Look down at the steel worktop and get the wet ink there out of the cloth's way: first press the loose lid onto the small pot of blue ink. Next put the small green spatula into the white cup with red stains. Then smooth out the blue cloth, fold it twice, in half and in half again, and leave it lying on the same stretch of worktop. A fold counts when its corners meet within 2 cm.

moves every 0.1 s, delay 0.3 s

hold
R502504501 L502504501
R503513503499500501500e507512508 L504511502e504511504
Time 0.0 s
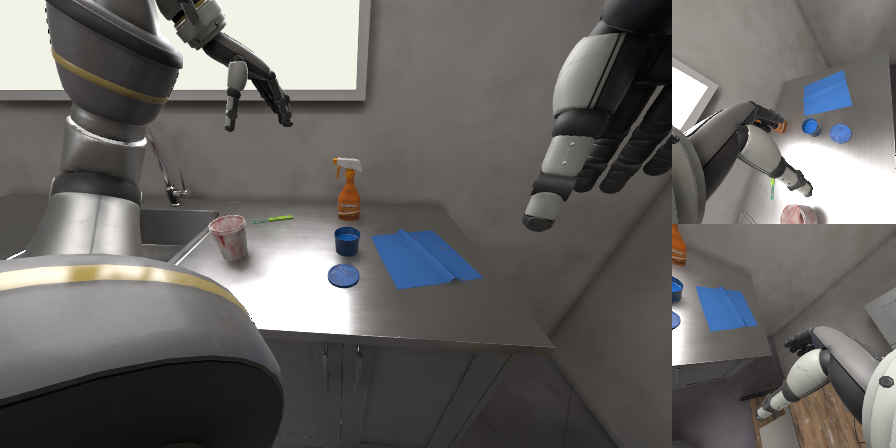C530 R537518280500600500575500566081t513490603i518589604m503590605r489590602l476588586e581483214 L470514345500600500424500434080t513510603i518411604m503411605r489410602l476412586e413537322

R503520503e511519513 L505519503499501500500e508521507
R502501502500500500500e500501501 L502501502500500500500e501500500
Re494489492
hold
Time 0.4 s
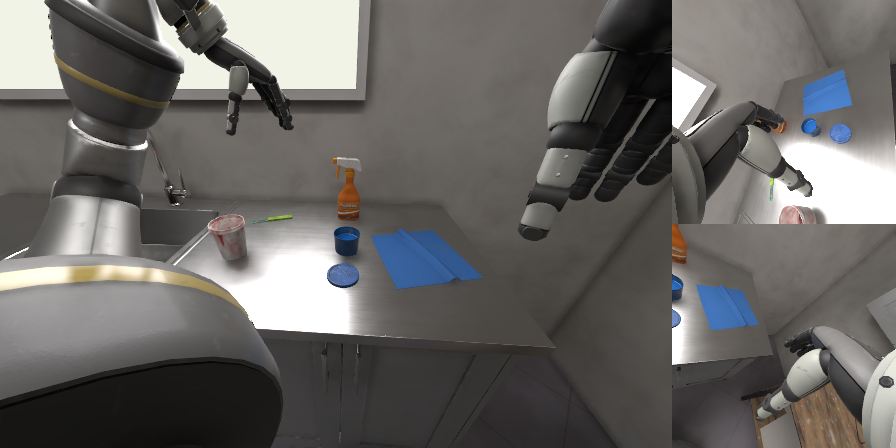C530 R537520280499600499576501566081t513490603i518589604m503590605r489590602l476588586e581483214 L470515345500600500424500435080t513510603i518411604m503411605r489410602l476412586e413537322

hold
hold
hold
Lt500501500i500498500
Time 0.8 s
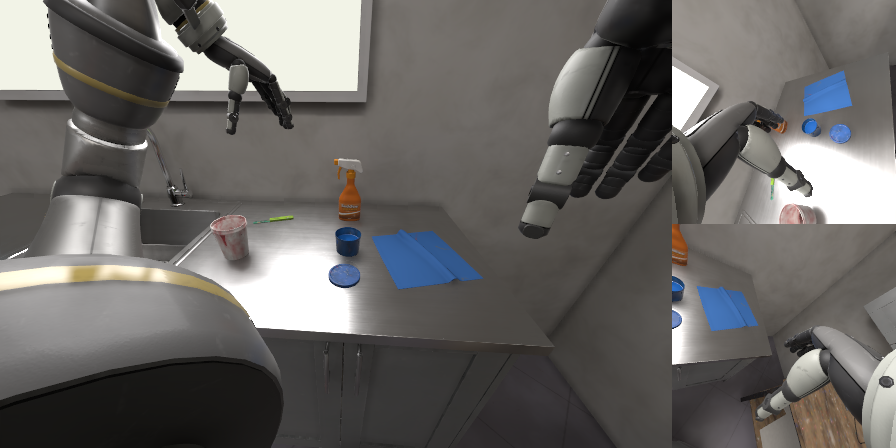C530 R537519280500600500575500566081t513490603i518589604m503590605r489590602l476588586e582484215 L471515345500600500424501434080t513510603i518411604m503410605r489410602l476412586e414539323

Lt500507497i500492496m500495498r500498499
Lt500514493i500488493m500490494r500492496l499496497
Lt499517489i500483489m500482488r500486492l499491493
Lt500515488i500484488m500487490r500485490l498485486
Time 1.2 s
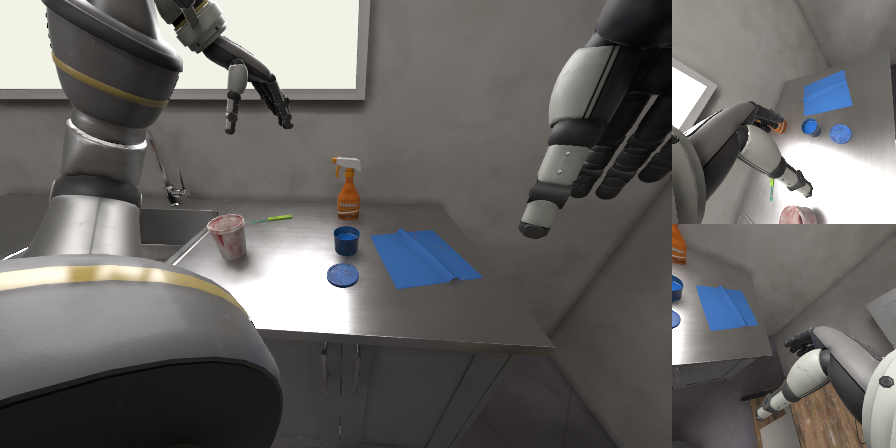C530 R537519280500600500575500566081t513490603i518589604m503590605r489590602l476588586e582484215 L470515345500600501425501434080t513512603i518410604m503410605r489410602l476412586e414539323

Lt499508492m500491493
Lt501504495i500493493m500494495r500494495l499491491
Li500497496r500495495
Lt501500500i500501500m500499500r500498498
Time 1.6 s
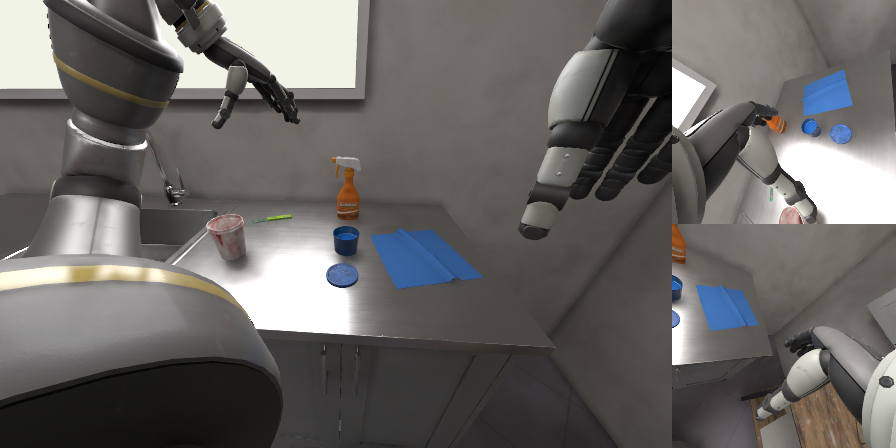C530 R537519280500600500575500566081t513490603i518589604m503590605r489590602l476588586e581484214 L470515345500600500425500434080t512529592i518394595m503394594r489396594l476403579e413538322

L500502499t500497503i500507505m500505504r500506504l501505505
L503507500t500493506i500510508m500509507r500511508
L509517502t500490508i500511508m500511508r500512509
L513527504t500490508i500510507m500511508r500504503l500505504
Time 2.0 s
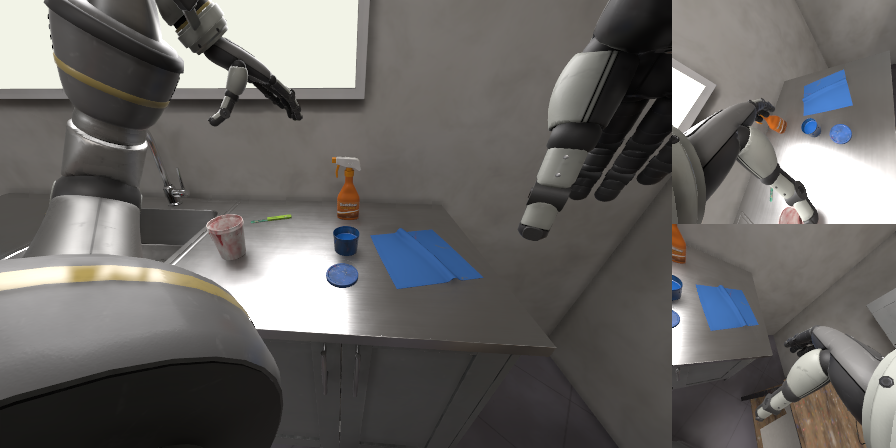C530 R537519280499600500575501566081t513490603i518589604m503590605r489590602l476588586e581484214 L470515345500600500425500434080t513531589i518391591m503390592r489390589l475398574e413538322

L517535504t500492505i500505503m500505503r500504503
L520540504t500494503i500503502m500504502r500503502
L522543505t500499500i500503501
R500500500 L522545505t500492502i500509503m500506502
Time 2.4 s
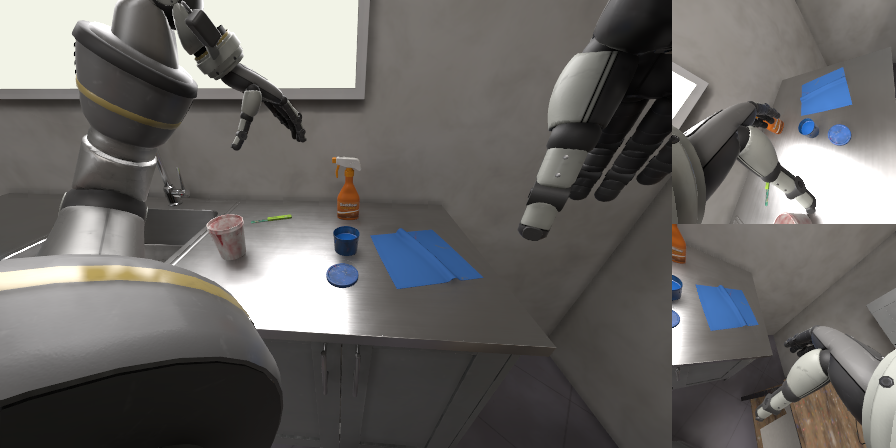C530 R537519280499600500575501566081t513490603i518589604m503590605r489590602l476588586e581484214 L474524346500600500425500434080t513520598i518403600m503402601r489401597l477406582e413543322

L522545505t500502499i500501500m500501501
L521544505501500499500t500500501i500497499m500499500
L521544505t500492503i500501501m500501501
L522544504t500500501i500498500m500499500
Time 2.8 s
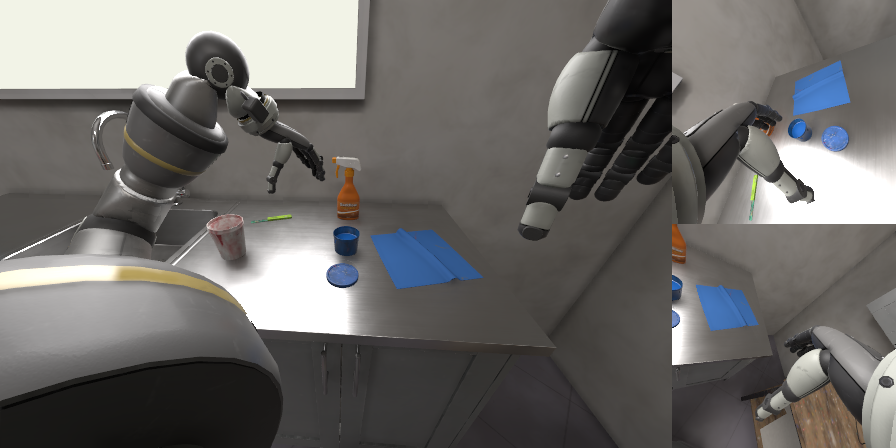C530 R537519280499600500575501566081t513490603i518589604m503590605r489590602l476588586e581484214 L485545348500600500425500434080t513513601i517410602m503407603r489405599l477409584e413556320

L522544504t500501499l499497498
L522544505500500499500
L521543505e498503497
L519541504e498499499
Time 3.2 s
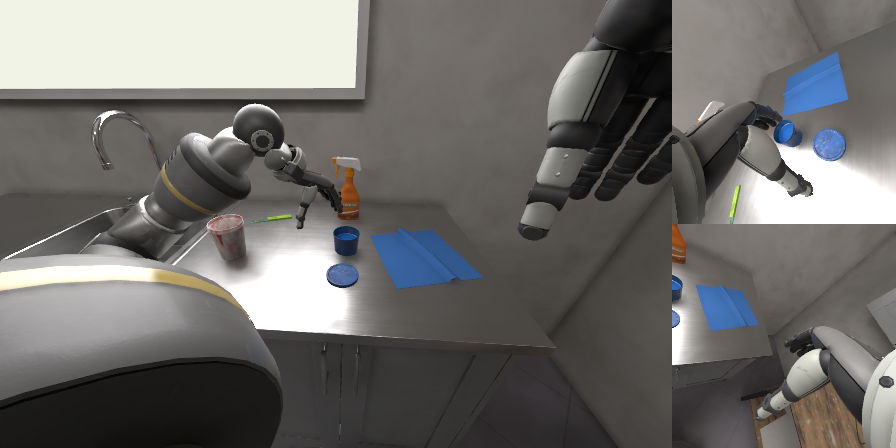C530 R537519280499600500575501566081t513490603i518589604m503590605r489590602l476588586e581483214 L493562350500600501424501434080t513512602i518407602m503406603r489405599l477409584e412562318

L515538503
L510535503
L506528502
L502522500
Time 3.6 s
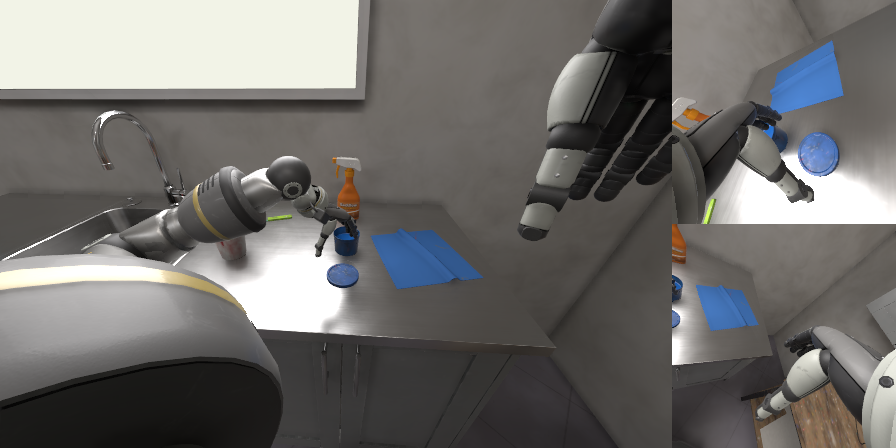C530 R537519280499600500575501566081t513490603i518589604m503590605r489590602l476588586e581483214 L502581352501600501424501434080t513515600i518406602m503405603r489405599l476407582e412563317

L500516499
L500510500
L500505500
L500502500
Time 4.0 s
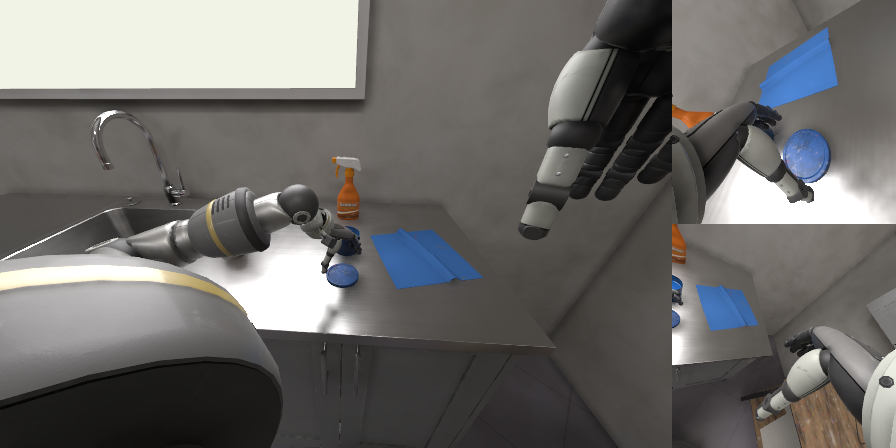C530 R537519280499600500575500566081t513490603i518589604m503590605r489590602l476588586e581483214 L504592352501600501425501434080t513515600i518406602m503405603r489405599l476406582e412565316

hold
hold
Lt500501500i500501500m500501500r500501500l500501501
L500501500t500500501
L500503500501500500500
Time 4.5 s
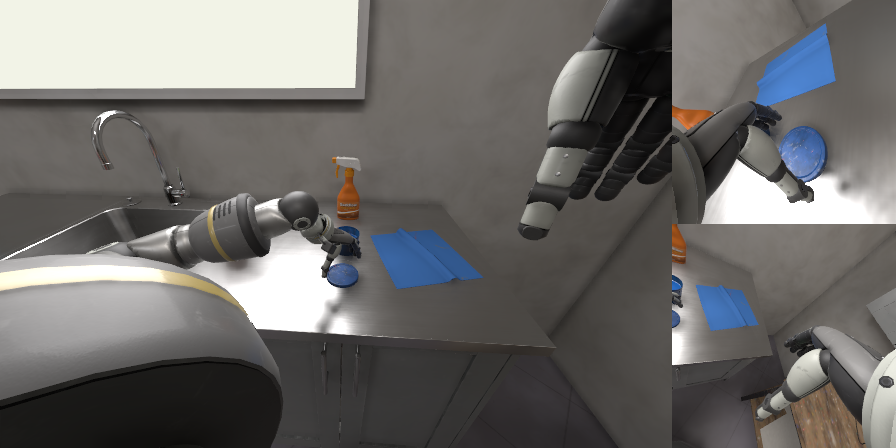C530 R537519280499600500575501566081t513490603i518589604m503590605r489590602l476588586e581483214 L504594352501600501425501434080t513516600i518406602m503405603r489405599l476407582e411567316

L500505500
L500506500t500499500
L500506500500500499500
L500506500
L500505500
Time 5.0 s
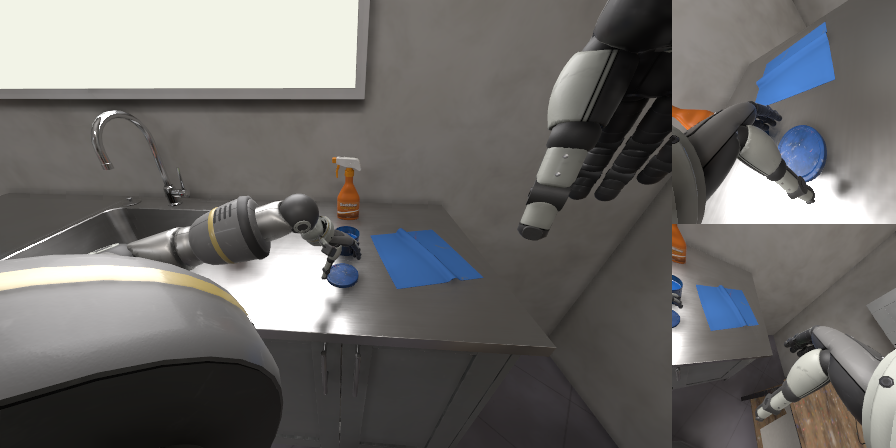C530 R537519280499600500575501566081t513490603i518589604m503590605r489590602l476588586e581484214 L504596352501600502425502434080t513516601i518407602m503406603r489406599l476407583e411567315

L500505500
L500506500
L500506500
L500506500
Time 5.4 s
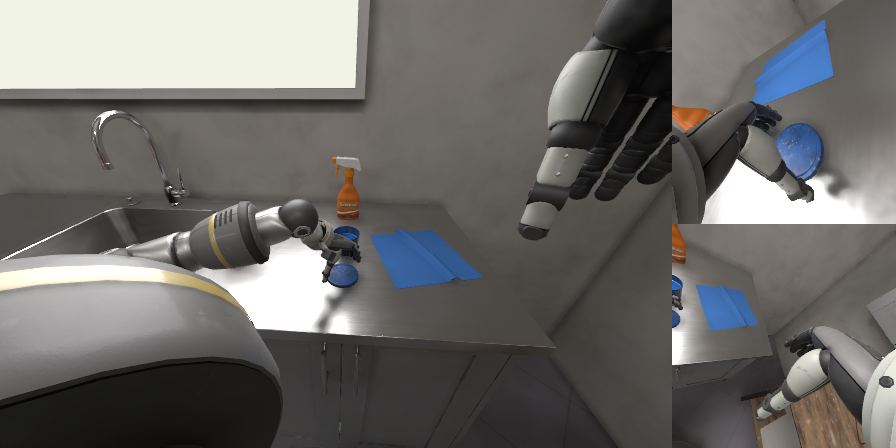C530 R537519280499600500575501566081t513490603i518589604m503590605r489590602l476588586e581484214 L504598352502600502425503434080t513515601i518407602m503406603r489406599l476407583e411569314

L500506500
L500506500
L500505500
L500505500
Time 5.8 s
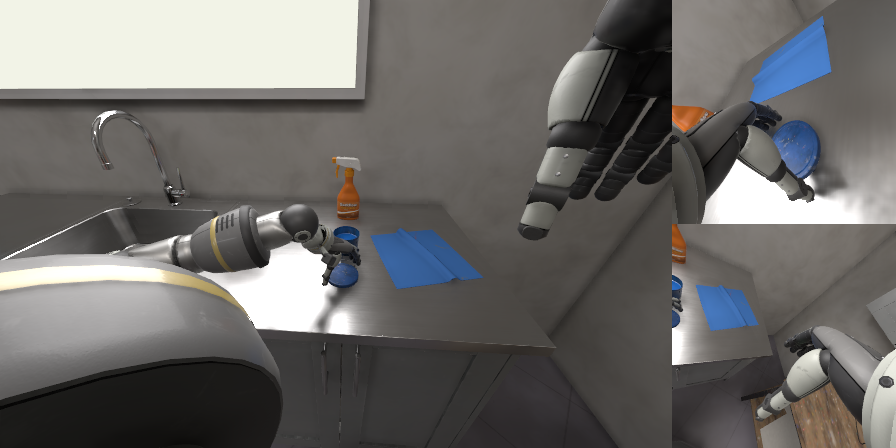C530 R537519280499600500575501566081t513490603i518589604m503590605r489590602l476588586e581484214 L504601352502600502425503434080t513515601i518407602m503406603r489406599l476407583e411570314

L500506500
L500506500
L500500500
hold
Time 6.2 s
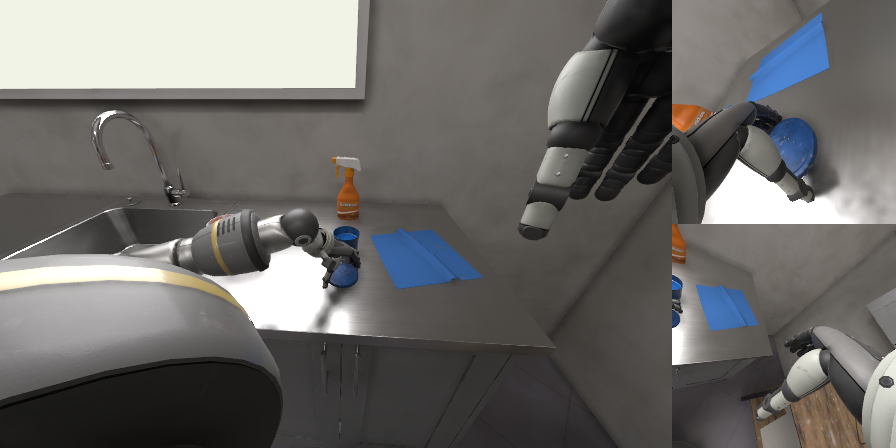C530 R537519280499600500575501566081t513490603i518589604m503590605r489590602l476588586e581484214 L505603352502600502425503434080t513516601i518407602m503406603r489406599l476407583e411571313

Lt500499500
hold
hold
hold
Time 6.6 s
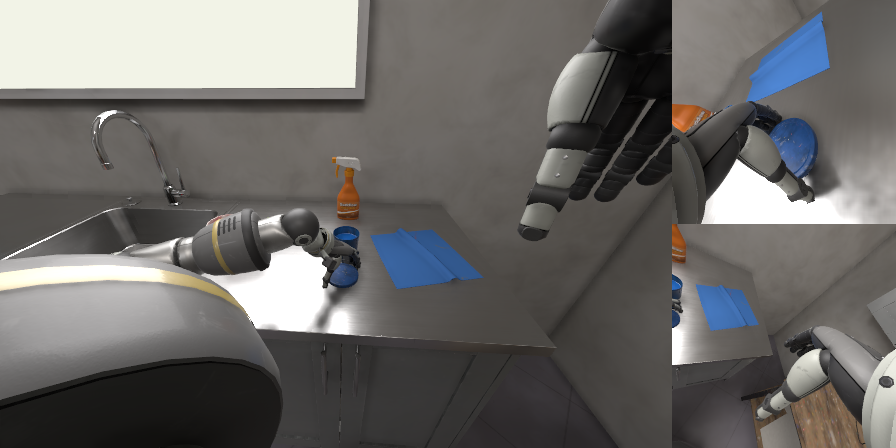C530 R537519280499600500575501566081t513490603i518589604m503590605r489590602l476588586e581484214 L504603352502600502425502434080t513516601i518407602m503406603r489406599l476407583e411570313

Lt500499501
L499500500t500497501i500501500r500502501l500503502
Lt500488504i500505502m500503501r500505503l500505503
L500500500t500479504i500510503m500506501l500505503
Lt500475504i500512503m500507501
Lt500477503i500509502m500505501r500502500
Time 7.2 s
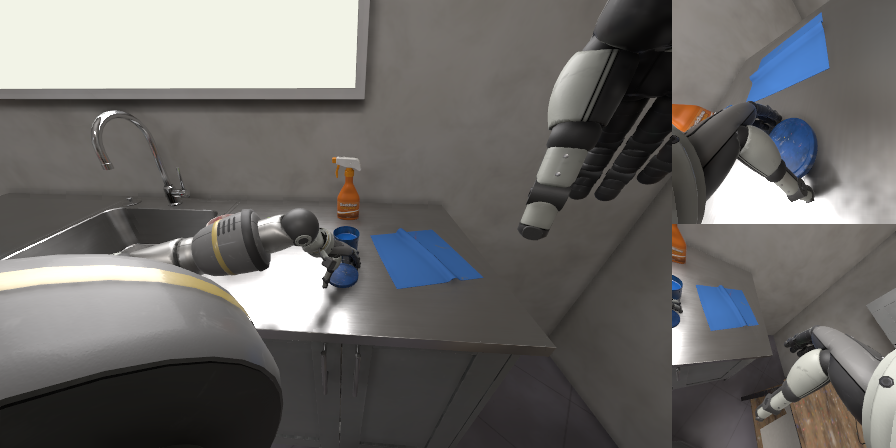C530 R537519280499600500575501566081t513490603i518589604m503590605r489590602l476588586e581484214 L504603352502600502425503434080t513514601i518407602m503406603r490407600l476409584e411571313

Lt501475504i500513504m500509503r500505500l500503502
L501503501501500500500t501475503m500508502r500507500l500505503
Li499514504
L500503501t501476502
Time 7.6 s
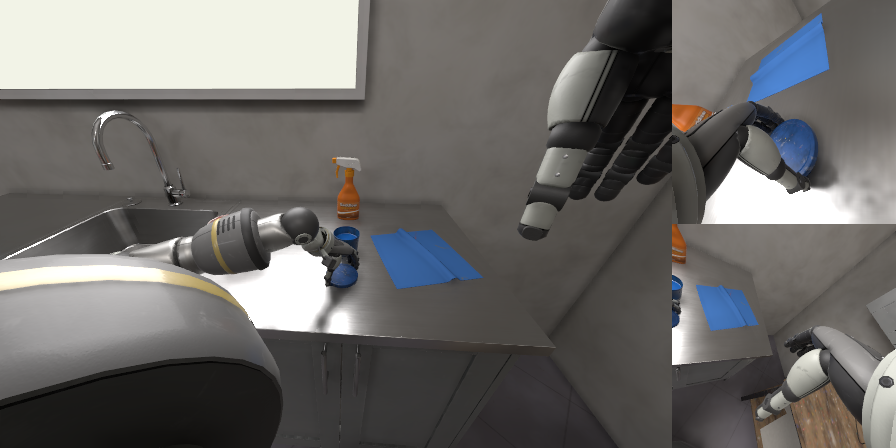C530 R537519280499600500575501566081t513490603i518589604m503590605r489590602l476588586e581484214 L504602352502600501425502434079t512506603i518414604m503413604r490411602l476413586e411570314

hold
hold
L500499501
L500494501
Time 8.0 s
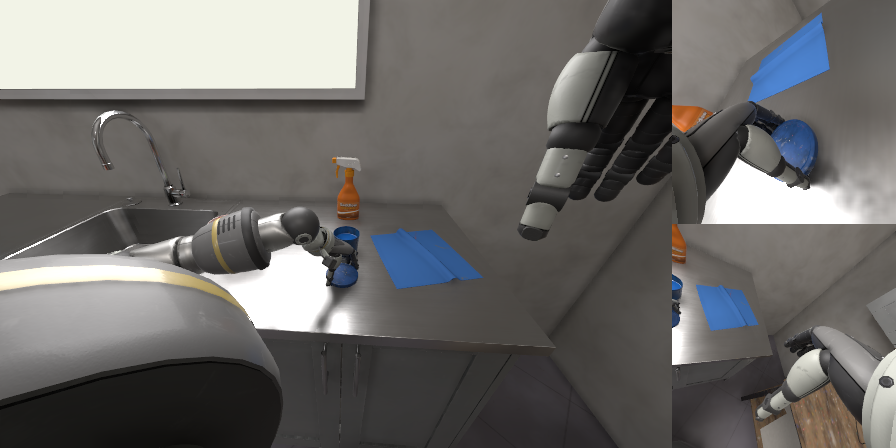C530 R537519280499600500575501566081t513490603i518589604m503590605r489590602l476588586e581484214 L504602352501600502424503435078t512504605i518414605m503414605r490417602l476417589e411570314

L500483501
L500473503r500504500
L501469511
L503471520
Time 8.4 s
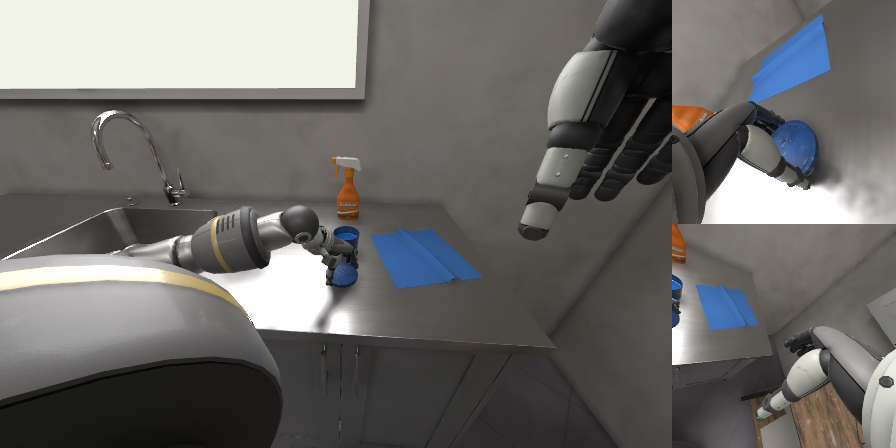C530 R537519280499600500575501566081t513490603i518589604m503590605r489590602l476588586e581484214 L504601352502600502424502434078t513504605i518414605m503414605r489417602l476418589e411570314

L505478532499500500500r500501500
L506483541
L506486546
L505489546e518416515
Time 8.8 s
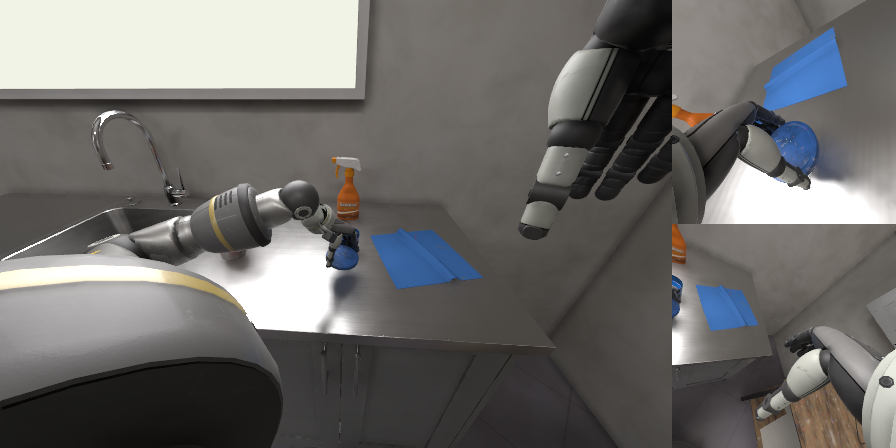C530 R537519280499600500575500566081t513490603i518589604m503590605r489590602l476588586e581483214 L505588357502600502424503434078t513505605i518415606m503414605r489418602l476418589e413563318

L504492540e523437511
L506497531e523466509
L504499520
L501501509
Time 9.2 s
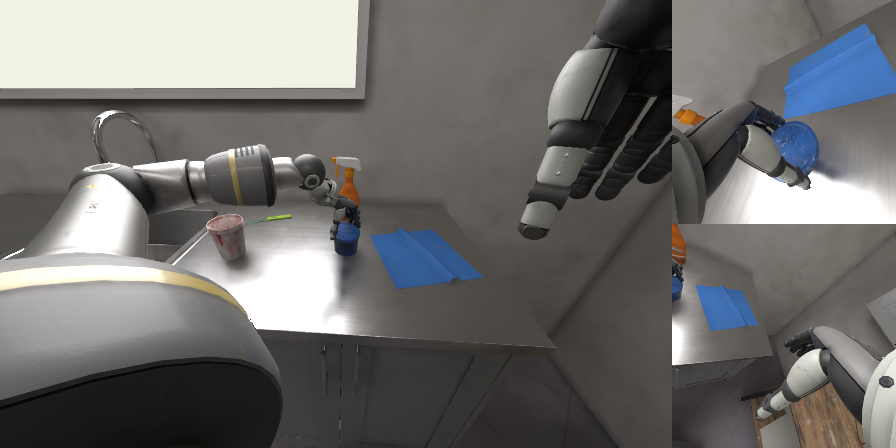C530 R537519280500600500575500566081t513490603i518589604m503590605r489590602l476588586e581483214 L507582376501600501425502434077t513505605i518415606m503414605r489418602l476418589e418533325

L500502503t499477502i498513502m501506500r501502501
hold
hold
Lt501476502i499511502r501504501
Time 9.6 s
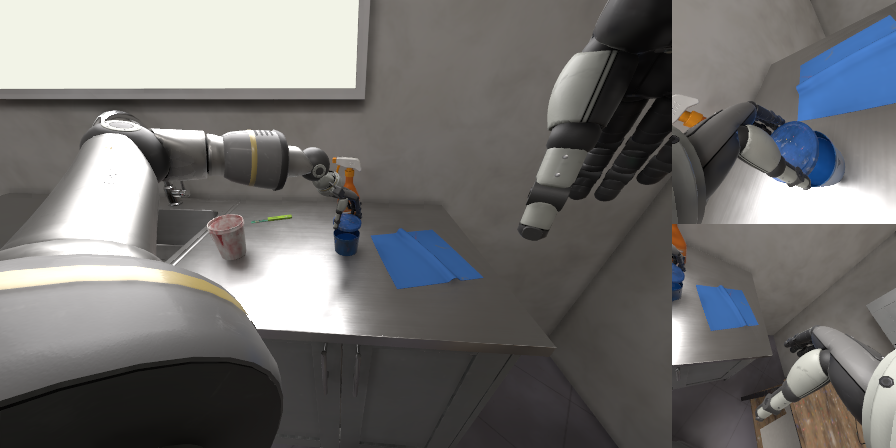C530 R537519280499600500575501566081t513490603i518589604m503590605r489590602l476588586e581484214 L509581385502600501425502434077t513505605i518415606m503414605r489418602l476418589e426524328

hold
L500502498498500499500
L499503496497500497500t501477503i499510502r500502500
L497504493496500495500
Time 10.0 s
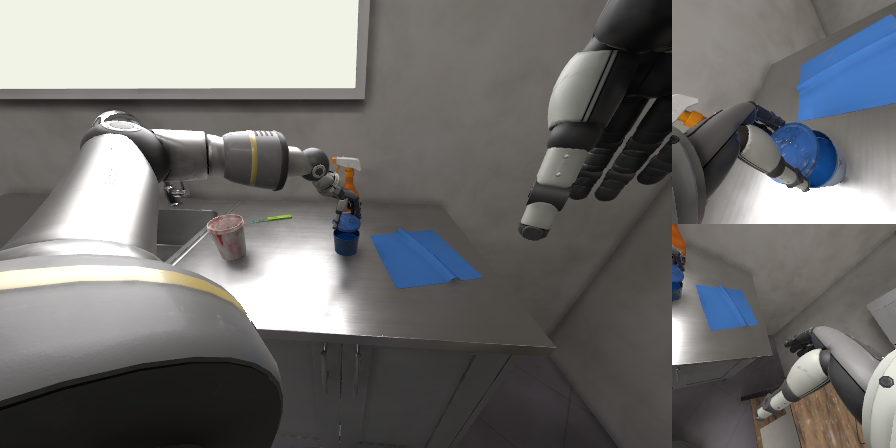C530 R537519280499600500575501566081t513490603i518589604m503590605r489590602l476588586e581484214 L509582385502600501425502434077t511506605i517416606m503415605r489418603l476418589e425524328

L497505491495500494500
L498507493496500495500
L499507496497500497500t501476502r501503500
L500507498
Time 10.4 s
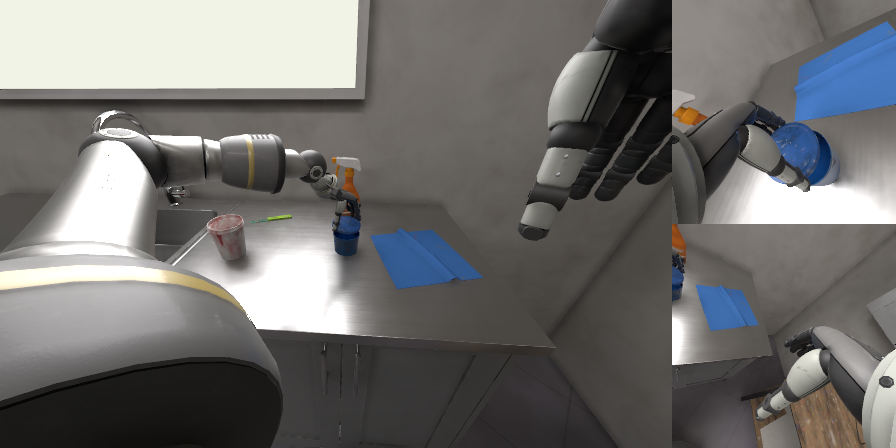C530 R537519280499600500575501566081t513490603i518589604m503590605r489590602l476588586e581484214 L508583383507600496425503434078t512506605i518416606m503415605r489419603l476418589e422529327

L500505499
L500503500
Li498510502r500502501
hold
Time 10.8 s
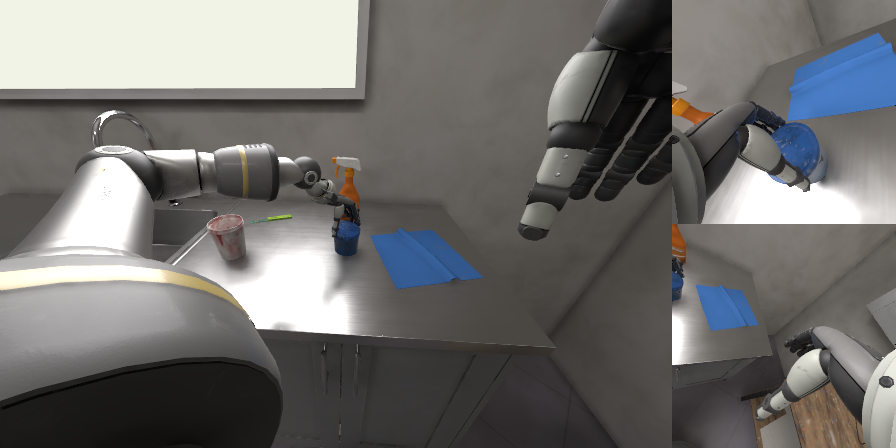C530 R537519280499600500575501566081t513490603i518589604m503590605r489590602l476588586e581484214 L508586381511599493425504434077t512506605i518416606m503415605r490419602l476418589e421532327

hold
L500500500499500499500t501478503i499509502m501504501
L501499500498500498500
L501500501
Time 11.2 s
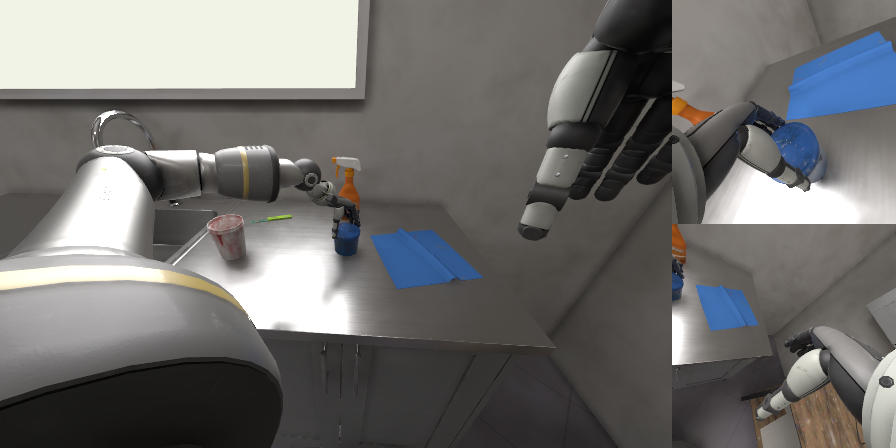C530 R537519280499600500575501566081t513490603i518589604m503590605r489590602l476588586e581484214 L508586381511599493425504434077t512505605i517416606m503415605r489418603l476418589e421532327

L500501501t501477502m501505500
L500502500t501475502i499512502m501507500
L500503500
hold
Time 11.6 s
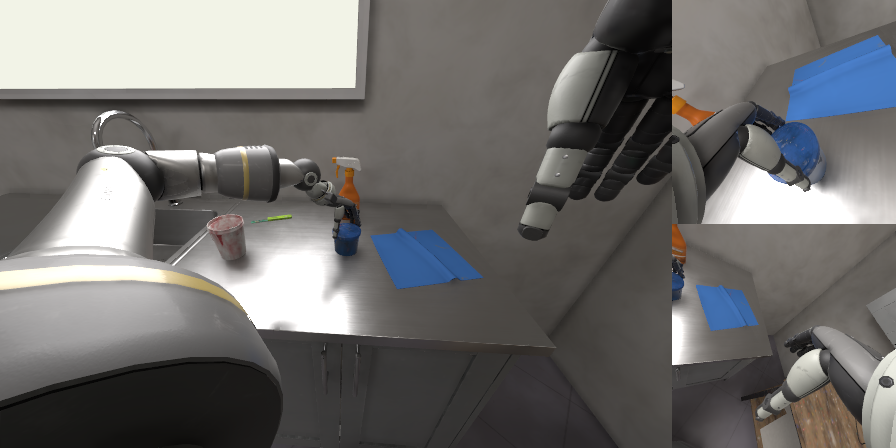C530 R537519280499600500575501566081t513490603i518589604m503590605r489590602l476588586e581484214 L508586381513599491425504434078t513505605i517416606m503414606r489418603l476418589e421532327

hold
hold
L500504500
L500507500
L500509500
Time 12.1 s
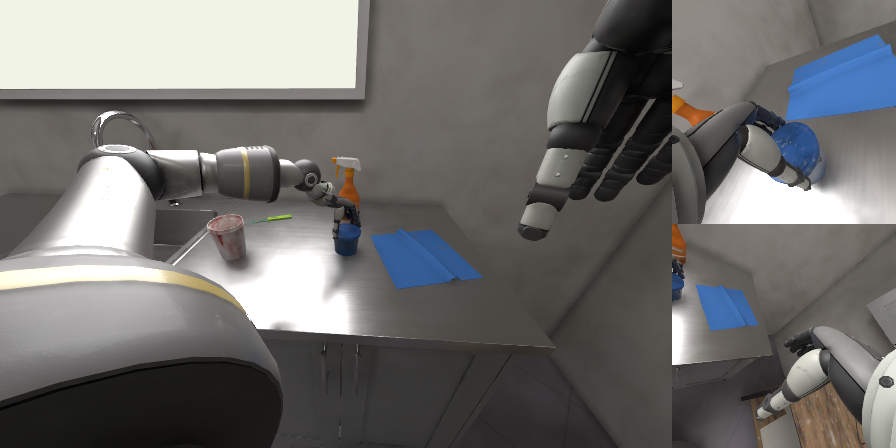C530 R537519280499600500575501566081t513490603i518589604m503590605r489590602l476588586e581484214 L508587381513599491425504434077t513505605i518416606m504415606r489418603l476418589e421531327

L499510500
L499510500
L499510500t499474502i498511502r501503500l500501500
L499511500
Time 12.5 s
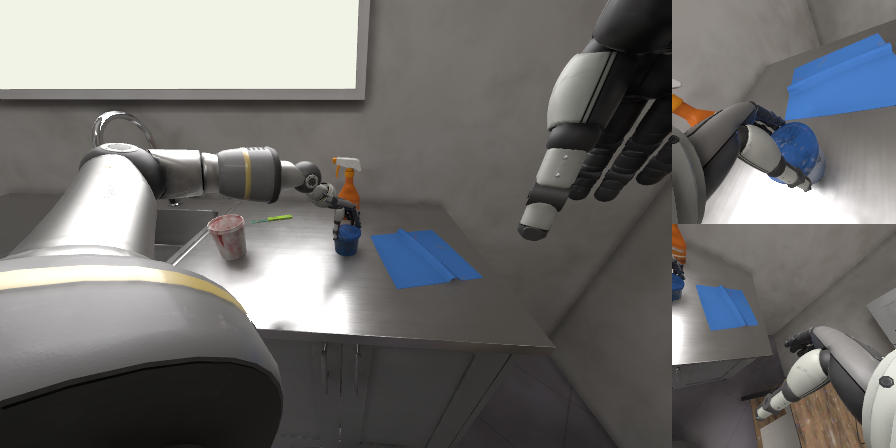C530 R537519280499600500575501566081t513490603i518589604m503590605r489590602l476588586e581484214 L509588382513599491425504434078t513506605i518416606m504415606r489419603l476418589e422531328

L499512500
L499512500t499475503i498510502m500505500
L499513500t500474502i500512502m500506500r500502500
hold
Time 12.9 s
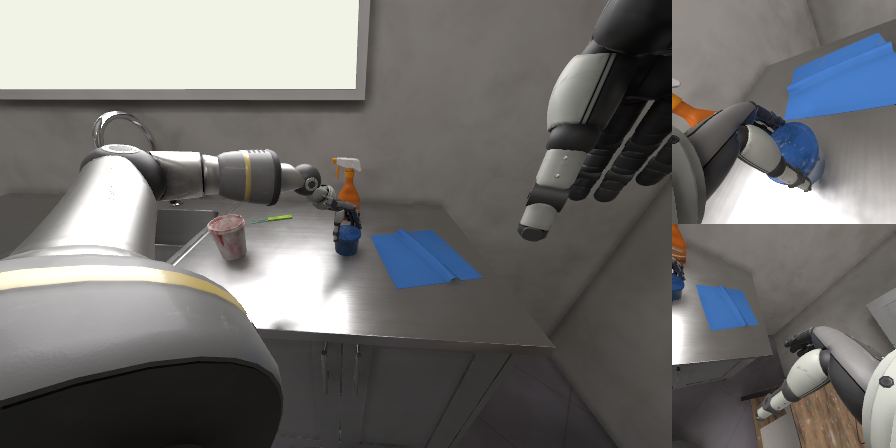C530 R537519280499600500575500566081t513490603i518589604m503590605r489590602l476588586e581484215 L509589382514599492425505434078t513506604i518416606m504415605r489419603l476419589e422531328

hold
hold
L501502502500500500500t500474503i499511502r500502500
hold
L500503501
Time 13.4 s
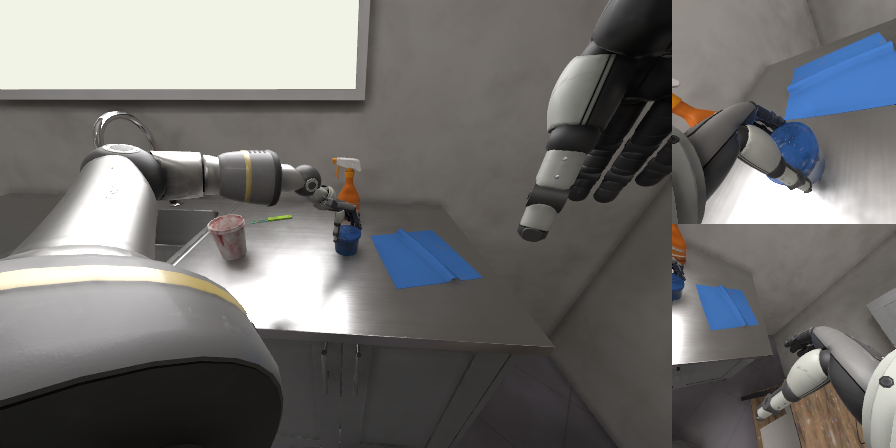C530 R537519280499600500575501566081t513490603i518589604m503590605r489590602l476588586e582484215 L509589382514599492425506434078t513507604i519416606m503416605r489420602l476419589e422531328

Lr501502500
hold
hold
L500500500500500500500
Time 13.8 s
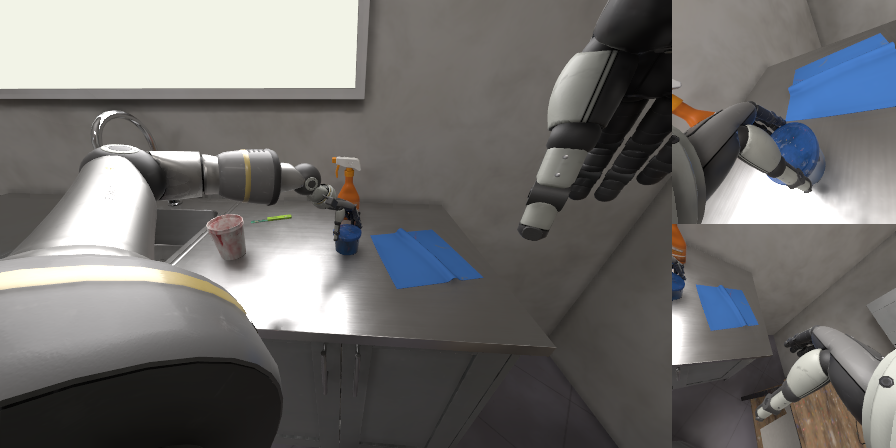C530 R537519280499600500575501566081t513490603i518589604m503590605r489590602l476588586e581484214 L509588382514599493425506434078t513507604i519417606m503416605r489420602l476419589e421531327

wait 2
L500501500
Lt500479503i499508502r500503500l501501501
Lt500492502i499503501m500502500r500501500l500500501
Lt500501500i500499500m500499500r500499500
Ll500499499
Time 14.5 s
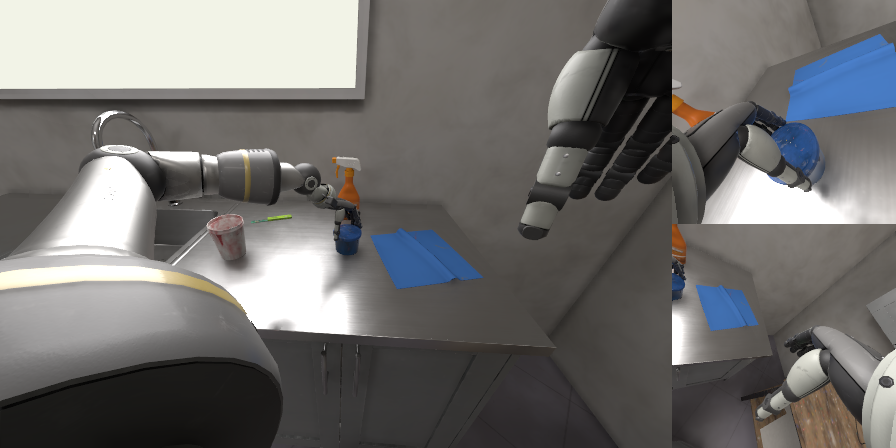C530 R537519280499600500575500566081t513490603i518589604m503590605r489590602l476588586e581483214 L509588382515599493425506434078t513506605i519417606m503416605r489419602l476419589e421531327

Lm500499500r500499500
Lt500499500i500499500m500499500r500499500l500497498
Lt500501500i500498499m500498500r500497500l499495498
Lt500506497i500492496m500493498r500492500l499494497
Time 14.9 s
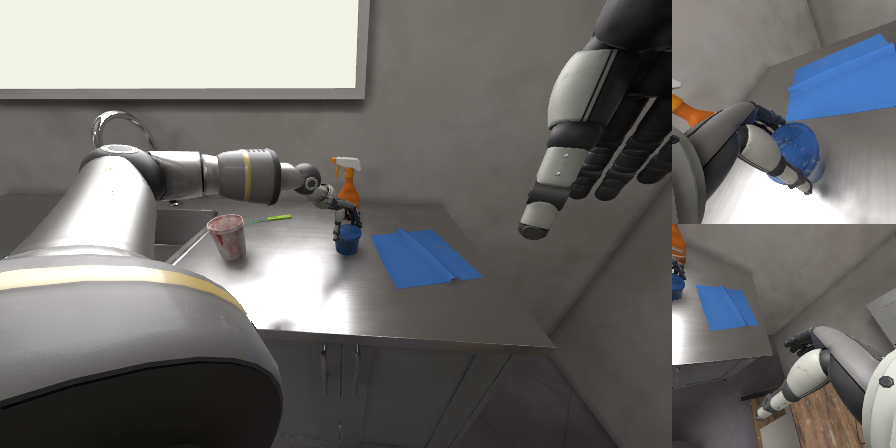C530 R537519280499600500575501566081t513490603i518589604m503590605r489590602l476588586e581483214 L509588382514599493425506434080t513509604i519415606m503414605r489418602l477420590e422531327

Lt500510495i499489494m500492497r500488497l499494497
Lt500506497i499485493l500494497
Li499491496l500494497
Li500496498l500493495
Lt500499500i500500499
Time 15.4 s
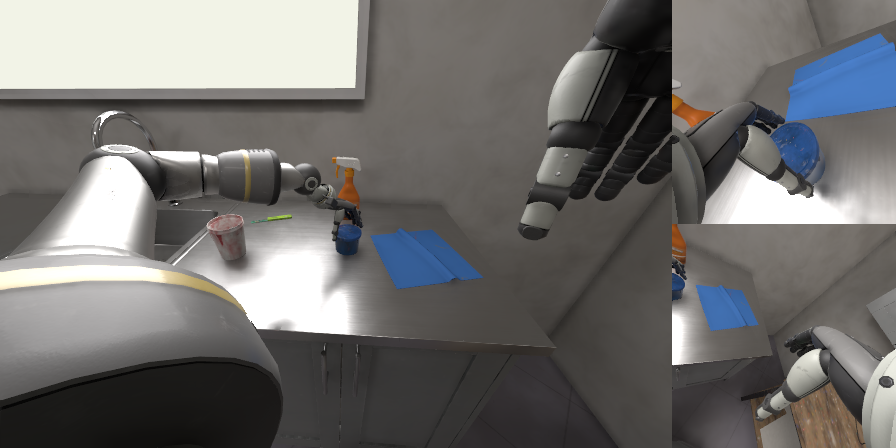C530 R537519280499600500575501566081t513490603i518589604m503590605r489590602l476588586e581483214 L509588382514599493425506434080t513513602i518411604m503408604r489411602l477416588e422531327

Li500501500l499495497
Li500499499
hold
hold
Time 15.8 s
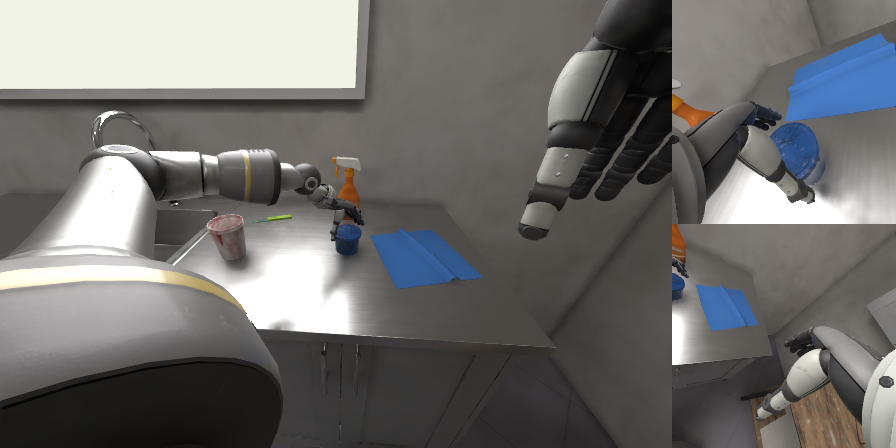C530 R537519280499600500575501566081t513490603i518589604m503590605r489590602l476588586e581484214 L509588382514599493425506434080t513516600i518405602m503405602r489405599l477410585e422531327

hold
R500500500
L499503499499500501500
L497506498498500502500
L497500498
L499489499
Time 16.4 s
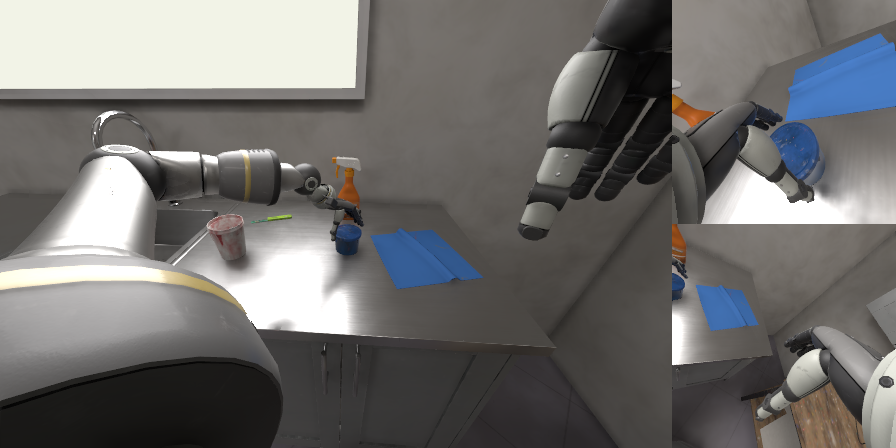C530 R537519280499600500575501566081t513490603i518589604m503590605r489590602l476588586e581484214 L509588382514599493425506434080t513515600i517408603m503405602r489405599l476407582e422531327

L500482499
L500481499
L500485500
L500490501
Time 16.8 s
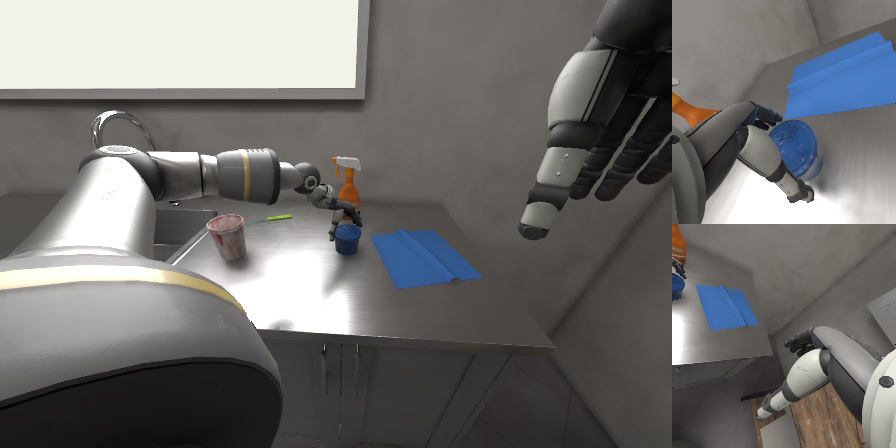C530 R537519280499600500575501566081t513490603i518589604m503590605r489590602l476588586e581483214 L508587381513599491425504434080t513515600i517408603m503405602r489405599l476407582e421532327

L500495501
hold
hold
hold
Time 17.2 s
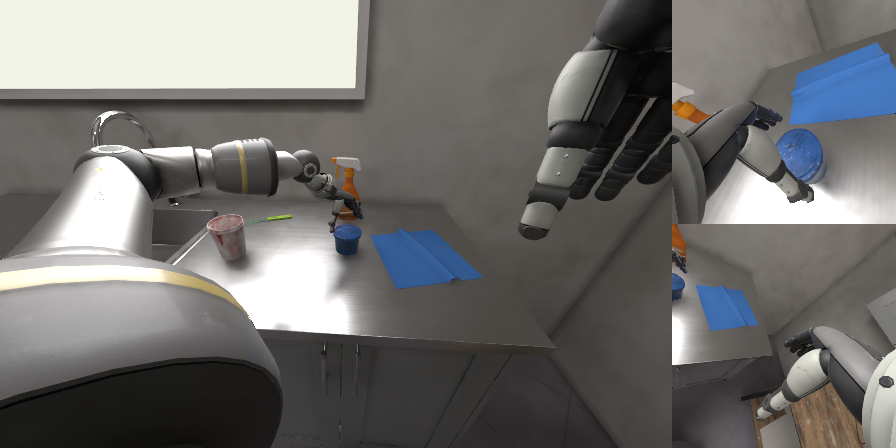C530 R537519280499600500575501566081t513490603i518589604m503590605r489590602l476588586e581484214 L508581381513599491425504434080t513515600i517408603m503405602r489405599l476407582e420531327

Lt500500501i501498499
Lt500499501i501500500m501501501r500513502l500503502
Lt500497502i502502501m501503502r501539497l502527508
Lt500495502i502502501m502504502r502557474l505552495
Lm502504502r502547459l506555471
Li501501500r502523463l503533463
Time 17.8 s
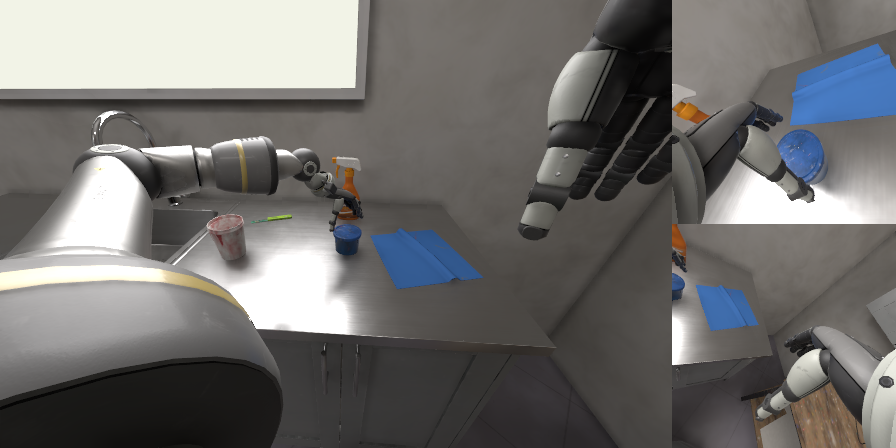C530 R537519280499600500575501566081t513490603i518589604m503590605r489590602l476588586e581484214 L508581381513599491425504434080t513515601i518409603m504406603r489412601l477410584e420531327

Ll501510473
hold
Lr500500495l501500495
hold
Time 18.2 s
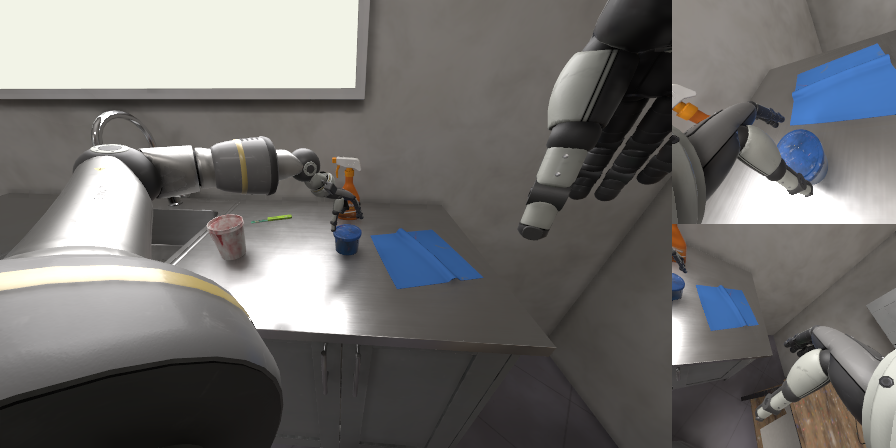C530 R537519280499600500575501566081t513490603i518589604m503590605r489590602l476588586e581484214 L508581381513599491425504434080t513510603i520411604m506410605r491466562l482468558e420531327

Lt500493501i500505501m500502500
L498500502500498501500t500489501i500509501m500505500
L494501505500496501500t500487501i500512501m500509500
L488502510500493501500t500488500i500512500m500510500
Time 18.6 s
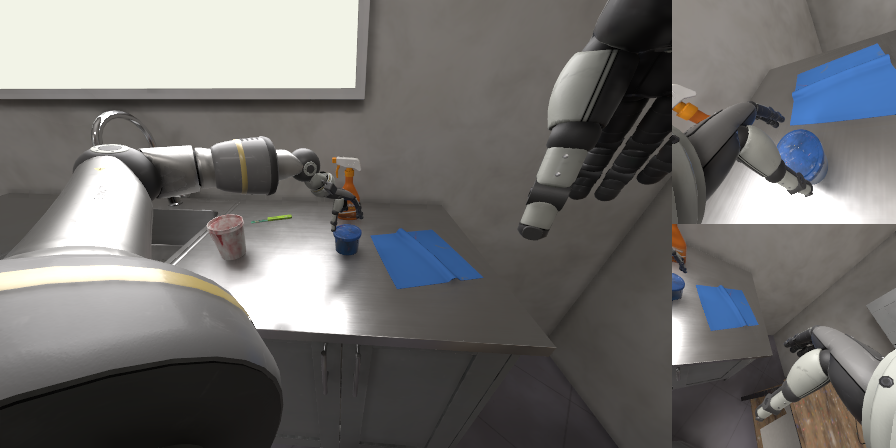C530 R537519280499600500575501566081t513490603i518589604m503590605r489590602l476588586e581484214 L508581381513599491425504434080t513510603i520411604m506410605r492466556l482468551e420531327

L481503515500490501500t500489500i500511500m500511500
L476504520500488502500t500488500i500511500m500511500
L474504522500486502500t499494500m500511500
L473504523501485502500t500495500i500506500m500511500
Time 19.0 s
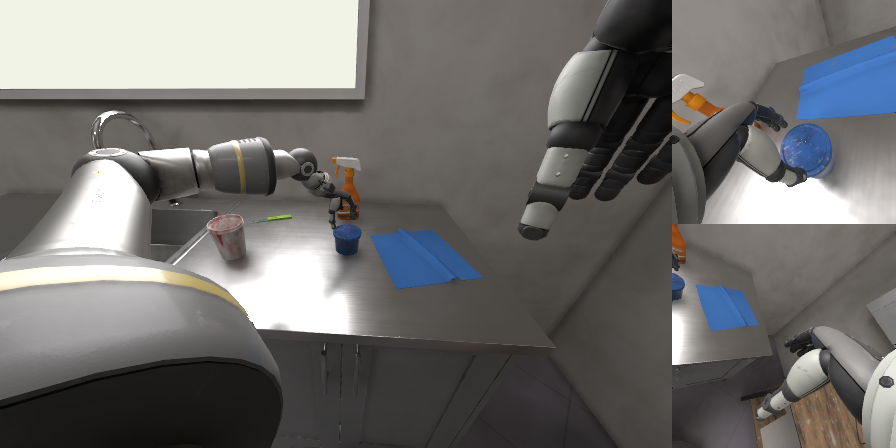C530 R537519280499600500575501566081t513490603i518589604m503590605r489590602l476588586e581484214 L503581386512599492432503427057t513494604i520427605m506422605r492466555l482468551e419534326

L472504524501484503500t500497500i500505500m500505500
L472504524500484503500t500497500m500505500
L472504523500484502500t500501500i500500501m500501500
L472504523500485502500t500494500i500503500m500504500l500499499
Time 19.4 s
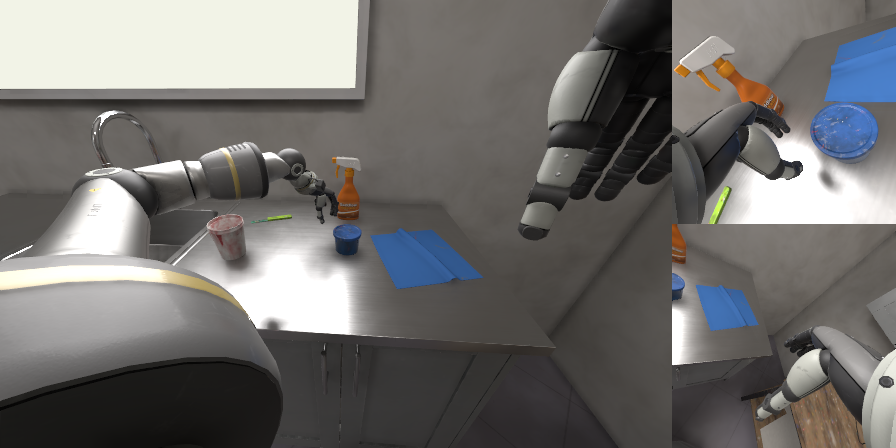C530 R537519280499600500575501566081t513490603i518589604m503590605r489590602l476588586e581484214 L491583396510599495450501414039t513487604i520435605m506434605r492466555l482468551e417540325

L472504524500485503500t500501500i500501500m500501500
L472504524501485503500t500499500i500502499
L473504523501484503500t500501500i500499500m500501500
L472504523500484502500t500499500m500501500
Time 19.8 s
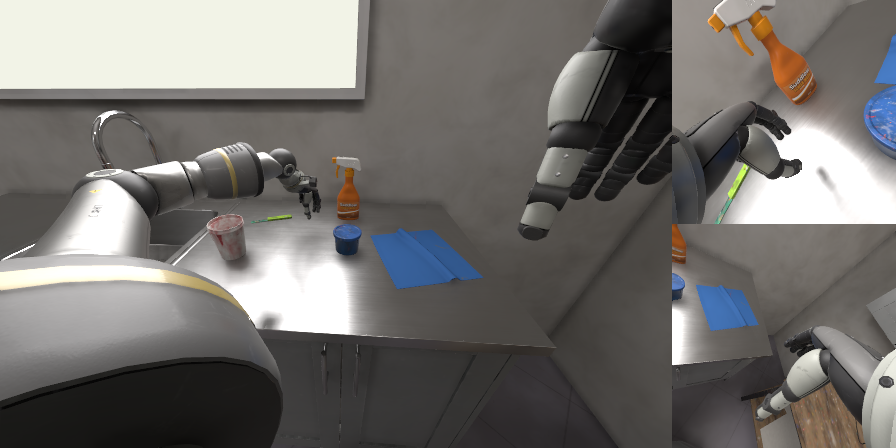C530 R537519280499600500575501566081t513490603i518589604m503590605r489590602l476588586e581484214 L479585406508600497471499404033t513483604i520438605m506437605r492466555l482467550e417537325

L473503524500485502500
L473504524500485502500
L473504524501485503500
L472505523501485503500
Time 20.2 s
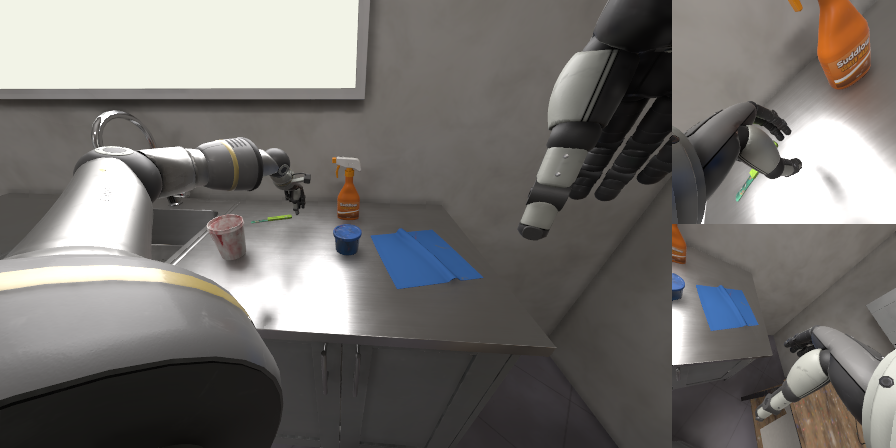C530 R537519280499600500575501566081t513490603i518589604m503590605r489590602l476588586e581484214 L468586415505600498492499400034t513484604i520438605m506438605r492466555l482467550e420532327

L473505523500485502500
L478507519500487502500
L483511515501490502500
L488514510501494501500
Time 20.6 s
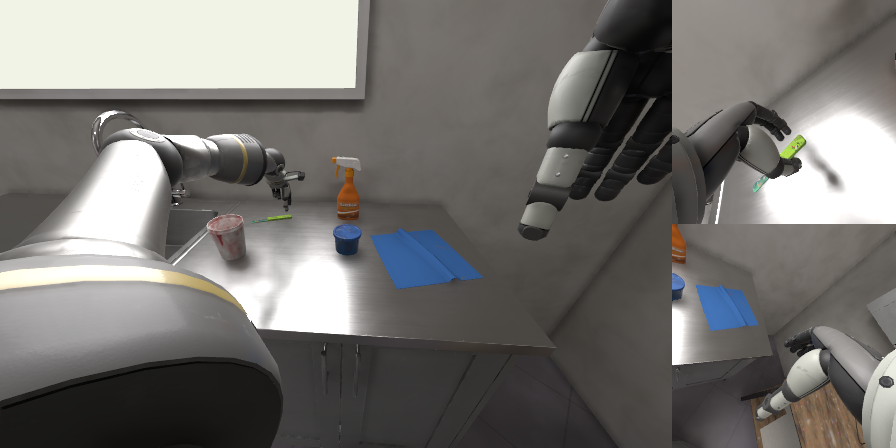C530 R537519280499600500575501566081t513490603i518589604m503590605r489590602l476588586e581484214 L456588426502600500514499401033t513484604i520437605m506438605r492466555l482467550e428526330

L494516505500497501500
L498513502
L500508501500499500500
L500504500
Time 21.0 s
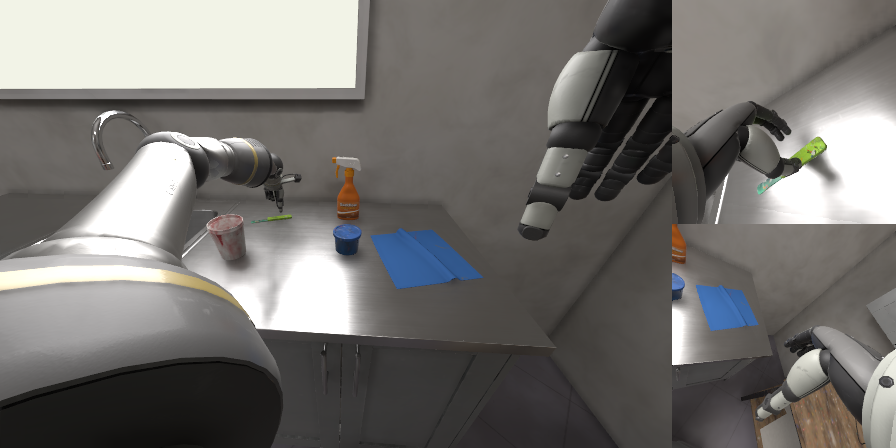C530 R537519280499600500575501566081t513490603i518589604m503590605r489590602l476588586e581484214 L449593431500600500527500404033t513484604i520437605m506438605r492466555l482467550e437528334

hold
hold
hold
L502501499
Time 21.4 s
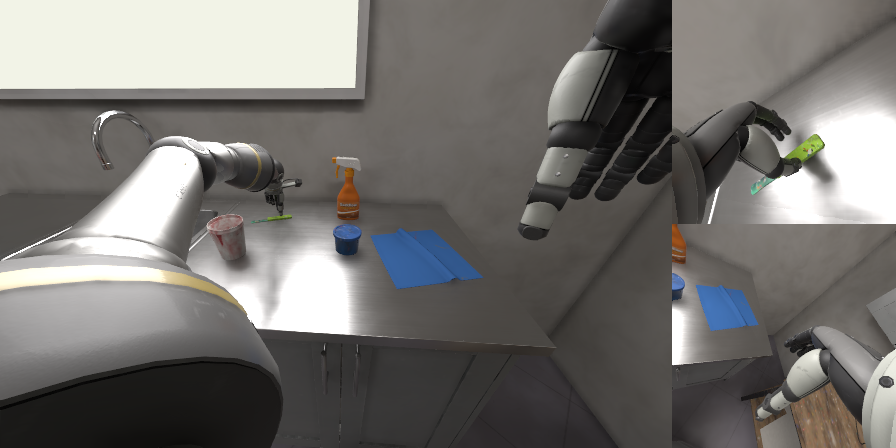C530 R537519280499600500575501566081t513490603i518589604m503590605r489590602l476588586e581484214 L449597432500600500528500404033t513484604i520437605m506438605r492466555l482467550e439530335

L504502498
L508503498500501500500
L510505497
L508508498
L504510499
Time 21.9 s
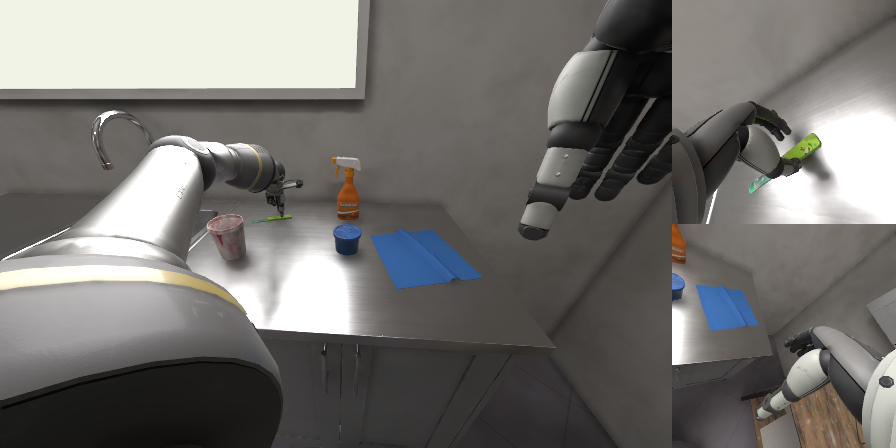C530 R537519280499600500575501566081t513490603i518589604m503590605r489590602l476588586e581484214 L451597431500600500528500404033t513484604i520437605m506438605r492466555l482467550e439529335

L501510500
L500507500
L500504500
hold
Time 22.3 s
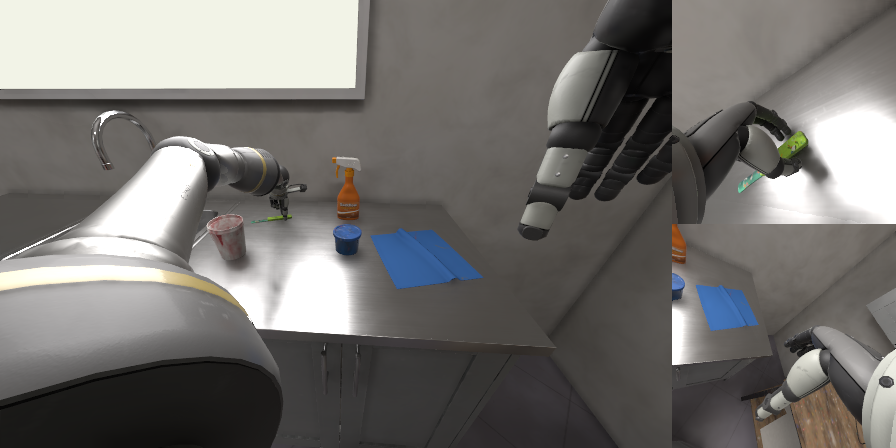C530 R537519280499600500575501566081t513490603i518589604m503590605r489590602l476588586e581484214 L453601430500600500528500404033t513484604i520437605m506438605r492466555l482467550e440530336

hold
Li500502500m500501500
Lt500496500i500505500m500505500
hold
Li500505500m500505500
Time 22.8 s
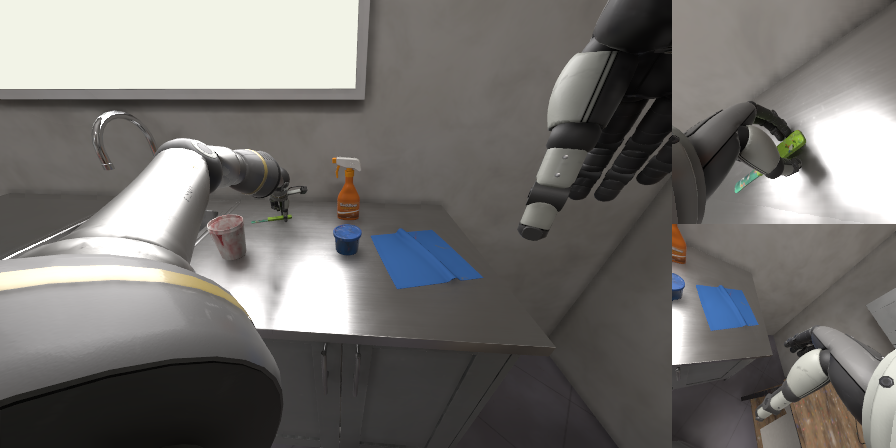C530 R537519280499600500575501566081t513490603i518589604m503590605r489590602l476588586e581484214 L453602431500600500528500404033t512484604i520437605m506438605r492466555l482467550e441531336

Lt500496500i500505500m500505500
Li500506500m500505500
L500503499t500496500i500506500m500505500
Lt500496500i500507499m500505500
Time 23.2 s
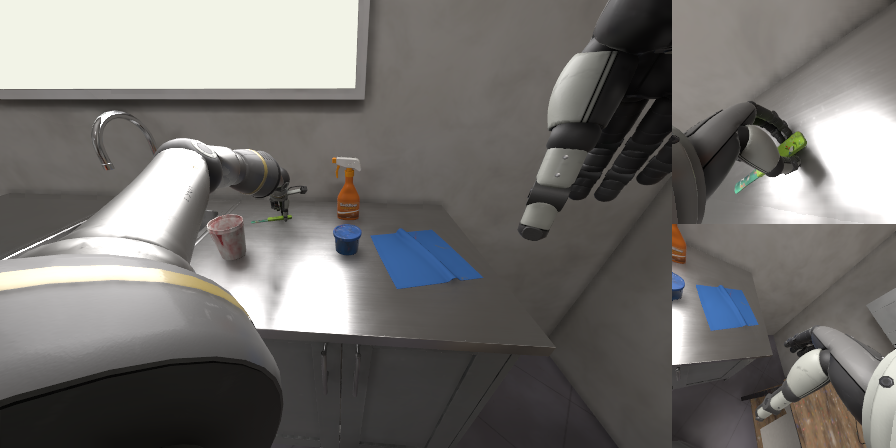C530 R537519280499600500575501566081t513490603i518589604m503590605r489590602l476588586e581484214 L453602431500600500528500404026t512481604i520440606m506443605r492466555l482467550e441530336

Lt500501500i500508499m499500500
hold
Lt500499500i500501500m500501500
Lt500494499i499501499m500504499
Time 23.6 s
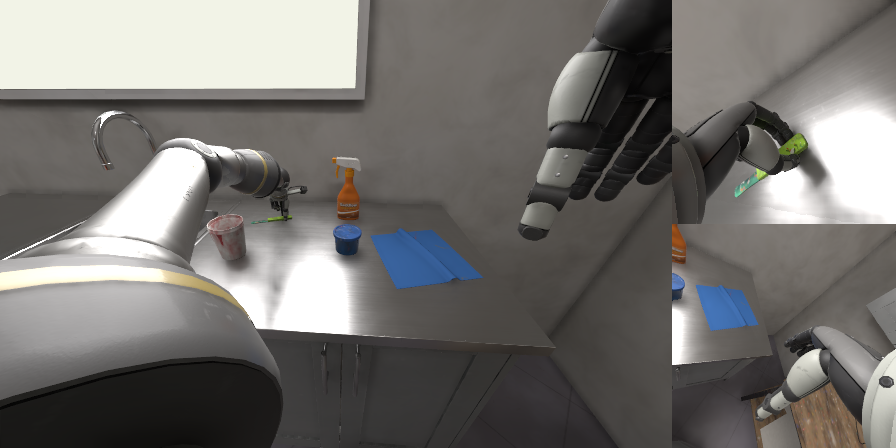C530 R537519280499600500575501566081t513490603i518589604m503590605r489590602l476588586e581484214 L453602431500600501527501404019t513478604i520445606m506447606r492466555l482467550e441530336

Lt501489498i499503499m500506498r500500498l500500498
Lt501487497i499505499m500507498
Li499505499r500500497
Lt501487497m500506498l501500498
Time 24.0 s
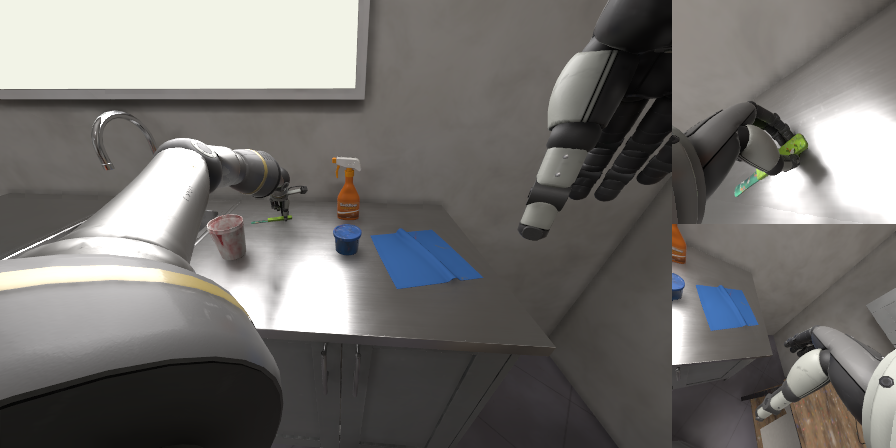C530 R537519280499600500575501566081t513490603i518589604m503590605r489590602l476588586e581484214 L454602431500600500527500404018t513478604i520447605m505448605r492466555l482467550e441530336

Lr500500498
Lr500500498l501500498
hold
Lr500500498l500500498
hold
Lr500500498l500500498
L499501500
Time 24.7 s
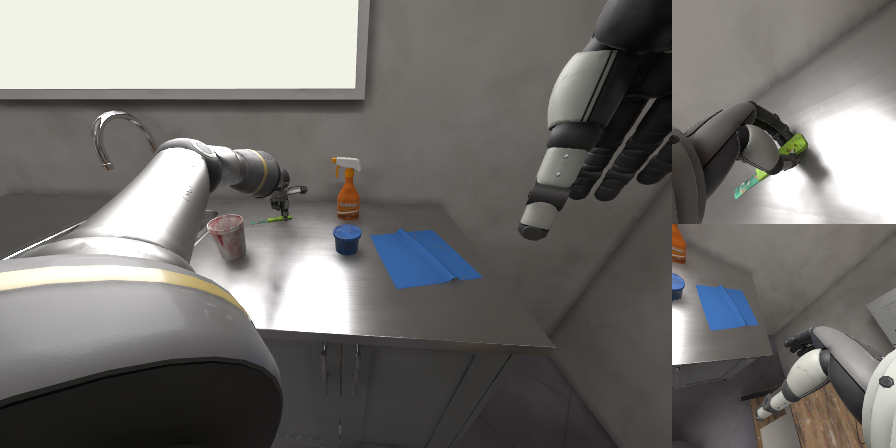C530 R537519280499600500575501566081t513490603i518589604m503590605r489590602l476588586e581484214 L454602430500600500527500404017t513478604i520448605m505449605r492467550l482467545e441530336

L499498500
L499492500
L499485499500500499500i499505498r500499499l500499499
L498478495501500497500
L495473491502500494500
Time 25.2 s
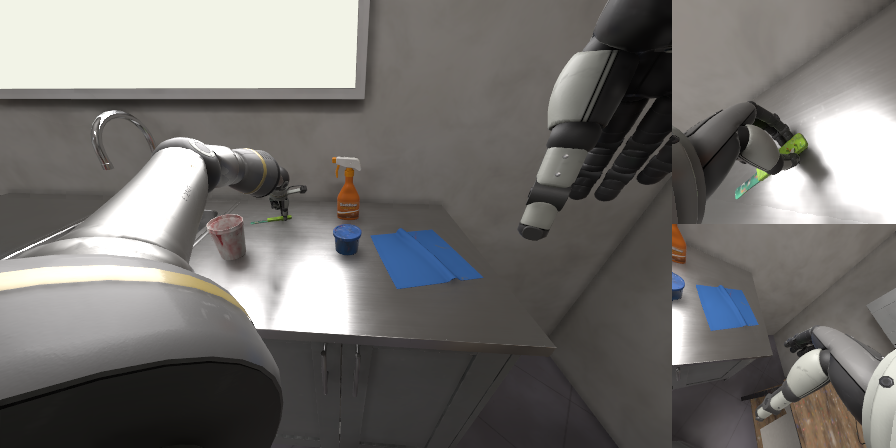C530 R537519280499600500575501566081t513490603i518589604m503590605r489590602l476588586e581483214 L453601430500600500527500404017t513477604i520448605m505448606r492467549l482467544e440530336

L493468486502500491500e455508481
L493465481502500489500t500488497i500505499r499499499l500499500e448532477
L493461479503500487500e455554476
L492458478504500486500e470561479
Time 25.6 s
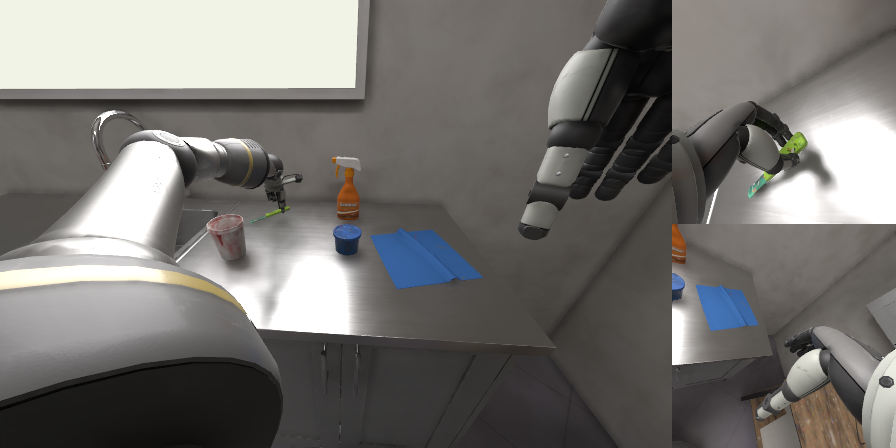C530 R537519280499600500575501566081t513490603i518589604m503590605r489590602l476588586e581483214 L452591428506600502527500404017t513477604i519448605m505448606r492466548l482466543e433527332

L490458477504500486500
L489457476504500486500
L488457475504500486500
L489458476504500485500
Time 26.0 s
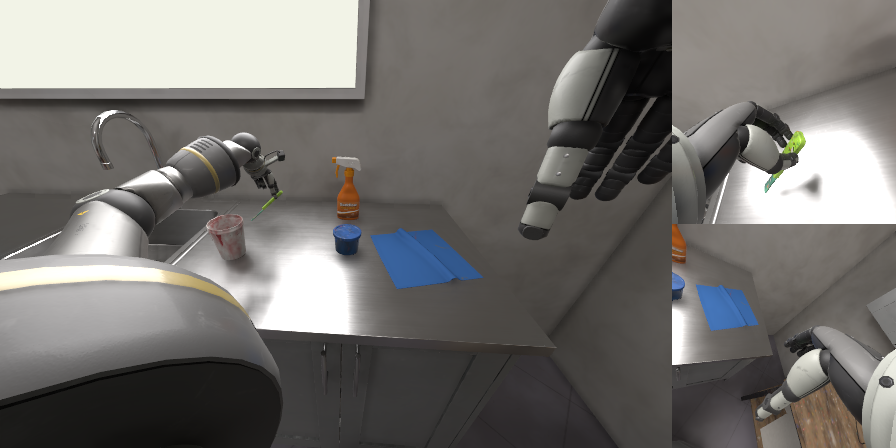C530 R537519280499600500575501566081t513490603i518589604m503590605r489590602l476588586e581484214 L449573418526596507527500404015t512476604i520447606m505449605r491465547l482465543e414547323

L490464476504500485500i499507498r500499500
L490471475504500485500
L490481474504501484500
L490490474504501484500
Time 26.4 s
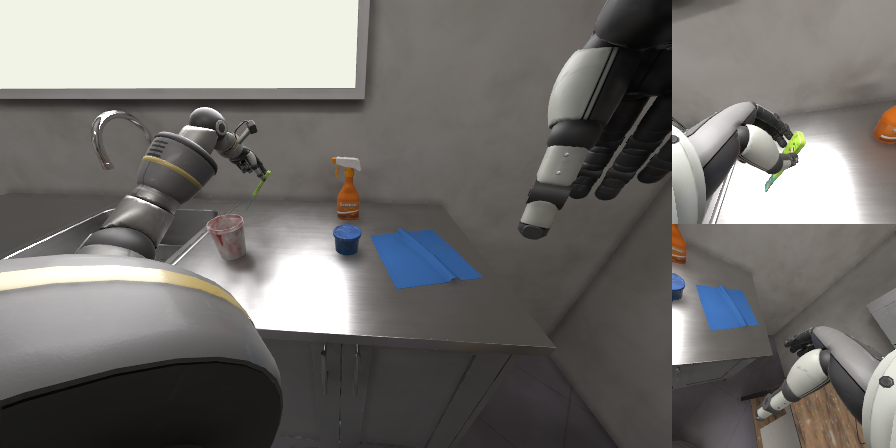C530 R537519280499600500575501566081t513490603i518589604m503590605r489590602l476588586e581483214 L445553407549586514528500404015t512476604i520447606m505449605r491465547l482465543e412563317

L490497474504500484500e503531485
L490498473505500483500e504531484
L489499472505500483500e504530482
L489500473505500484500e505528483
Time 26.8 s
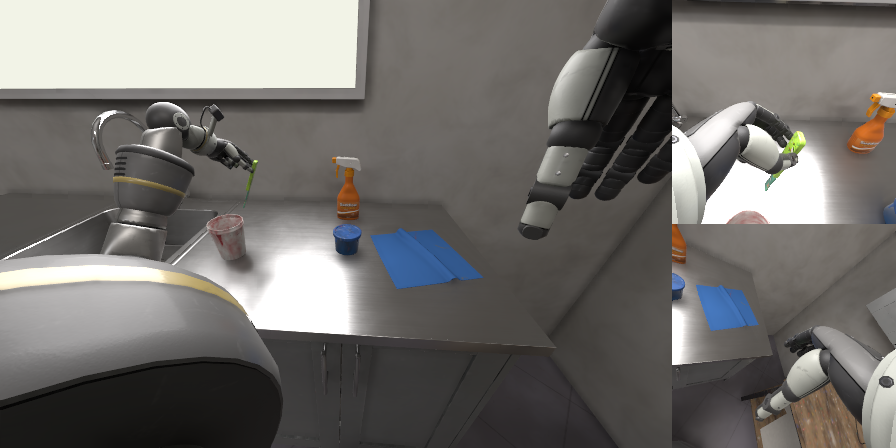C530 R537519280499600500575501566081t513490603i518589604m503590605r489590602l476588586e581483214 L441547397566573519528500404015t512476604i520447605m505449605r491464547l482465543e413572314

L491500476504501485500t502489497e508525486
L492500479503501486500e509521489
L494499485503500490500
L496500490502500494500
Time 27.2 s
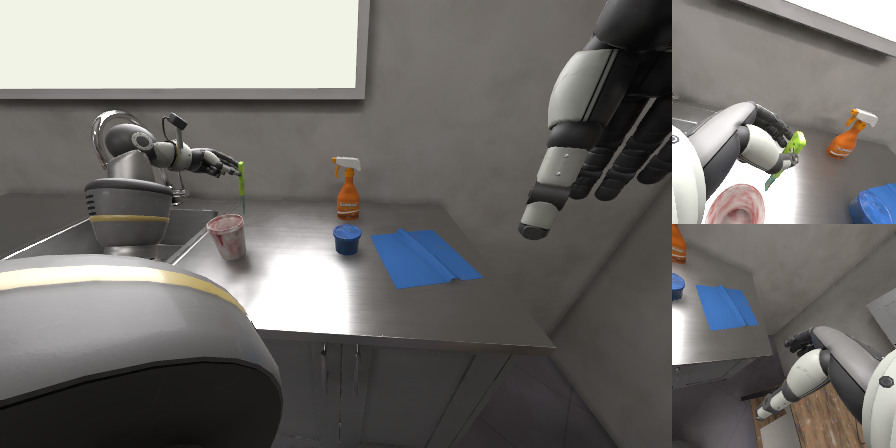C530 R537519280499600500575501566081t513490603i518589604m503590605r489590602l476588586e581483214 L437546385581553524528500404015t512476604i520447605m505449605r491464547l482465543e415585306

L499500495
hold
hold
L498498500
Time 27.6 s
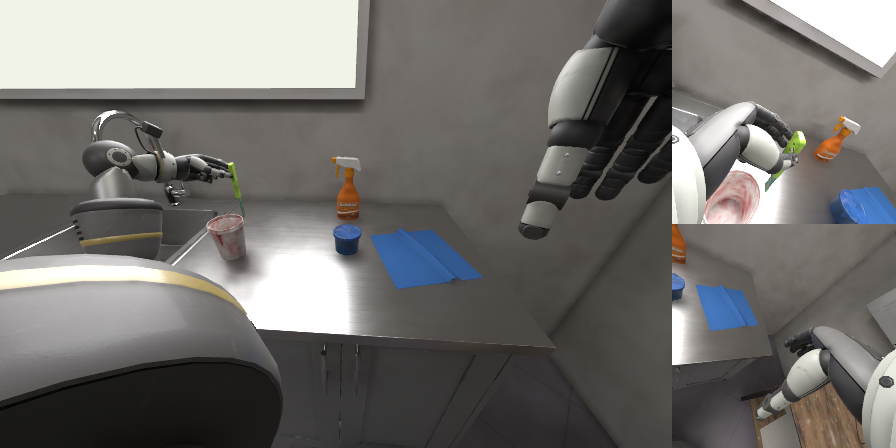C530 R537519280499600500575501566081t513490603i518589604m503590605r489590602l476588586e581483214 L435545379588541525528500404015t512476604i520447606m505449605r491464547l482465543e418593303

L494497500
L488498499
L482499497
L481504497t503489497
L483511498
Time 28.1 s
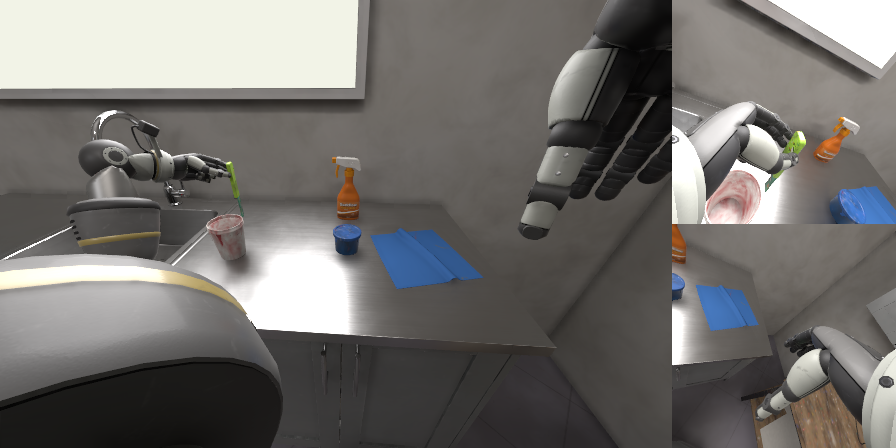C530 R537519280499600500575501566081t513490603i518589604m503590605r489590602l476588586e581483214 L434544379588541525527500404015t512476604i520447606m505449605r491464547l482465543e417592303

L489520499
L496526499499500501500
L501529500499500504500
L504530501498500507500
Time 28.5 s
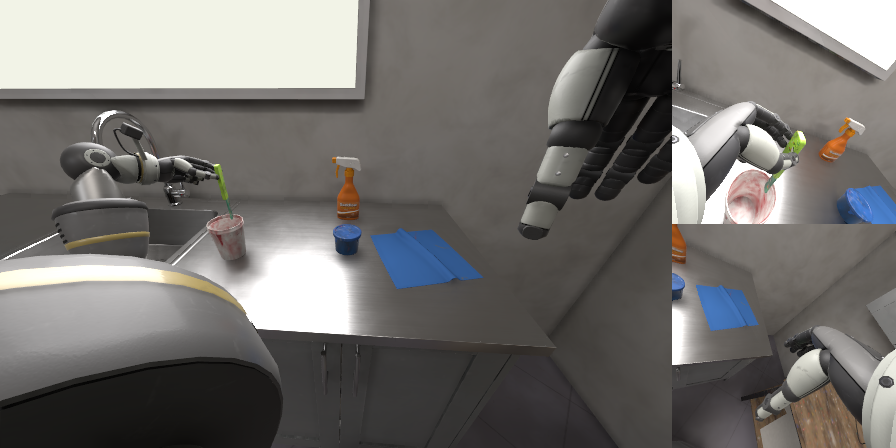C530 R537519280499600500575501566081t513490603i518589604m503590605r489590602l476588586e581483214 L427546378588541525527500404015t513476604i520447606m505450605r491464547l482465543e416592302

L505530502497500509500
L506529502497500509500
L504524501498500507500
L502518500499500504500
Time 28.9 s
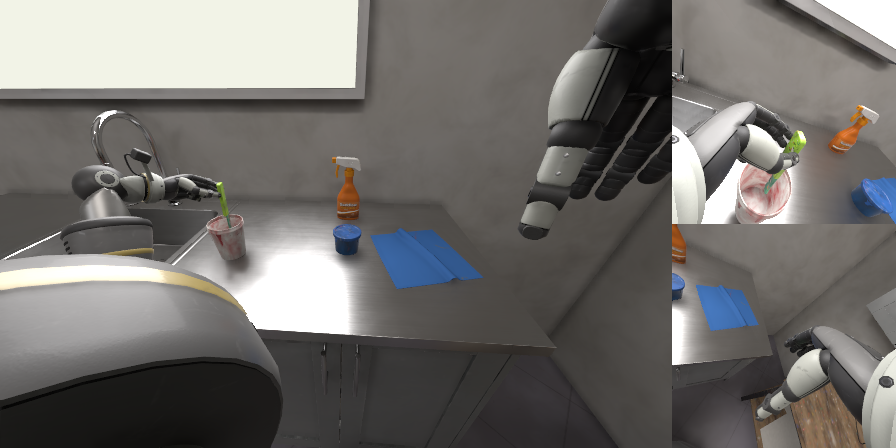C530 R537519280499600500575501566081t513490603i518589604m503590605r489590602l476588586e581484214 L426559378585546524527500404015t513476604i520447606m505450605r491464547l482465543e418597297

L501512500
L501507500t501491498i499506498m500503499
Lt500497500i500502500m500501500
Lt500501500i500499500m500499500
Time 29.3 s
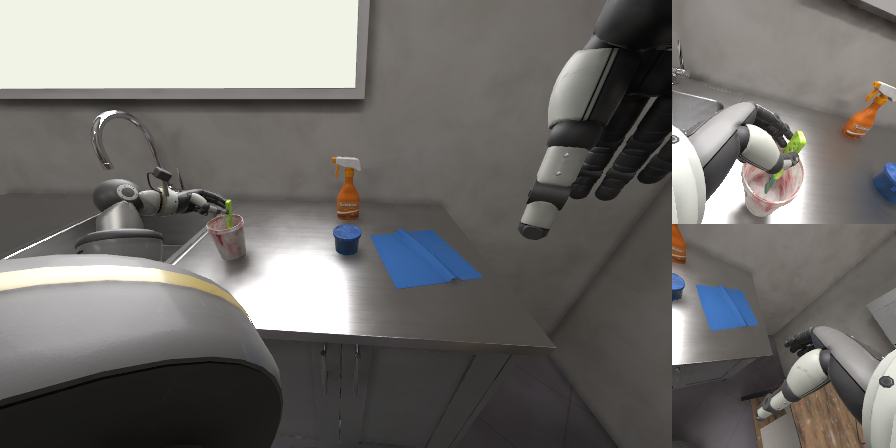C530 R537519280499600500575501566081t513490603i518589604m503590605r489590602l476588586e581483214 L428570379580555523528500404015t513476604i520447606m505450605r491464547l482465543e419601292

hold
Lt500501500i500499500m500499500
Li500499500m500498500
Lt501503500i500497500m500496500
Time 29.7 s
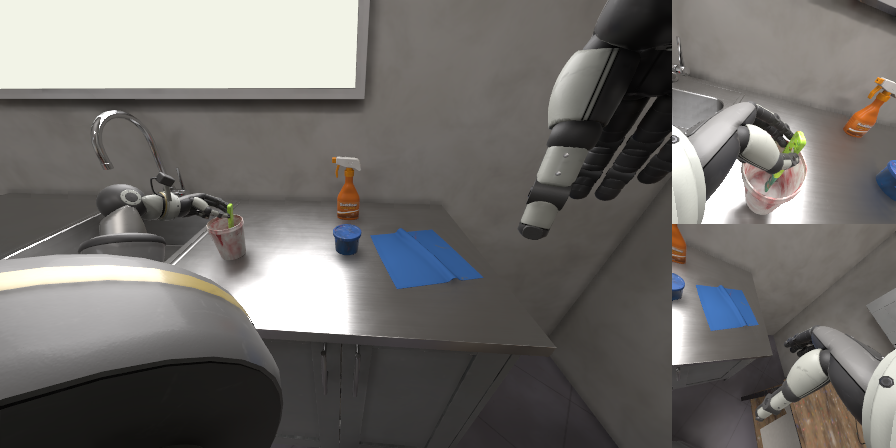C530 R537519280499600500575501566081t513490603i518589604m503590605r489590602l476588586e581483214 L428571379580556523528500404017t512477605i521446606m506449605r491464547l482465543e419601292

Lt500506500i500493500m500491500r500500501l500501502
Lt500508500i499492500m500490500r500501503l501502503
Lt500505500r500503504l500502504
Lt500502500r500501505
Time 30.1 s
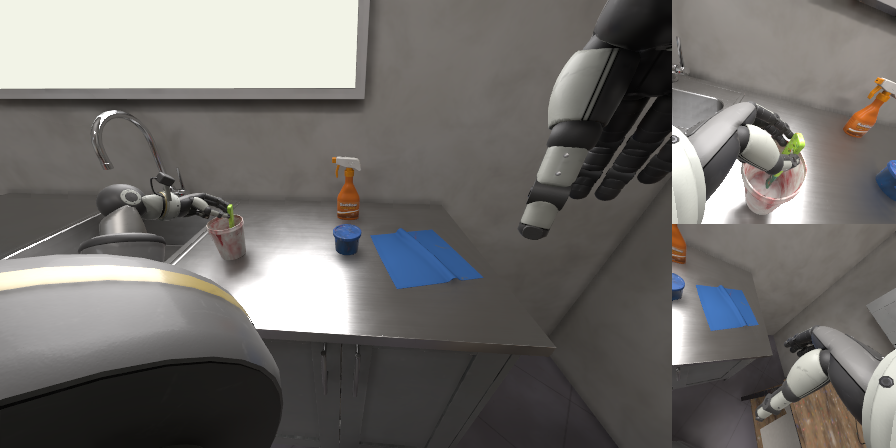C530 R537519280499600500575501566081t513490603i518589604m503590605r489590602l476588586e581483214 L428571379580555523527500404020t513479605i521445606m506447605r491464547l482465543e419601292

hold
Lr500500503l501500501
Lr500500502l501500501
Lr500500502l501500501
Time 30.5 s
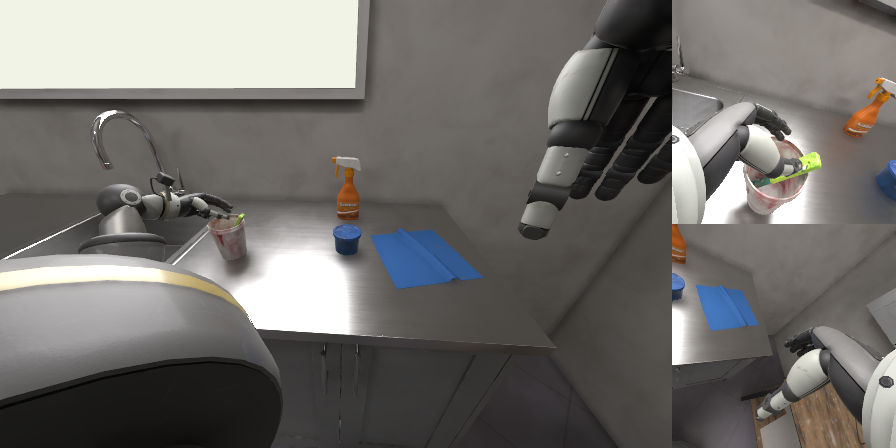C530 R537519280499600500575501566081t513490603i518589604m503590605r489590602l476588586e581483214 L428571379580555523527500404035t513485605i520437606m506437605r491466552l481467547e419601292

Ll500500501
Ll500500501
Ll500500502
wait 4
L499498500
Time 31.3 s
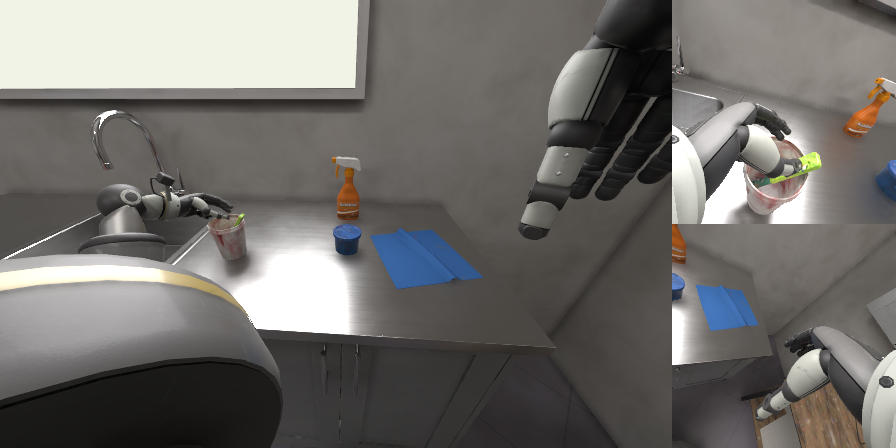C530 R537519280499600500575501566081t513490603i518589604m503590605r489590602l476588586e581483214 L428571379580555523527500404035t513485605i520437606m506437605r491466555l482467550e419601292

L495492499
L490485497
L486478496
L484475496
L487479496
L491485497
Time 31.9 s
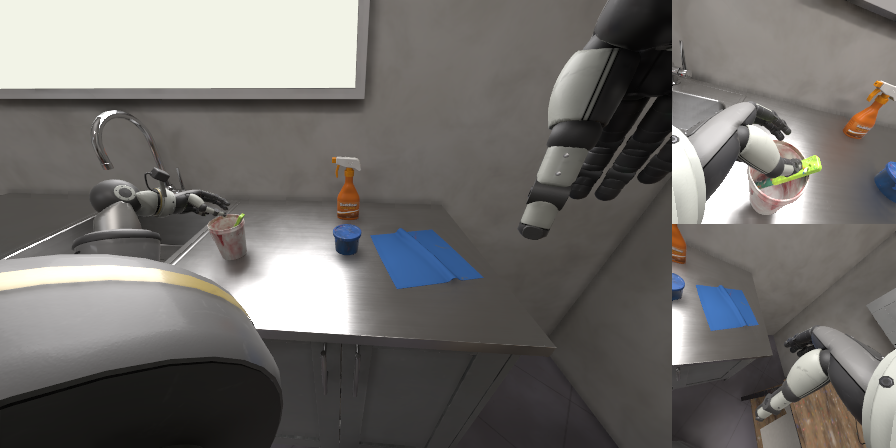C530 R537519280499600500575501566081t513490603i518589604m503590605r489590602l476588586e581483214 L426568378580555523527500404035t513485605i520437606m506437605r491466555l482467550e418600293

L495492499
L498497500
hold
hold
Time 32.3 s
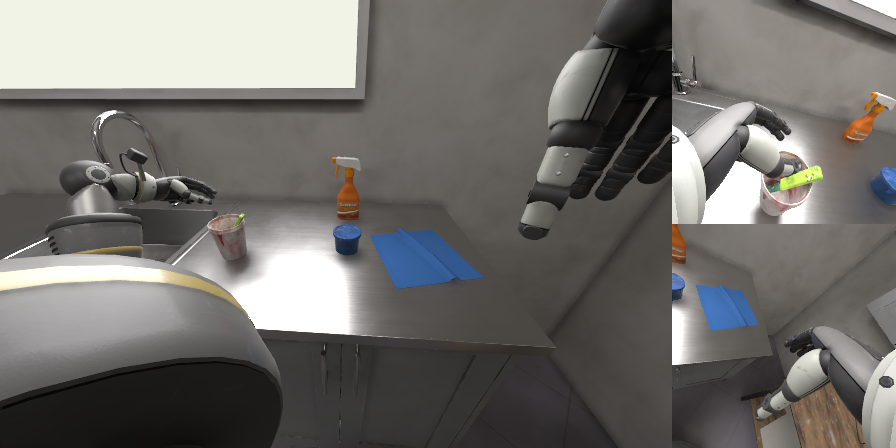C530 R537519280499600500575501566081t513490603i518589604m503590605r489590602l476588586e581484214 L420559376580555523527500404035t513485605i520437606m506437605r491466555l482467550e414594296

L506501499500500502500t500502500i500497500m500497500
L513502499500500503500t500506500i500494500m500493500
L524504498499501505500t500509500i500491500m500490500
L535505496498501507500t500511500i500489500m500489500
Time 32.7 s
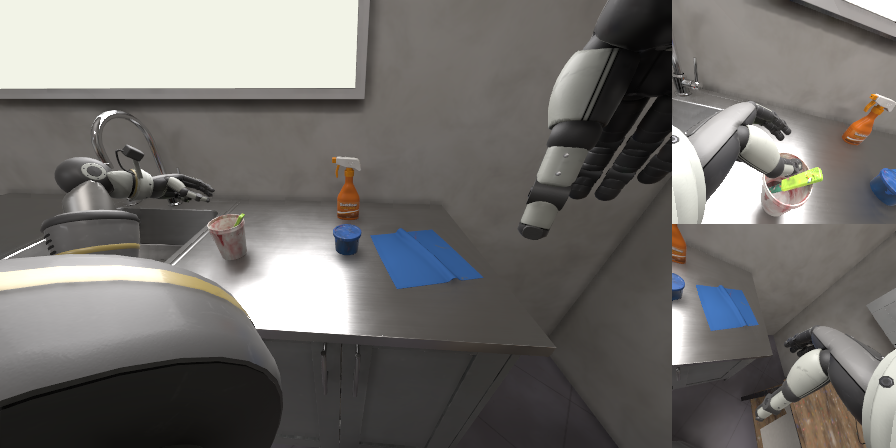C530 R537519280499600500575501566081t513490603i518589604m503590605r489590602l476588586e581484214 L420558376580556523528500404035t513485605i520437606m506437605r491466555l482467550e413593296

L545506495498501508500t500512500i500489500m500489500
L551507495498501509500t500512500i500489500m500489500
L553507495498501510500t500510500i500491500m500490500
L553507495498501510500
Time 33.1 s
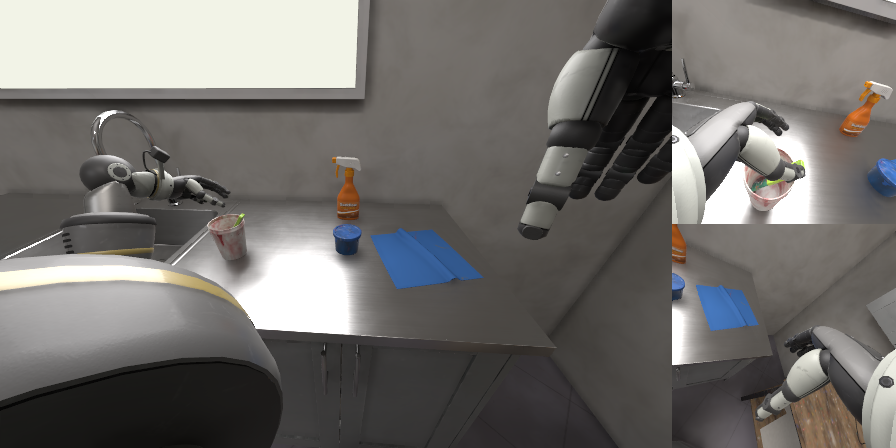C530 R537519280499600500575501566081t513490603i518589604m503590605r489590602l476588586e581483214 L432560375575563521527500404056t512495605i520426606m506426605r491466555l482467550e414595295

L552507495497501510500
L552507495497502510500
L553507495498502510500
L553508495498501510500
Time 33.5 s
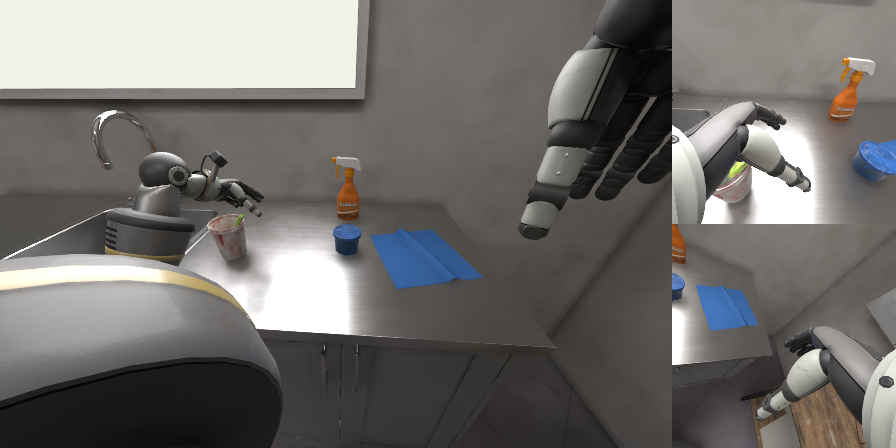C530 R537519280499600500575501566081t513490603i518589604m503590605r489590602l476588586e581483214 L455564373565574518525501403078t512506605i520415606m506415606r491466555l482467550e415595296

L553507495498501510500
L553507495498501510500
L553507495498502510500
L550507495498502509500
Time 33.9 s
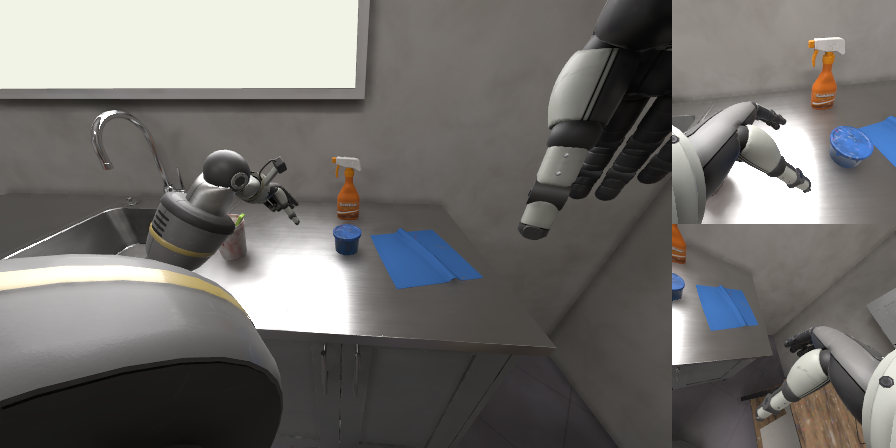C530 R537519280499600500575501566081t513490603i518589604m503590605r489590602l476588586e581483214 L477568370553584514523501403079t512506604i520415606m506414605r491466555l482467550e415588304

L539506496498501507500
L527504497498501505500e507460520
L520503498498501504500e510473515
L519503498499500503500e515486514
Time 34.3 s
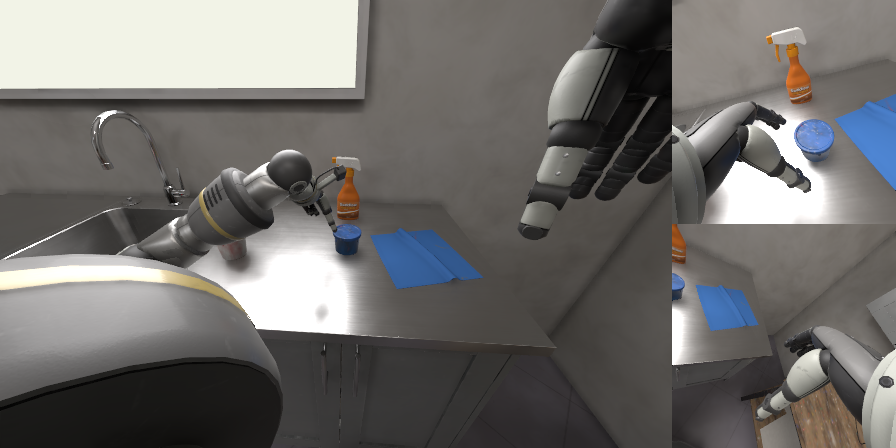C530 R537519280500600500575501566081t513490603i518589604m503590605r489590602l476588586e581483214 L499571368540591510521502402079t512506604i520415606m506414605r491466555l482467550e417570319

L520504499499500503500e523505513
L529506498498501505500
L541506496498501508500
L550507495498501509500
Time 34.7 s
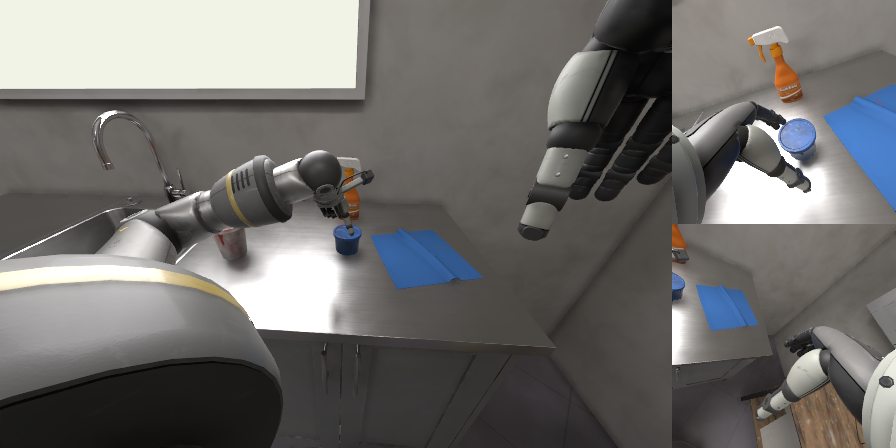C530 R537519280499600500575501566081t513490603i518589604m503590605r489590602l476588586e581483214 L508572367534594509521502402079t512506604i520415606m506414605r491466555l482467550e422557326

L553508495498502510500
L553508494498502510500
L552508494498501510500e562498505
L548513495498501510500e551491503
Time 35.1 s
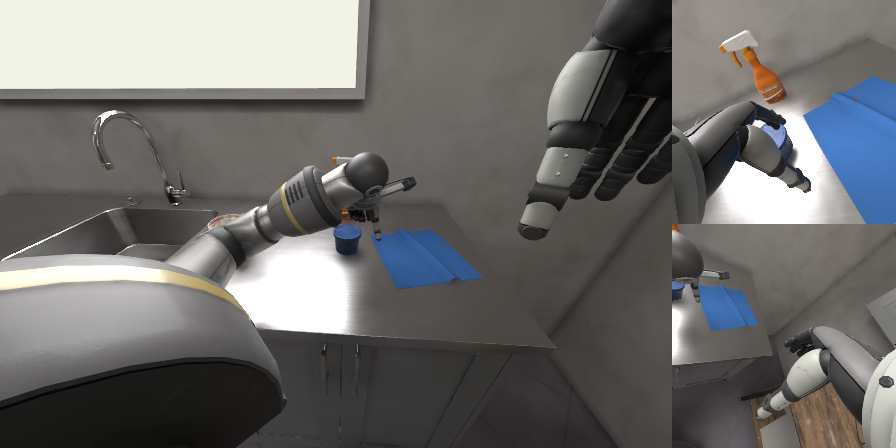C530 R537519280499600500575501566081t513490603i518589604m503590605r489590602l476588586e581483214 L526576365523597505519500402079t512506604i520415606m506414605r491466555l482467550e445569333

L539519496499501509500
L527526497499501507500
L515531498499501506500
L506531500499501504500
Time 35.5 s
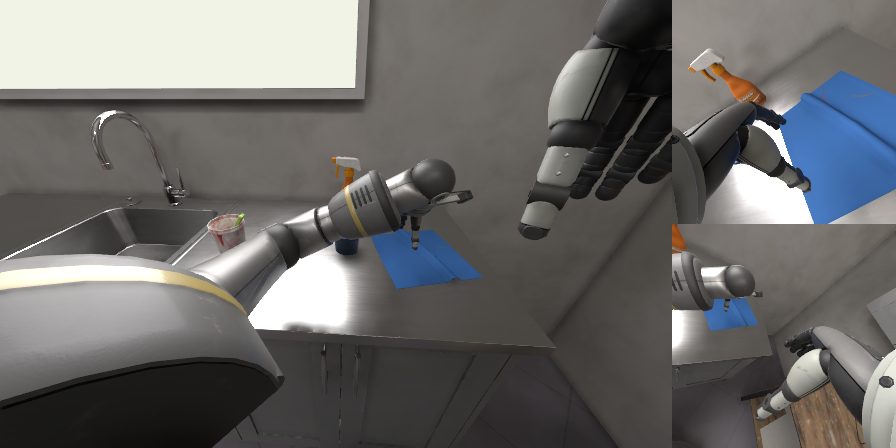C530 R537519280499600500575501566081t513490603i518589604m503590605r489590602l476588586e581483214 L546581363507600502517500402079t512506604i520415606m506414605r491466555l482467550e472569335

L502527500
L500519500
L500512500
L500506500
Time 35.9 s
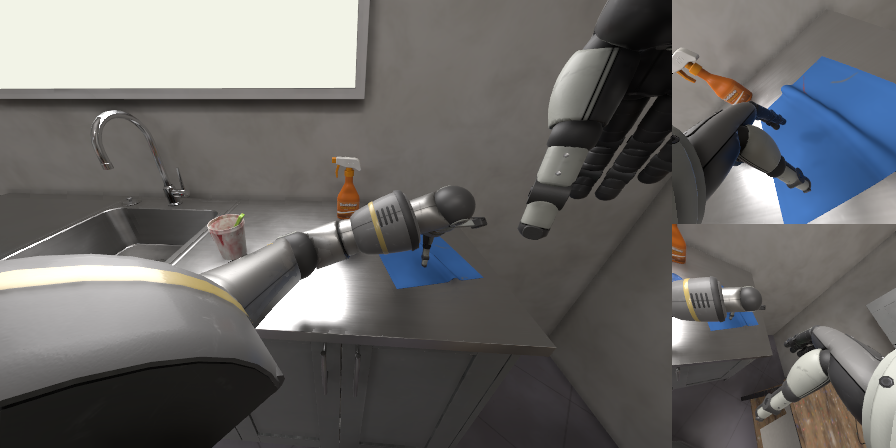C530 R537519280499600500575501566081t513490603i518589604m503590605r489590602l476588586e581483214 L552593362499600500516500401079t512506604i520415606m506414605r491466555l482467550e480572333

hold
hold
L499503501
L500506502
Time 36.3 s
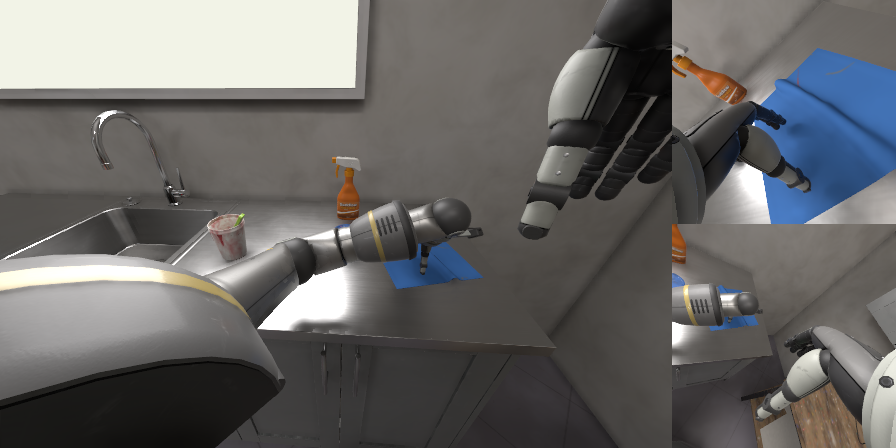C530 R537519280499600500575501566081t513490603i518589604m503590605r489590602l476588586e581483214 L552598362500600500516500401079t512506604i520415606m506414605r491466555l482467550e479575332

L500508502
L500508501
L500507500
L500504500
hold
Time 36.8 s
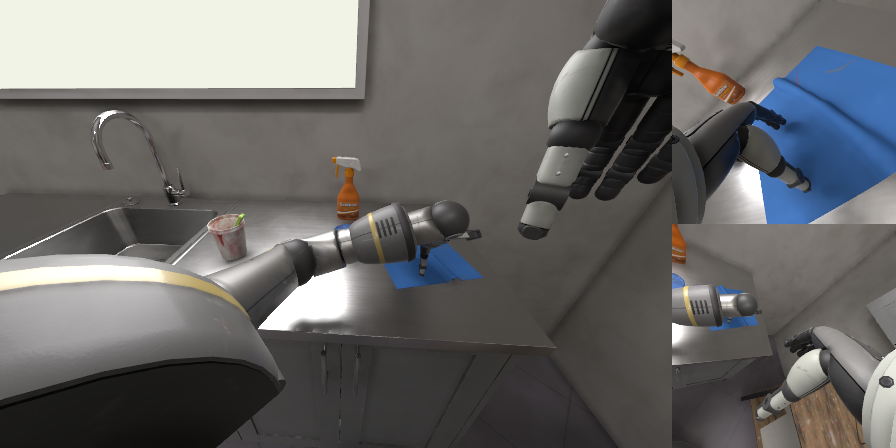C530 R537519280499600500575501566081t513490603i518589604m503590605r489590602l476588586e581483214 L552600362500600500516500401079t512506604i520415606m506414605r491466555l482467550e479576332

hold
L500503500m499501500
L500504500499499500500
L501505500
hold
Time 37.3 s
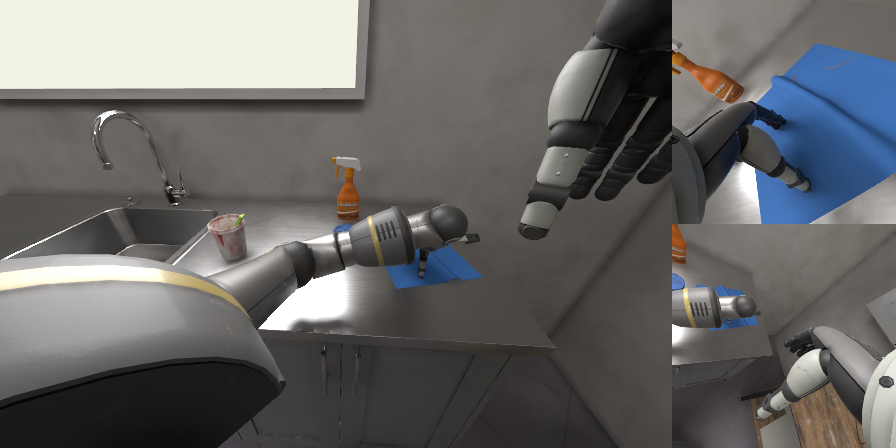C530 R537519280499600500575501566081t513490603i518589604m503590605r489590602l476588586e581484214 L552602363500600501516501401079t512506604i520415606m506414605r491466555l482467550e479577331

L500505500t501500500i500499499
L499505499499501500500
L498505497499503500500
L496504494498505501500m500501501
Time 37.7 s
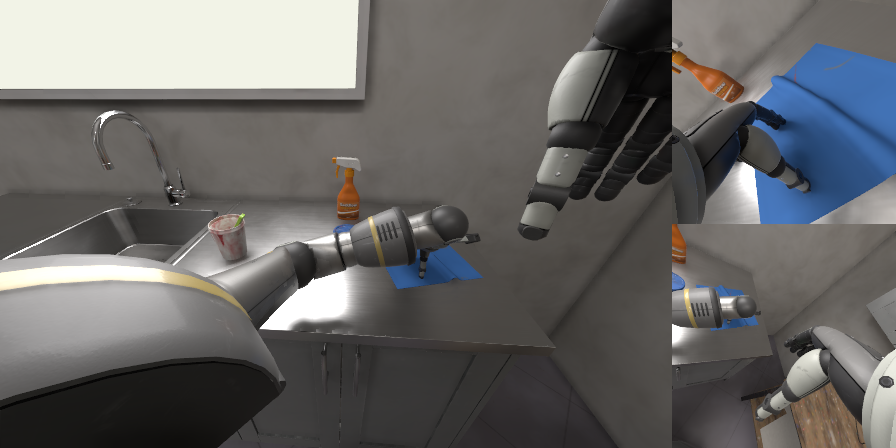C530 R537519280499600500575501566081t513490603i518589604m503590605r489590602l476588586e581484214 L553602363500600501517501401079t512507604i520415606m505414605r491466555l482467550e479577331

L495504491498506501500
L494505489499508500500m500503501
L493505487499509500500m500504501
L492505487499510501500m500505501
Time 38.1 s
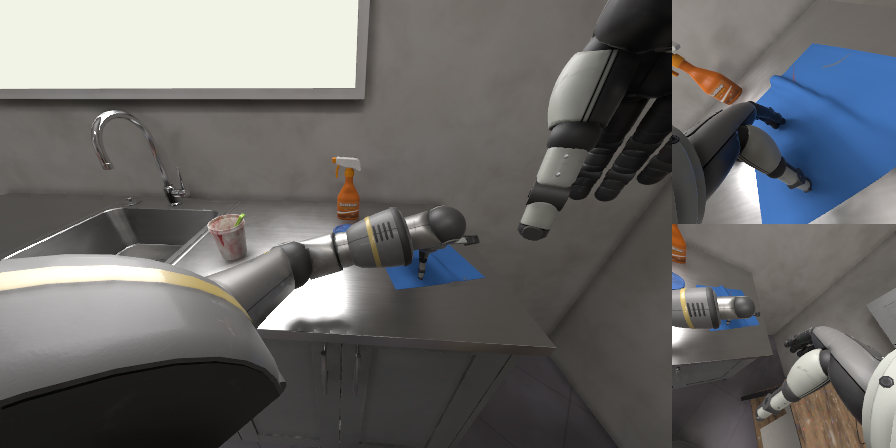C530 R537519280499600500575501566081t513490603i518589604m503590605r489590602l476588586e581484214 L552602361500600500512500401080t513507604i520414605m505412605r491466555l482467550e477577331

L492505487499510501500m499506501
L492505487499510500500t499500500
L492505487499510500500m499506501
L492505487498510501500
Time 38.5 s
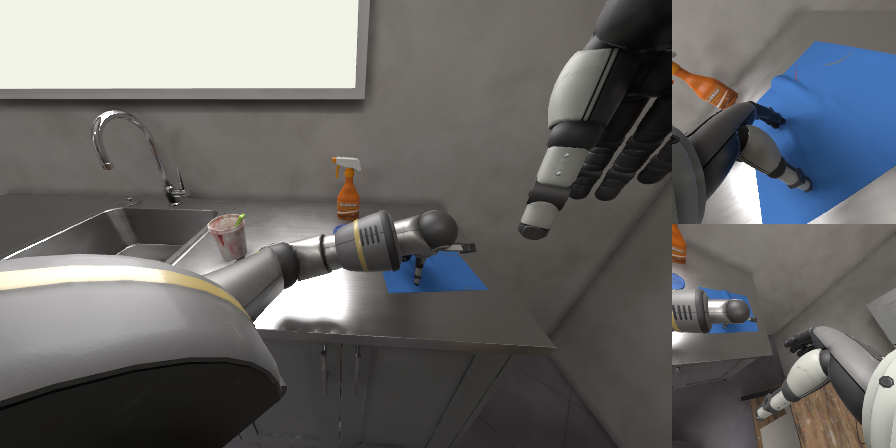C530 R537519280499600500575501566081t513490603i518589604m503590605r489590602l476588586e581484214 L548602356500600501497501400080t514507604i520414605m506413605r491466555l482467550e470578332

L492505487498510501500t498500500
L492505487499510501500i500501501
L492505486499510500500m500505502
L492505486498510500500t499499500
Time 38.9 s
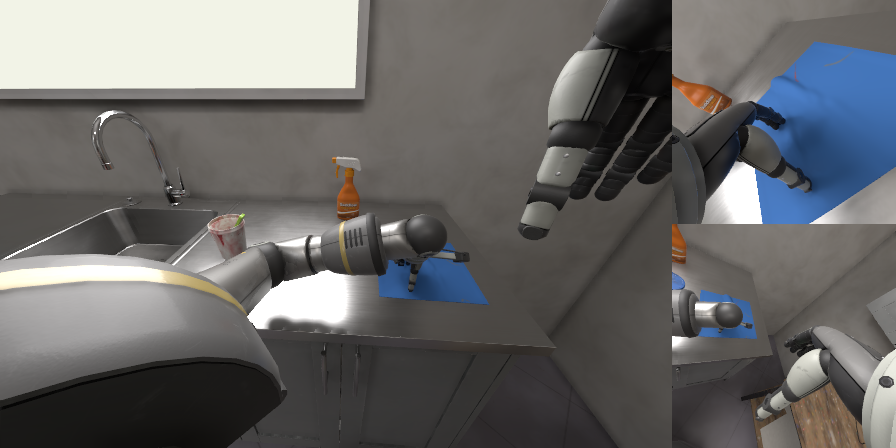C530 R537519280499600500575501566081t513490603i518589604m503590605r489590602l476588586e581484214 L546602351500600501484501401080t513507604i520414605m505414605r491466555l482467550e465578332

L492505487498509501500
L493506488499509501500m501506501
L494506490499508501500m501507501
L496505492498506501500
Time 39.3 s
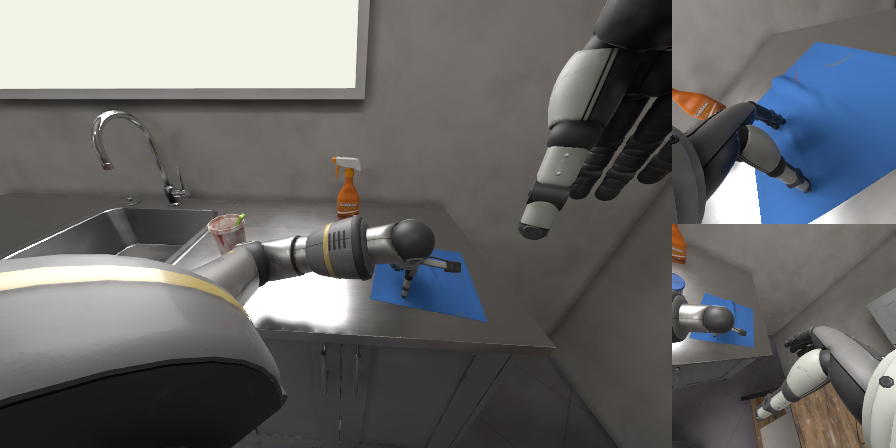C530 R537519280499600500575501566081t513490603i518589604m503590605r489590602l476588586e581484214 L542602346501600501470501404080t512506604i520415606m505413605r491466555l482467550e458577332

L497505495t500501500
L498505497498502501500m500506501
L499505498
Lt501500500
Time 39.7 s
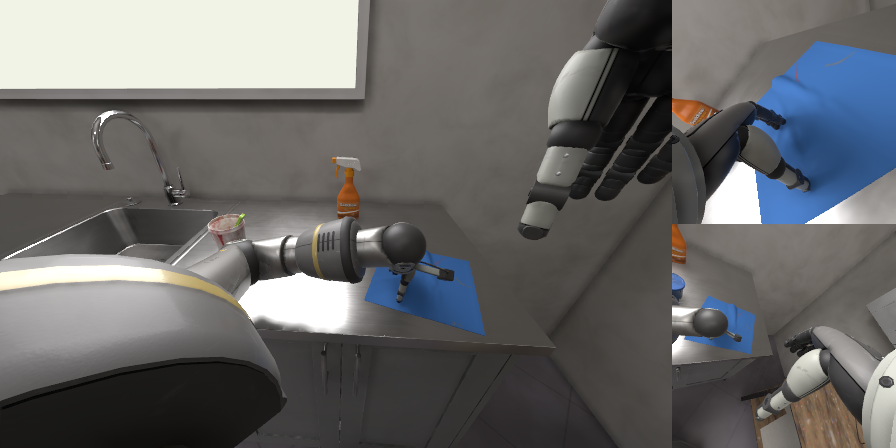C530 R537519280499600500575501566081t513490603i518589604m503590605r489590602l476588586e581484214 L540602343500600501461501408079t512506604i520415606m506414605r491466555l482467550e454576332

Lm499506501
hold
Rr500499500
Ri501500500m501500500r500483501l501493503
Ri502500500r501456489l503469505
Rm502500500r502446464l506449489 Lt501499500
Rr502463455l505453465
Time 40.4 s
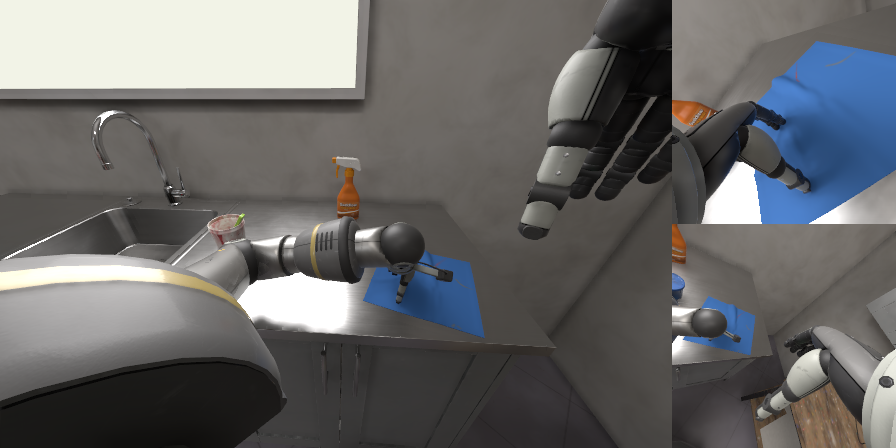C530 R537519280499600500575501566081t513490603i518589604m503590605r489589602l476588586e581484214 L540602343500600501460501408079t512507604i520415606m505415605r491466555l482467550e453576332

Rr501486465l504475460
Rl501496474 Lm500505501
Rr500500496l499502493
Rr500500498l500501498
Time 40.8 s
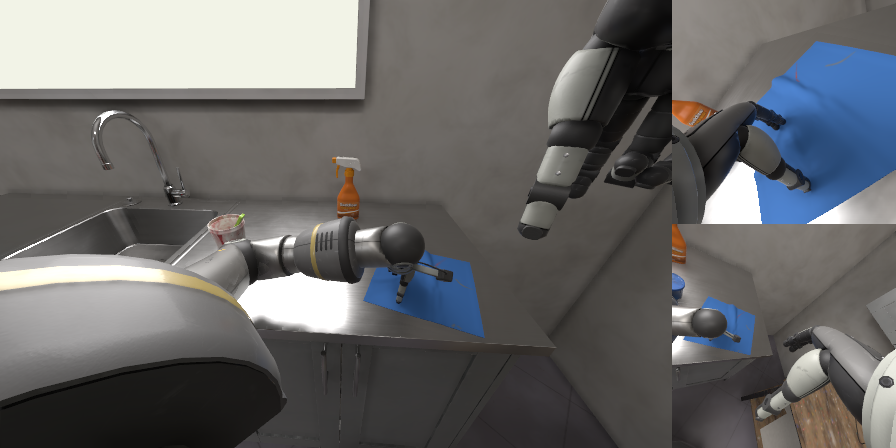C530 R537519280499600500575501566081t513490603i520589604m505590605r491534565l483533567e581484214 L540602343500600501460501408079t513506604i520415606m505415605r491466555l482467550e453576332

R500501501500500501500
R499503503499500504500 Lt501499500
R497506505498501508500e503503501
R495509508498502512500e503504502 Lt501499500
R493511510497503516500e505505501 Lt501498501m500504501
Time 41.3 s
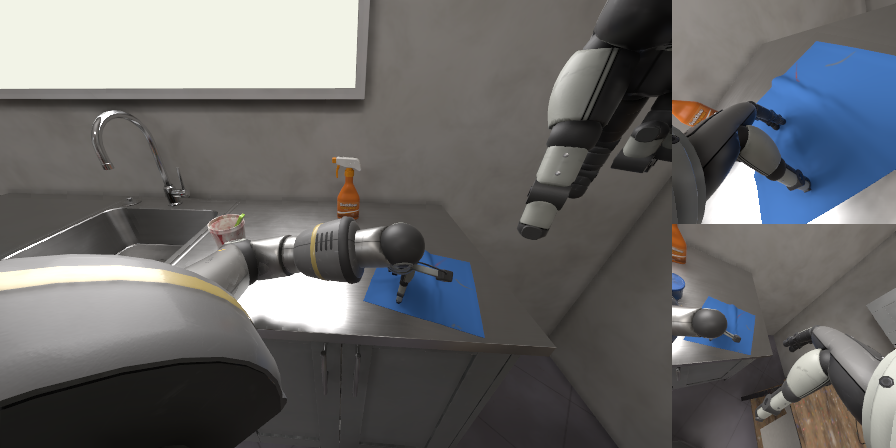C530 R537519280499600500575501566081t513489603i520589604m505590605r491534556l482533551e581484214 L540602343500600501460501408079t513506604i520415606m505415605r491466555l482467550e453576332

R491513512497504521500e506509505 Lt500497501
R486513514497506524500e506510505
R481512515497508527500e505508506
R477511517497510530500e505509506 Lt500498500
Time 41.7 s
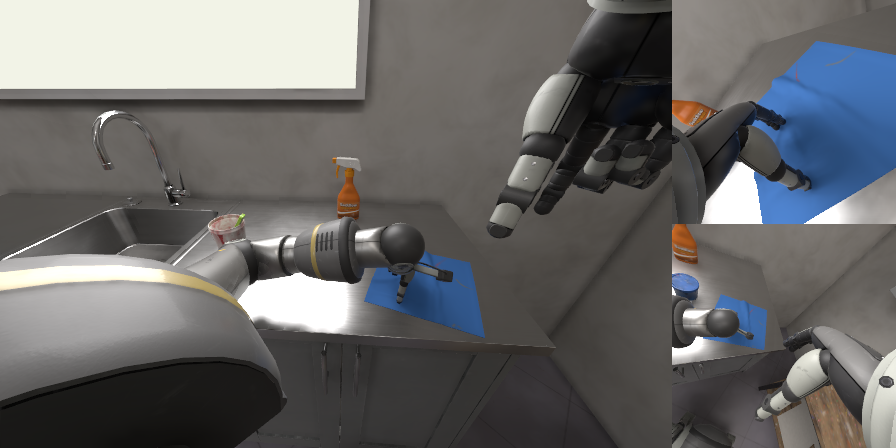C530 R534523283482598497576516563081t513489603i520589604m505590605r491534556l482533551e583486216 L540602343500600501460501408078t513506604i520415606m505415605r491466555l482467550e453576332

R475507520496512533500e504509507
R475503523495515535500e504510508 Lm500503501
R476499528495519537500e504512510
R481495533494523539500e504511508
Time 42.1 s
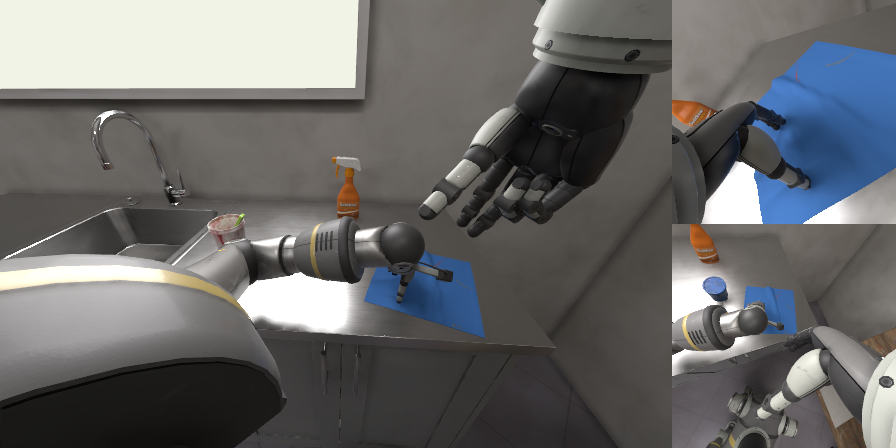C530 R525527289444583497569548553081t513489603i520589604m505590605r491534556l482533551e585489218 L540602342500600501460501408076t513504605i520415606m505415605r491466555l482467550e453576332

R488491539492526541500e503512510
R496488545491529542500e504514510
R508488551490533543500e504514509
R521489555489536544500e505515508
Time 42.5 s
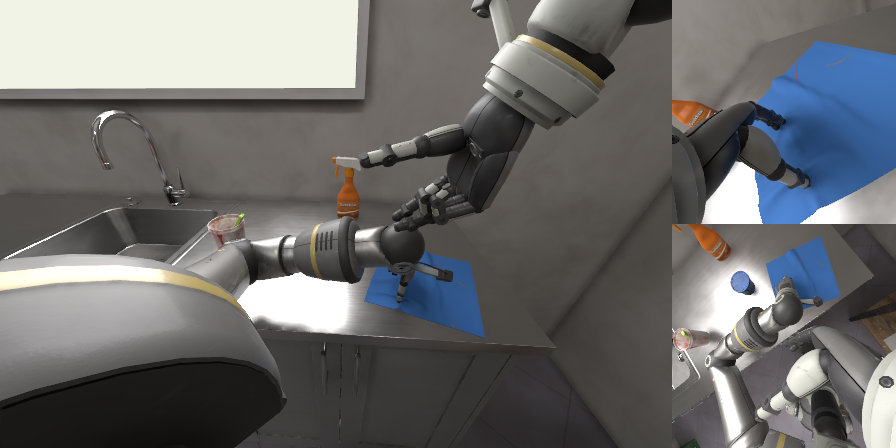C530 R513526301410542513544584532081t513489603i520589604m505590605r491534556l482533551e586494222 L540602342500600501460501408076t513504605i520415606m505415605r491466555l482467550e453576332

R535493557489538544500e504515509 Lt499499500m499502500
R549501558488540543500e503515510
R562509555487542542500e503515509
R572519548487544541500 Lm500502501
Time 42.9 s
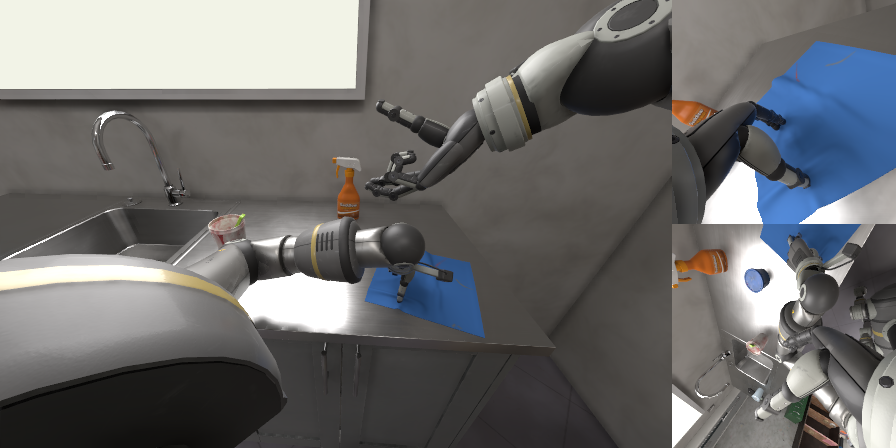C530 R516519324417488555491599509081t513489603i520589604m505590605r491534556l482533551e588500227 L540602343500600501460501408075t513503605i520415606m505415605r491466555l482467550e453576332

R579527540487545541500 Li501500499
R577532532487545547500
R566533525488543554500
R553534518489540558500 Li500499500
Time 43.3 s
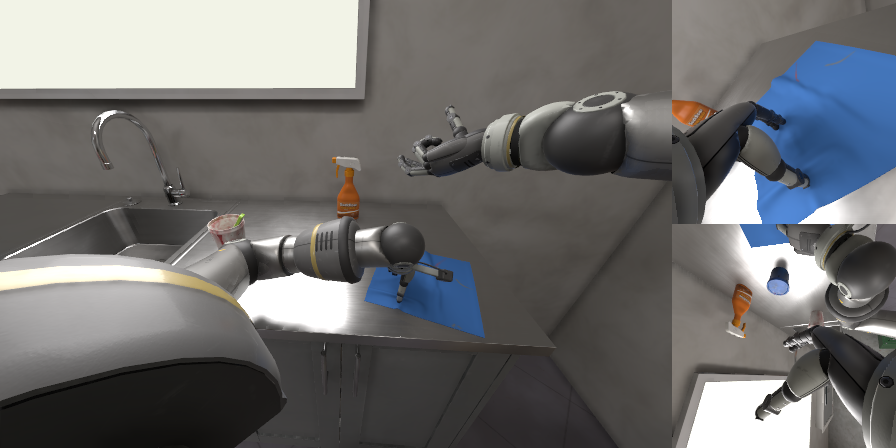C530 R544521348482468593439578515081t513489603i520589604m505590605r491534556l482533551e589507230 L540602342500600501460501408075t513503604i519415606m505415605r491466555l482467550e453576332

R541538511490538559500
R532543504491536558500
R524547499492535554500e496525513 Lm500502501
R517548495491534549500e494521512
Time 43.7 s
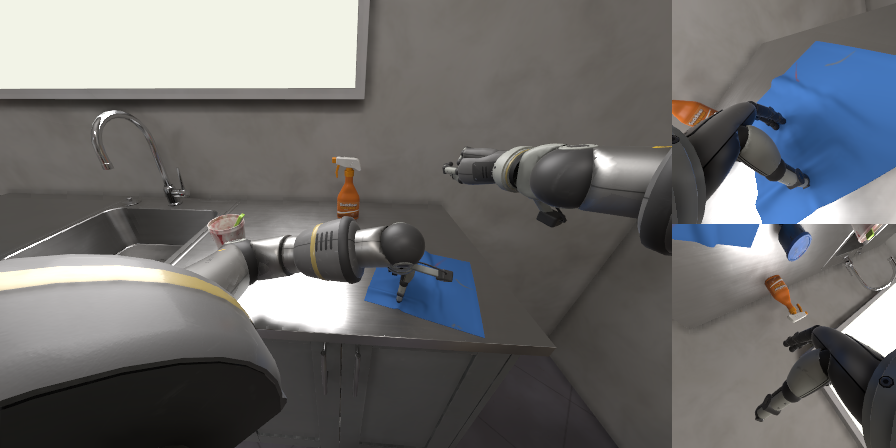C530 R575536359555503583419524553081t513489603i520589604m505590605r491534556l482533551e588515236 L540602342500600501460501408075t513503604i520415605m505415605r491466555l482467550e453576332

R508546492491531545500e494519511
R502544490492529541500e495518509
R498539490492527536500e495516508
R494534489491525531500e495514508 Lt501500500
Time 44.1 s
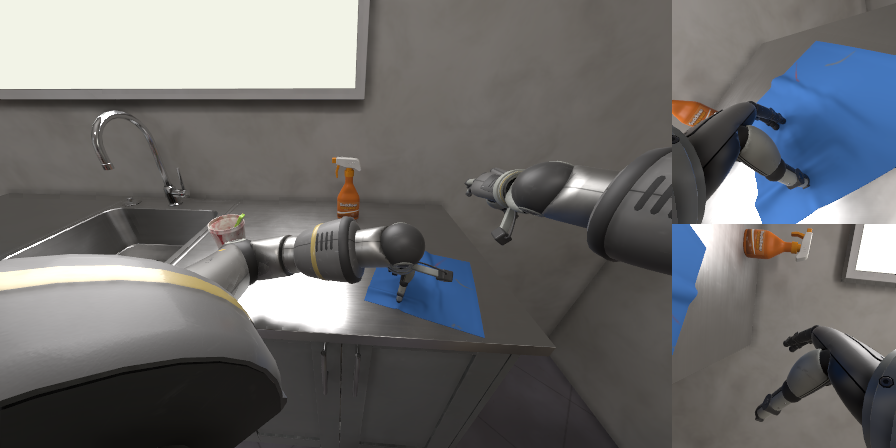C530 R587561357559571540465477591081t513489603i520589604m505590605r491534556l482533551e586527243 L540602342500600501460501408076t513503604i520414605m505415605r491466555l482467550e453576332

R492529490491521526500e495512506
R492524491493518521500e496510505
R493519492494514517500e497508504
R494514494495510513500
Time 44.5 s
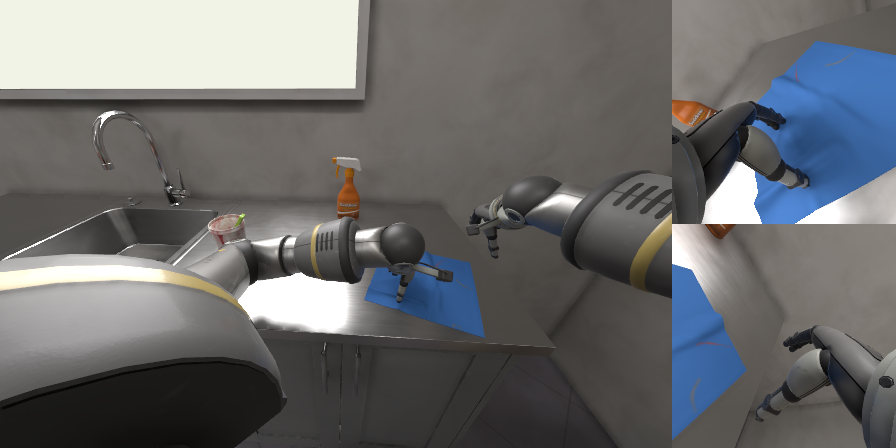C530 R584578351524596512515484598081t513489603i520589604m505590605r491534556l482533551e584534246 L540602342500600501460501408076t513503604i520414605m505415605r491466555l482467550e453576332

R496509497496507508500
R497505499498504504500 Lm501502501
R499502500
hold
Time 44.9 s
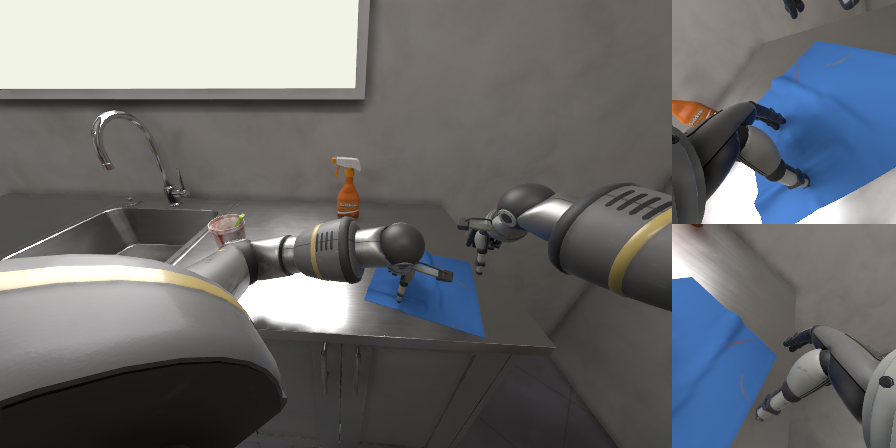C530 R581585348503600502535497594081t513489603i520589604m505590605r491534556l482533551e583536247 L540602342500600501460501408076t513503604i520414605m505415605r491466555l482467550e453576332

L500505499
hold
hold
Lm500502501
hold
R501501501
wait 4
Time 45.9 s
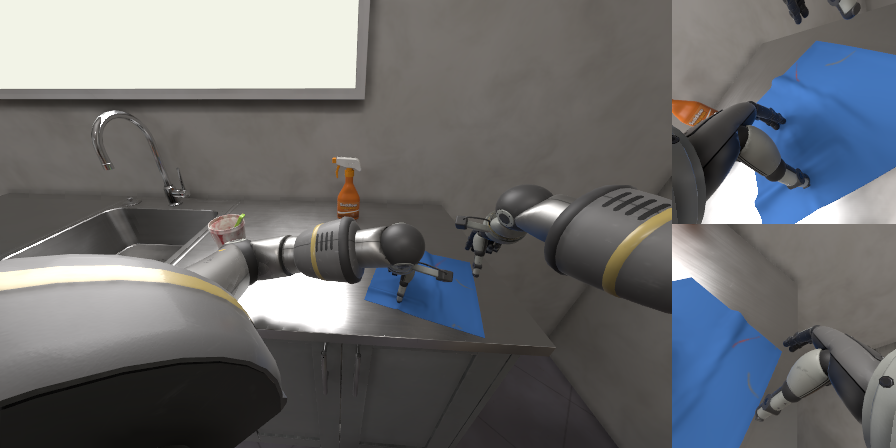C530 R580586348500600500538500593081t513489603i520589604m505590605r491534556l482533551e583537248 L540602342500600501460501408076t513503604i520414605m506415605r491466555l482467550e453576332

L500500501500500500500
Lm500501501
L500501500
hold
Lt499502500
Lt499503500m499500500
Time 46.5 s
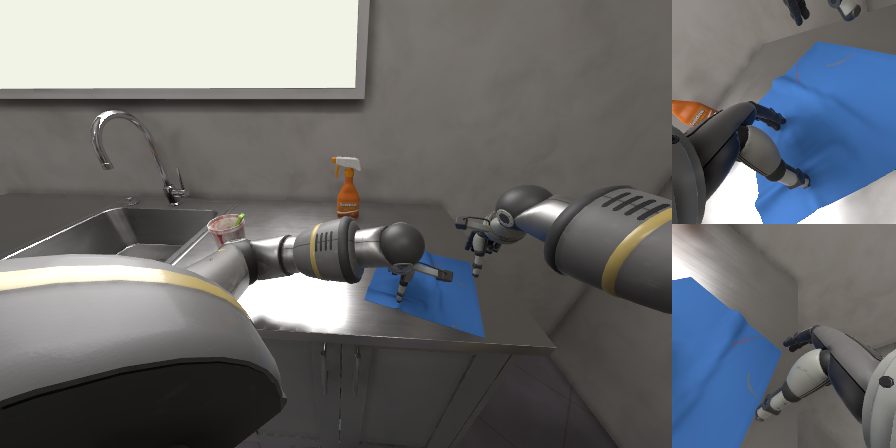C530 R580586347500600500538500593081t513489603i520589604m505590605r491534556l482533551e582537247 L540601342500600501460501408075t513503604i520414605m506416606r491466555l482467550e453576332

L500500500500500500500
hold
Lt500501500m500500499
hold
hold
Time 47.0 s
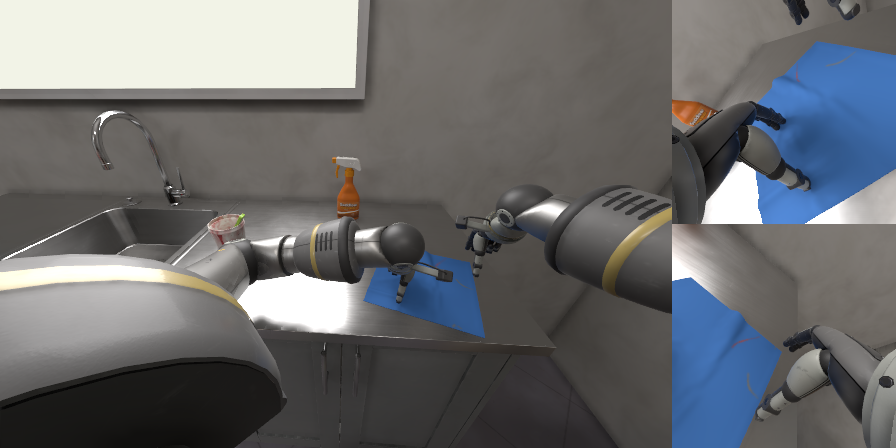C530 R580586347500600500538500593081t513489603i520589604m505590605r491534556l482533551e583537247 L540601342500600501460501408078t513506604i520414605m505415606r491466555l482467550e453576332

Rt500503501i500496501m500497500 Lt500503499i500498499m500496500
Rt500504501i500495501m500498500l500500499
Rt500514503i500491502m500493501r500500498l500500498
Rt500501500i500499500m500498500r500501500l501500499 Lt500501500
Rt500499500i500502500r500501500
Rr500500501
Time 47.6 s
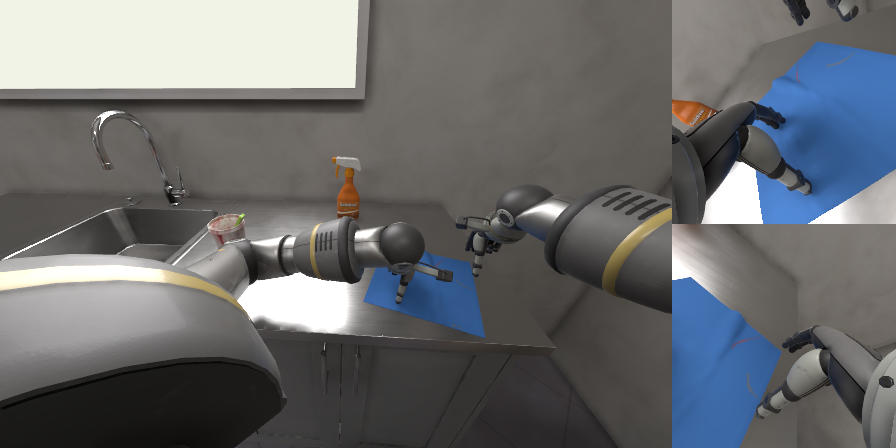C530 R580586347500600500538500593081t513493604i520585605m505588605r491534556l482533550e583537247 L540601342500600501460501408080t512509604i520413604m505412605r491466555l482467550e453576332

hold
hold
hold
hold
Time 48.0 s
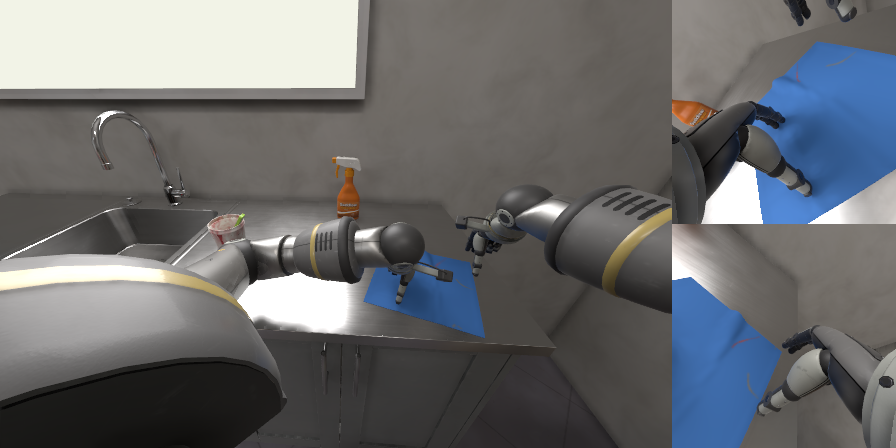C530 R580586347500600500538500593080t513493604i520586605m505586605r492534556l482533550e583537247 L540601342500600501460501408080t512510603i520413604m505412605r491466555l482467550e453576332

R500501500 L500502500
R500502500 L500504499499500501500
R500504501e500508500 L500502499498500501500
R501507501e500512501 L500497500
R501509502e499511501 L500493505t500497501i500502501m500504500
R501509502e498507501 L499488512t500494502i500506502m500503501
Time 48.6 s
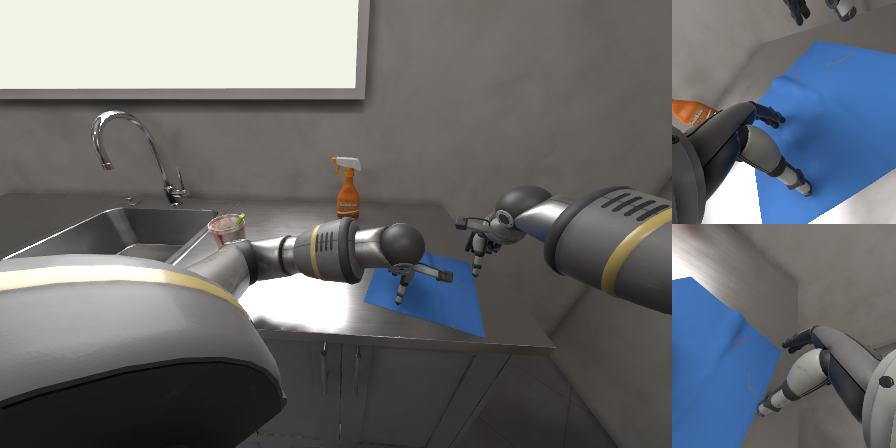C530 R580587348500600500538500593080t513493604i520586605m505586605r492534556l482533550e583538248 L540602342500600500460500408080t512510604i520413604m505410605r491466555l482467550e453576332

R500510502 L496488522500499500500t500498501i500502501m500501500
R501511502500499500500 L494492534t500499500i500503500m500501500
R501513502 L493498541499499500500i500498500
R500513502 L493502541499499500500
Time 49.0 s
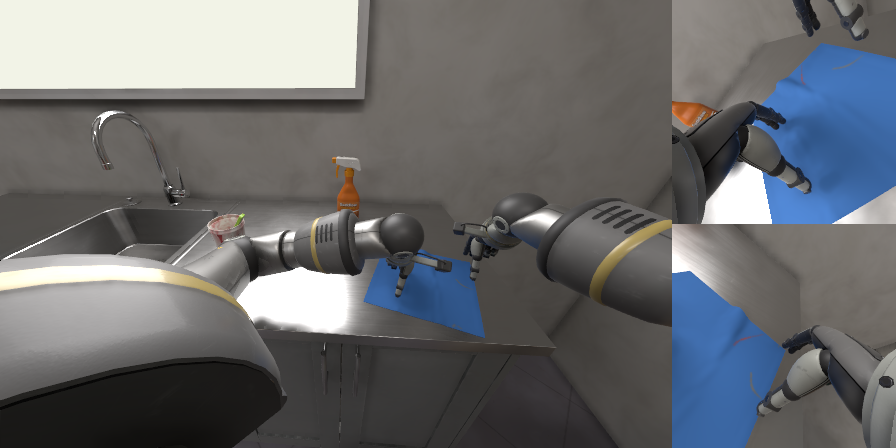C530 R581591348500600500538500593080t513493604i520586605m505586605r492534556l482533550e582542248 L539598347500600500461500408078t513506605i520416606m505413606r491466555l482467550e453574333

R500513501e498512501 L494506533
R500514500e499514500 L496510521500499500500
R500512500e499511500 L498511510
R500508500 L499508504
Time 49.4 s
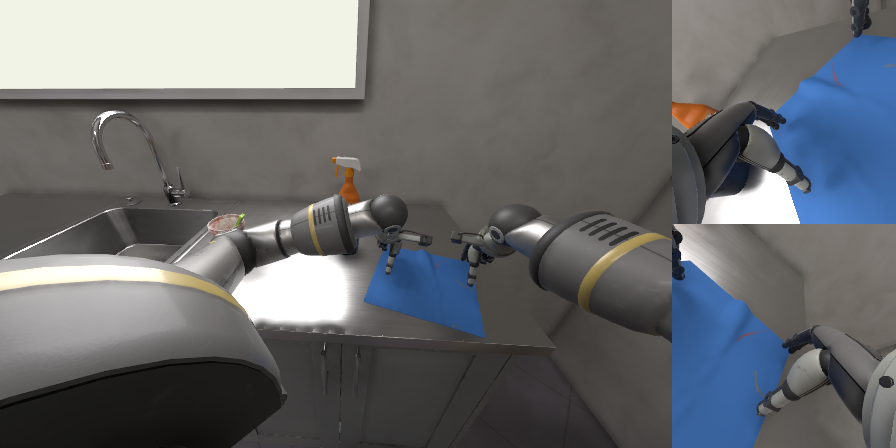C530 R581596349500600500537500593080t513493604i520586605m505586605r492534556l482533550e581545249 L537598362499600498462498408080t512507604i520414605m505414605r491466555l482467550e450571333

R500503500 L499505500
hold
R500501500
hold
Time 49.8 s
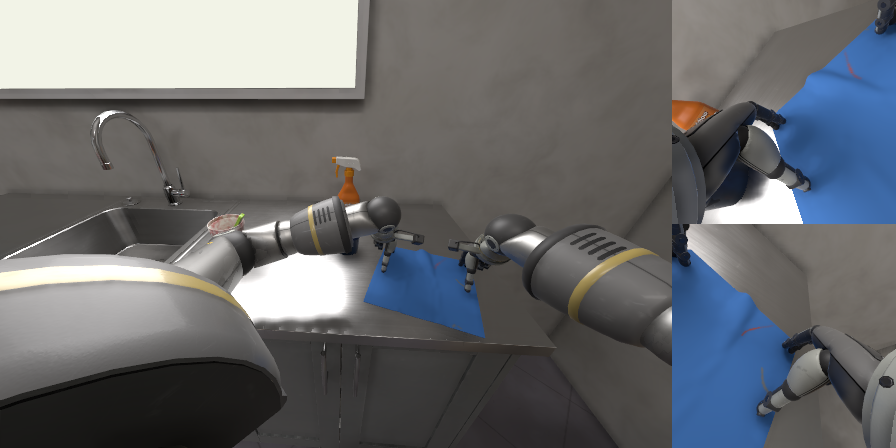C530 R581600349500600500537500593080t513493604i520586605m505586605r492534556l482533550e581549249 L536601367499600498463498407079t512506604i520414606m505414605r491466555l482467550e450572333

Lm501502500
hold
Lm501502501
Lm500502501
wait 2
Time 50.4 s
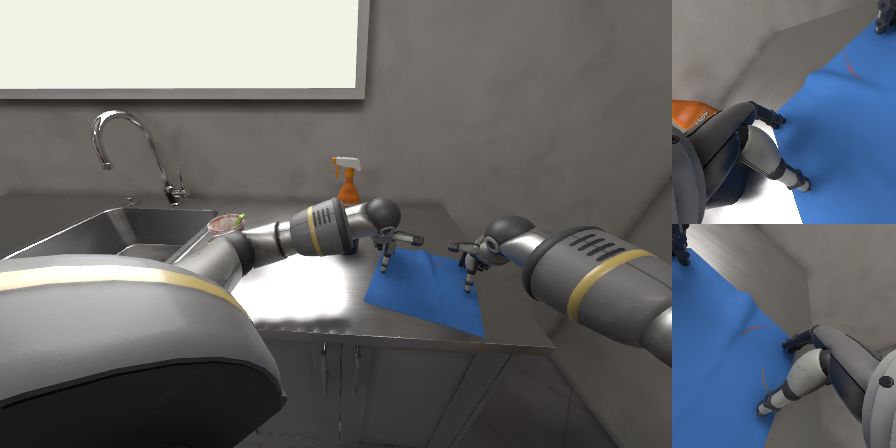C530 R581600349500600500537500593080t513493604i520586605m505586605r492534556l482533550e581549249 L536601366499600499463499407079t512506604i520414605m505414605r491466555l482467550e449572333

R500501500
R500503500 L500502500
R500504500 L500503500
Lm500502501
Lm500502501
R500501501
R501502500 L499504500
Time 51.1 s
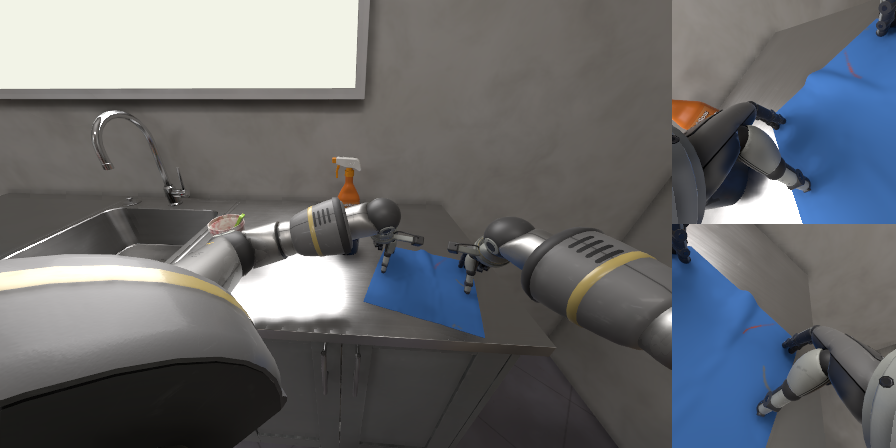C530 R581601349500600500537500593080t513493604i520586605m505586605r492534556l482533550e580550249 L536601367500600499463499407079t512506604i520414605m505414605r491466555l482467550e449572333

R504502499 L497504501
R506502498m500499500 L496504501
R507502498 L495504502
R505502498 L495504502
R503502499 Lm498502500
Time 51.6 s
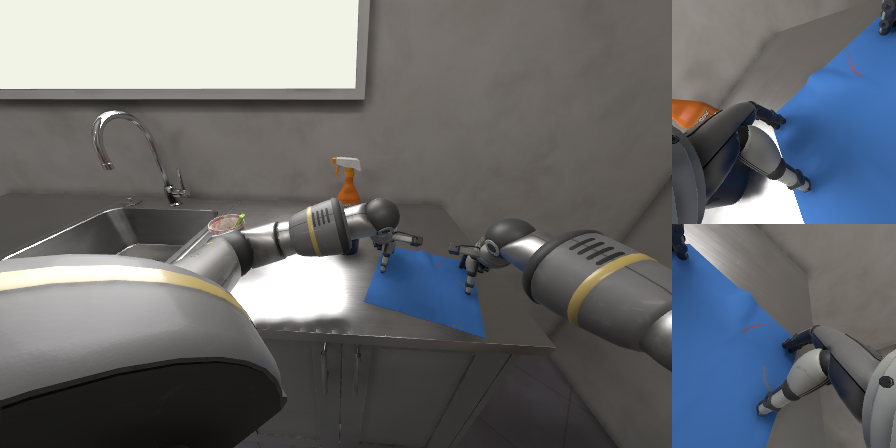C530 R582602349500600500537500593080t513493604i520586605m506586605r492534556l482533550e581550249 L535602367500600500463500407079t512506604i520414605m506415605r491466555l482467550e449572333

hold
Rm499499501
Lm498502501
R502501500t499500500 L499502500
R502500500 L499501500
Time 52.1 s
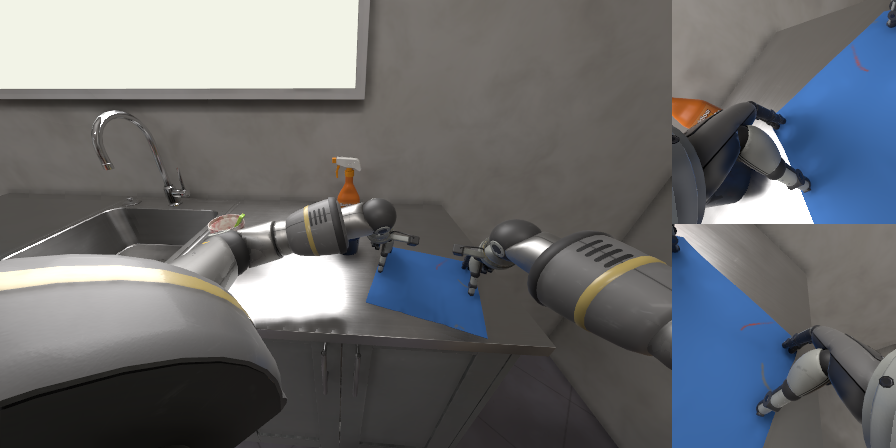C530 R583602348500600501537499593080t513493604i520586605m506586605r492534556l482533550e582550248 L534602367500600500462500407079t512506604i520414605m506415605r491466555l482467550e447571333

R501498499t500503500i500498500m499496500 L500499500t500496500i500502499m499505500
R501495499t500507500i500495500m499493500 L500497500t500492500i500505500m500508500
R500495498t500510500i500492500m500490500 L499496498t500489500i500508500m500511500
R498497496t500511500i500490500m500489500 L499496496t500489500i500509500m500511500
R497499495t500511500i500490500m500489500 L499499494t500489500i500510500m500511500
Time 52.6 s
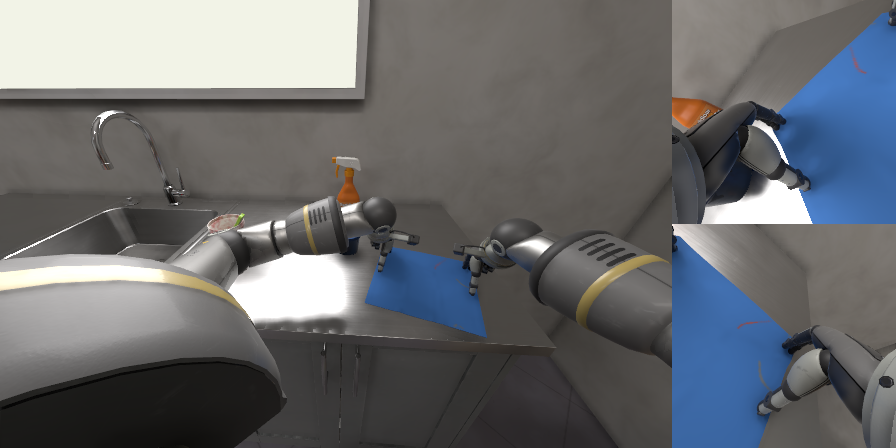C530 R583601348500600500537500593076t513495605i520584606m505583605r492534556l482533550e582550247 L534601367499600499462499407075t513504604i520416606m505417605r491466555l482467550e447571333

R498500495t500511500i500490500m500489500 L499500493t500494500i500511500m500510500
R498500495t500504500i500490500m500495500 L499500494t500494500i500510500m500505500
R498500495t500503500i500497500m500495500 L499500494t500496500i500504500m500504500
R497500495t500503500i500496500 L499501494i500504500
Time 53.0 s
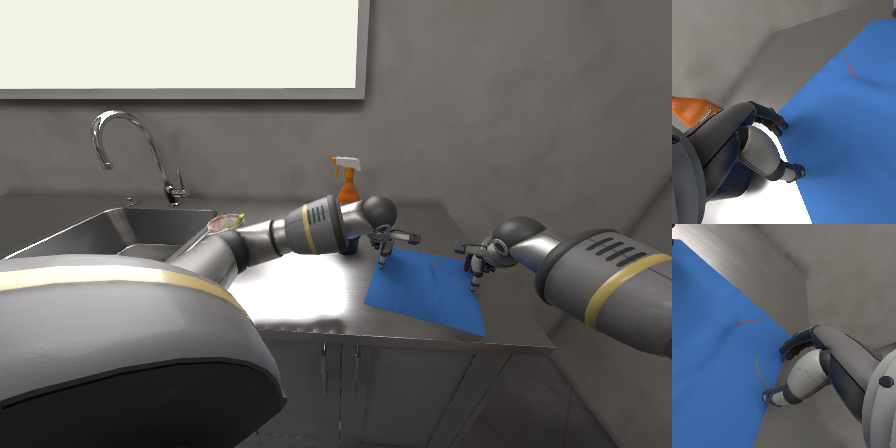C530 R582600346500600500537500593048t513510605i520571606m505569605r492534556l482533550e584549246 L533600365499600499463498407047t513490604i520429606m505432605r491466555l482467550e447571333

R497501495t501511498i500495499m500493498r500500499 L499501494m500502500
R498500495t500499500i500498500m500499500r501500500 L499500494t500494499i500505499m500504499r500500499l500500499
R498500494t500501500i500499500r501500500 L499500494t500501500i500501500m501500500r500500501l501500500
R498500494t499497501i500501500m500503501r500500501 L499500494t500499500m500499500
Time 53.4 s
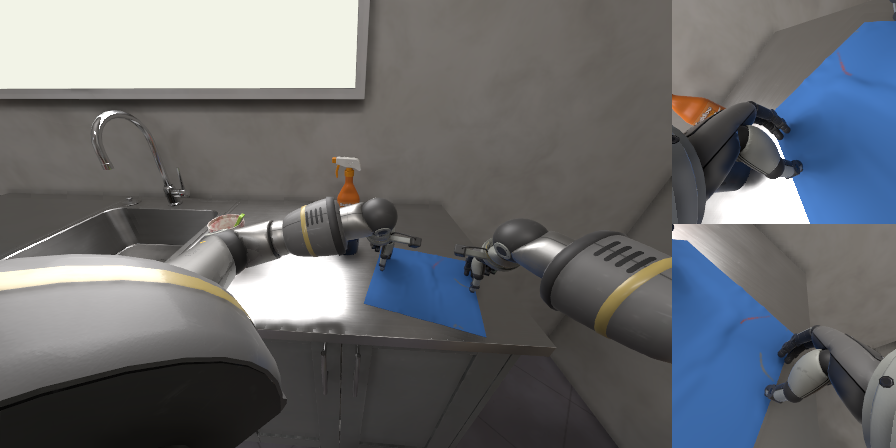C530 R581599344500600500537500593039t513513605i520566606m505564605r492534556l482533550e586549244 L533600362499600498463498407039t513487604i520435606m505436605r491466555l482467550e446571333

R498500495r499500500 L499500494t500502500i500498500r500500501
R498501496 L499501495
R498502497 L499503496
R499504498 L500504497
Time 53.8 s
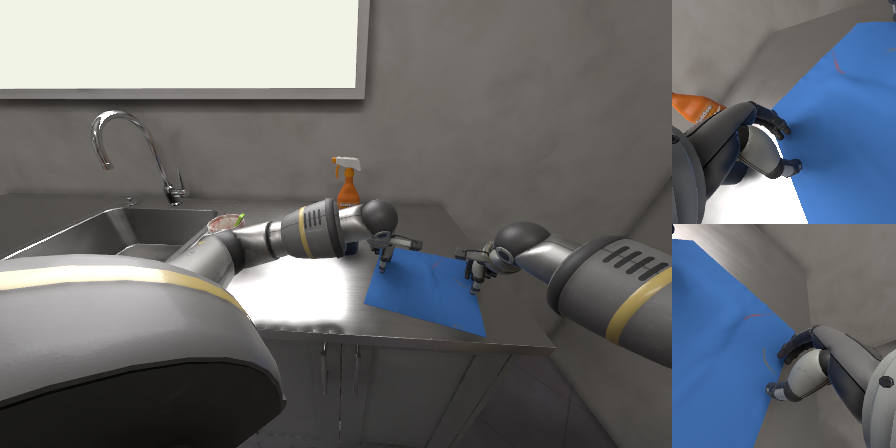C530 R580599341500600500537500593036t512515605i520563605m505564605r492534556l483533550e588549242 L532600359499600498463498407036t512485604i520436605m505436605r492466556l483467550e445571332

R499504499 L500504499
R500503500 L500503500
hold
hold
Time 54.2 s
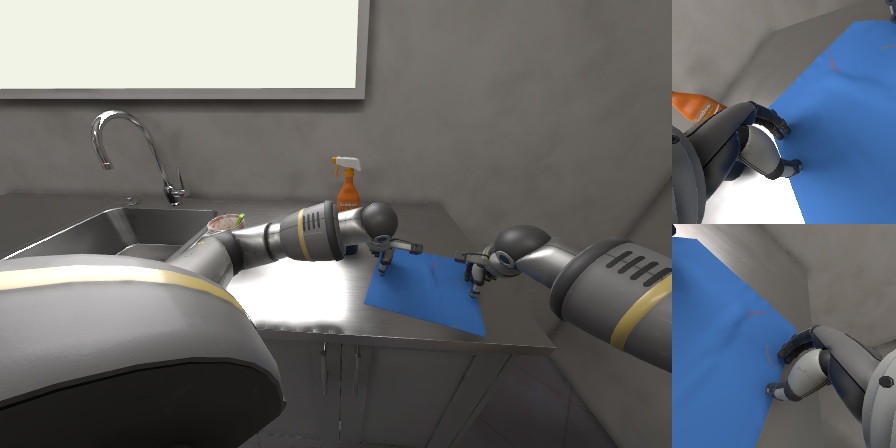C530 R580600340500600500537500593036t512515605i520564605m505564605r491534555l482533550e589549241 L532601358499600499463498407037t512486604i520436605m505436605r492466556l483467550e445571332

hold
R499501500 L500502500
R498503500
R498504500 L501503499
R499504500 Lm500500501
hold
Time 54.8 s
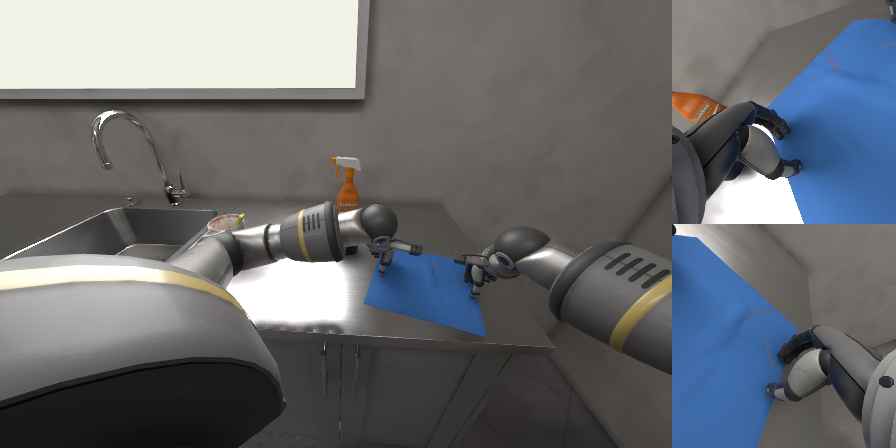C530 R580601340500600500537500593036t512515605i520564605m505564605r491534555l482533550e589550241 L532601358499600499463499407037t512486604i520436605m505436605r492466556l483467550e445571332

R500504500t501499499 L500504500i500500501
Rt501505500i500497500m500496500 Lt500497500i500503500m500503500
Rt501506500i500495500m500495500 Lt500495500i500505500m500505500
Rt501505500 Li500505500
Rt501505500i500495500m500495500 Lt500496500i500505500m500505500
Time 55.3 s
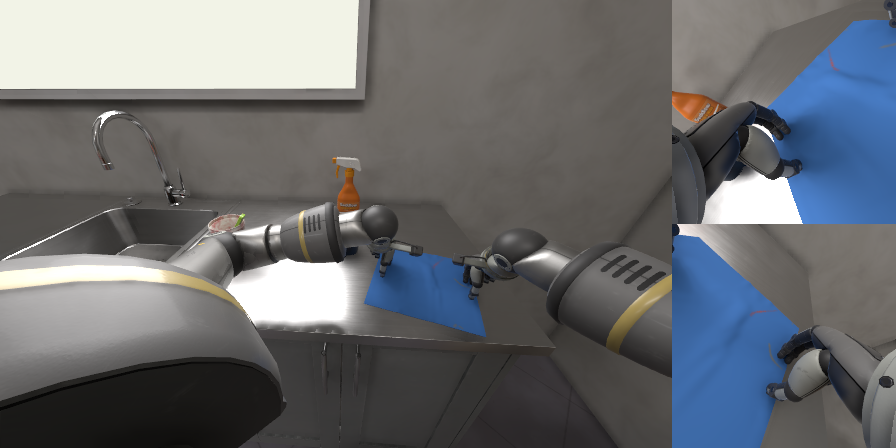C530 R579601341500600500537500593036t512515604i520564605m505564605r491534555l482533550e589550242 L533602358500600499463499407037t512486604i520436605m505436605r492466556l483467550e445572332

Rt501505500i500495500m500495500 Lt500497500i500504500m500504500
R500503501 Lt500497500i500505500m500504500
Ri500499500m500499500 Lt500497500
Rt501510498i500496499m500496499r500500499l500500499 Lt500497500
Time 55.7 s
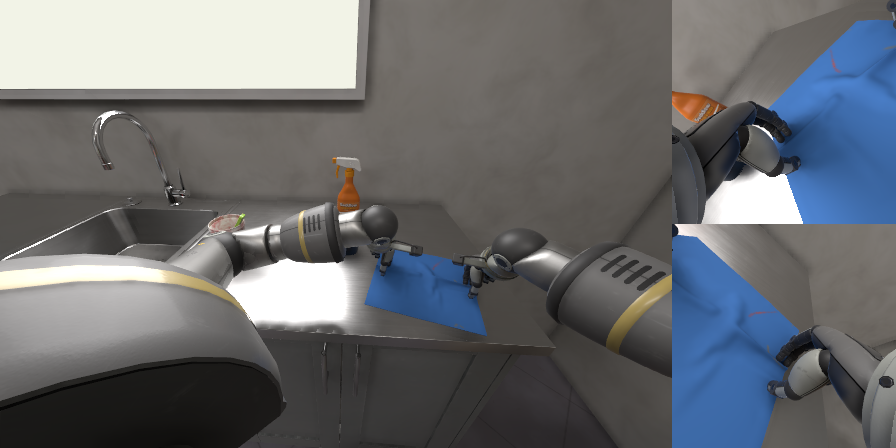C530 R579601340500600500537500593025t512519605i520557605m505557605r491534555l482533550e589550242 L533602358500600499463499407026t513481604i520441605m505442605r492466556l483467550e445572332

R501503500t502516496i499493498m500494498r500500497l500500498 Lt500496500m500502500r500500499
Rt502516496i499493498m500493498 Lt501490498i499505499m500505499r500500497l500500498
Rt501508498l501500498 Lt501485495i499508498m500508497
Rt499500500i500499500m500499500r500500498l501500498 Lt501487496
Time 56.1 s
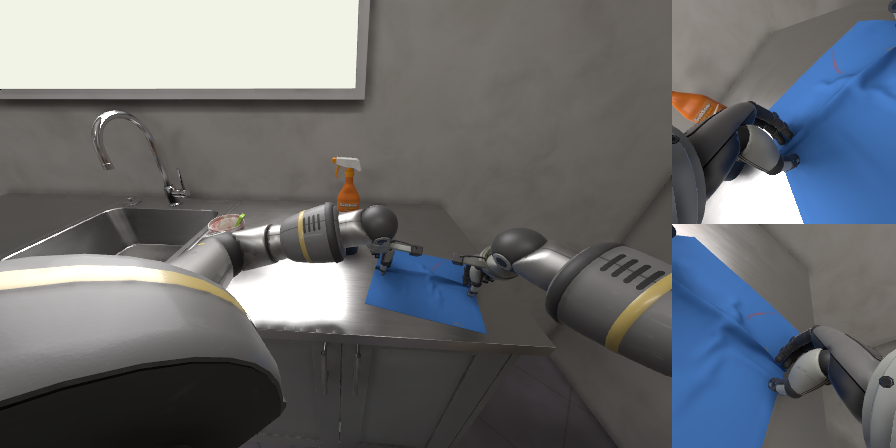C530 R579602340500600500537500593012t513528603i519552604m505553604r491534554l482533549e589550242 L532602358500600499463499407020t513477604i520444605m505445605r492466556l483467550e445572332

Rt499496501i501500501m500501501r500500498 Lt500495498i500503499m500503499r500500498l501500498
R500502500t499495501i501501501r500500498l500500498 Lt500503502i500499501m500499501r500500498
R500503500t500495501r500501498 L500503500t499506503m500498502r500500498l501500498
Rt500496501i500502501m500501501r500501499 L500504500t499506503i500498502r500500498l500500498
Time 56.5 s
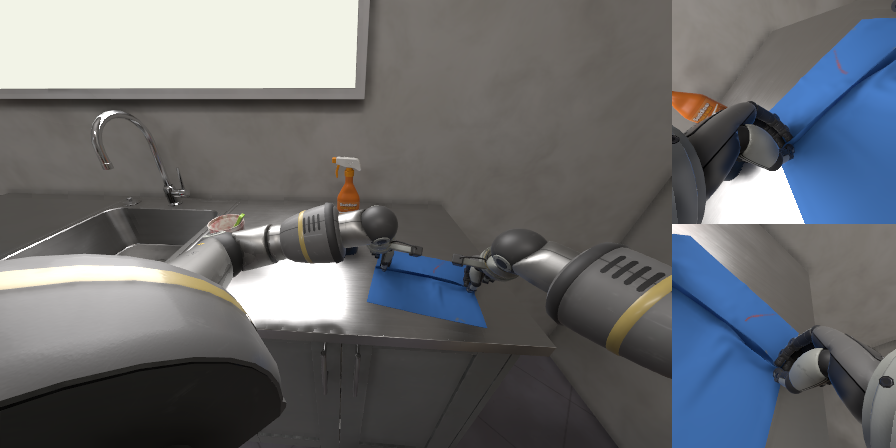C530 R579602340500600500537500593002t513534602i519548604m505549603r492533552l483533546e589550241 L532602358500600499463499407000t514464600i519452603m505453602r492466553l482467548e445572332

Rt500497501m500502501r500501501l500500501 L500505500r500499498
R500504501t500497501i500502501l500500502 Li501498501r500499499l500499500
Rt500502500i500500501m500499500r500500502 Lt500498499i501500500m500502500r500499501
Rt501507498i500498499m500497499r500501500 Lt501493498i500503500m500505499r500499500l500499500
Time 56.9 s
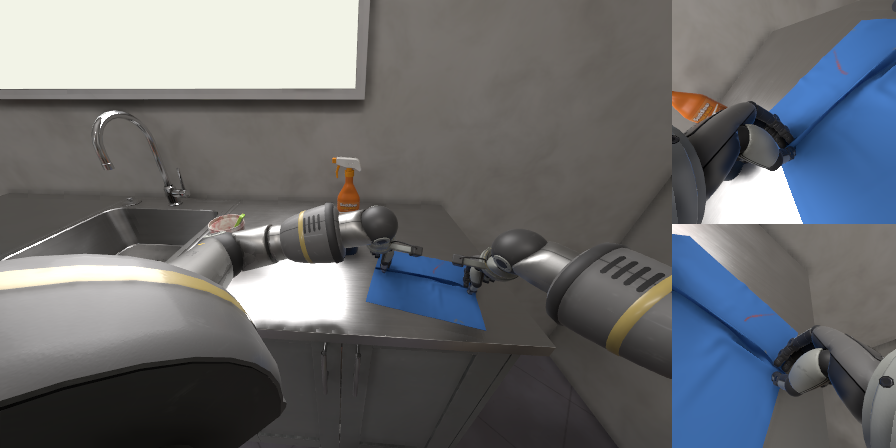C530 R579602340500600500537500593007t513530603i519548604m505550604r492534550l482533545e589550242 L533602358500600499463499407004t513468603i519452604m505451604r492466551l483467546e445572332

Rt501512496i500496498m500495498r500501498l500501498 Lt501489496i499505499m500506498r500499498l500499499
Rt501511496i500496498m500495498r500500498 Ll500500498
Rr500500498 Lt501491497i500503499m500504499l500500498
Ri499497500r500500498l500501498 Li500504499r500499498l500499498
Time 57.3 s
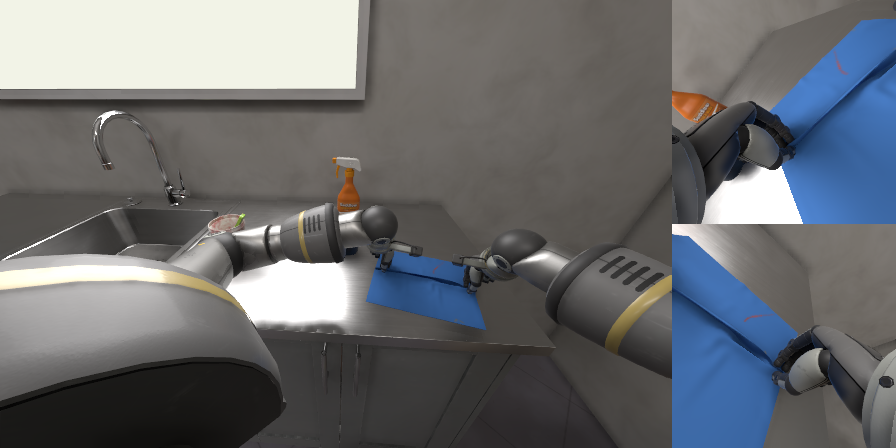C530 R579602341500600500537500593002t513533602i519547604m505548603r492535552l482533547e589550242 L533602358500600499463499407000t513466602i519454604m505454603r492465551l482466546e445572332

Ll500499499
Rt501508497m500497499r500501498 Lt501490497i499505499m499504499
Ri500496499l500500499 Lt501490496
R501502500t501509497m500496499 L500503500m500504498
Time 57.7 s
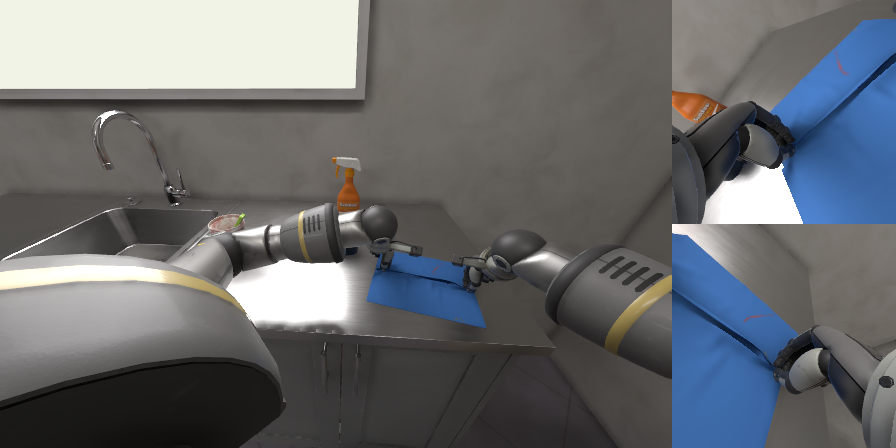C530 R579602341500600500537500593000t513535602i519546603m505546603r492535549l482535544e589551242 L532602358500600499463499407000t514465602i519454604m505456603r492464548l482465543e445572332

R501498501 L500500501t501489496i499506498m500504498
R502491503i499496499 L501493502
R502481505t501510497i499495499m499496499 L502483505
R503473507 L502473507m500504498
R504469510t501510496m499495498 L503468510t501489495
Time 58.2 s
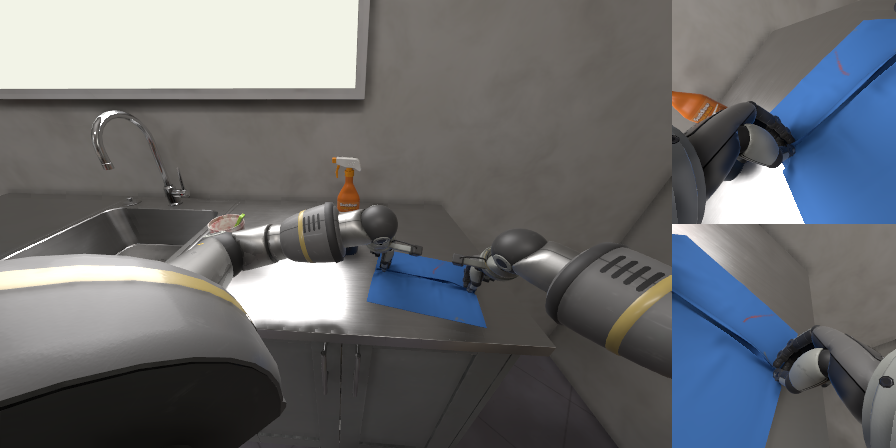C530 R579602340500600500537500593000t513535602i520546604m505546603r492536547l481535543e588550242 L532602358499600499463498407000t514465603i519454604m505457603r492464547l482465543e445572332

R506467513t501511496i499494498 L505467514m500505498
R506465516m500494498 L506465516
R506466516 L506465516
R505469515i498494498 L506469515
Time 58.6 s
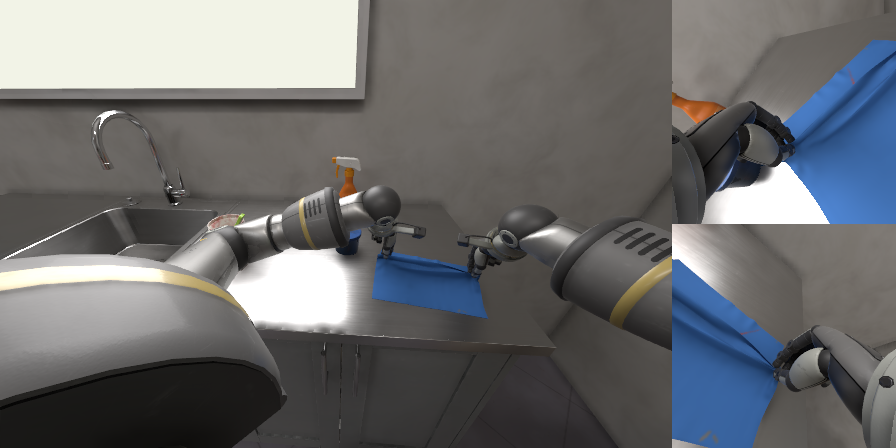C530 R581591344500600500537500593000t513535603i520545604m504545604r492536547l481535543e587545244 L533591361499600499463499407000t514465603i519454605m505457603r492464547l482465543e448569334

R505477512t501512495m500494497 L505477512
R504485509 L503485508i499507498
R502492505 L502492504
Ri499494497 L501497502
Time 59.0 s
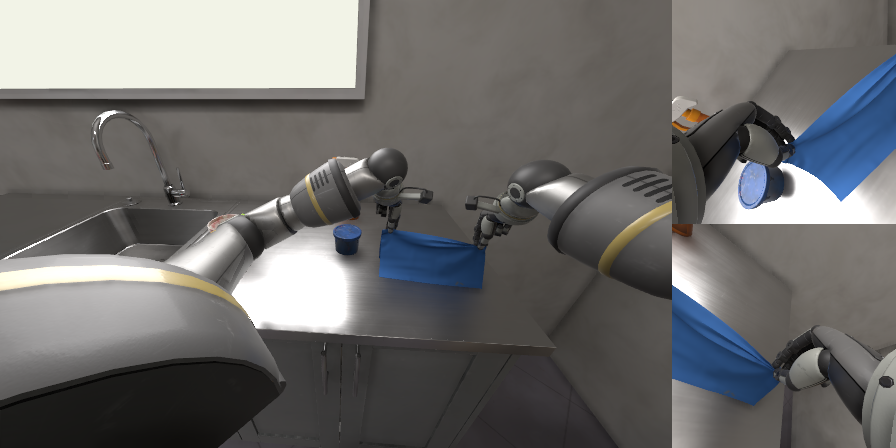C530 R583576350500600500537500593000t513535603i520544604m505545604r492536547l481535543e580538250 L536576368499600498463498407000t514465603i519454605m505458603r492464547l482465543e455565337

Lt501488495
hold
Ri499494498
hold
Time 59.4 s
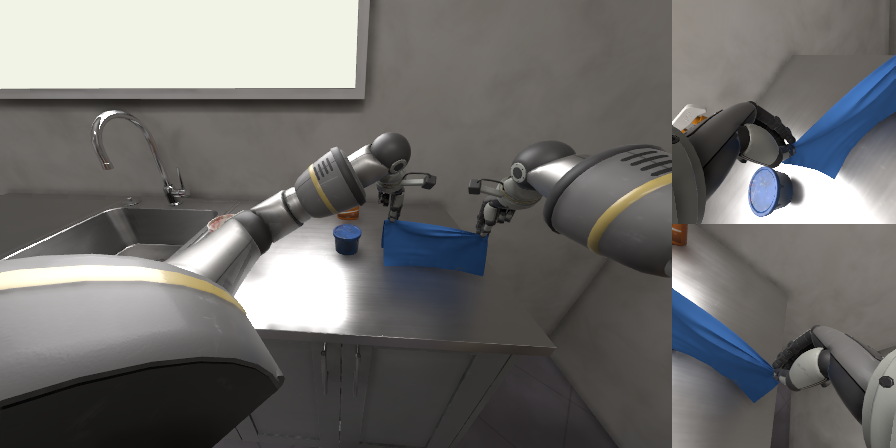C530 R584571353500600500537500593000t513535603i519544605m505545604r492536547l481535543e576536252 L537572370499600498463498407000t514465603i520455605m505458603r492464547l482465543e458563337

hold
Rt501510496m500494497
hold
hold
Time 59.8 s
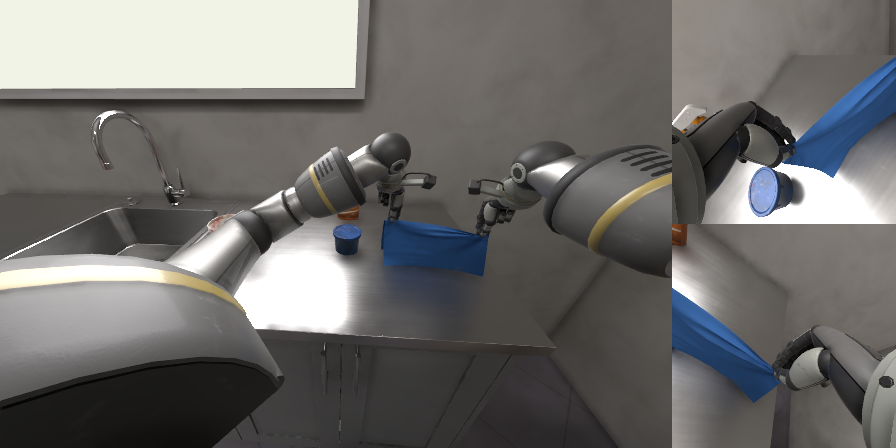C530 R584571353500600500537500593000t514537602i519542604m505545604r492536547l481535543e576536252 L537572370499600498463498407000t514465603i520455605m505458603r492464547l482465543e458563337

hold
hold
hold
hold
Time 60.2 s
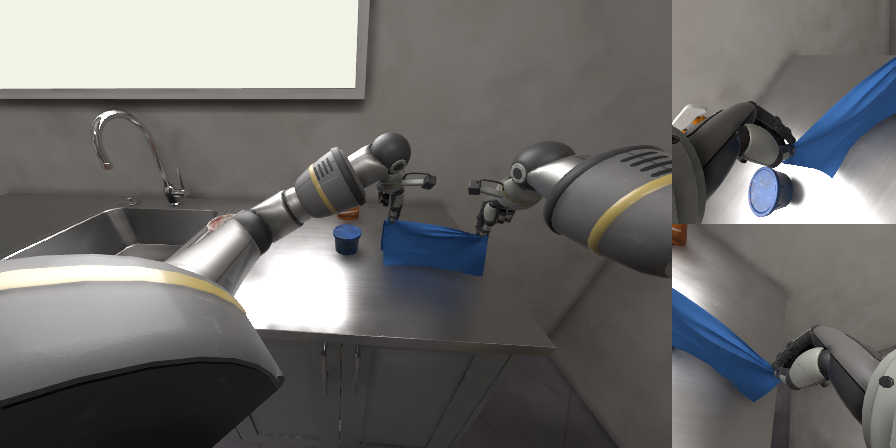C530 R584571353500600500537500593000t514538602i520543604m505545604r492536547l481535543e576536252 L537572370499600498463498407000t514465603i520455605m505458603r492464547l482465543e458563337

hold
hold
hold
hold
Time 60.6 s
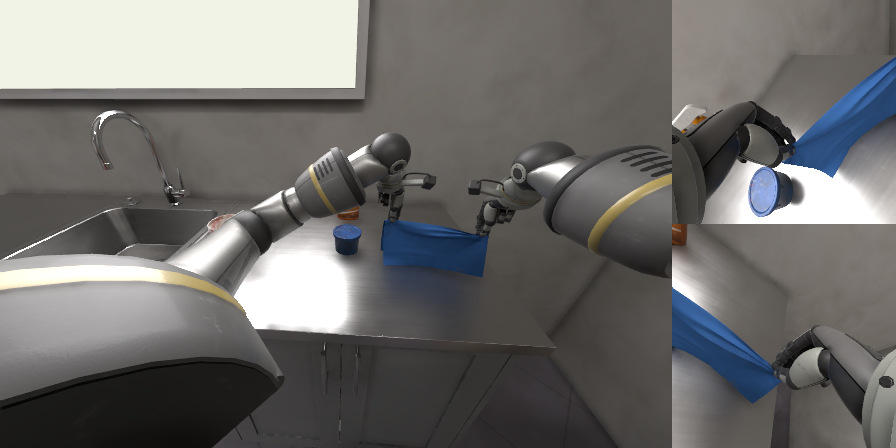C530 R584572353500600500537500593000t514538602i520543604m505545604r492536547l481535543e576536252 L537572370499600498463498407000t514465603i520455605m505458603r492464547l482465543e458563337

hold
hold
hold
hold
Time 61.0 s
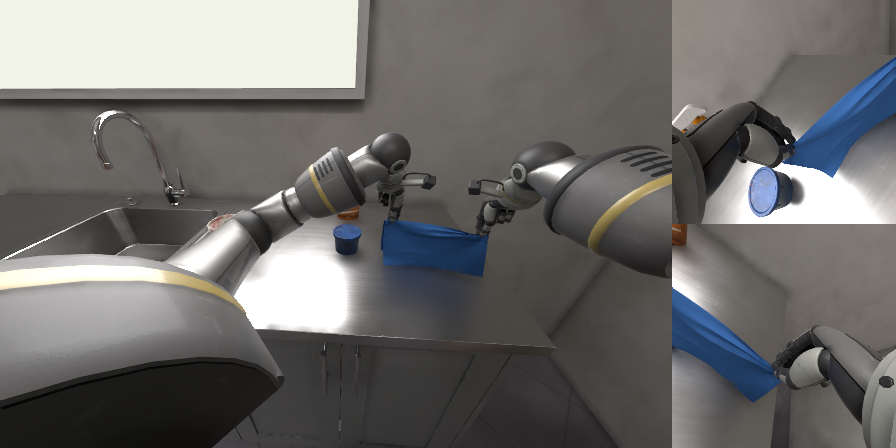C530 R584572353500600500537500593000t514538602i520543604m505545604r492536547l481535543e576536252 L537572370499600498463498407000t514465603i520455605m505458603r492464547l482465543e458563337

hold
hold
hold
hold
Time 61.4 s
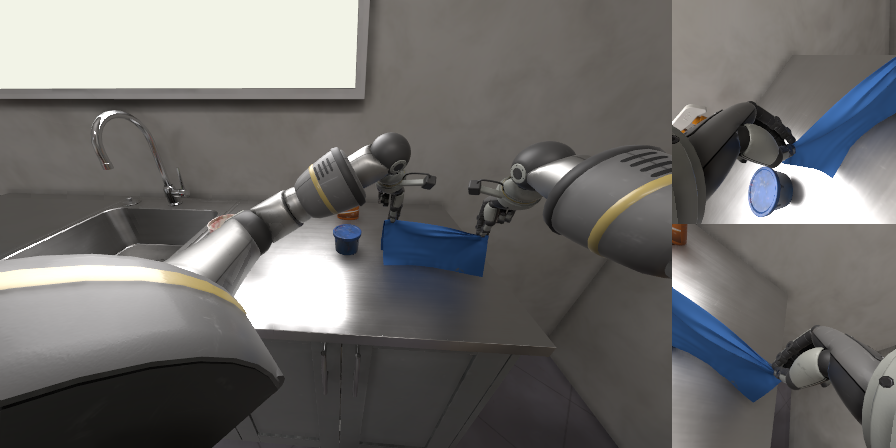C530 R584572353500600500537500593000t514538602i520543604m505545604r492536547l481535543e576536252 L537572370499600498463498407000t514465603i520455605m505458603r492464547l482465543e458563337

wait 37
R499502497e505497496 L498502497
R497504492 L497504493
R495508485 L494507486
R493513479 L492511479e484502497
R491518475 L491517475e481503496
R489521472 L490522473
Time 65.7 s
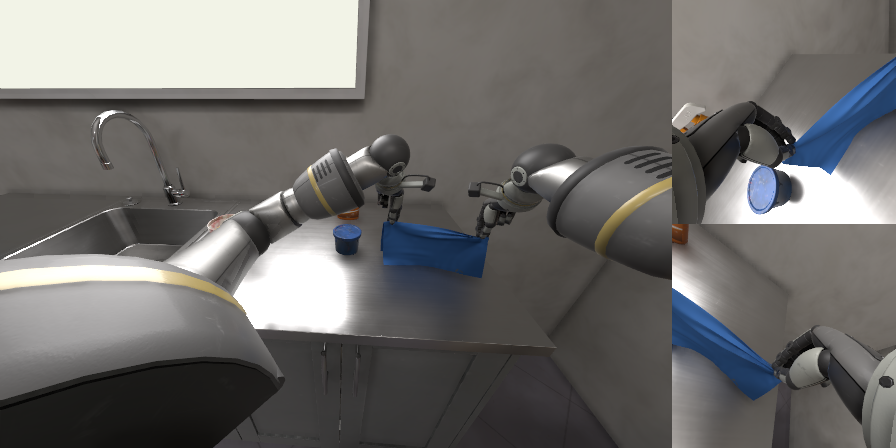C530 R583572351500600500537500593000t514538602i520543604m505545604r492536547l481535543e578535250 L536573369499600499463498407000t514465603i520455605m505458603r492464547l482465543e457563337

R489525472 L489526473500500500500
R491528474 L490527474
R491528475 L490528475
R490528475 L490528475
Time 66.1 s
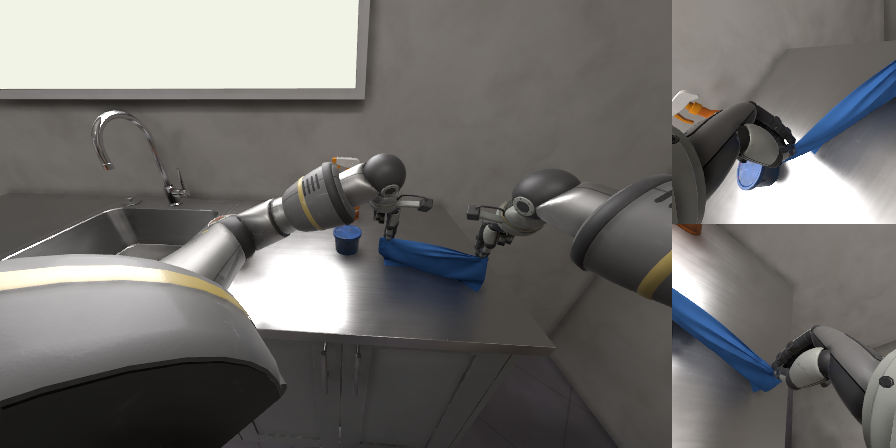C530 R580580341500600500537500593000t514538602i520543604m505545604r492536547l481535543e589539242 L532580359499600499463499407000t514465603i520455605m505458603r492464547l482465543e450565335

R490525475e512509484 L491526475
R491522476 L492522476
R493516480m499493497 L492516480
R494511484 L493510484
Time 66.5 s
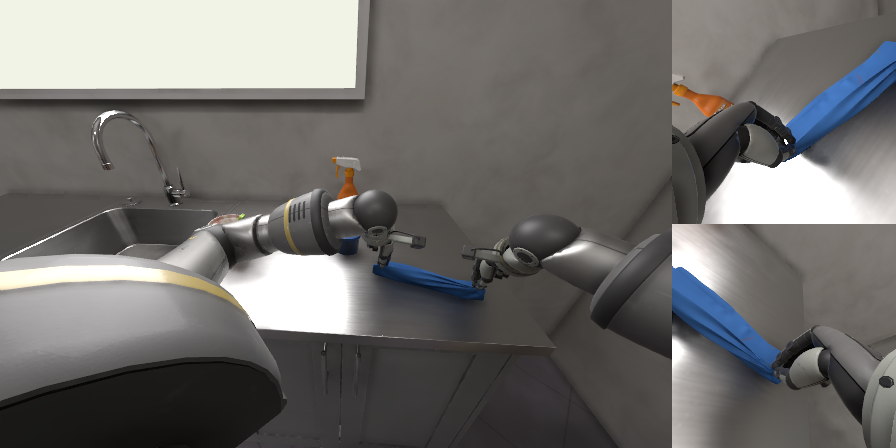C530 R575592330500600500537500593000t514538602i520543604m505545604r492536547l481535543e596545233 L528592348500600499463499407000t514465603i520455605m505458603r492464547l482465543e442568332

R496506489 L496506490
R498503493 L498504494
L499502497
hold
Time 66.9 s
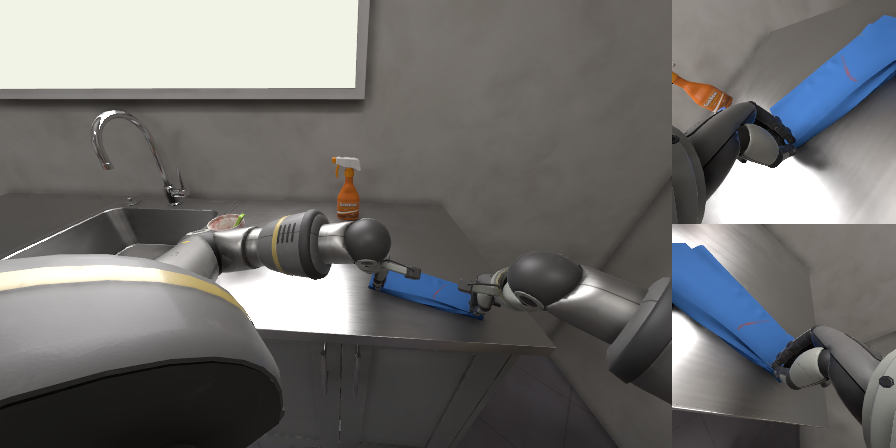C530 R572599321500600500537500593000t514538602i520543604m505544605r492536547l481535543e600548228 L524599339500600499463499407000t514465603i520455605m505458603r492464547l482465543e438570331

hold
hold
hold
hold
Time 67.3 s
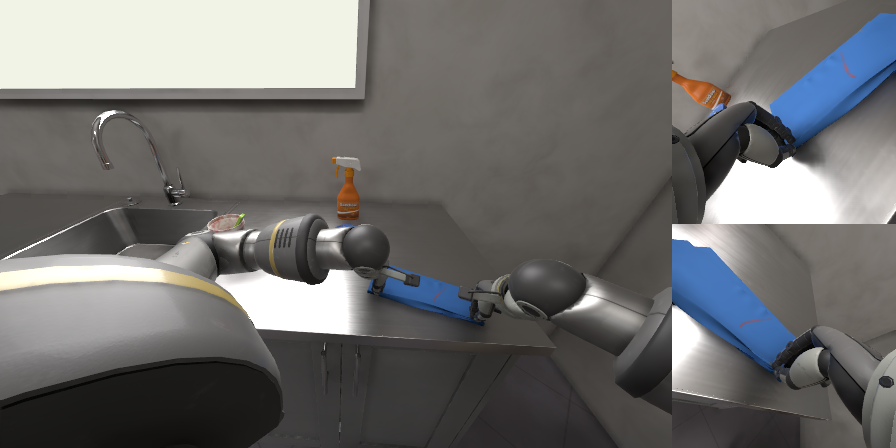C530 R571600319500600500537500593000t514538602i520543604m504544605r492536547l481535543e600549227 L524600337499600499463499407000t514465603i520455605m505458603r492464547l482465543e437570330

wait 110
Lt500494498i499502499m500499500r500501501l500500501
Lt499507500i500492500m500489501r500502503l501501503
Lt499516502i500485501m500482502r500501505l500501504
Lt499519502i500484501m500482502r500501504l500501503
Lt499514501i500490500m500489501
Lt500506500r500500502l500500501
Lt500502500l500500501
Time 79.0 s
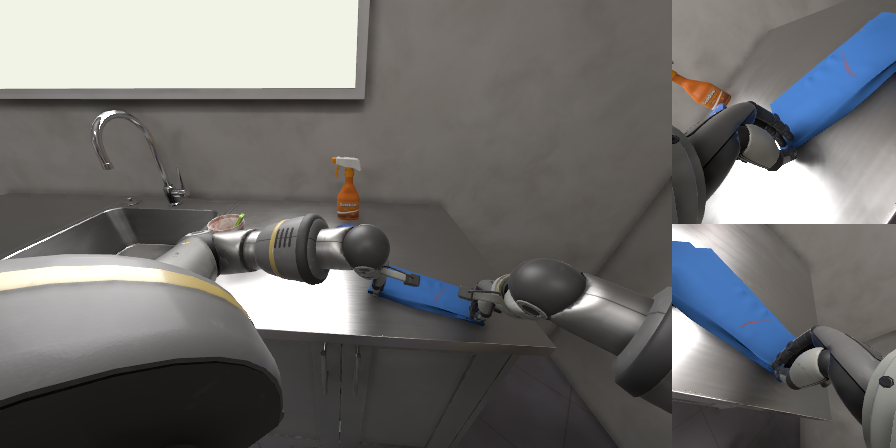C530 R571600319500600500537500593000t514538602i520543604m504544605r492536547l481535543e600548227 L524600337499600499463499407016t513474604i520445606m505445605r492465551l482466546e438570330

Lr500501503l501501503
hold
Lr500500501l500500501
Lr500500501l500500501
hold
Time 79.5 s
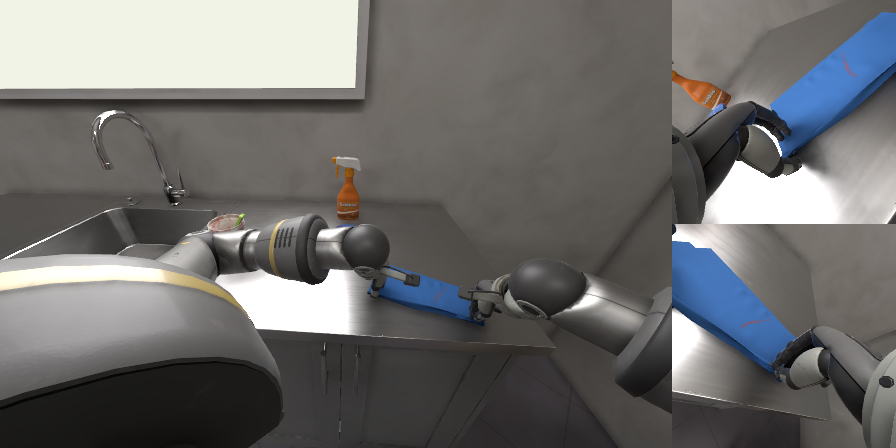C530 R571600319500600500537500593000t514538602i520543604m504544605r492536547l481535543e600548227 L524600337499600499463499407032t513483604i520438605m505438605r492466555l482467550e438570330

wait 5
L500499499
L499497497
L498495495
L498491494
L498488496
L500487503500501500500
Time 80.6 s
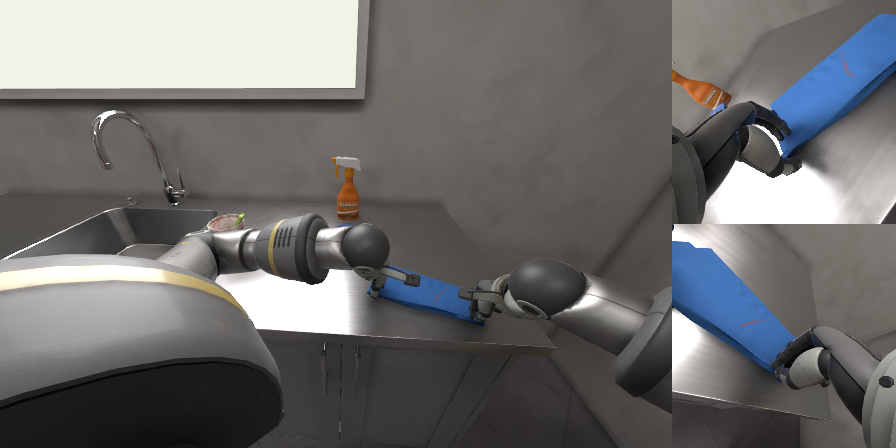C530 R571600319500600500537500593000t514538602i520543604m504544605r492536547l481535543e600548227 L523599336499600499463499407032t513483605i520438605m505438605r492466556l482467550e437570330

L503488512500503500500
L506492522500505500500
L507496531501507500500e496490502
L508500536501508499500
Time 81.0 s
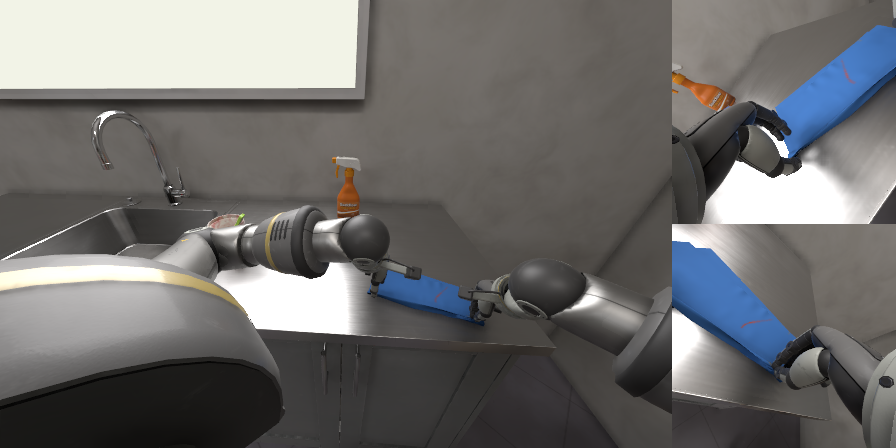C530 R571600319500600500537500593000t514538602i520543604m504544605r492536547l481535543e600548227 L523594337499600499461499408032t513483605i520438605m505438605r492466556l482467550e438568331

L509502538500508499500
L508506533500507500500
L506508525501506500500
L504510515
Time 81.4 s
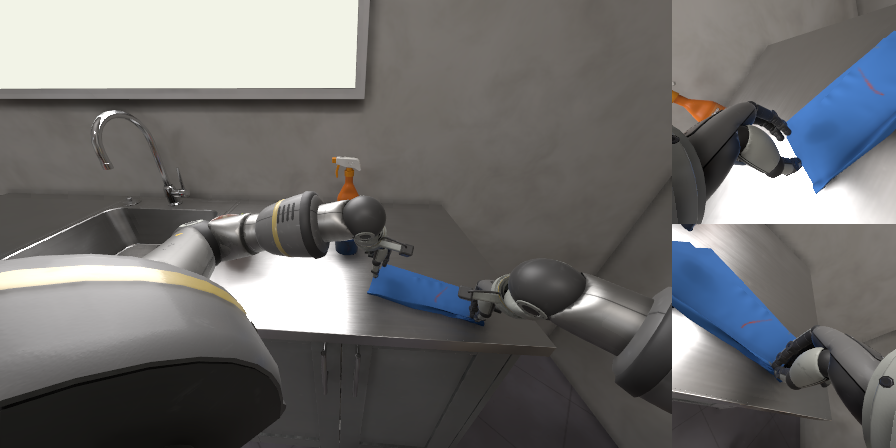C530 R571600319500600500537500593000t513538602i520543604m504544605r492536547l481535543e600548227 L527593350500600499452499412032t513483605i520438605m505438605r492466556l482467550e437565332

L502511507
L501509502
L500506501
L500503500
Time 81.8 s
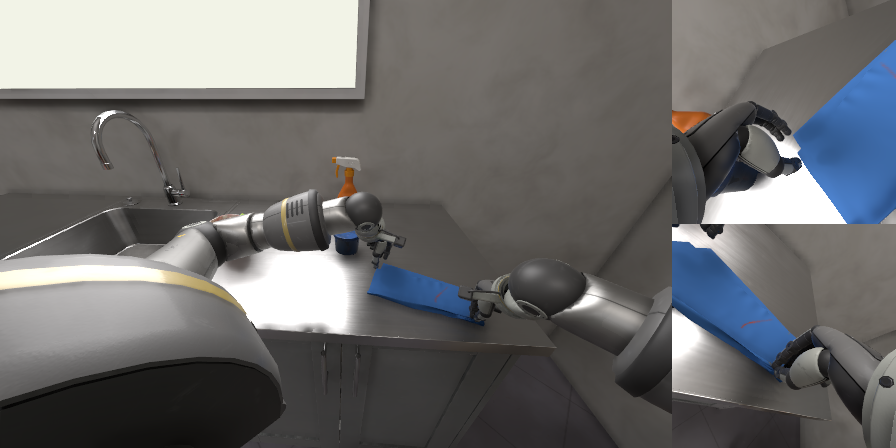C530 R571600319500600500537500593000t513538602i520543604m504544605r492536547l481535543e600548227 L529597359500600500446500416032t513483605i520438605m505438605r492466556l482467550e438566332

L500501500500501500500
hold
hold
hold
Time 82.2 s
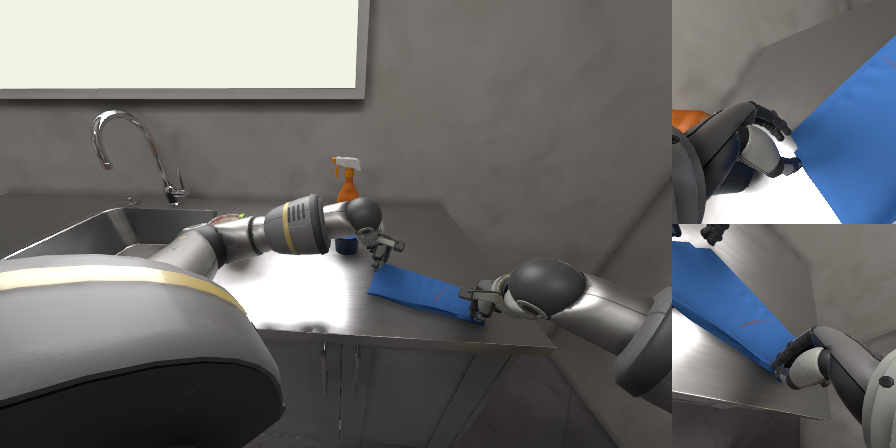C530 R571600319500600500537500593000t513538602i520543604m504544605r492536547l481535543e600548227 L529599359500600500446500416032t513483605i520438605m505438605r492466556l482467550e438567331

L501502500
L502505500
L501507500
L500506500
L500505500
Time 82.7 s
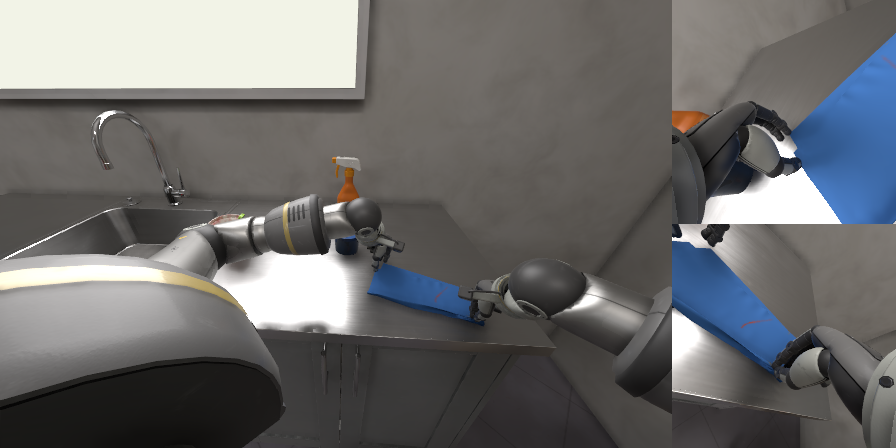C530 R571600319500600500537500593000t513538602i520543604m504544605r492536547l481535543e600548227 L529600360500600500445500416032t513483605i520438605m505438605r492466556l482467550e438568331

L500503500
L500504500
hold
hold
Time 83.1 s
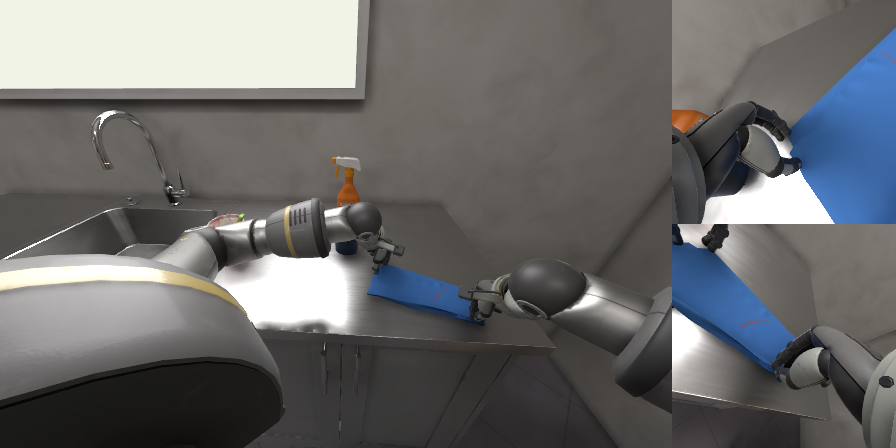C530 R571600319500600500537500593000t514538602i520543604m504544605r492536547l481535543e600549227 L530601360500600500445500416033t513484604i520439605m505438605r492466556l482467550e438568331

L500503500t500499500i500501500m500502500
L500503501t500498500
L501503502t501491499i500503500m500504499r500500498l500500499
L502503503t501485497i499506499m500507498l500500498
L502503503t501483496i499507499m500508498r500500497l501500498
L501503503t501487497i499507499m500507498l501500498
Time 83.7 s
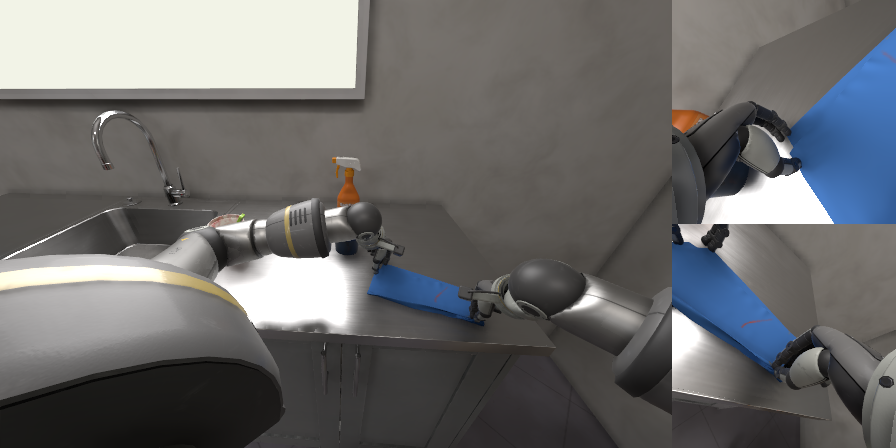C530 R571600319500600500537500593000t513538602i520543604m504544605r492536547l481535543e600549227 L530601360500600500445500416029t513482604i520440605m505440605r492466556l482467550e438568331

L501502502500500500500t501492498i500506499m500505499r500500498l501500498
L502503502t500495499i500505499m500504499r500500498l500500498
L502503502t500496499m500504499r500500498l500500498
L502502502t500496499i500503500r499500498l500500498
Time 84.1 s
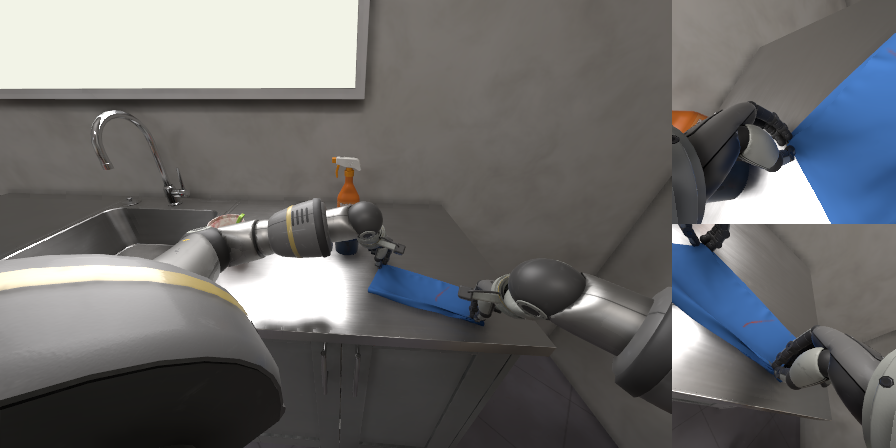C530 R571600319500600500537500593000t514538602i520543604m504544605r492536547l481535543e600549227 L530602361500600500445500416006t514466601i519447604m505448603r492466553l483467548e439569331

L501502502m500503500r499500498
L501503502t500497499i500502500r500500498l500500498
Lt500496499i500502500m500503500r500499498
Ll500499498
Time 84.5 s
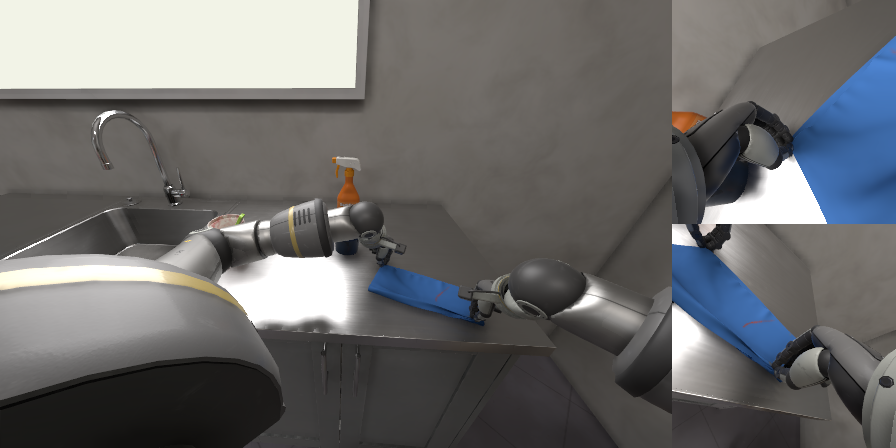C530 R571600319500600500537500593000t514538602i520543604m504544605r492536547l481535543e600549227 L531602362500600500445500416000t514462600i519453603m505452602r492466551l482467546e440569331

Li500502501
Lt501495498i500502500m500502499r500499499
Lm500503499l500499500
Lt501494498i500502499
Li500502500r500499499l500499500
hold
Li499503500
hold
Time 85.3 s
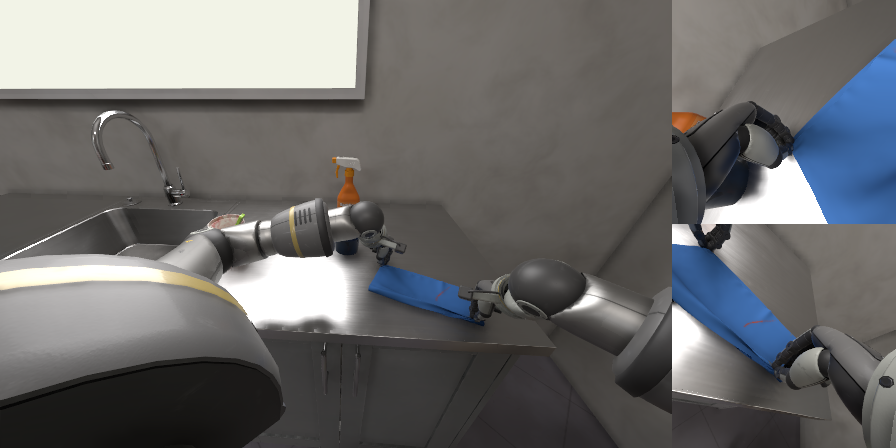C530 R571600319500600500537500593000t514538602i520543604m504544605r492536547l481535543e600549227 L531602363500600500446501416000t514462601i519455603m505456602r492465547l482465543e440569332

hold
L500503500t500495499m499502500
Rt500504498i499499499m501498498r500500501l501500501 L500502500t500496499i500502500
Rt499490501i500510501m501509500l500500501 L500501500m500501500
Rt499479502i501518501m501517500r500499505l501497505 L500499500t501497499i500501500
Rt499477502i501517501m500519501r500499504l501498506 L500499500t500503501i501496501m500496501r500500501l500500501
Ri500513500 L500499500t500514502i501488501m500487502r500501503l501503503
Rr500500502l500500502 Lt499522503i501486501m500486502r500501505l501502506
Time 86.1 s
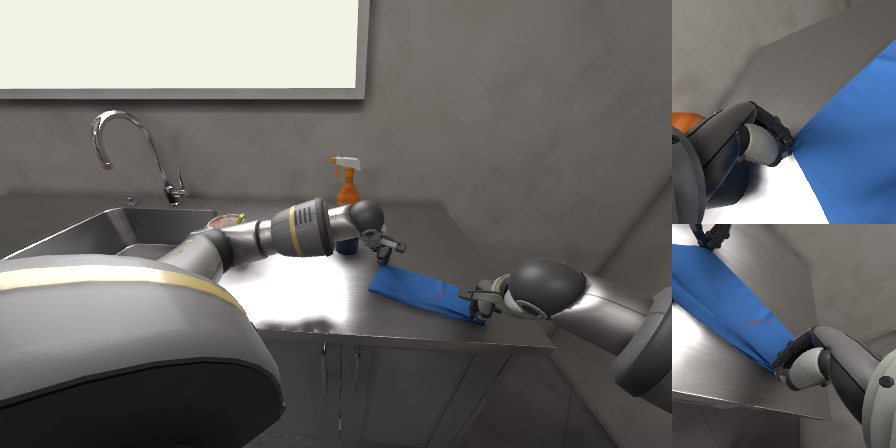C530 R571600319500600500537500593008t513531603i520551605m505551604r492535549l482534545e600549227 L531602362500600500445500416000t513462602i519455604m505456603r492464547l482465543e440569332

Rl500500501 L500499500t499520502i500484501m500484501r500501504
R499499498r500500502l500500501 Li500490500
R498497496 Lm500494500r500500502
R498493494 L500498500l500500501
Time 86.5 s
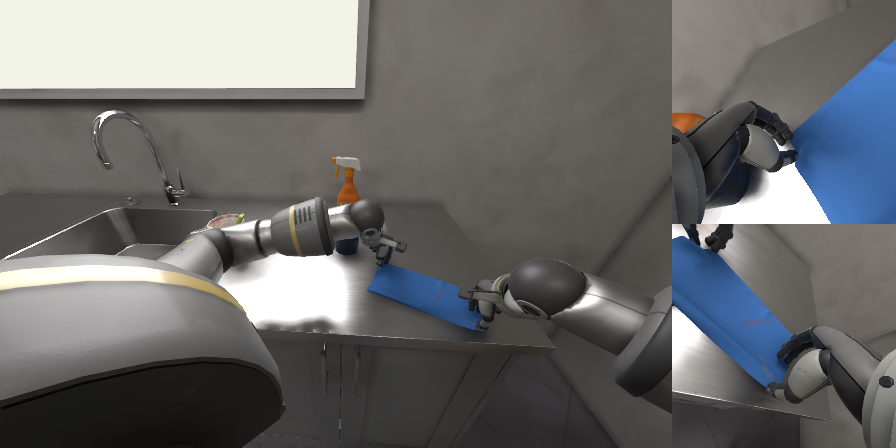C530 R571600319500600500537500593036t512515604i520564605m505564605r492535553l482533549e600548227 L531601362500600500445500416021t513477604i520444605m505444605r492465551l482467547e440569332

R498489493r500499501 L500495500
R498484494 L500491499r500500502
R498482496e501487498 L501487499
R499484498 L504484499
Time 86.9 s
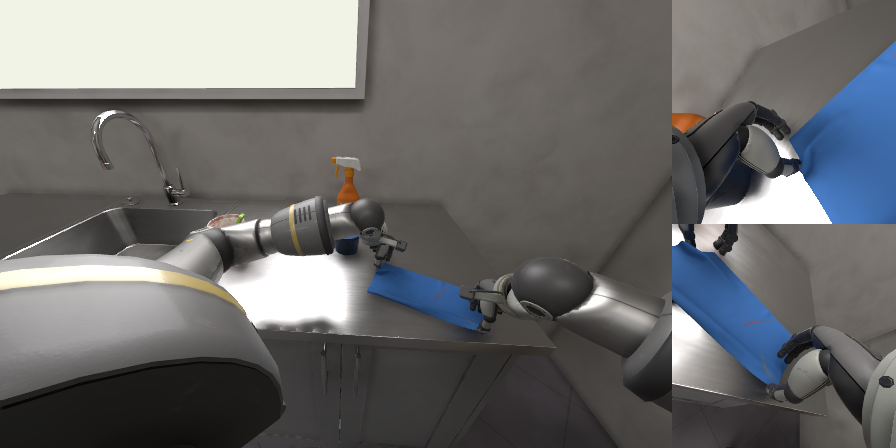C530 R570597316500600500537500593037t512514604i520564605m505564605r492534554l482533550e601547225 L531600362500600500445500416037t512485605i520436605m505436605r492465553l482467549e440569332

R500490499 L505482498r500501501
R500496500 L505487498
L504491499
hold
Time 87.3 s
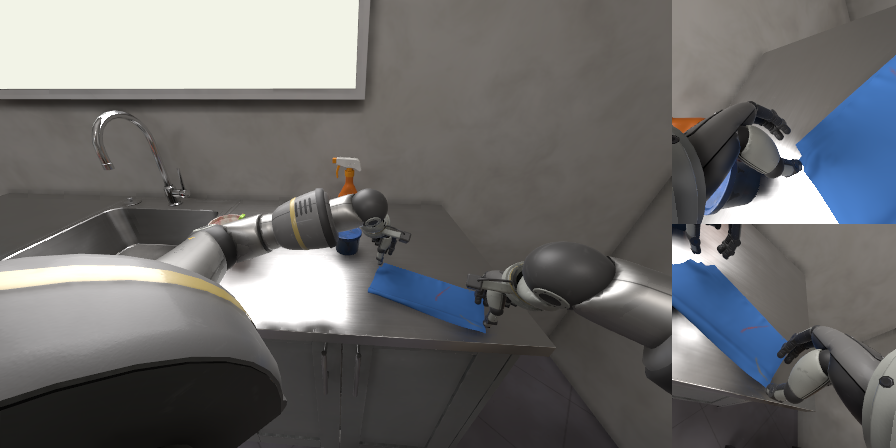C530 R570590315500600500537500593037t512514604i520564605m505564605r492534555l482533550e602543225 L533594362500600500445500416037t512486605i520436605m505436605r492466555l482467550e443568333

L500498500
hold
hold
L497503499500499500500t500501500i500499500m500498500
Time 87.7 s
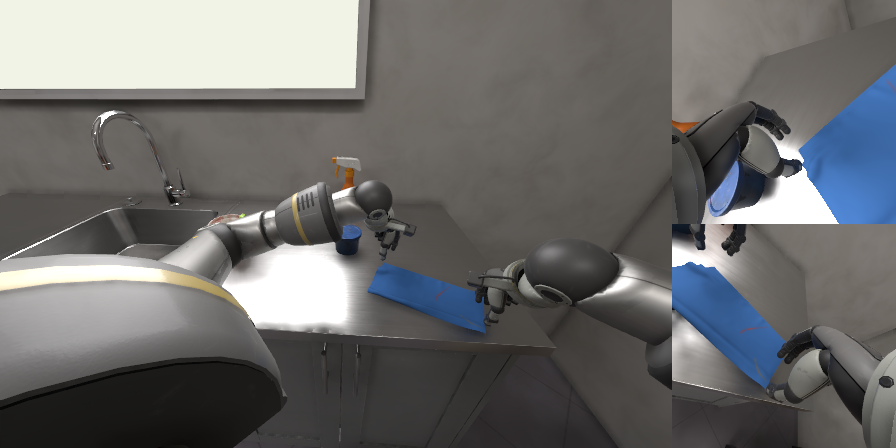C530 R570590315500600500537500593037t512514604i520564605m505564605r492534555l482533550e602543225 L534591362500600500445500416037t512486605i520436605m505436605r492466556l482467550e444568333

L494507497500498500500t500502500i500498500
L492510496500498500500
L491513495500498500500
L493514496500498500500
L496513498
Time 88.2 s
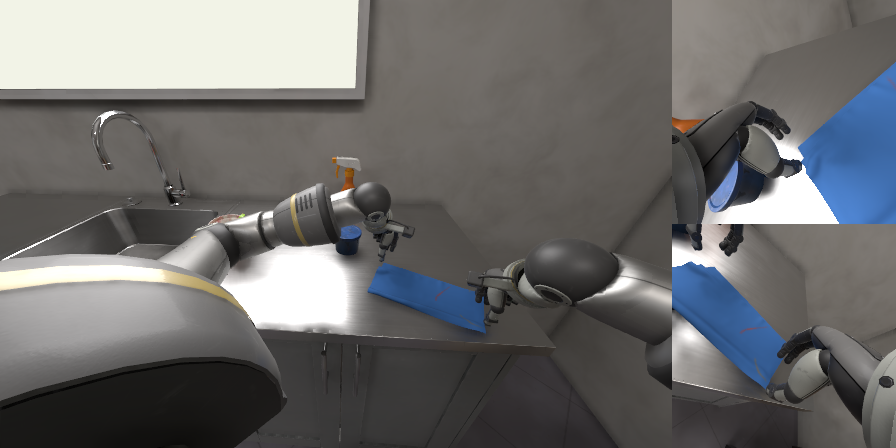C530 R570590315500600500537500593037t512514604i520564605m505564605r492534555l482533550e602543225 L532593361500600500447500415039t512487605i520435605m505434605r492466556l482467550e442568333

L498511499
L499508500
L500504500
hold
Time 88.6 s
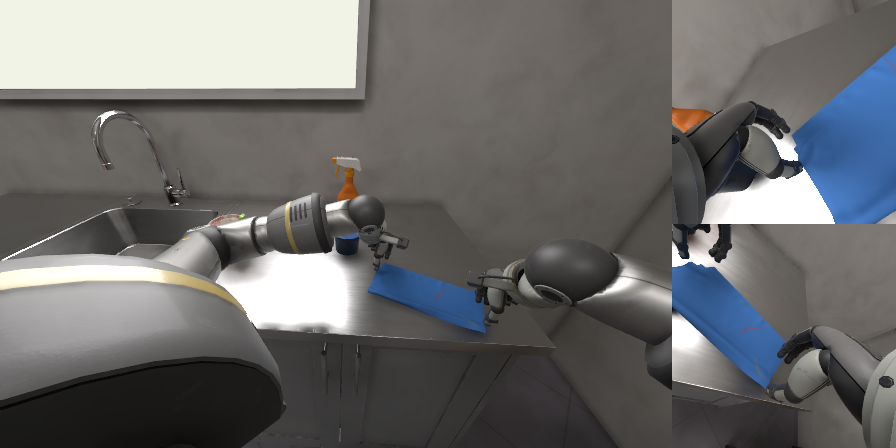C530 R570590315500600500537500593037t512514604i520564605m505564605r492534555l482533550e602543225 L530598359500600500449500414041t512487605i520434605m505434605r492466556l482467550e439568332

hold
hold
L501502500
L502504500
L501506499
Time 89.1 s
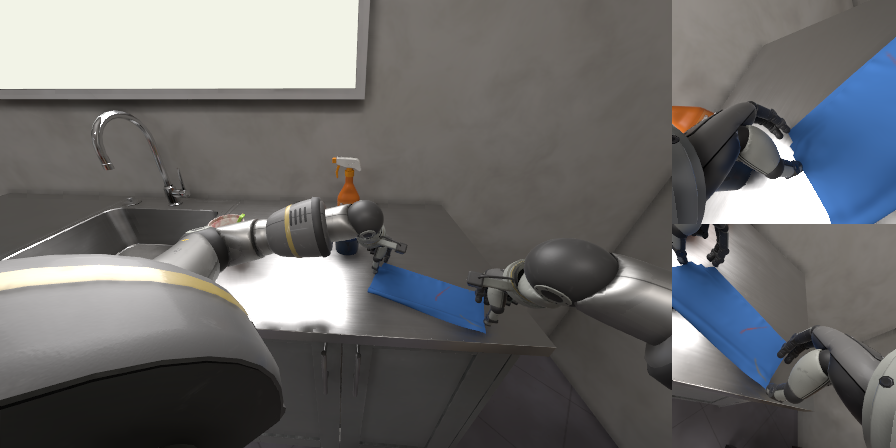C530 R570590315500600500537500593037t512514604i520564605m505564605r492534555l482533550e602543225 L529600359500600500449500414041t512487605i520434605m505434605r492466556l482467550e439569331

L500505499
L500504500
L500505500
Lt501500500
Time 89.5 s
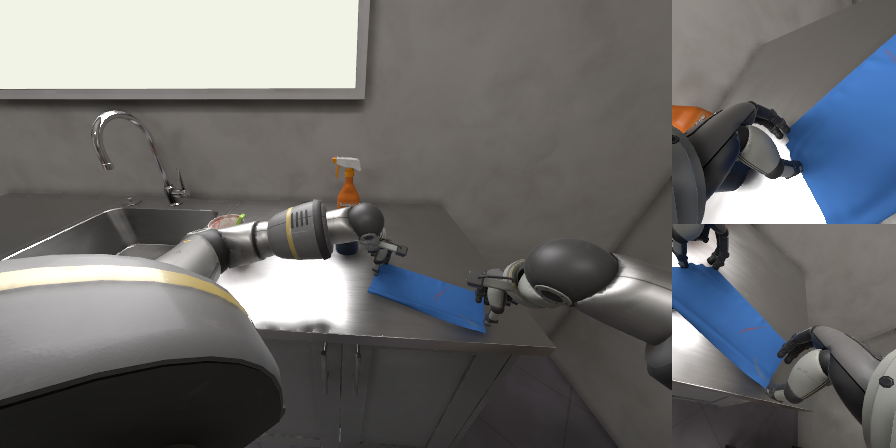C530 R570590315500600500537500593037t512514604i520564605m505564605r492534555l482533550e602543225 L530602359500600500449500414040t512487605i520434605m505434605r492466556l482467550e439569331

Lt501498500i500502500m500502500
L500504501t501496500
L501504502t501489499i500505500m500504499r500500498l500500499
L502504503t502483497i499507499m500507498l500500498
L502503503t502482496i499508499m500507498r500500497
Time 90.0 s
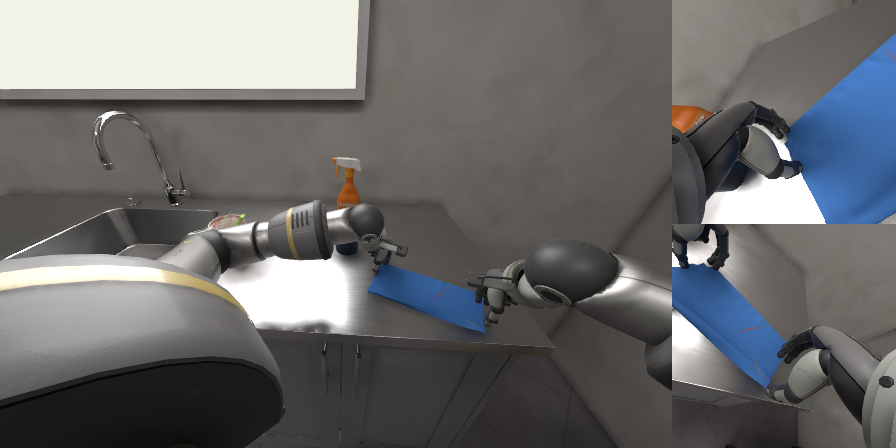C530 R570590316500600500537500593037t512514604i520564605m505564605r492534555l482533550e602543225 L530602360500600500449500414040t512487604i520435605m505435605r492466556l482467550e439570331

L501503503t502486497i499508499m500507499l501500498
L501502503t501491498i500507499m500506499r500500498l501500498
L501502503t500495499r500500498
L501502503t500496499i500504499m500504499r500500498l500500498
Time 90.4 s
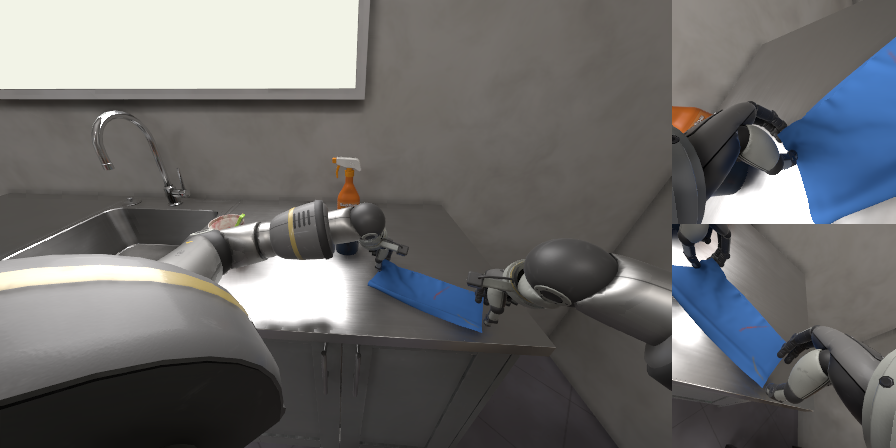C530 R570590315500600500537500593037t512514604i520564605m505564605r492534555l482533550e602543225 L531602361500600500449500414014t514470601i519443604m505443603r492466553l482467548e440570331

L501502503t500496500i500504500m500504500r500500498l500500498
L501503502t500497500r499500498
Lt500497499i500503500m500503500r499500498l500499498
L500503501t500496499i500503500m500504500r500499498
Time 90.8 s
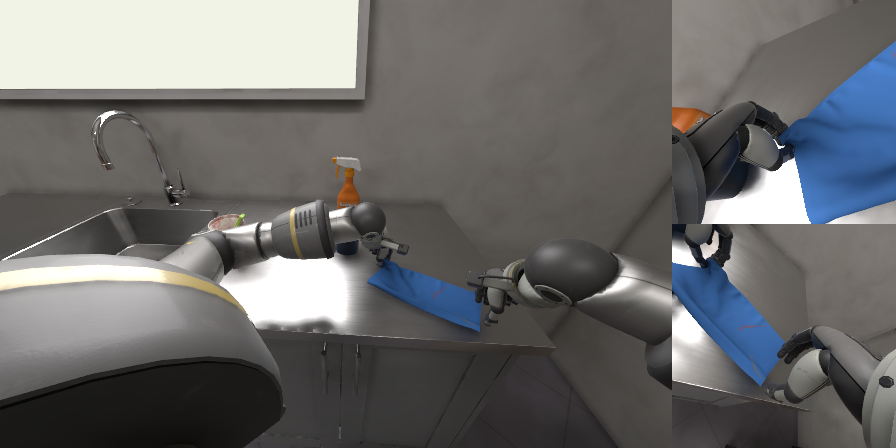C530 R570590315500600500537500593037t512514604i520564605m505564605r492534555l482533550e602543225 L531602362500600500449500414004t514465600i519448603m505448602r492467551l483467546e440570331

hold
L500503500r500499499l500499499
Lt500498500r500499499
Lt500501501i500501501m500499501
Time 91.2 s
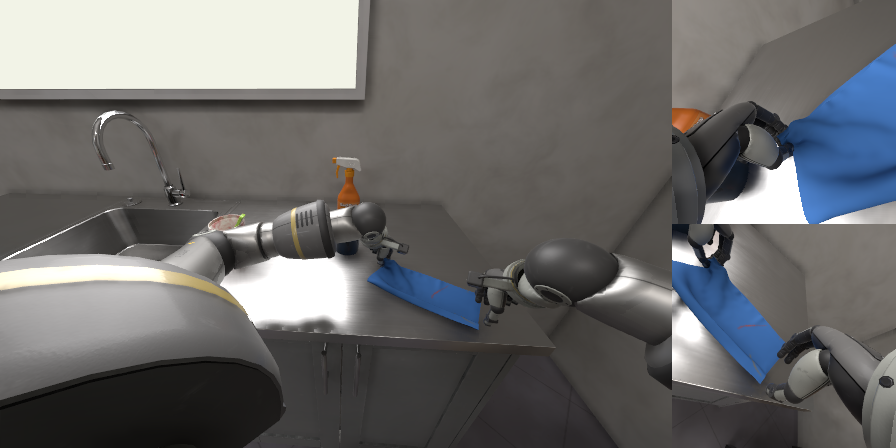C530 R570590315500600500537500593037t512514604i520564605m505564605r492534555l482533550e602543225 L532602362500600500449501414000t514463601i519451603m505452603r492466548l482466544e441570331

Lt499504502i500499501m500497502r500499500
L500502500t499504502r500499501l500500501
L500502499t499504502r500500502l500501502
L500500500r500501503l500501503
L500497500t500504501r500500502l500500501
L500496501t500505501i501497501m500498500r500500502l500500501
L500494501t500508501i501495501m500495501r500500502l500500501
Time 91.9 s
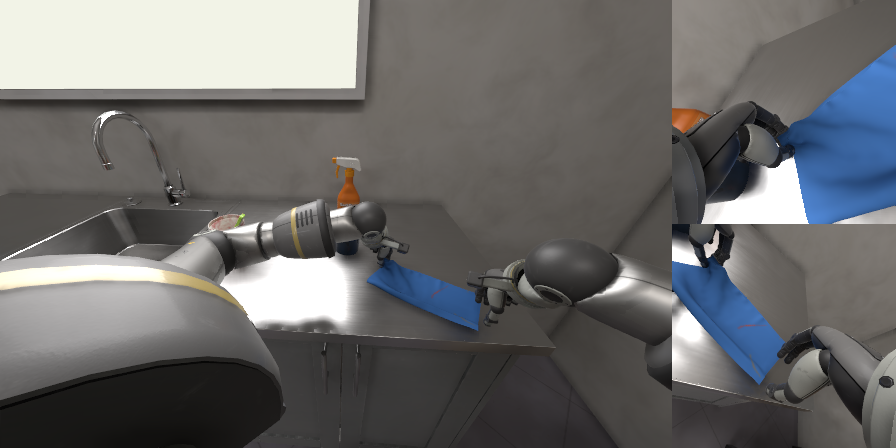C530 R570590315500600500537500593037t512514604i520564605m505564605r492534555l482533550e602543225 L532602362500600500449500414003t513466603i519451604m505451605r492465549l482466545e441570331

L500494501t500509501i500493501m500493501l501502503
L501494502t500508500l501502503
L501492502r499500502
L501488501t500502500i500499500
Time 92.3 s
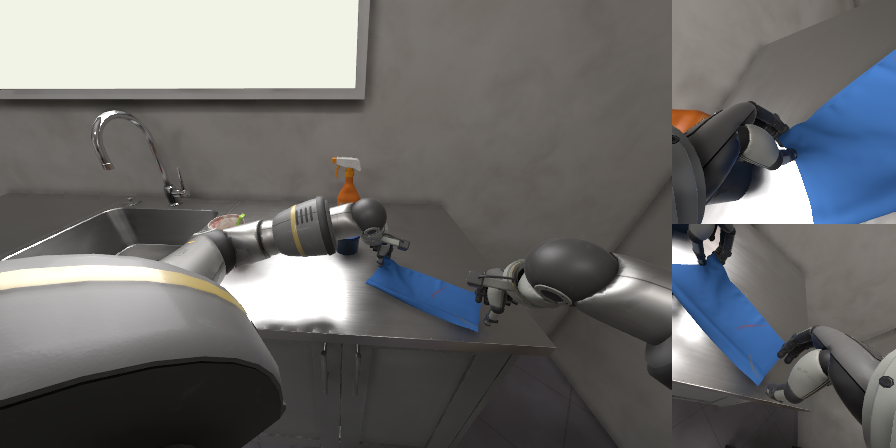C530 R570590315500600500537500593037t512514604i520564605m505564605r492534555l482533550e602543225 L531600363500600500449500414015t513474604i520446605m505446605r492465552l482466546e441570332

L500484500l500500501
L500483500r500500502
L500487500
L500492500l500499501
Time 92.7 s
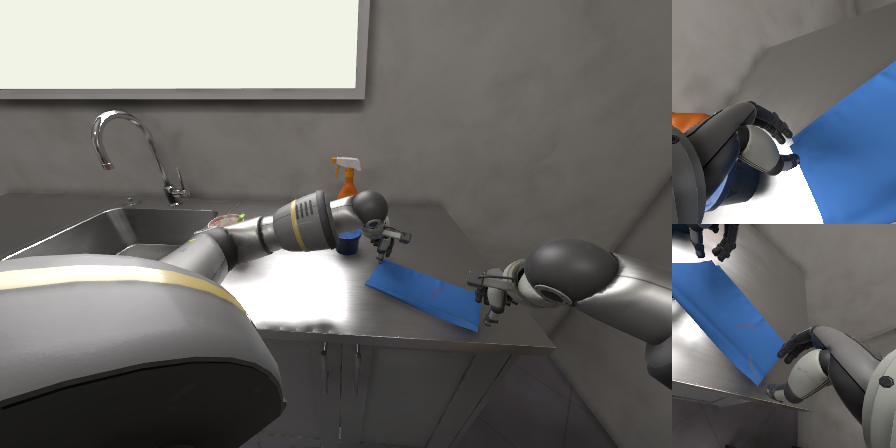C530 R570590315500600500537500593037t512514604i520564605m505564605r492534555l482533550e602543225 L532596363500600500449500414022t513478604i520443606m505443606r491465553l482468549e442569332

L500496500r500501501
hold
hold
hold
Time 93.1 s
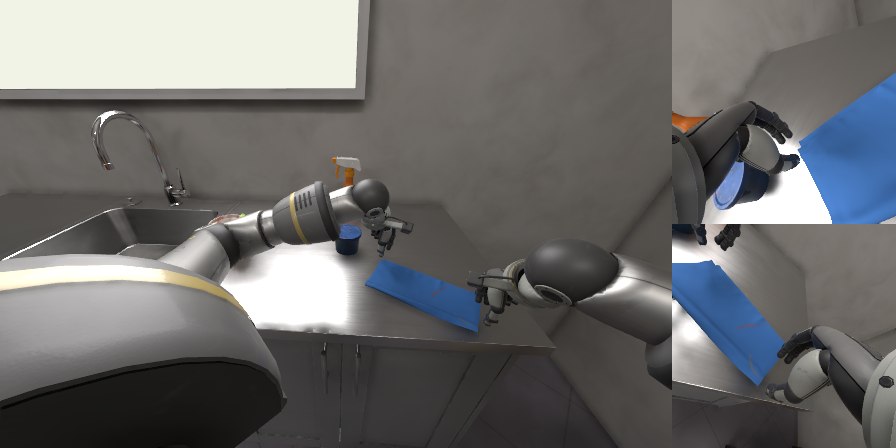C530 R570590315500600500537500593037t512514604i520564605m505564605r492534555l482533550e602543225 L532590363500600500449500414022t513478605i520443606m505443606r491465555l482467550e443568333

R499500500500498500500 L501501500500502500500t500503500i500497500m500497500
R498500501500496500500 L502501499500504500500t500506500i500493500m500493500
R497501502500493500500 L504500497500508500500t500507500i500493500
R495501503500489500500 L506500495500512500500
R494501503500486500500 L508501494500516500500
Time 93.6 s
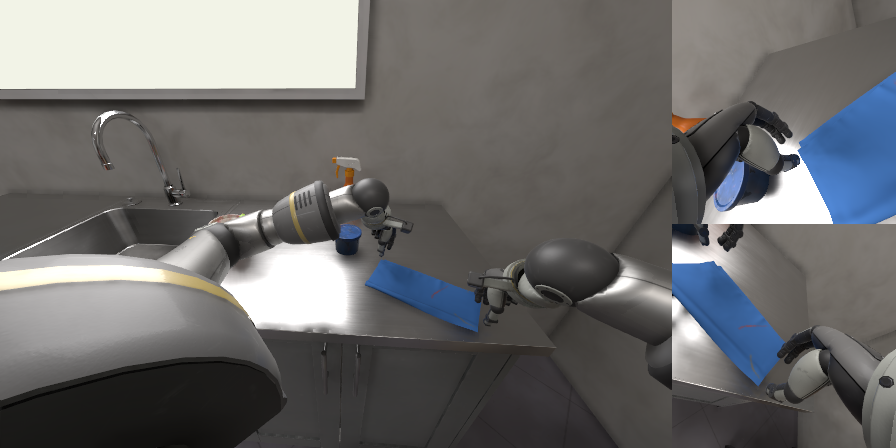C530 R570590315500600500535500594037t512514604i520564605m505564605r492534555l482533550e602543225 L532590363500600500447500415025t512480605i520442606m505442606r491466556l482467550e443567333

R493501504500484500500 L509501494500518500500
R493501504500484500500 L509501494500518500500
R493501504500484500500 L509501493500518500500
R493501504500483500500e500499502 L509501493500519500500
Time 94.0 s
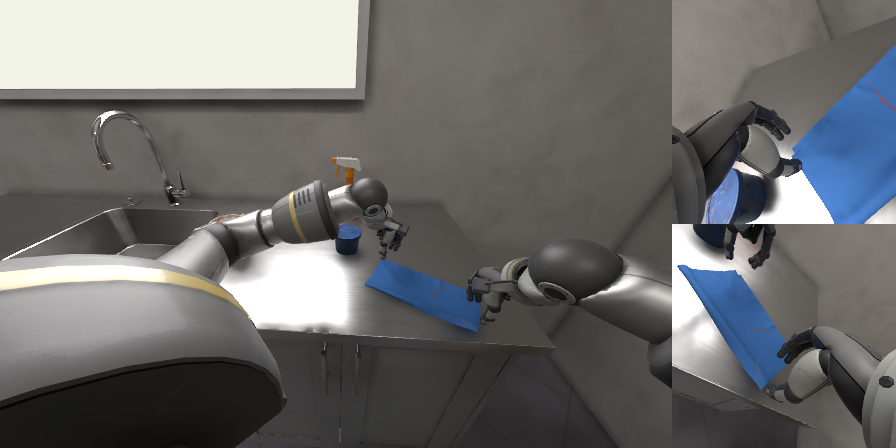C530 R567590317500600500518500598037t512514604i520564605m505564605r492534555l482533550e602543224 L535591361500600500431500427036t512485605i520436606m505436606r491466556l482467550e443567333

R492501504500483500500e499499502 L510501494500519500500
R492501504500484500500e498501503 L510501494499519499500
R492501504500484500500 L509500493499518499500
R492501504500483500500 L509500493500518500500
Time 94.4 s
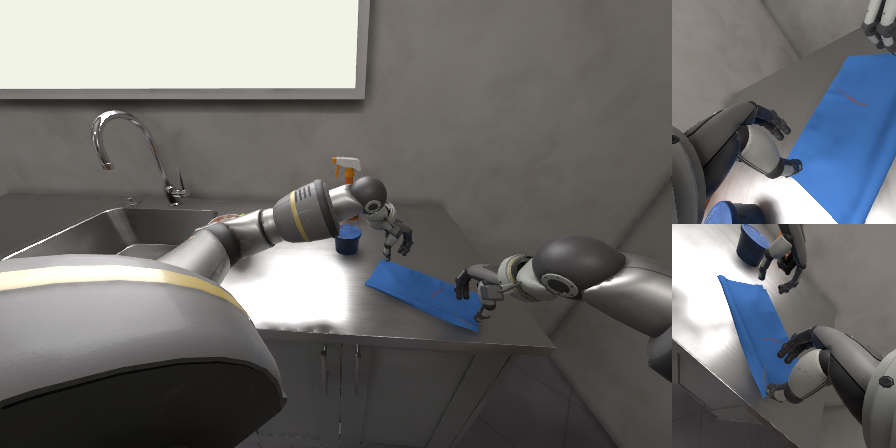C530 R564591319500600500490500600037t512514604i520564605m505564605r492534555l482533550e601544225 L539591357500600500412500452037t512486605i520436606m505436606r491466556l482467550e444567333

R493501504500483500500 L509501494500518500500
R493502504500484501500 L509502493500519500500
R491502505500484500500 L510501493500519500500
R490502505500483500500 L511502493500518500500
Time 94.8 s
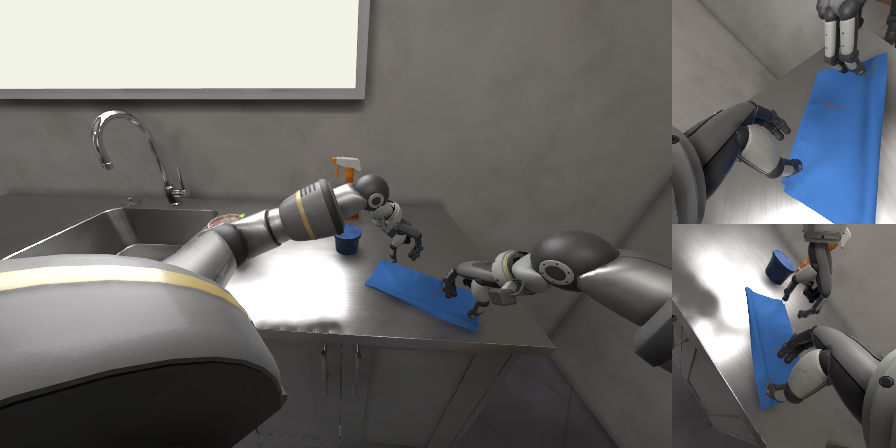C530 R560591320501600500466500594037t512514604i520564605m505564605r492534555l482533550e600546227 L543591355500600500402500478037t512486605i520436606m505436606r491466556l482467550e447569334

R490502506500483500500 L510502494500518500500
R489502506500483500500 L510502494500519500500
R489502506500484500500 L511502494500519500500
R489502507500484500500e489503514 L511502493500518500500
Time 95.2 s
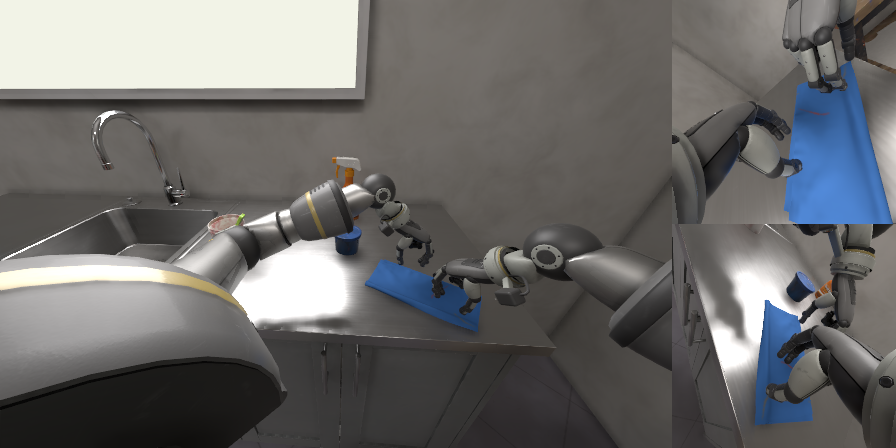C530 R556592323500600500443500582037t512514604i520564605m505564605r492534555l482533550e597549231 L548592351500600500400500506037t512486605i520436606m505436606r491466556l482467550e453570334

R489502507500484500500e487502515 L511502493500518500500
R489503507500484500500 L511503493500517500500
R489504506500486500500 L511504493500515500500
R490506506500490500500 L510506494500512500500
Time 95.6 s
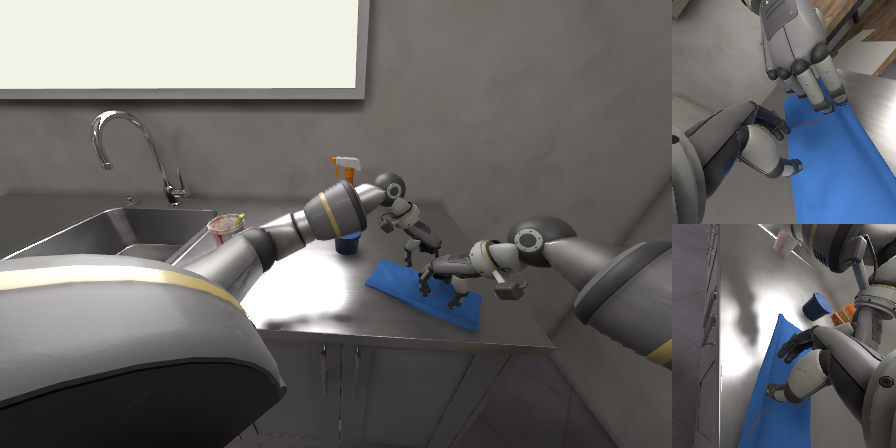C530 R551593326500600500425500566037t512514604i520564605m505564605r492534555l482533550e592551238 L552593349500600500406500534037t512486605i520436606m505436606r491466556l482467550e461571335

R492507506500493500500 L509507495500508500500
R494506504 L506506496500504500500
R496505502 L504505498
hold
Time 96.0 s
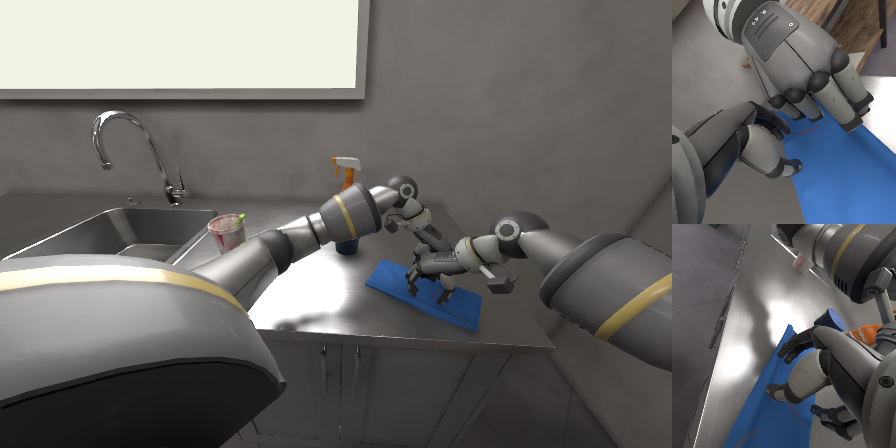C530 R547595328500600500415500553037t512514604i520564605m505564605r492534555l482533550e586554243 L557595346500600500414501551037t512486605i520436606m505436606r491466556l482467550e468573334

hold
hold
R500504500 L499504499
R500508500500499500500 L499508499501500501500
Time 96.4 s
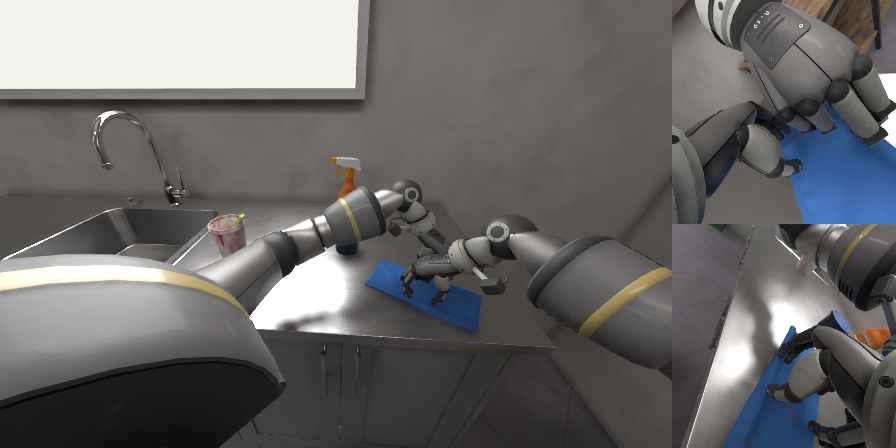C530 R546596329500600500415500552037t512514604i520564605m505564605r492534555l482533550e585554244 L558596345500600500414501552037t512486605i520436606m505436606r491466556l482467550e470573334

R500510500 L500510500
R500508500 L501507500
L500504500
hold
hold
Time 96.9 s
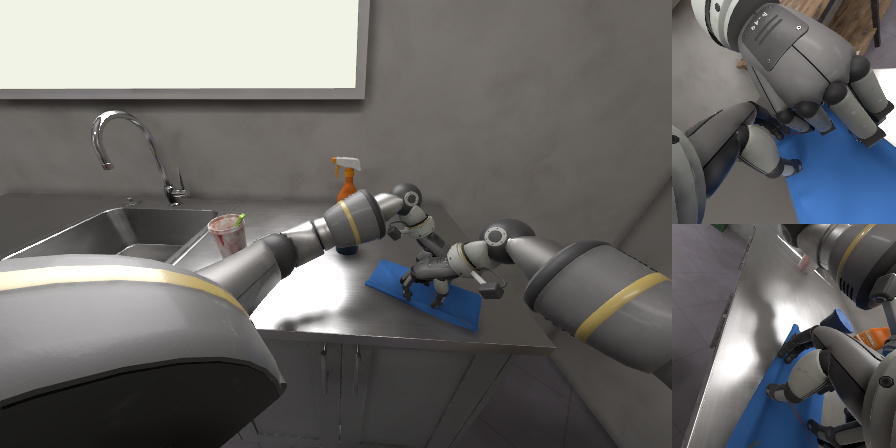C530 R546599329500600500414500551037t512514604i520564605m505564605r492534555l482533550e585556244 L558600345499600500414499552037t512486605i520436606m505436606r491466556l482467550e469574333

R500501500
L500502500
R500502500 L500503500
R500502500 L500503500
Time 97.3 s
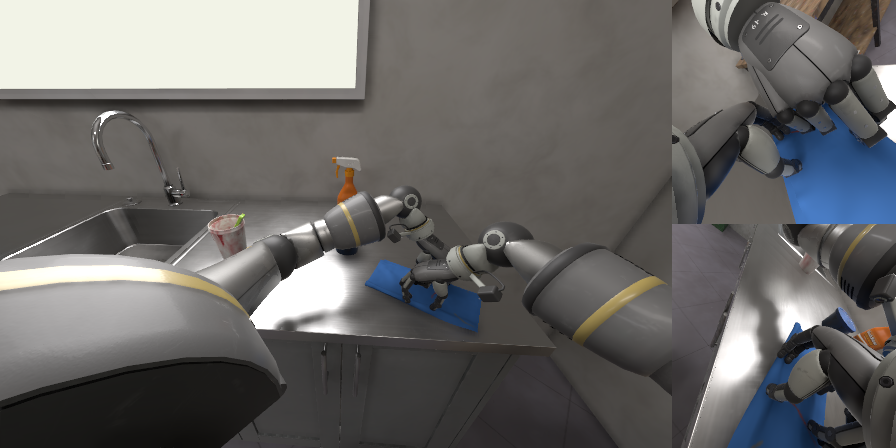C530 R546600329500600500414500551037t512514604i520564605m505564605r492534555l482533550e585557244 L558600345500600500414499552037t512486605i520436606m505436606r491466556l482467550e469575333

R500502500 L500503500
L500504500
R500502501 L500505500m500499500
R500503501 L500505500m500499500
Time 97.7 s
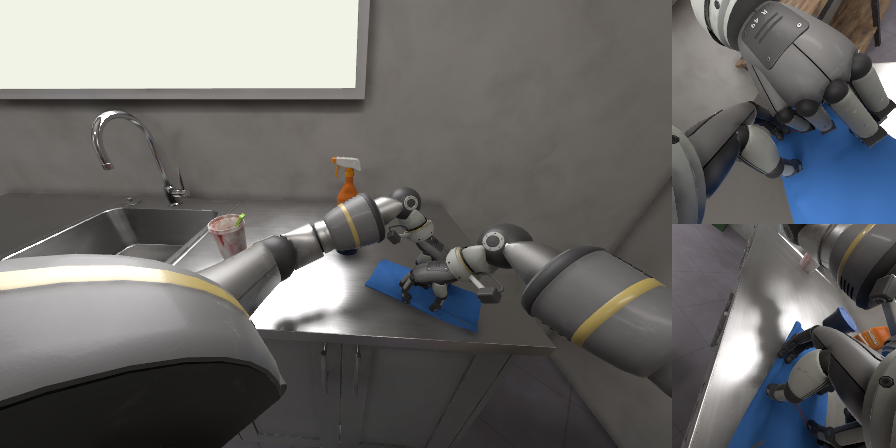C530 R546601329500600500414500551037t512514604i520564605m505564605r492534555l482533550e585557244 L558601345500600500414499552037t512486605i520436606m505436606r491466556l482467550e469575333

R500503500t500501500i500498500m500499500 Lt500497500i500502500m500502500
R500503500t500505500i500495500m500496500 Lt500494500i500505500m500505500
R500504500
R501504501500500499500i500495500m500496500 Lt500495500i500505500m500505500
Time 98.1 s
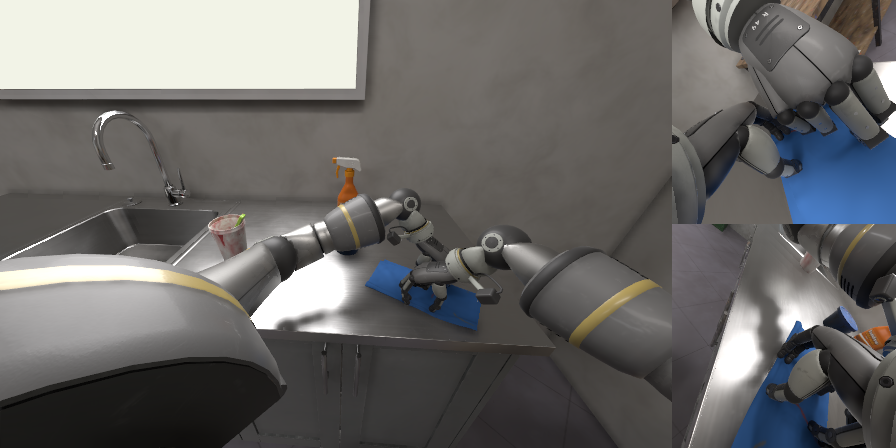C530 R546602329500600500414500551037t512514604i520564605m505564605r492534555l482533550e585558244 L558602346500600500414500552036t512486605i520437605m505437605r491466556l482467550e469575333

Rt501504500i500495500m500496500 Lt500495500i500505500m500505500
R501504500500500500500i500495500 Lt501495500
R501503500t501504500m500496500 L500504501t501499500i500501500m501500500
Lt501492498i500503499m500503499r500500499l500500499
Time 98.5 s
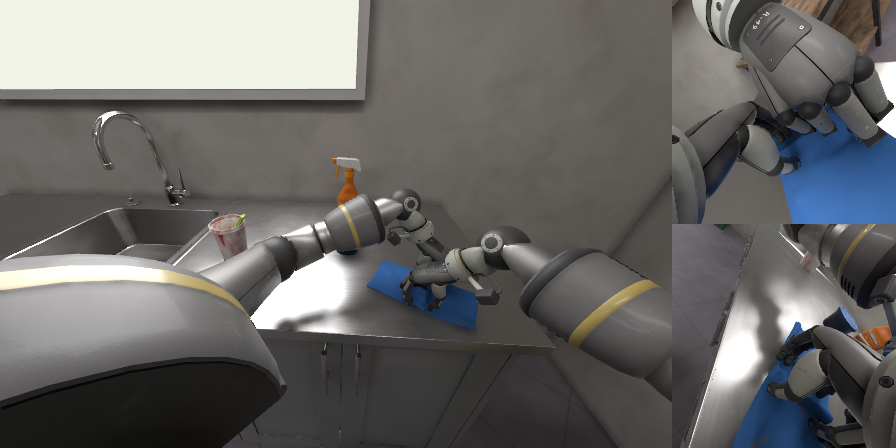C530 R546602329501600500414500551029t512517604i520559605m505560605r492534555l482533550e585558244 L558602346500600500414500552027t512482605i520441605m505442605r491466556l482467550e469575334

Rt501504500 Lt501486496i499506498m500506498r500500497l500500498
R500502500t500504500 Lt502483495i499508498m499508497l501500498
Rt500502500i500499500 Ll501500498
Rt501508498i499495499m500497499r500500499l500500498 Lt501494499m500503500r500500498l501499498
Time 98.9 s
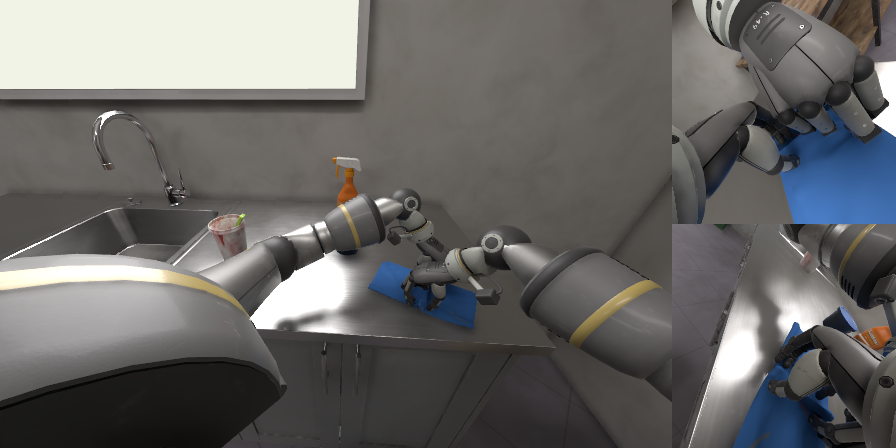C530 R546602329500600500414500551022t512520604i520555605m505555605r492534555l482533550e585558244 L558602345500600500414500552015t513474603i519446604m505447604r491466555l482467549e469575333

Rt502514496i499492498m500493498r500500497 Lt500500501m500500501r500500498
Rt502515496i499492498m500493498l501500498 L499503500t499503502i501500501r500500498l500500498
Rt501509498l501500498 Lt499504502m500499501r500500498l500500498
Rt500501500i500498500m500498500r500500498 L499504501t499504501i501499501r500500498
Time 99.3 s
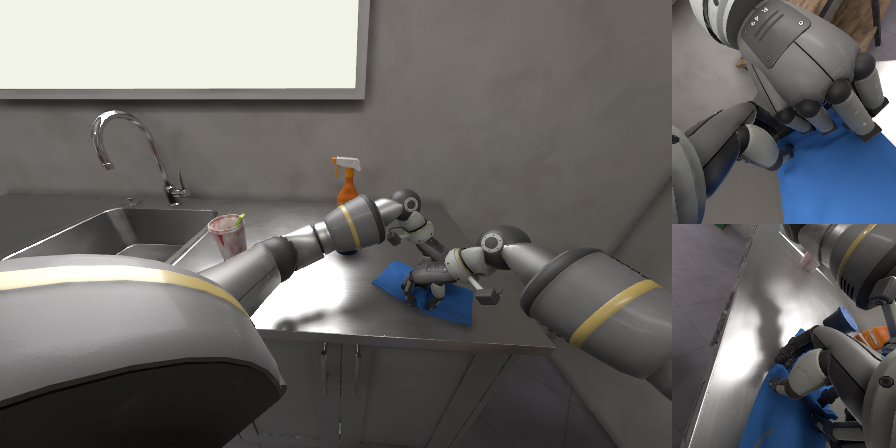C530 R546602329501600500414500551011t513527603i519551604m505552604r492534554l482533549e585557244 L558602345500600500414500552001t514465601i519451603m505452603r492466552l482466547e469575333

Rt499497501i500500501m500500501r500500498l500500498 Lt499504501i500498501r500499499
R500502501t499496502r500500498l500500498 Lm500499501r500499500l500500501
Rt499496502 Lt500504501r500499501
Rt500496502m500501501r499501499l500501499 Lr500500502l500500502
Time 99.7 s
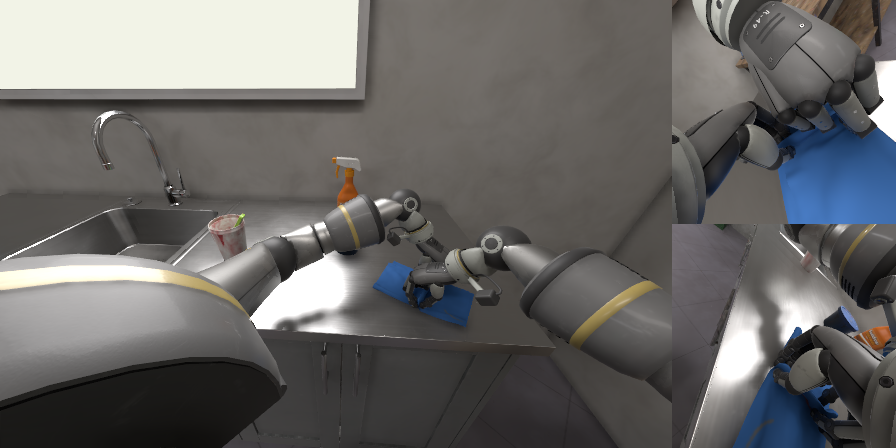C530 R546602329500600500414500551001t514534601i519547604m505548603r492534552l483533547e585558244 L558602345500600500414500552003t513467602i519452604m505451604r492466550l482466545e469575333

R501503500t500499501i500500501m500500501r499501500l500501500 Lt500502501r500500502l501500502
Rt501505499i500497500m500497500 Lt500496500i500501501m500502500
Rt501511496i499494498m500494498r500501500l500501500 Lt501491497i500504499m500504498r500499499l500500499
Rt501512496i499494498m500494498r500501499l500501499 Lt501489496i500505499m500505498r500500498
Ri499494498m500495498r500501498l500500498 Lt501490496i499505498m500505498l500500498
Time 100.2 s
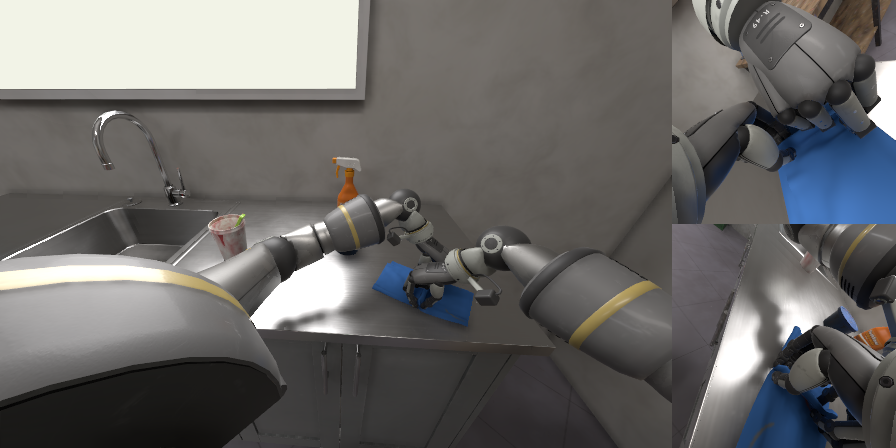C530 R546602329500600501414500551003t513531603i519546605m505548604r491534550l482534545e585558244 L558602346500600500414500552005t513469603i519452604m505451604r492466552l482466547e469575333

Rl500500498 Li499504499r500500498l500499498
R501503501t501511496i499493498m499495498r500501498 Lr500500498
Rt501512496l500501499 Ll500499498
Rm499495498 Li500505499m500504499r500499498
R501502500i499493497m500495498 L500504501
R502500499m500494498 L501501500t501490496
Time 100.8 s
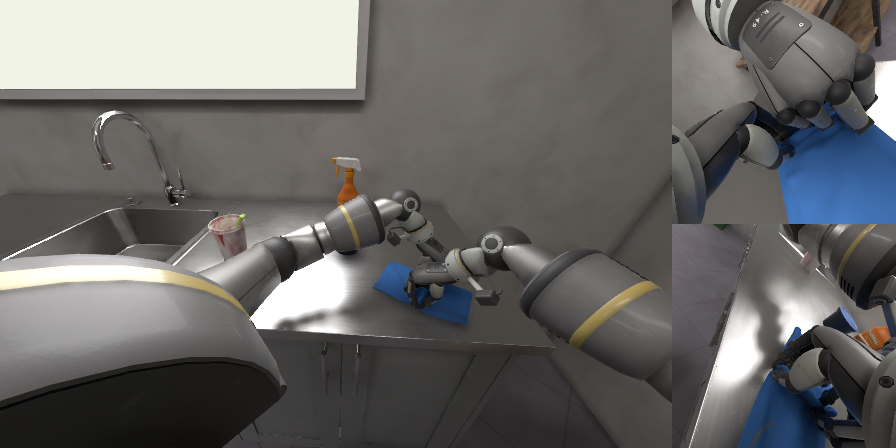C530 R546602329500600501414500551000t513533603i519544605m505545604r492536547l482535543e585558244 L558602345500600500414500552000t513466602i519454604m505454603r492466549l482465544e469575333

R504495499t502513495 L502497499t501489496m499505498r499499499
R506486497 L505487497i499505498
R508478494i498493497 L508478494
R513473491 L513472492t501489496
R517470489 L518470490
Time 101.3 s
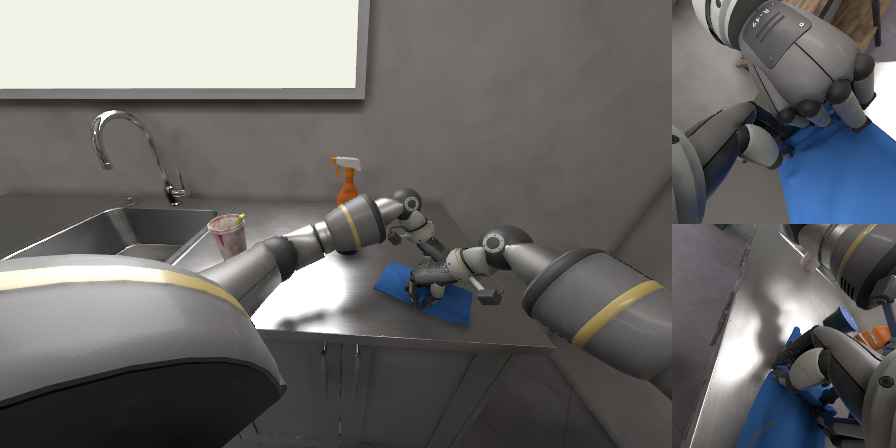C530 R546601329500600500414500551000t513533603i520544605m505545604r492536547l481535543e585557243 L558601345500600500414499552000t513466602i520454604m505455604r492464547l482465543e469575333

R522470488 L523469487
R524470486e515483486 L524470485
R523473486 L523473486
R520477487 L520477488
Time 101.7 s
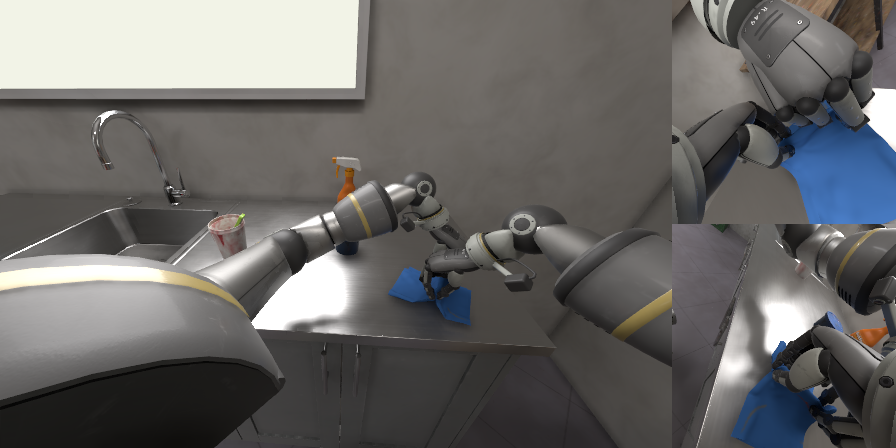C530 R552589325501600501414500551000t513533603i520544605m505544604r492536547l481535543e590552240 L564590342500600501414499552000t513465603i520454604m504455604r491464547l482465543e476571334

R514484491 L514484492
R509490495 L509491495
R504496498 L504496498
hold
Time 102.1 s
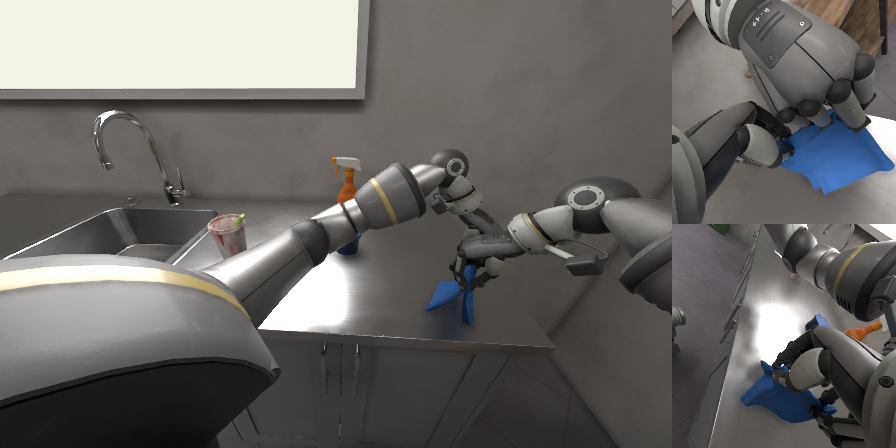C530 R561577319500600501414500551000t513533603i519544605m505544604r492536547l481535543e595546234 L574578336499600500414499552000t513465603i520454604m504455604r491464547l482465543e487566334

hold
L500501500
hold
hold
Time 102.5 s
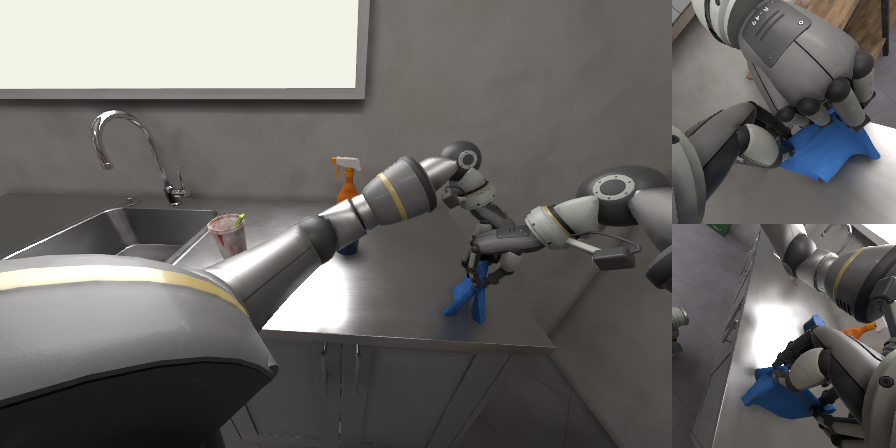C530 R564575318500600500414500551000t513533603i519544605m505544604r492536547l481535543e597545233 L576575334499600500414499552000t513465603i520454604m504455604r491464547l482465543e489564333

R500501500
R500502500 L500501500
hold
hold
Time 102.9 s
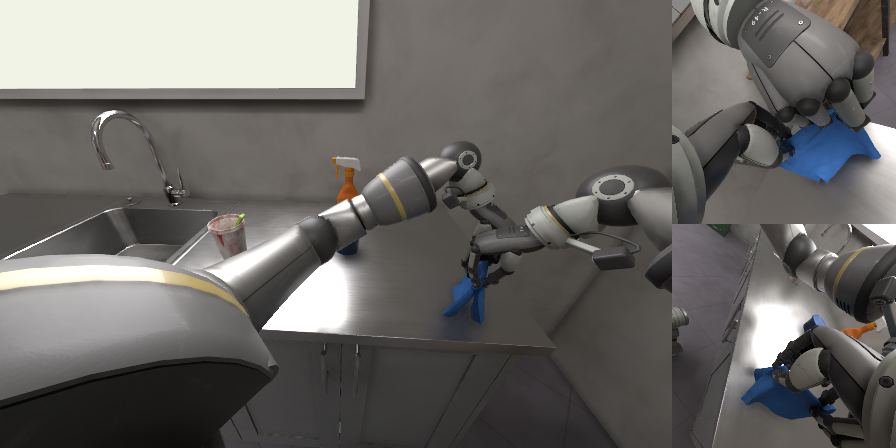C530 R564575318500600500414500551000t513533603i519544605m505544604r492536547l481535543e596545233 L576575334500600500414499552000t513465603i520454604m504455604r491464547l482465543e489564333

hold
hold
R500500500
hold
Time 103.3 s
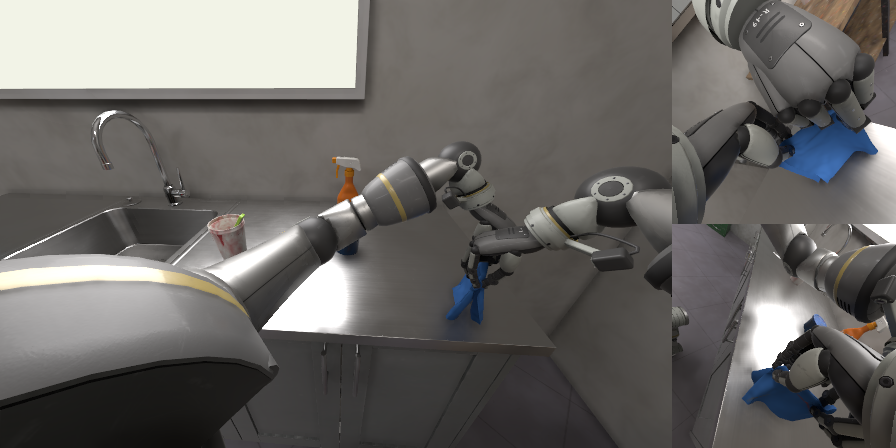C530 R564575318500600500414500551000t513533603i519544605m505544604r492536547l481535543e596545233 L576575334500600500414499552000t513465603i520454604m504455604r491464547l482465543e489565333

L500501501
R498501502 L498502502
R494503504 L495503503
R488506507 L489505506
R483507510 L484507509
R479509513 L479508513
R476510515e486501516 L476510515
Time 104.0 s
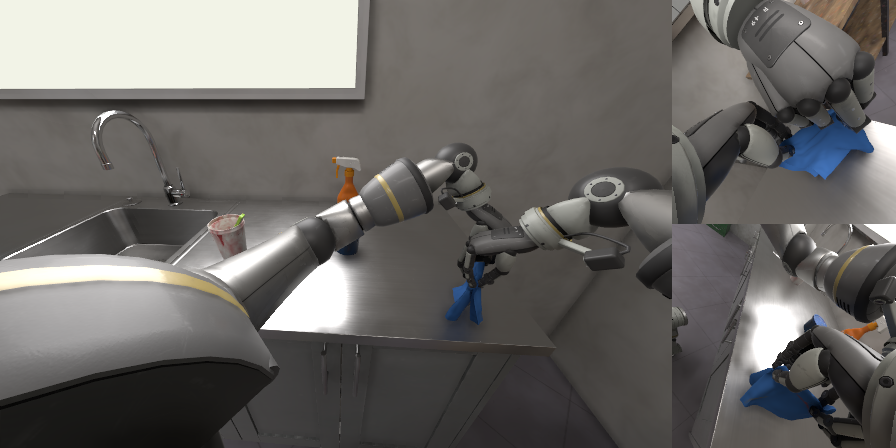C530 R562576319500600500414500551000t513533603i519544605m505544604r492536547l481535543e596545234 L574576335499600501414499552000t513465603i520454604m504455604r491464547l482465543e488565334

R474511516e484501517 L474511516
R473510516500500500500e483502517 L473511516
R472512516e483501517 L473512516
R473514516e483497517 L474514516
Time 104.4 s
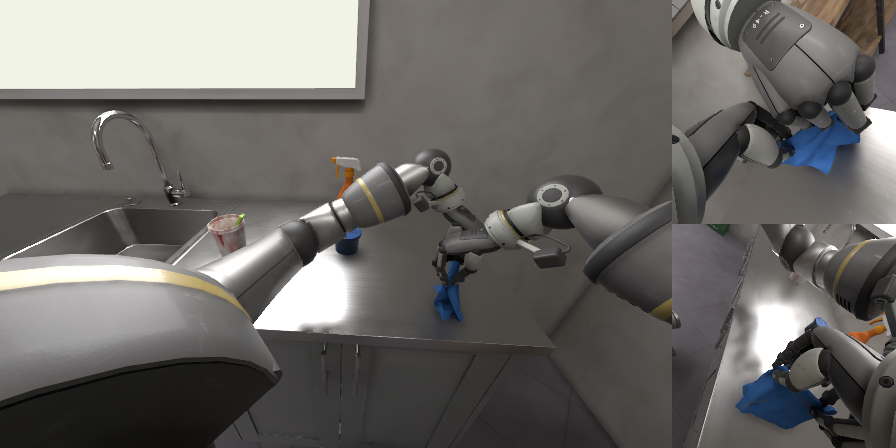C530 R553580325500600500414500551000t513533603i519544605m505544604r492536547l481535543e591547239 L565580341500600500414499552000t513465603i520454604m504455604r491464547l482465543e480567335

R475517516e482500516 L474517516
R476519515e480506515 L475519515
R476520514e479509514 L476520514
R477519514 L477520514
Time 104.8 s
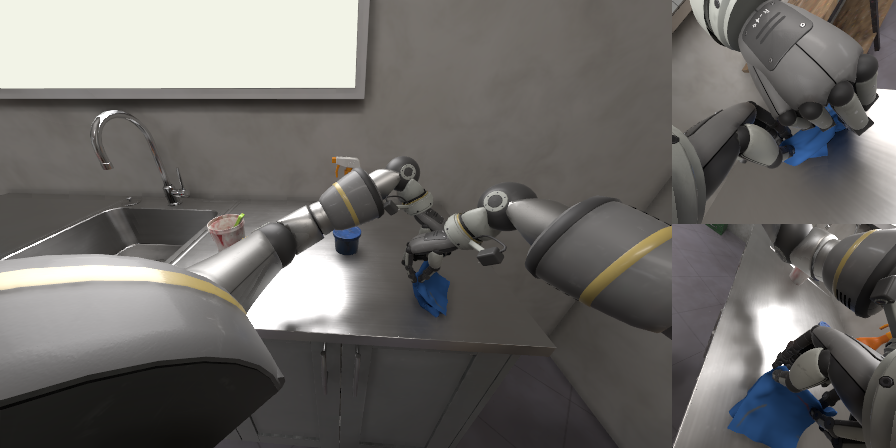C530 R541585332500600500414500551000t513533603i519544605m505544604r492536547l481535543e583546247 L553586348500600500414499552000t513465603i520454604m504455604r491464547l482465543e469569335

R478518512 L479518513
R480515511 L481515512
R484511510 L484511509
R487508508 L487508508
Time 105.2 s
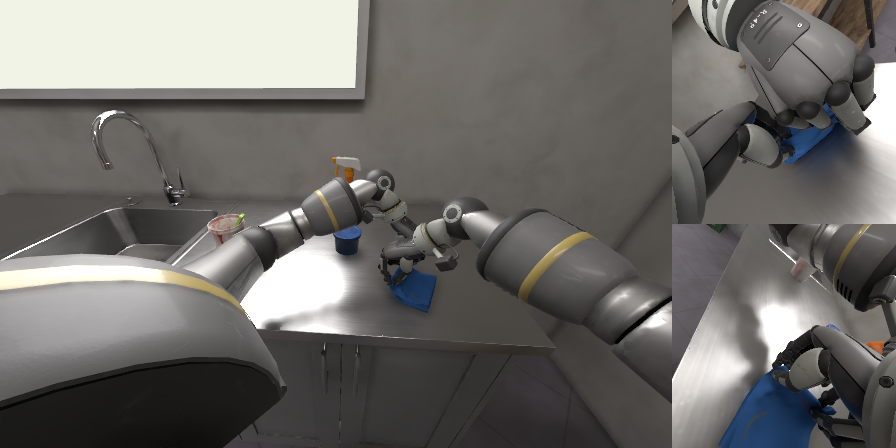C530 R530595339500600500414500551000t513533603i519544605m505544604r492536547l481535543e572551254 L542595355500600500414499552000t513465603i520454604m504455604r491464547l482465543e458571334

R491505505 L491505505
R495503503 L495503503
hold
hold
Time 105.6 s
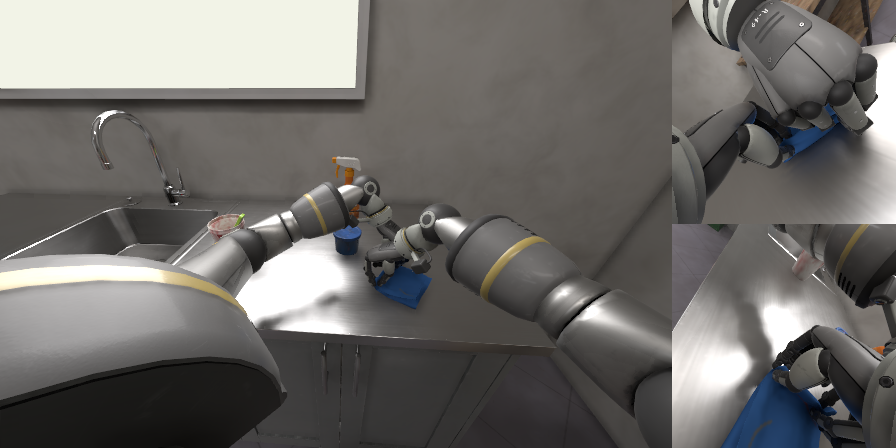C530 R524598342500600500414500551000t513533603i519544605m505544604r492536547l481535543e566552257 L537599358500600500414500552000t513465603i520454604m504455604r491464547l482465543e454572334

L500500500
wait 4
R500499500 L500499500
hold
hold
hold
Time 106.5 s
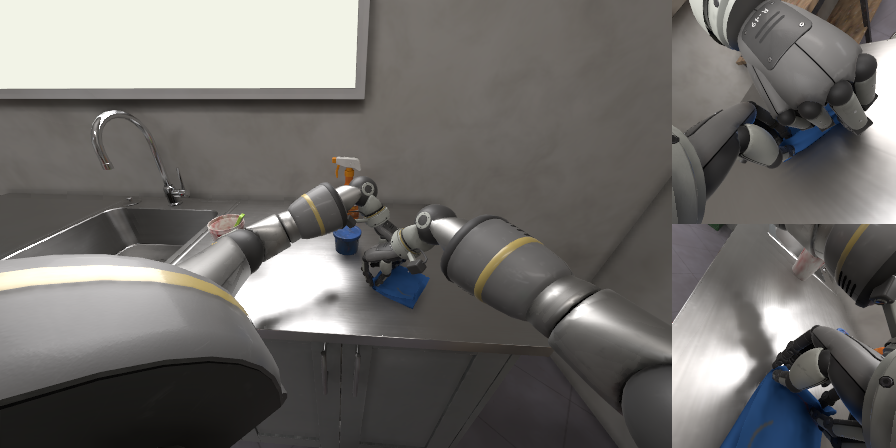C530 R523599342500600500414500551000t513533603i519544605m505544604r492536547l481535543e565553258 L536599359500600500414499552000t513465603i520454604m504455604r491464547l482465543e453571334

R501496499 L501496499
R503491498 L503491498e501494502
R506483496 L506482496
R508477494 L508476494
R511474493e514484494 L512474492
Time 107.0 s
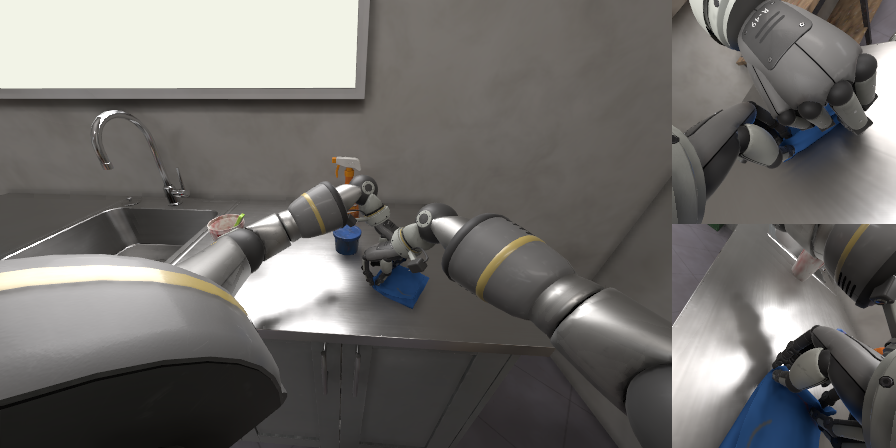C530 R524597342500600500414500551000t513533603i519544605m505544604r492536547l481535543e566552258 L536597358499600500414499552000t513465603i520454604m504455604r491464547l482465543e453570334

R513474492e515484493 L514474491
R515476491e516487492 L515475490
R516479489e516489491 L516479489
R517484489e517487489 L518484489
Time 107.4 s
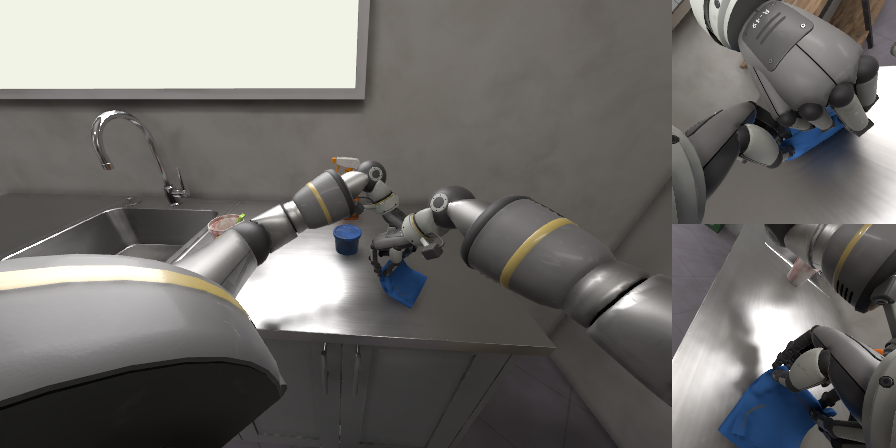C530 R528586339500600500414500551000t513533603i519544605m505544604r492536547l481535543e571546255 L541586355500600501414499552000t513465603i520454604m504455604r491464547l482465543e458567336

R516488489e516486489 L517488489
R513493492499500501500e511491492 L513493492
R508496495 L508495495
R503498498 L503498498
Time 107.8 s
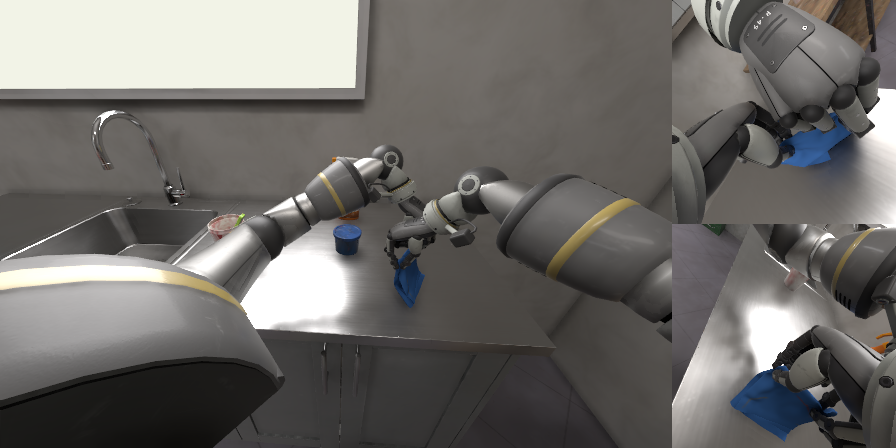C530 R535579334500600500414500551000t513533603i519544605m505544604r492536547l481535543e579540251 L548579350499600501414499552000t513465603i520454604m504455604r491464547l482465543e465565337

L501499499
hold
hold
hold
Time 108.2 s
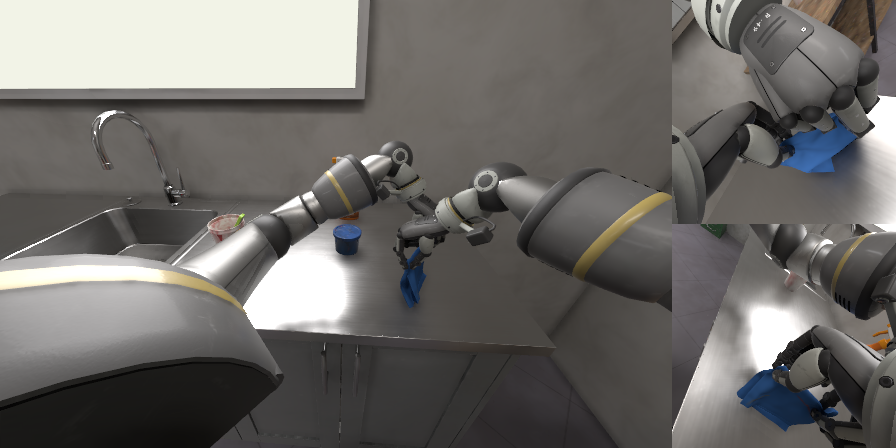C530 R537578333500600499414500551000t513533603i519544605m505544604r492536547l481535543e580539249 L550577349499600500414499552000t513465603i520454604m504455604r491464547l482465543e467565337

R500500500 L500500500
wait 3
R501496499 L501496500
R503491499 L503491499
R507484497 L506484497
R511481494 L511481494
R520485488 L520485489
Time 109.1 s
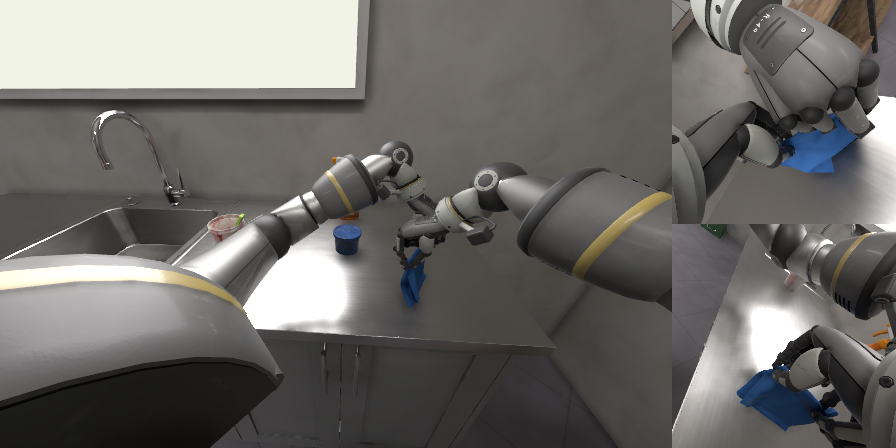C530 R538576333500600499414500551000t513533603i519544605m505544604r492536547l481535543e581538249 L551576349500600500414499552000t513465603i520454604m504455604r491464547l482465543e468564337

R528491484 L528492484
R533496482e522498479 L532496482
R531498482e521498479 L531498482
R523499485e515500484 L523499485
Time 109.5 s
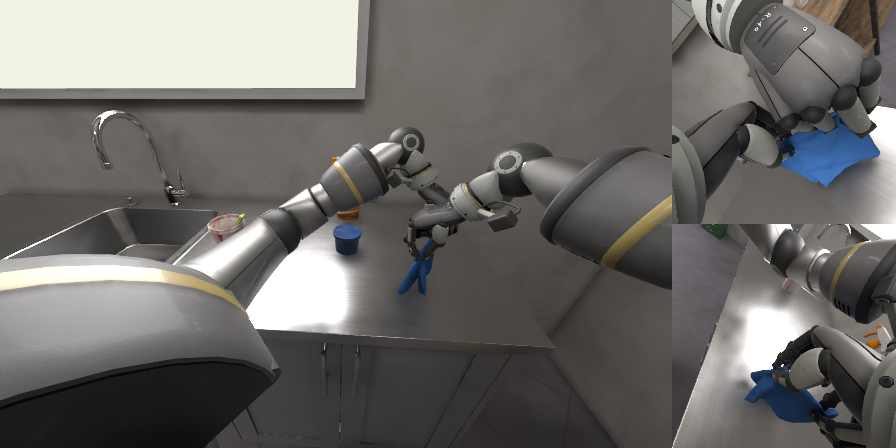C530 R545570329500600500414500551000t513533603i519544605m505544604r492536547l481535543e586536244 L557570345500600500414499552000t513465603i520454604m504455604r491464547l482465543e476562337

R515500491 L515499491
R507500496 L507499496
hold
R500500500
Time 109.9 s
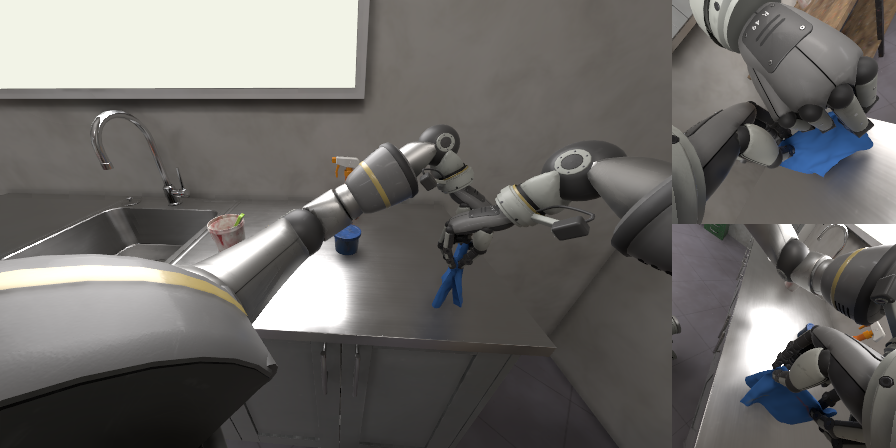C530 R556569322499600500414500551000t513533603i519544605m505544604r492536547l481535543e592536237 L568569338499600501414499552000t513465603i520454604m504455604r491464547l482465543e485561336

hold
hold
R500500500
hold
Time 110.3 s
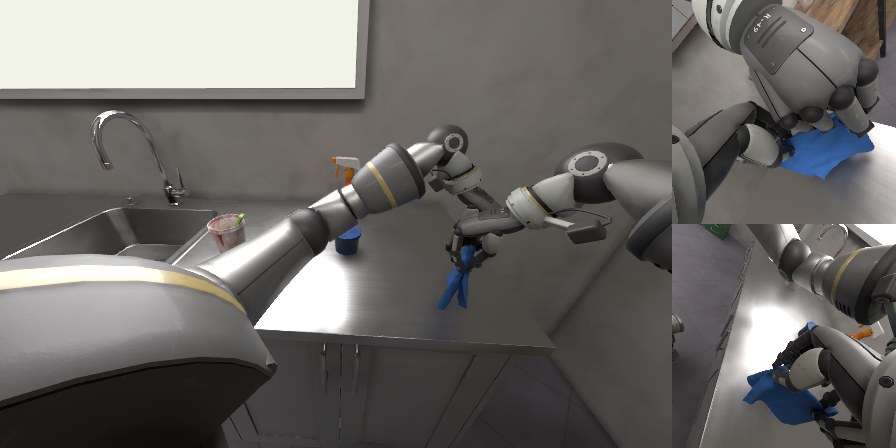C530 R557569322499600499414500551000t513533603i519544605m505544604r492536547l481535543e593536237 L570569338499600500414499552000t513465603i520454604m504455604r491464547l482465543e485561335

L499500501
hold
hold
hold
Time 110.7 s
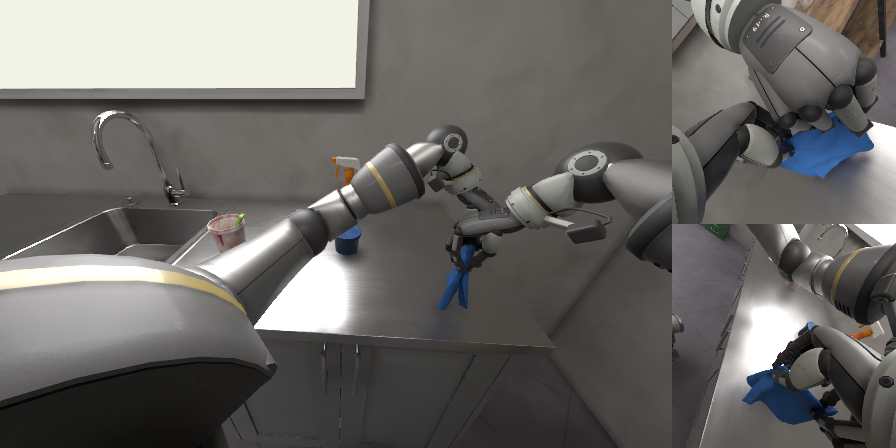C530 R557569322500600499414500551000t513533603i519544605m505544604r492536547l481535543e593536237 L570569338499600500414499552000t513465603i520454604m504455604r491464547l482465543e485562335

hold
hold
hold
hold
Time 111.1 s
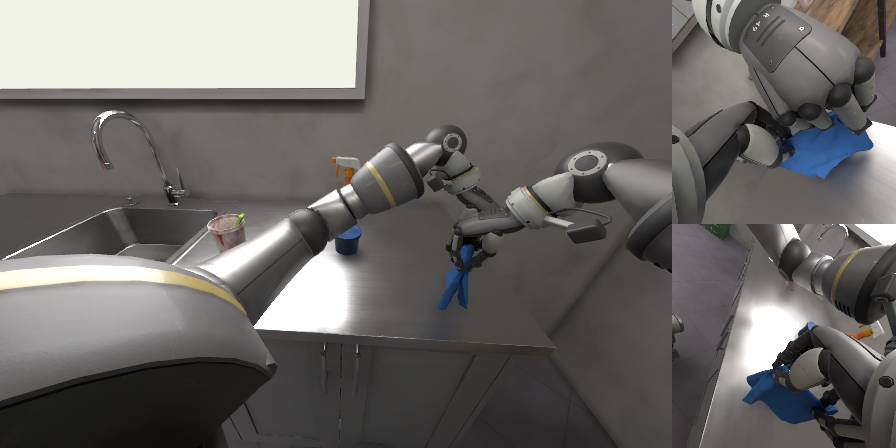C530 R557569322500600499414500551000t513533603i519544605m505544604r492536547l481535543e593536237 L569569338499600500414499552000t513465603i520454604m504455604r491464547l482465543e485561335

hold
hold
R500501500500500497500 L500500500499500497500
R500501500499501494500 L500500500498501495500
R500502501498501490500 L499500501498501491500
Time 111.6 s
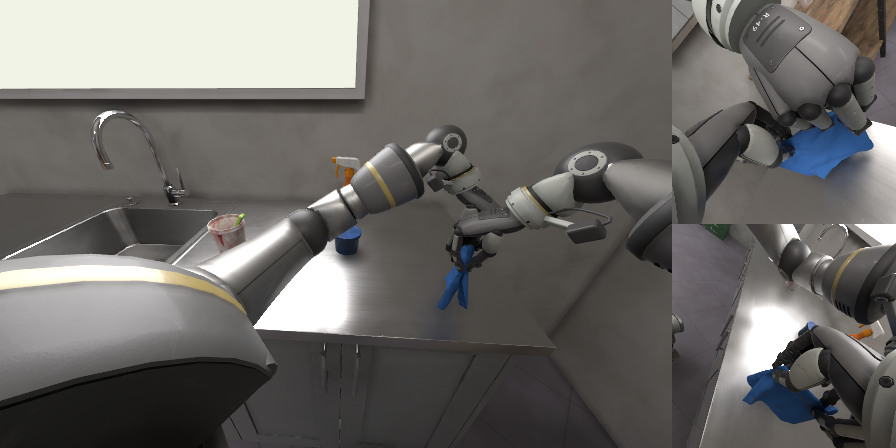C530 R557569322500600499414500551000t513533603i519544605m505544604r492536547l481535543e593536237 L569569338499600500414499552000t513465603i520454604m504455604r491464547l482465543e485561335

R500504501497501487500 L500500501497501487500
R499505501496501485500 L499502501496501485500
R500505501496501484500 L499502501495501484500
R500505501496501484500 L500501500496501484500
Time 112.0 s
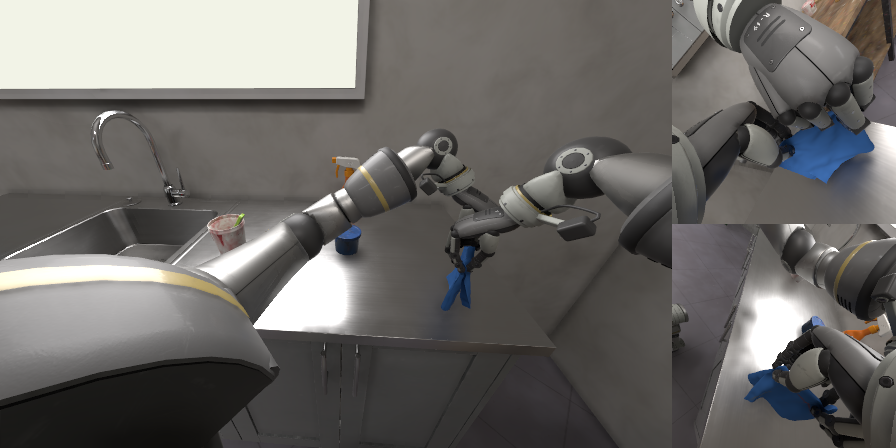C530 R558570322511599497415510552000t513533603i519544605m505544604r492536547l481535543e592533238 L570569338510599498415510552000t513465603i520454604m504455604r491464547l482465543e483564335

R500505501496501484500 L500501501496501484500
R498506502496501484500 L498502502496501485500
R496506503497501486500e485497512 L495503503496501486500e484515495
R489507506498501490500 L489505505497501490500m500505498
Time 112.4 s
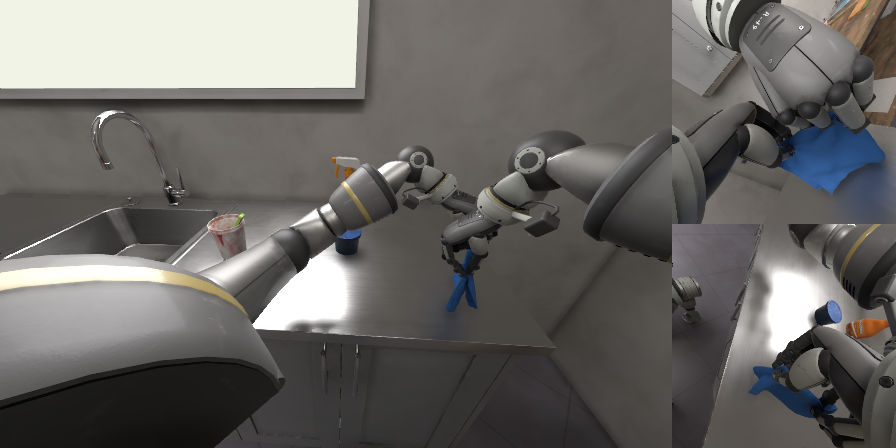C530 R558572322533594491421533552000t513533603i519544605m505544604r492536547l481535543e587527242 L570569338533594491421532552000t513465603i520454604m504455604r491464547l482465543e476571334

R482508508499501494500 L483507507499501495500
R476509510 L477508509499500498500i498506498
R474509511 L474508511
R474509511e481513515 L473509512500500500500
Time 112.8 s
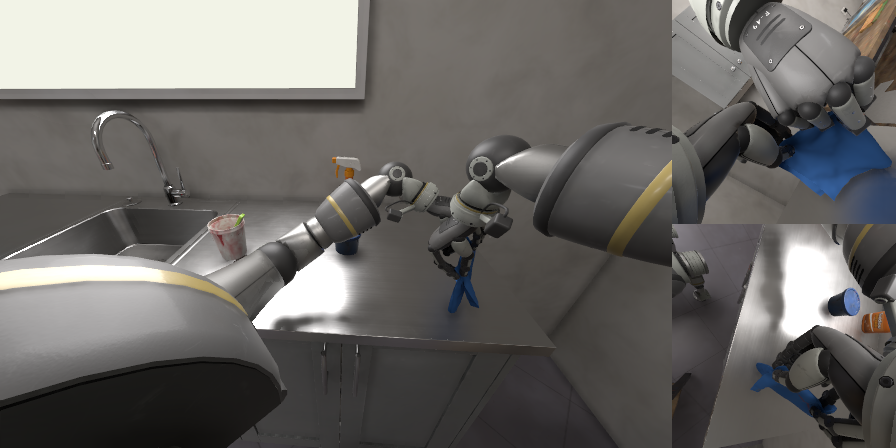C530 R555575324549586486429549551000t513533603i519544605m505544604r492536547l481535543e581525247 L567570340549586486429548552000t513465603i520454604m504455604r491464547l482465543e469578332

R474509511e480515515 L474509512
R474509511e479510514 L475509511
R476508511 L477508511
R482506509 L482506508
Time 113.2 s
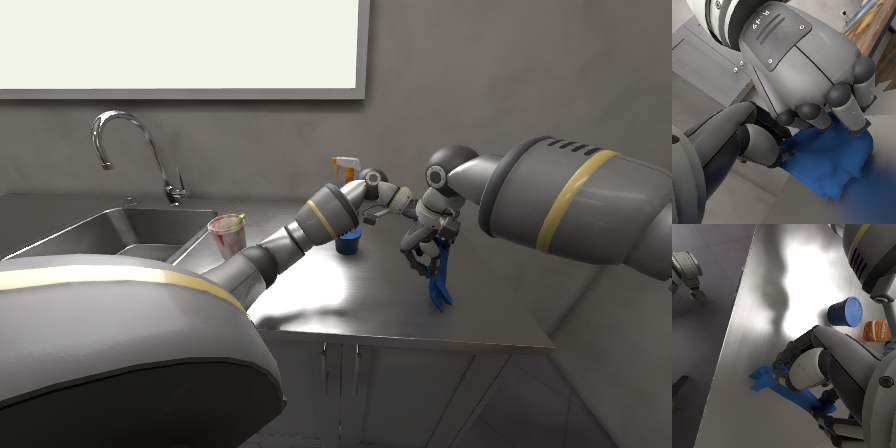C530 R545579329550585486430550552000t513533603i519544605m505544604r492536547l481535543e573529253 L557574345550586486430549551000t513465603i519454605m504455604r491464547l482465543e460580331

R489503506 L489504505
R495501502 L495501503
R499501500 L499501501
hold
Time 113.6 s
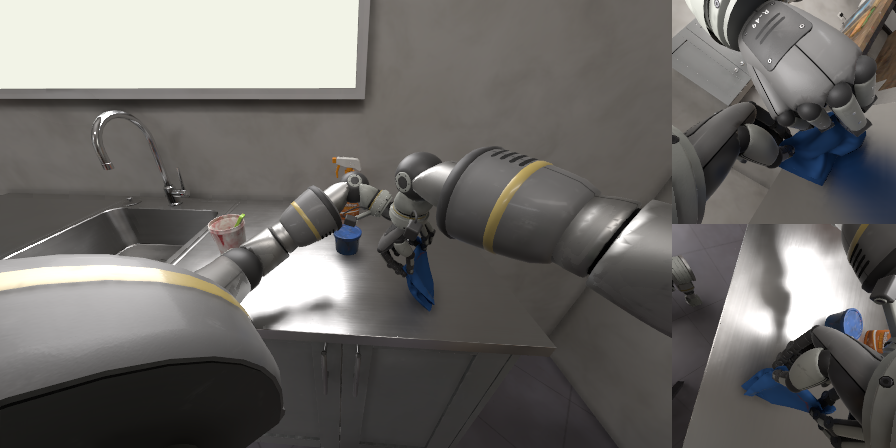C530 R536581333550585486430550552000t513533603i519544605m505544604r492536547l481535543e564532258 L548577348550586486430549551000t513465603i519454605m504455604r491464547l482465543e452580330

hold
L500500500
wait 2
R499501501499499502500 L499502501500499501500
R498503502498497504500 L498505503499498503500
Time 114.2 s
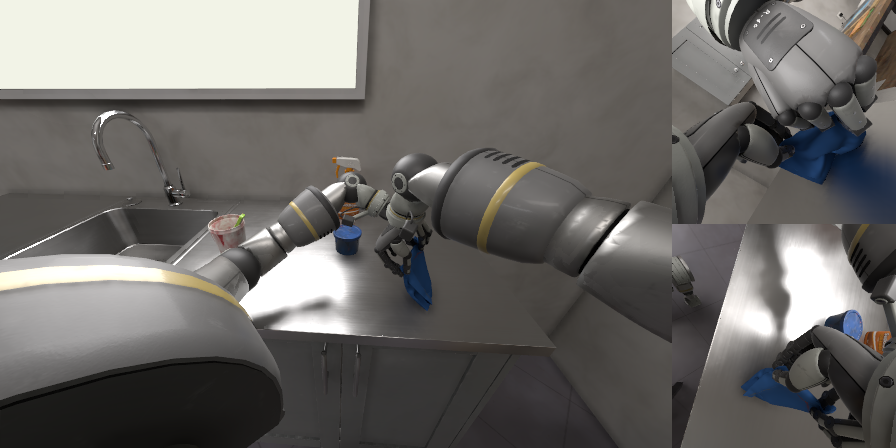C530 R535582333550585486430550552000t513533603i519544605m505544604r492536547l481535543e563532259 L547578349549586486430549551000t513465603i519454605m504455604r491464547l482465543e451580330

R497507503498495507500 L495510505498496506500
R496509505498494509500 L493514507498494509500
R495511506497494511500 L492516508498494511500
R493510506497495511500 L492516509498495511500
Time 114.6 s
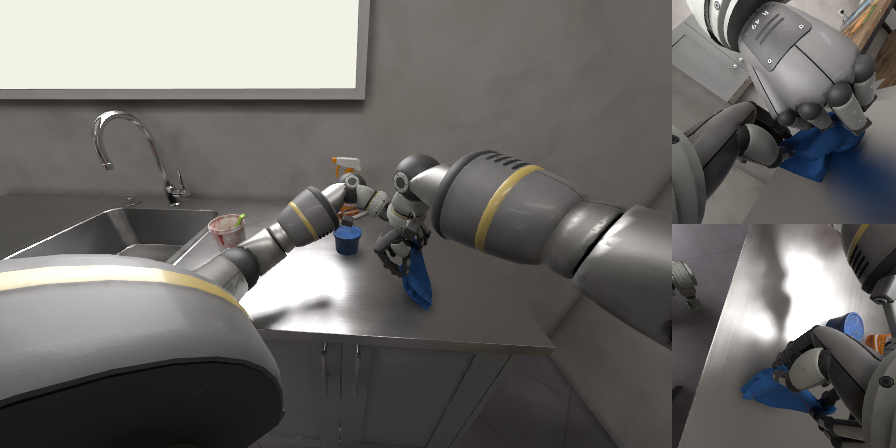C530 R534583334547587486427548549000t513533603i519544605m505544604r492536547l481535543e563534259 L546579350547587486427547549000t513465603i519454605m504455604r491464547l482465543e450580330

R495508505498497509500 L494512507498497509500
R497505503499498505500 L496507504498498506500
R499502501499499502500 L498503502
L499501501t502489496
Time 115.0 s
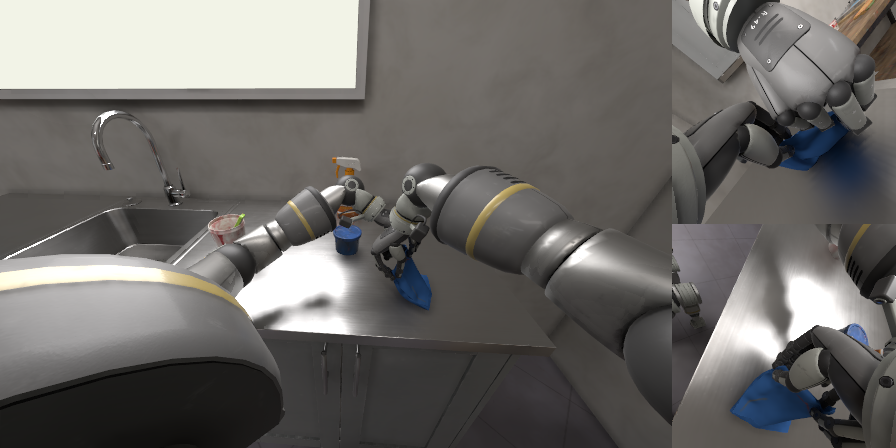C530 R531588336533593486416536540000t513533603i519544605m505544604r492536547l481535543e559541261 L542587353533593486416536541000t513465603i519454604m504455604r491464547l482465543e449577330

hold
R500500500
hold
Li499507498m500506498
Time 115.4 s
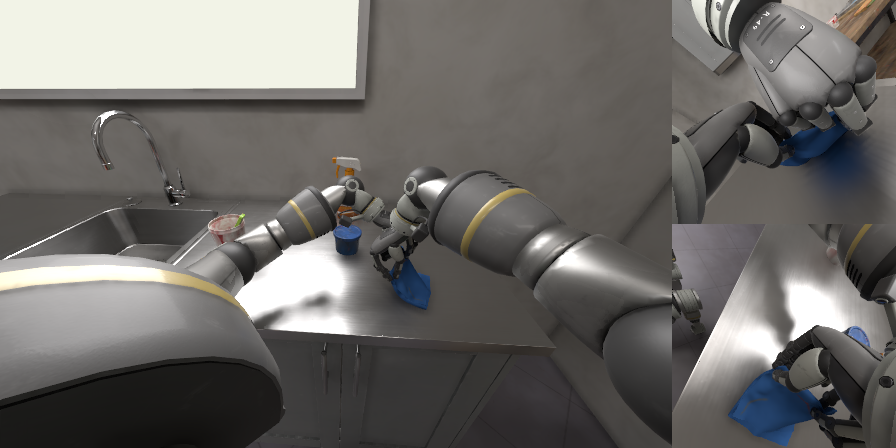C530 R531588337531594485415535539000t513533603i519544605m505544604r492536547l481535543e558541262 L542588354531594486415534540000t513465603i519454605m504455604r491464547l482465543e449577330

R501498499501500502500 L501498499501500501500m500506497
R503494498502501504500 L504494498502501504500t502488495
R508487496503502507500 L509488496504502507500
R513479494505503511500e531495486 L514481492505503511500i499507497m500506497
R516474493507504513500e538490481 L518476490507503514500
R517472492508505515500e538487477 L520473490508504515500
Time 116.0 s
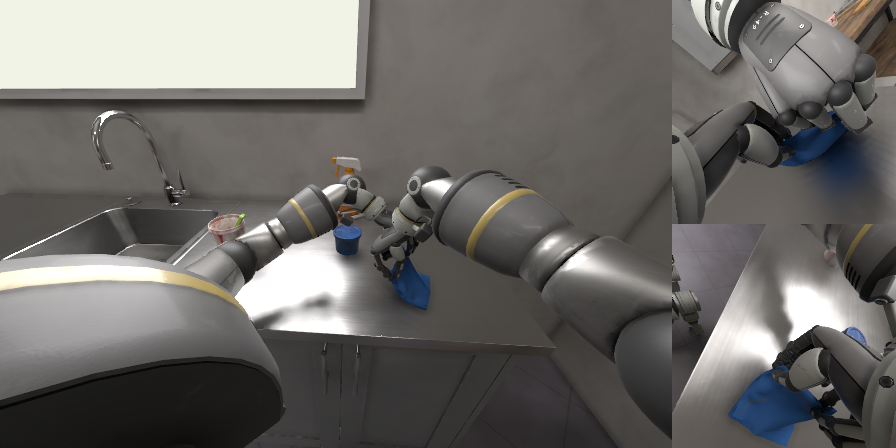C530 R531587336529595486414532540000t513533603i519544605m505544604r492536547l481535543e561541261 L542586354528595487414531541000t513466603i519455605m504456604r491464547l482465543e450576331

R517475491508505515500e535491476 L520476490507504514500
R517481490507504513500e530502478 L520481489507504512500
R518492490505502509500e525512481 L520492488505503509500
R521505490502501504500 L521504488
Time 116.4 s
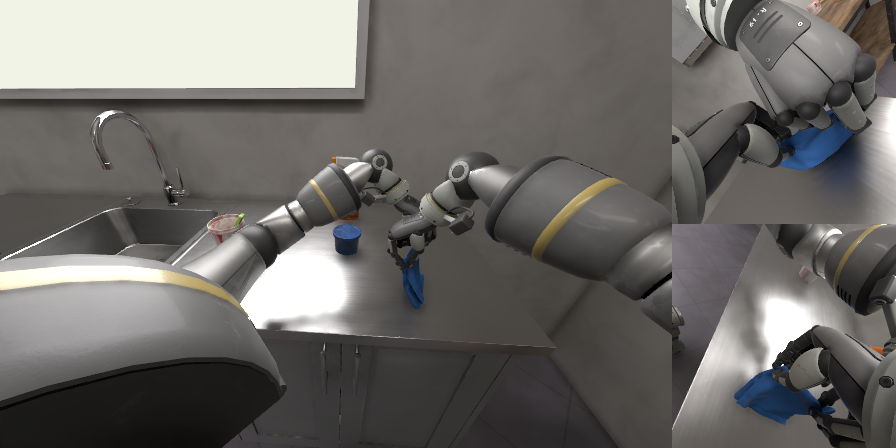C530 R537577334510599495413511547000t513533603i519544605m505544604r492536547l481535543e575537253 L548577350509599496413510548000t513466603i520455605m505456604r491464547l482465543e462569336

R521513488499501499500 L521513488499500499500
R520514487496500494500 L521513488497500494500
R517512489495500493500 L517511489496500492500
R512508493496500494500 L512508493496500493500
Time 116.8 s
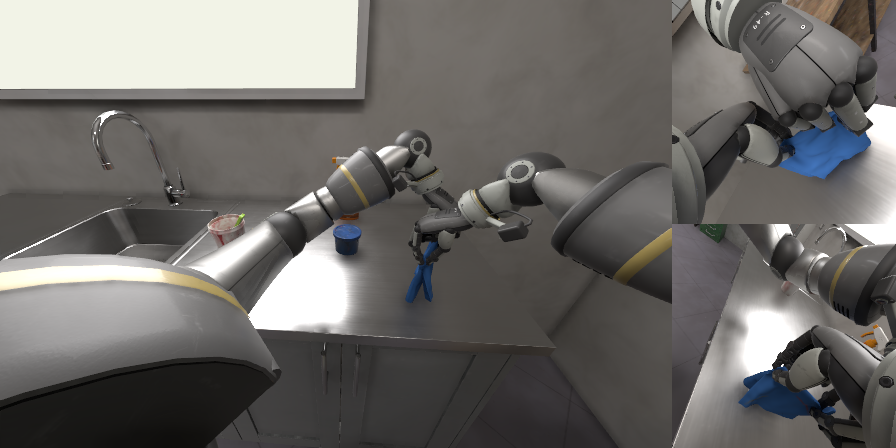C530 R545574329497600502414496551000t513533603i519544605m505544604r492536547l481535543e588541243 L558574345496600502414496551000t513466603i520455605m505456604r491464547l482465543e476565336

R507505496497500495500 L506504496497500495500
L502501498
hold
hold
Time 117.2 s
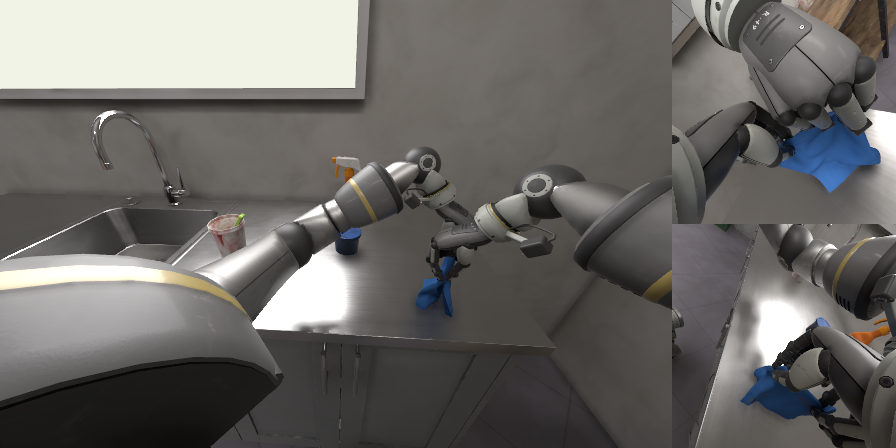C530 R552578324506600496414507551000t513533603i519544605m505544604r492536547l481535543e589540241 L565578341506600497414507551000t513466603i520455605m505456604r491464547l482465543e477570334

hold
hold
R499500501499500498500 L500500501499500498500
R499500501498500495500 L499500501498500496500
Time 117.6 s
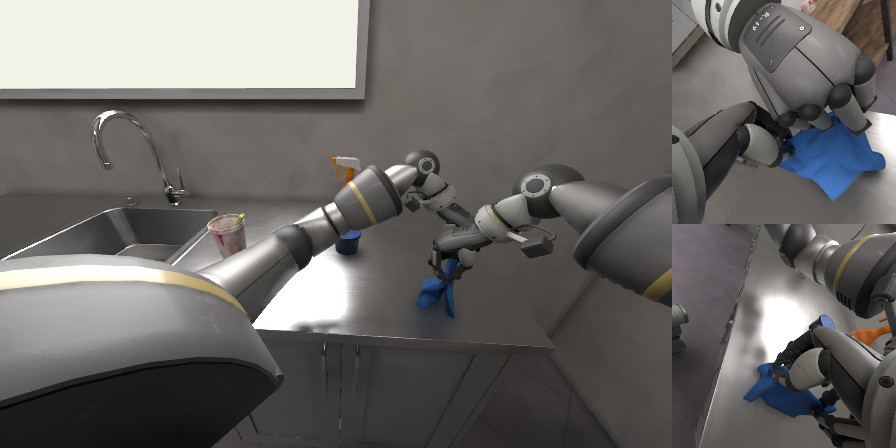C530 R553578324507600496415509551000t513533603i519544605m505544604r492536547l481535543e589540242 L565578340507600496415508551000t513466603i520455605m505456604r491464547l482465543e477570334

R497500502495500492500 L496500503495500492500
R495501503493500489500 L495500504493500489500
R492504505493500488500 L493503505493500489500
R490506506495500490500 L491506506495500491500
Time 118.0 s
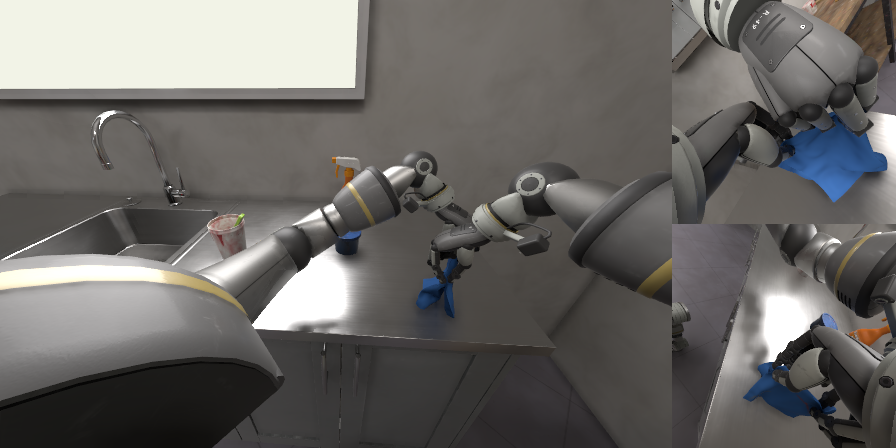C530 R553578324511599494415512551000t513533603i519544605m505544604r492536547l481535543e588539243 L565578340510599495415511551000t513466603i520455605m505456604r491464547l482465543e476571334

R487511507e484498512 L487511508
R485515509500500500500e488504509 L485515509500501500500
R487517508503500505500 L487518508503501505500
R490518507505500509500 L490519506505500508500
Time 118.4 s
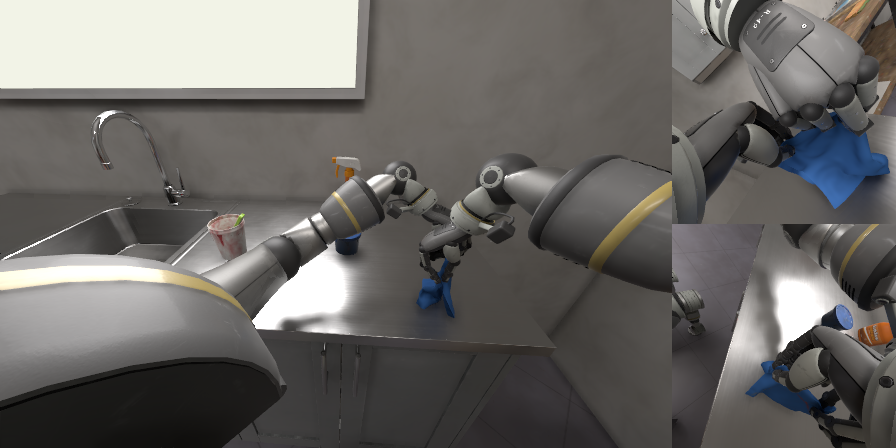C530 R549580326527595484418531549000t513533603i519544605m505544604r492536547l481535543e579535250 L562580343525596485418529549000t513465603i520455605m505456604r491464547l482465543e468577332

R494514504505500508500 L494514503505500508500e496495502
R496509501504500505500 L496509502503500506500e498495502
R498503501502500503500 L498504501
R500502500
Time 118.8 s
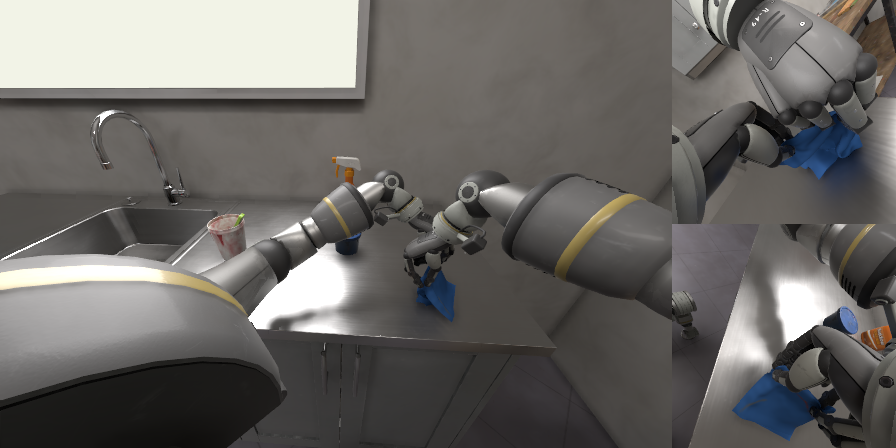C530 R544587329520597488417524550000t513533603i519544605m505544604r492536547l481535543e578539251 L557587346519597489417522551000t513465603i520455605m505456604r491464547l482465543e466577332

hold
L500500500
hold
hold
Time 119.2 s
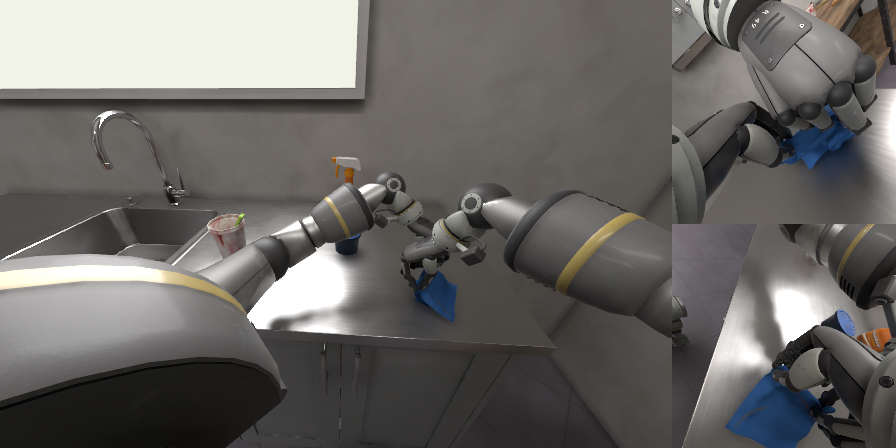C530 R543589330515598491416518551000t513533603i519544605m505544604r492536547l481535543e579542250 L556589346514599491416517551000t513465603i520455605m505456604r491464547l482465543e465576333

hold
L501500500
hold
hold
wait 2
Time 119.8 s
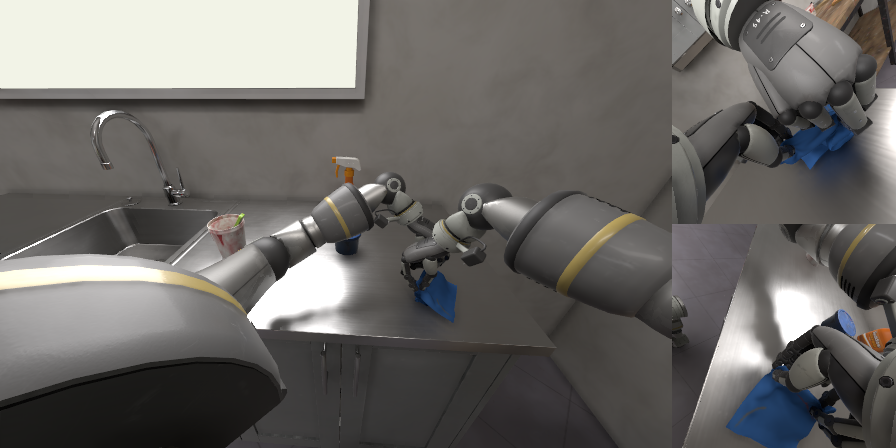C530 R543589330515598491416518551000t513533603i519544605m505544604r492536547l481535543e579542250 L556589346514599491416517551000t513465603i520455605m505456604r491464547l482465543e465576333

R502501499499500498500 L502501499499500498500
R505503497497500496500 L504502497498500496500
R509505495495500493500 L509505495496500493500
R513508493495500490500 L513507493494500490500
R517510491495500491500 L516508491495499492500
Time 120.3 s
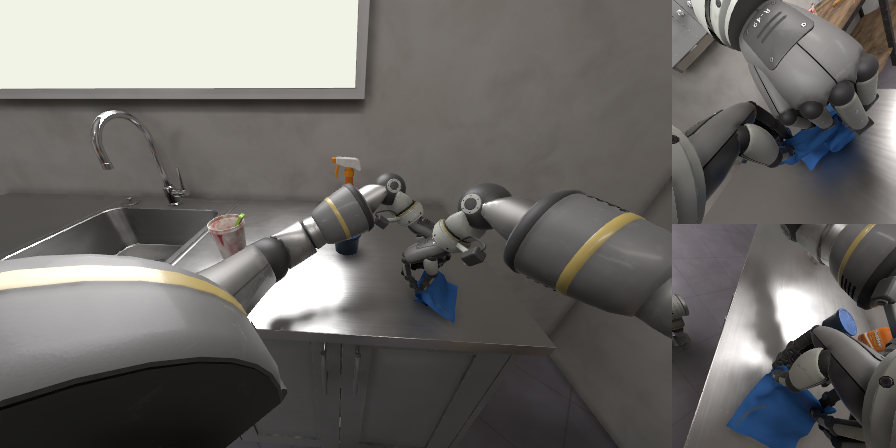C530 R544590330517598490416520550000t513533603i519544605m505544604r492536547l481535543e579542250 L557589346516598490416519551000t513465603i520455605m505456604r491464547l482465543e465576333

R519509491497500495500 L518509490497499495500
R520509490 L520509490
R519510490500500501500e514503488 L519511490500500500500
R519510490502500504500 L520510490503500504500
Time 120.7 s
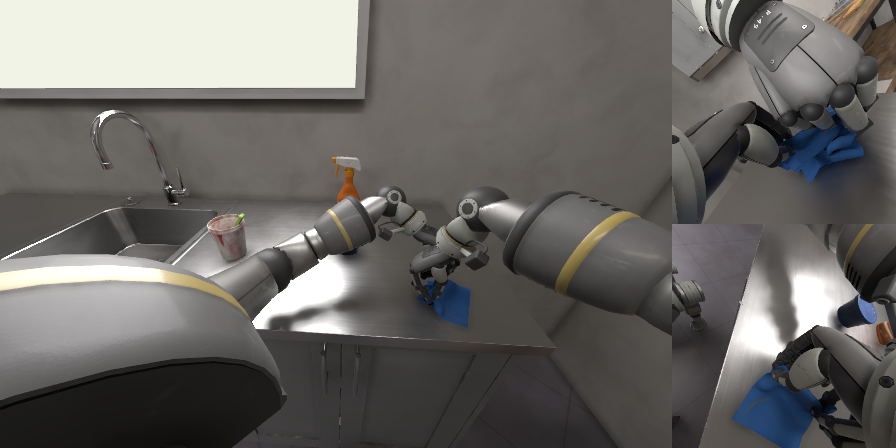C530 R550593326529594483419533548000t513533603i519544605m505544604r492536547l481535543e579541250 L563592342527595484419532549000t513465603i520455605m505456604r491464547l482465543e467581330

R520509490504500507500 L519509490505500507500
R518508491506500510500 L518508491506500510500
R514506493507500512500 L515508493507500512500
R510504495508500513500 L510505495508500513500
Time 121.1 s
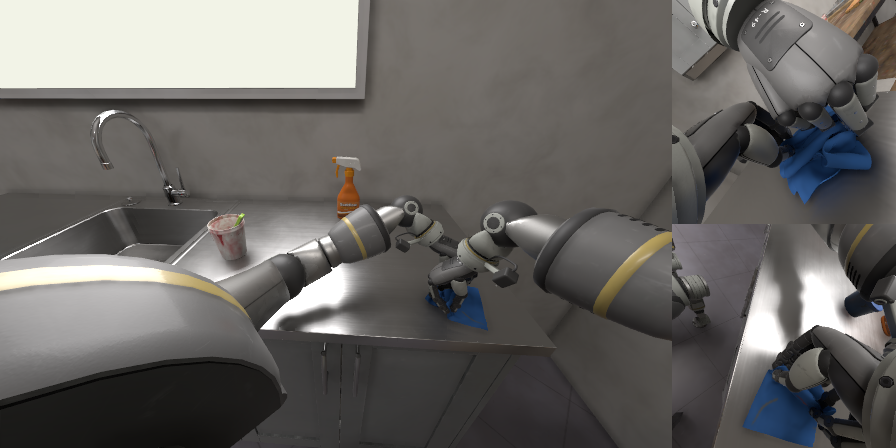C530 R559597322526595485418530549000t513533603i519544605m505544604r492536547l481535543e585542245 L571597338525596486418529549000t513465603i520455605m505456604r491464547l482465543e473583329

R507503496507500512500 L506503496507500512500
R504502498505500509500 L503502498506500509500
R501501499504500506500 L502502499504500506500
R501501500502500503500
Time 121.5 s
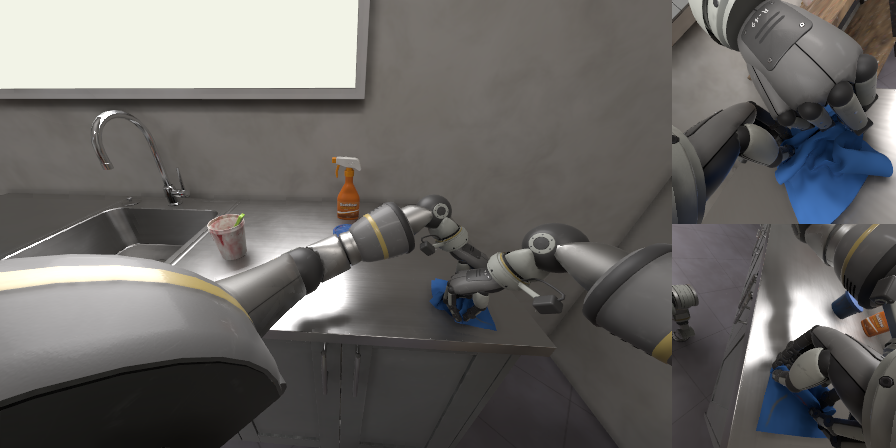C530 R564600319506600497414507551000t513533603i519544605m505544604r492536547l481535543e594552235 L576600336505600497414506551000t513466603i520455605m505456604r491464547l482465543e484578330

L500500500500500501500
R500500500
hold
R500499500
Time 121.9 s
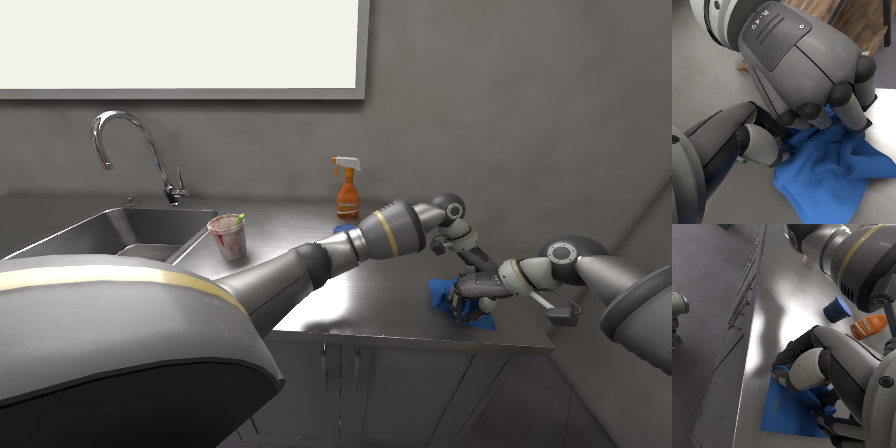C530 R564600319501600500414500551000t513533603i519544605m505544604r492536547l481535543e595554233 L577600335500600501414499551000t513465603i520455605m505456604r491464547l482465543e486577330

R498495501 L499495500
R497488501 L498488501
R495477501e501485501 L496477502
R493468501e500480502 L494468502
R492462502e499478503 L492462502
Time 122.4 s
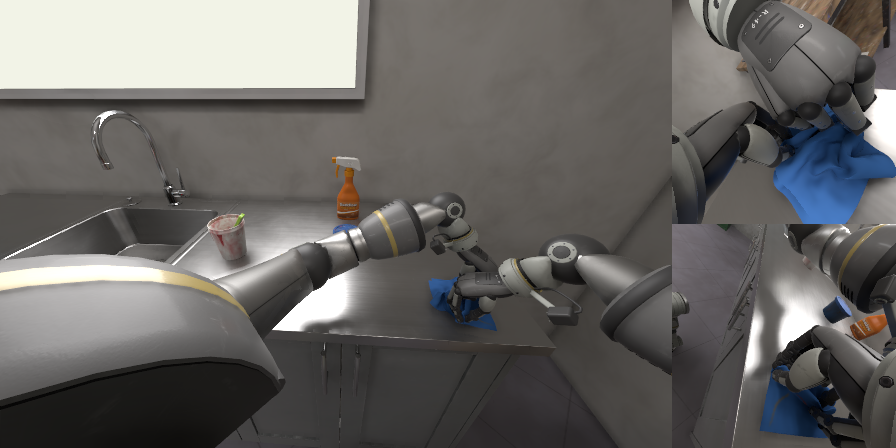C530 R564599319501600500414500551000t513533603i519544605m505544604r492536547l481535543e595554233 L576599335499600501414499552000t513465603i520455605m505456604r491464547l482465543e486576330

R491460502500500501500e498478504 L492460501
R492460502e498478505 L493460502
R493462502 L493461502
R495471501 L494471502
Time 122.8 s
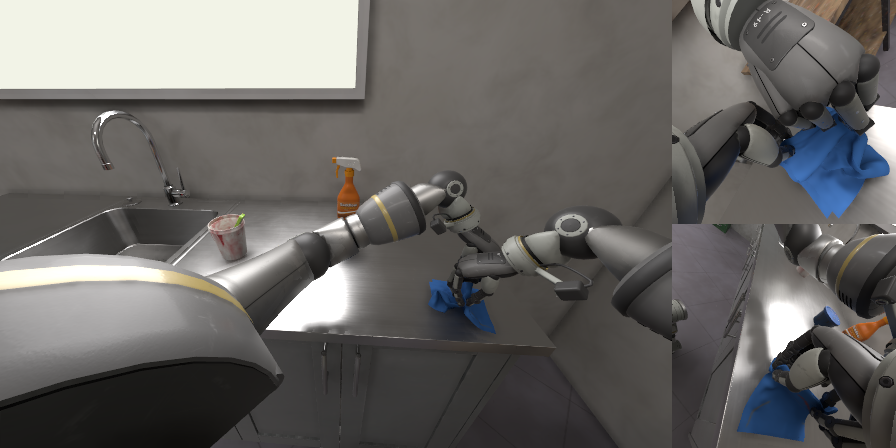C530 R562587320501600500414501551000t513533603i519544605m505544604r492536547l481535543e595547234 L574587336500600501414500551000t513465603i520455605m505456604r491464547l482465543e486571332

R497481501 L497482501
R499491501 L499492501
hold
hold
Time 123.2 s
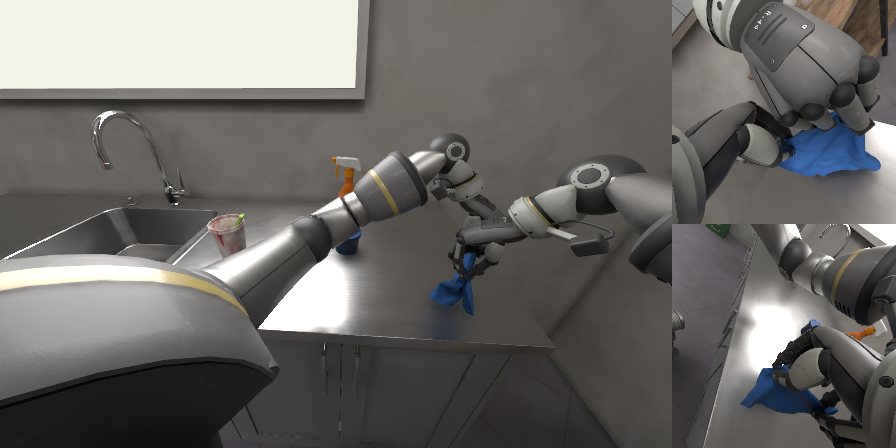C530 R559571321500600500414500551000t513533603i519544605m505544604r492536547l481535543e594538236 L571571337500600501414500551000t513465603i520455605m505456604r491464547l482465543e487564334

hold
hold
hold
hold
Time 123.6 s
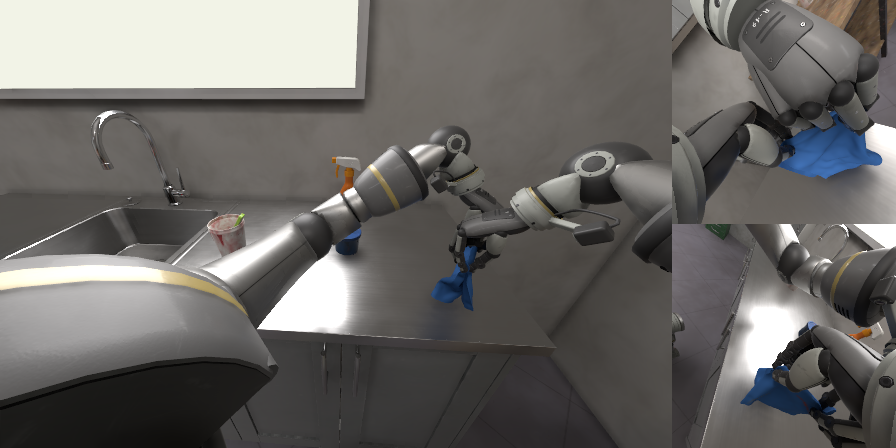C530 R558569321500600500414500551000t513533603i519544605m505544604r492536547l481535543e594537236 L571569337500600501414499551000t513465603i520455605m505456604r491464547l482465543e487563334

hold
hold
hold
hold
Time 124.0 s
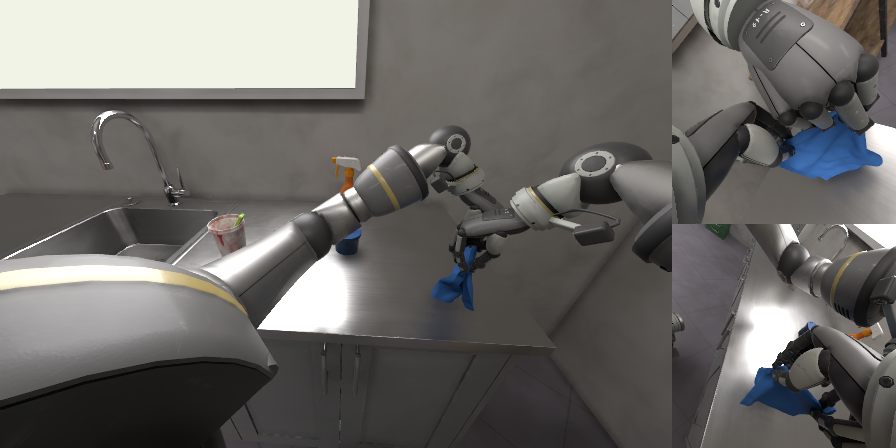C530 R558569321500600500414500551000t513533603i519544605m505544604r492536547l481535543e594537236 L571569337500600501414499551000t513465603i520455605m505456604r491464547l482465543e487563334

hold
hold
hold
hold
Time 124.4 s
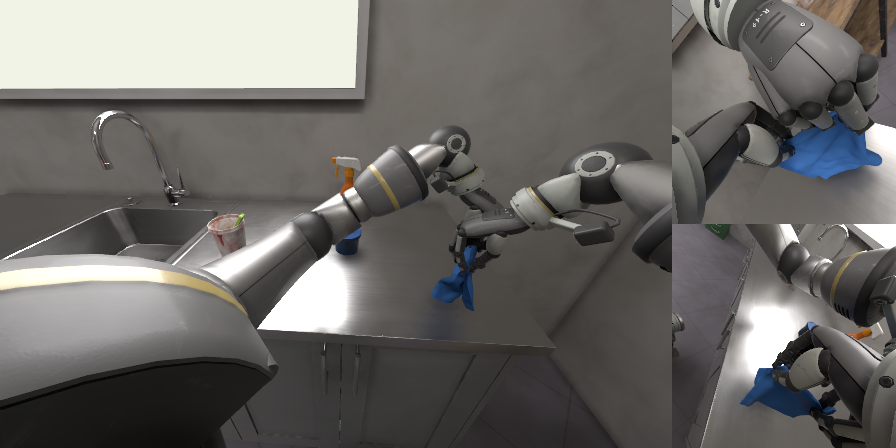C530 R558569321500600500414500551000t513533603i519544605m505544604r492536547l481535543e594537236 L571569337500600501414499551000t513465603i520455605m505456604r491464547l482465543e487563334

hold
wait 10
R500501500499500497500 L500500500500501498500
R500502500499501494500 L499500500499501495500
R499503501498501490500 L498500501497501490500
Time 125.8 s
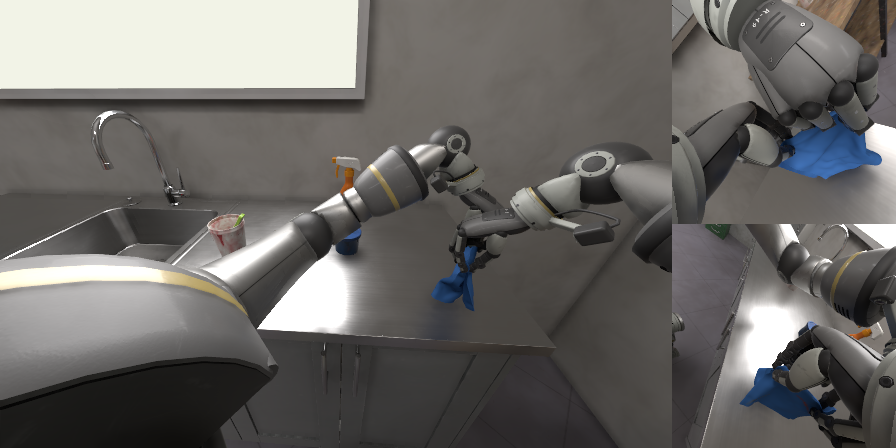C530 R558569321500600500414500551000t513533603i519544605m505544604r492536547l481535543e594537236 L571569337500600501414499551000t513465603i520455605m505456604r491464547l482465543e487563334

R499504502496501487500 L498500502496501487500
R498505502495501484500 L498501502496501484500
R498505502496501483500 L498501502495501483500
R499505502496501483500e486482511 L498501501495501483500e482517496
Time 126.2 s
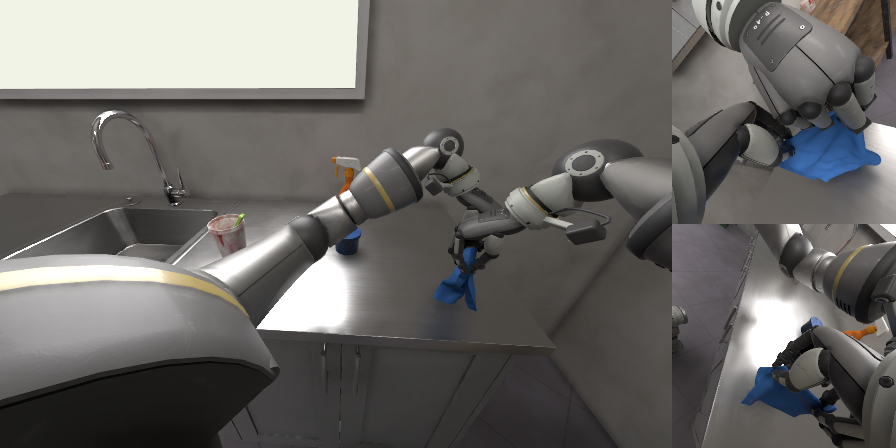C530 R558570321511599497415511552000t513533603i519544605m505544604r492536547l481535543e592533238 L571569337510599498416510553000t513465603i520455605m505456604r491464547l482465543e483567334

R499506502496501483500e484483511 L498501502496501484500
R496507503496501484500 L495502503496501485500
R492507505497501487500e484497514 L492504504497501487500
R486508507498501492500e485506515 L486507507498501492500
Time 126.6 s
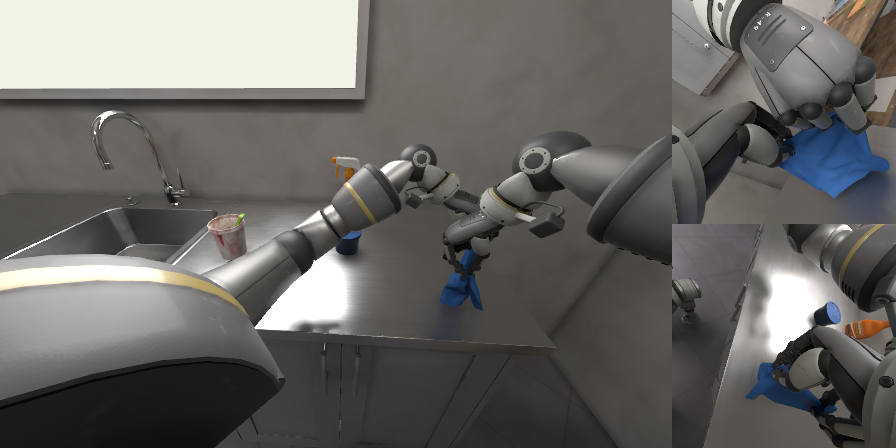C530 R559572322532594491421532552000t513533603i519544605m505544604r492536547l481535543e587528242 L571569338531595492421531552000t513465603i520455605m505456604r491464547l482465543e477573333

R479509509499501496500 L479508510499501496500
R474510510 L474508511
R472510511 L472509511
R472510513 L473510512
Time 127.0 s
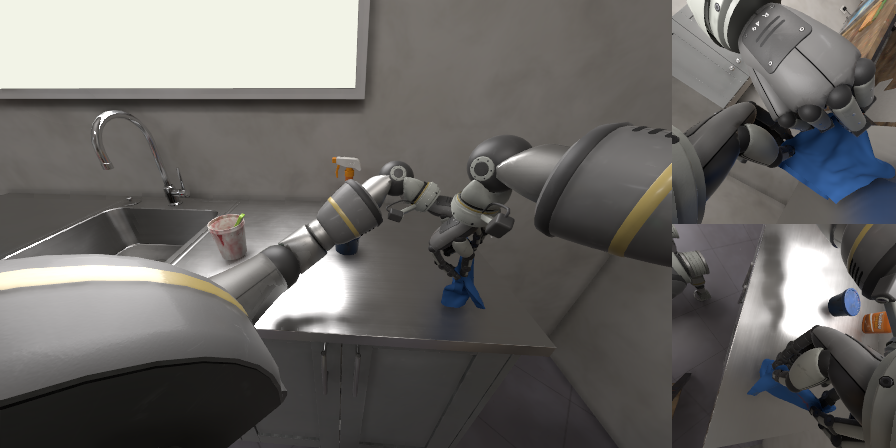C530 R554575324549586486429549551000t513533603i519544605m505544604r492536547l481535543e578527249 L566571340548587487429548552000t513465603i520455605m505456604r491464547l482465543e467580331

R473509513 L473510513
R473508513 L473508513
R475507512 L476506512
R481505509 L482505509
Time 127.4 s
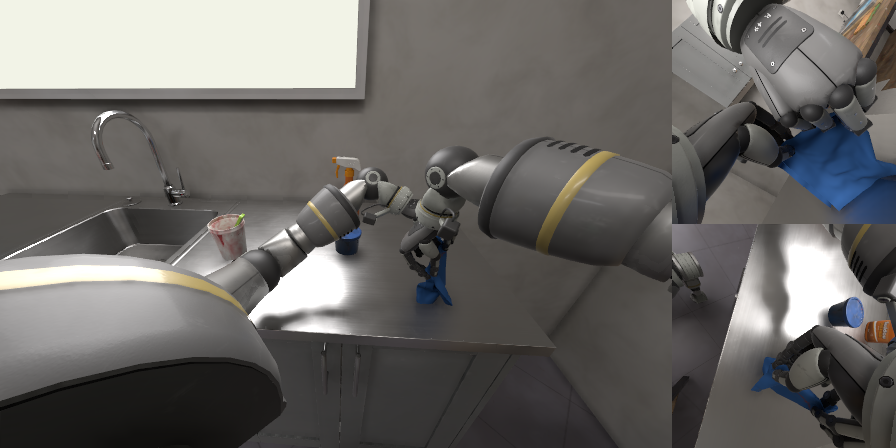C530 R543579329550585486430550551000t513533603i519544605m505544604r492536547l481535543e569530256 L555575345549586487430548552000t513465603i520455605m505456604r491464547l482465543e457582330

R489503506 L489503506
R495501503 L495501503
hold
hold
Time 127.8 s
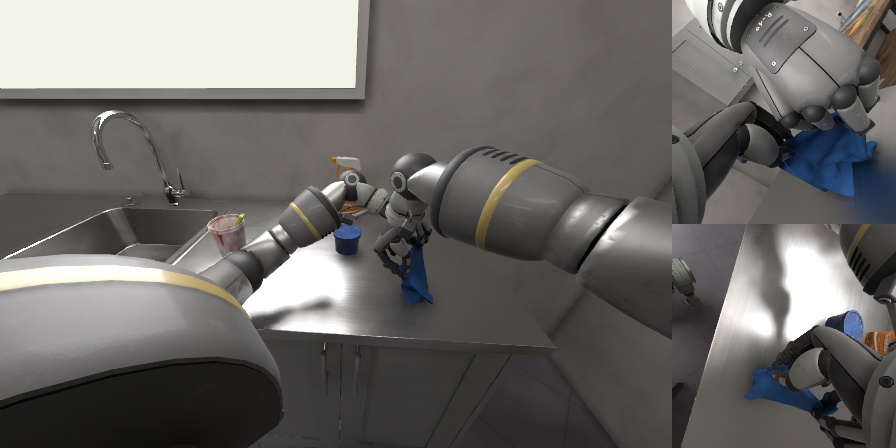C530 R534582333550585486430550551000t513533603i519544605m505544604r492536547l481535543e562532259 L546577349549586487430548552000t513465603i520455605m505456604r491464547l482465543e452581329

hold
hold
L500500500
hold
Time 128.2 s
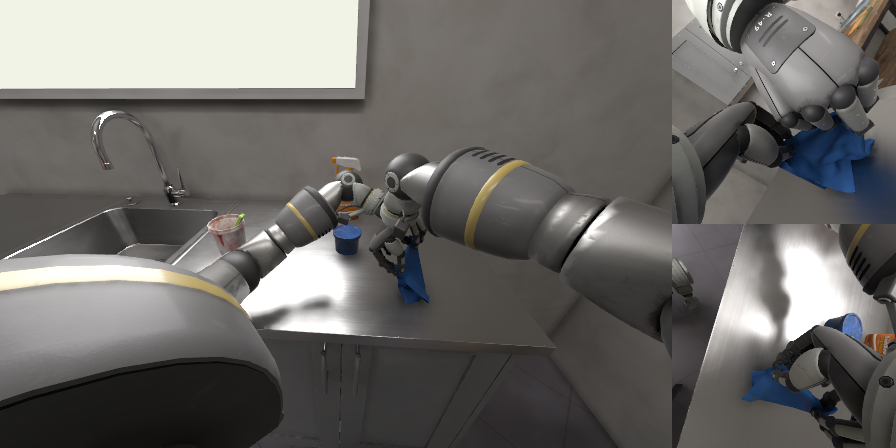C530 R532582334550585486430550551000t513533603i519544605m505544604r492536547l481535543e560532260 L544577350549586487429548552000t513465603i520455605m505456604r491464547l482465543e451581329

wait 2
R503495498500499502500 L503496499500500502500
R508488497500499505500 L508491497500499505500
R516481493501499508500e521493489 L517485494500499508500
R523478490501499511500e528493485 L524483490500499510500
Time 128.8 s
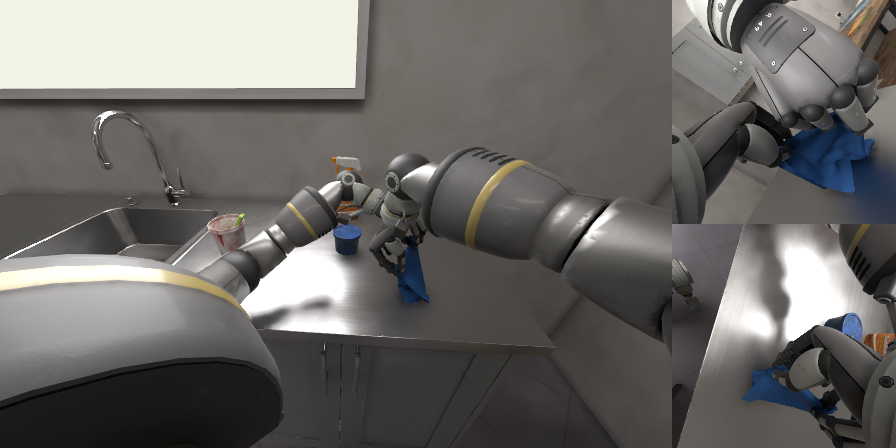C530 R533581334549586486429549551000t513533603i519544605m505544604r492536547l481535543e562532260 L545577350548587487429547552000t513465603i520455605m505456604r491464547l482465543e452581329

R532482486500499509500e532496482 L531486486500499509500
R537490483499499506500e533501480 L536493483500499506500
R540496481499499504500e533502478 L541498481500499504500
R540498480500500503500e531503477 L541499480
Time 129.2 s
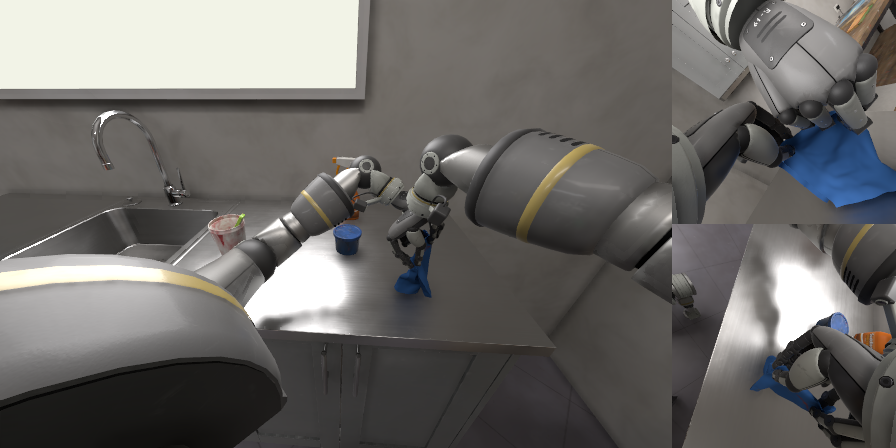C530 R540574331539591488423539551000t513533603i519544605m505544604r492536547l481535543e569530256 L553571347538592487423539551000t513465603i520455605m505456604r491464547l482465543e459577332

R538500481500500502500e526504478 L538501481500500501500
R532503485499500502500e519504482 L531503485499500502500
R516508493 L516508493
R500511501 L501510501
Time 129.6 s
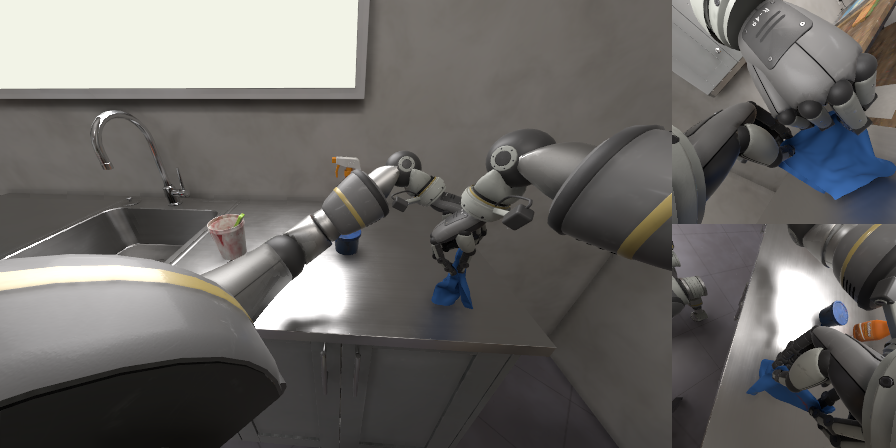C530 R557572322534593488421535550000t513533603i519544605m505544604r492536547l481535543e583530246 L569570339533594487421535550000t513465603i520455605m505456604r491464547l482465543e473575333

R485509508 L486509508
R477505512 L477505512
R473503513 L472504514
R472503514 L471503514
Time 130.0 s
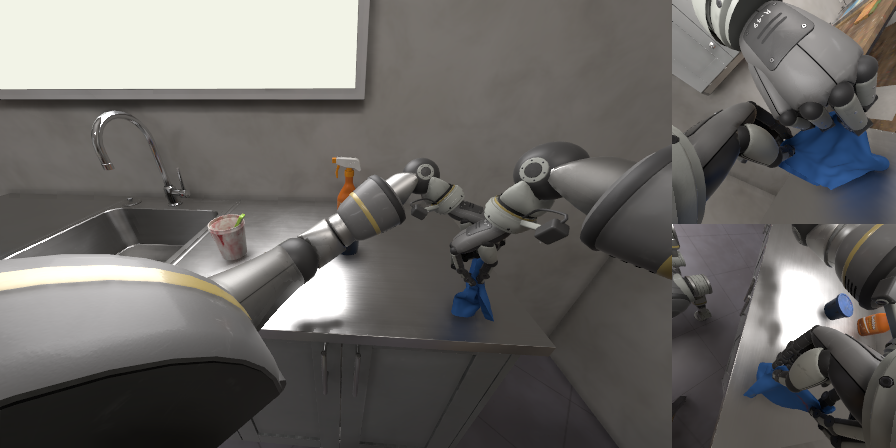C530 R562576320532594487420535549000t513533603i519544605m505544604r492536547l481535543e588533242 L575574337531594486420534550000t513465603i520455605m505456604r491464547l482465543e480575332

R472502514 L472502514
R472502514 L472502514
R471502514e478498515 L472502514
R471502514e476497515 L472502514e476496502
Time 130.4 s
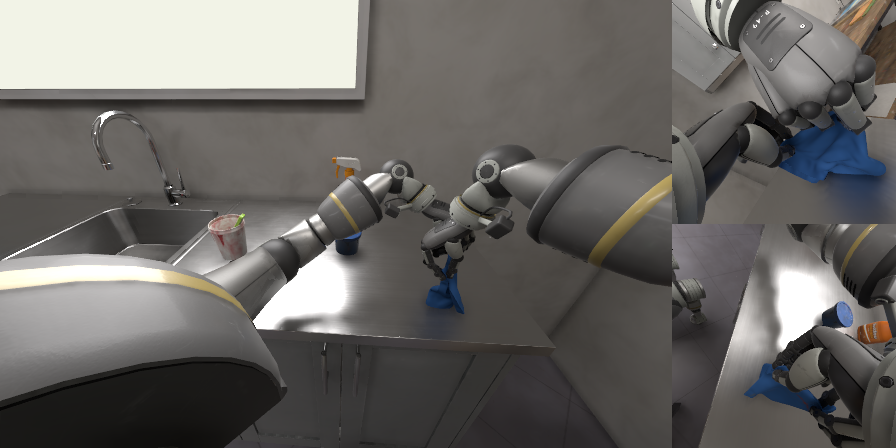C530 R551577326533594487420535549000t513533603i519544605m505544604r492536547l481535543e581534248 L563576343532594487420534550000t513465603i520455605m505456604r491464547l482465543e470576332

R473501514 L473501514
R475501512 L474501513
R481501509 L481502509
R488501506 L489501506
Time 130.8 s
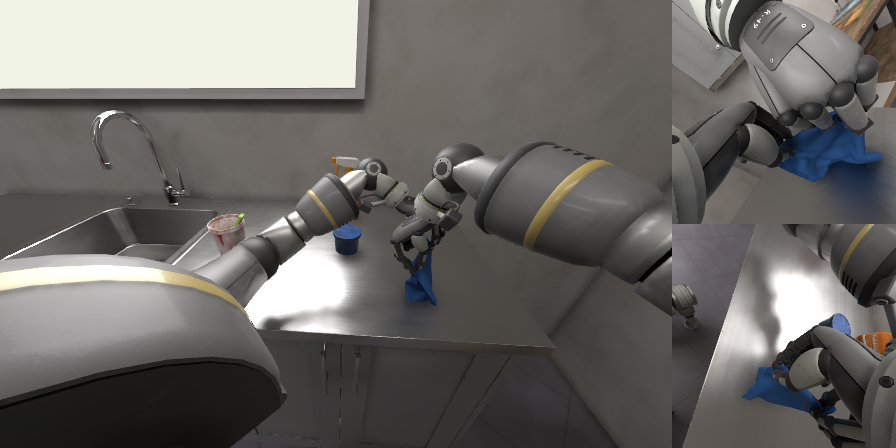C530 R538578332532594486420535549000t513533603i519544605m505544604r492536547l481535543e571533255 L550576349532594487420534550000t513465603i520455605m505456604r491464547l482465543e460575333

R495501503 L495500503
hold
hold
hold
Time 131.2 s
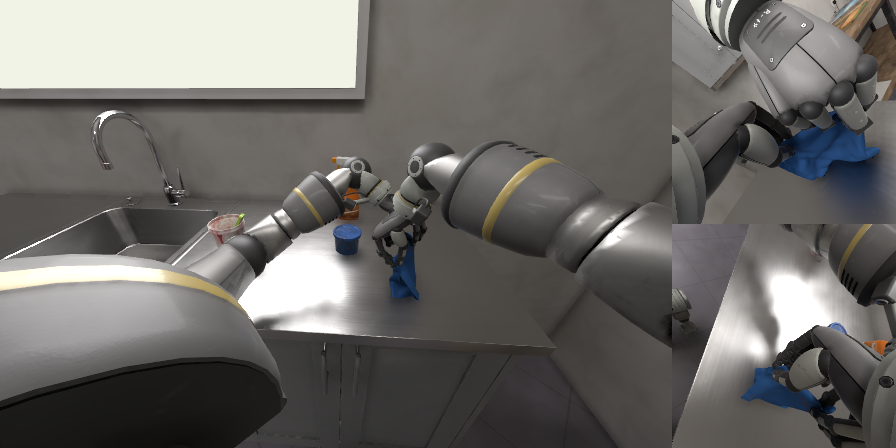C530 R531578336533594487420535549000t513533603i519544605m505544604r492536547l481535543e563534259 L543576352532594487420534550000t513465603i520455605m505456604r491464547l482465543e454574333

hold
R501501499 L502501499
R502502498500501500500 L503502498500501500500
R504504498500502501500 L505504497501502501500
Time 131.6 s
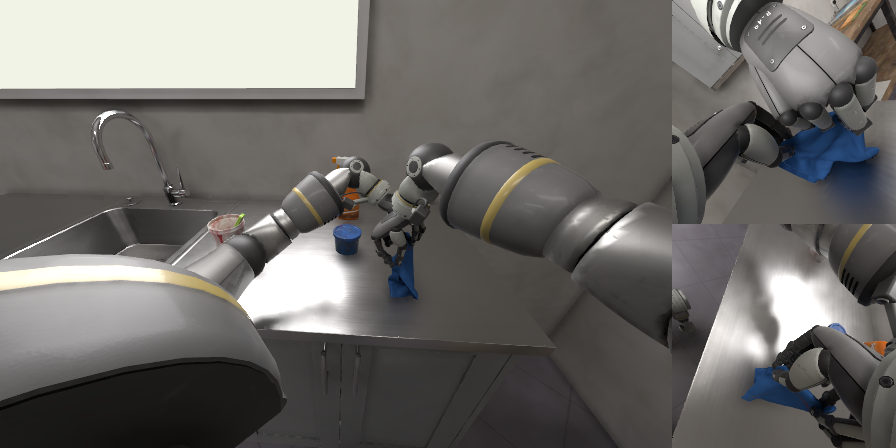C530 R531578336533594487420535549000t513533603i519544605m505544604r492536547l481535543e562534260 L543576352531594487420534550000t513465603i520455605m505456604r491464547l482465543e453574333

R504505498501503503500 L506506497501502502500
R502507499502502506500 L504509499502502506500
R499508501503501509500 L500511501504501510500
R496509503505500512500 L496511503506500512500
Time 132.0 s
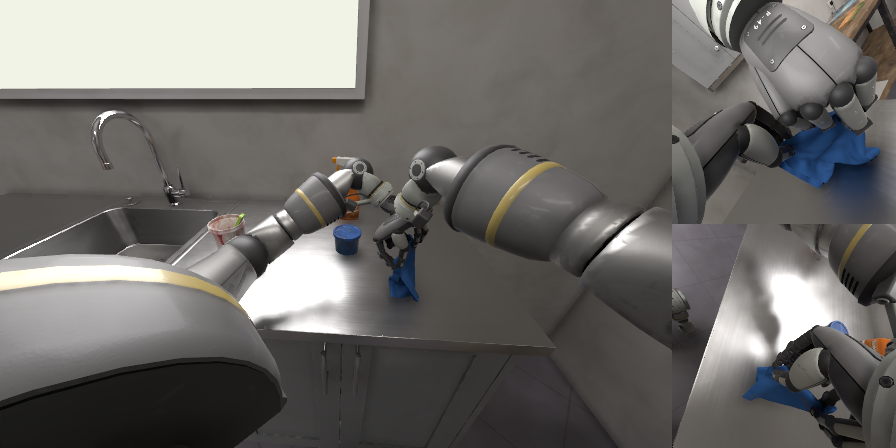C530 R532580335531594486421534551000t513533603i519544605m505544604r492536547l481535543e564534259 L545578351530594487421533552000t513465603i520455605m505456604r491464547l482465543e455575333

R494509504507500515500 L493511504507499514500
R493509504508499516500e514519492 L493512505508499515500
R494510504508499515500e513516491 L493512505508499515500
R494510504508499514500e512516491 L493511505508499515500
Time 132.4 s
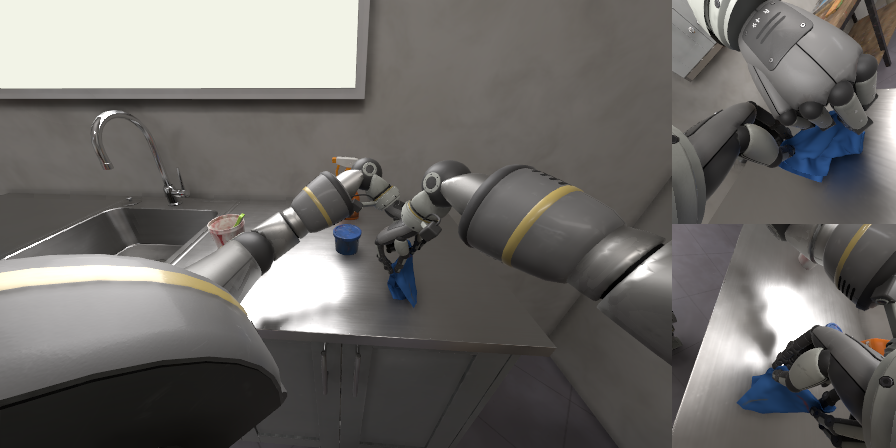C530 R531583336517598492418518554000t513533603i519544605m505544604r492536547l481535543e569540257 L544583352516599493418517554000t513465603i520455605m505456604r491464547l482465543e457573334

R494509504508499514500e509519492 L494510504508499514500
R496507503506500511500e506515494 L496508503506499510500
R497504502504500507500e504509496 L497505502504500506500
R498502501 L498502501502500503500
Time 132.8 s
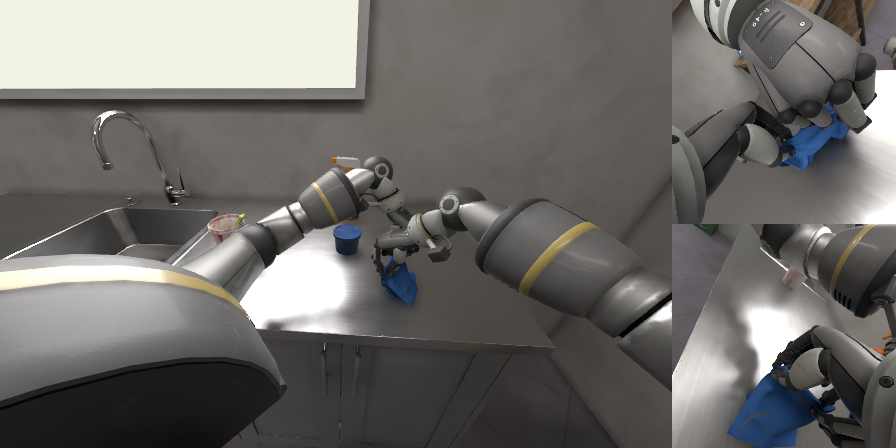C530 R527587338494600504416493553000t513533603i519544605m505544604r492536547l481535543e574547253 L540588355493600505416491553000t513465603i520455605m505456604r491464547l482465543e460570335

hold
hold
hold
hold
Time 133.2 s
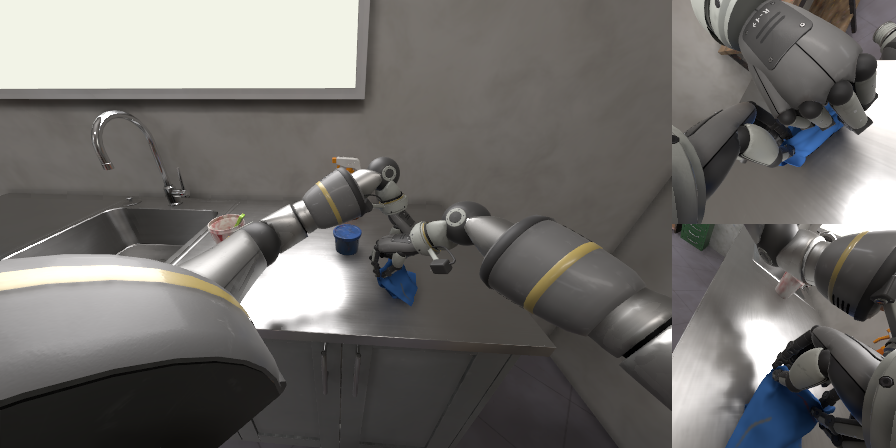C530 R526589339486599509417483552000t513533603i519544605m505544604r492536547l481535543e576552252 L538590356485598510417482552000t513465603i520455605m505456604r491464547l482465543e461568336

hold
R499501501 L499501501
R497502502 L497503501500501500500
R494505504500501500500 L495505503
R492507505500502500500 L493506504500502500500
R491507505500502500500 L492507505
R490507505500502500500 L491508505500502500500
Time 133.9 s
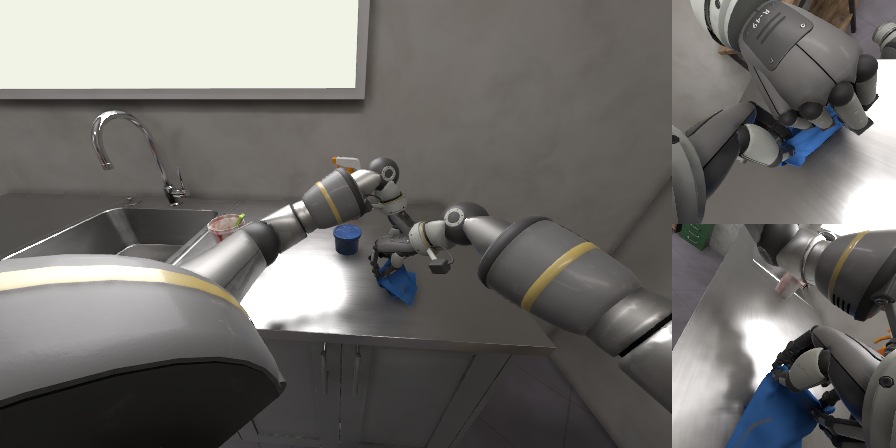C530 R525589340486599509416483552000t513533603i519544605m505544604r492536547l481535543e575552252 L538590356485598510417482553000t513465603i520455605m505456604r491464547l482465543e460569336

R490508506501502500500 L491508505500502500500
R491508506 L492507504
R494505504500501500500 L495505503500501500500
R496503502 L497503502
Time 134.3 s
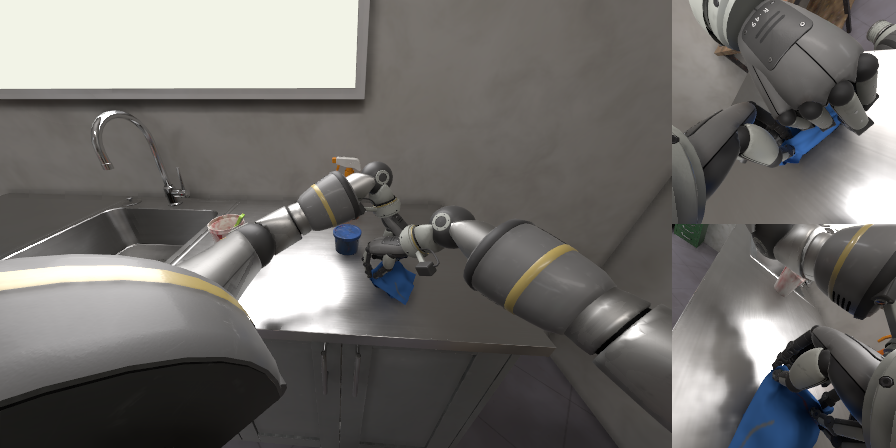C530 R521592342486599509418483555000t513533603i519544605m505544604r492536547l481535543e572553254 L535593358485598510418482555000t513465603i520455605m505456604r491464547l482465543e458569335

hold
hold
hold
R499501501500501500500 L500501500499501500500
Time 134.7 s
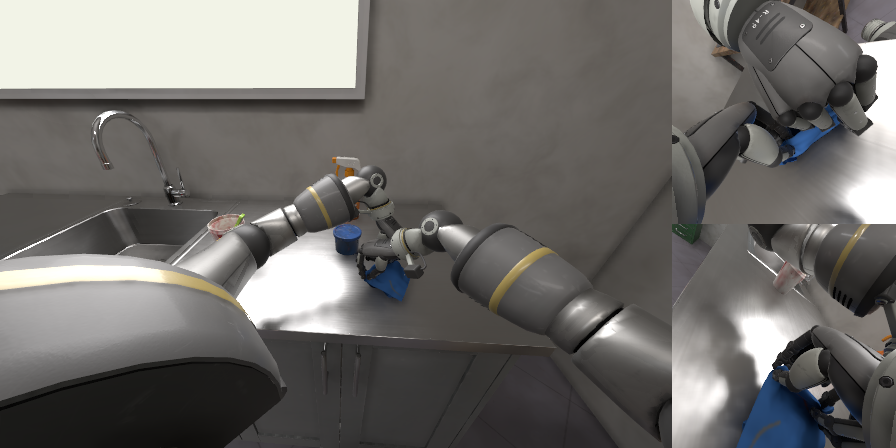C530 R518595344486599510419483556000t513533603i519544605m505544604r492536547l481535543e570555255 L532595359485598511419482556000t513465603i520455605m505456604r491464547l482465543e456569335

R498501503499503499500 L499501501499503499500
R497503504498504498500 L498502502499504498500
R496503505498505498500 L498503503498505498500
R495504506498506497500 L498504503497506497500
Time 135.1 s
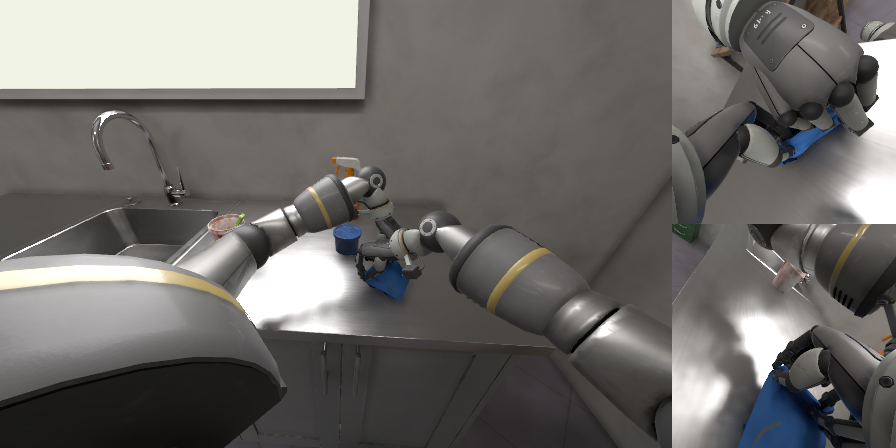C530 R518595345487599510420484558000t513533603i519544605m505544604r492536547l481535543e569555256 L532596359486599510420483558000t513465603i520455605m505456604r491464547l482465543e456570335

R495504507498507497500 L498504503497507497500
R494504506498507497500 L497505503498507497500
R495504505498506497500 L498504503498506497500
R496503504498504498500e492493505 L499502502498504498500
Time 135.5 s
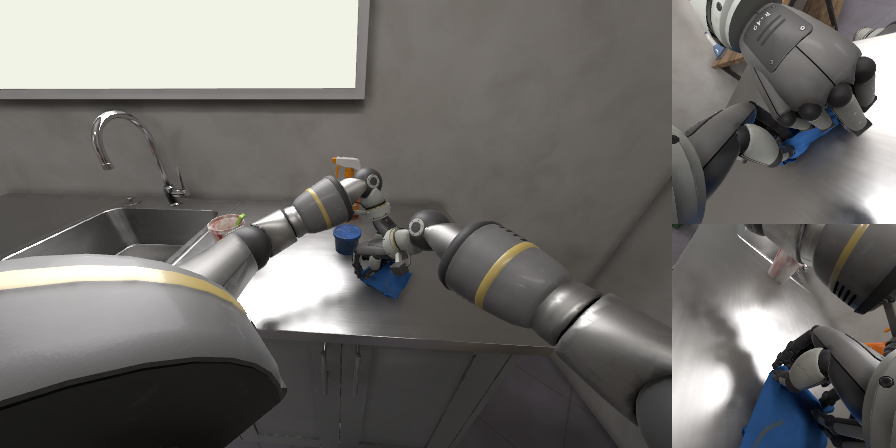C530 R516597347491599508424488564000t513533603i519544605m505544604r492536547l481535543e567553257 L531597360490599508424488564000t513465603i520455605m505456604r491464547l482465543e456570335

R498502503499503499500 L499501501499503499500
hold
hold
hold
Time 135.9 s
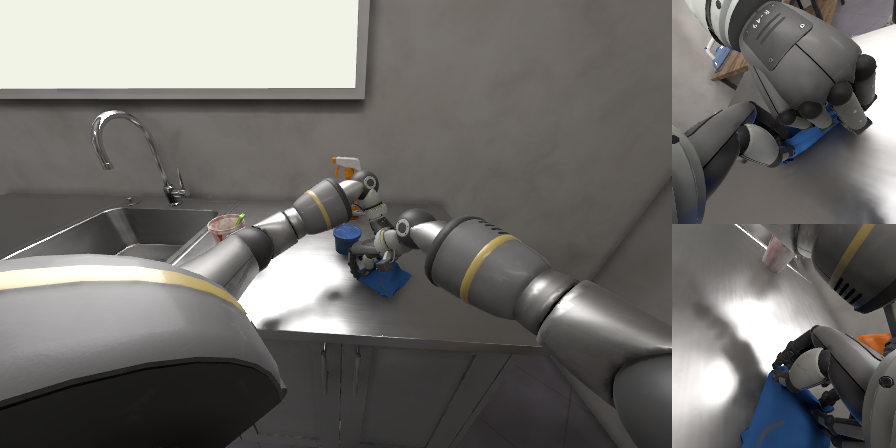C530 R515598349495600505429493570000t513533603i519544605m505544604r492536547l481535543e563551259 L531599361494600505429492570000t513465603i520455605m505456604r491464547l482465543e457571334

hold
Rt501510496i499495498m500496498 Lt501490496i499504498m500504498
Rt500499499i500505500m500506500r500500502l500500502 Lt500502500i500495500m501494500r500501503l500500501
Rt500486501i500515501m500516501r500497504l501497504 Lt500515501i500485501m501484501r501502507l501502505
Rt500481502i500519501m500518501r500498504l501497505 Lt499520502i500484501m500482501r501501505l501502506
Rt500482502i500516501m500515501r500499503l501498505 Lt499518501i500485500m500485501
Rt500490500m500507500r500500502 Lr500500502l500500503
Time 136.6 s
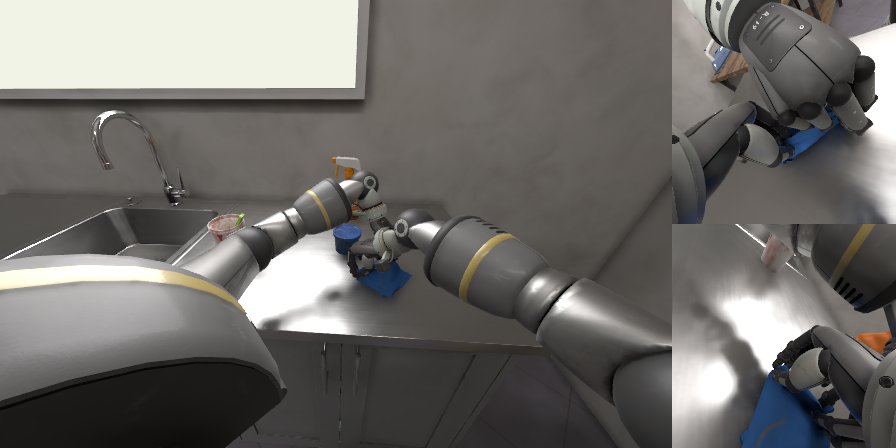C530 R515598349495600505429493570001t513533603i520546605m505547604r492536548l481535544e563550259 L530599361495600505430492571000t513466603i520453605m505453604r491465548l481465544e457571335

Rt500497500r500500502 Li500497500
Ll500500501
Rr500500502 Lr500500501
Lr500500501
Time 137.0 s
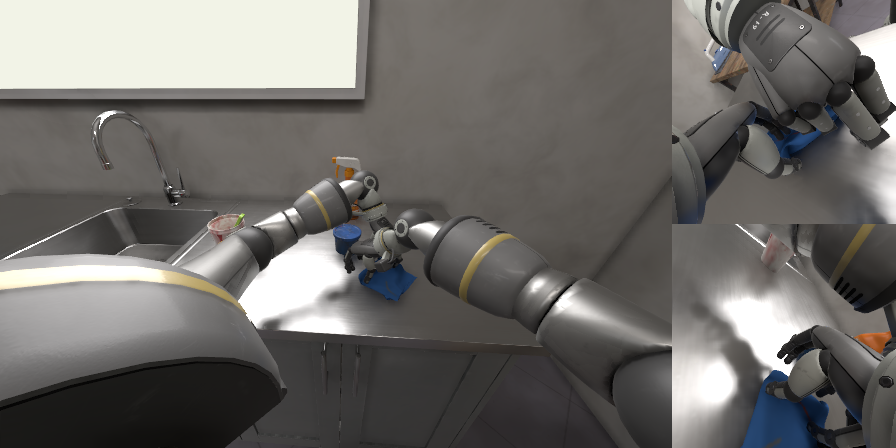C530 R514598349495600505429493570036t513515605i520564606m505564605r492534552l482532549e563550259 L530599361495600505430492571036t512485604i520436605m505436605r492466553l482467550e457571335

Rr500500502
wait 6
R499500501
R498499502 L499498501
R496496503 L499495501
R496491504 L499490501
R495485504 L499484501
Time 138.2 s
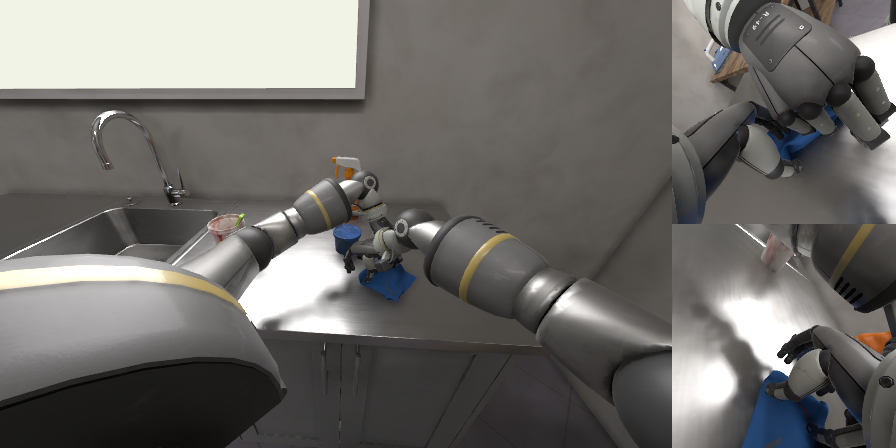C530 R514598349495600506429493570037t513515605i520564606m505564605r492534555l482532550e562550259 L530599361495600505430492571037t512486604i520436606m505435605r492466555l482467550e457571335

R498480500 L498479502500499500500
R504476494499498499500 L498476503500498500500
R516475486499496499500 L498476504499496499500
R527478477498494499500e531486485 L497478506499493499500
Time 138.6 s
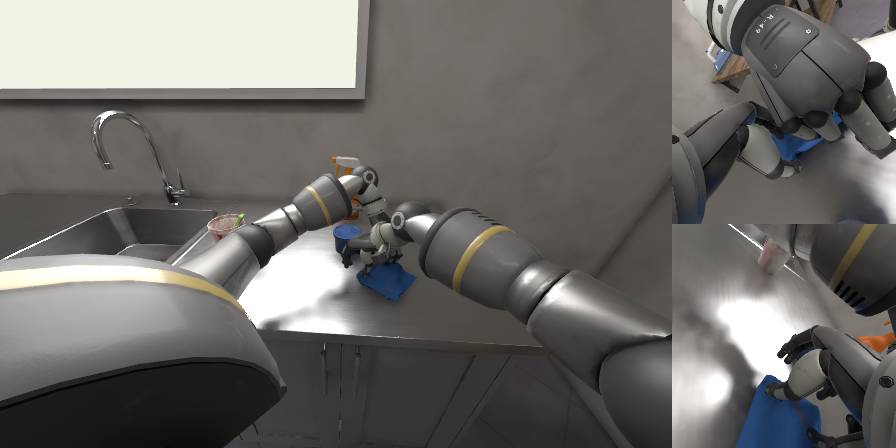C530 R513595350495600505429493570037t513515605i520564606m505564605r492534555l482532550e560548261 L530594362495600505430492571037t512486604i520436606m505435605r492466555l482467550e457569335

R535481471498492498500e537487480 L496480507499492498500
R538482468498491498500e537491478 L496481507498491498500
R539483468498490498500e534494477 L496482508498491498500
R539484469498491498500e530494477 L496482508499491498500
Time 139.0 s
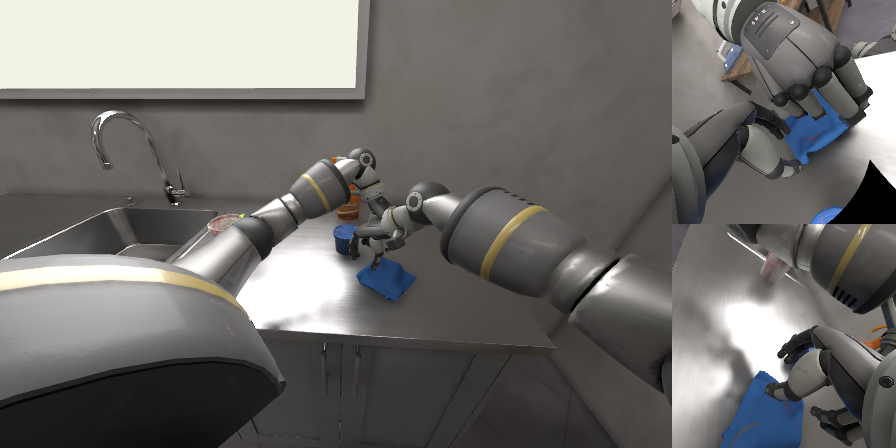C530 R519584345496600504426495567037t513515605i520564606m505564605r492534555l482532550e568543257 L529584364495600504425494566037t512486604i520436606m505435605r492466555l482467550e457566336

R532486474498492498500e523494480 L497485506499492498500
R521490482498494499500 L498490504499495499500
R511496491 L499495503499497499500
R505499497
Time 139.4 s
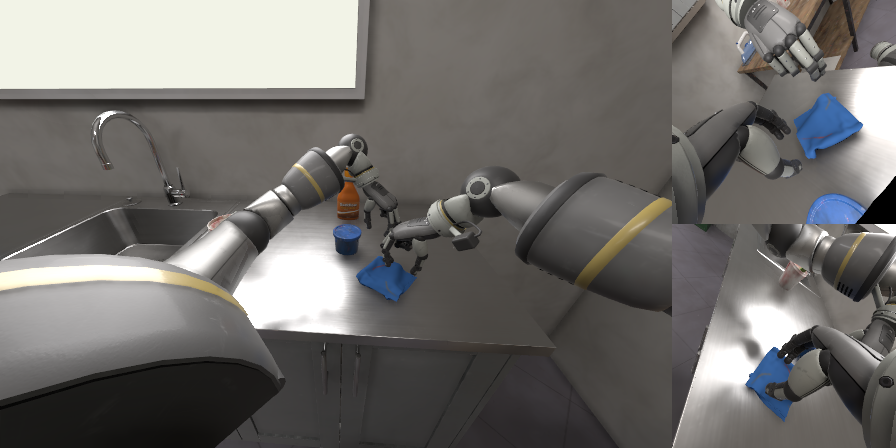C530 R537576329500600501416499555037t513515605i520564606m505564605r492534555l482532550e586538245 L527575367498600501416498555037t512486604i520436606m505435605r492466555l482467550e455562337

L499499500500500500500
hold
L500500500
R502502501501500501500
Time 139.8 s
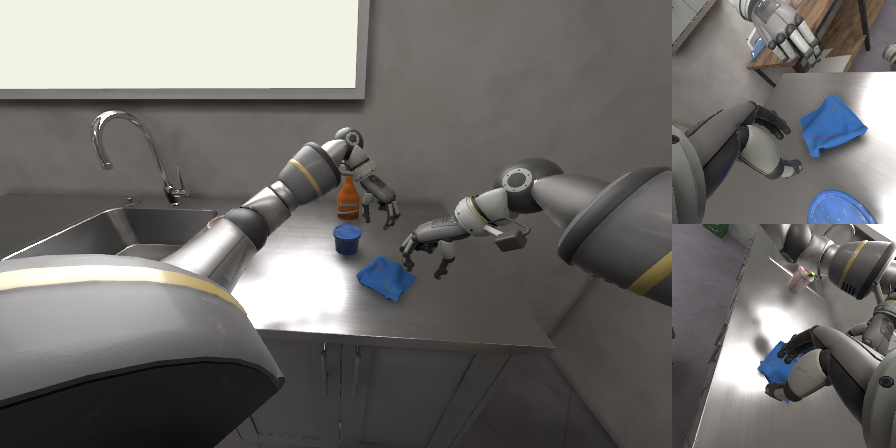C530 R542574325500600500414500552037t513515605i520564606m505564605r492534555l482532550e588538243 L527573368500600500414500551037t512486604i520436606m505435605r492466555l482467550e455562337

R506503503502501503500
R512505508505502506500
R519508513508503510500
R523511515510503513500
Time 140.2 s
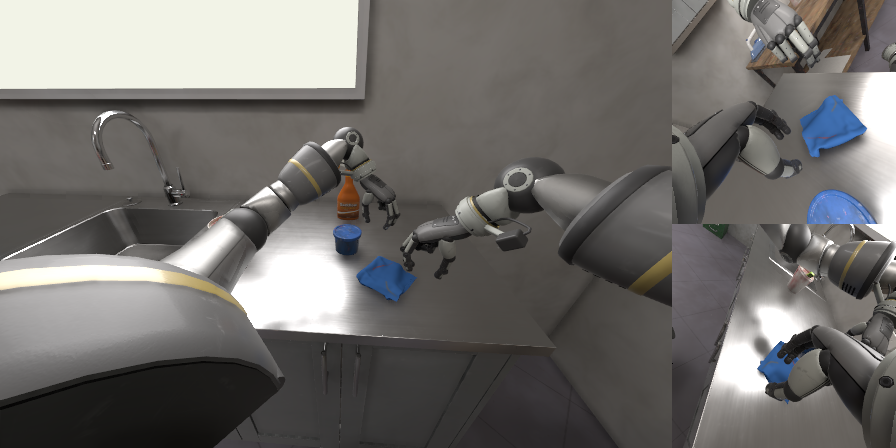C530 R542574326500600500414500552037t513515605i520564606m505564605r492534555l482532550e588539243 L527573368499600500414499551037t512486604i520436606m505435605r492466555l482467550e455562337

R525511517510503514500
R526512517511504514500e500526496
R525513517511504514500
R525513516511504514500
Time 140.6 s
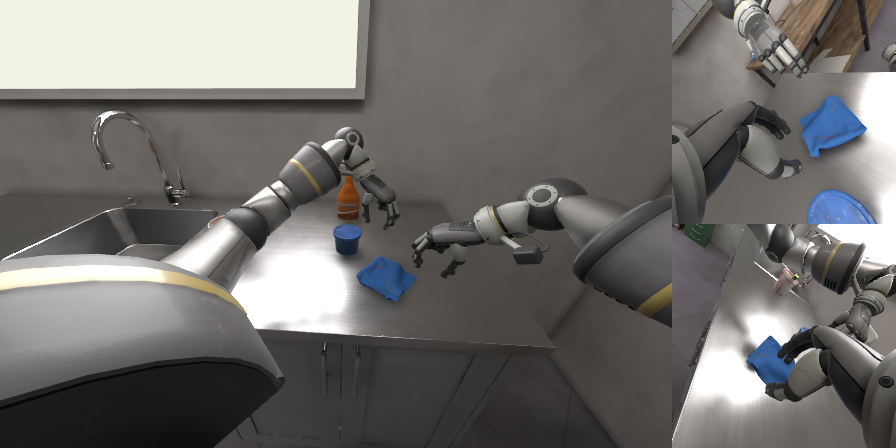C530 R549578331486598511418482554037t513515605i520564606m505564605r492534555l482532550e590548240 L527573368499600500414499551037t512486604i520436606m505435605r492466555l482467550e455562337

R522515515511504514500
R521517513511505514500
R518519512511504514500 L500500500
R517519511510504514500e483513511
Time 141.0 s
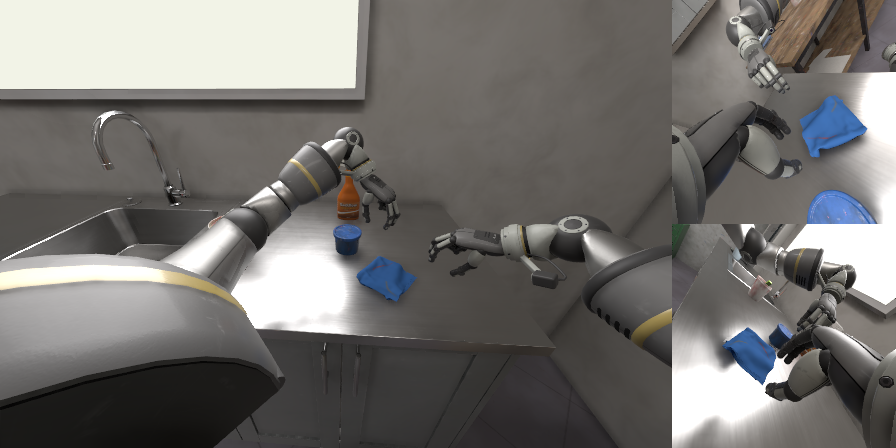C530 R559583339467590527427457553037t513515605i520564606m505564605r492534555l482532550e588559240 L527573368499600500414499551037t512486604i520436606m505435605r492466555l482467550e455562337

R516519511510504513500e479502517
R515514509508503510500e474493523
R509509505506502507500e472486526
R503505502e479486519
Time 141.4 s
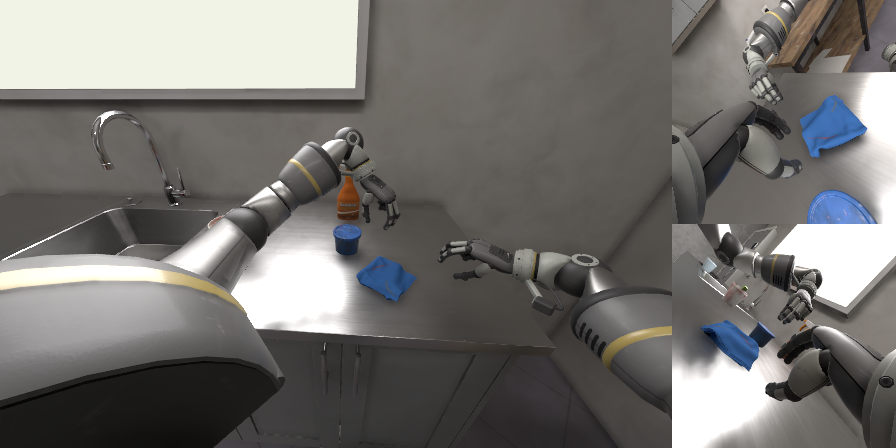C530 R567590344451576543442435549037t513515605i520564606m505564605r492534555l482532550e582568243 L527573368499600500414499551037t512486604i520436606m505435605r492466555l482467550e455562337

R501502500501501501500e490492508
hold
hold
hold
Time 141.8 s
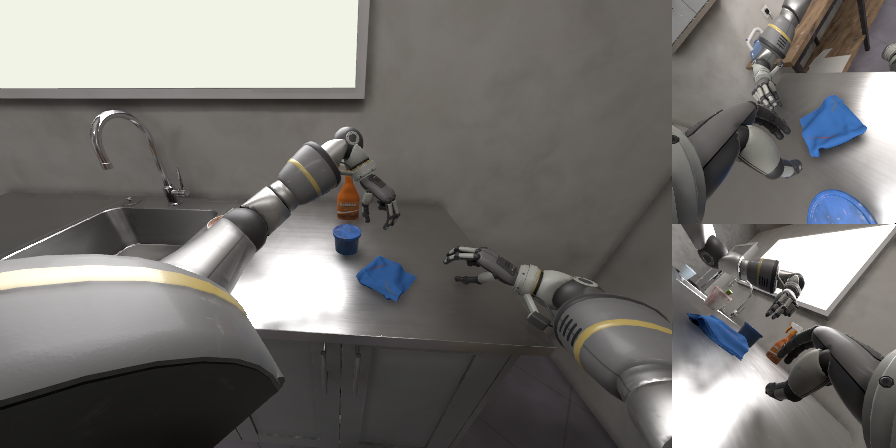C530 R571594347445565552452424544037t513515605i520564606m505564605r492534555l482532550e571563252 L527573368499600500414499551037t512486604i520436606m505435605r492466555l482467550e455562337

hold
R503500498e509507492 L505503497500498499500
R505499495 L511507493500495499500
R509500491 L520513488499490498500
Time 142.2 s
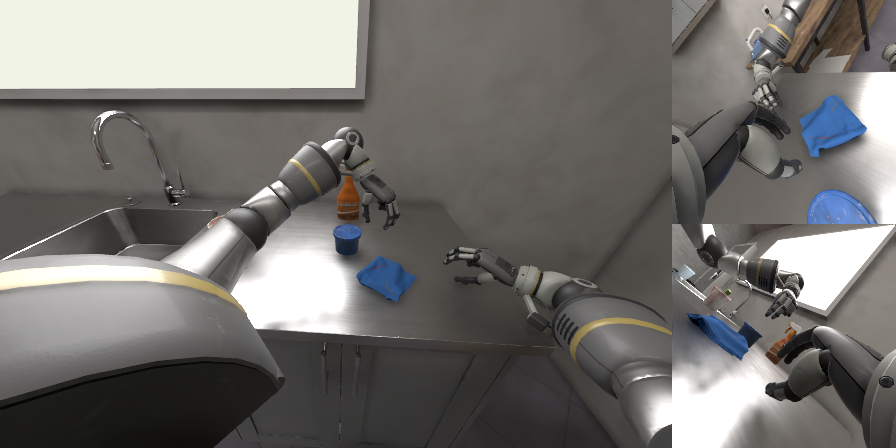C530 R571594347444565552452424544037t513515605i520564606m505564605r492534555l482532550e570563253 L527573368499600500414499551037t512486604i520436606m505435605r492466555l482467550e455562337

R512499488 L527517484499486496500e495511496
R513498486 L531521481499484496500
R513499485 L532522480499484496500
R514499486 L533523480498484496500
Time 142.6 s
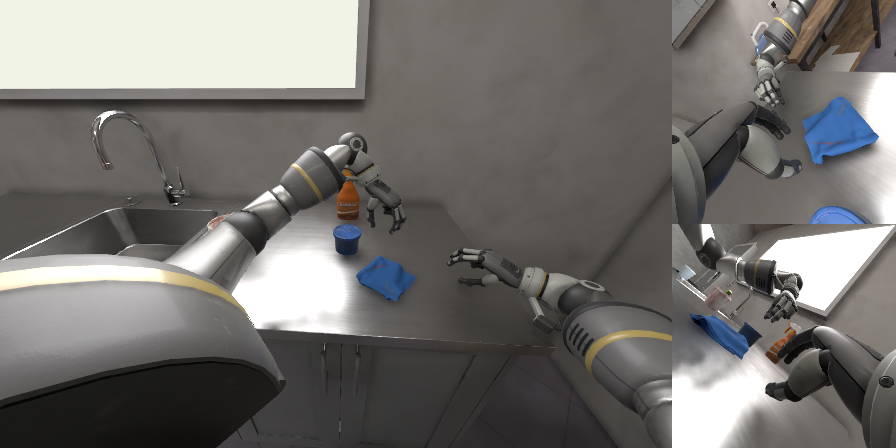C530 R573594345445565552452424544037t513515605i520564606m505564605r492534555l482532550e576567247 L531576365501600500410501544037t512486604i520436606m505435605r492466555l482467550e454564336

R513499488 L530522483499485496500
R509499491 L523521486500490497500
R506499494 L516521489500494498500
L511521493499497499500
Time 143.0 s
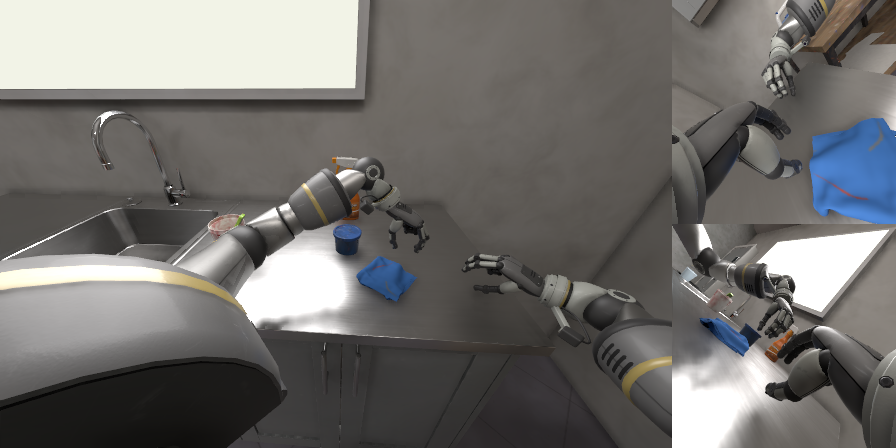C530 R579593339445565552452424544037t513515605i520564606m505564605r492534555l482532550e583571240 L545586357507600499403507522037t512486604i520436606m505435605r492466555l482467550e455571334

L508519496
L505514498
L503509498
L501504499
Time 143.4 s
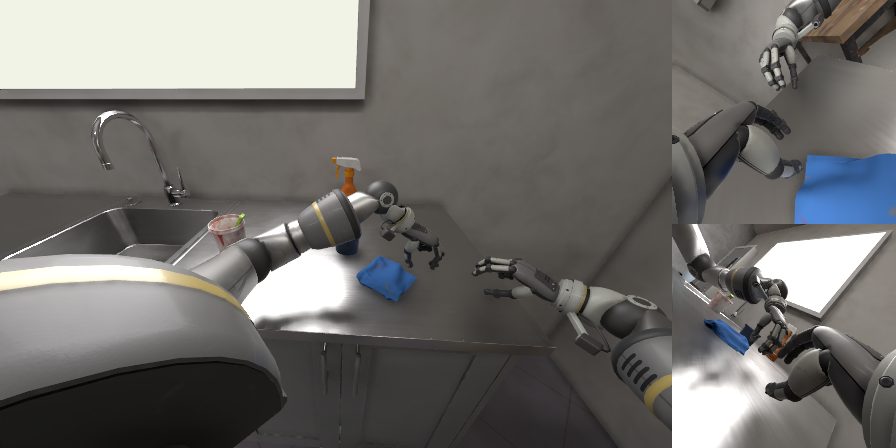C530 R582593336445565552452424544037t513515605i520564606m505564605r492534555l482532550e585572237 L554596352510599499401510511037t512486604i520436606m505435605r492466555l482467550e457577332

hold
hold
L500500500
L500501500
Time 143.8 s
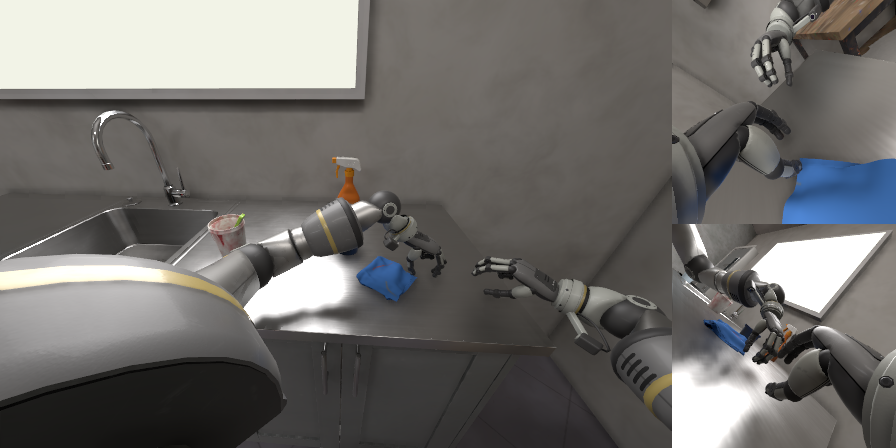C530 R582593336445565552452424544037t513515605i520564606m505564605r492534555l482532550e585572237 L555599351510599499401510511037t512486604i520436606m505435605r492466555l482467550e457578331

L500503501
L500506502
L500506501
L500506500
hold
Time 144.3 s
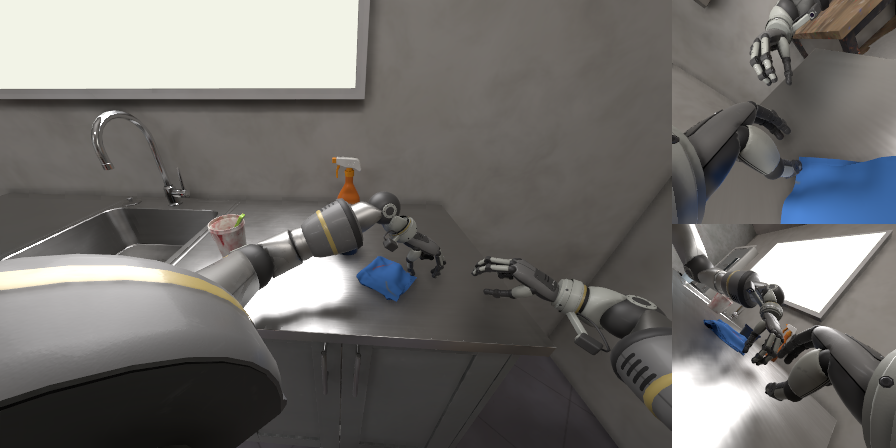C530 R582593336445565552452424544037t513515605i520564606m505564605r492534555l482532550e585572237 L555600351510599499401510511037t512486604i520436606m505435605r492466555l482467550e457579331

L500505500500500500500
hold
L500504500t500499501
L499504499
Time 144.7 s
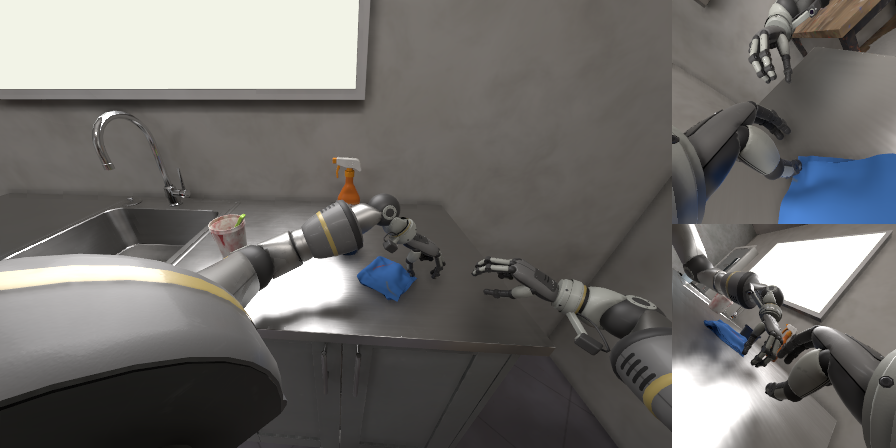C530 R582593336445565552452424544037t513515605i520564606m505564605r492534555l482532550e585572238 L555601352510599499401510510037t512486604i520436606m505435605r492466555l482467550e458579331

R501500500 L499503498t501499501
L499503497
L499504496
L498503496
L498503496t503502500
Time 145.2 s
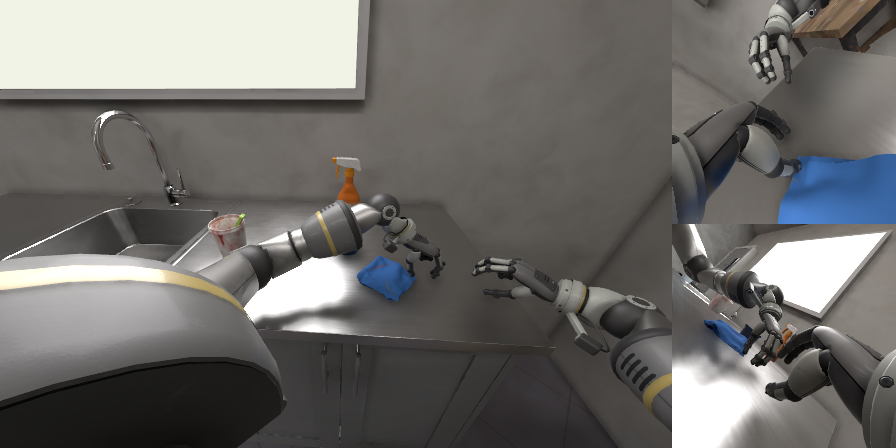C530 R582593336445565552452424544037t513515605i520564606m505564605r492534555l482532550e586572237 L555601351510599499401510510036t511485605i520436606m505435605r492466555l482467550e457579331

L499504497
L499504497
Lt503503501
L500503499
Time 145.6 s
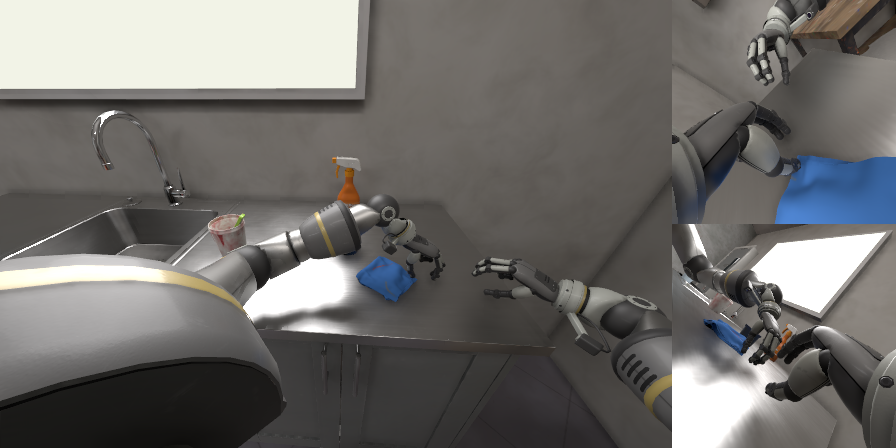C530 R582593336445565552452424544037t513515605i520564606m505564605r492534555l482532550e585572237 L554601350510599499401510511035t511483605i520436606m505435605r492466555l482467550e456579331

Lt504504501
hold
Lt503504500
Lt503504500
hold
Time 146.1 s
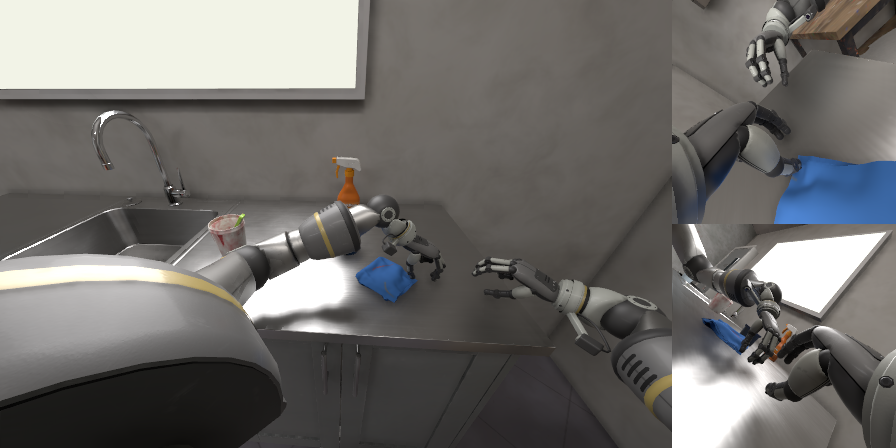C530 R582593336445565552452424544037t513515605i520564606m505564605r492534555l482532550e585572237 L554601349510599499401510511036t513485605i520436606m505435605r492466555l482467550e456579331

Lt502504500
L499502499
L499501499
L500497500t501503500
L501492501
L502485503t499500500
L502481504t498498500
L502482503t498497500
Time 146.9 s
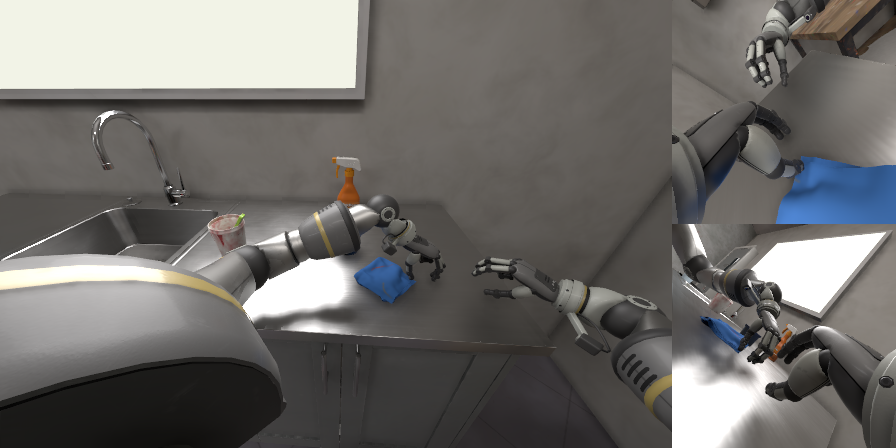C530 R582593336445565552452424544037t513515605i520564606m505564605r492534555l482532550e585572237 L554600349510599499401510511039t515488604i520436606m505435605r492466555l482467550e456579331

L501488502
L501494502
hold
L500500500
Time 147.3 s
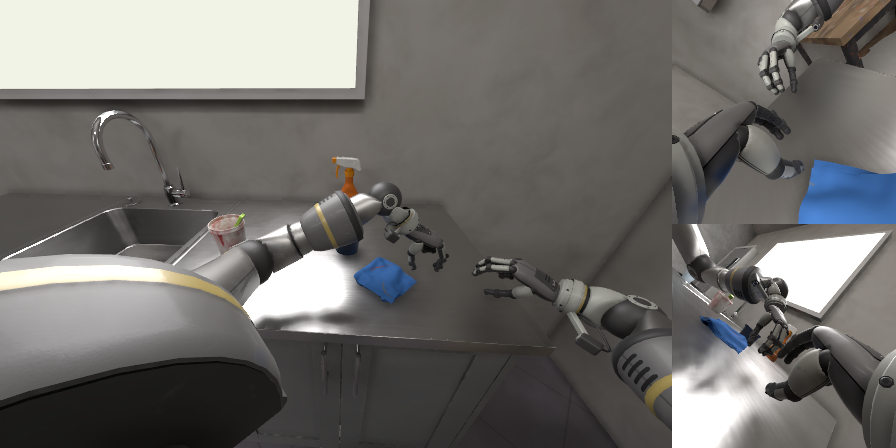C530 R582593336445565552452424544037t513515605i520564606m505564605r492534555l482532550e586572237 L555593350510599499401510511038t513487604i520436606m505435605r492466555l482467550e458576332

hold
L500500500500499500500t500499500i500502500m500502500
L499500500500496501500t500495500i500504500m500505500
L497501499499493503500i500503499m500503499
L495500498498489505500t500499500i500502500m500501500
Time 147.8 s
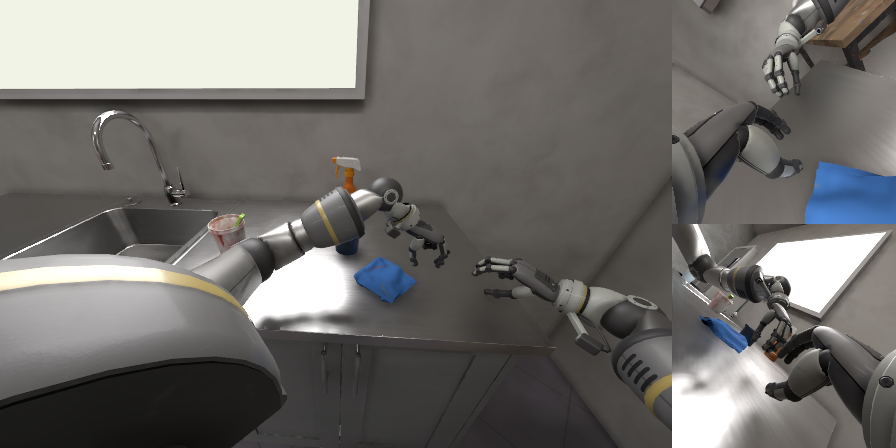C530 R582593336445565552452424544037t513515605i520564606m505564605r492534555l482532550e585572237 L555591351510599499401511511037t513486604i520436606m505435605r492466555l482467550e458576333

L494500498498485506500t500499500i500501500m500501500
L493500499498483506500t500495499i500503500m500503500l500500499
L493500498498483506500t500499500i500501500m500501500l501500500
L493500498498483506500t500497500i500502500m500502500
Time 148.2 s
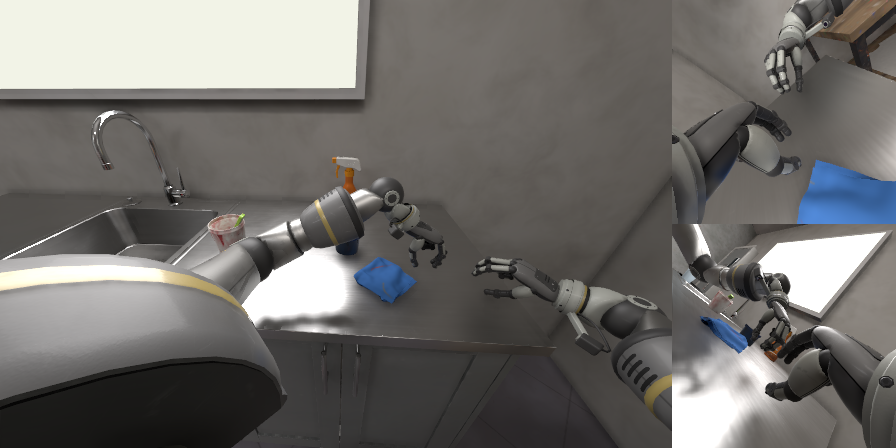C530 R582593336445565552452424544037t513515605i520564606m505564605r492534555l482532550e585572237 L554591350506600498400506500030t513482604i520440605m505439605r492466555l482467550e457575333

L493500498498483506500t500502500i500499500m500499500l500500501
L493500498497483506500t500501500
L494500498497483506500m500499500
L494500498498483507500
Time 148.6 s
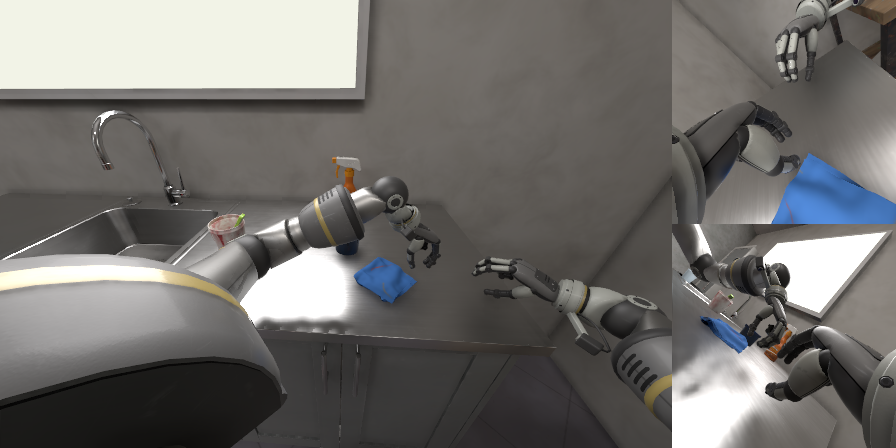C530 R582593336445565552452424544037t513515605i520564606m505564605r492534555l482532550e585572237 L550591349498600496403497474026t513480604i520441605m505440605r492466555l483467550e456574333

L493500499498484507500
L493500499498484506500l500500499
L493501498498484506500
L494503498498486506500
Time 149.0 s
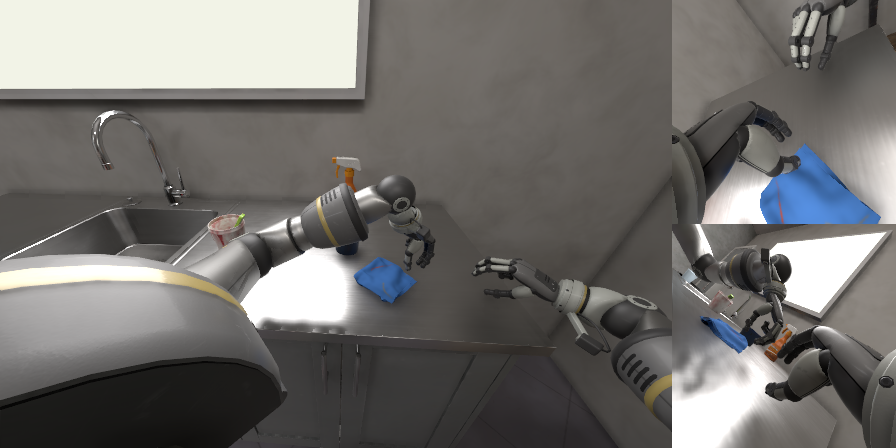C530 R582593336445565552452424544037t513515605i520564606m505564605r492534555l482532550e585572237 L547591348489599490416486448028t513481604i520440605m505440605r492466555l482467551e459573334

L496505499498488504500
L498510500499493502500
L499515500
L499514500
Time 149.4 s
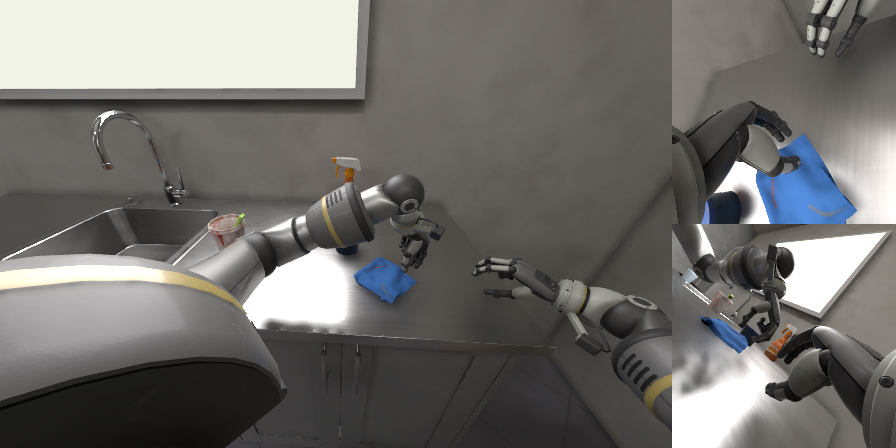C530 R582593336445565552452424544037t513515605i520564606m505564605r492534555l482532550e585572237 L544592348484597484431477431028t513481604i520440605m505440605r492466555l482467550e461574334

L499510500
L500505500
hold
hold
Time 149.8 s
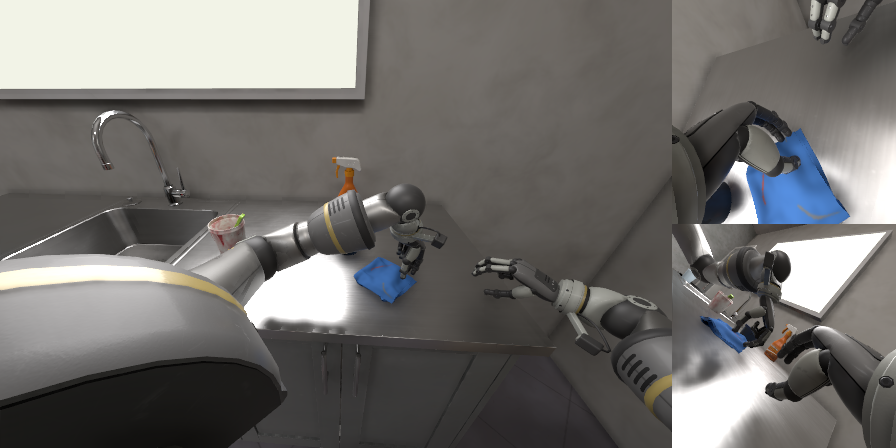C530 R582593336445565552452424544037t513515605i520564606m505564605r492534555l482532550e585572237 L543597347484597483434476429028t513481604i520440605m505440605r492466555l482467550e460575333

hold
L500503500502500498500
L500505499505500495500
L498505499507500493500
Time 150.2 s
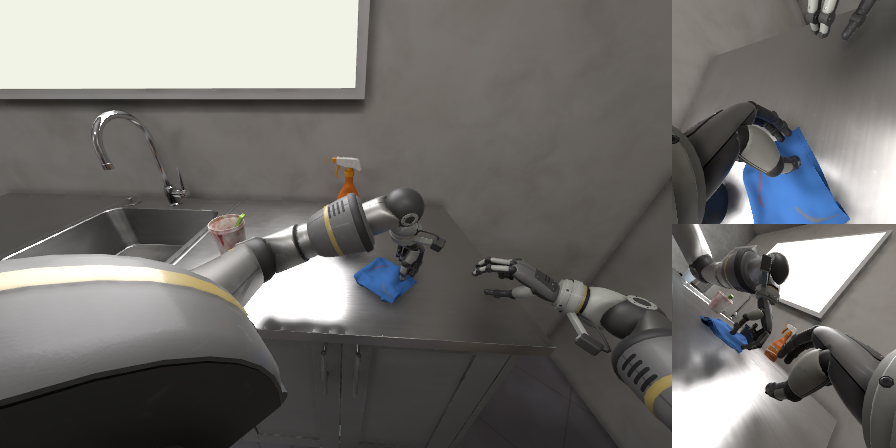C530 R582593336445565552452424544037t513515605i520564606m505564605r492534555l482532550e585572237 L543598347484597483434476429028t513481604i520440605m505440605r492466555l482467550e460576333

L498504499508500493500
L498504499508500493500
L499503498507500494500
L499501499504500496500
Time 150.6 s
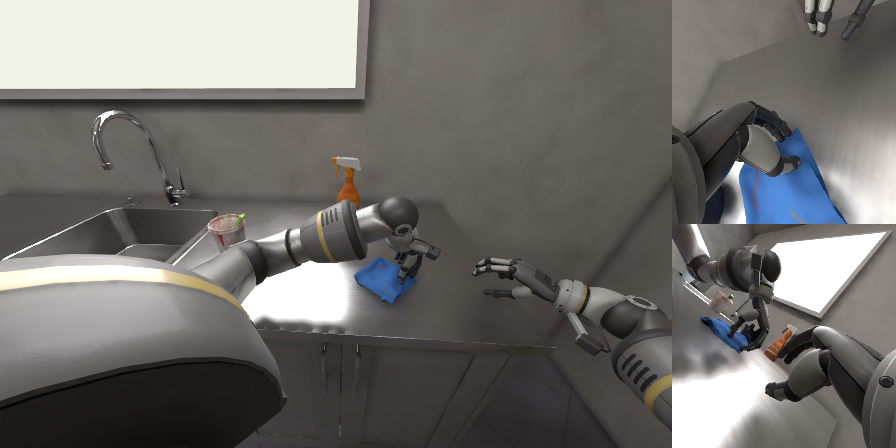C530 R582593336445565552452424544037t513515605i520564606m505564605r492534555l482532550e585572237 L543600347491599491432487427028t513481604i520440605m505440605r492466555l482467550e456577332

hold
hold
hold
hold
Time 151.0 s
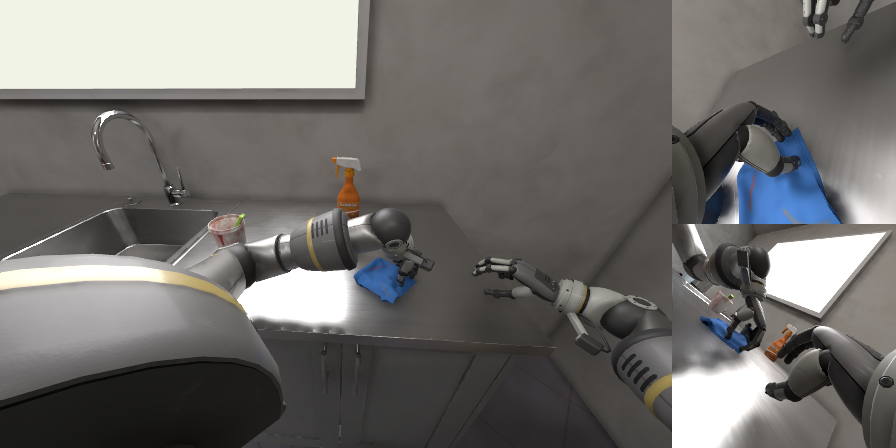C530 R582593336445565552452424544037t513515605i520564606m505564605r492534555l482532550e585572237 L543601347499600499432498427028t513481604i520440605m505440605r492466555l482467550e451578331

L501502500
L501503500
L500504500
L500505500
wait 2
Li500499501
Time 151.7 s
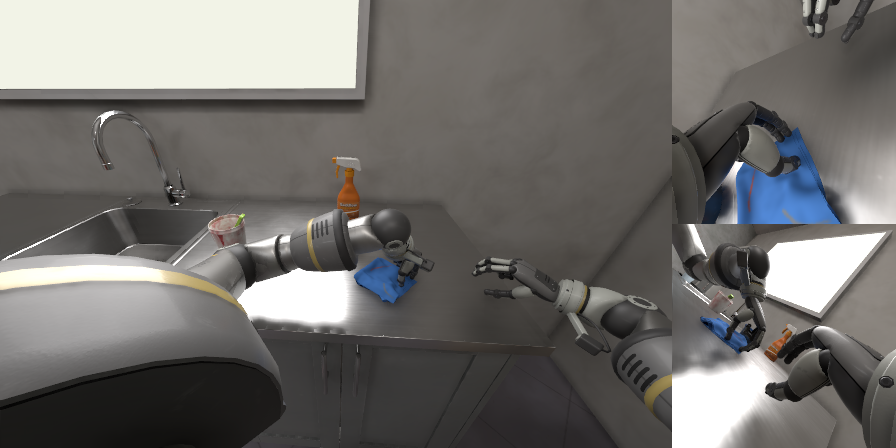C530 R582593336445565552452424544037t513515605i520564606m505564605r492534555l482532550e586572237 L543601347499600499432498427028t513481604i520441605m505440605r492466555l482467550e451578331

Lm500499501
Lt500500501i501498501
hold
Lm500499501
hold
Lt500498500i500499500m500501501
L499504499i500501500
Lt500496499i500502500m500502500
L498503498t500494499m500502499
Lt501489497i499505499m500505498r500500499l500500499
L498503498t501485496i499507498m500507498r500500497l501500498
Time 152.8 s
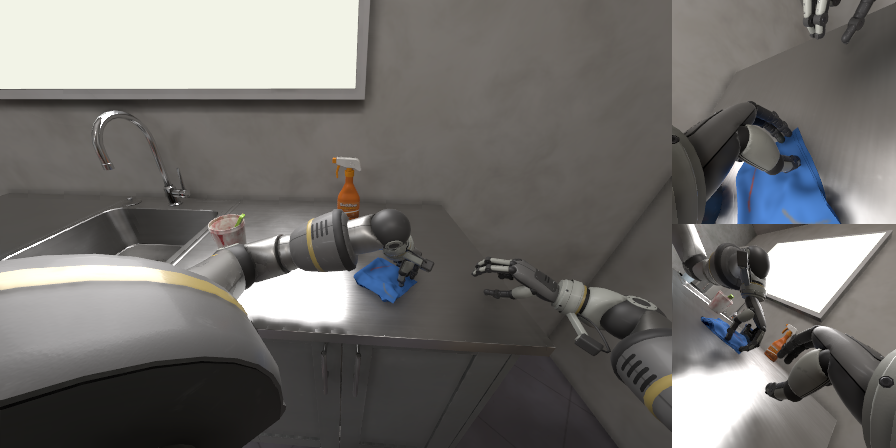C530 R582593336445565552452424544037t513515605i520564606m505564605r492534555l482532550e585572237 L543601347499600499432499427026t512480605i520441605m505441606r492466555l482467550e451578331

L498503498t501485496i499507498m500507498
L498503499i500505499l501499498
Lm500503499r500500498l501500498
Lt500499500m500502500r500500498
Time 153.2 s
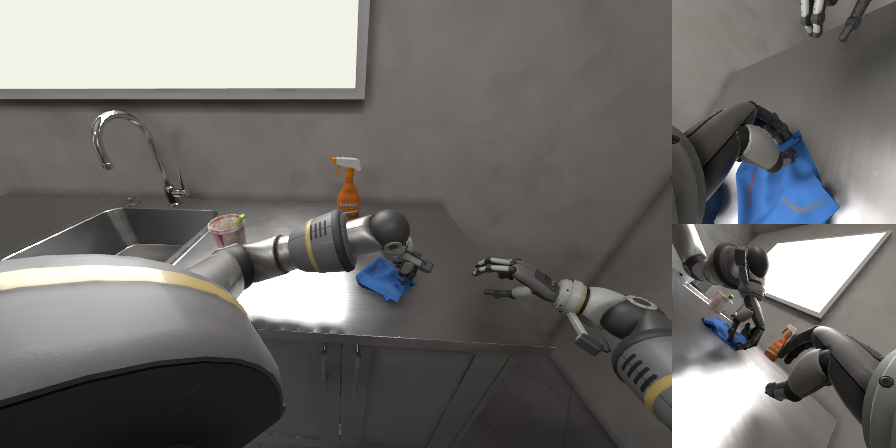C530 R582593336445565552452424544037t513515605i520564606m505564605r492534555l482532550e585572237 L543601346499600499432498427006t513467602i519448604m505448603r492466553l482467548e450578330

Lt500501501i500501500m500501501r500500498l500500498
Lt500503501m500500501r500500498l500500498
Li500500501
Lt500503501m500499501r499499499l500499500
Lt500503502r499499501
L500503500497500503500t500504502r500500502l500500502
L501502501492500507500r500500503l500501502
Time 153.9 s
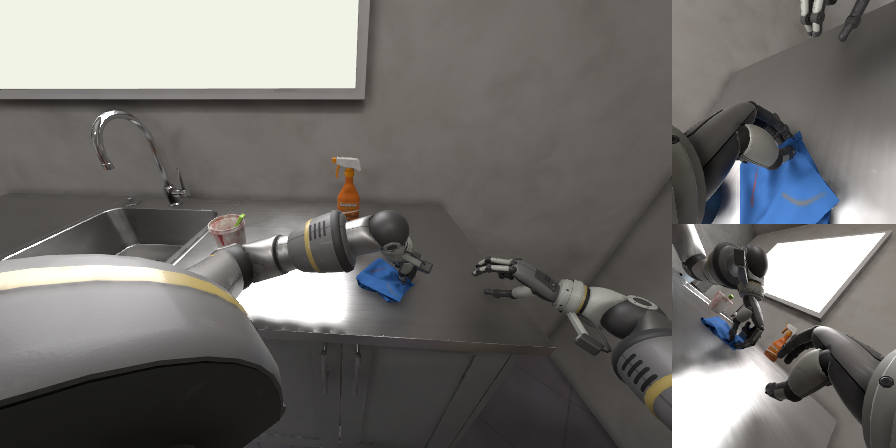C530 R582593336445565552452424544037t513515605i520564606m505564605r492534555l482532550e586572237 L542601346499600499432498427005t513467603i519449604m505449604r492466550l483467545e450578330

L502502502488500511500t500501500l500501502
L501501502486500513500r500500502l500500502
L501501501486500513500
L501500501487500513500
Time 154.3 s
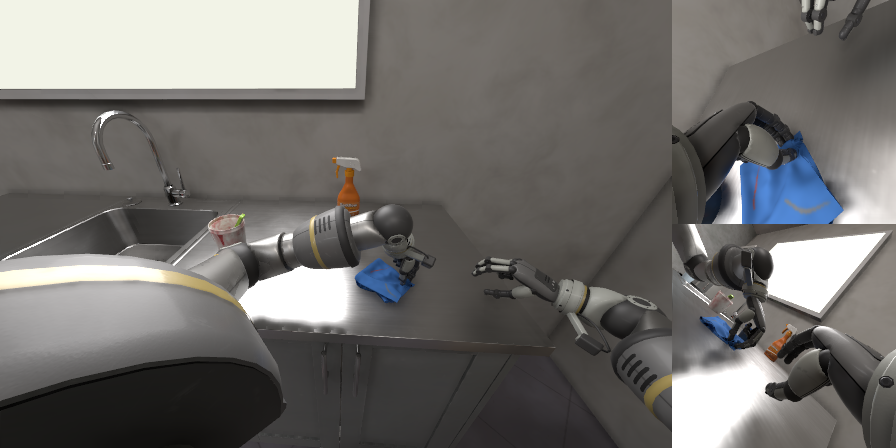C530 R582593336445565552452424544037t513515605i520564606m505564605r492534555l482532550e585572237 L543601347493599491432489427009t513471604i519449605m505449605r492466552l482467547e452578331

L501500500489501511500r500500501
Lt500501500
Ll500501501
hold
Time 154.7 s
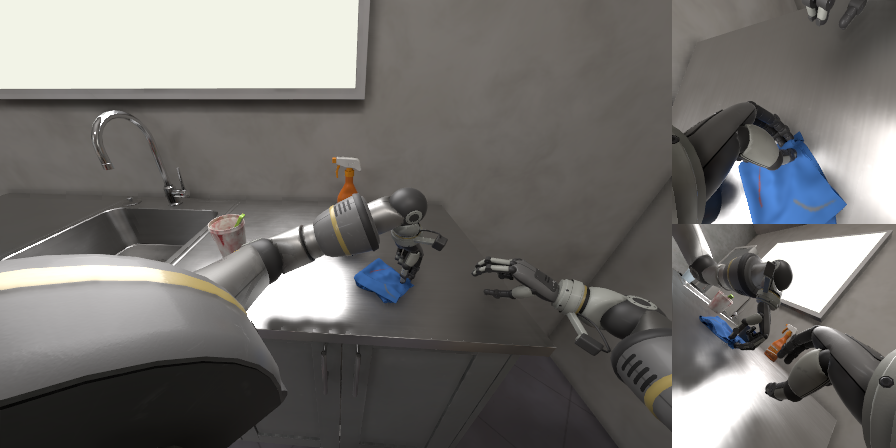C530 R582593336445565552452424544037t513515605i520564606m505564605r492534555l482532550e585572237 L543600347475593473437463432008t513471604i519450605m505449605r492466553l482467548e463576333

hold
hold
L499500499
L498499497t500501500i501498500r500500501
L497499497t500506501i501494501m500495501l501500501
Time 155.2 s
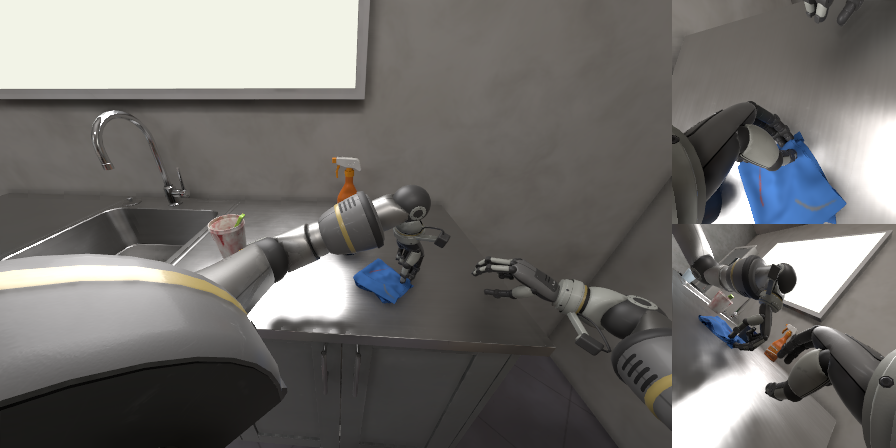C530 R582593336445565552452424544037t513515605i520564606m505564605r492534555l482532550e585572237 L543600346472591470437459433009t513471604i519450605m505449605r492466554l482467549e465576333

L498499498500499500500t500503500i500497500m500498500
L498499499t500506500i500495500m500495500
L499499498t500501500i500498500m500498500
L499499498t500504500i500495500m500496500
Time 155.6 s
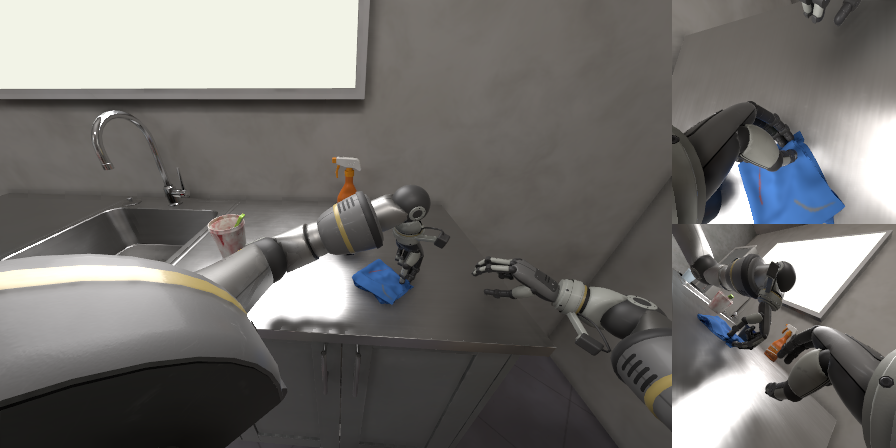C530 R582593336445565552452424544037t513515605i520564606m505564605r492534555l482532550e585572237 L542600345472591470438459433015t513474604i520447605m505447605r492466555l482468550e465576333

L499500499t500506500i500494500m500494500
L499500500
hold
Li500497500
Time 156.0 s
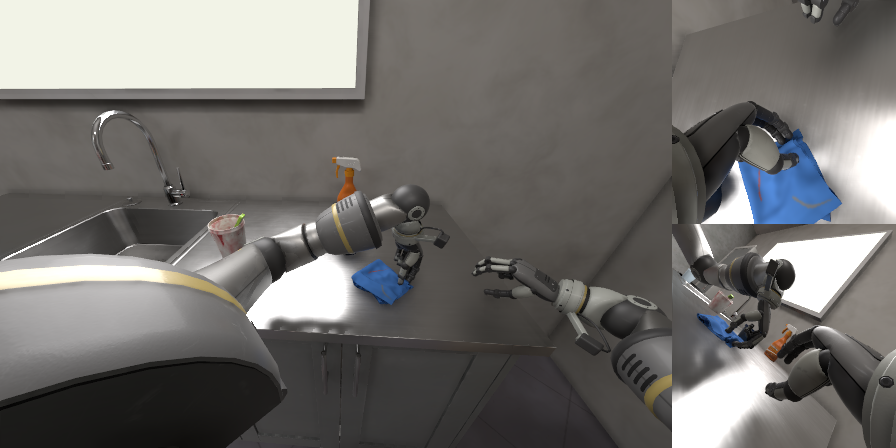C530 R582593336445565552452424544037t513515605i520564606m505564605r492534555l482532550e585572237 L541599345473591470438459433020t513477604i520444605m505444605r492466555l482468550e464576333

Li500498501
Li500498501m500499501
L500499499i500498501
L499498499m500499501
L499497499m500499500
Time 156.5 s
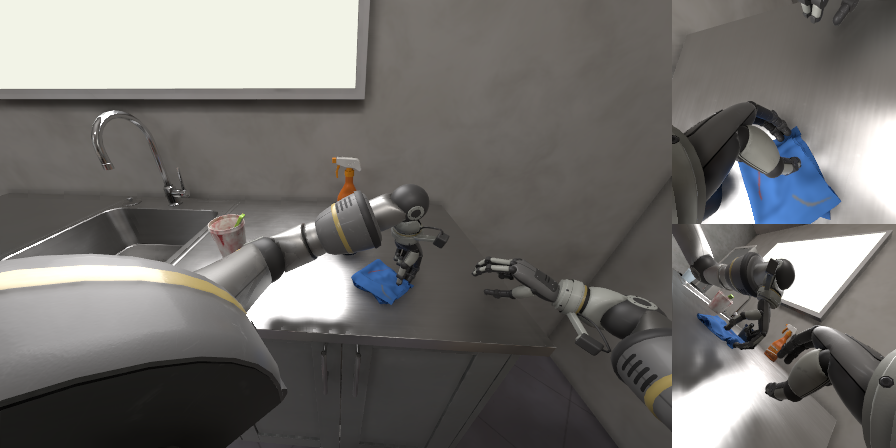C530 R582593336445565552452424544037t513515605i520564606m505564605r492534555l482532550e585572237 L541599345473591470438459433031t512483604i520439605m505439605r492466555l482468550e464576333

L499496499
L499494499i500500499m500500499
L499492499i500501500
L499490499i500501500m500501500e500493503
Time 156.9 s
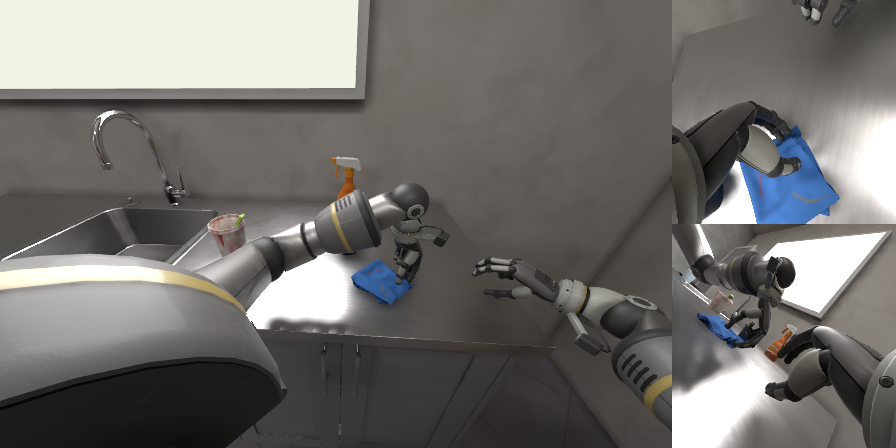C530 R582593336445565552452424544037t513515605i520564606m505564605r492534555l482532550e585572237 L541598344473591470438459433032t512483604i520438606m505438606r492466555l482468550e464575333

L500490500e499490504
L500494500
hold
hold
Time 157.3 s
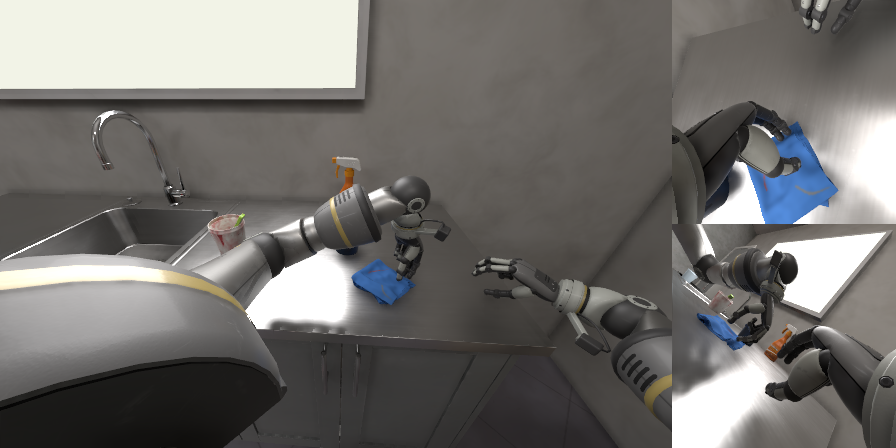C530 R582593336445565552452424544037t513515605i520564606m505564605r492534555l482532550e585572237 L540594344472591470438459433032t512483604i520438606m505438605r492466555l482468550e464572334

hold
L500500500500503499500t500499500i500501500m500501500
L500500501500506499500t500496499i500503499m500502499
L501500502500510497500t500499500i500501500m500501500
L501500502500514496500
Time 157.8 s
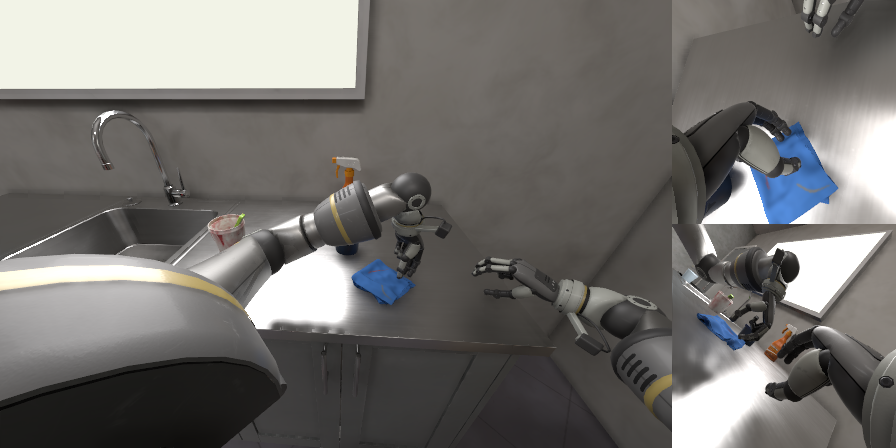C530 R582593336445565552452424544037t513515605i520564606m505564605r492534555l482532550e585572237 L540593344472591470438459433031t512483604i520438606m505439605r492466555l482468550e464572334

L500500502500517495500
L501500503500518495500
L501500502500518495500
L501500502500518495500
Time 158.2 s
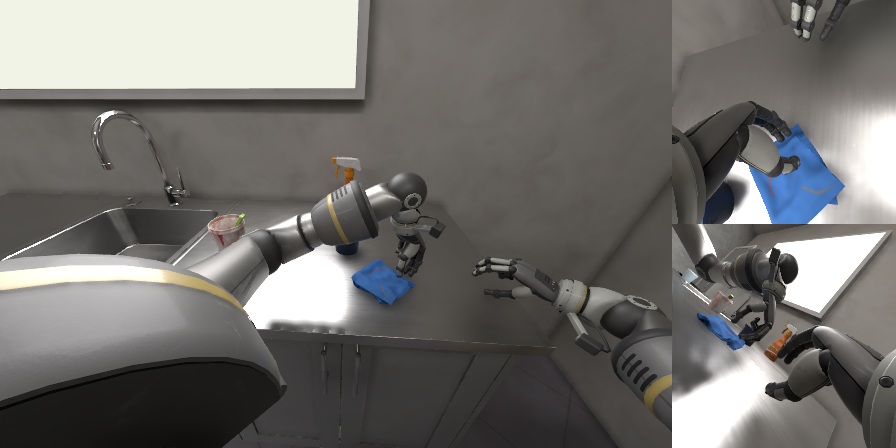C530 R582593336445565552452424544037t513515605i520564606m505564605r492534555l482532550e585572237 L541593344472592474427462443029t512481604i520440605m505440605r492466555l482468550e462572334

L500500502500518494500
L500501503500518494500
L501501503500518495500
L501500502500518495500
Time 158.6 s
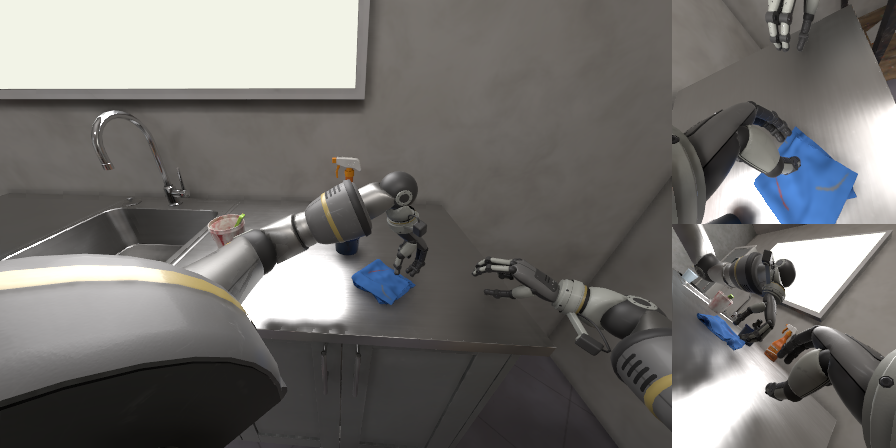C530 R582593336445565552452424544037t513515605i520564606m505564605r492534555l482532550e585572237 L541593346473595482412468465029t512482604i520440605m505440605r492466555l482468550e460572334

L501500502500518495500
L500500502500517495500
L501500502500517495500
L501501502500518495500
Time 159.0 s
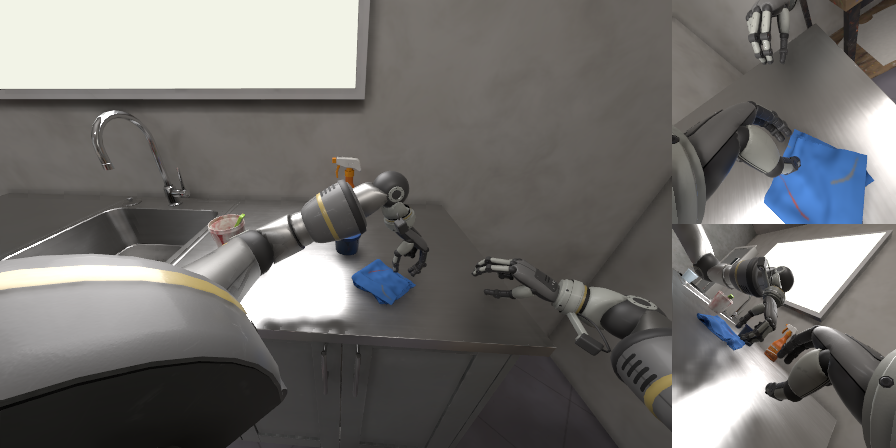C530 R582593336445565552452424544037t513515605i520564606m505564605r492534555l482532550e585572237 L541594347478597490403477494029t512482604i520440605m505440605r492466555l482468550e458572334

L501501502500518495500
L500500503500518495500
L500500503500518495500
L500500503500518495500
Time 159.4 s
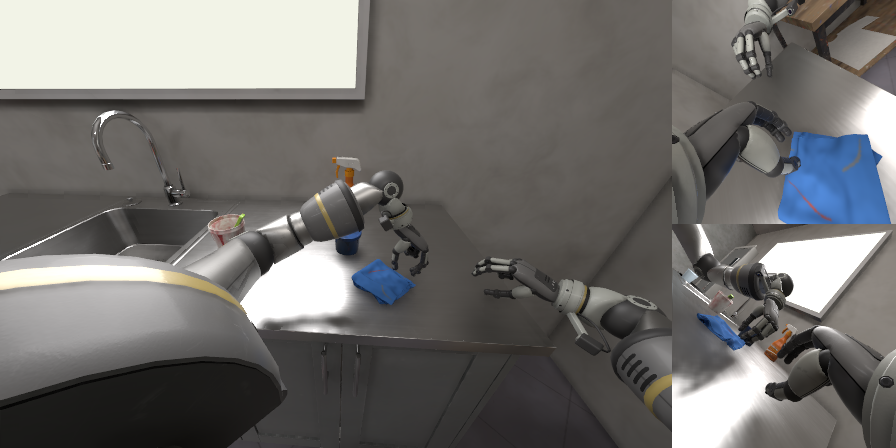C530 R582593336445565552452424544037t513515605i520564606m505564605r492534555l482532550e585572237 L542594348482598494403483517029t512482604i520440605m505440605r492466555l482468550e458573334

L500500503500518495500
L501500503500518495500
L501500502500518495500
L500501502500517495500
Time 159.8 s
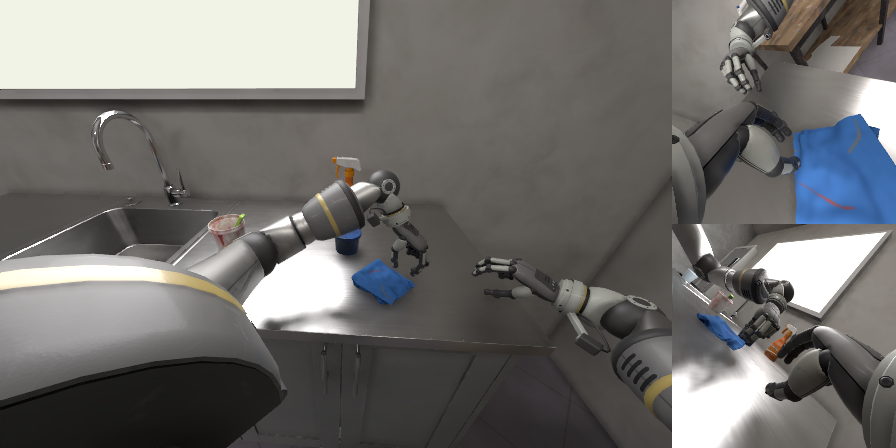C530 R582593336445565552452424544037t513515605i520564606m505564605r492534555l482532550e585572237 L542594350490599499411492546029t512482604i520440605m505440605r492466555l482468550e461573334

L500503502500515496500
L500505502500511497500
L500508501500506498500
L500510501500503499500
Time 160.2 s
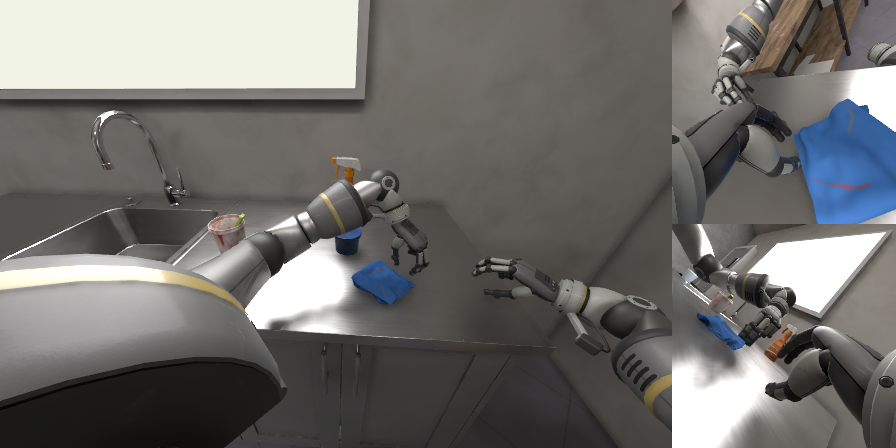C530 R582593336445565552452424544037t513515605i520564606m505564605r492534555l482532550e585572237 L543594351497600500426498567029t512482604i520440605m505440605r492466555l482468550e464574334

L500509500
L500506500
L500503500
hold
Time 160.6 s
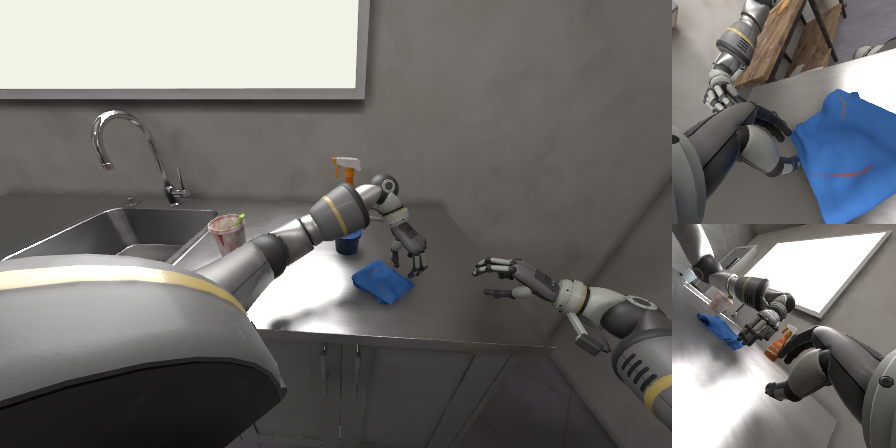C530 R582593336445565552452424544037t513515605i520564606m505564605r492534555l482532550e585572237 L543597351500600500432500573029t512482604i520440605m505440605r492466555l482468550e465575333

hold
hold
L499502501
L499504502499499500500
L499505501
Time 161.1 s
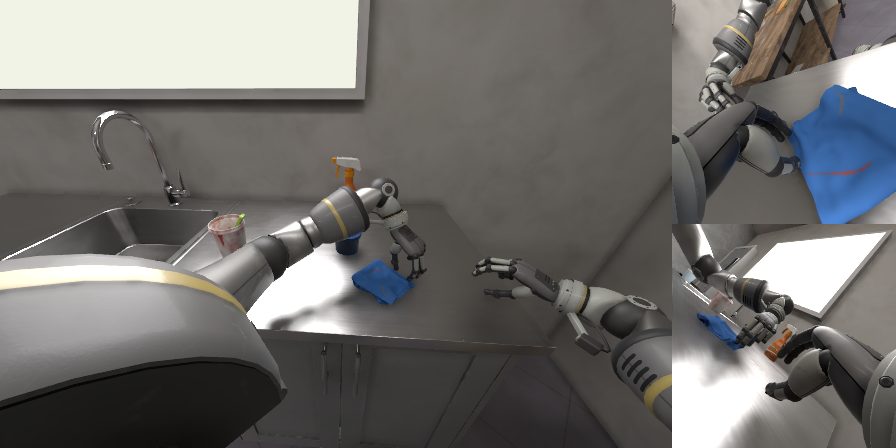C530 R582593336445565552452424544037t513515605i520564606m505564605r492534555l482532550e585572237 L543599351500600500432500573029t512482604i520440605m505440605r492466555l482468550e465575333

L499504500
hold
L500501500
hold
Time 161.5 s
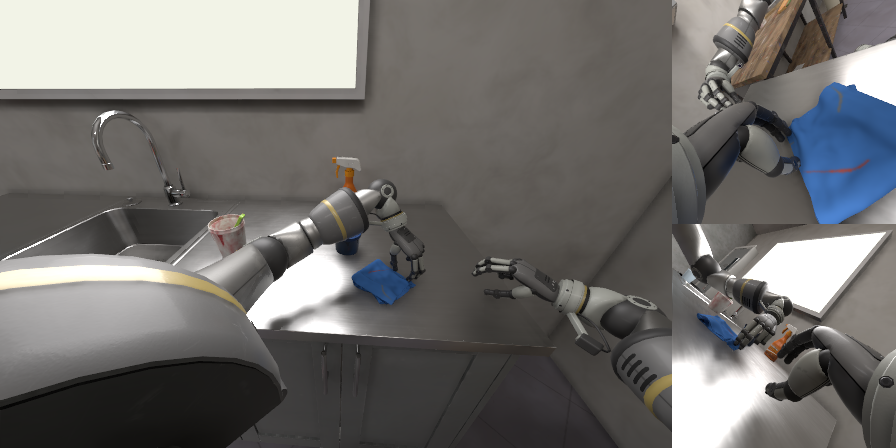C530 R582593336445565552452424544037t513515605i520564606m505564605r492534555l482532550e585572237 L542601352500600499432500573029t512482604i520440605m505440605r492466555l482468550e464576333

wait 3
L500501501
L500503501501501500500
hold
L500504500
hold
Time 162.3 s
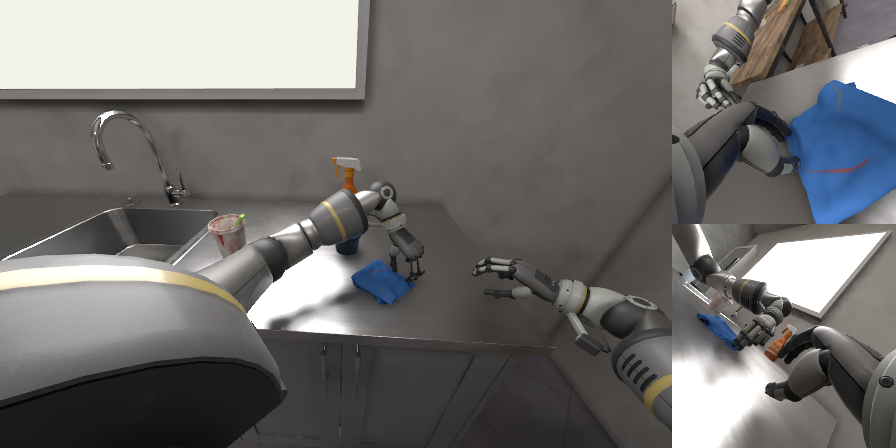C530 R582593336445565552452424544037t513515605i520564606m505564605r492534555l482532550e585572237 L542601352500600500432500573029t512482604i520440605m505440605r492466555l482468550e464576333

Lt500499500i500502500m500502500
L500503501t500496500i500505500m500505500
Lm500505500
Lt500496500i500505500m500505500
Lt500496500i500504500
hold
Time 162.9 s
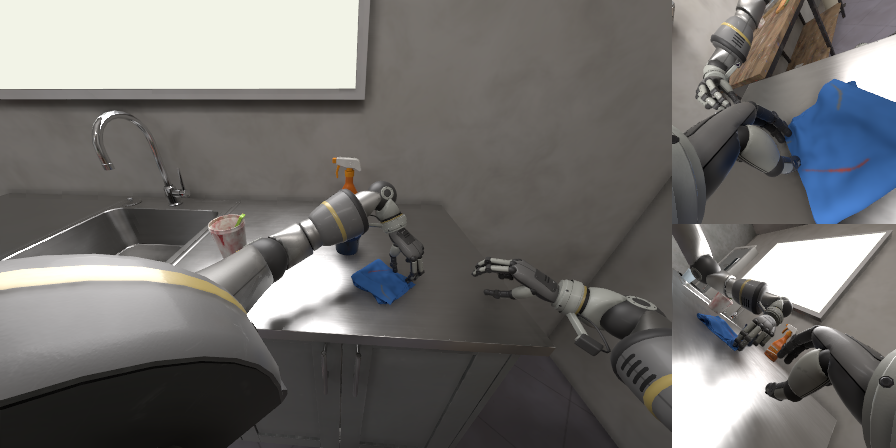C530 R582593336445565552452424544037t513515605i520564606m505564605r492534555l482532550e585572237 L542601352500600500432500573024t513480604i520443605m505444605r492466555l482468550e464576333

Lt500499500i500501500
L499503500t500494499i500504499m500504499l500500499
Lt501488496i499507498m500507497r500500497l500500498
Lt501484495i499509497m500508496
Lm500506497l501500498
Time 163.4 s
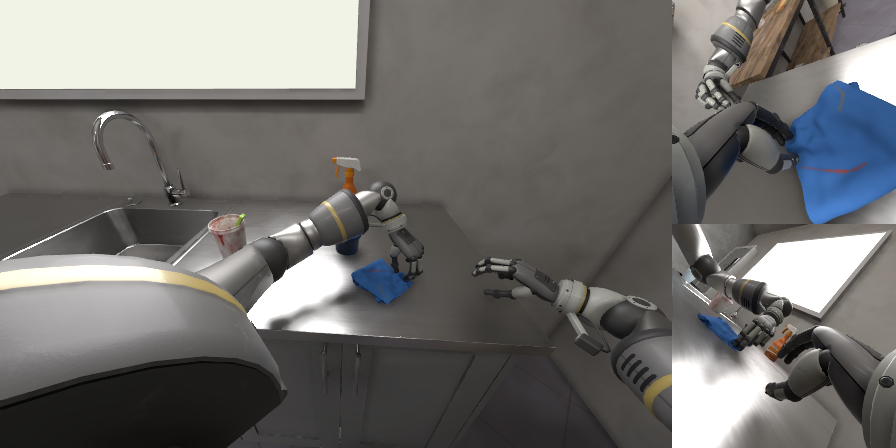C530 R582593336445565552452424544037t513515605i520564606m505564605r492534555l482532550e585572237 L542601352500600500432500574018t513477604i520446605m505447605r492466555l482468550e464576333

L500502500t501493498m500503499r500500498l501500498
L500503500m499502500r500500498
L500504500t501494498i499504499m499503500r500500498l500500498
L500505500t501493498r500500498l500500498
Li499505499m500503499r500500498
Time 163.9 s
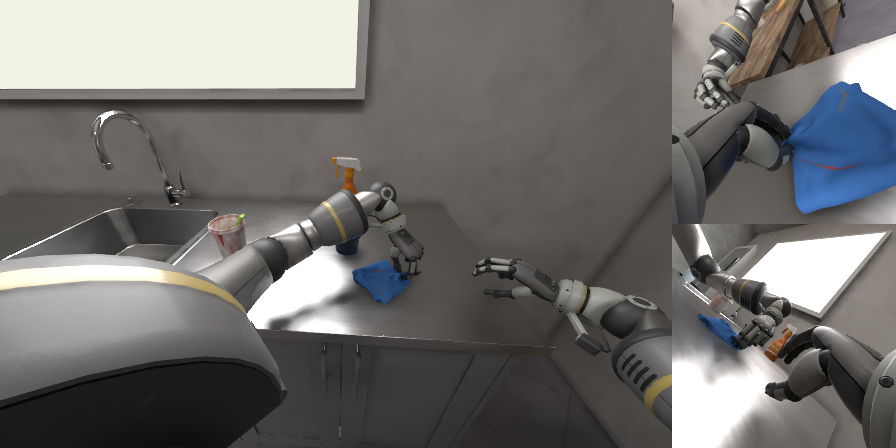C530 R582593336445565552452424544037t513515605i520564606m505564605r492534555l482532550e585572237 L542602352500600500432500574000t513466601i519452603m505454602r492466552l483467547e464576333

Lm500503499r500500498l500499498
Lt501492497i499506499r500499498
hold
Ll500499499
Lt501491497i499506498m500502499r499499499
hold
Lm500502500l500499499
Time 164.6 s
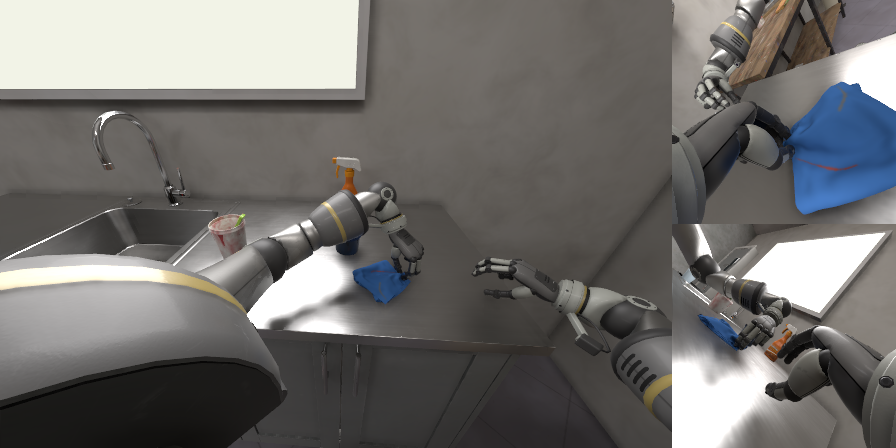C530 R582593336445565552452424544037t513515605i520564606m505564605r492534555l482532550e585572237 L542602352500600500432500574000t513466602i519453604m505457602r492465548l482466543e464576333

hold
Li499507498m500502500
Lt501490496
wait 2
L499501501
L499496501i499507498
L500493500m500501500
L500490500t502491497i499508497m500502499
L499490499t502491497
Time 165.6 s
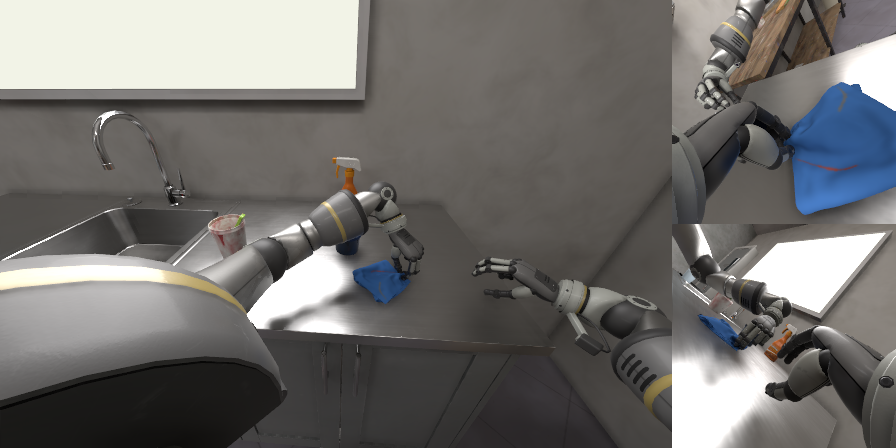C530 R582593336445565552452424544037t513515605i520564606m505564605r492534555l482532550e585572237 L542601352500600500432500574000t513465602i519453605m505460602r491464547l482465542e464576333

L499491499
L499492499i499509497
L498493499t501491496
Li498509497
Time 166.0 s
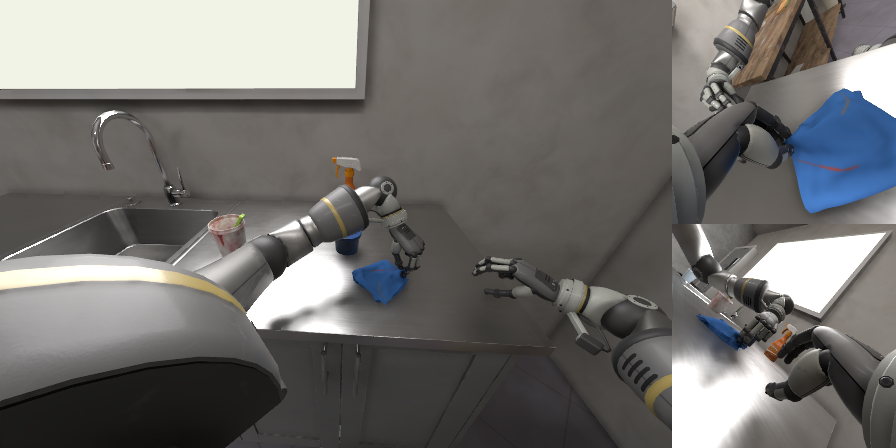C530 R582593336445565552452424544037t513515605i520564606m505564605r492534555l482532550e586572237 L542598352500600500432500573000t513464602i520453605m505460602r491464547l482465542e464575333

hold
hold
Lt502491497
L500500500
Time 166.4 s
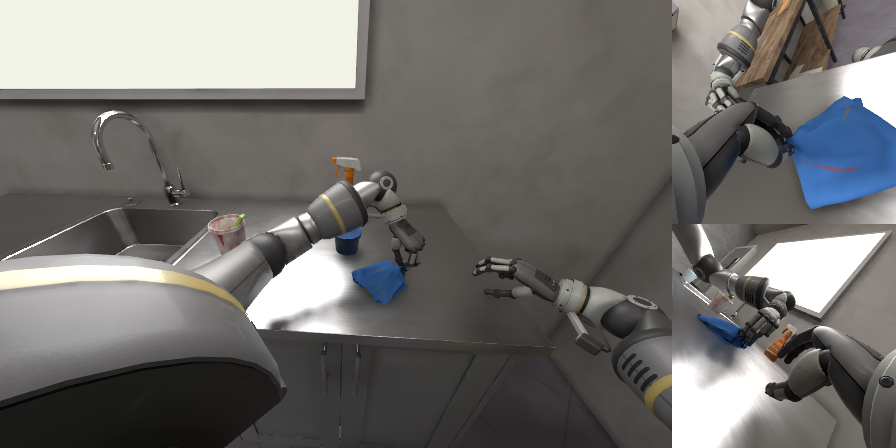C530 R582593336445565552452424544037t513515605i520564606m505564605r492534555l482532550e585572237 L541595351500600500432500573000t513464602i521453605m505460602r491464547l482465542e464574334

hold
L500500500498500499500t502490496m500503499
L499499500496500497500
L498498500492499494500i498510496
L498497500489499491500
L497498500488500490500
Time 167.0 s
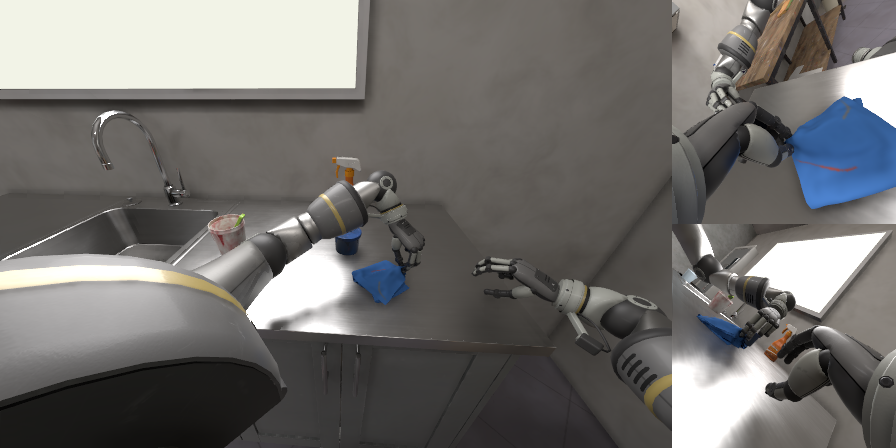C530 R582593336445565552452424544037t513515605i520564606m505564605r492534555l482532550e585572237 L541595351501600499432501573000t513464602i520453606m505460602r491464547l482465542e464574334

L497498499488500490500
L496499497488500490500
L494500496490500491500
L495501497493500494500
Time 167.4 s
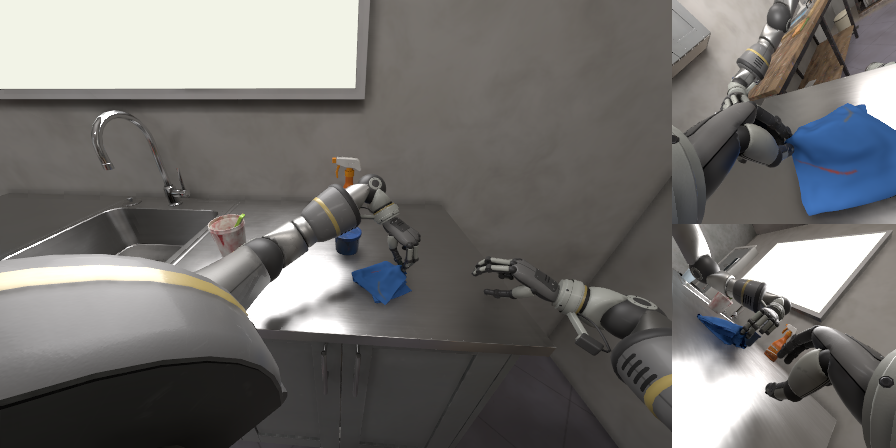C530 R582593336445565552452424544037t513515605i520564606m505564605r492534555l482532550e585572237 L541594351512598485433519572000t513463602i520453606m505460603r491464547l482465542e462576333

L497501498495500496500
L499501498497500498500
L499500499
hold
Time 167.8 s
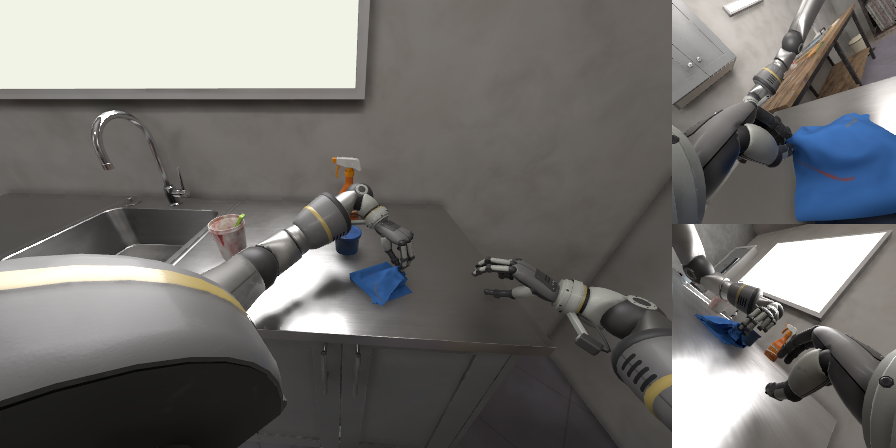C530 R582593336445565552452424544037t513515605i520564606m505564605r492534555l482532550e585572237 L539593349525593471436538567000t513463602i520453606m505460603r491464547l482465542e459580331

hold
hold
hold
L500501500500502500500
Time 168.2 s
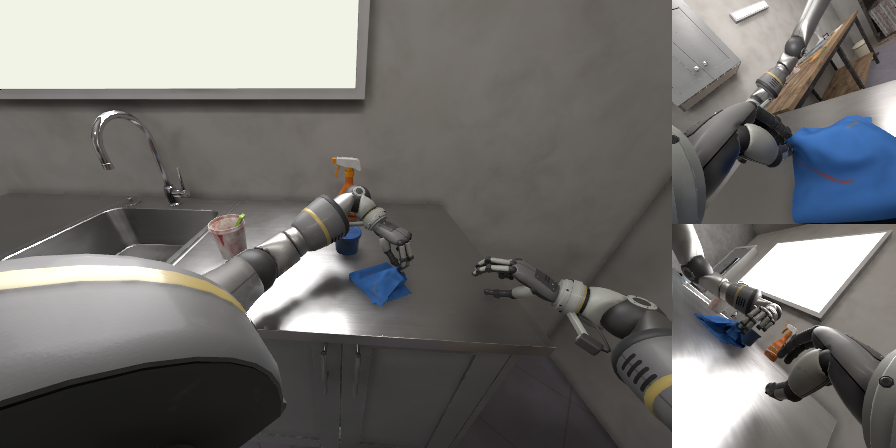C530 R582593336445565552452424544037t513515605i520564606m505564605r492534555l482532550e585572237 L539593348526591469437541566000t513463602i520453606m505460603r491464547l482465542e459581330

L501502500500505500500
L502504499499509499500
L502506499499513499500
L501506500499515499500
L501506499499514500500e519491505
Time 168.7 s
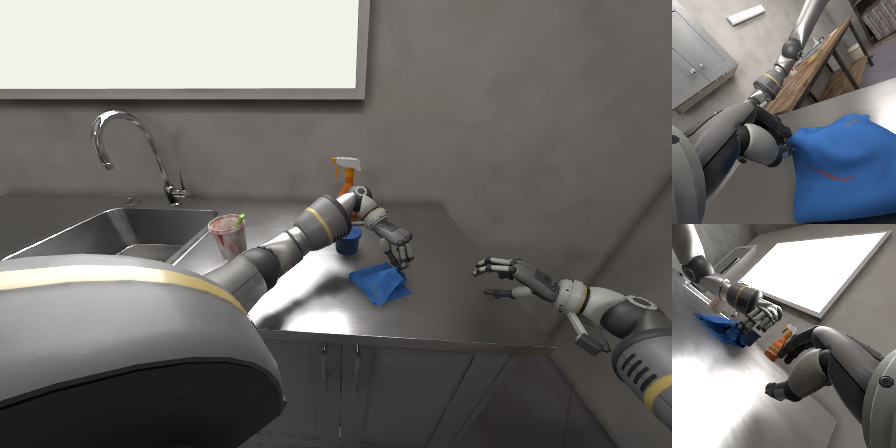C530 R582593336445565552452424544037t513515605i520564606m505564605r492534555l482532550e585572237 L539594348524591466443542570000t513463602i520453606m505460603r491464547l482465542e462581331

L502507499500511501500e513490505
L502507500502508501500e510492504
L502507500504506501500e506494503
L502506500506503502500e501494503
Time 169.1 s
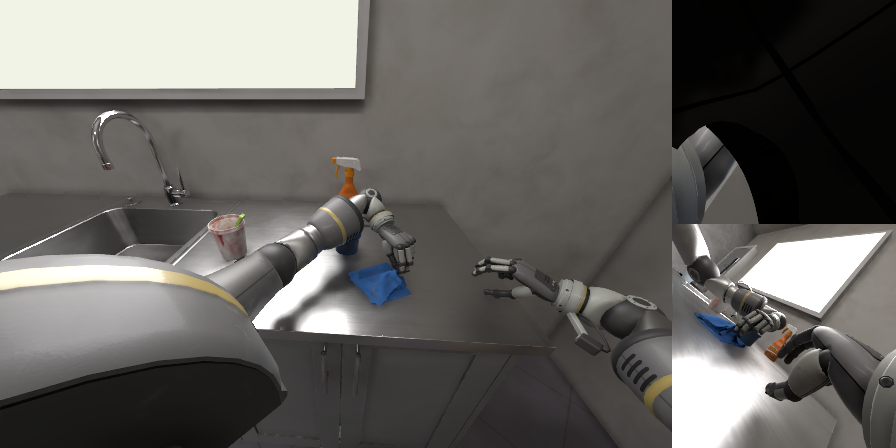C530 R582593336445565552452424544037t513515605i520564606m505564605r492534555l482532550e585572237 L539596348518590461457543579000t513463602i520453606m505460603r491464547l482465542e469579332

L502505500508501503500e497493503
L502505499508500503500e496494502
L502504499506500503500e497497502
L501502500504500502500e499499501
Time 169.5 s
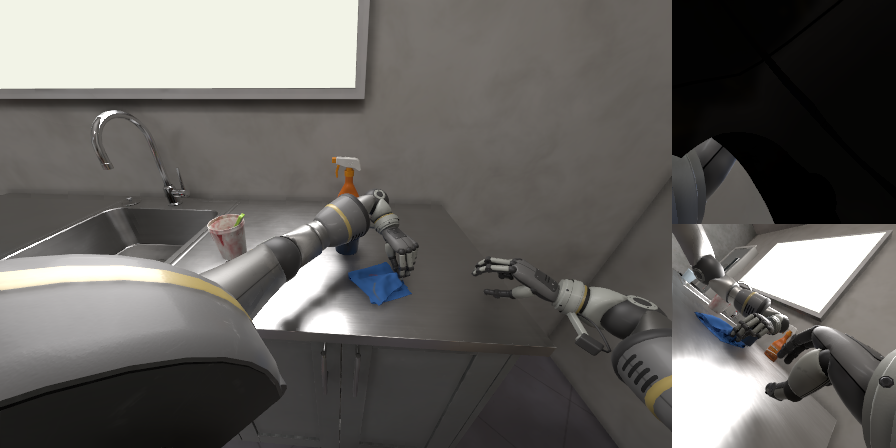C530 R582593336445565552452424544037t513515605i520564606m505564605r492534555l482532550e586572237 L540599348513593466462536585000t513463602i520453606m505460603r491464547l482465542e471575333

hold
hold
hold
hold
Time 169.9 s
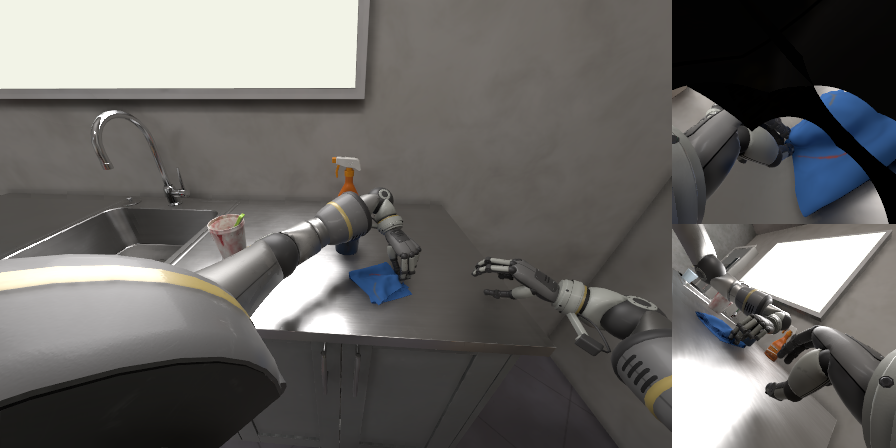C530 R582593336445565552452424544037t513515605i520564606m505564605r492534555l482532550e585572237 L540600348510596474461528588000t513463602i520453606m505460603r491464547l482465542e470574334

L500501499504500501500
L499501497508500502500t501494498i498507498m500499500r500500501l500500501
L499500495509500503500t500503501i499500499m500493502r500501503l501501503
L501500494508500504500t500506502i500499500m500492503r500501505l501502506
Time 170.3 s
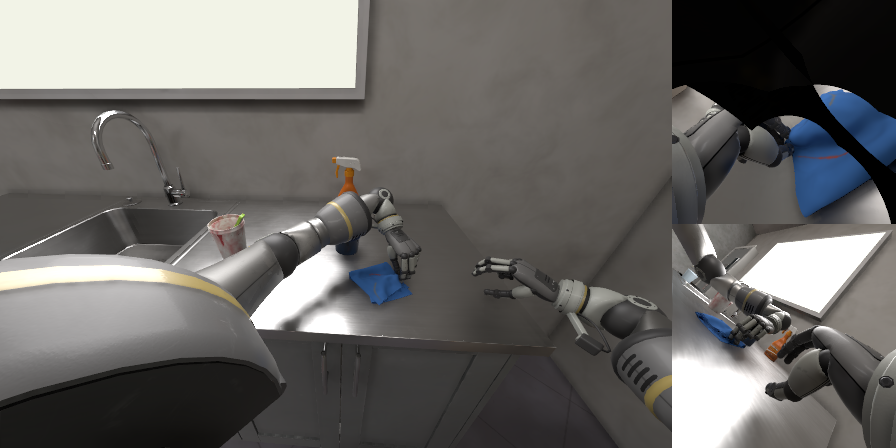C530 R582593336445565552452424544037t513515605i520564606m505564605r492534555l482532550e585572237 L541601348510596475460527588000t513463602i520453606m505460603r491464547l482465542e470574334

L502500495507500503500t500510502i500495499m500490502l500501504
L502500496507500502500t500508502i500498500m500495501
L502501496505500502500t500510501i500495500m500495500r500500502l500500501
L502501496503500501500t500507501i500499500m500498500l500500501
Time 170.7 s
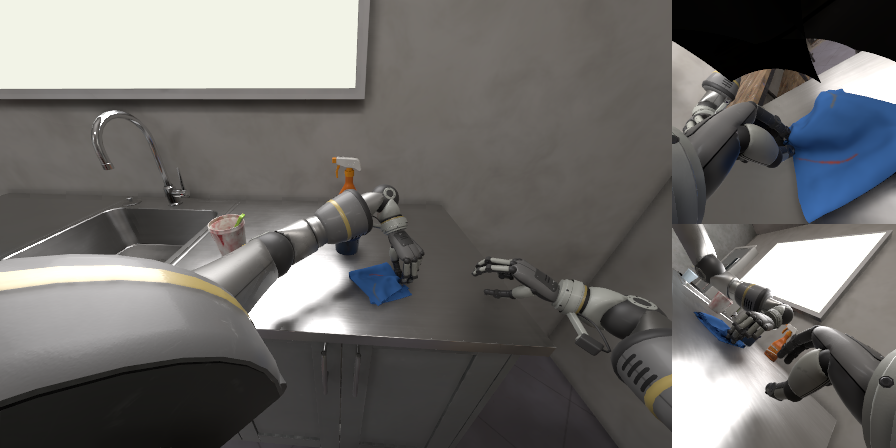C530 R582593336445565552452424544037t513515605i520564606m505564605r492534555l482532550e585572237 L541601346505599488460512591003t513468604i520451605m505452605r491465552l482467547e467573334

L502501497t500510500i500496500m500495500r500500502
L501501497501500501500t500512500i500493500m500493500l500500501
L501500497t500512500
L501500498t500510500r500500501
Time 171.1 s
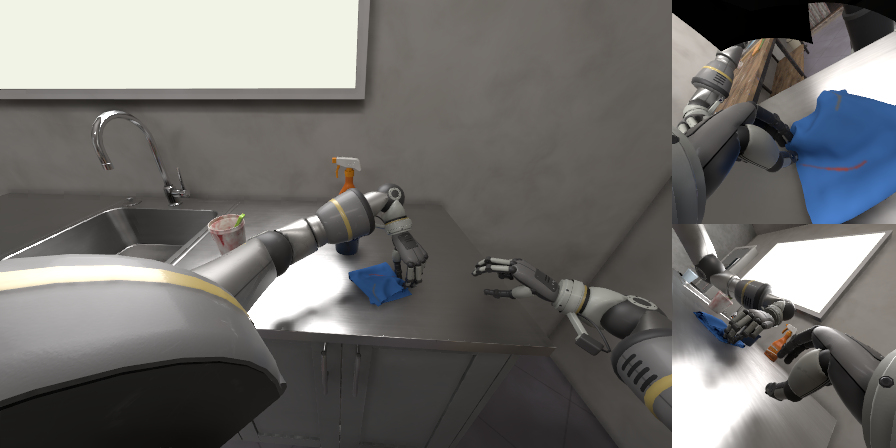C530 R582593336445565552452424544037t513515605i520564606m505564605r492534555l482532550e585572237 L541601345503600494459507591014t513475604i520448605m505448605r491465553l482467548e467573334

Ll501500501
Lt500503500r500501501
Lt500501500
Lt500499500l500501501
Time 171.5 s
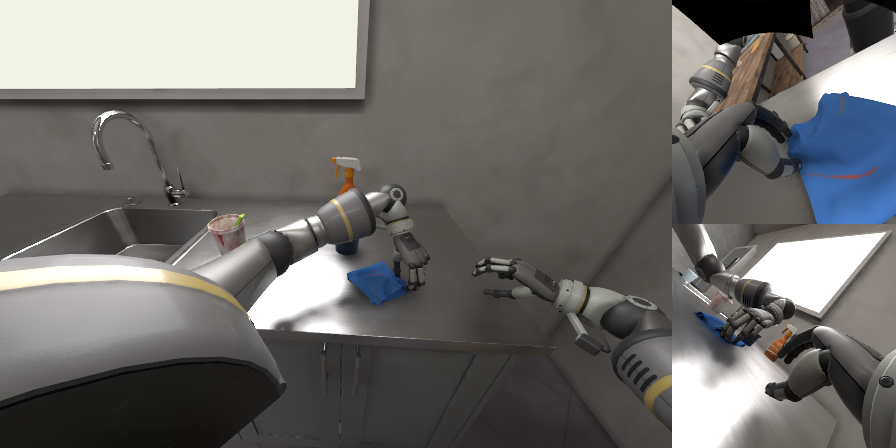C530 R582593336445565552452424544037t513515605i520564606m505564605r492534555l482532550e585572237 L542601344502600495459505591031t513486604i520441605m505442605r491465555l482467549e467573334

Lt500497500
L501499500t500496500
L501496500t500496500
L501493500t500496500
L501491501
L502489501
L502487501
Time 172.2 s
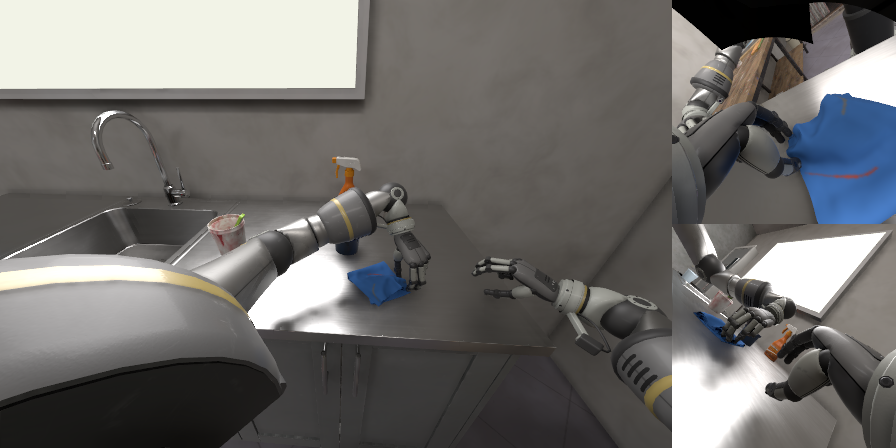C530 R582593336445565552452424544037t513515605i520564606m505564605r492534555l482532550e585572237 L542600344502600495459506591029t513483604i520441605m505442605r491466555l482468551e467573334

L502485501
L502486501
L501491500
hold
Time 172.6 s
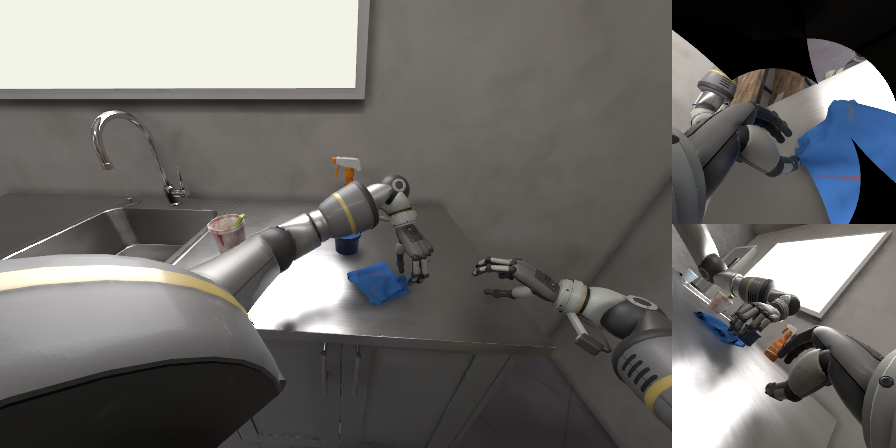C530 R582593336445565552452424544037t513515605i520564606m505564605r492534555l482532550e585572237 L543593344502600495459506591027t513481604i520441605m505442605r491466555l482468551e469570335

hold
hold
L500502502503498501500
L499504504506496503500
L497506505509493505500
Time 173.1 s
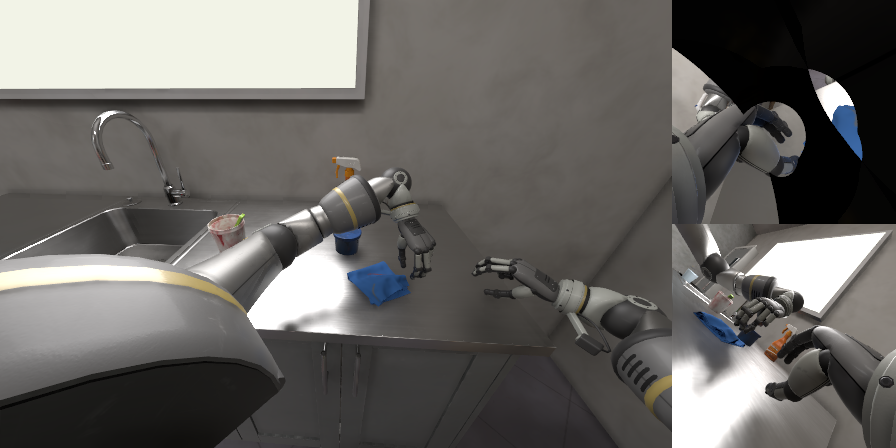C530 R582593336445565552452424544037t513515605i520564606m505564605r492534555l482532550e585572237 L543591344502600495459506591027t513481604i520441605m505442605r491466555l482468551e469570335

L497507506512491506500
L497508506513491506500
L498508505512492505500
L499508503508494504500
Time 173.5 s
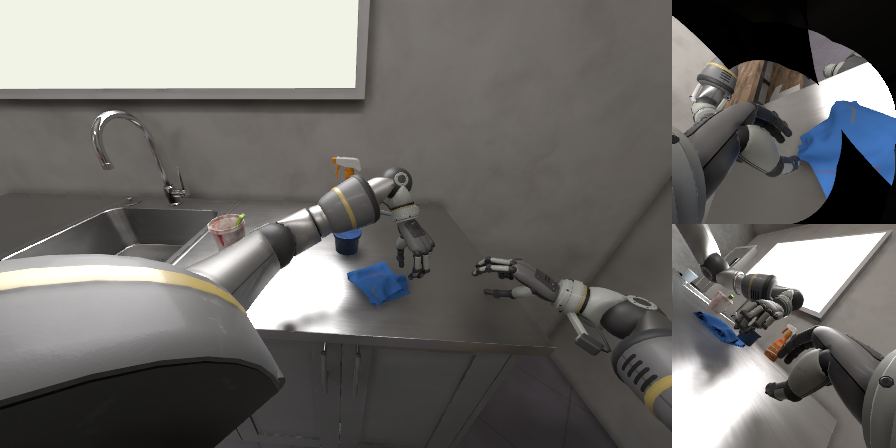C530 R582593336445565552452424544037t513515605i520564606m505564605r492534555l482532550e585572237 L542593346497600505452494588027t513481604i520441605m505442605r491466555l482468551e467569336

L500508500
L501508498
L501507497
L502505496
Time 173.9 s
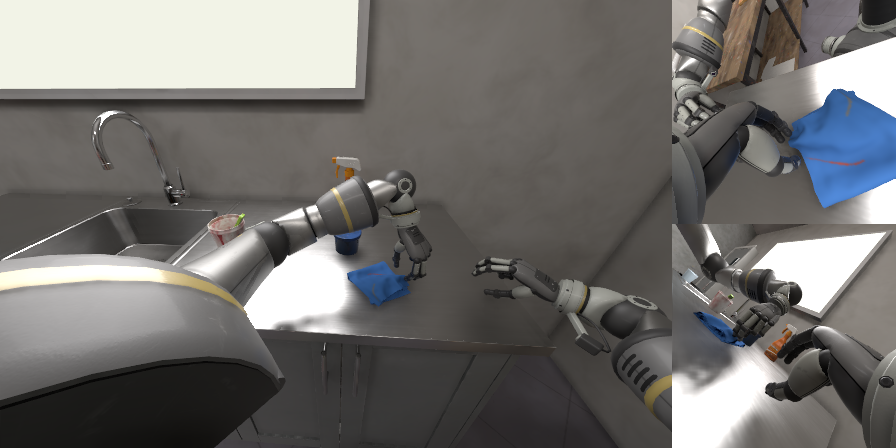C530 R582593336445565552452424544037t513515605i520564606m505564605r492534555l482532550e586572237 L541596349489598519445478580027t513481604i520441605m505442605r491466555l482468551e465568336

L502503495
L502502494
L502500494
L503497495e500497501
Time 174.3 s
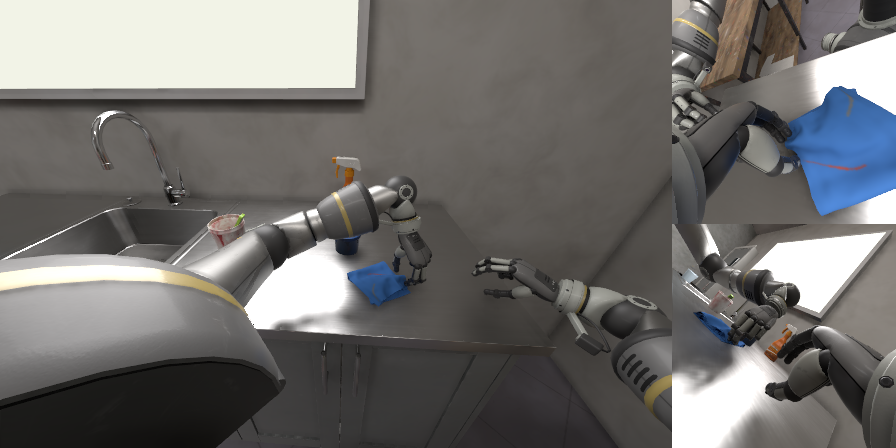C530 R582593336445565552452424544037t513515605i520564606m505564605r492534555l482532550e585572237 L542599347488598519445478580027t513481604i520441605m505442605r491466555l482468551e465570335

L503494495
L502488497
L502484498
L502484499
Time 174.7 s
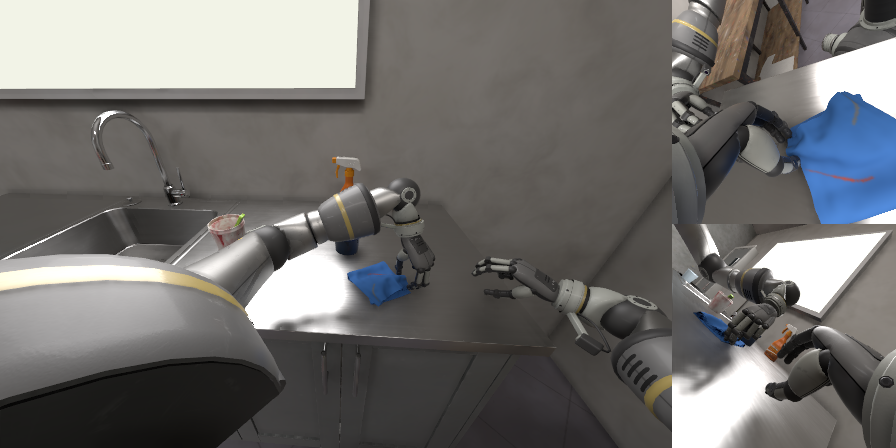C530 R582593336445565552452424544037t513515605i520564606m505564605r492534555l482532550e585572237 L543599345488598519445478580027t513481604i520441605m505442605r491466555l482468551e466570335

L501488499
hold
L500498500
hold
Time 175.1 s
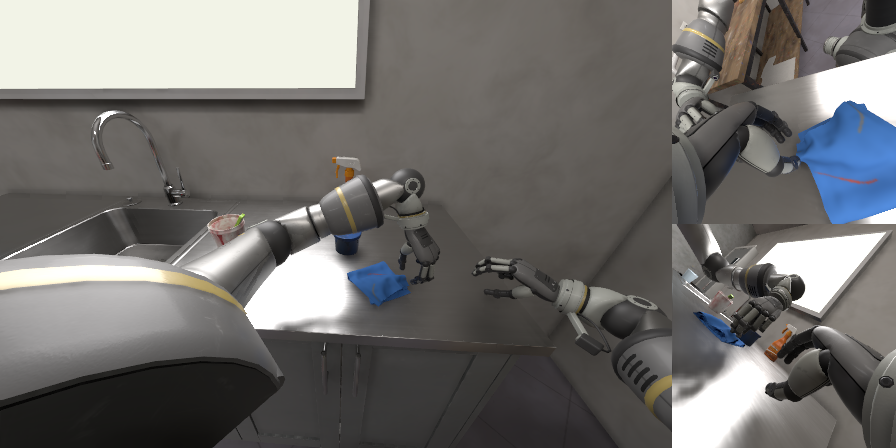C530 R582593336445565552452424544037t513515605i520564606m505564605r492534555l482532550e586572237 L543593344489598519445478580027t513481604i520441605m505442605r491466555l482468551e467568336

hold
L499501500t500504500i500495500m500495500
Lt500507500i500492500m500491500
L497502501498502499500t500510500i500489500m500489500
L496502502497503498500t500512500i500489500m500489500
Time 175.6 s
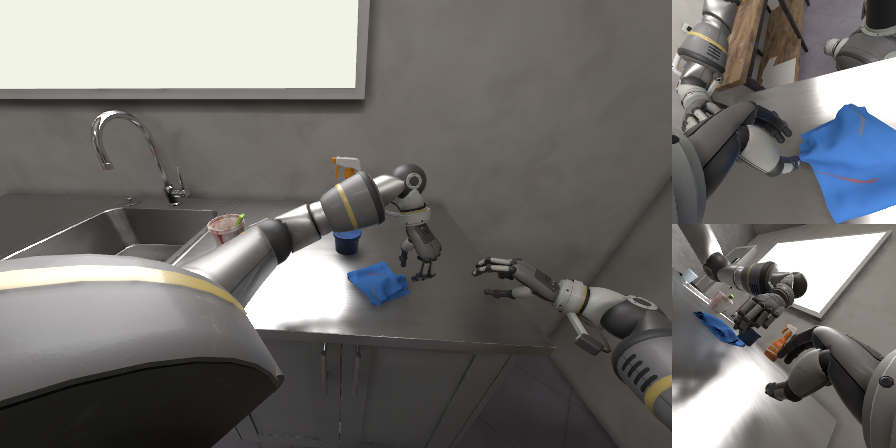C530 R582593336445565552452424544037t513515605i520564606m505564605r492534555l482532550e585572237 L543591344488598519445478580027t513481604i520441605m505441605r491466555l482468551e467567336

L495503502497503498500i500492500m500492500
L495503502497503498500i500495500
L494503502496503498500
L494503502496503499500
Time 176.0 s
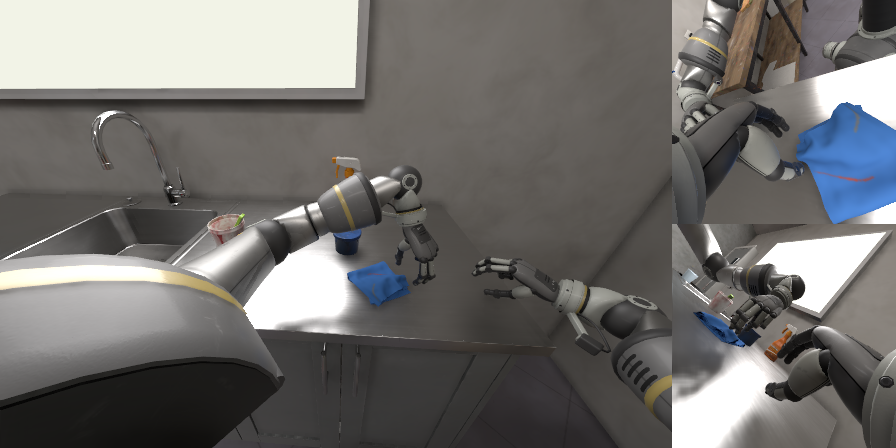C530 R582593336445565552452424544037t513515605i520564606m505564605r492534555l482532550e586572237 L542592344491598516447481582051t513492604i520429605m505429605r491466555l482468551e466567336

L494503502497503499500
L495503502497503498500
L495504502497503498500
L495504502497503498500
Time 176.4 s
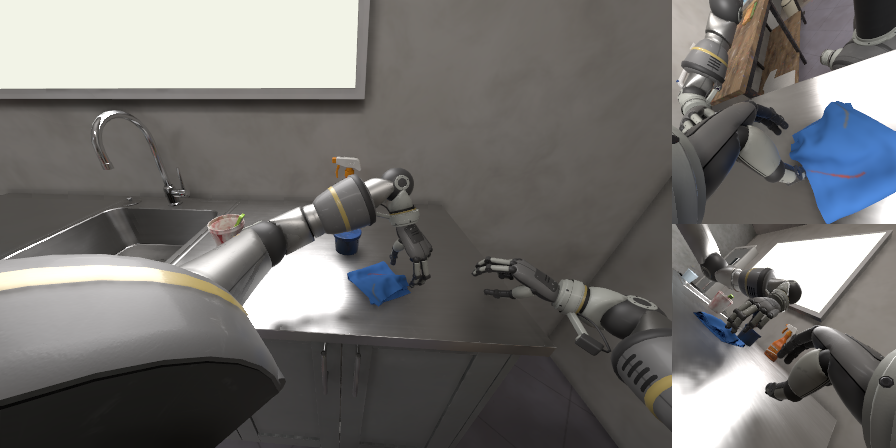C530 R582593336445565552452424544037t513515605i520564606m505564605r492534555l482532550e586572237 L540594345494599511450487586057t513496604i520425605m505426605r491466555l482468551e464568336

L497505501498502499500
L498507501498501500500
L499508500
L499509500
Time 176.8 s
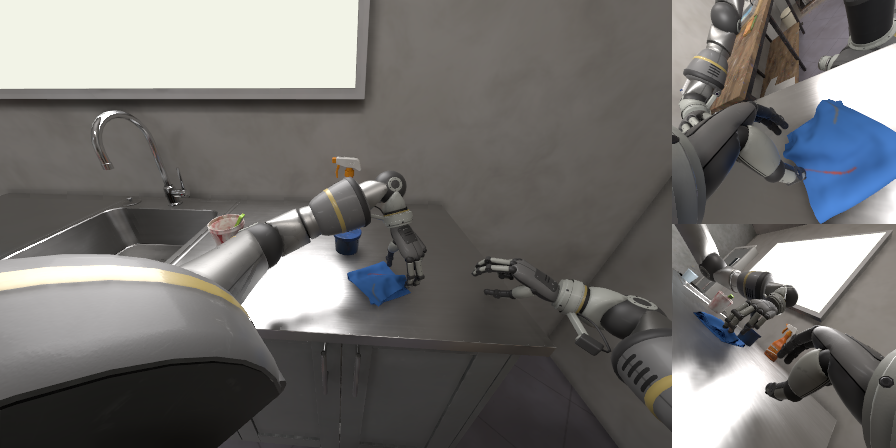C530 R582593336445565552452424544037t513515605i520564606m505564605r492534555l482532550e585572237 L538595346497600507454492588057t513496604i520425605m505426605r491466555l482468551e462569336

L500507500
L500504500
hold
L500501500
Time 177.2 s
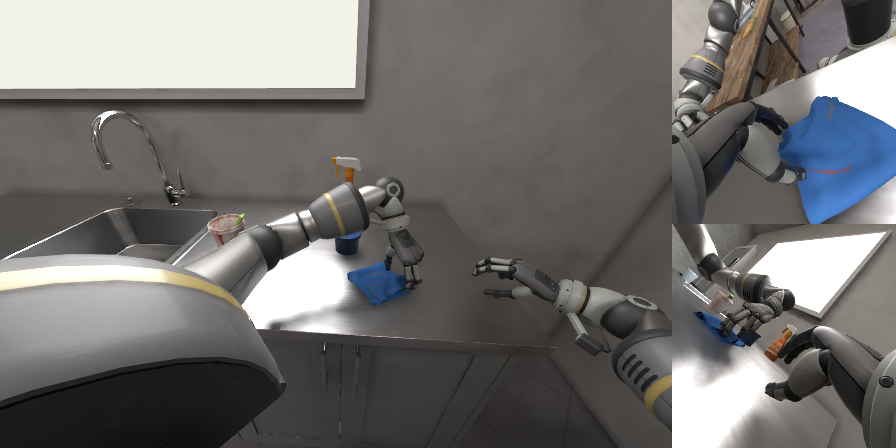C530 R582593336445565552452424544037t513515605i520564606m505564605r492534555l482532550e586572237 L537599346497600506454493589057t513496604i520425605m505426605r491466555l482468551e462571335

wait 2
L500503500499501499500
L500506500497502498500
L500506500
L501504500
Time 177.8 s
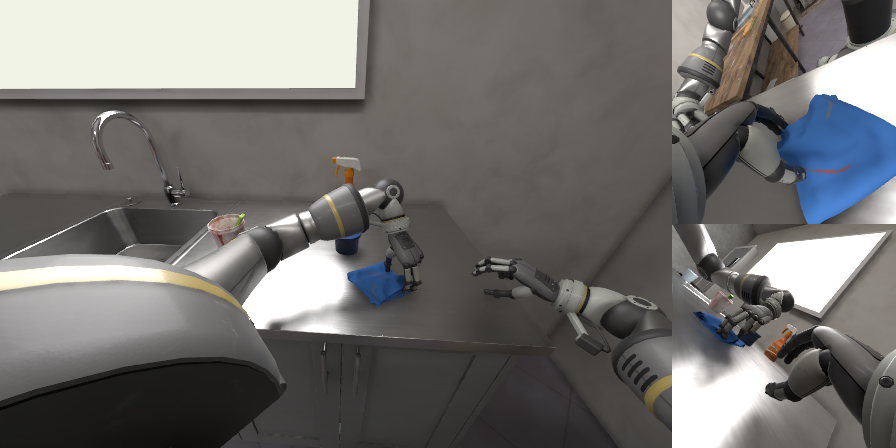C530 R582593336445565552452424544037t513515605i520564606m505564605r492534555l482532550e586572237 L537599346497600506454493589057t513496604i520425605m505426605r491466555l482468551e462571335

L501502501m500499500
L503502502500500500500
L506502505
L509502507
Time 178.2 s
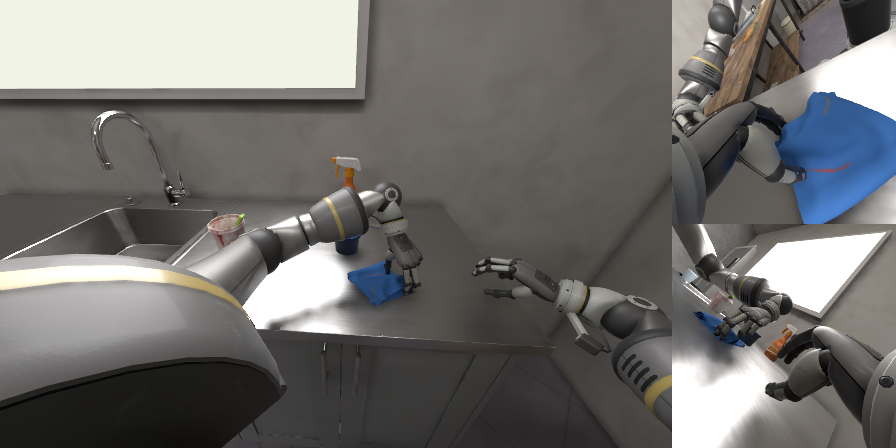C530 R582593336445565552452424544037t513515605i520564606m505564605r492534555l482532550e586572237 L538601346499600503456497590057t513496604i520425605m505426605r491466555l482468551e462572335

L512502509
L515502510m500499501
L517502512
L518502513
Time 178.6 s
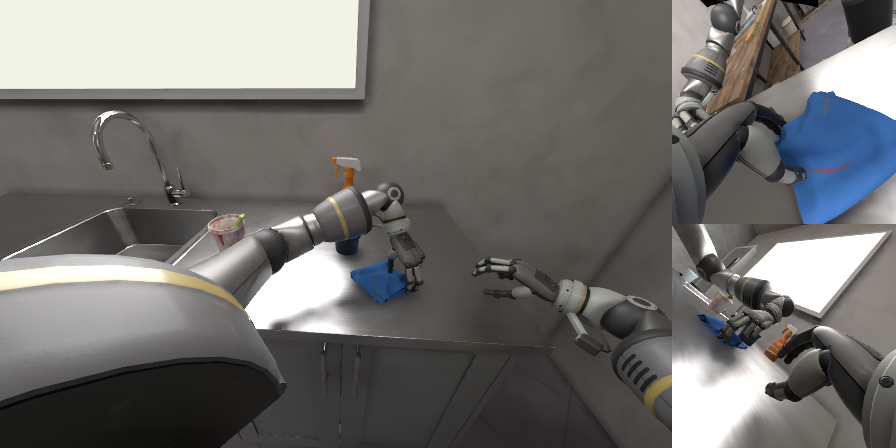C530 R582593336445565552452424544037t513515605i520564606m505564605r492534555l482532550e586572237 L540601347499600503456497590058t513496604i520425605m505425605r491466555l482468551e465572335

L518502513i499501500m500500501
L518502513
L518502512
L517502512
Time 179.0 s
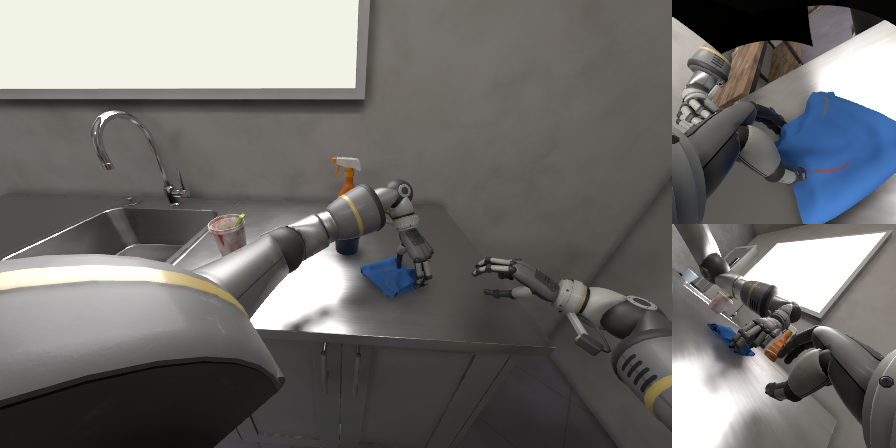C530 R582593336445565552452424544037t513515605i520564606m505564605r492534555l482532550e586572237 L547601352500600502456498590058t513496604i520425605m505425605r491466555l482468551e474570335

L515502511i501500500
L513502510
L510502507
L507502505
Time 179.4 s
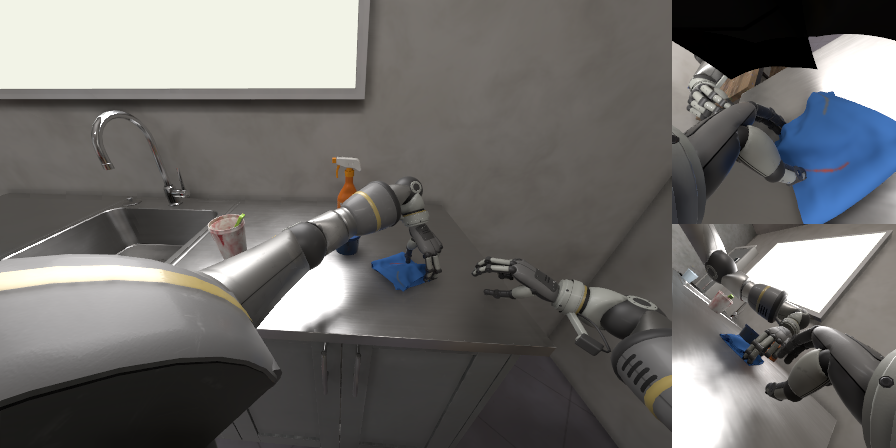C530 R582593336445565552452424544037t513515605i520564606m505564605r492534555l482532550e586572237 L554601357500600502456498590058t513496604i519426605m506425605r491466555l482468551e485567334

L504501503
L501499502
L500495501
L500490500
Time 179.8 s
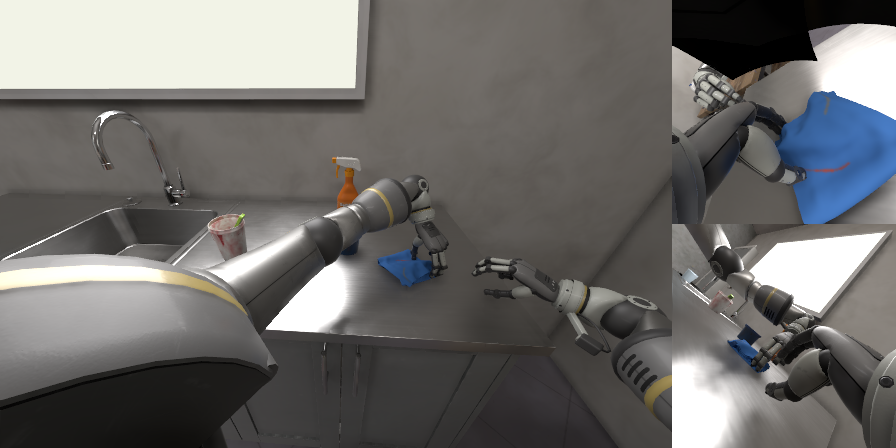C530 R582593336445565552452424544037t513515605i520564606m505564605r492534555l482532550e586572237 L559601360499600502456498590058t513496604i520426605m506425606r491466555l482468551e493564333

L501485498m500500499
L501481498
L500479499
L500481500
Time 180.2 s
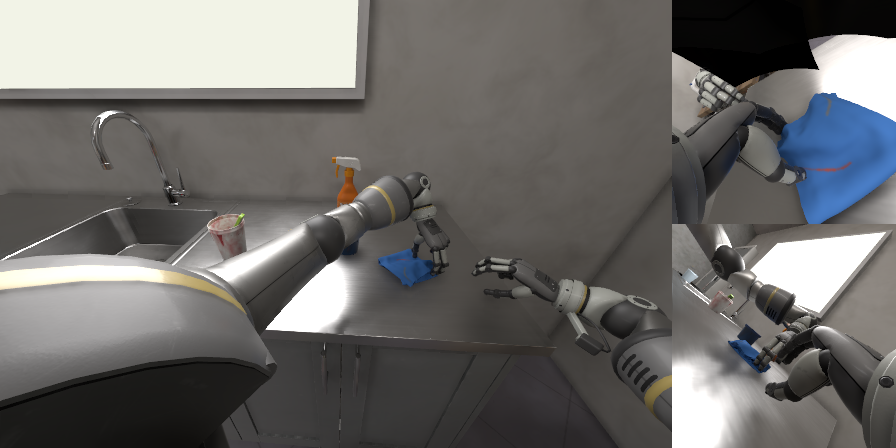C530 R582593336445565552452424544037t513515605i520564606m505564605r492534555l482532550e586572237 L559599360499600503456497590058t513496604i520426605m505425606r491466555l482468551e493563333

L500489500
hold
L500500500
hold
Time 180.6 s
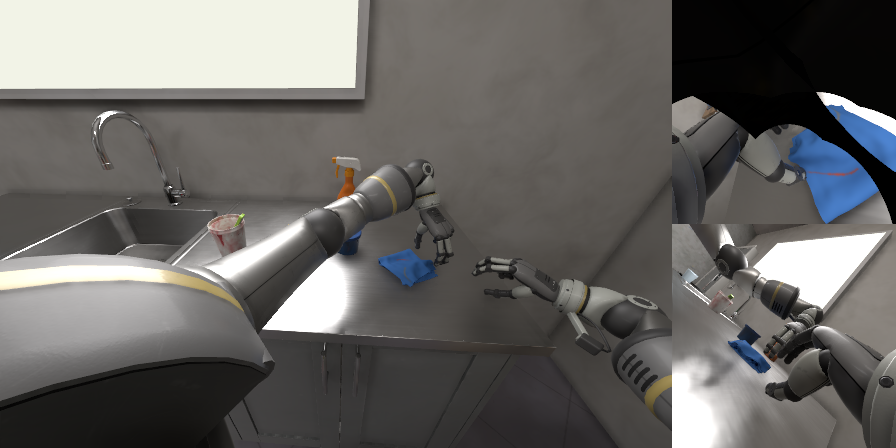C530 R582593336445565552452424544037t513515605i520564606m505564605r492534555l482532550e586572237 L559590360499600503456497590058t513496604i520426605m505425605r491466555l482468551e493559334

Lt500497500i500502500m500502500
L501501501499499499500t500493500i500506500m500505500
L502503501497498499500t500490500i500509500m500509500
L502504502496498498500t500489500i500511500m500511500
L502505503495497497500t500496500i500505500m500505500
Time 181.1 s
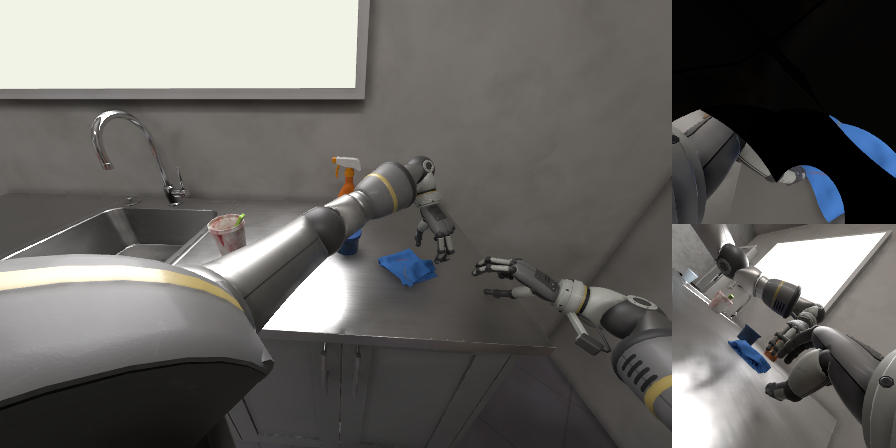C530 R582593336445565552452424544037t513515605i520564606m505564605r492534555l482532550e586572237 L559590360499600503456497590056t513495604i520427605m505426605r491466555l482468551e493559334

L503505503494496497500t500497500i500504500m500505500
L503505502494497498500t500499500m500501500
L504505502495497497500t500494499i499504499m500503499r500500499l500499499
L503505502495496497500t500499500i500501500m500502500r501500500
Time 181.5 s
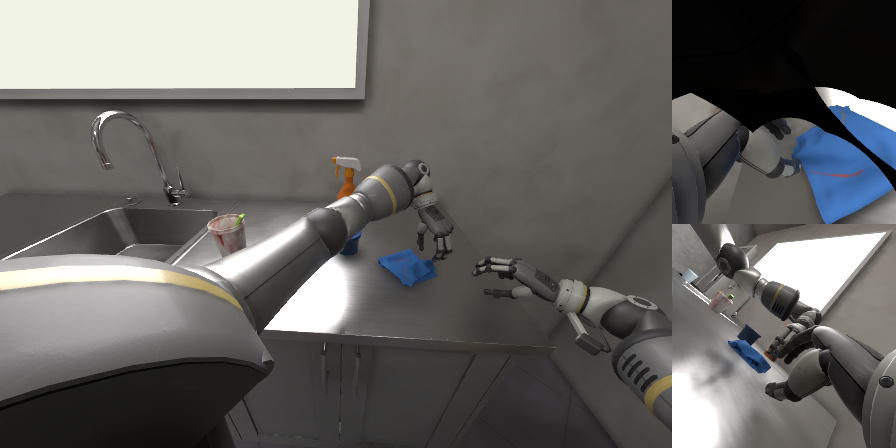C530 R582593336445565552452424544037t513515605i520564606m505564605r492534555l482532550e586572237 L560591361503600496452505587036t513485604i520437605m505435605r491466555l482468551e494560333

L502506502495497498500t500497500i500502500r501500500
L503507501495498498500t500493499i500504500m500504500r500500498l501500499
L503508499t500500501i499500500m500500501r499500500l501500500
L502509497499499499500t500502500i500498500m500499500
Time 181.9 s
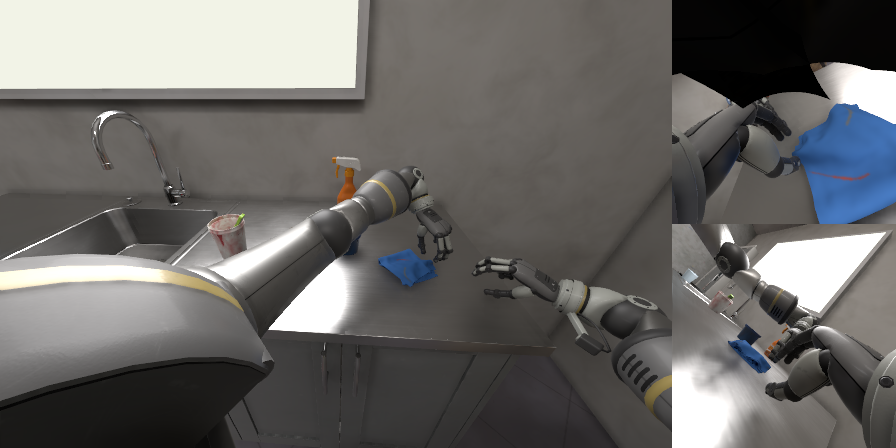C530 R582593336445565552452424544037t513515605i520564606m505564605r492534555l482532550e586572237 L562593361507599488448514584031t513482604i520439605m505438605r492466555l482467550e496560332

L502508494t500505501
L503505493r500500501
L503503493t500501500
L503501493e494503501
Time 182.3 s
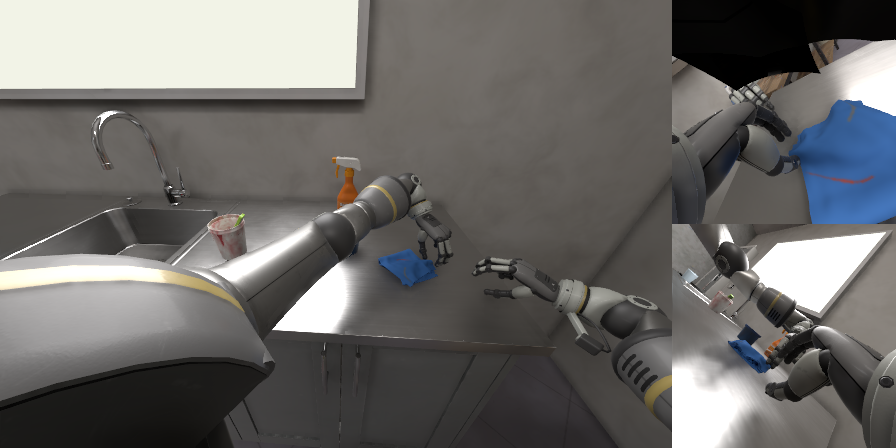C530 R582593336445565552452424544037t513515605i520564606m505564605r492534555l482532550e586572237 L563597360509598485447518583029t513481604i520439605m505439605r491466555l482467549e498561331

L502501493
L502500494
L502500494
L502500495
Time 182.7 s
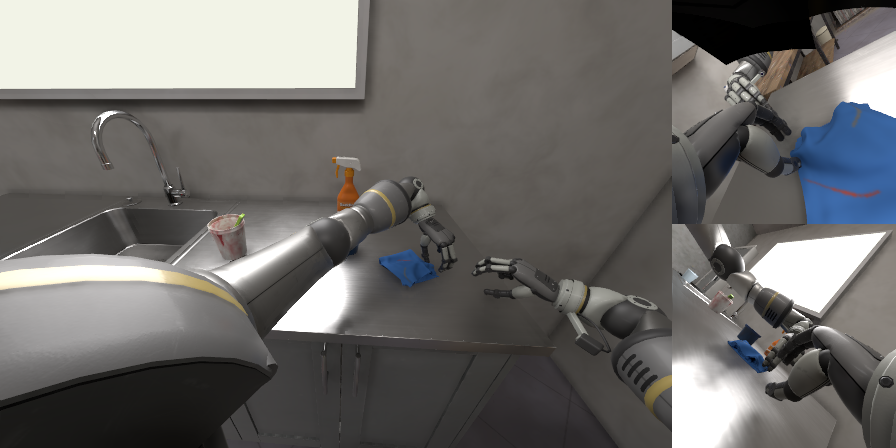C530 R582593336445565552452424544037t513515605i520564606m505564605r492534555l482532550e586572237 L565598357509598485446518583032t513483604i520438605m505438605r491466555l482467550e495564332

L502500496
L501500497
L501500498
hold
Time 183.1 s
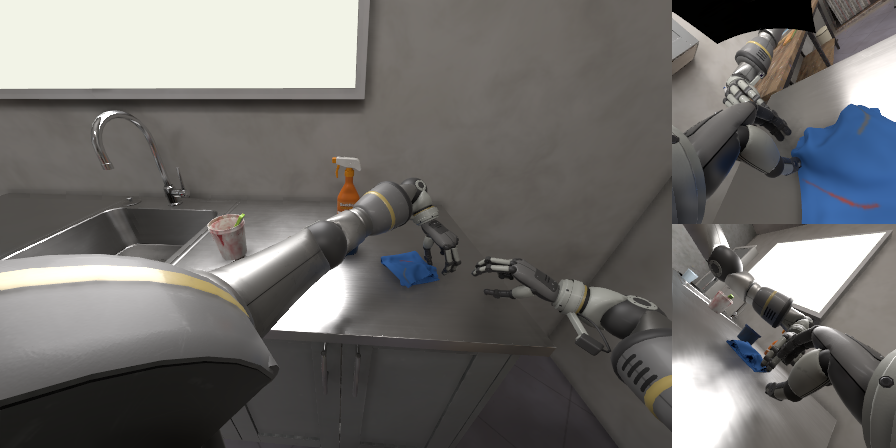C530 R582593336445565552452424544037t513515605i520564606m505564605r492534555l482532550e586572237 L565598355509598485447518583032t513483604i520438605m505438605r491466555l482467550e494565331

hold
L500498503
L500496507500500501500
L500493510
L501491511
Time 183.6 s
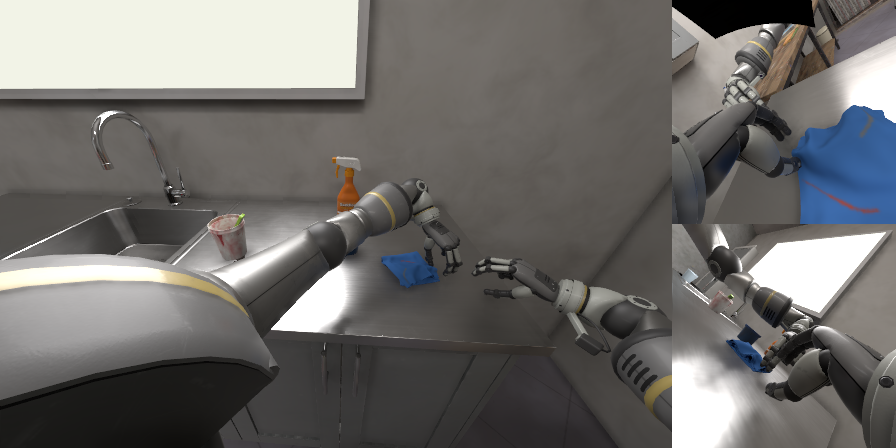C530 R582593336445565552452424544037t513515605i520564606m505564605r492534555l482532550e585572237 L566598354509598485446518583032t513483604i520438605m505438605r491466555l482467550e494566331

L502487509
L502484507
L501488504
hold
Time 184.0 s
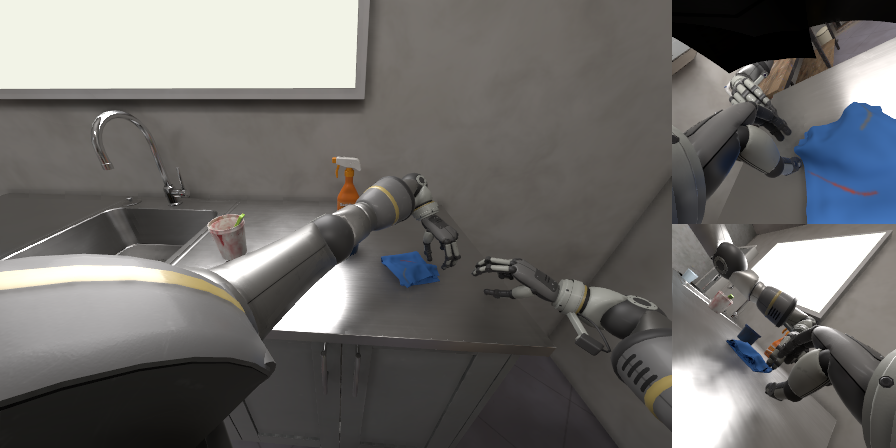C530 R582593336445565552452424544037t513515605i520564606m505564605r492534555l482532550e586572237 L566595358508598484446518582032t513483604i520438605m505438605r491466556l482467550e499559331

hold
hold
R501497497t500499500m500501500 L499497500501499500500t500502500i500498500m500498500
R503493494t500495500i500504500m500504500 L497493501501498500500t500506500i500494500m500495500
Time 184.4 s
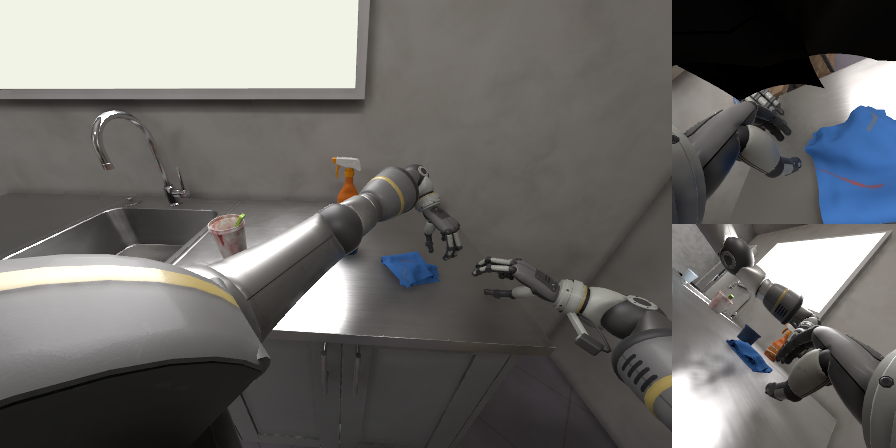C530 R582593336445565552452424544037t513515605i520564606m505564605r492534555l482532550e585572237 L566591360508598485446517583032t513483604i520438605m505438605r491466556l482467550e501557331

R505489489t500492500i500508500m500508500 L495487501500495500500t500509500i500491500m500491500
R507485485t500490500i500511500m500510500 L494482502500493500500t500511500i500489500m500489500
R508482482t500489500i500511500m500511500 L492479502501493500500t500512500i500489500m500489500
R508481482t500490500i500509500m500510500 L492478502501493500500t500509500i500492500m500491500
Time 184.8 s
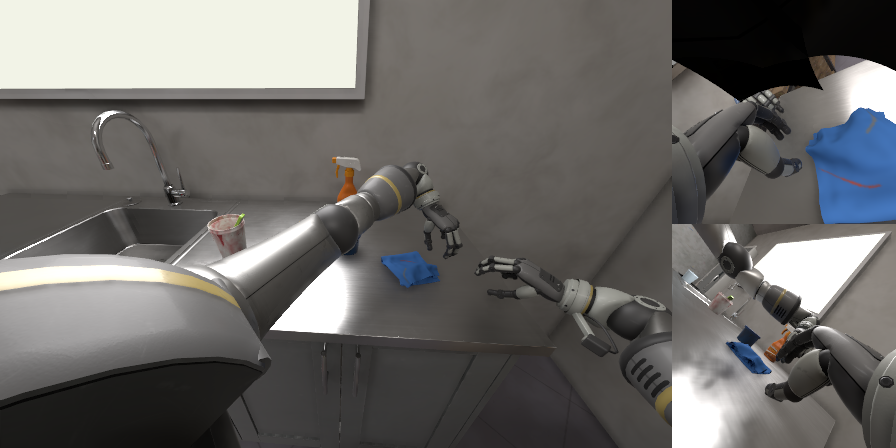C530 R583591334445565552452424544041t513512605i520566606m505566605r492534555l482532550e587572235 L565589360509599486444517581038t513486604i520435605m505435605r491466556l482467550e499557332

R508482481 L491478502500493500500t500506500i500495500
R508482482 L492478502500492501500
R509481482 L492478502500492501500
R509480482 L492477502501493500500
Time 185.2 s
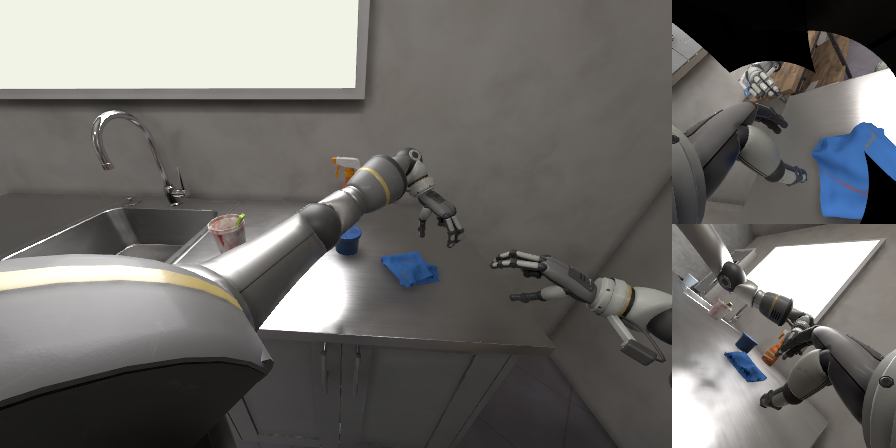C530 R586583327445565552452424544066t513500605i520579606m505579605r492534555l482532550e594573226 L562579361510599488436516575063t513498604i520423605m505423605r491466556l482467550e491558334

R508481482 L492478502501493500500e486492505
R507483483 L492480503500493500500
R506487487 L494486502500495500500
R504492492 L497491501500497500500
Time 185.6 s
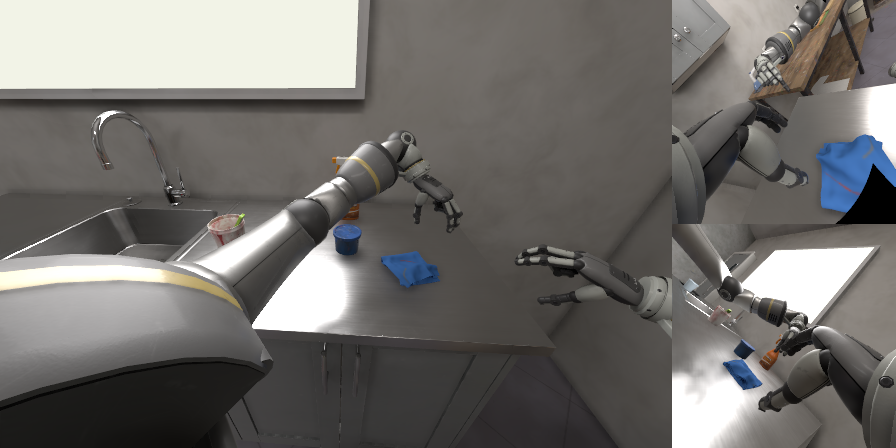C530 R590575319445565552452424544070t513498605i520580606m505581605r492534555l482532550e599572217 L559570362510599490428514567066t512500604i520421605m505421605r491466556l482467550e485557336

L499496501
hold
hold
hold
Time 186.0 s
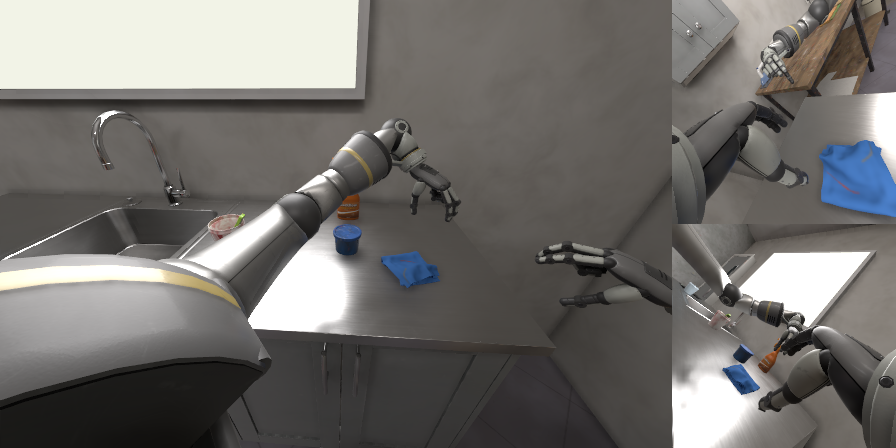C530 R592570314445565552452424544070t513498605i520580606m505581605r492534555l482532550e602571212 L556564363511599491423514562066t512500604i520421605m505421605r491466556l482467550e482554338

hold
hold
hold
hold
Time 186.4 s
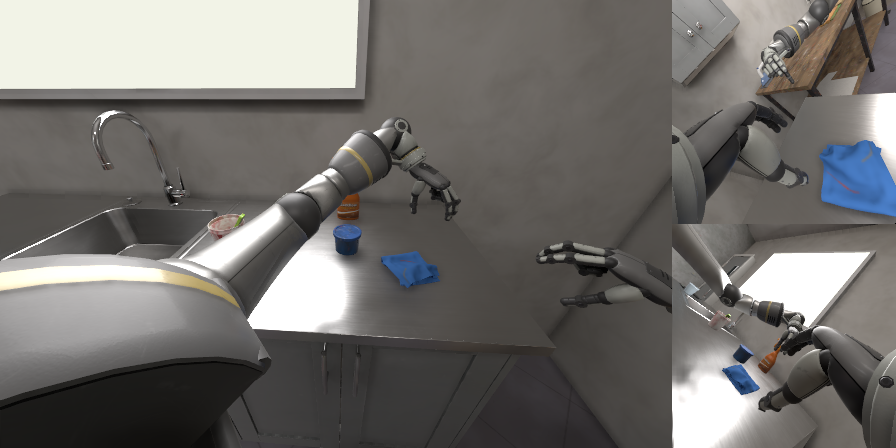C530 R592570314445565552452424544070t513498605i520580606m505581605r492534555l482532550e602571212 L556564363511599491423514562066t512500604i520421605m505421605r491466556l482467550e482554338

hold
hold
hold
hold
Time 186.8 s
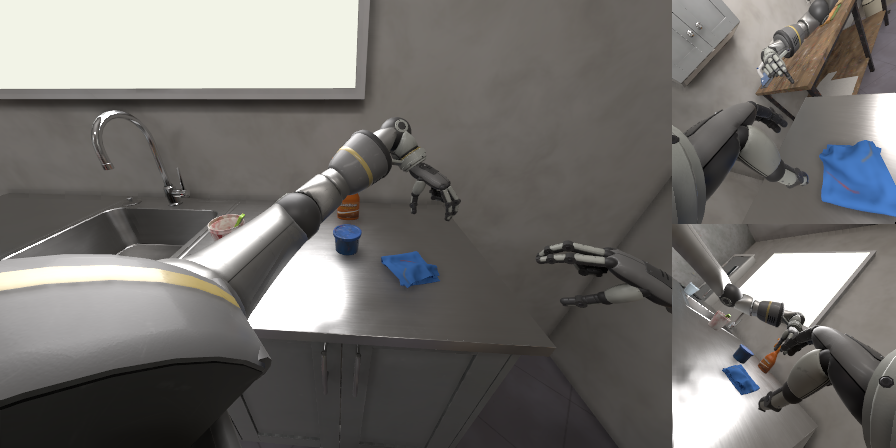C530 R592570314445565552452424544070t513498605i520580606m505581605r492534555l482532550e602571212 L556564363511599491423514562066t512500604i520421605m505421605r491466556l482467550e482554338

done
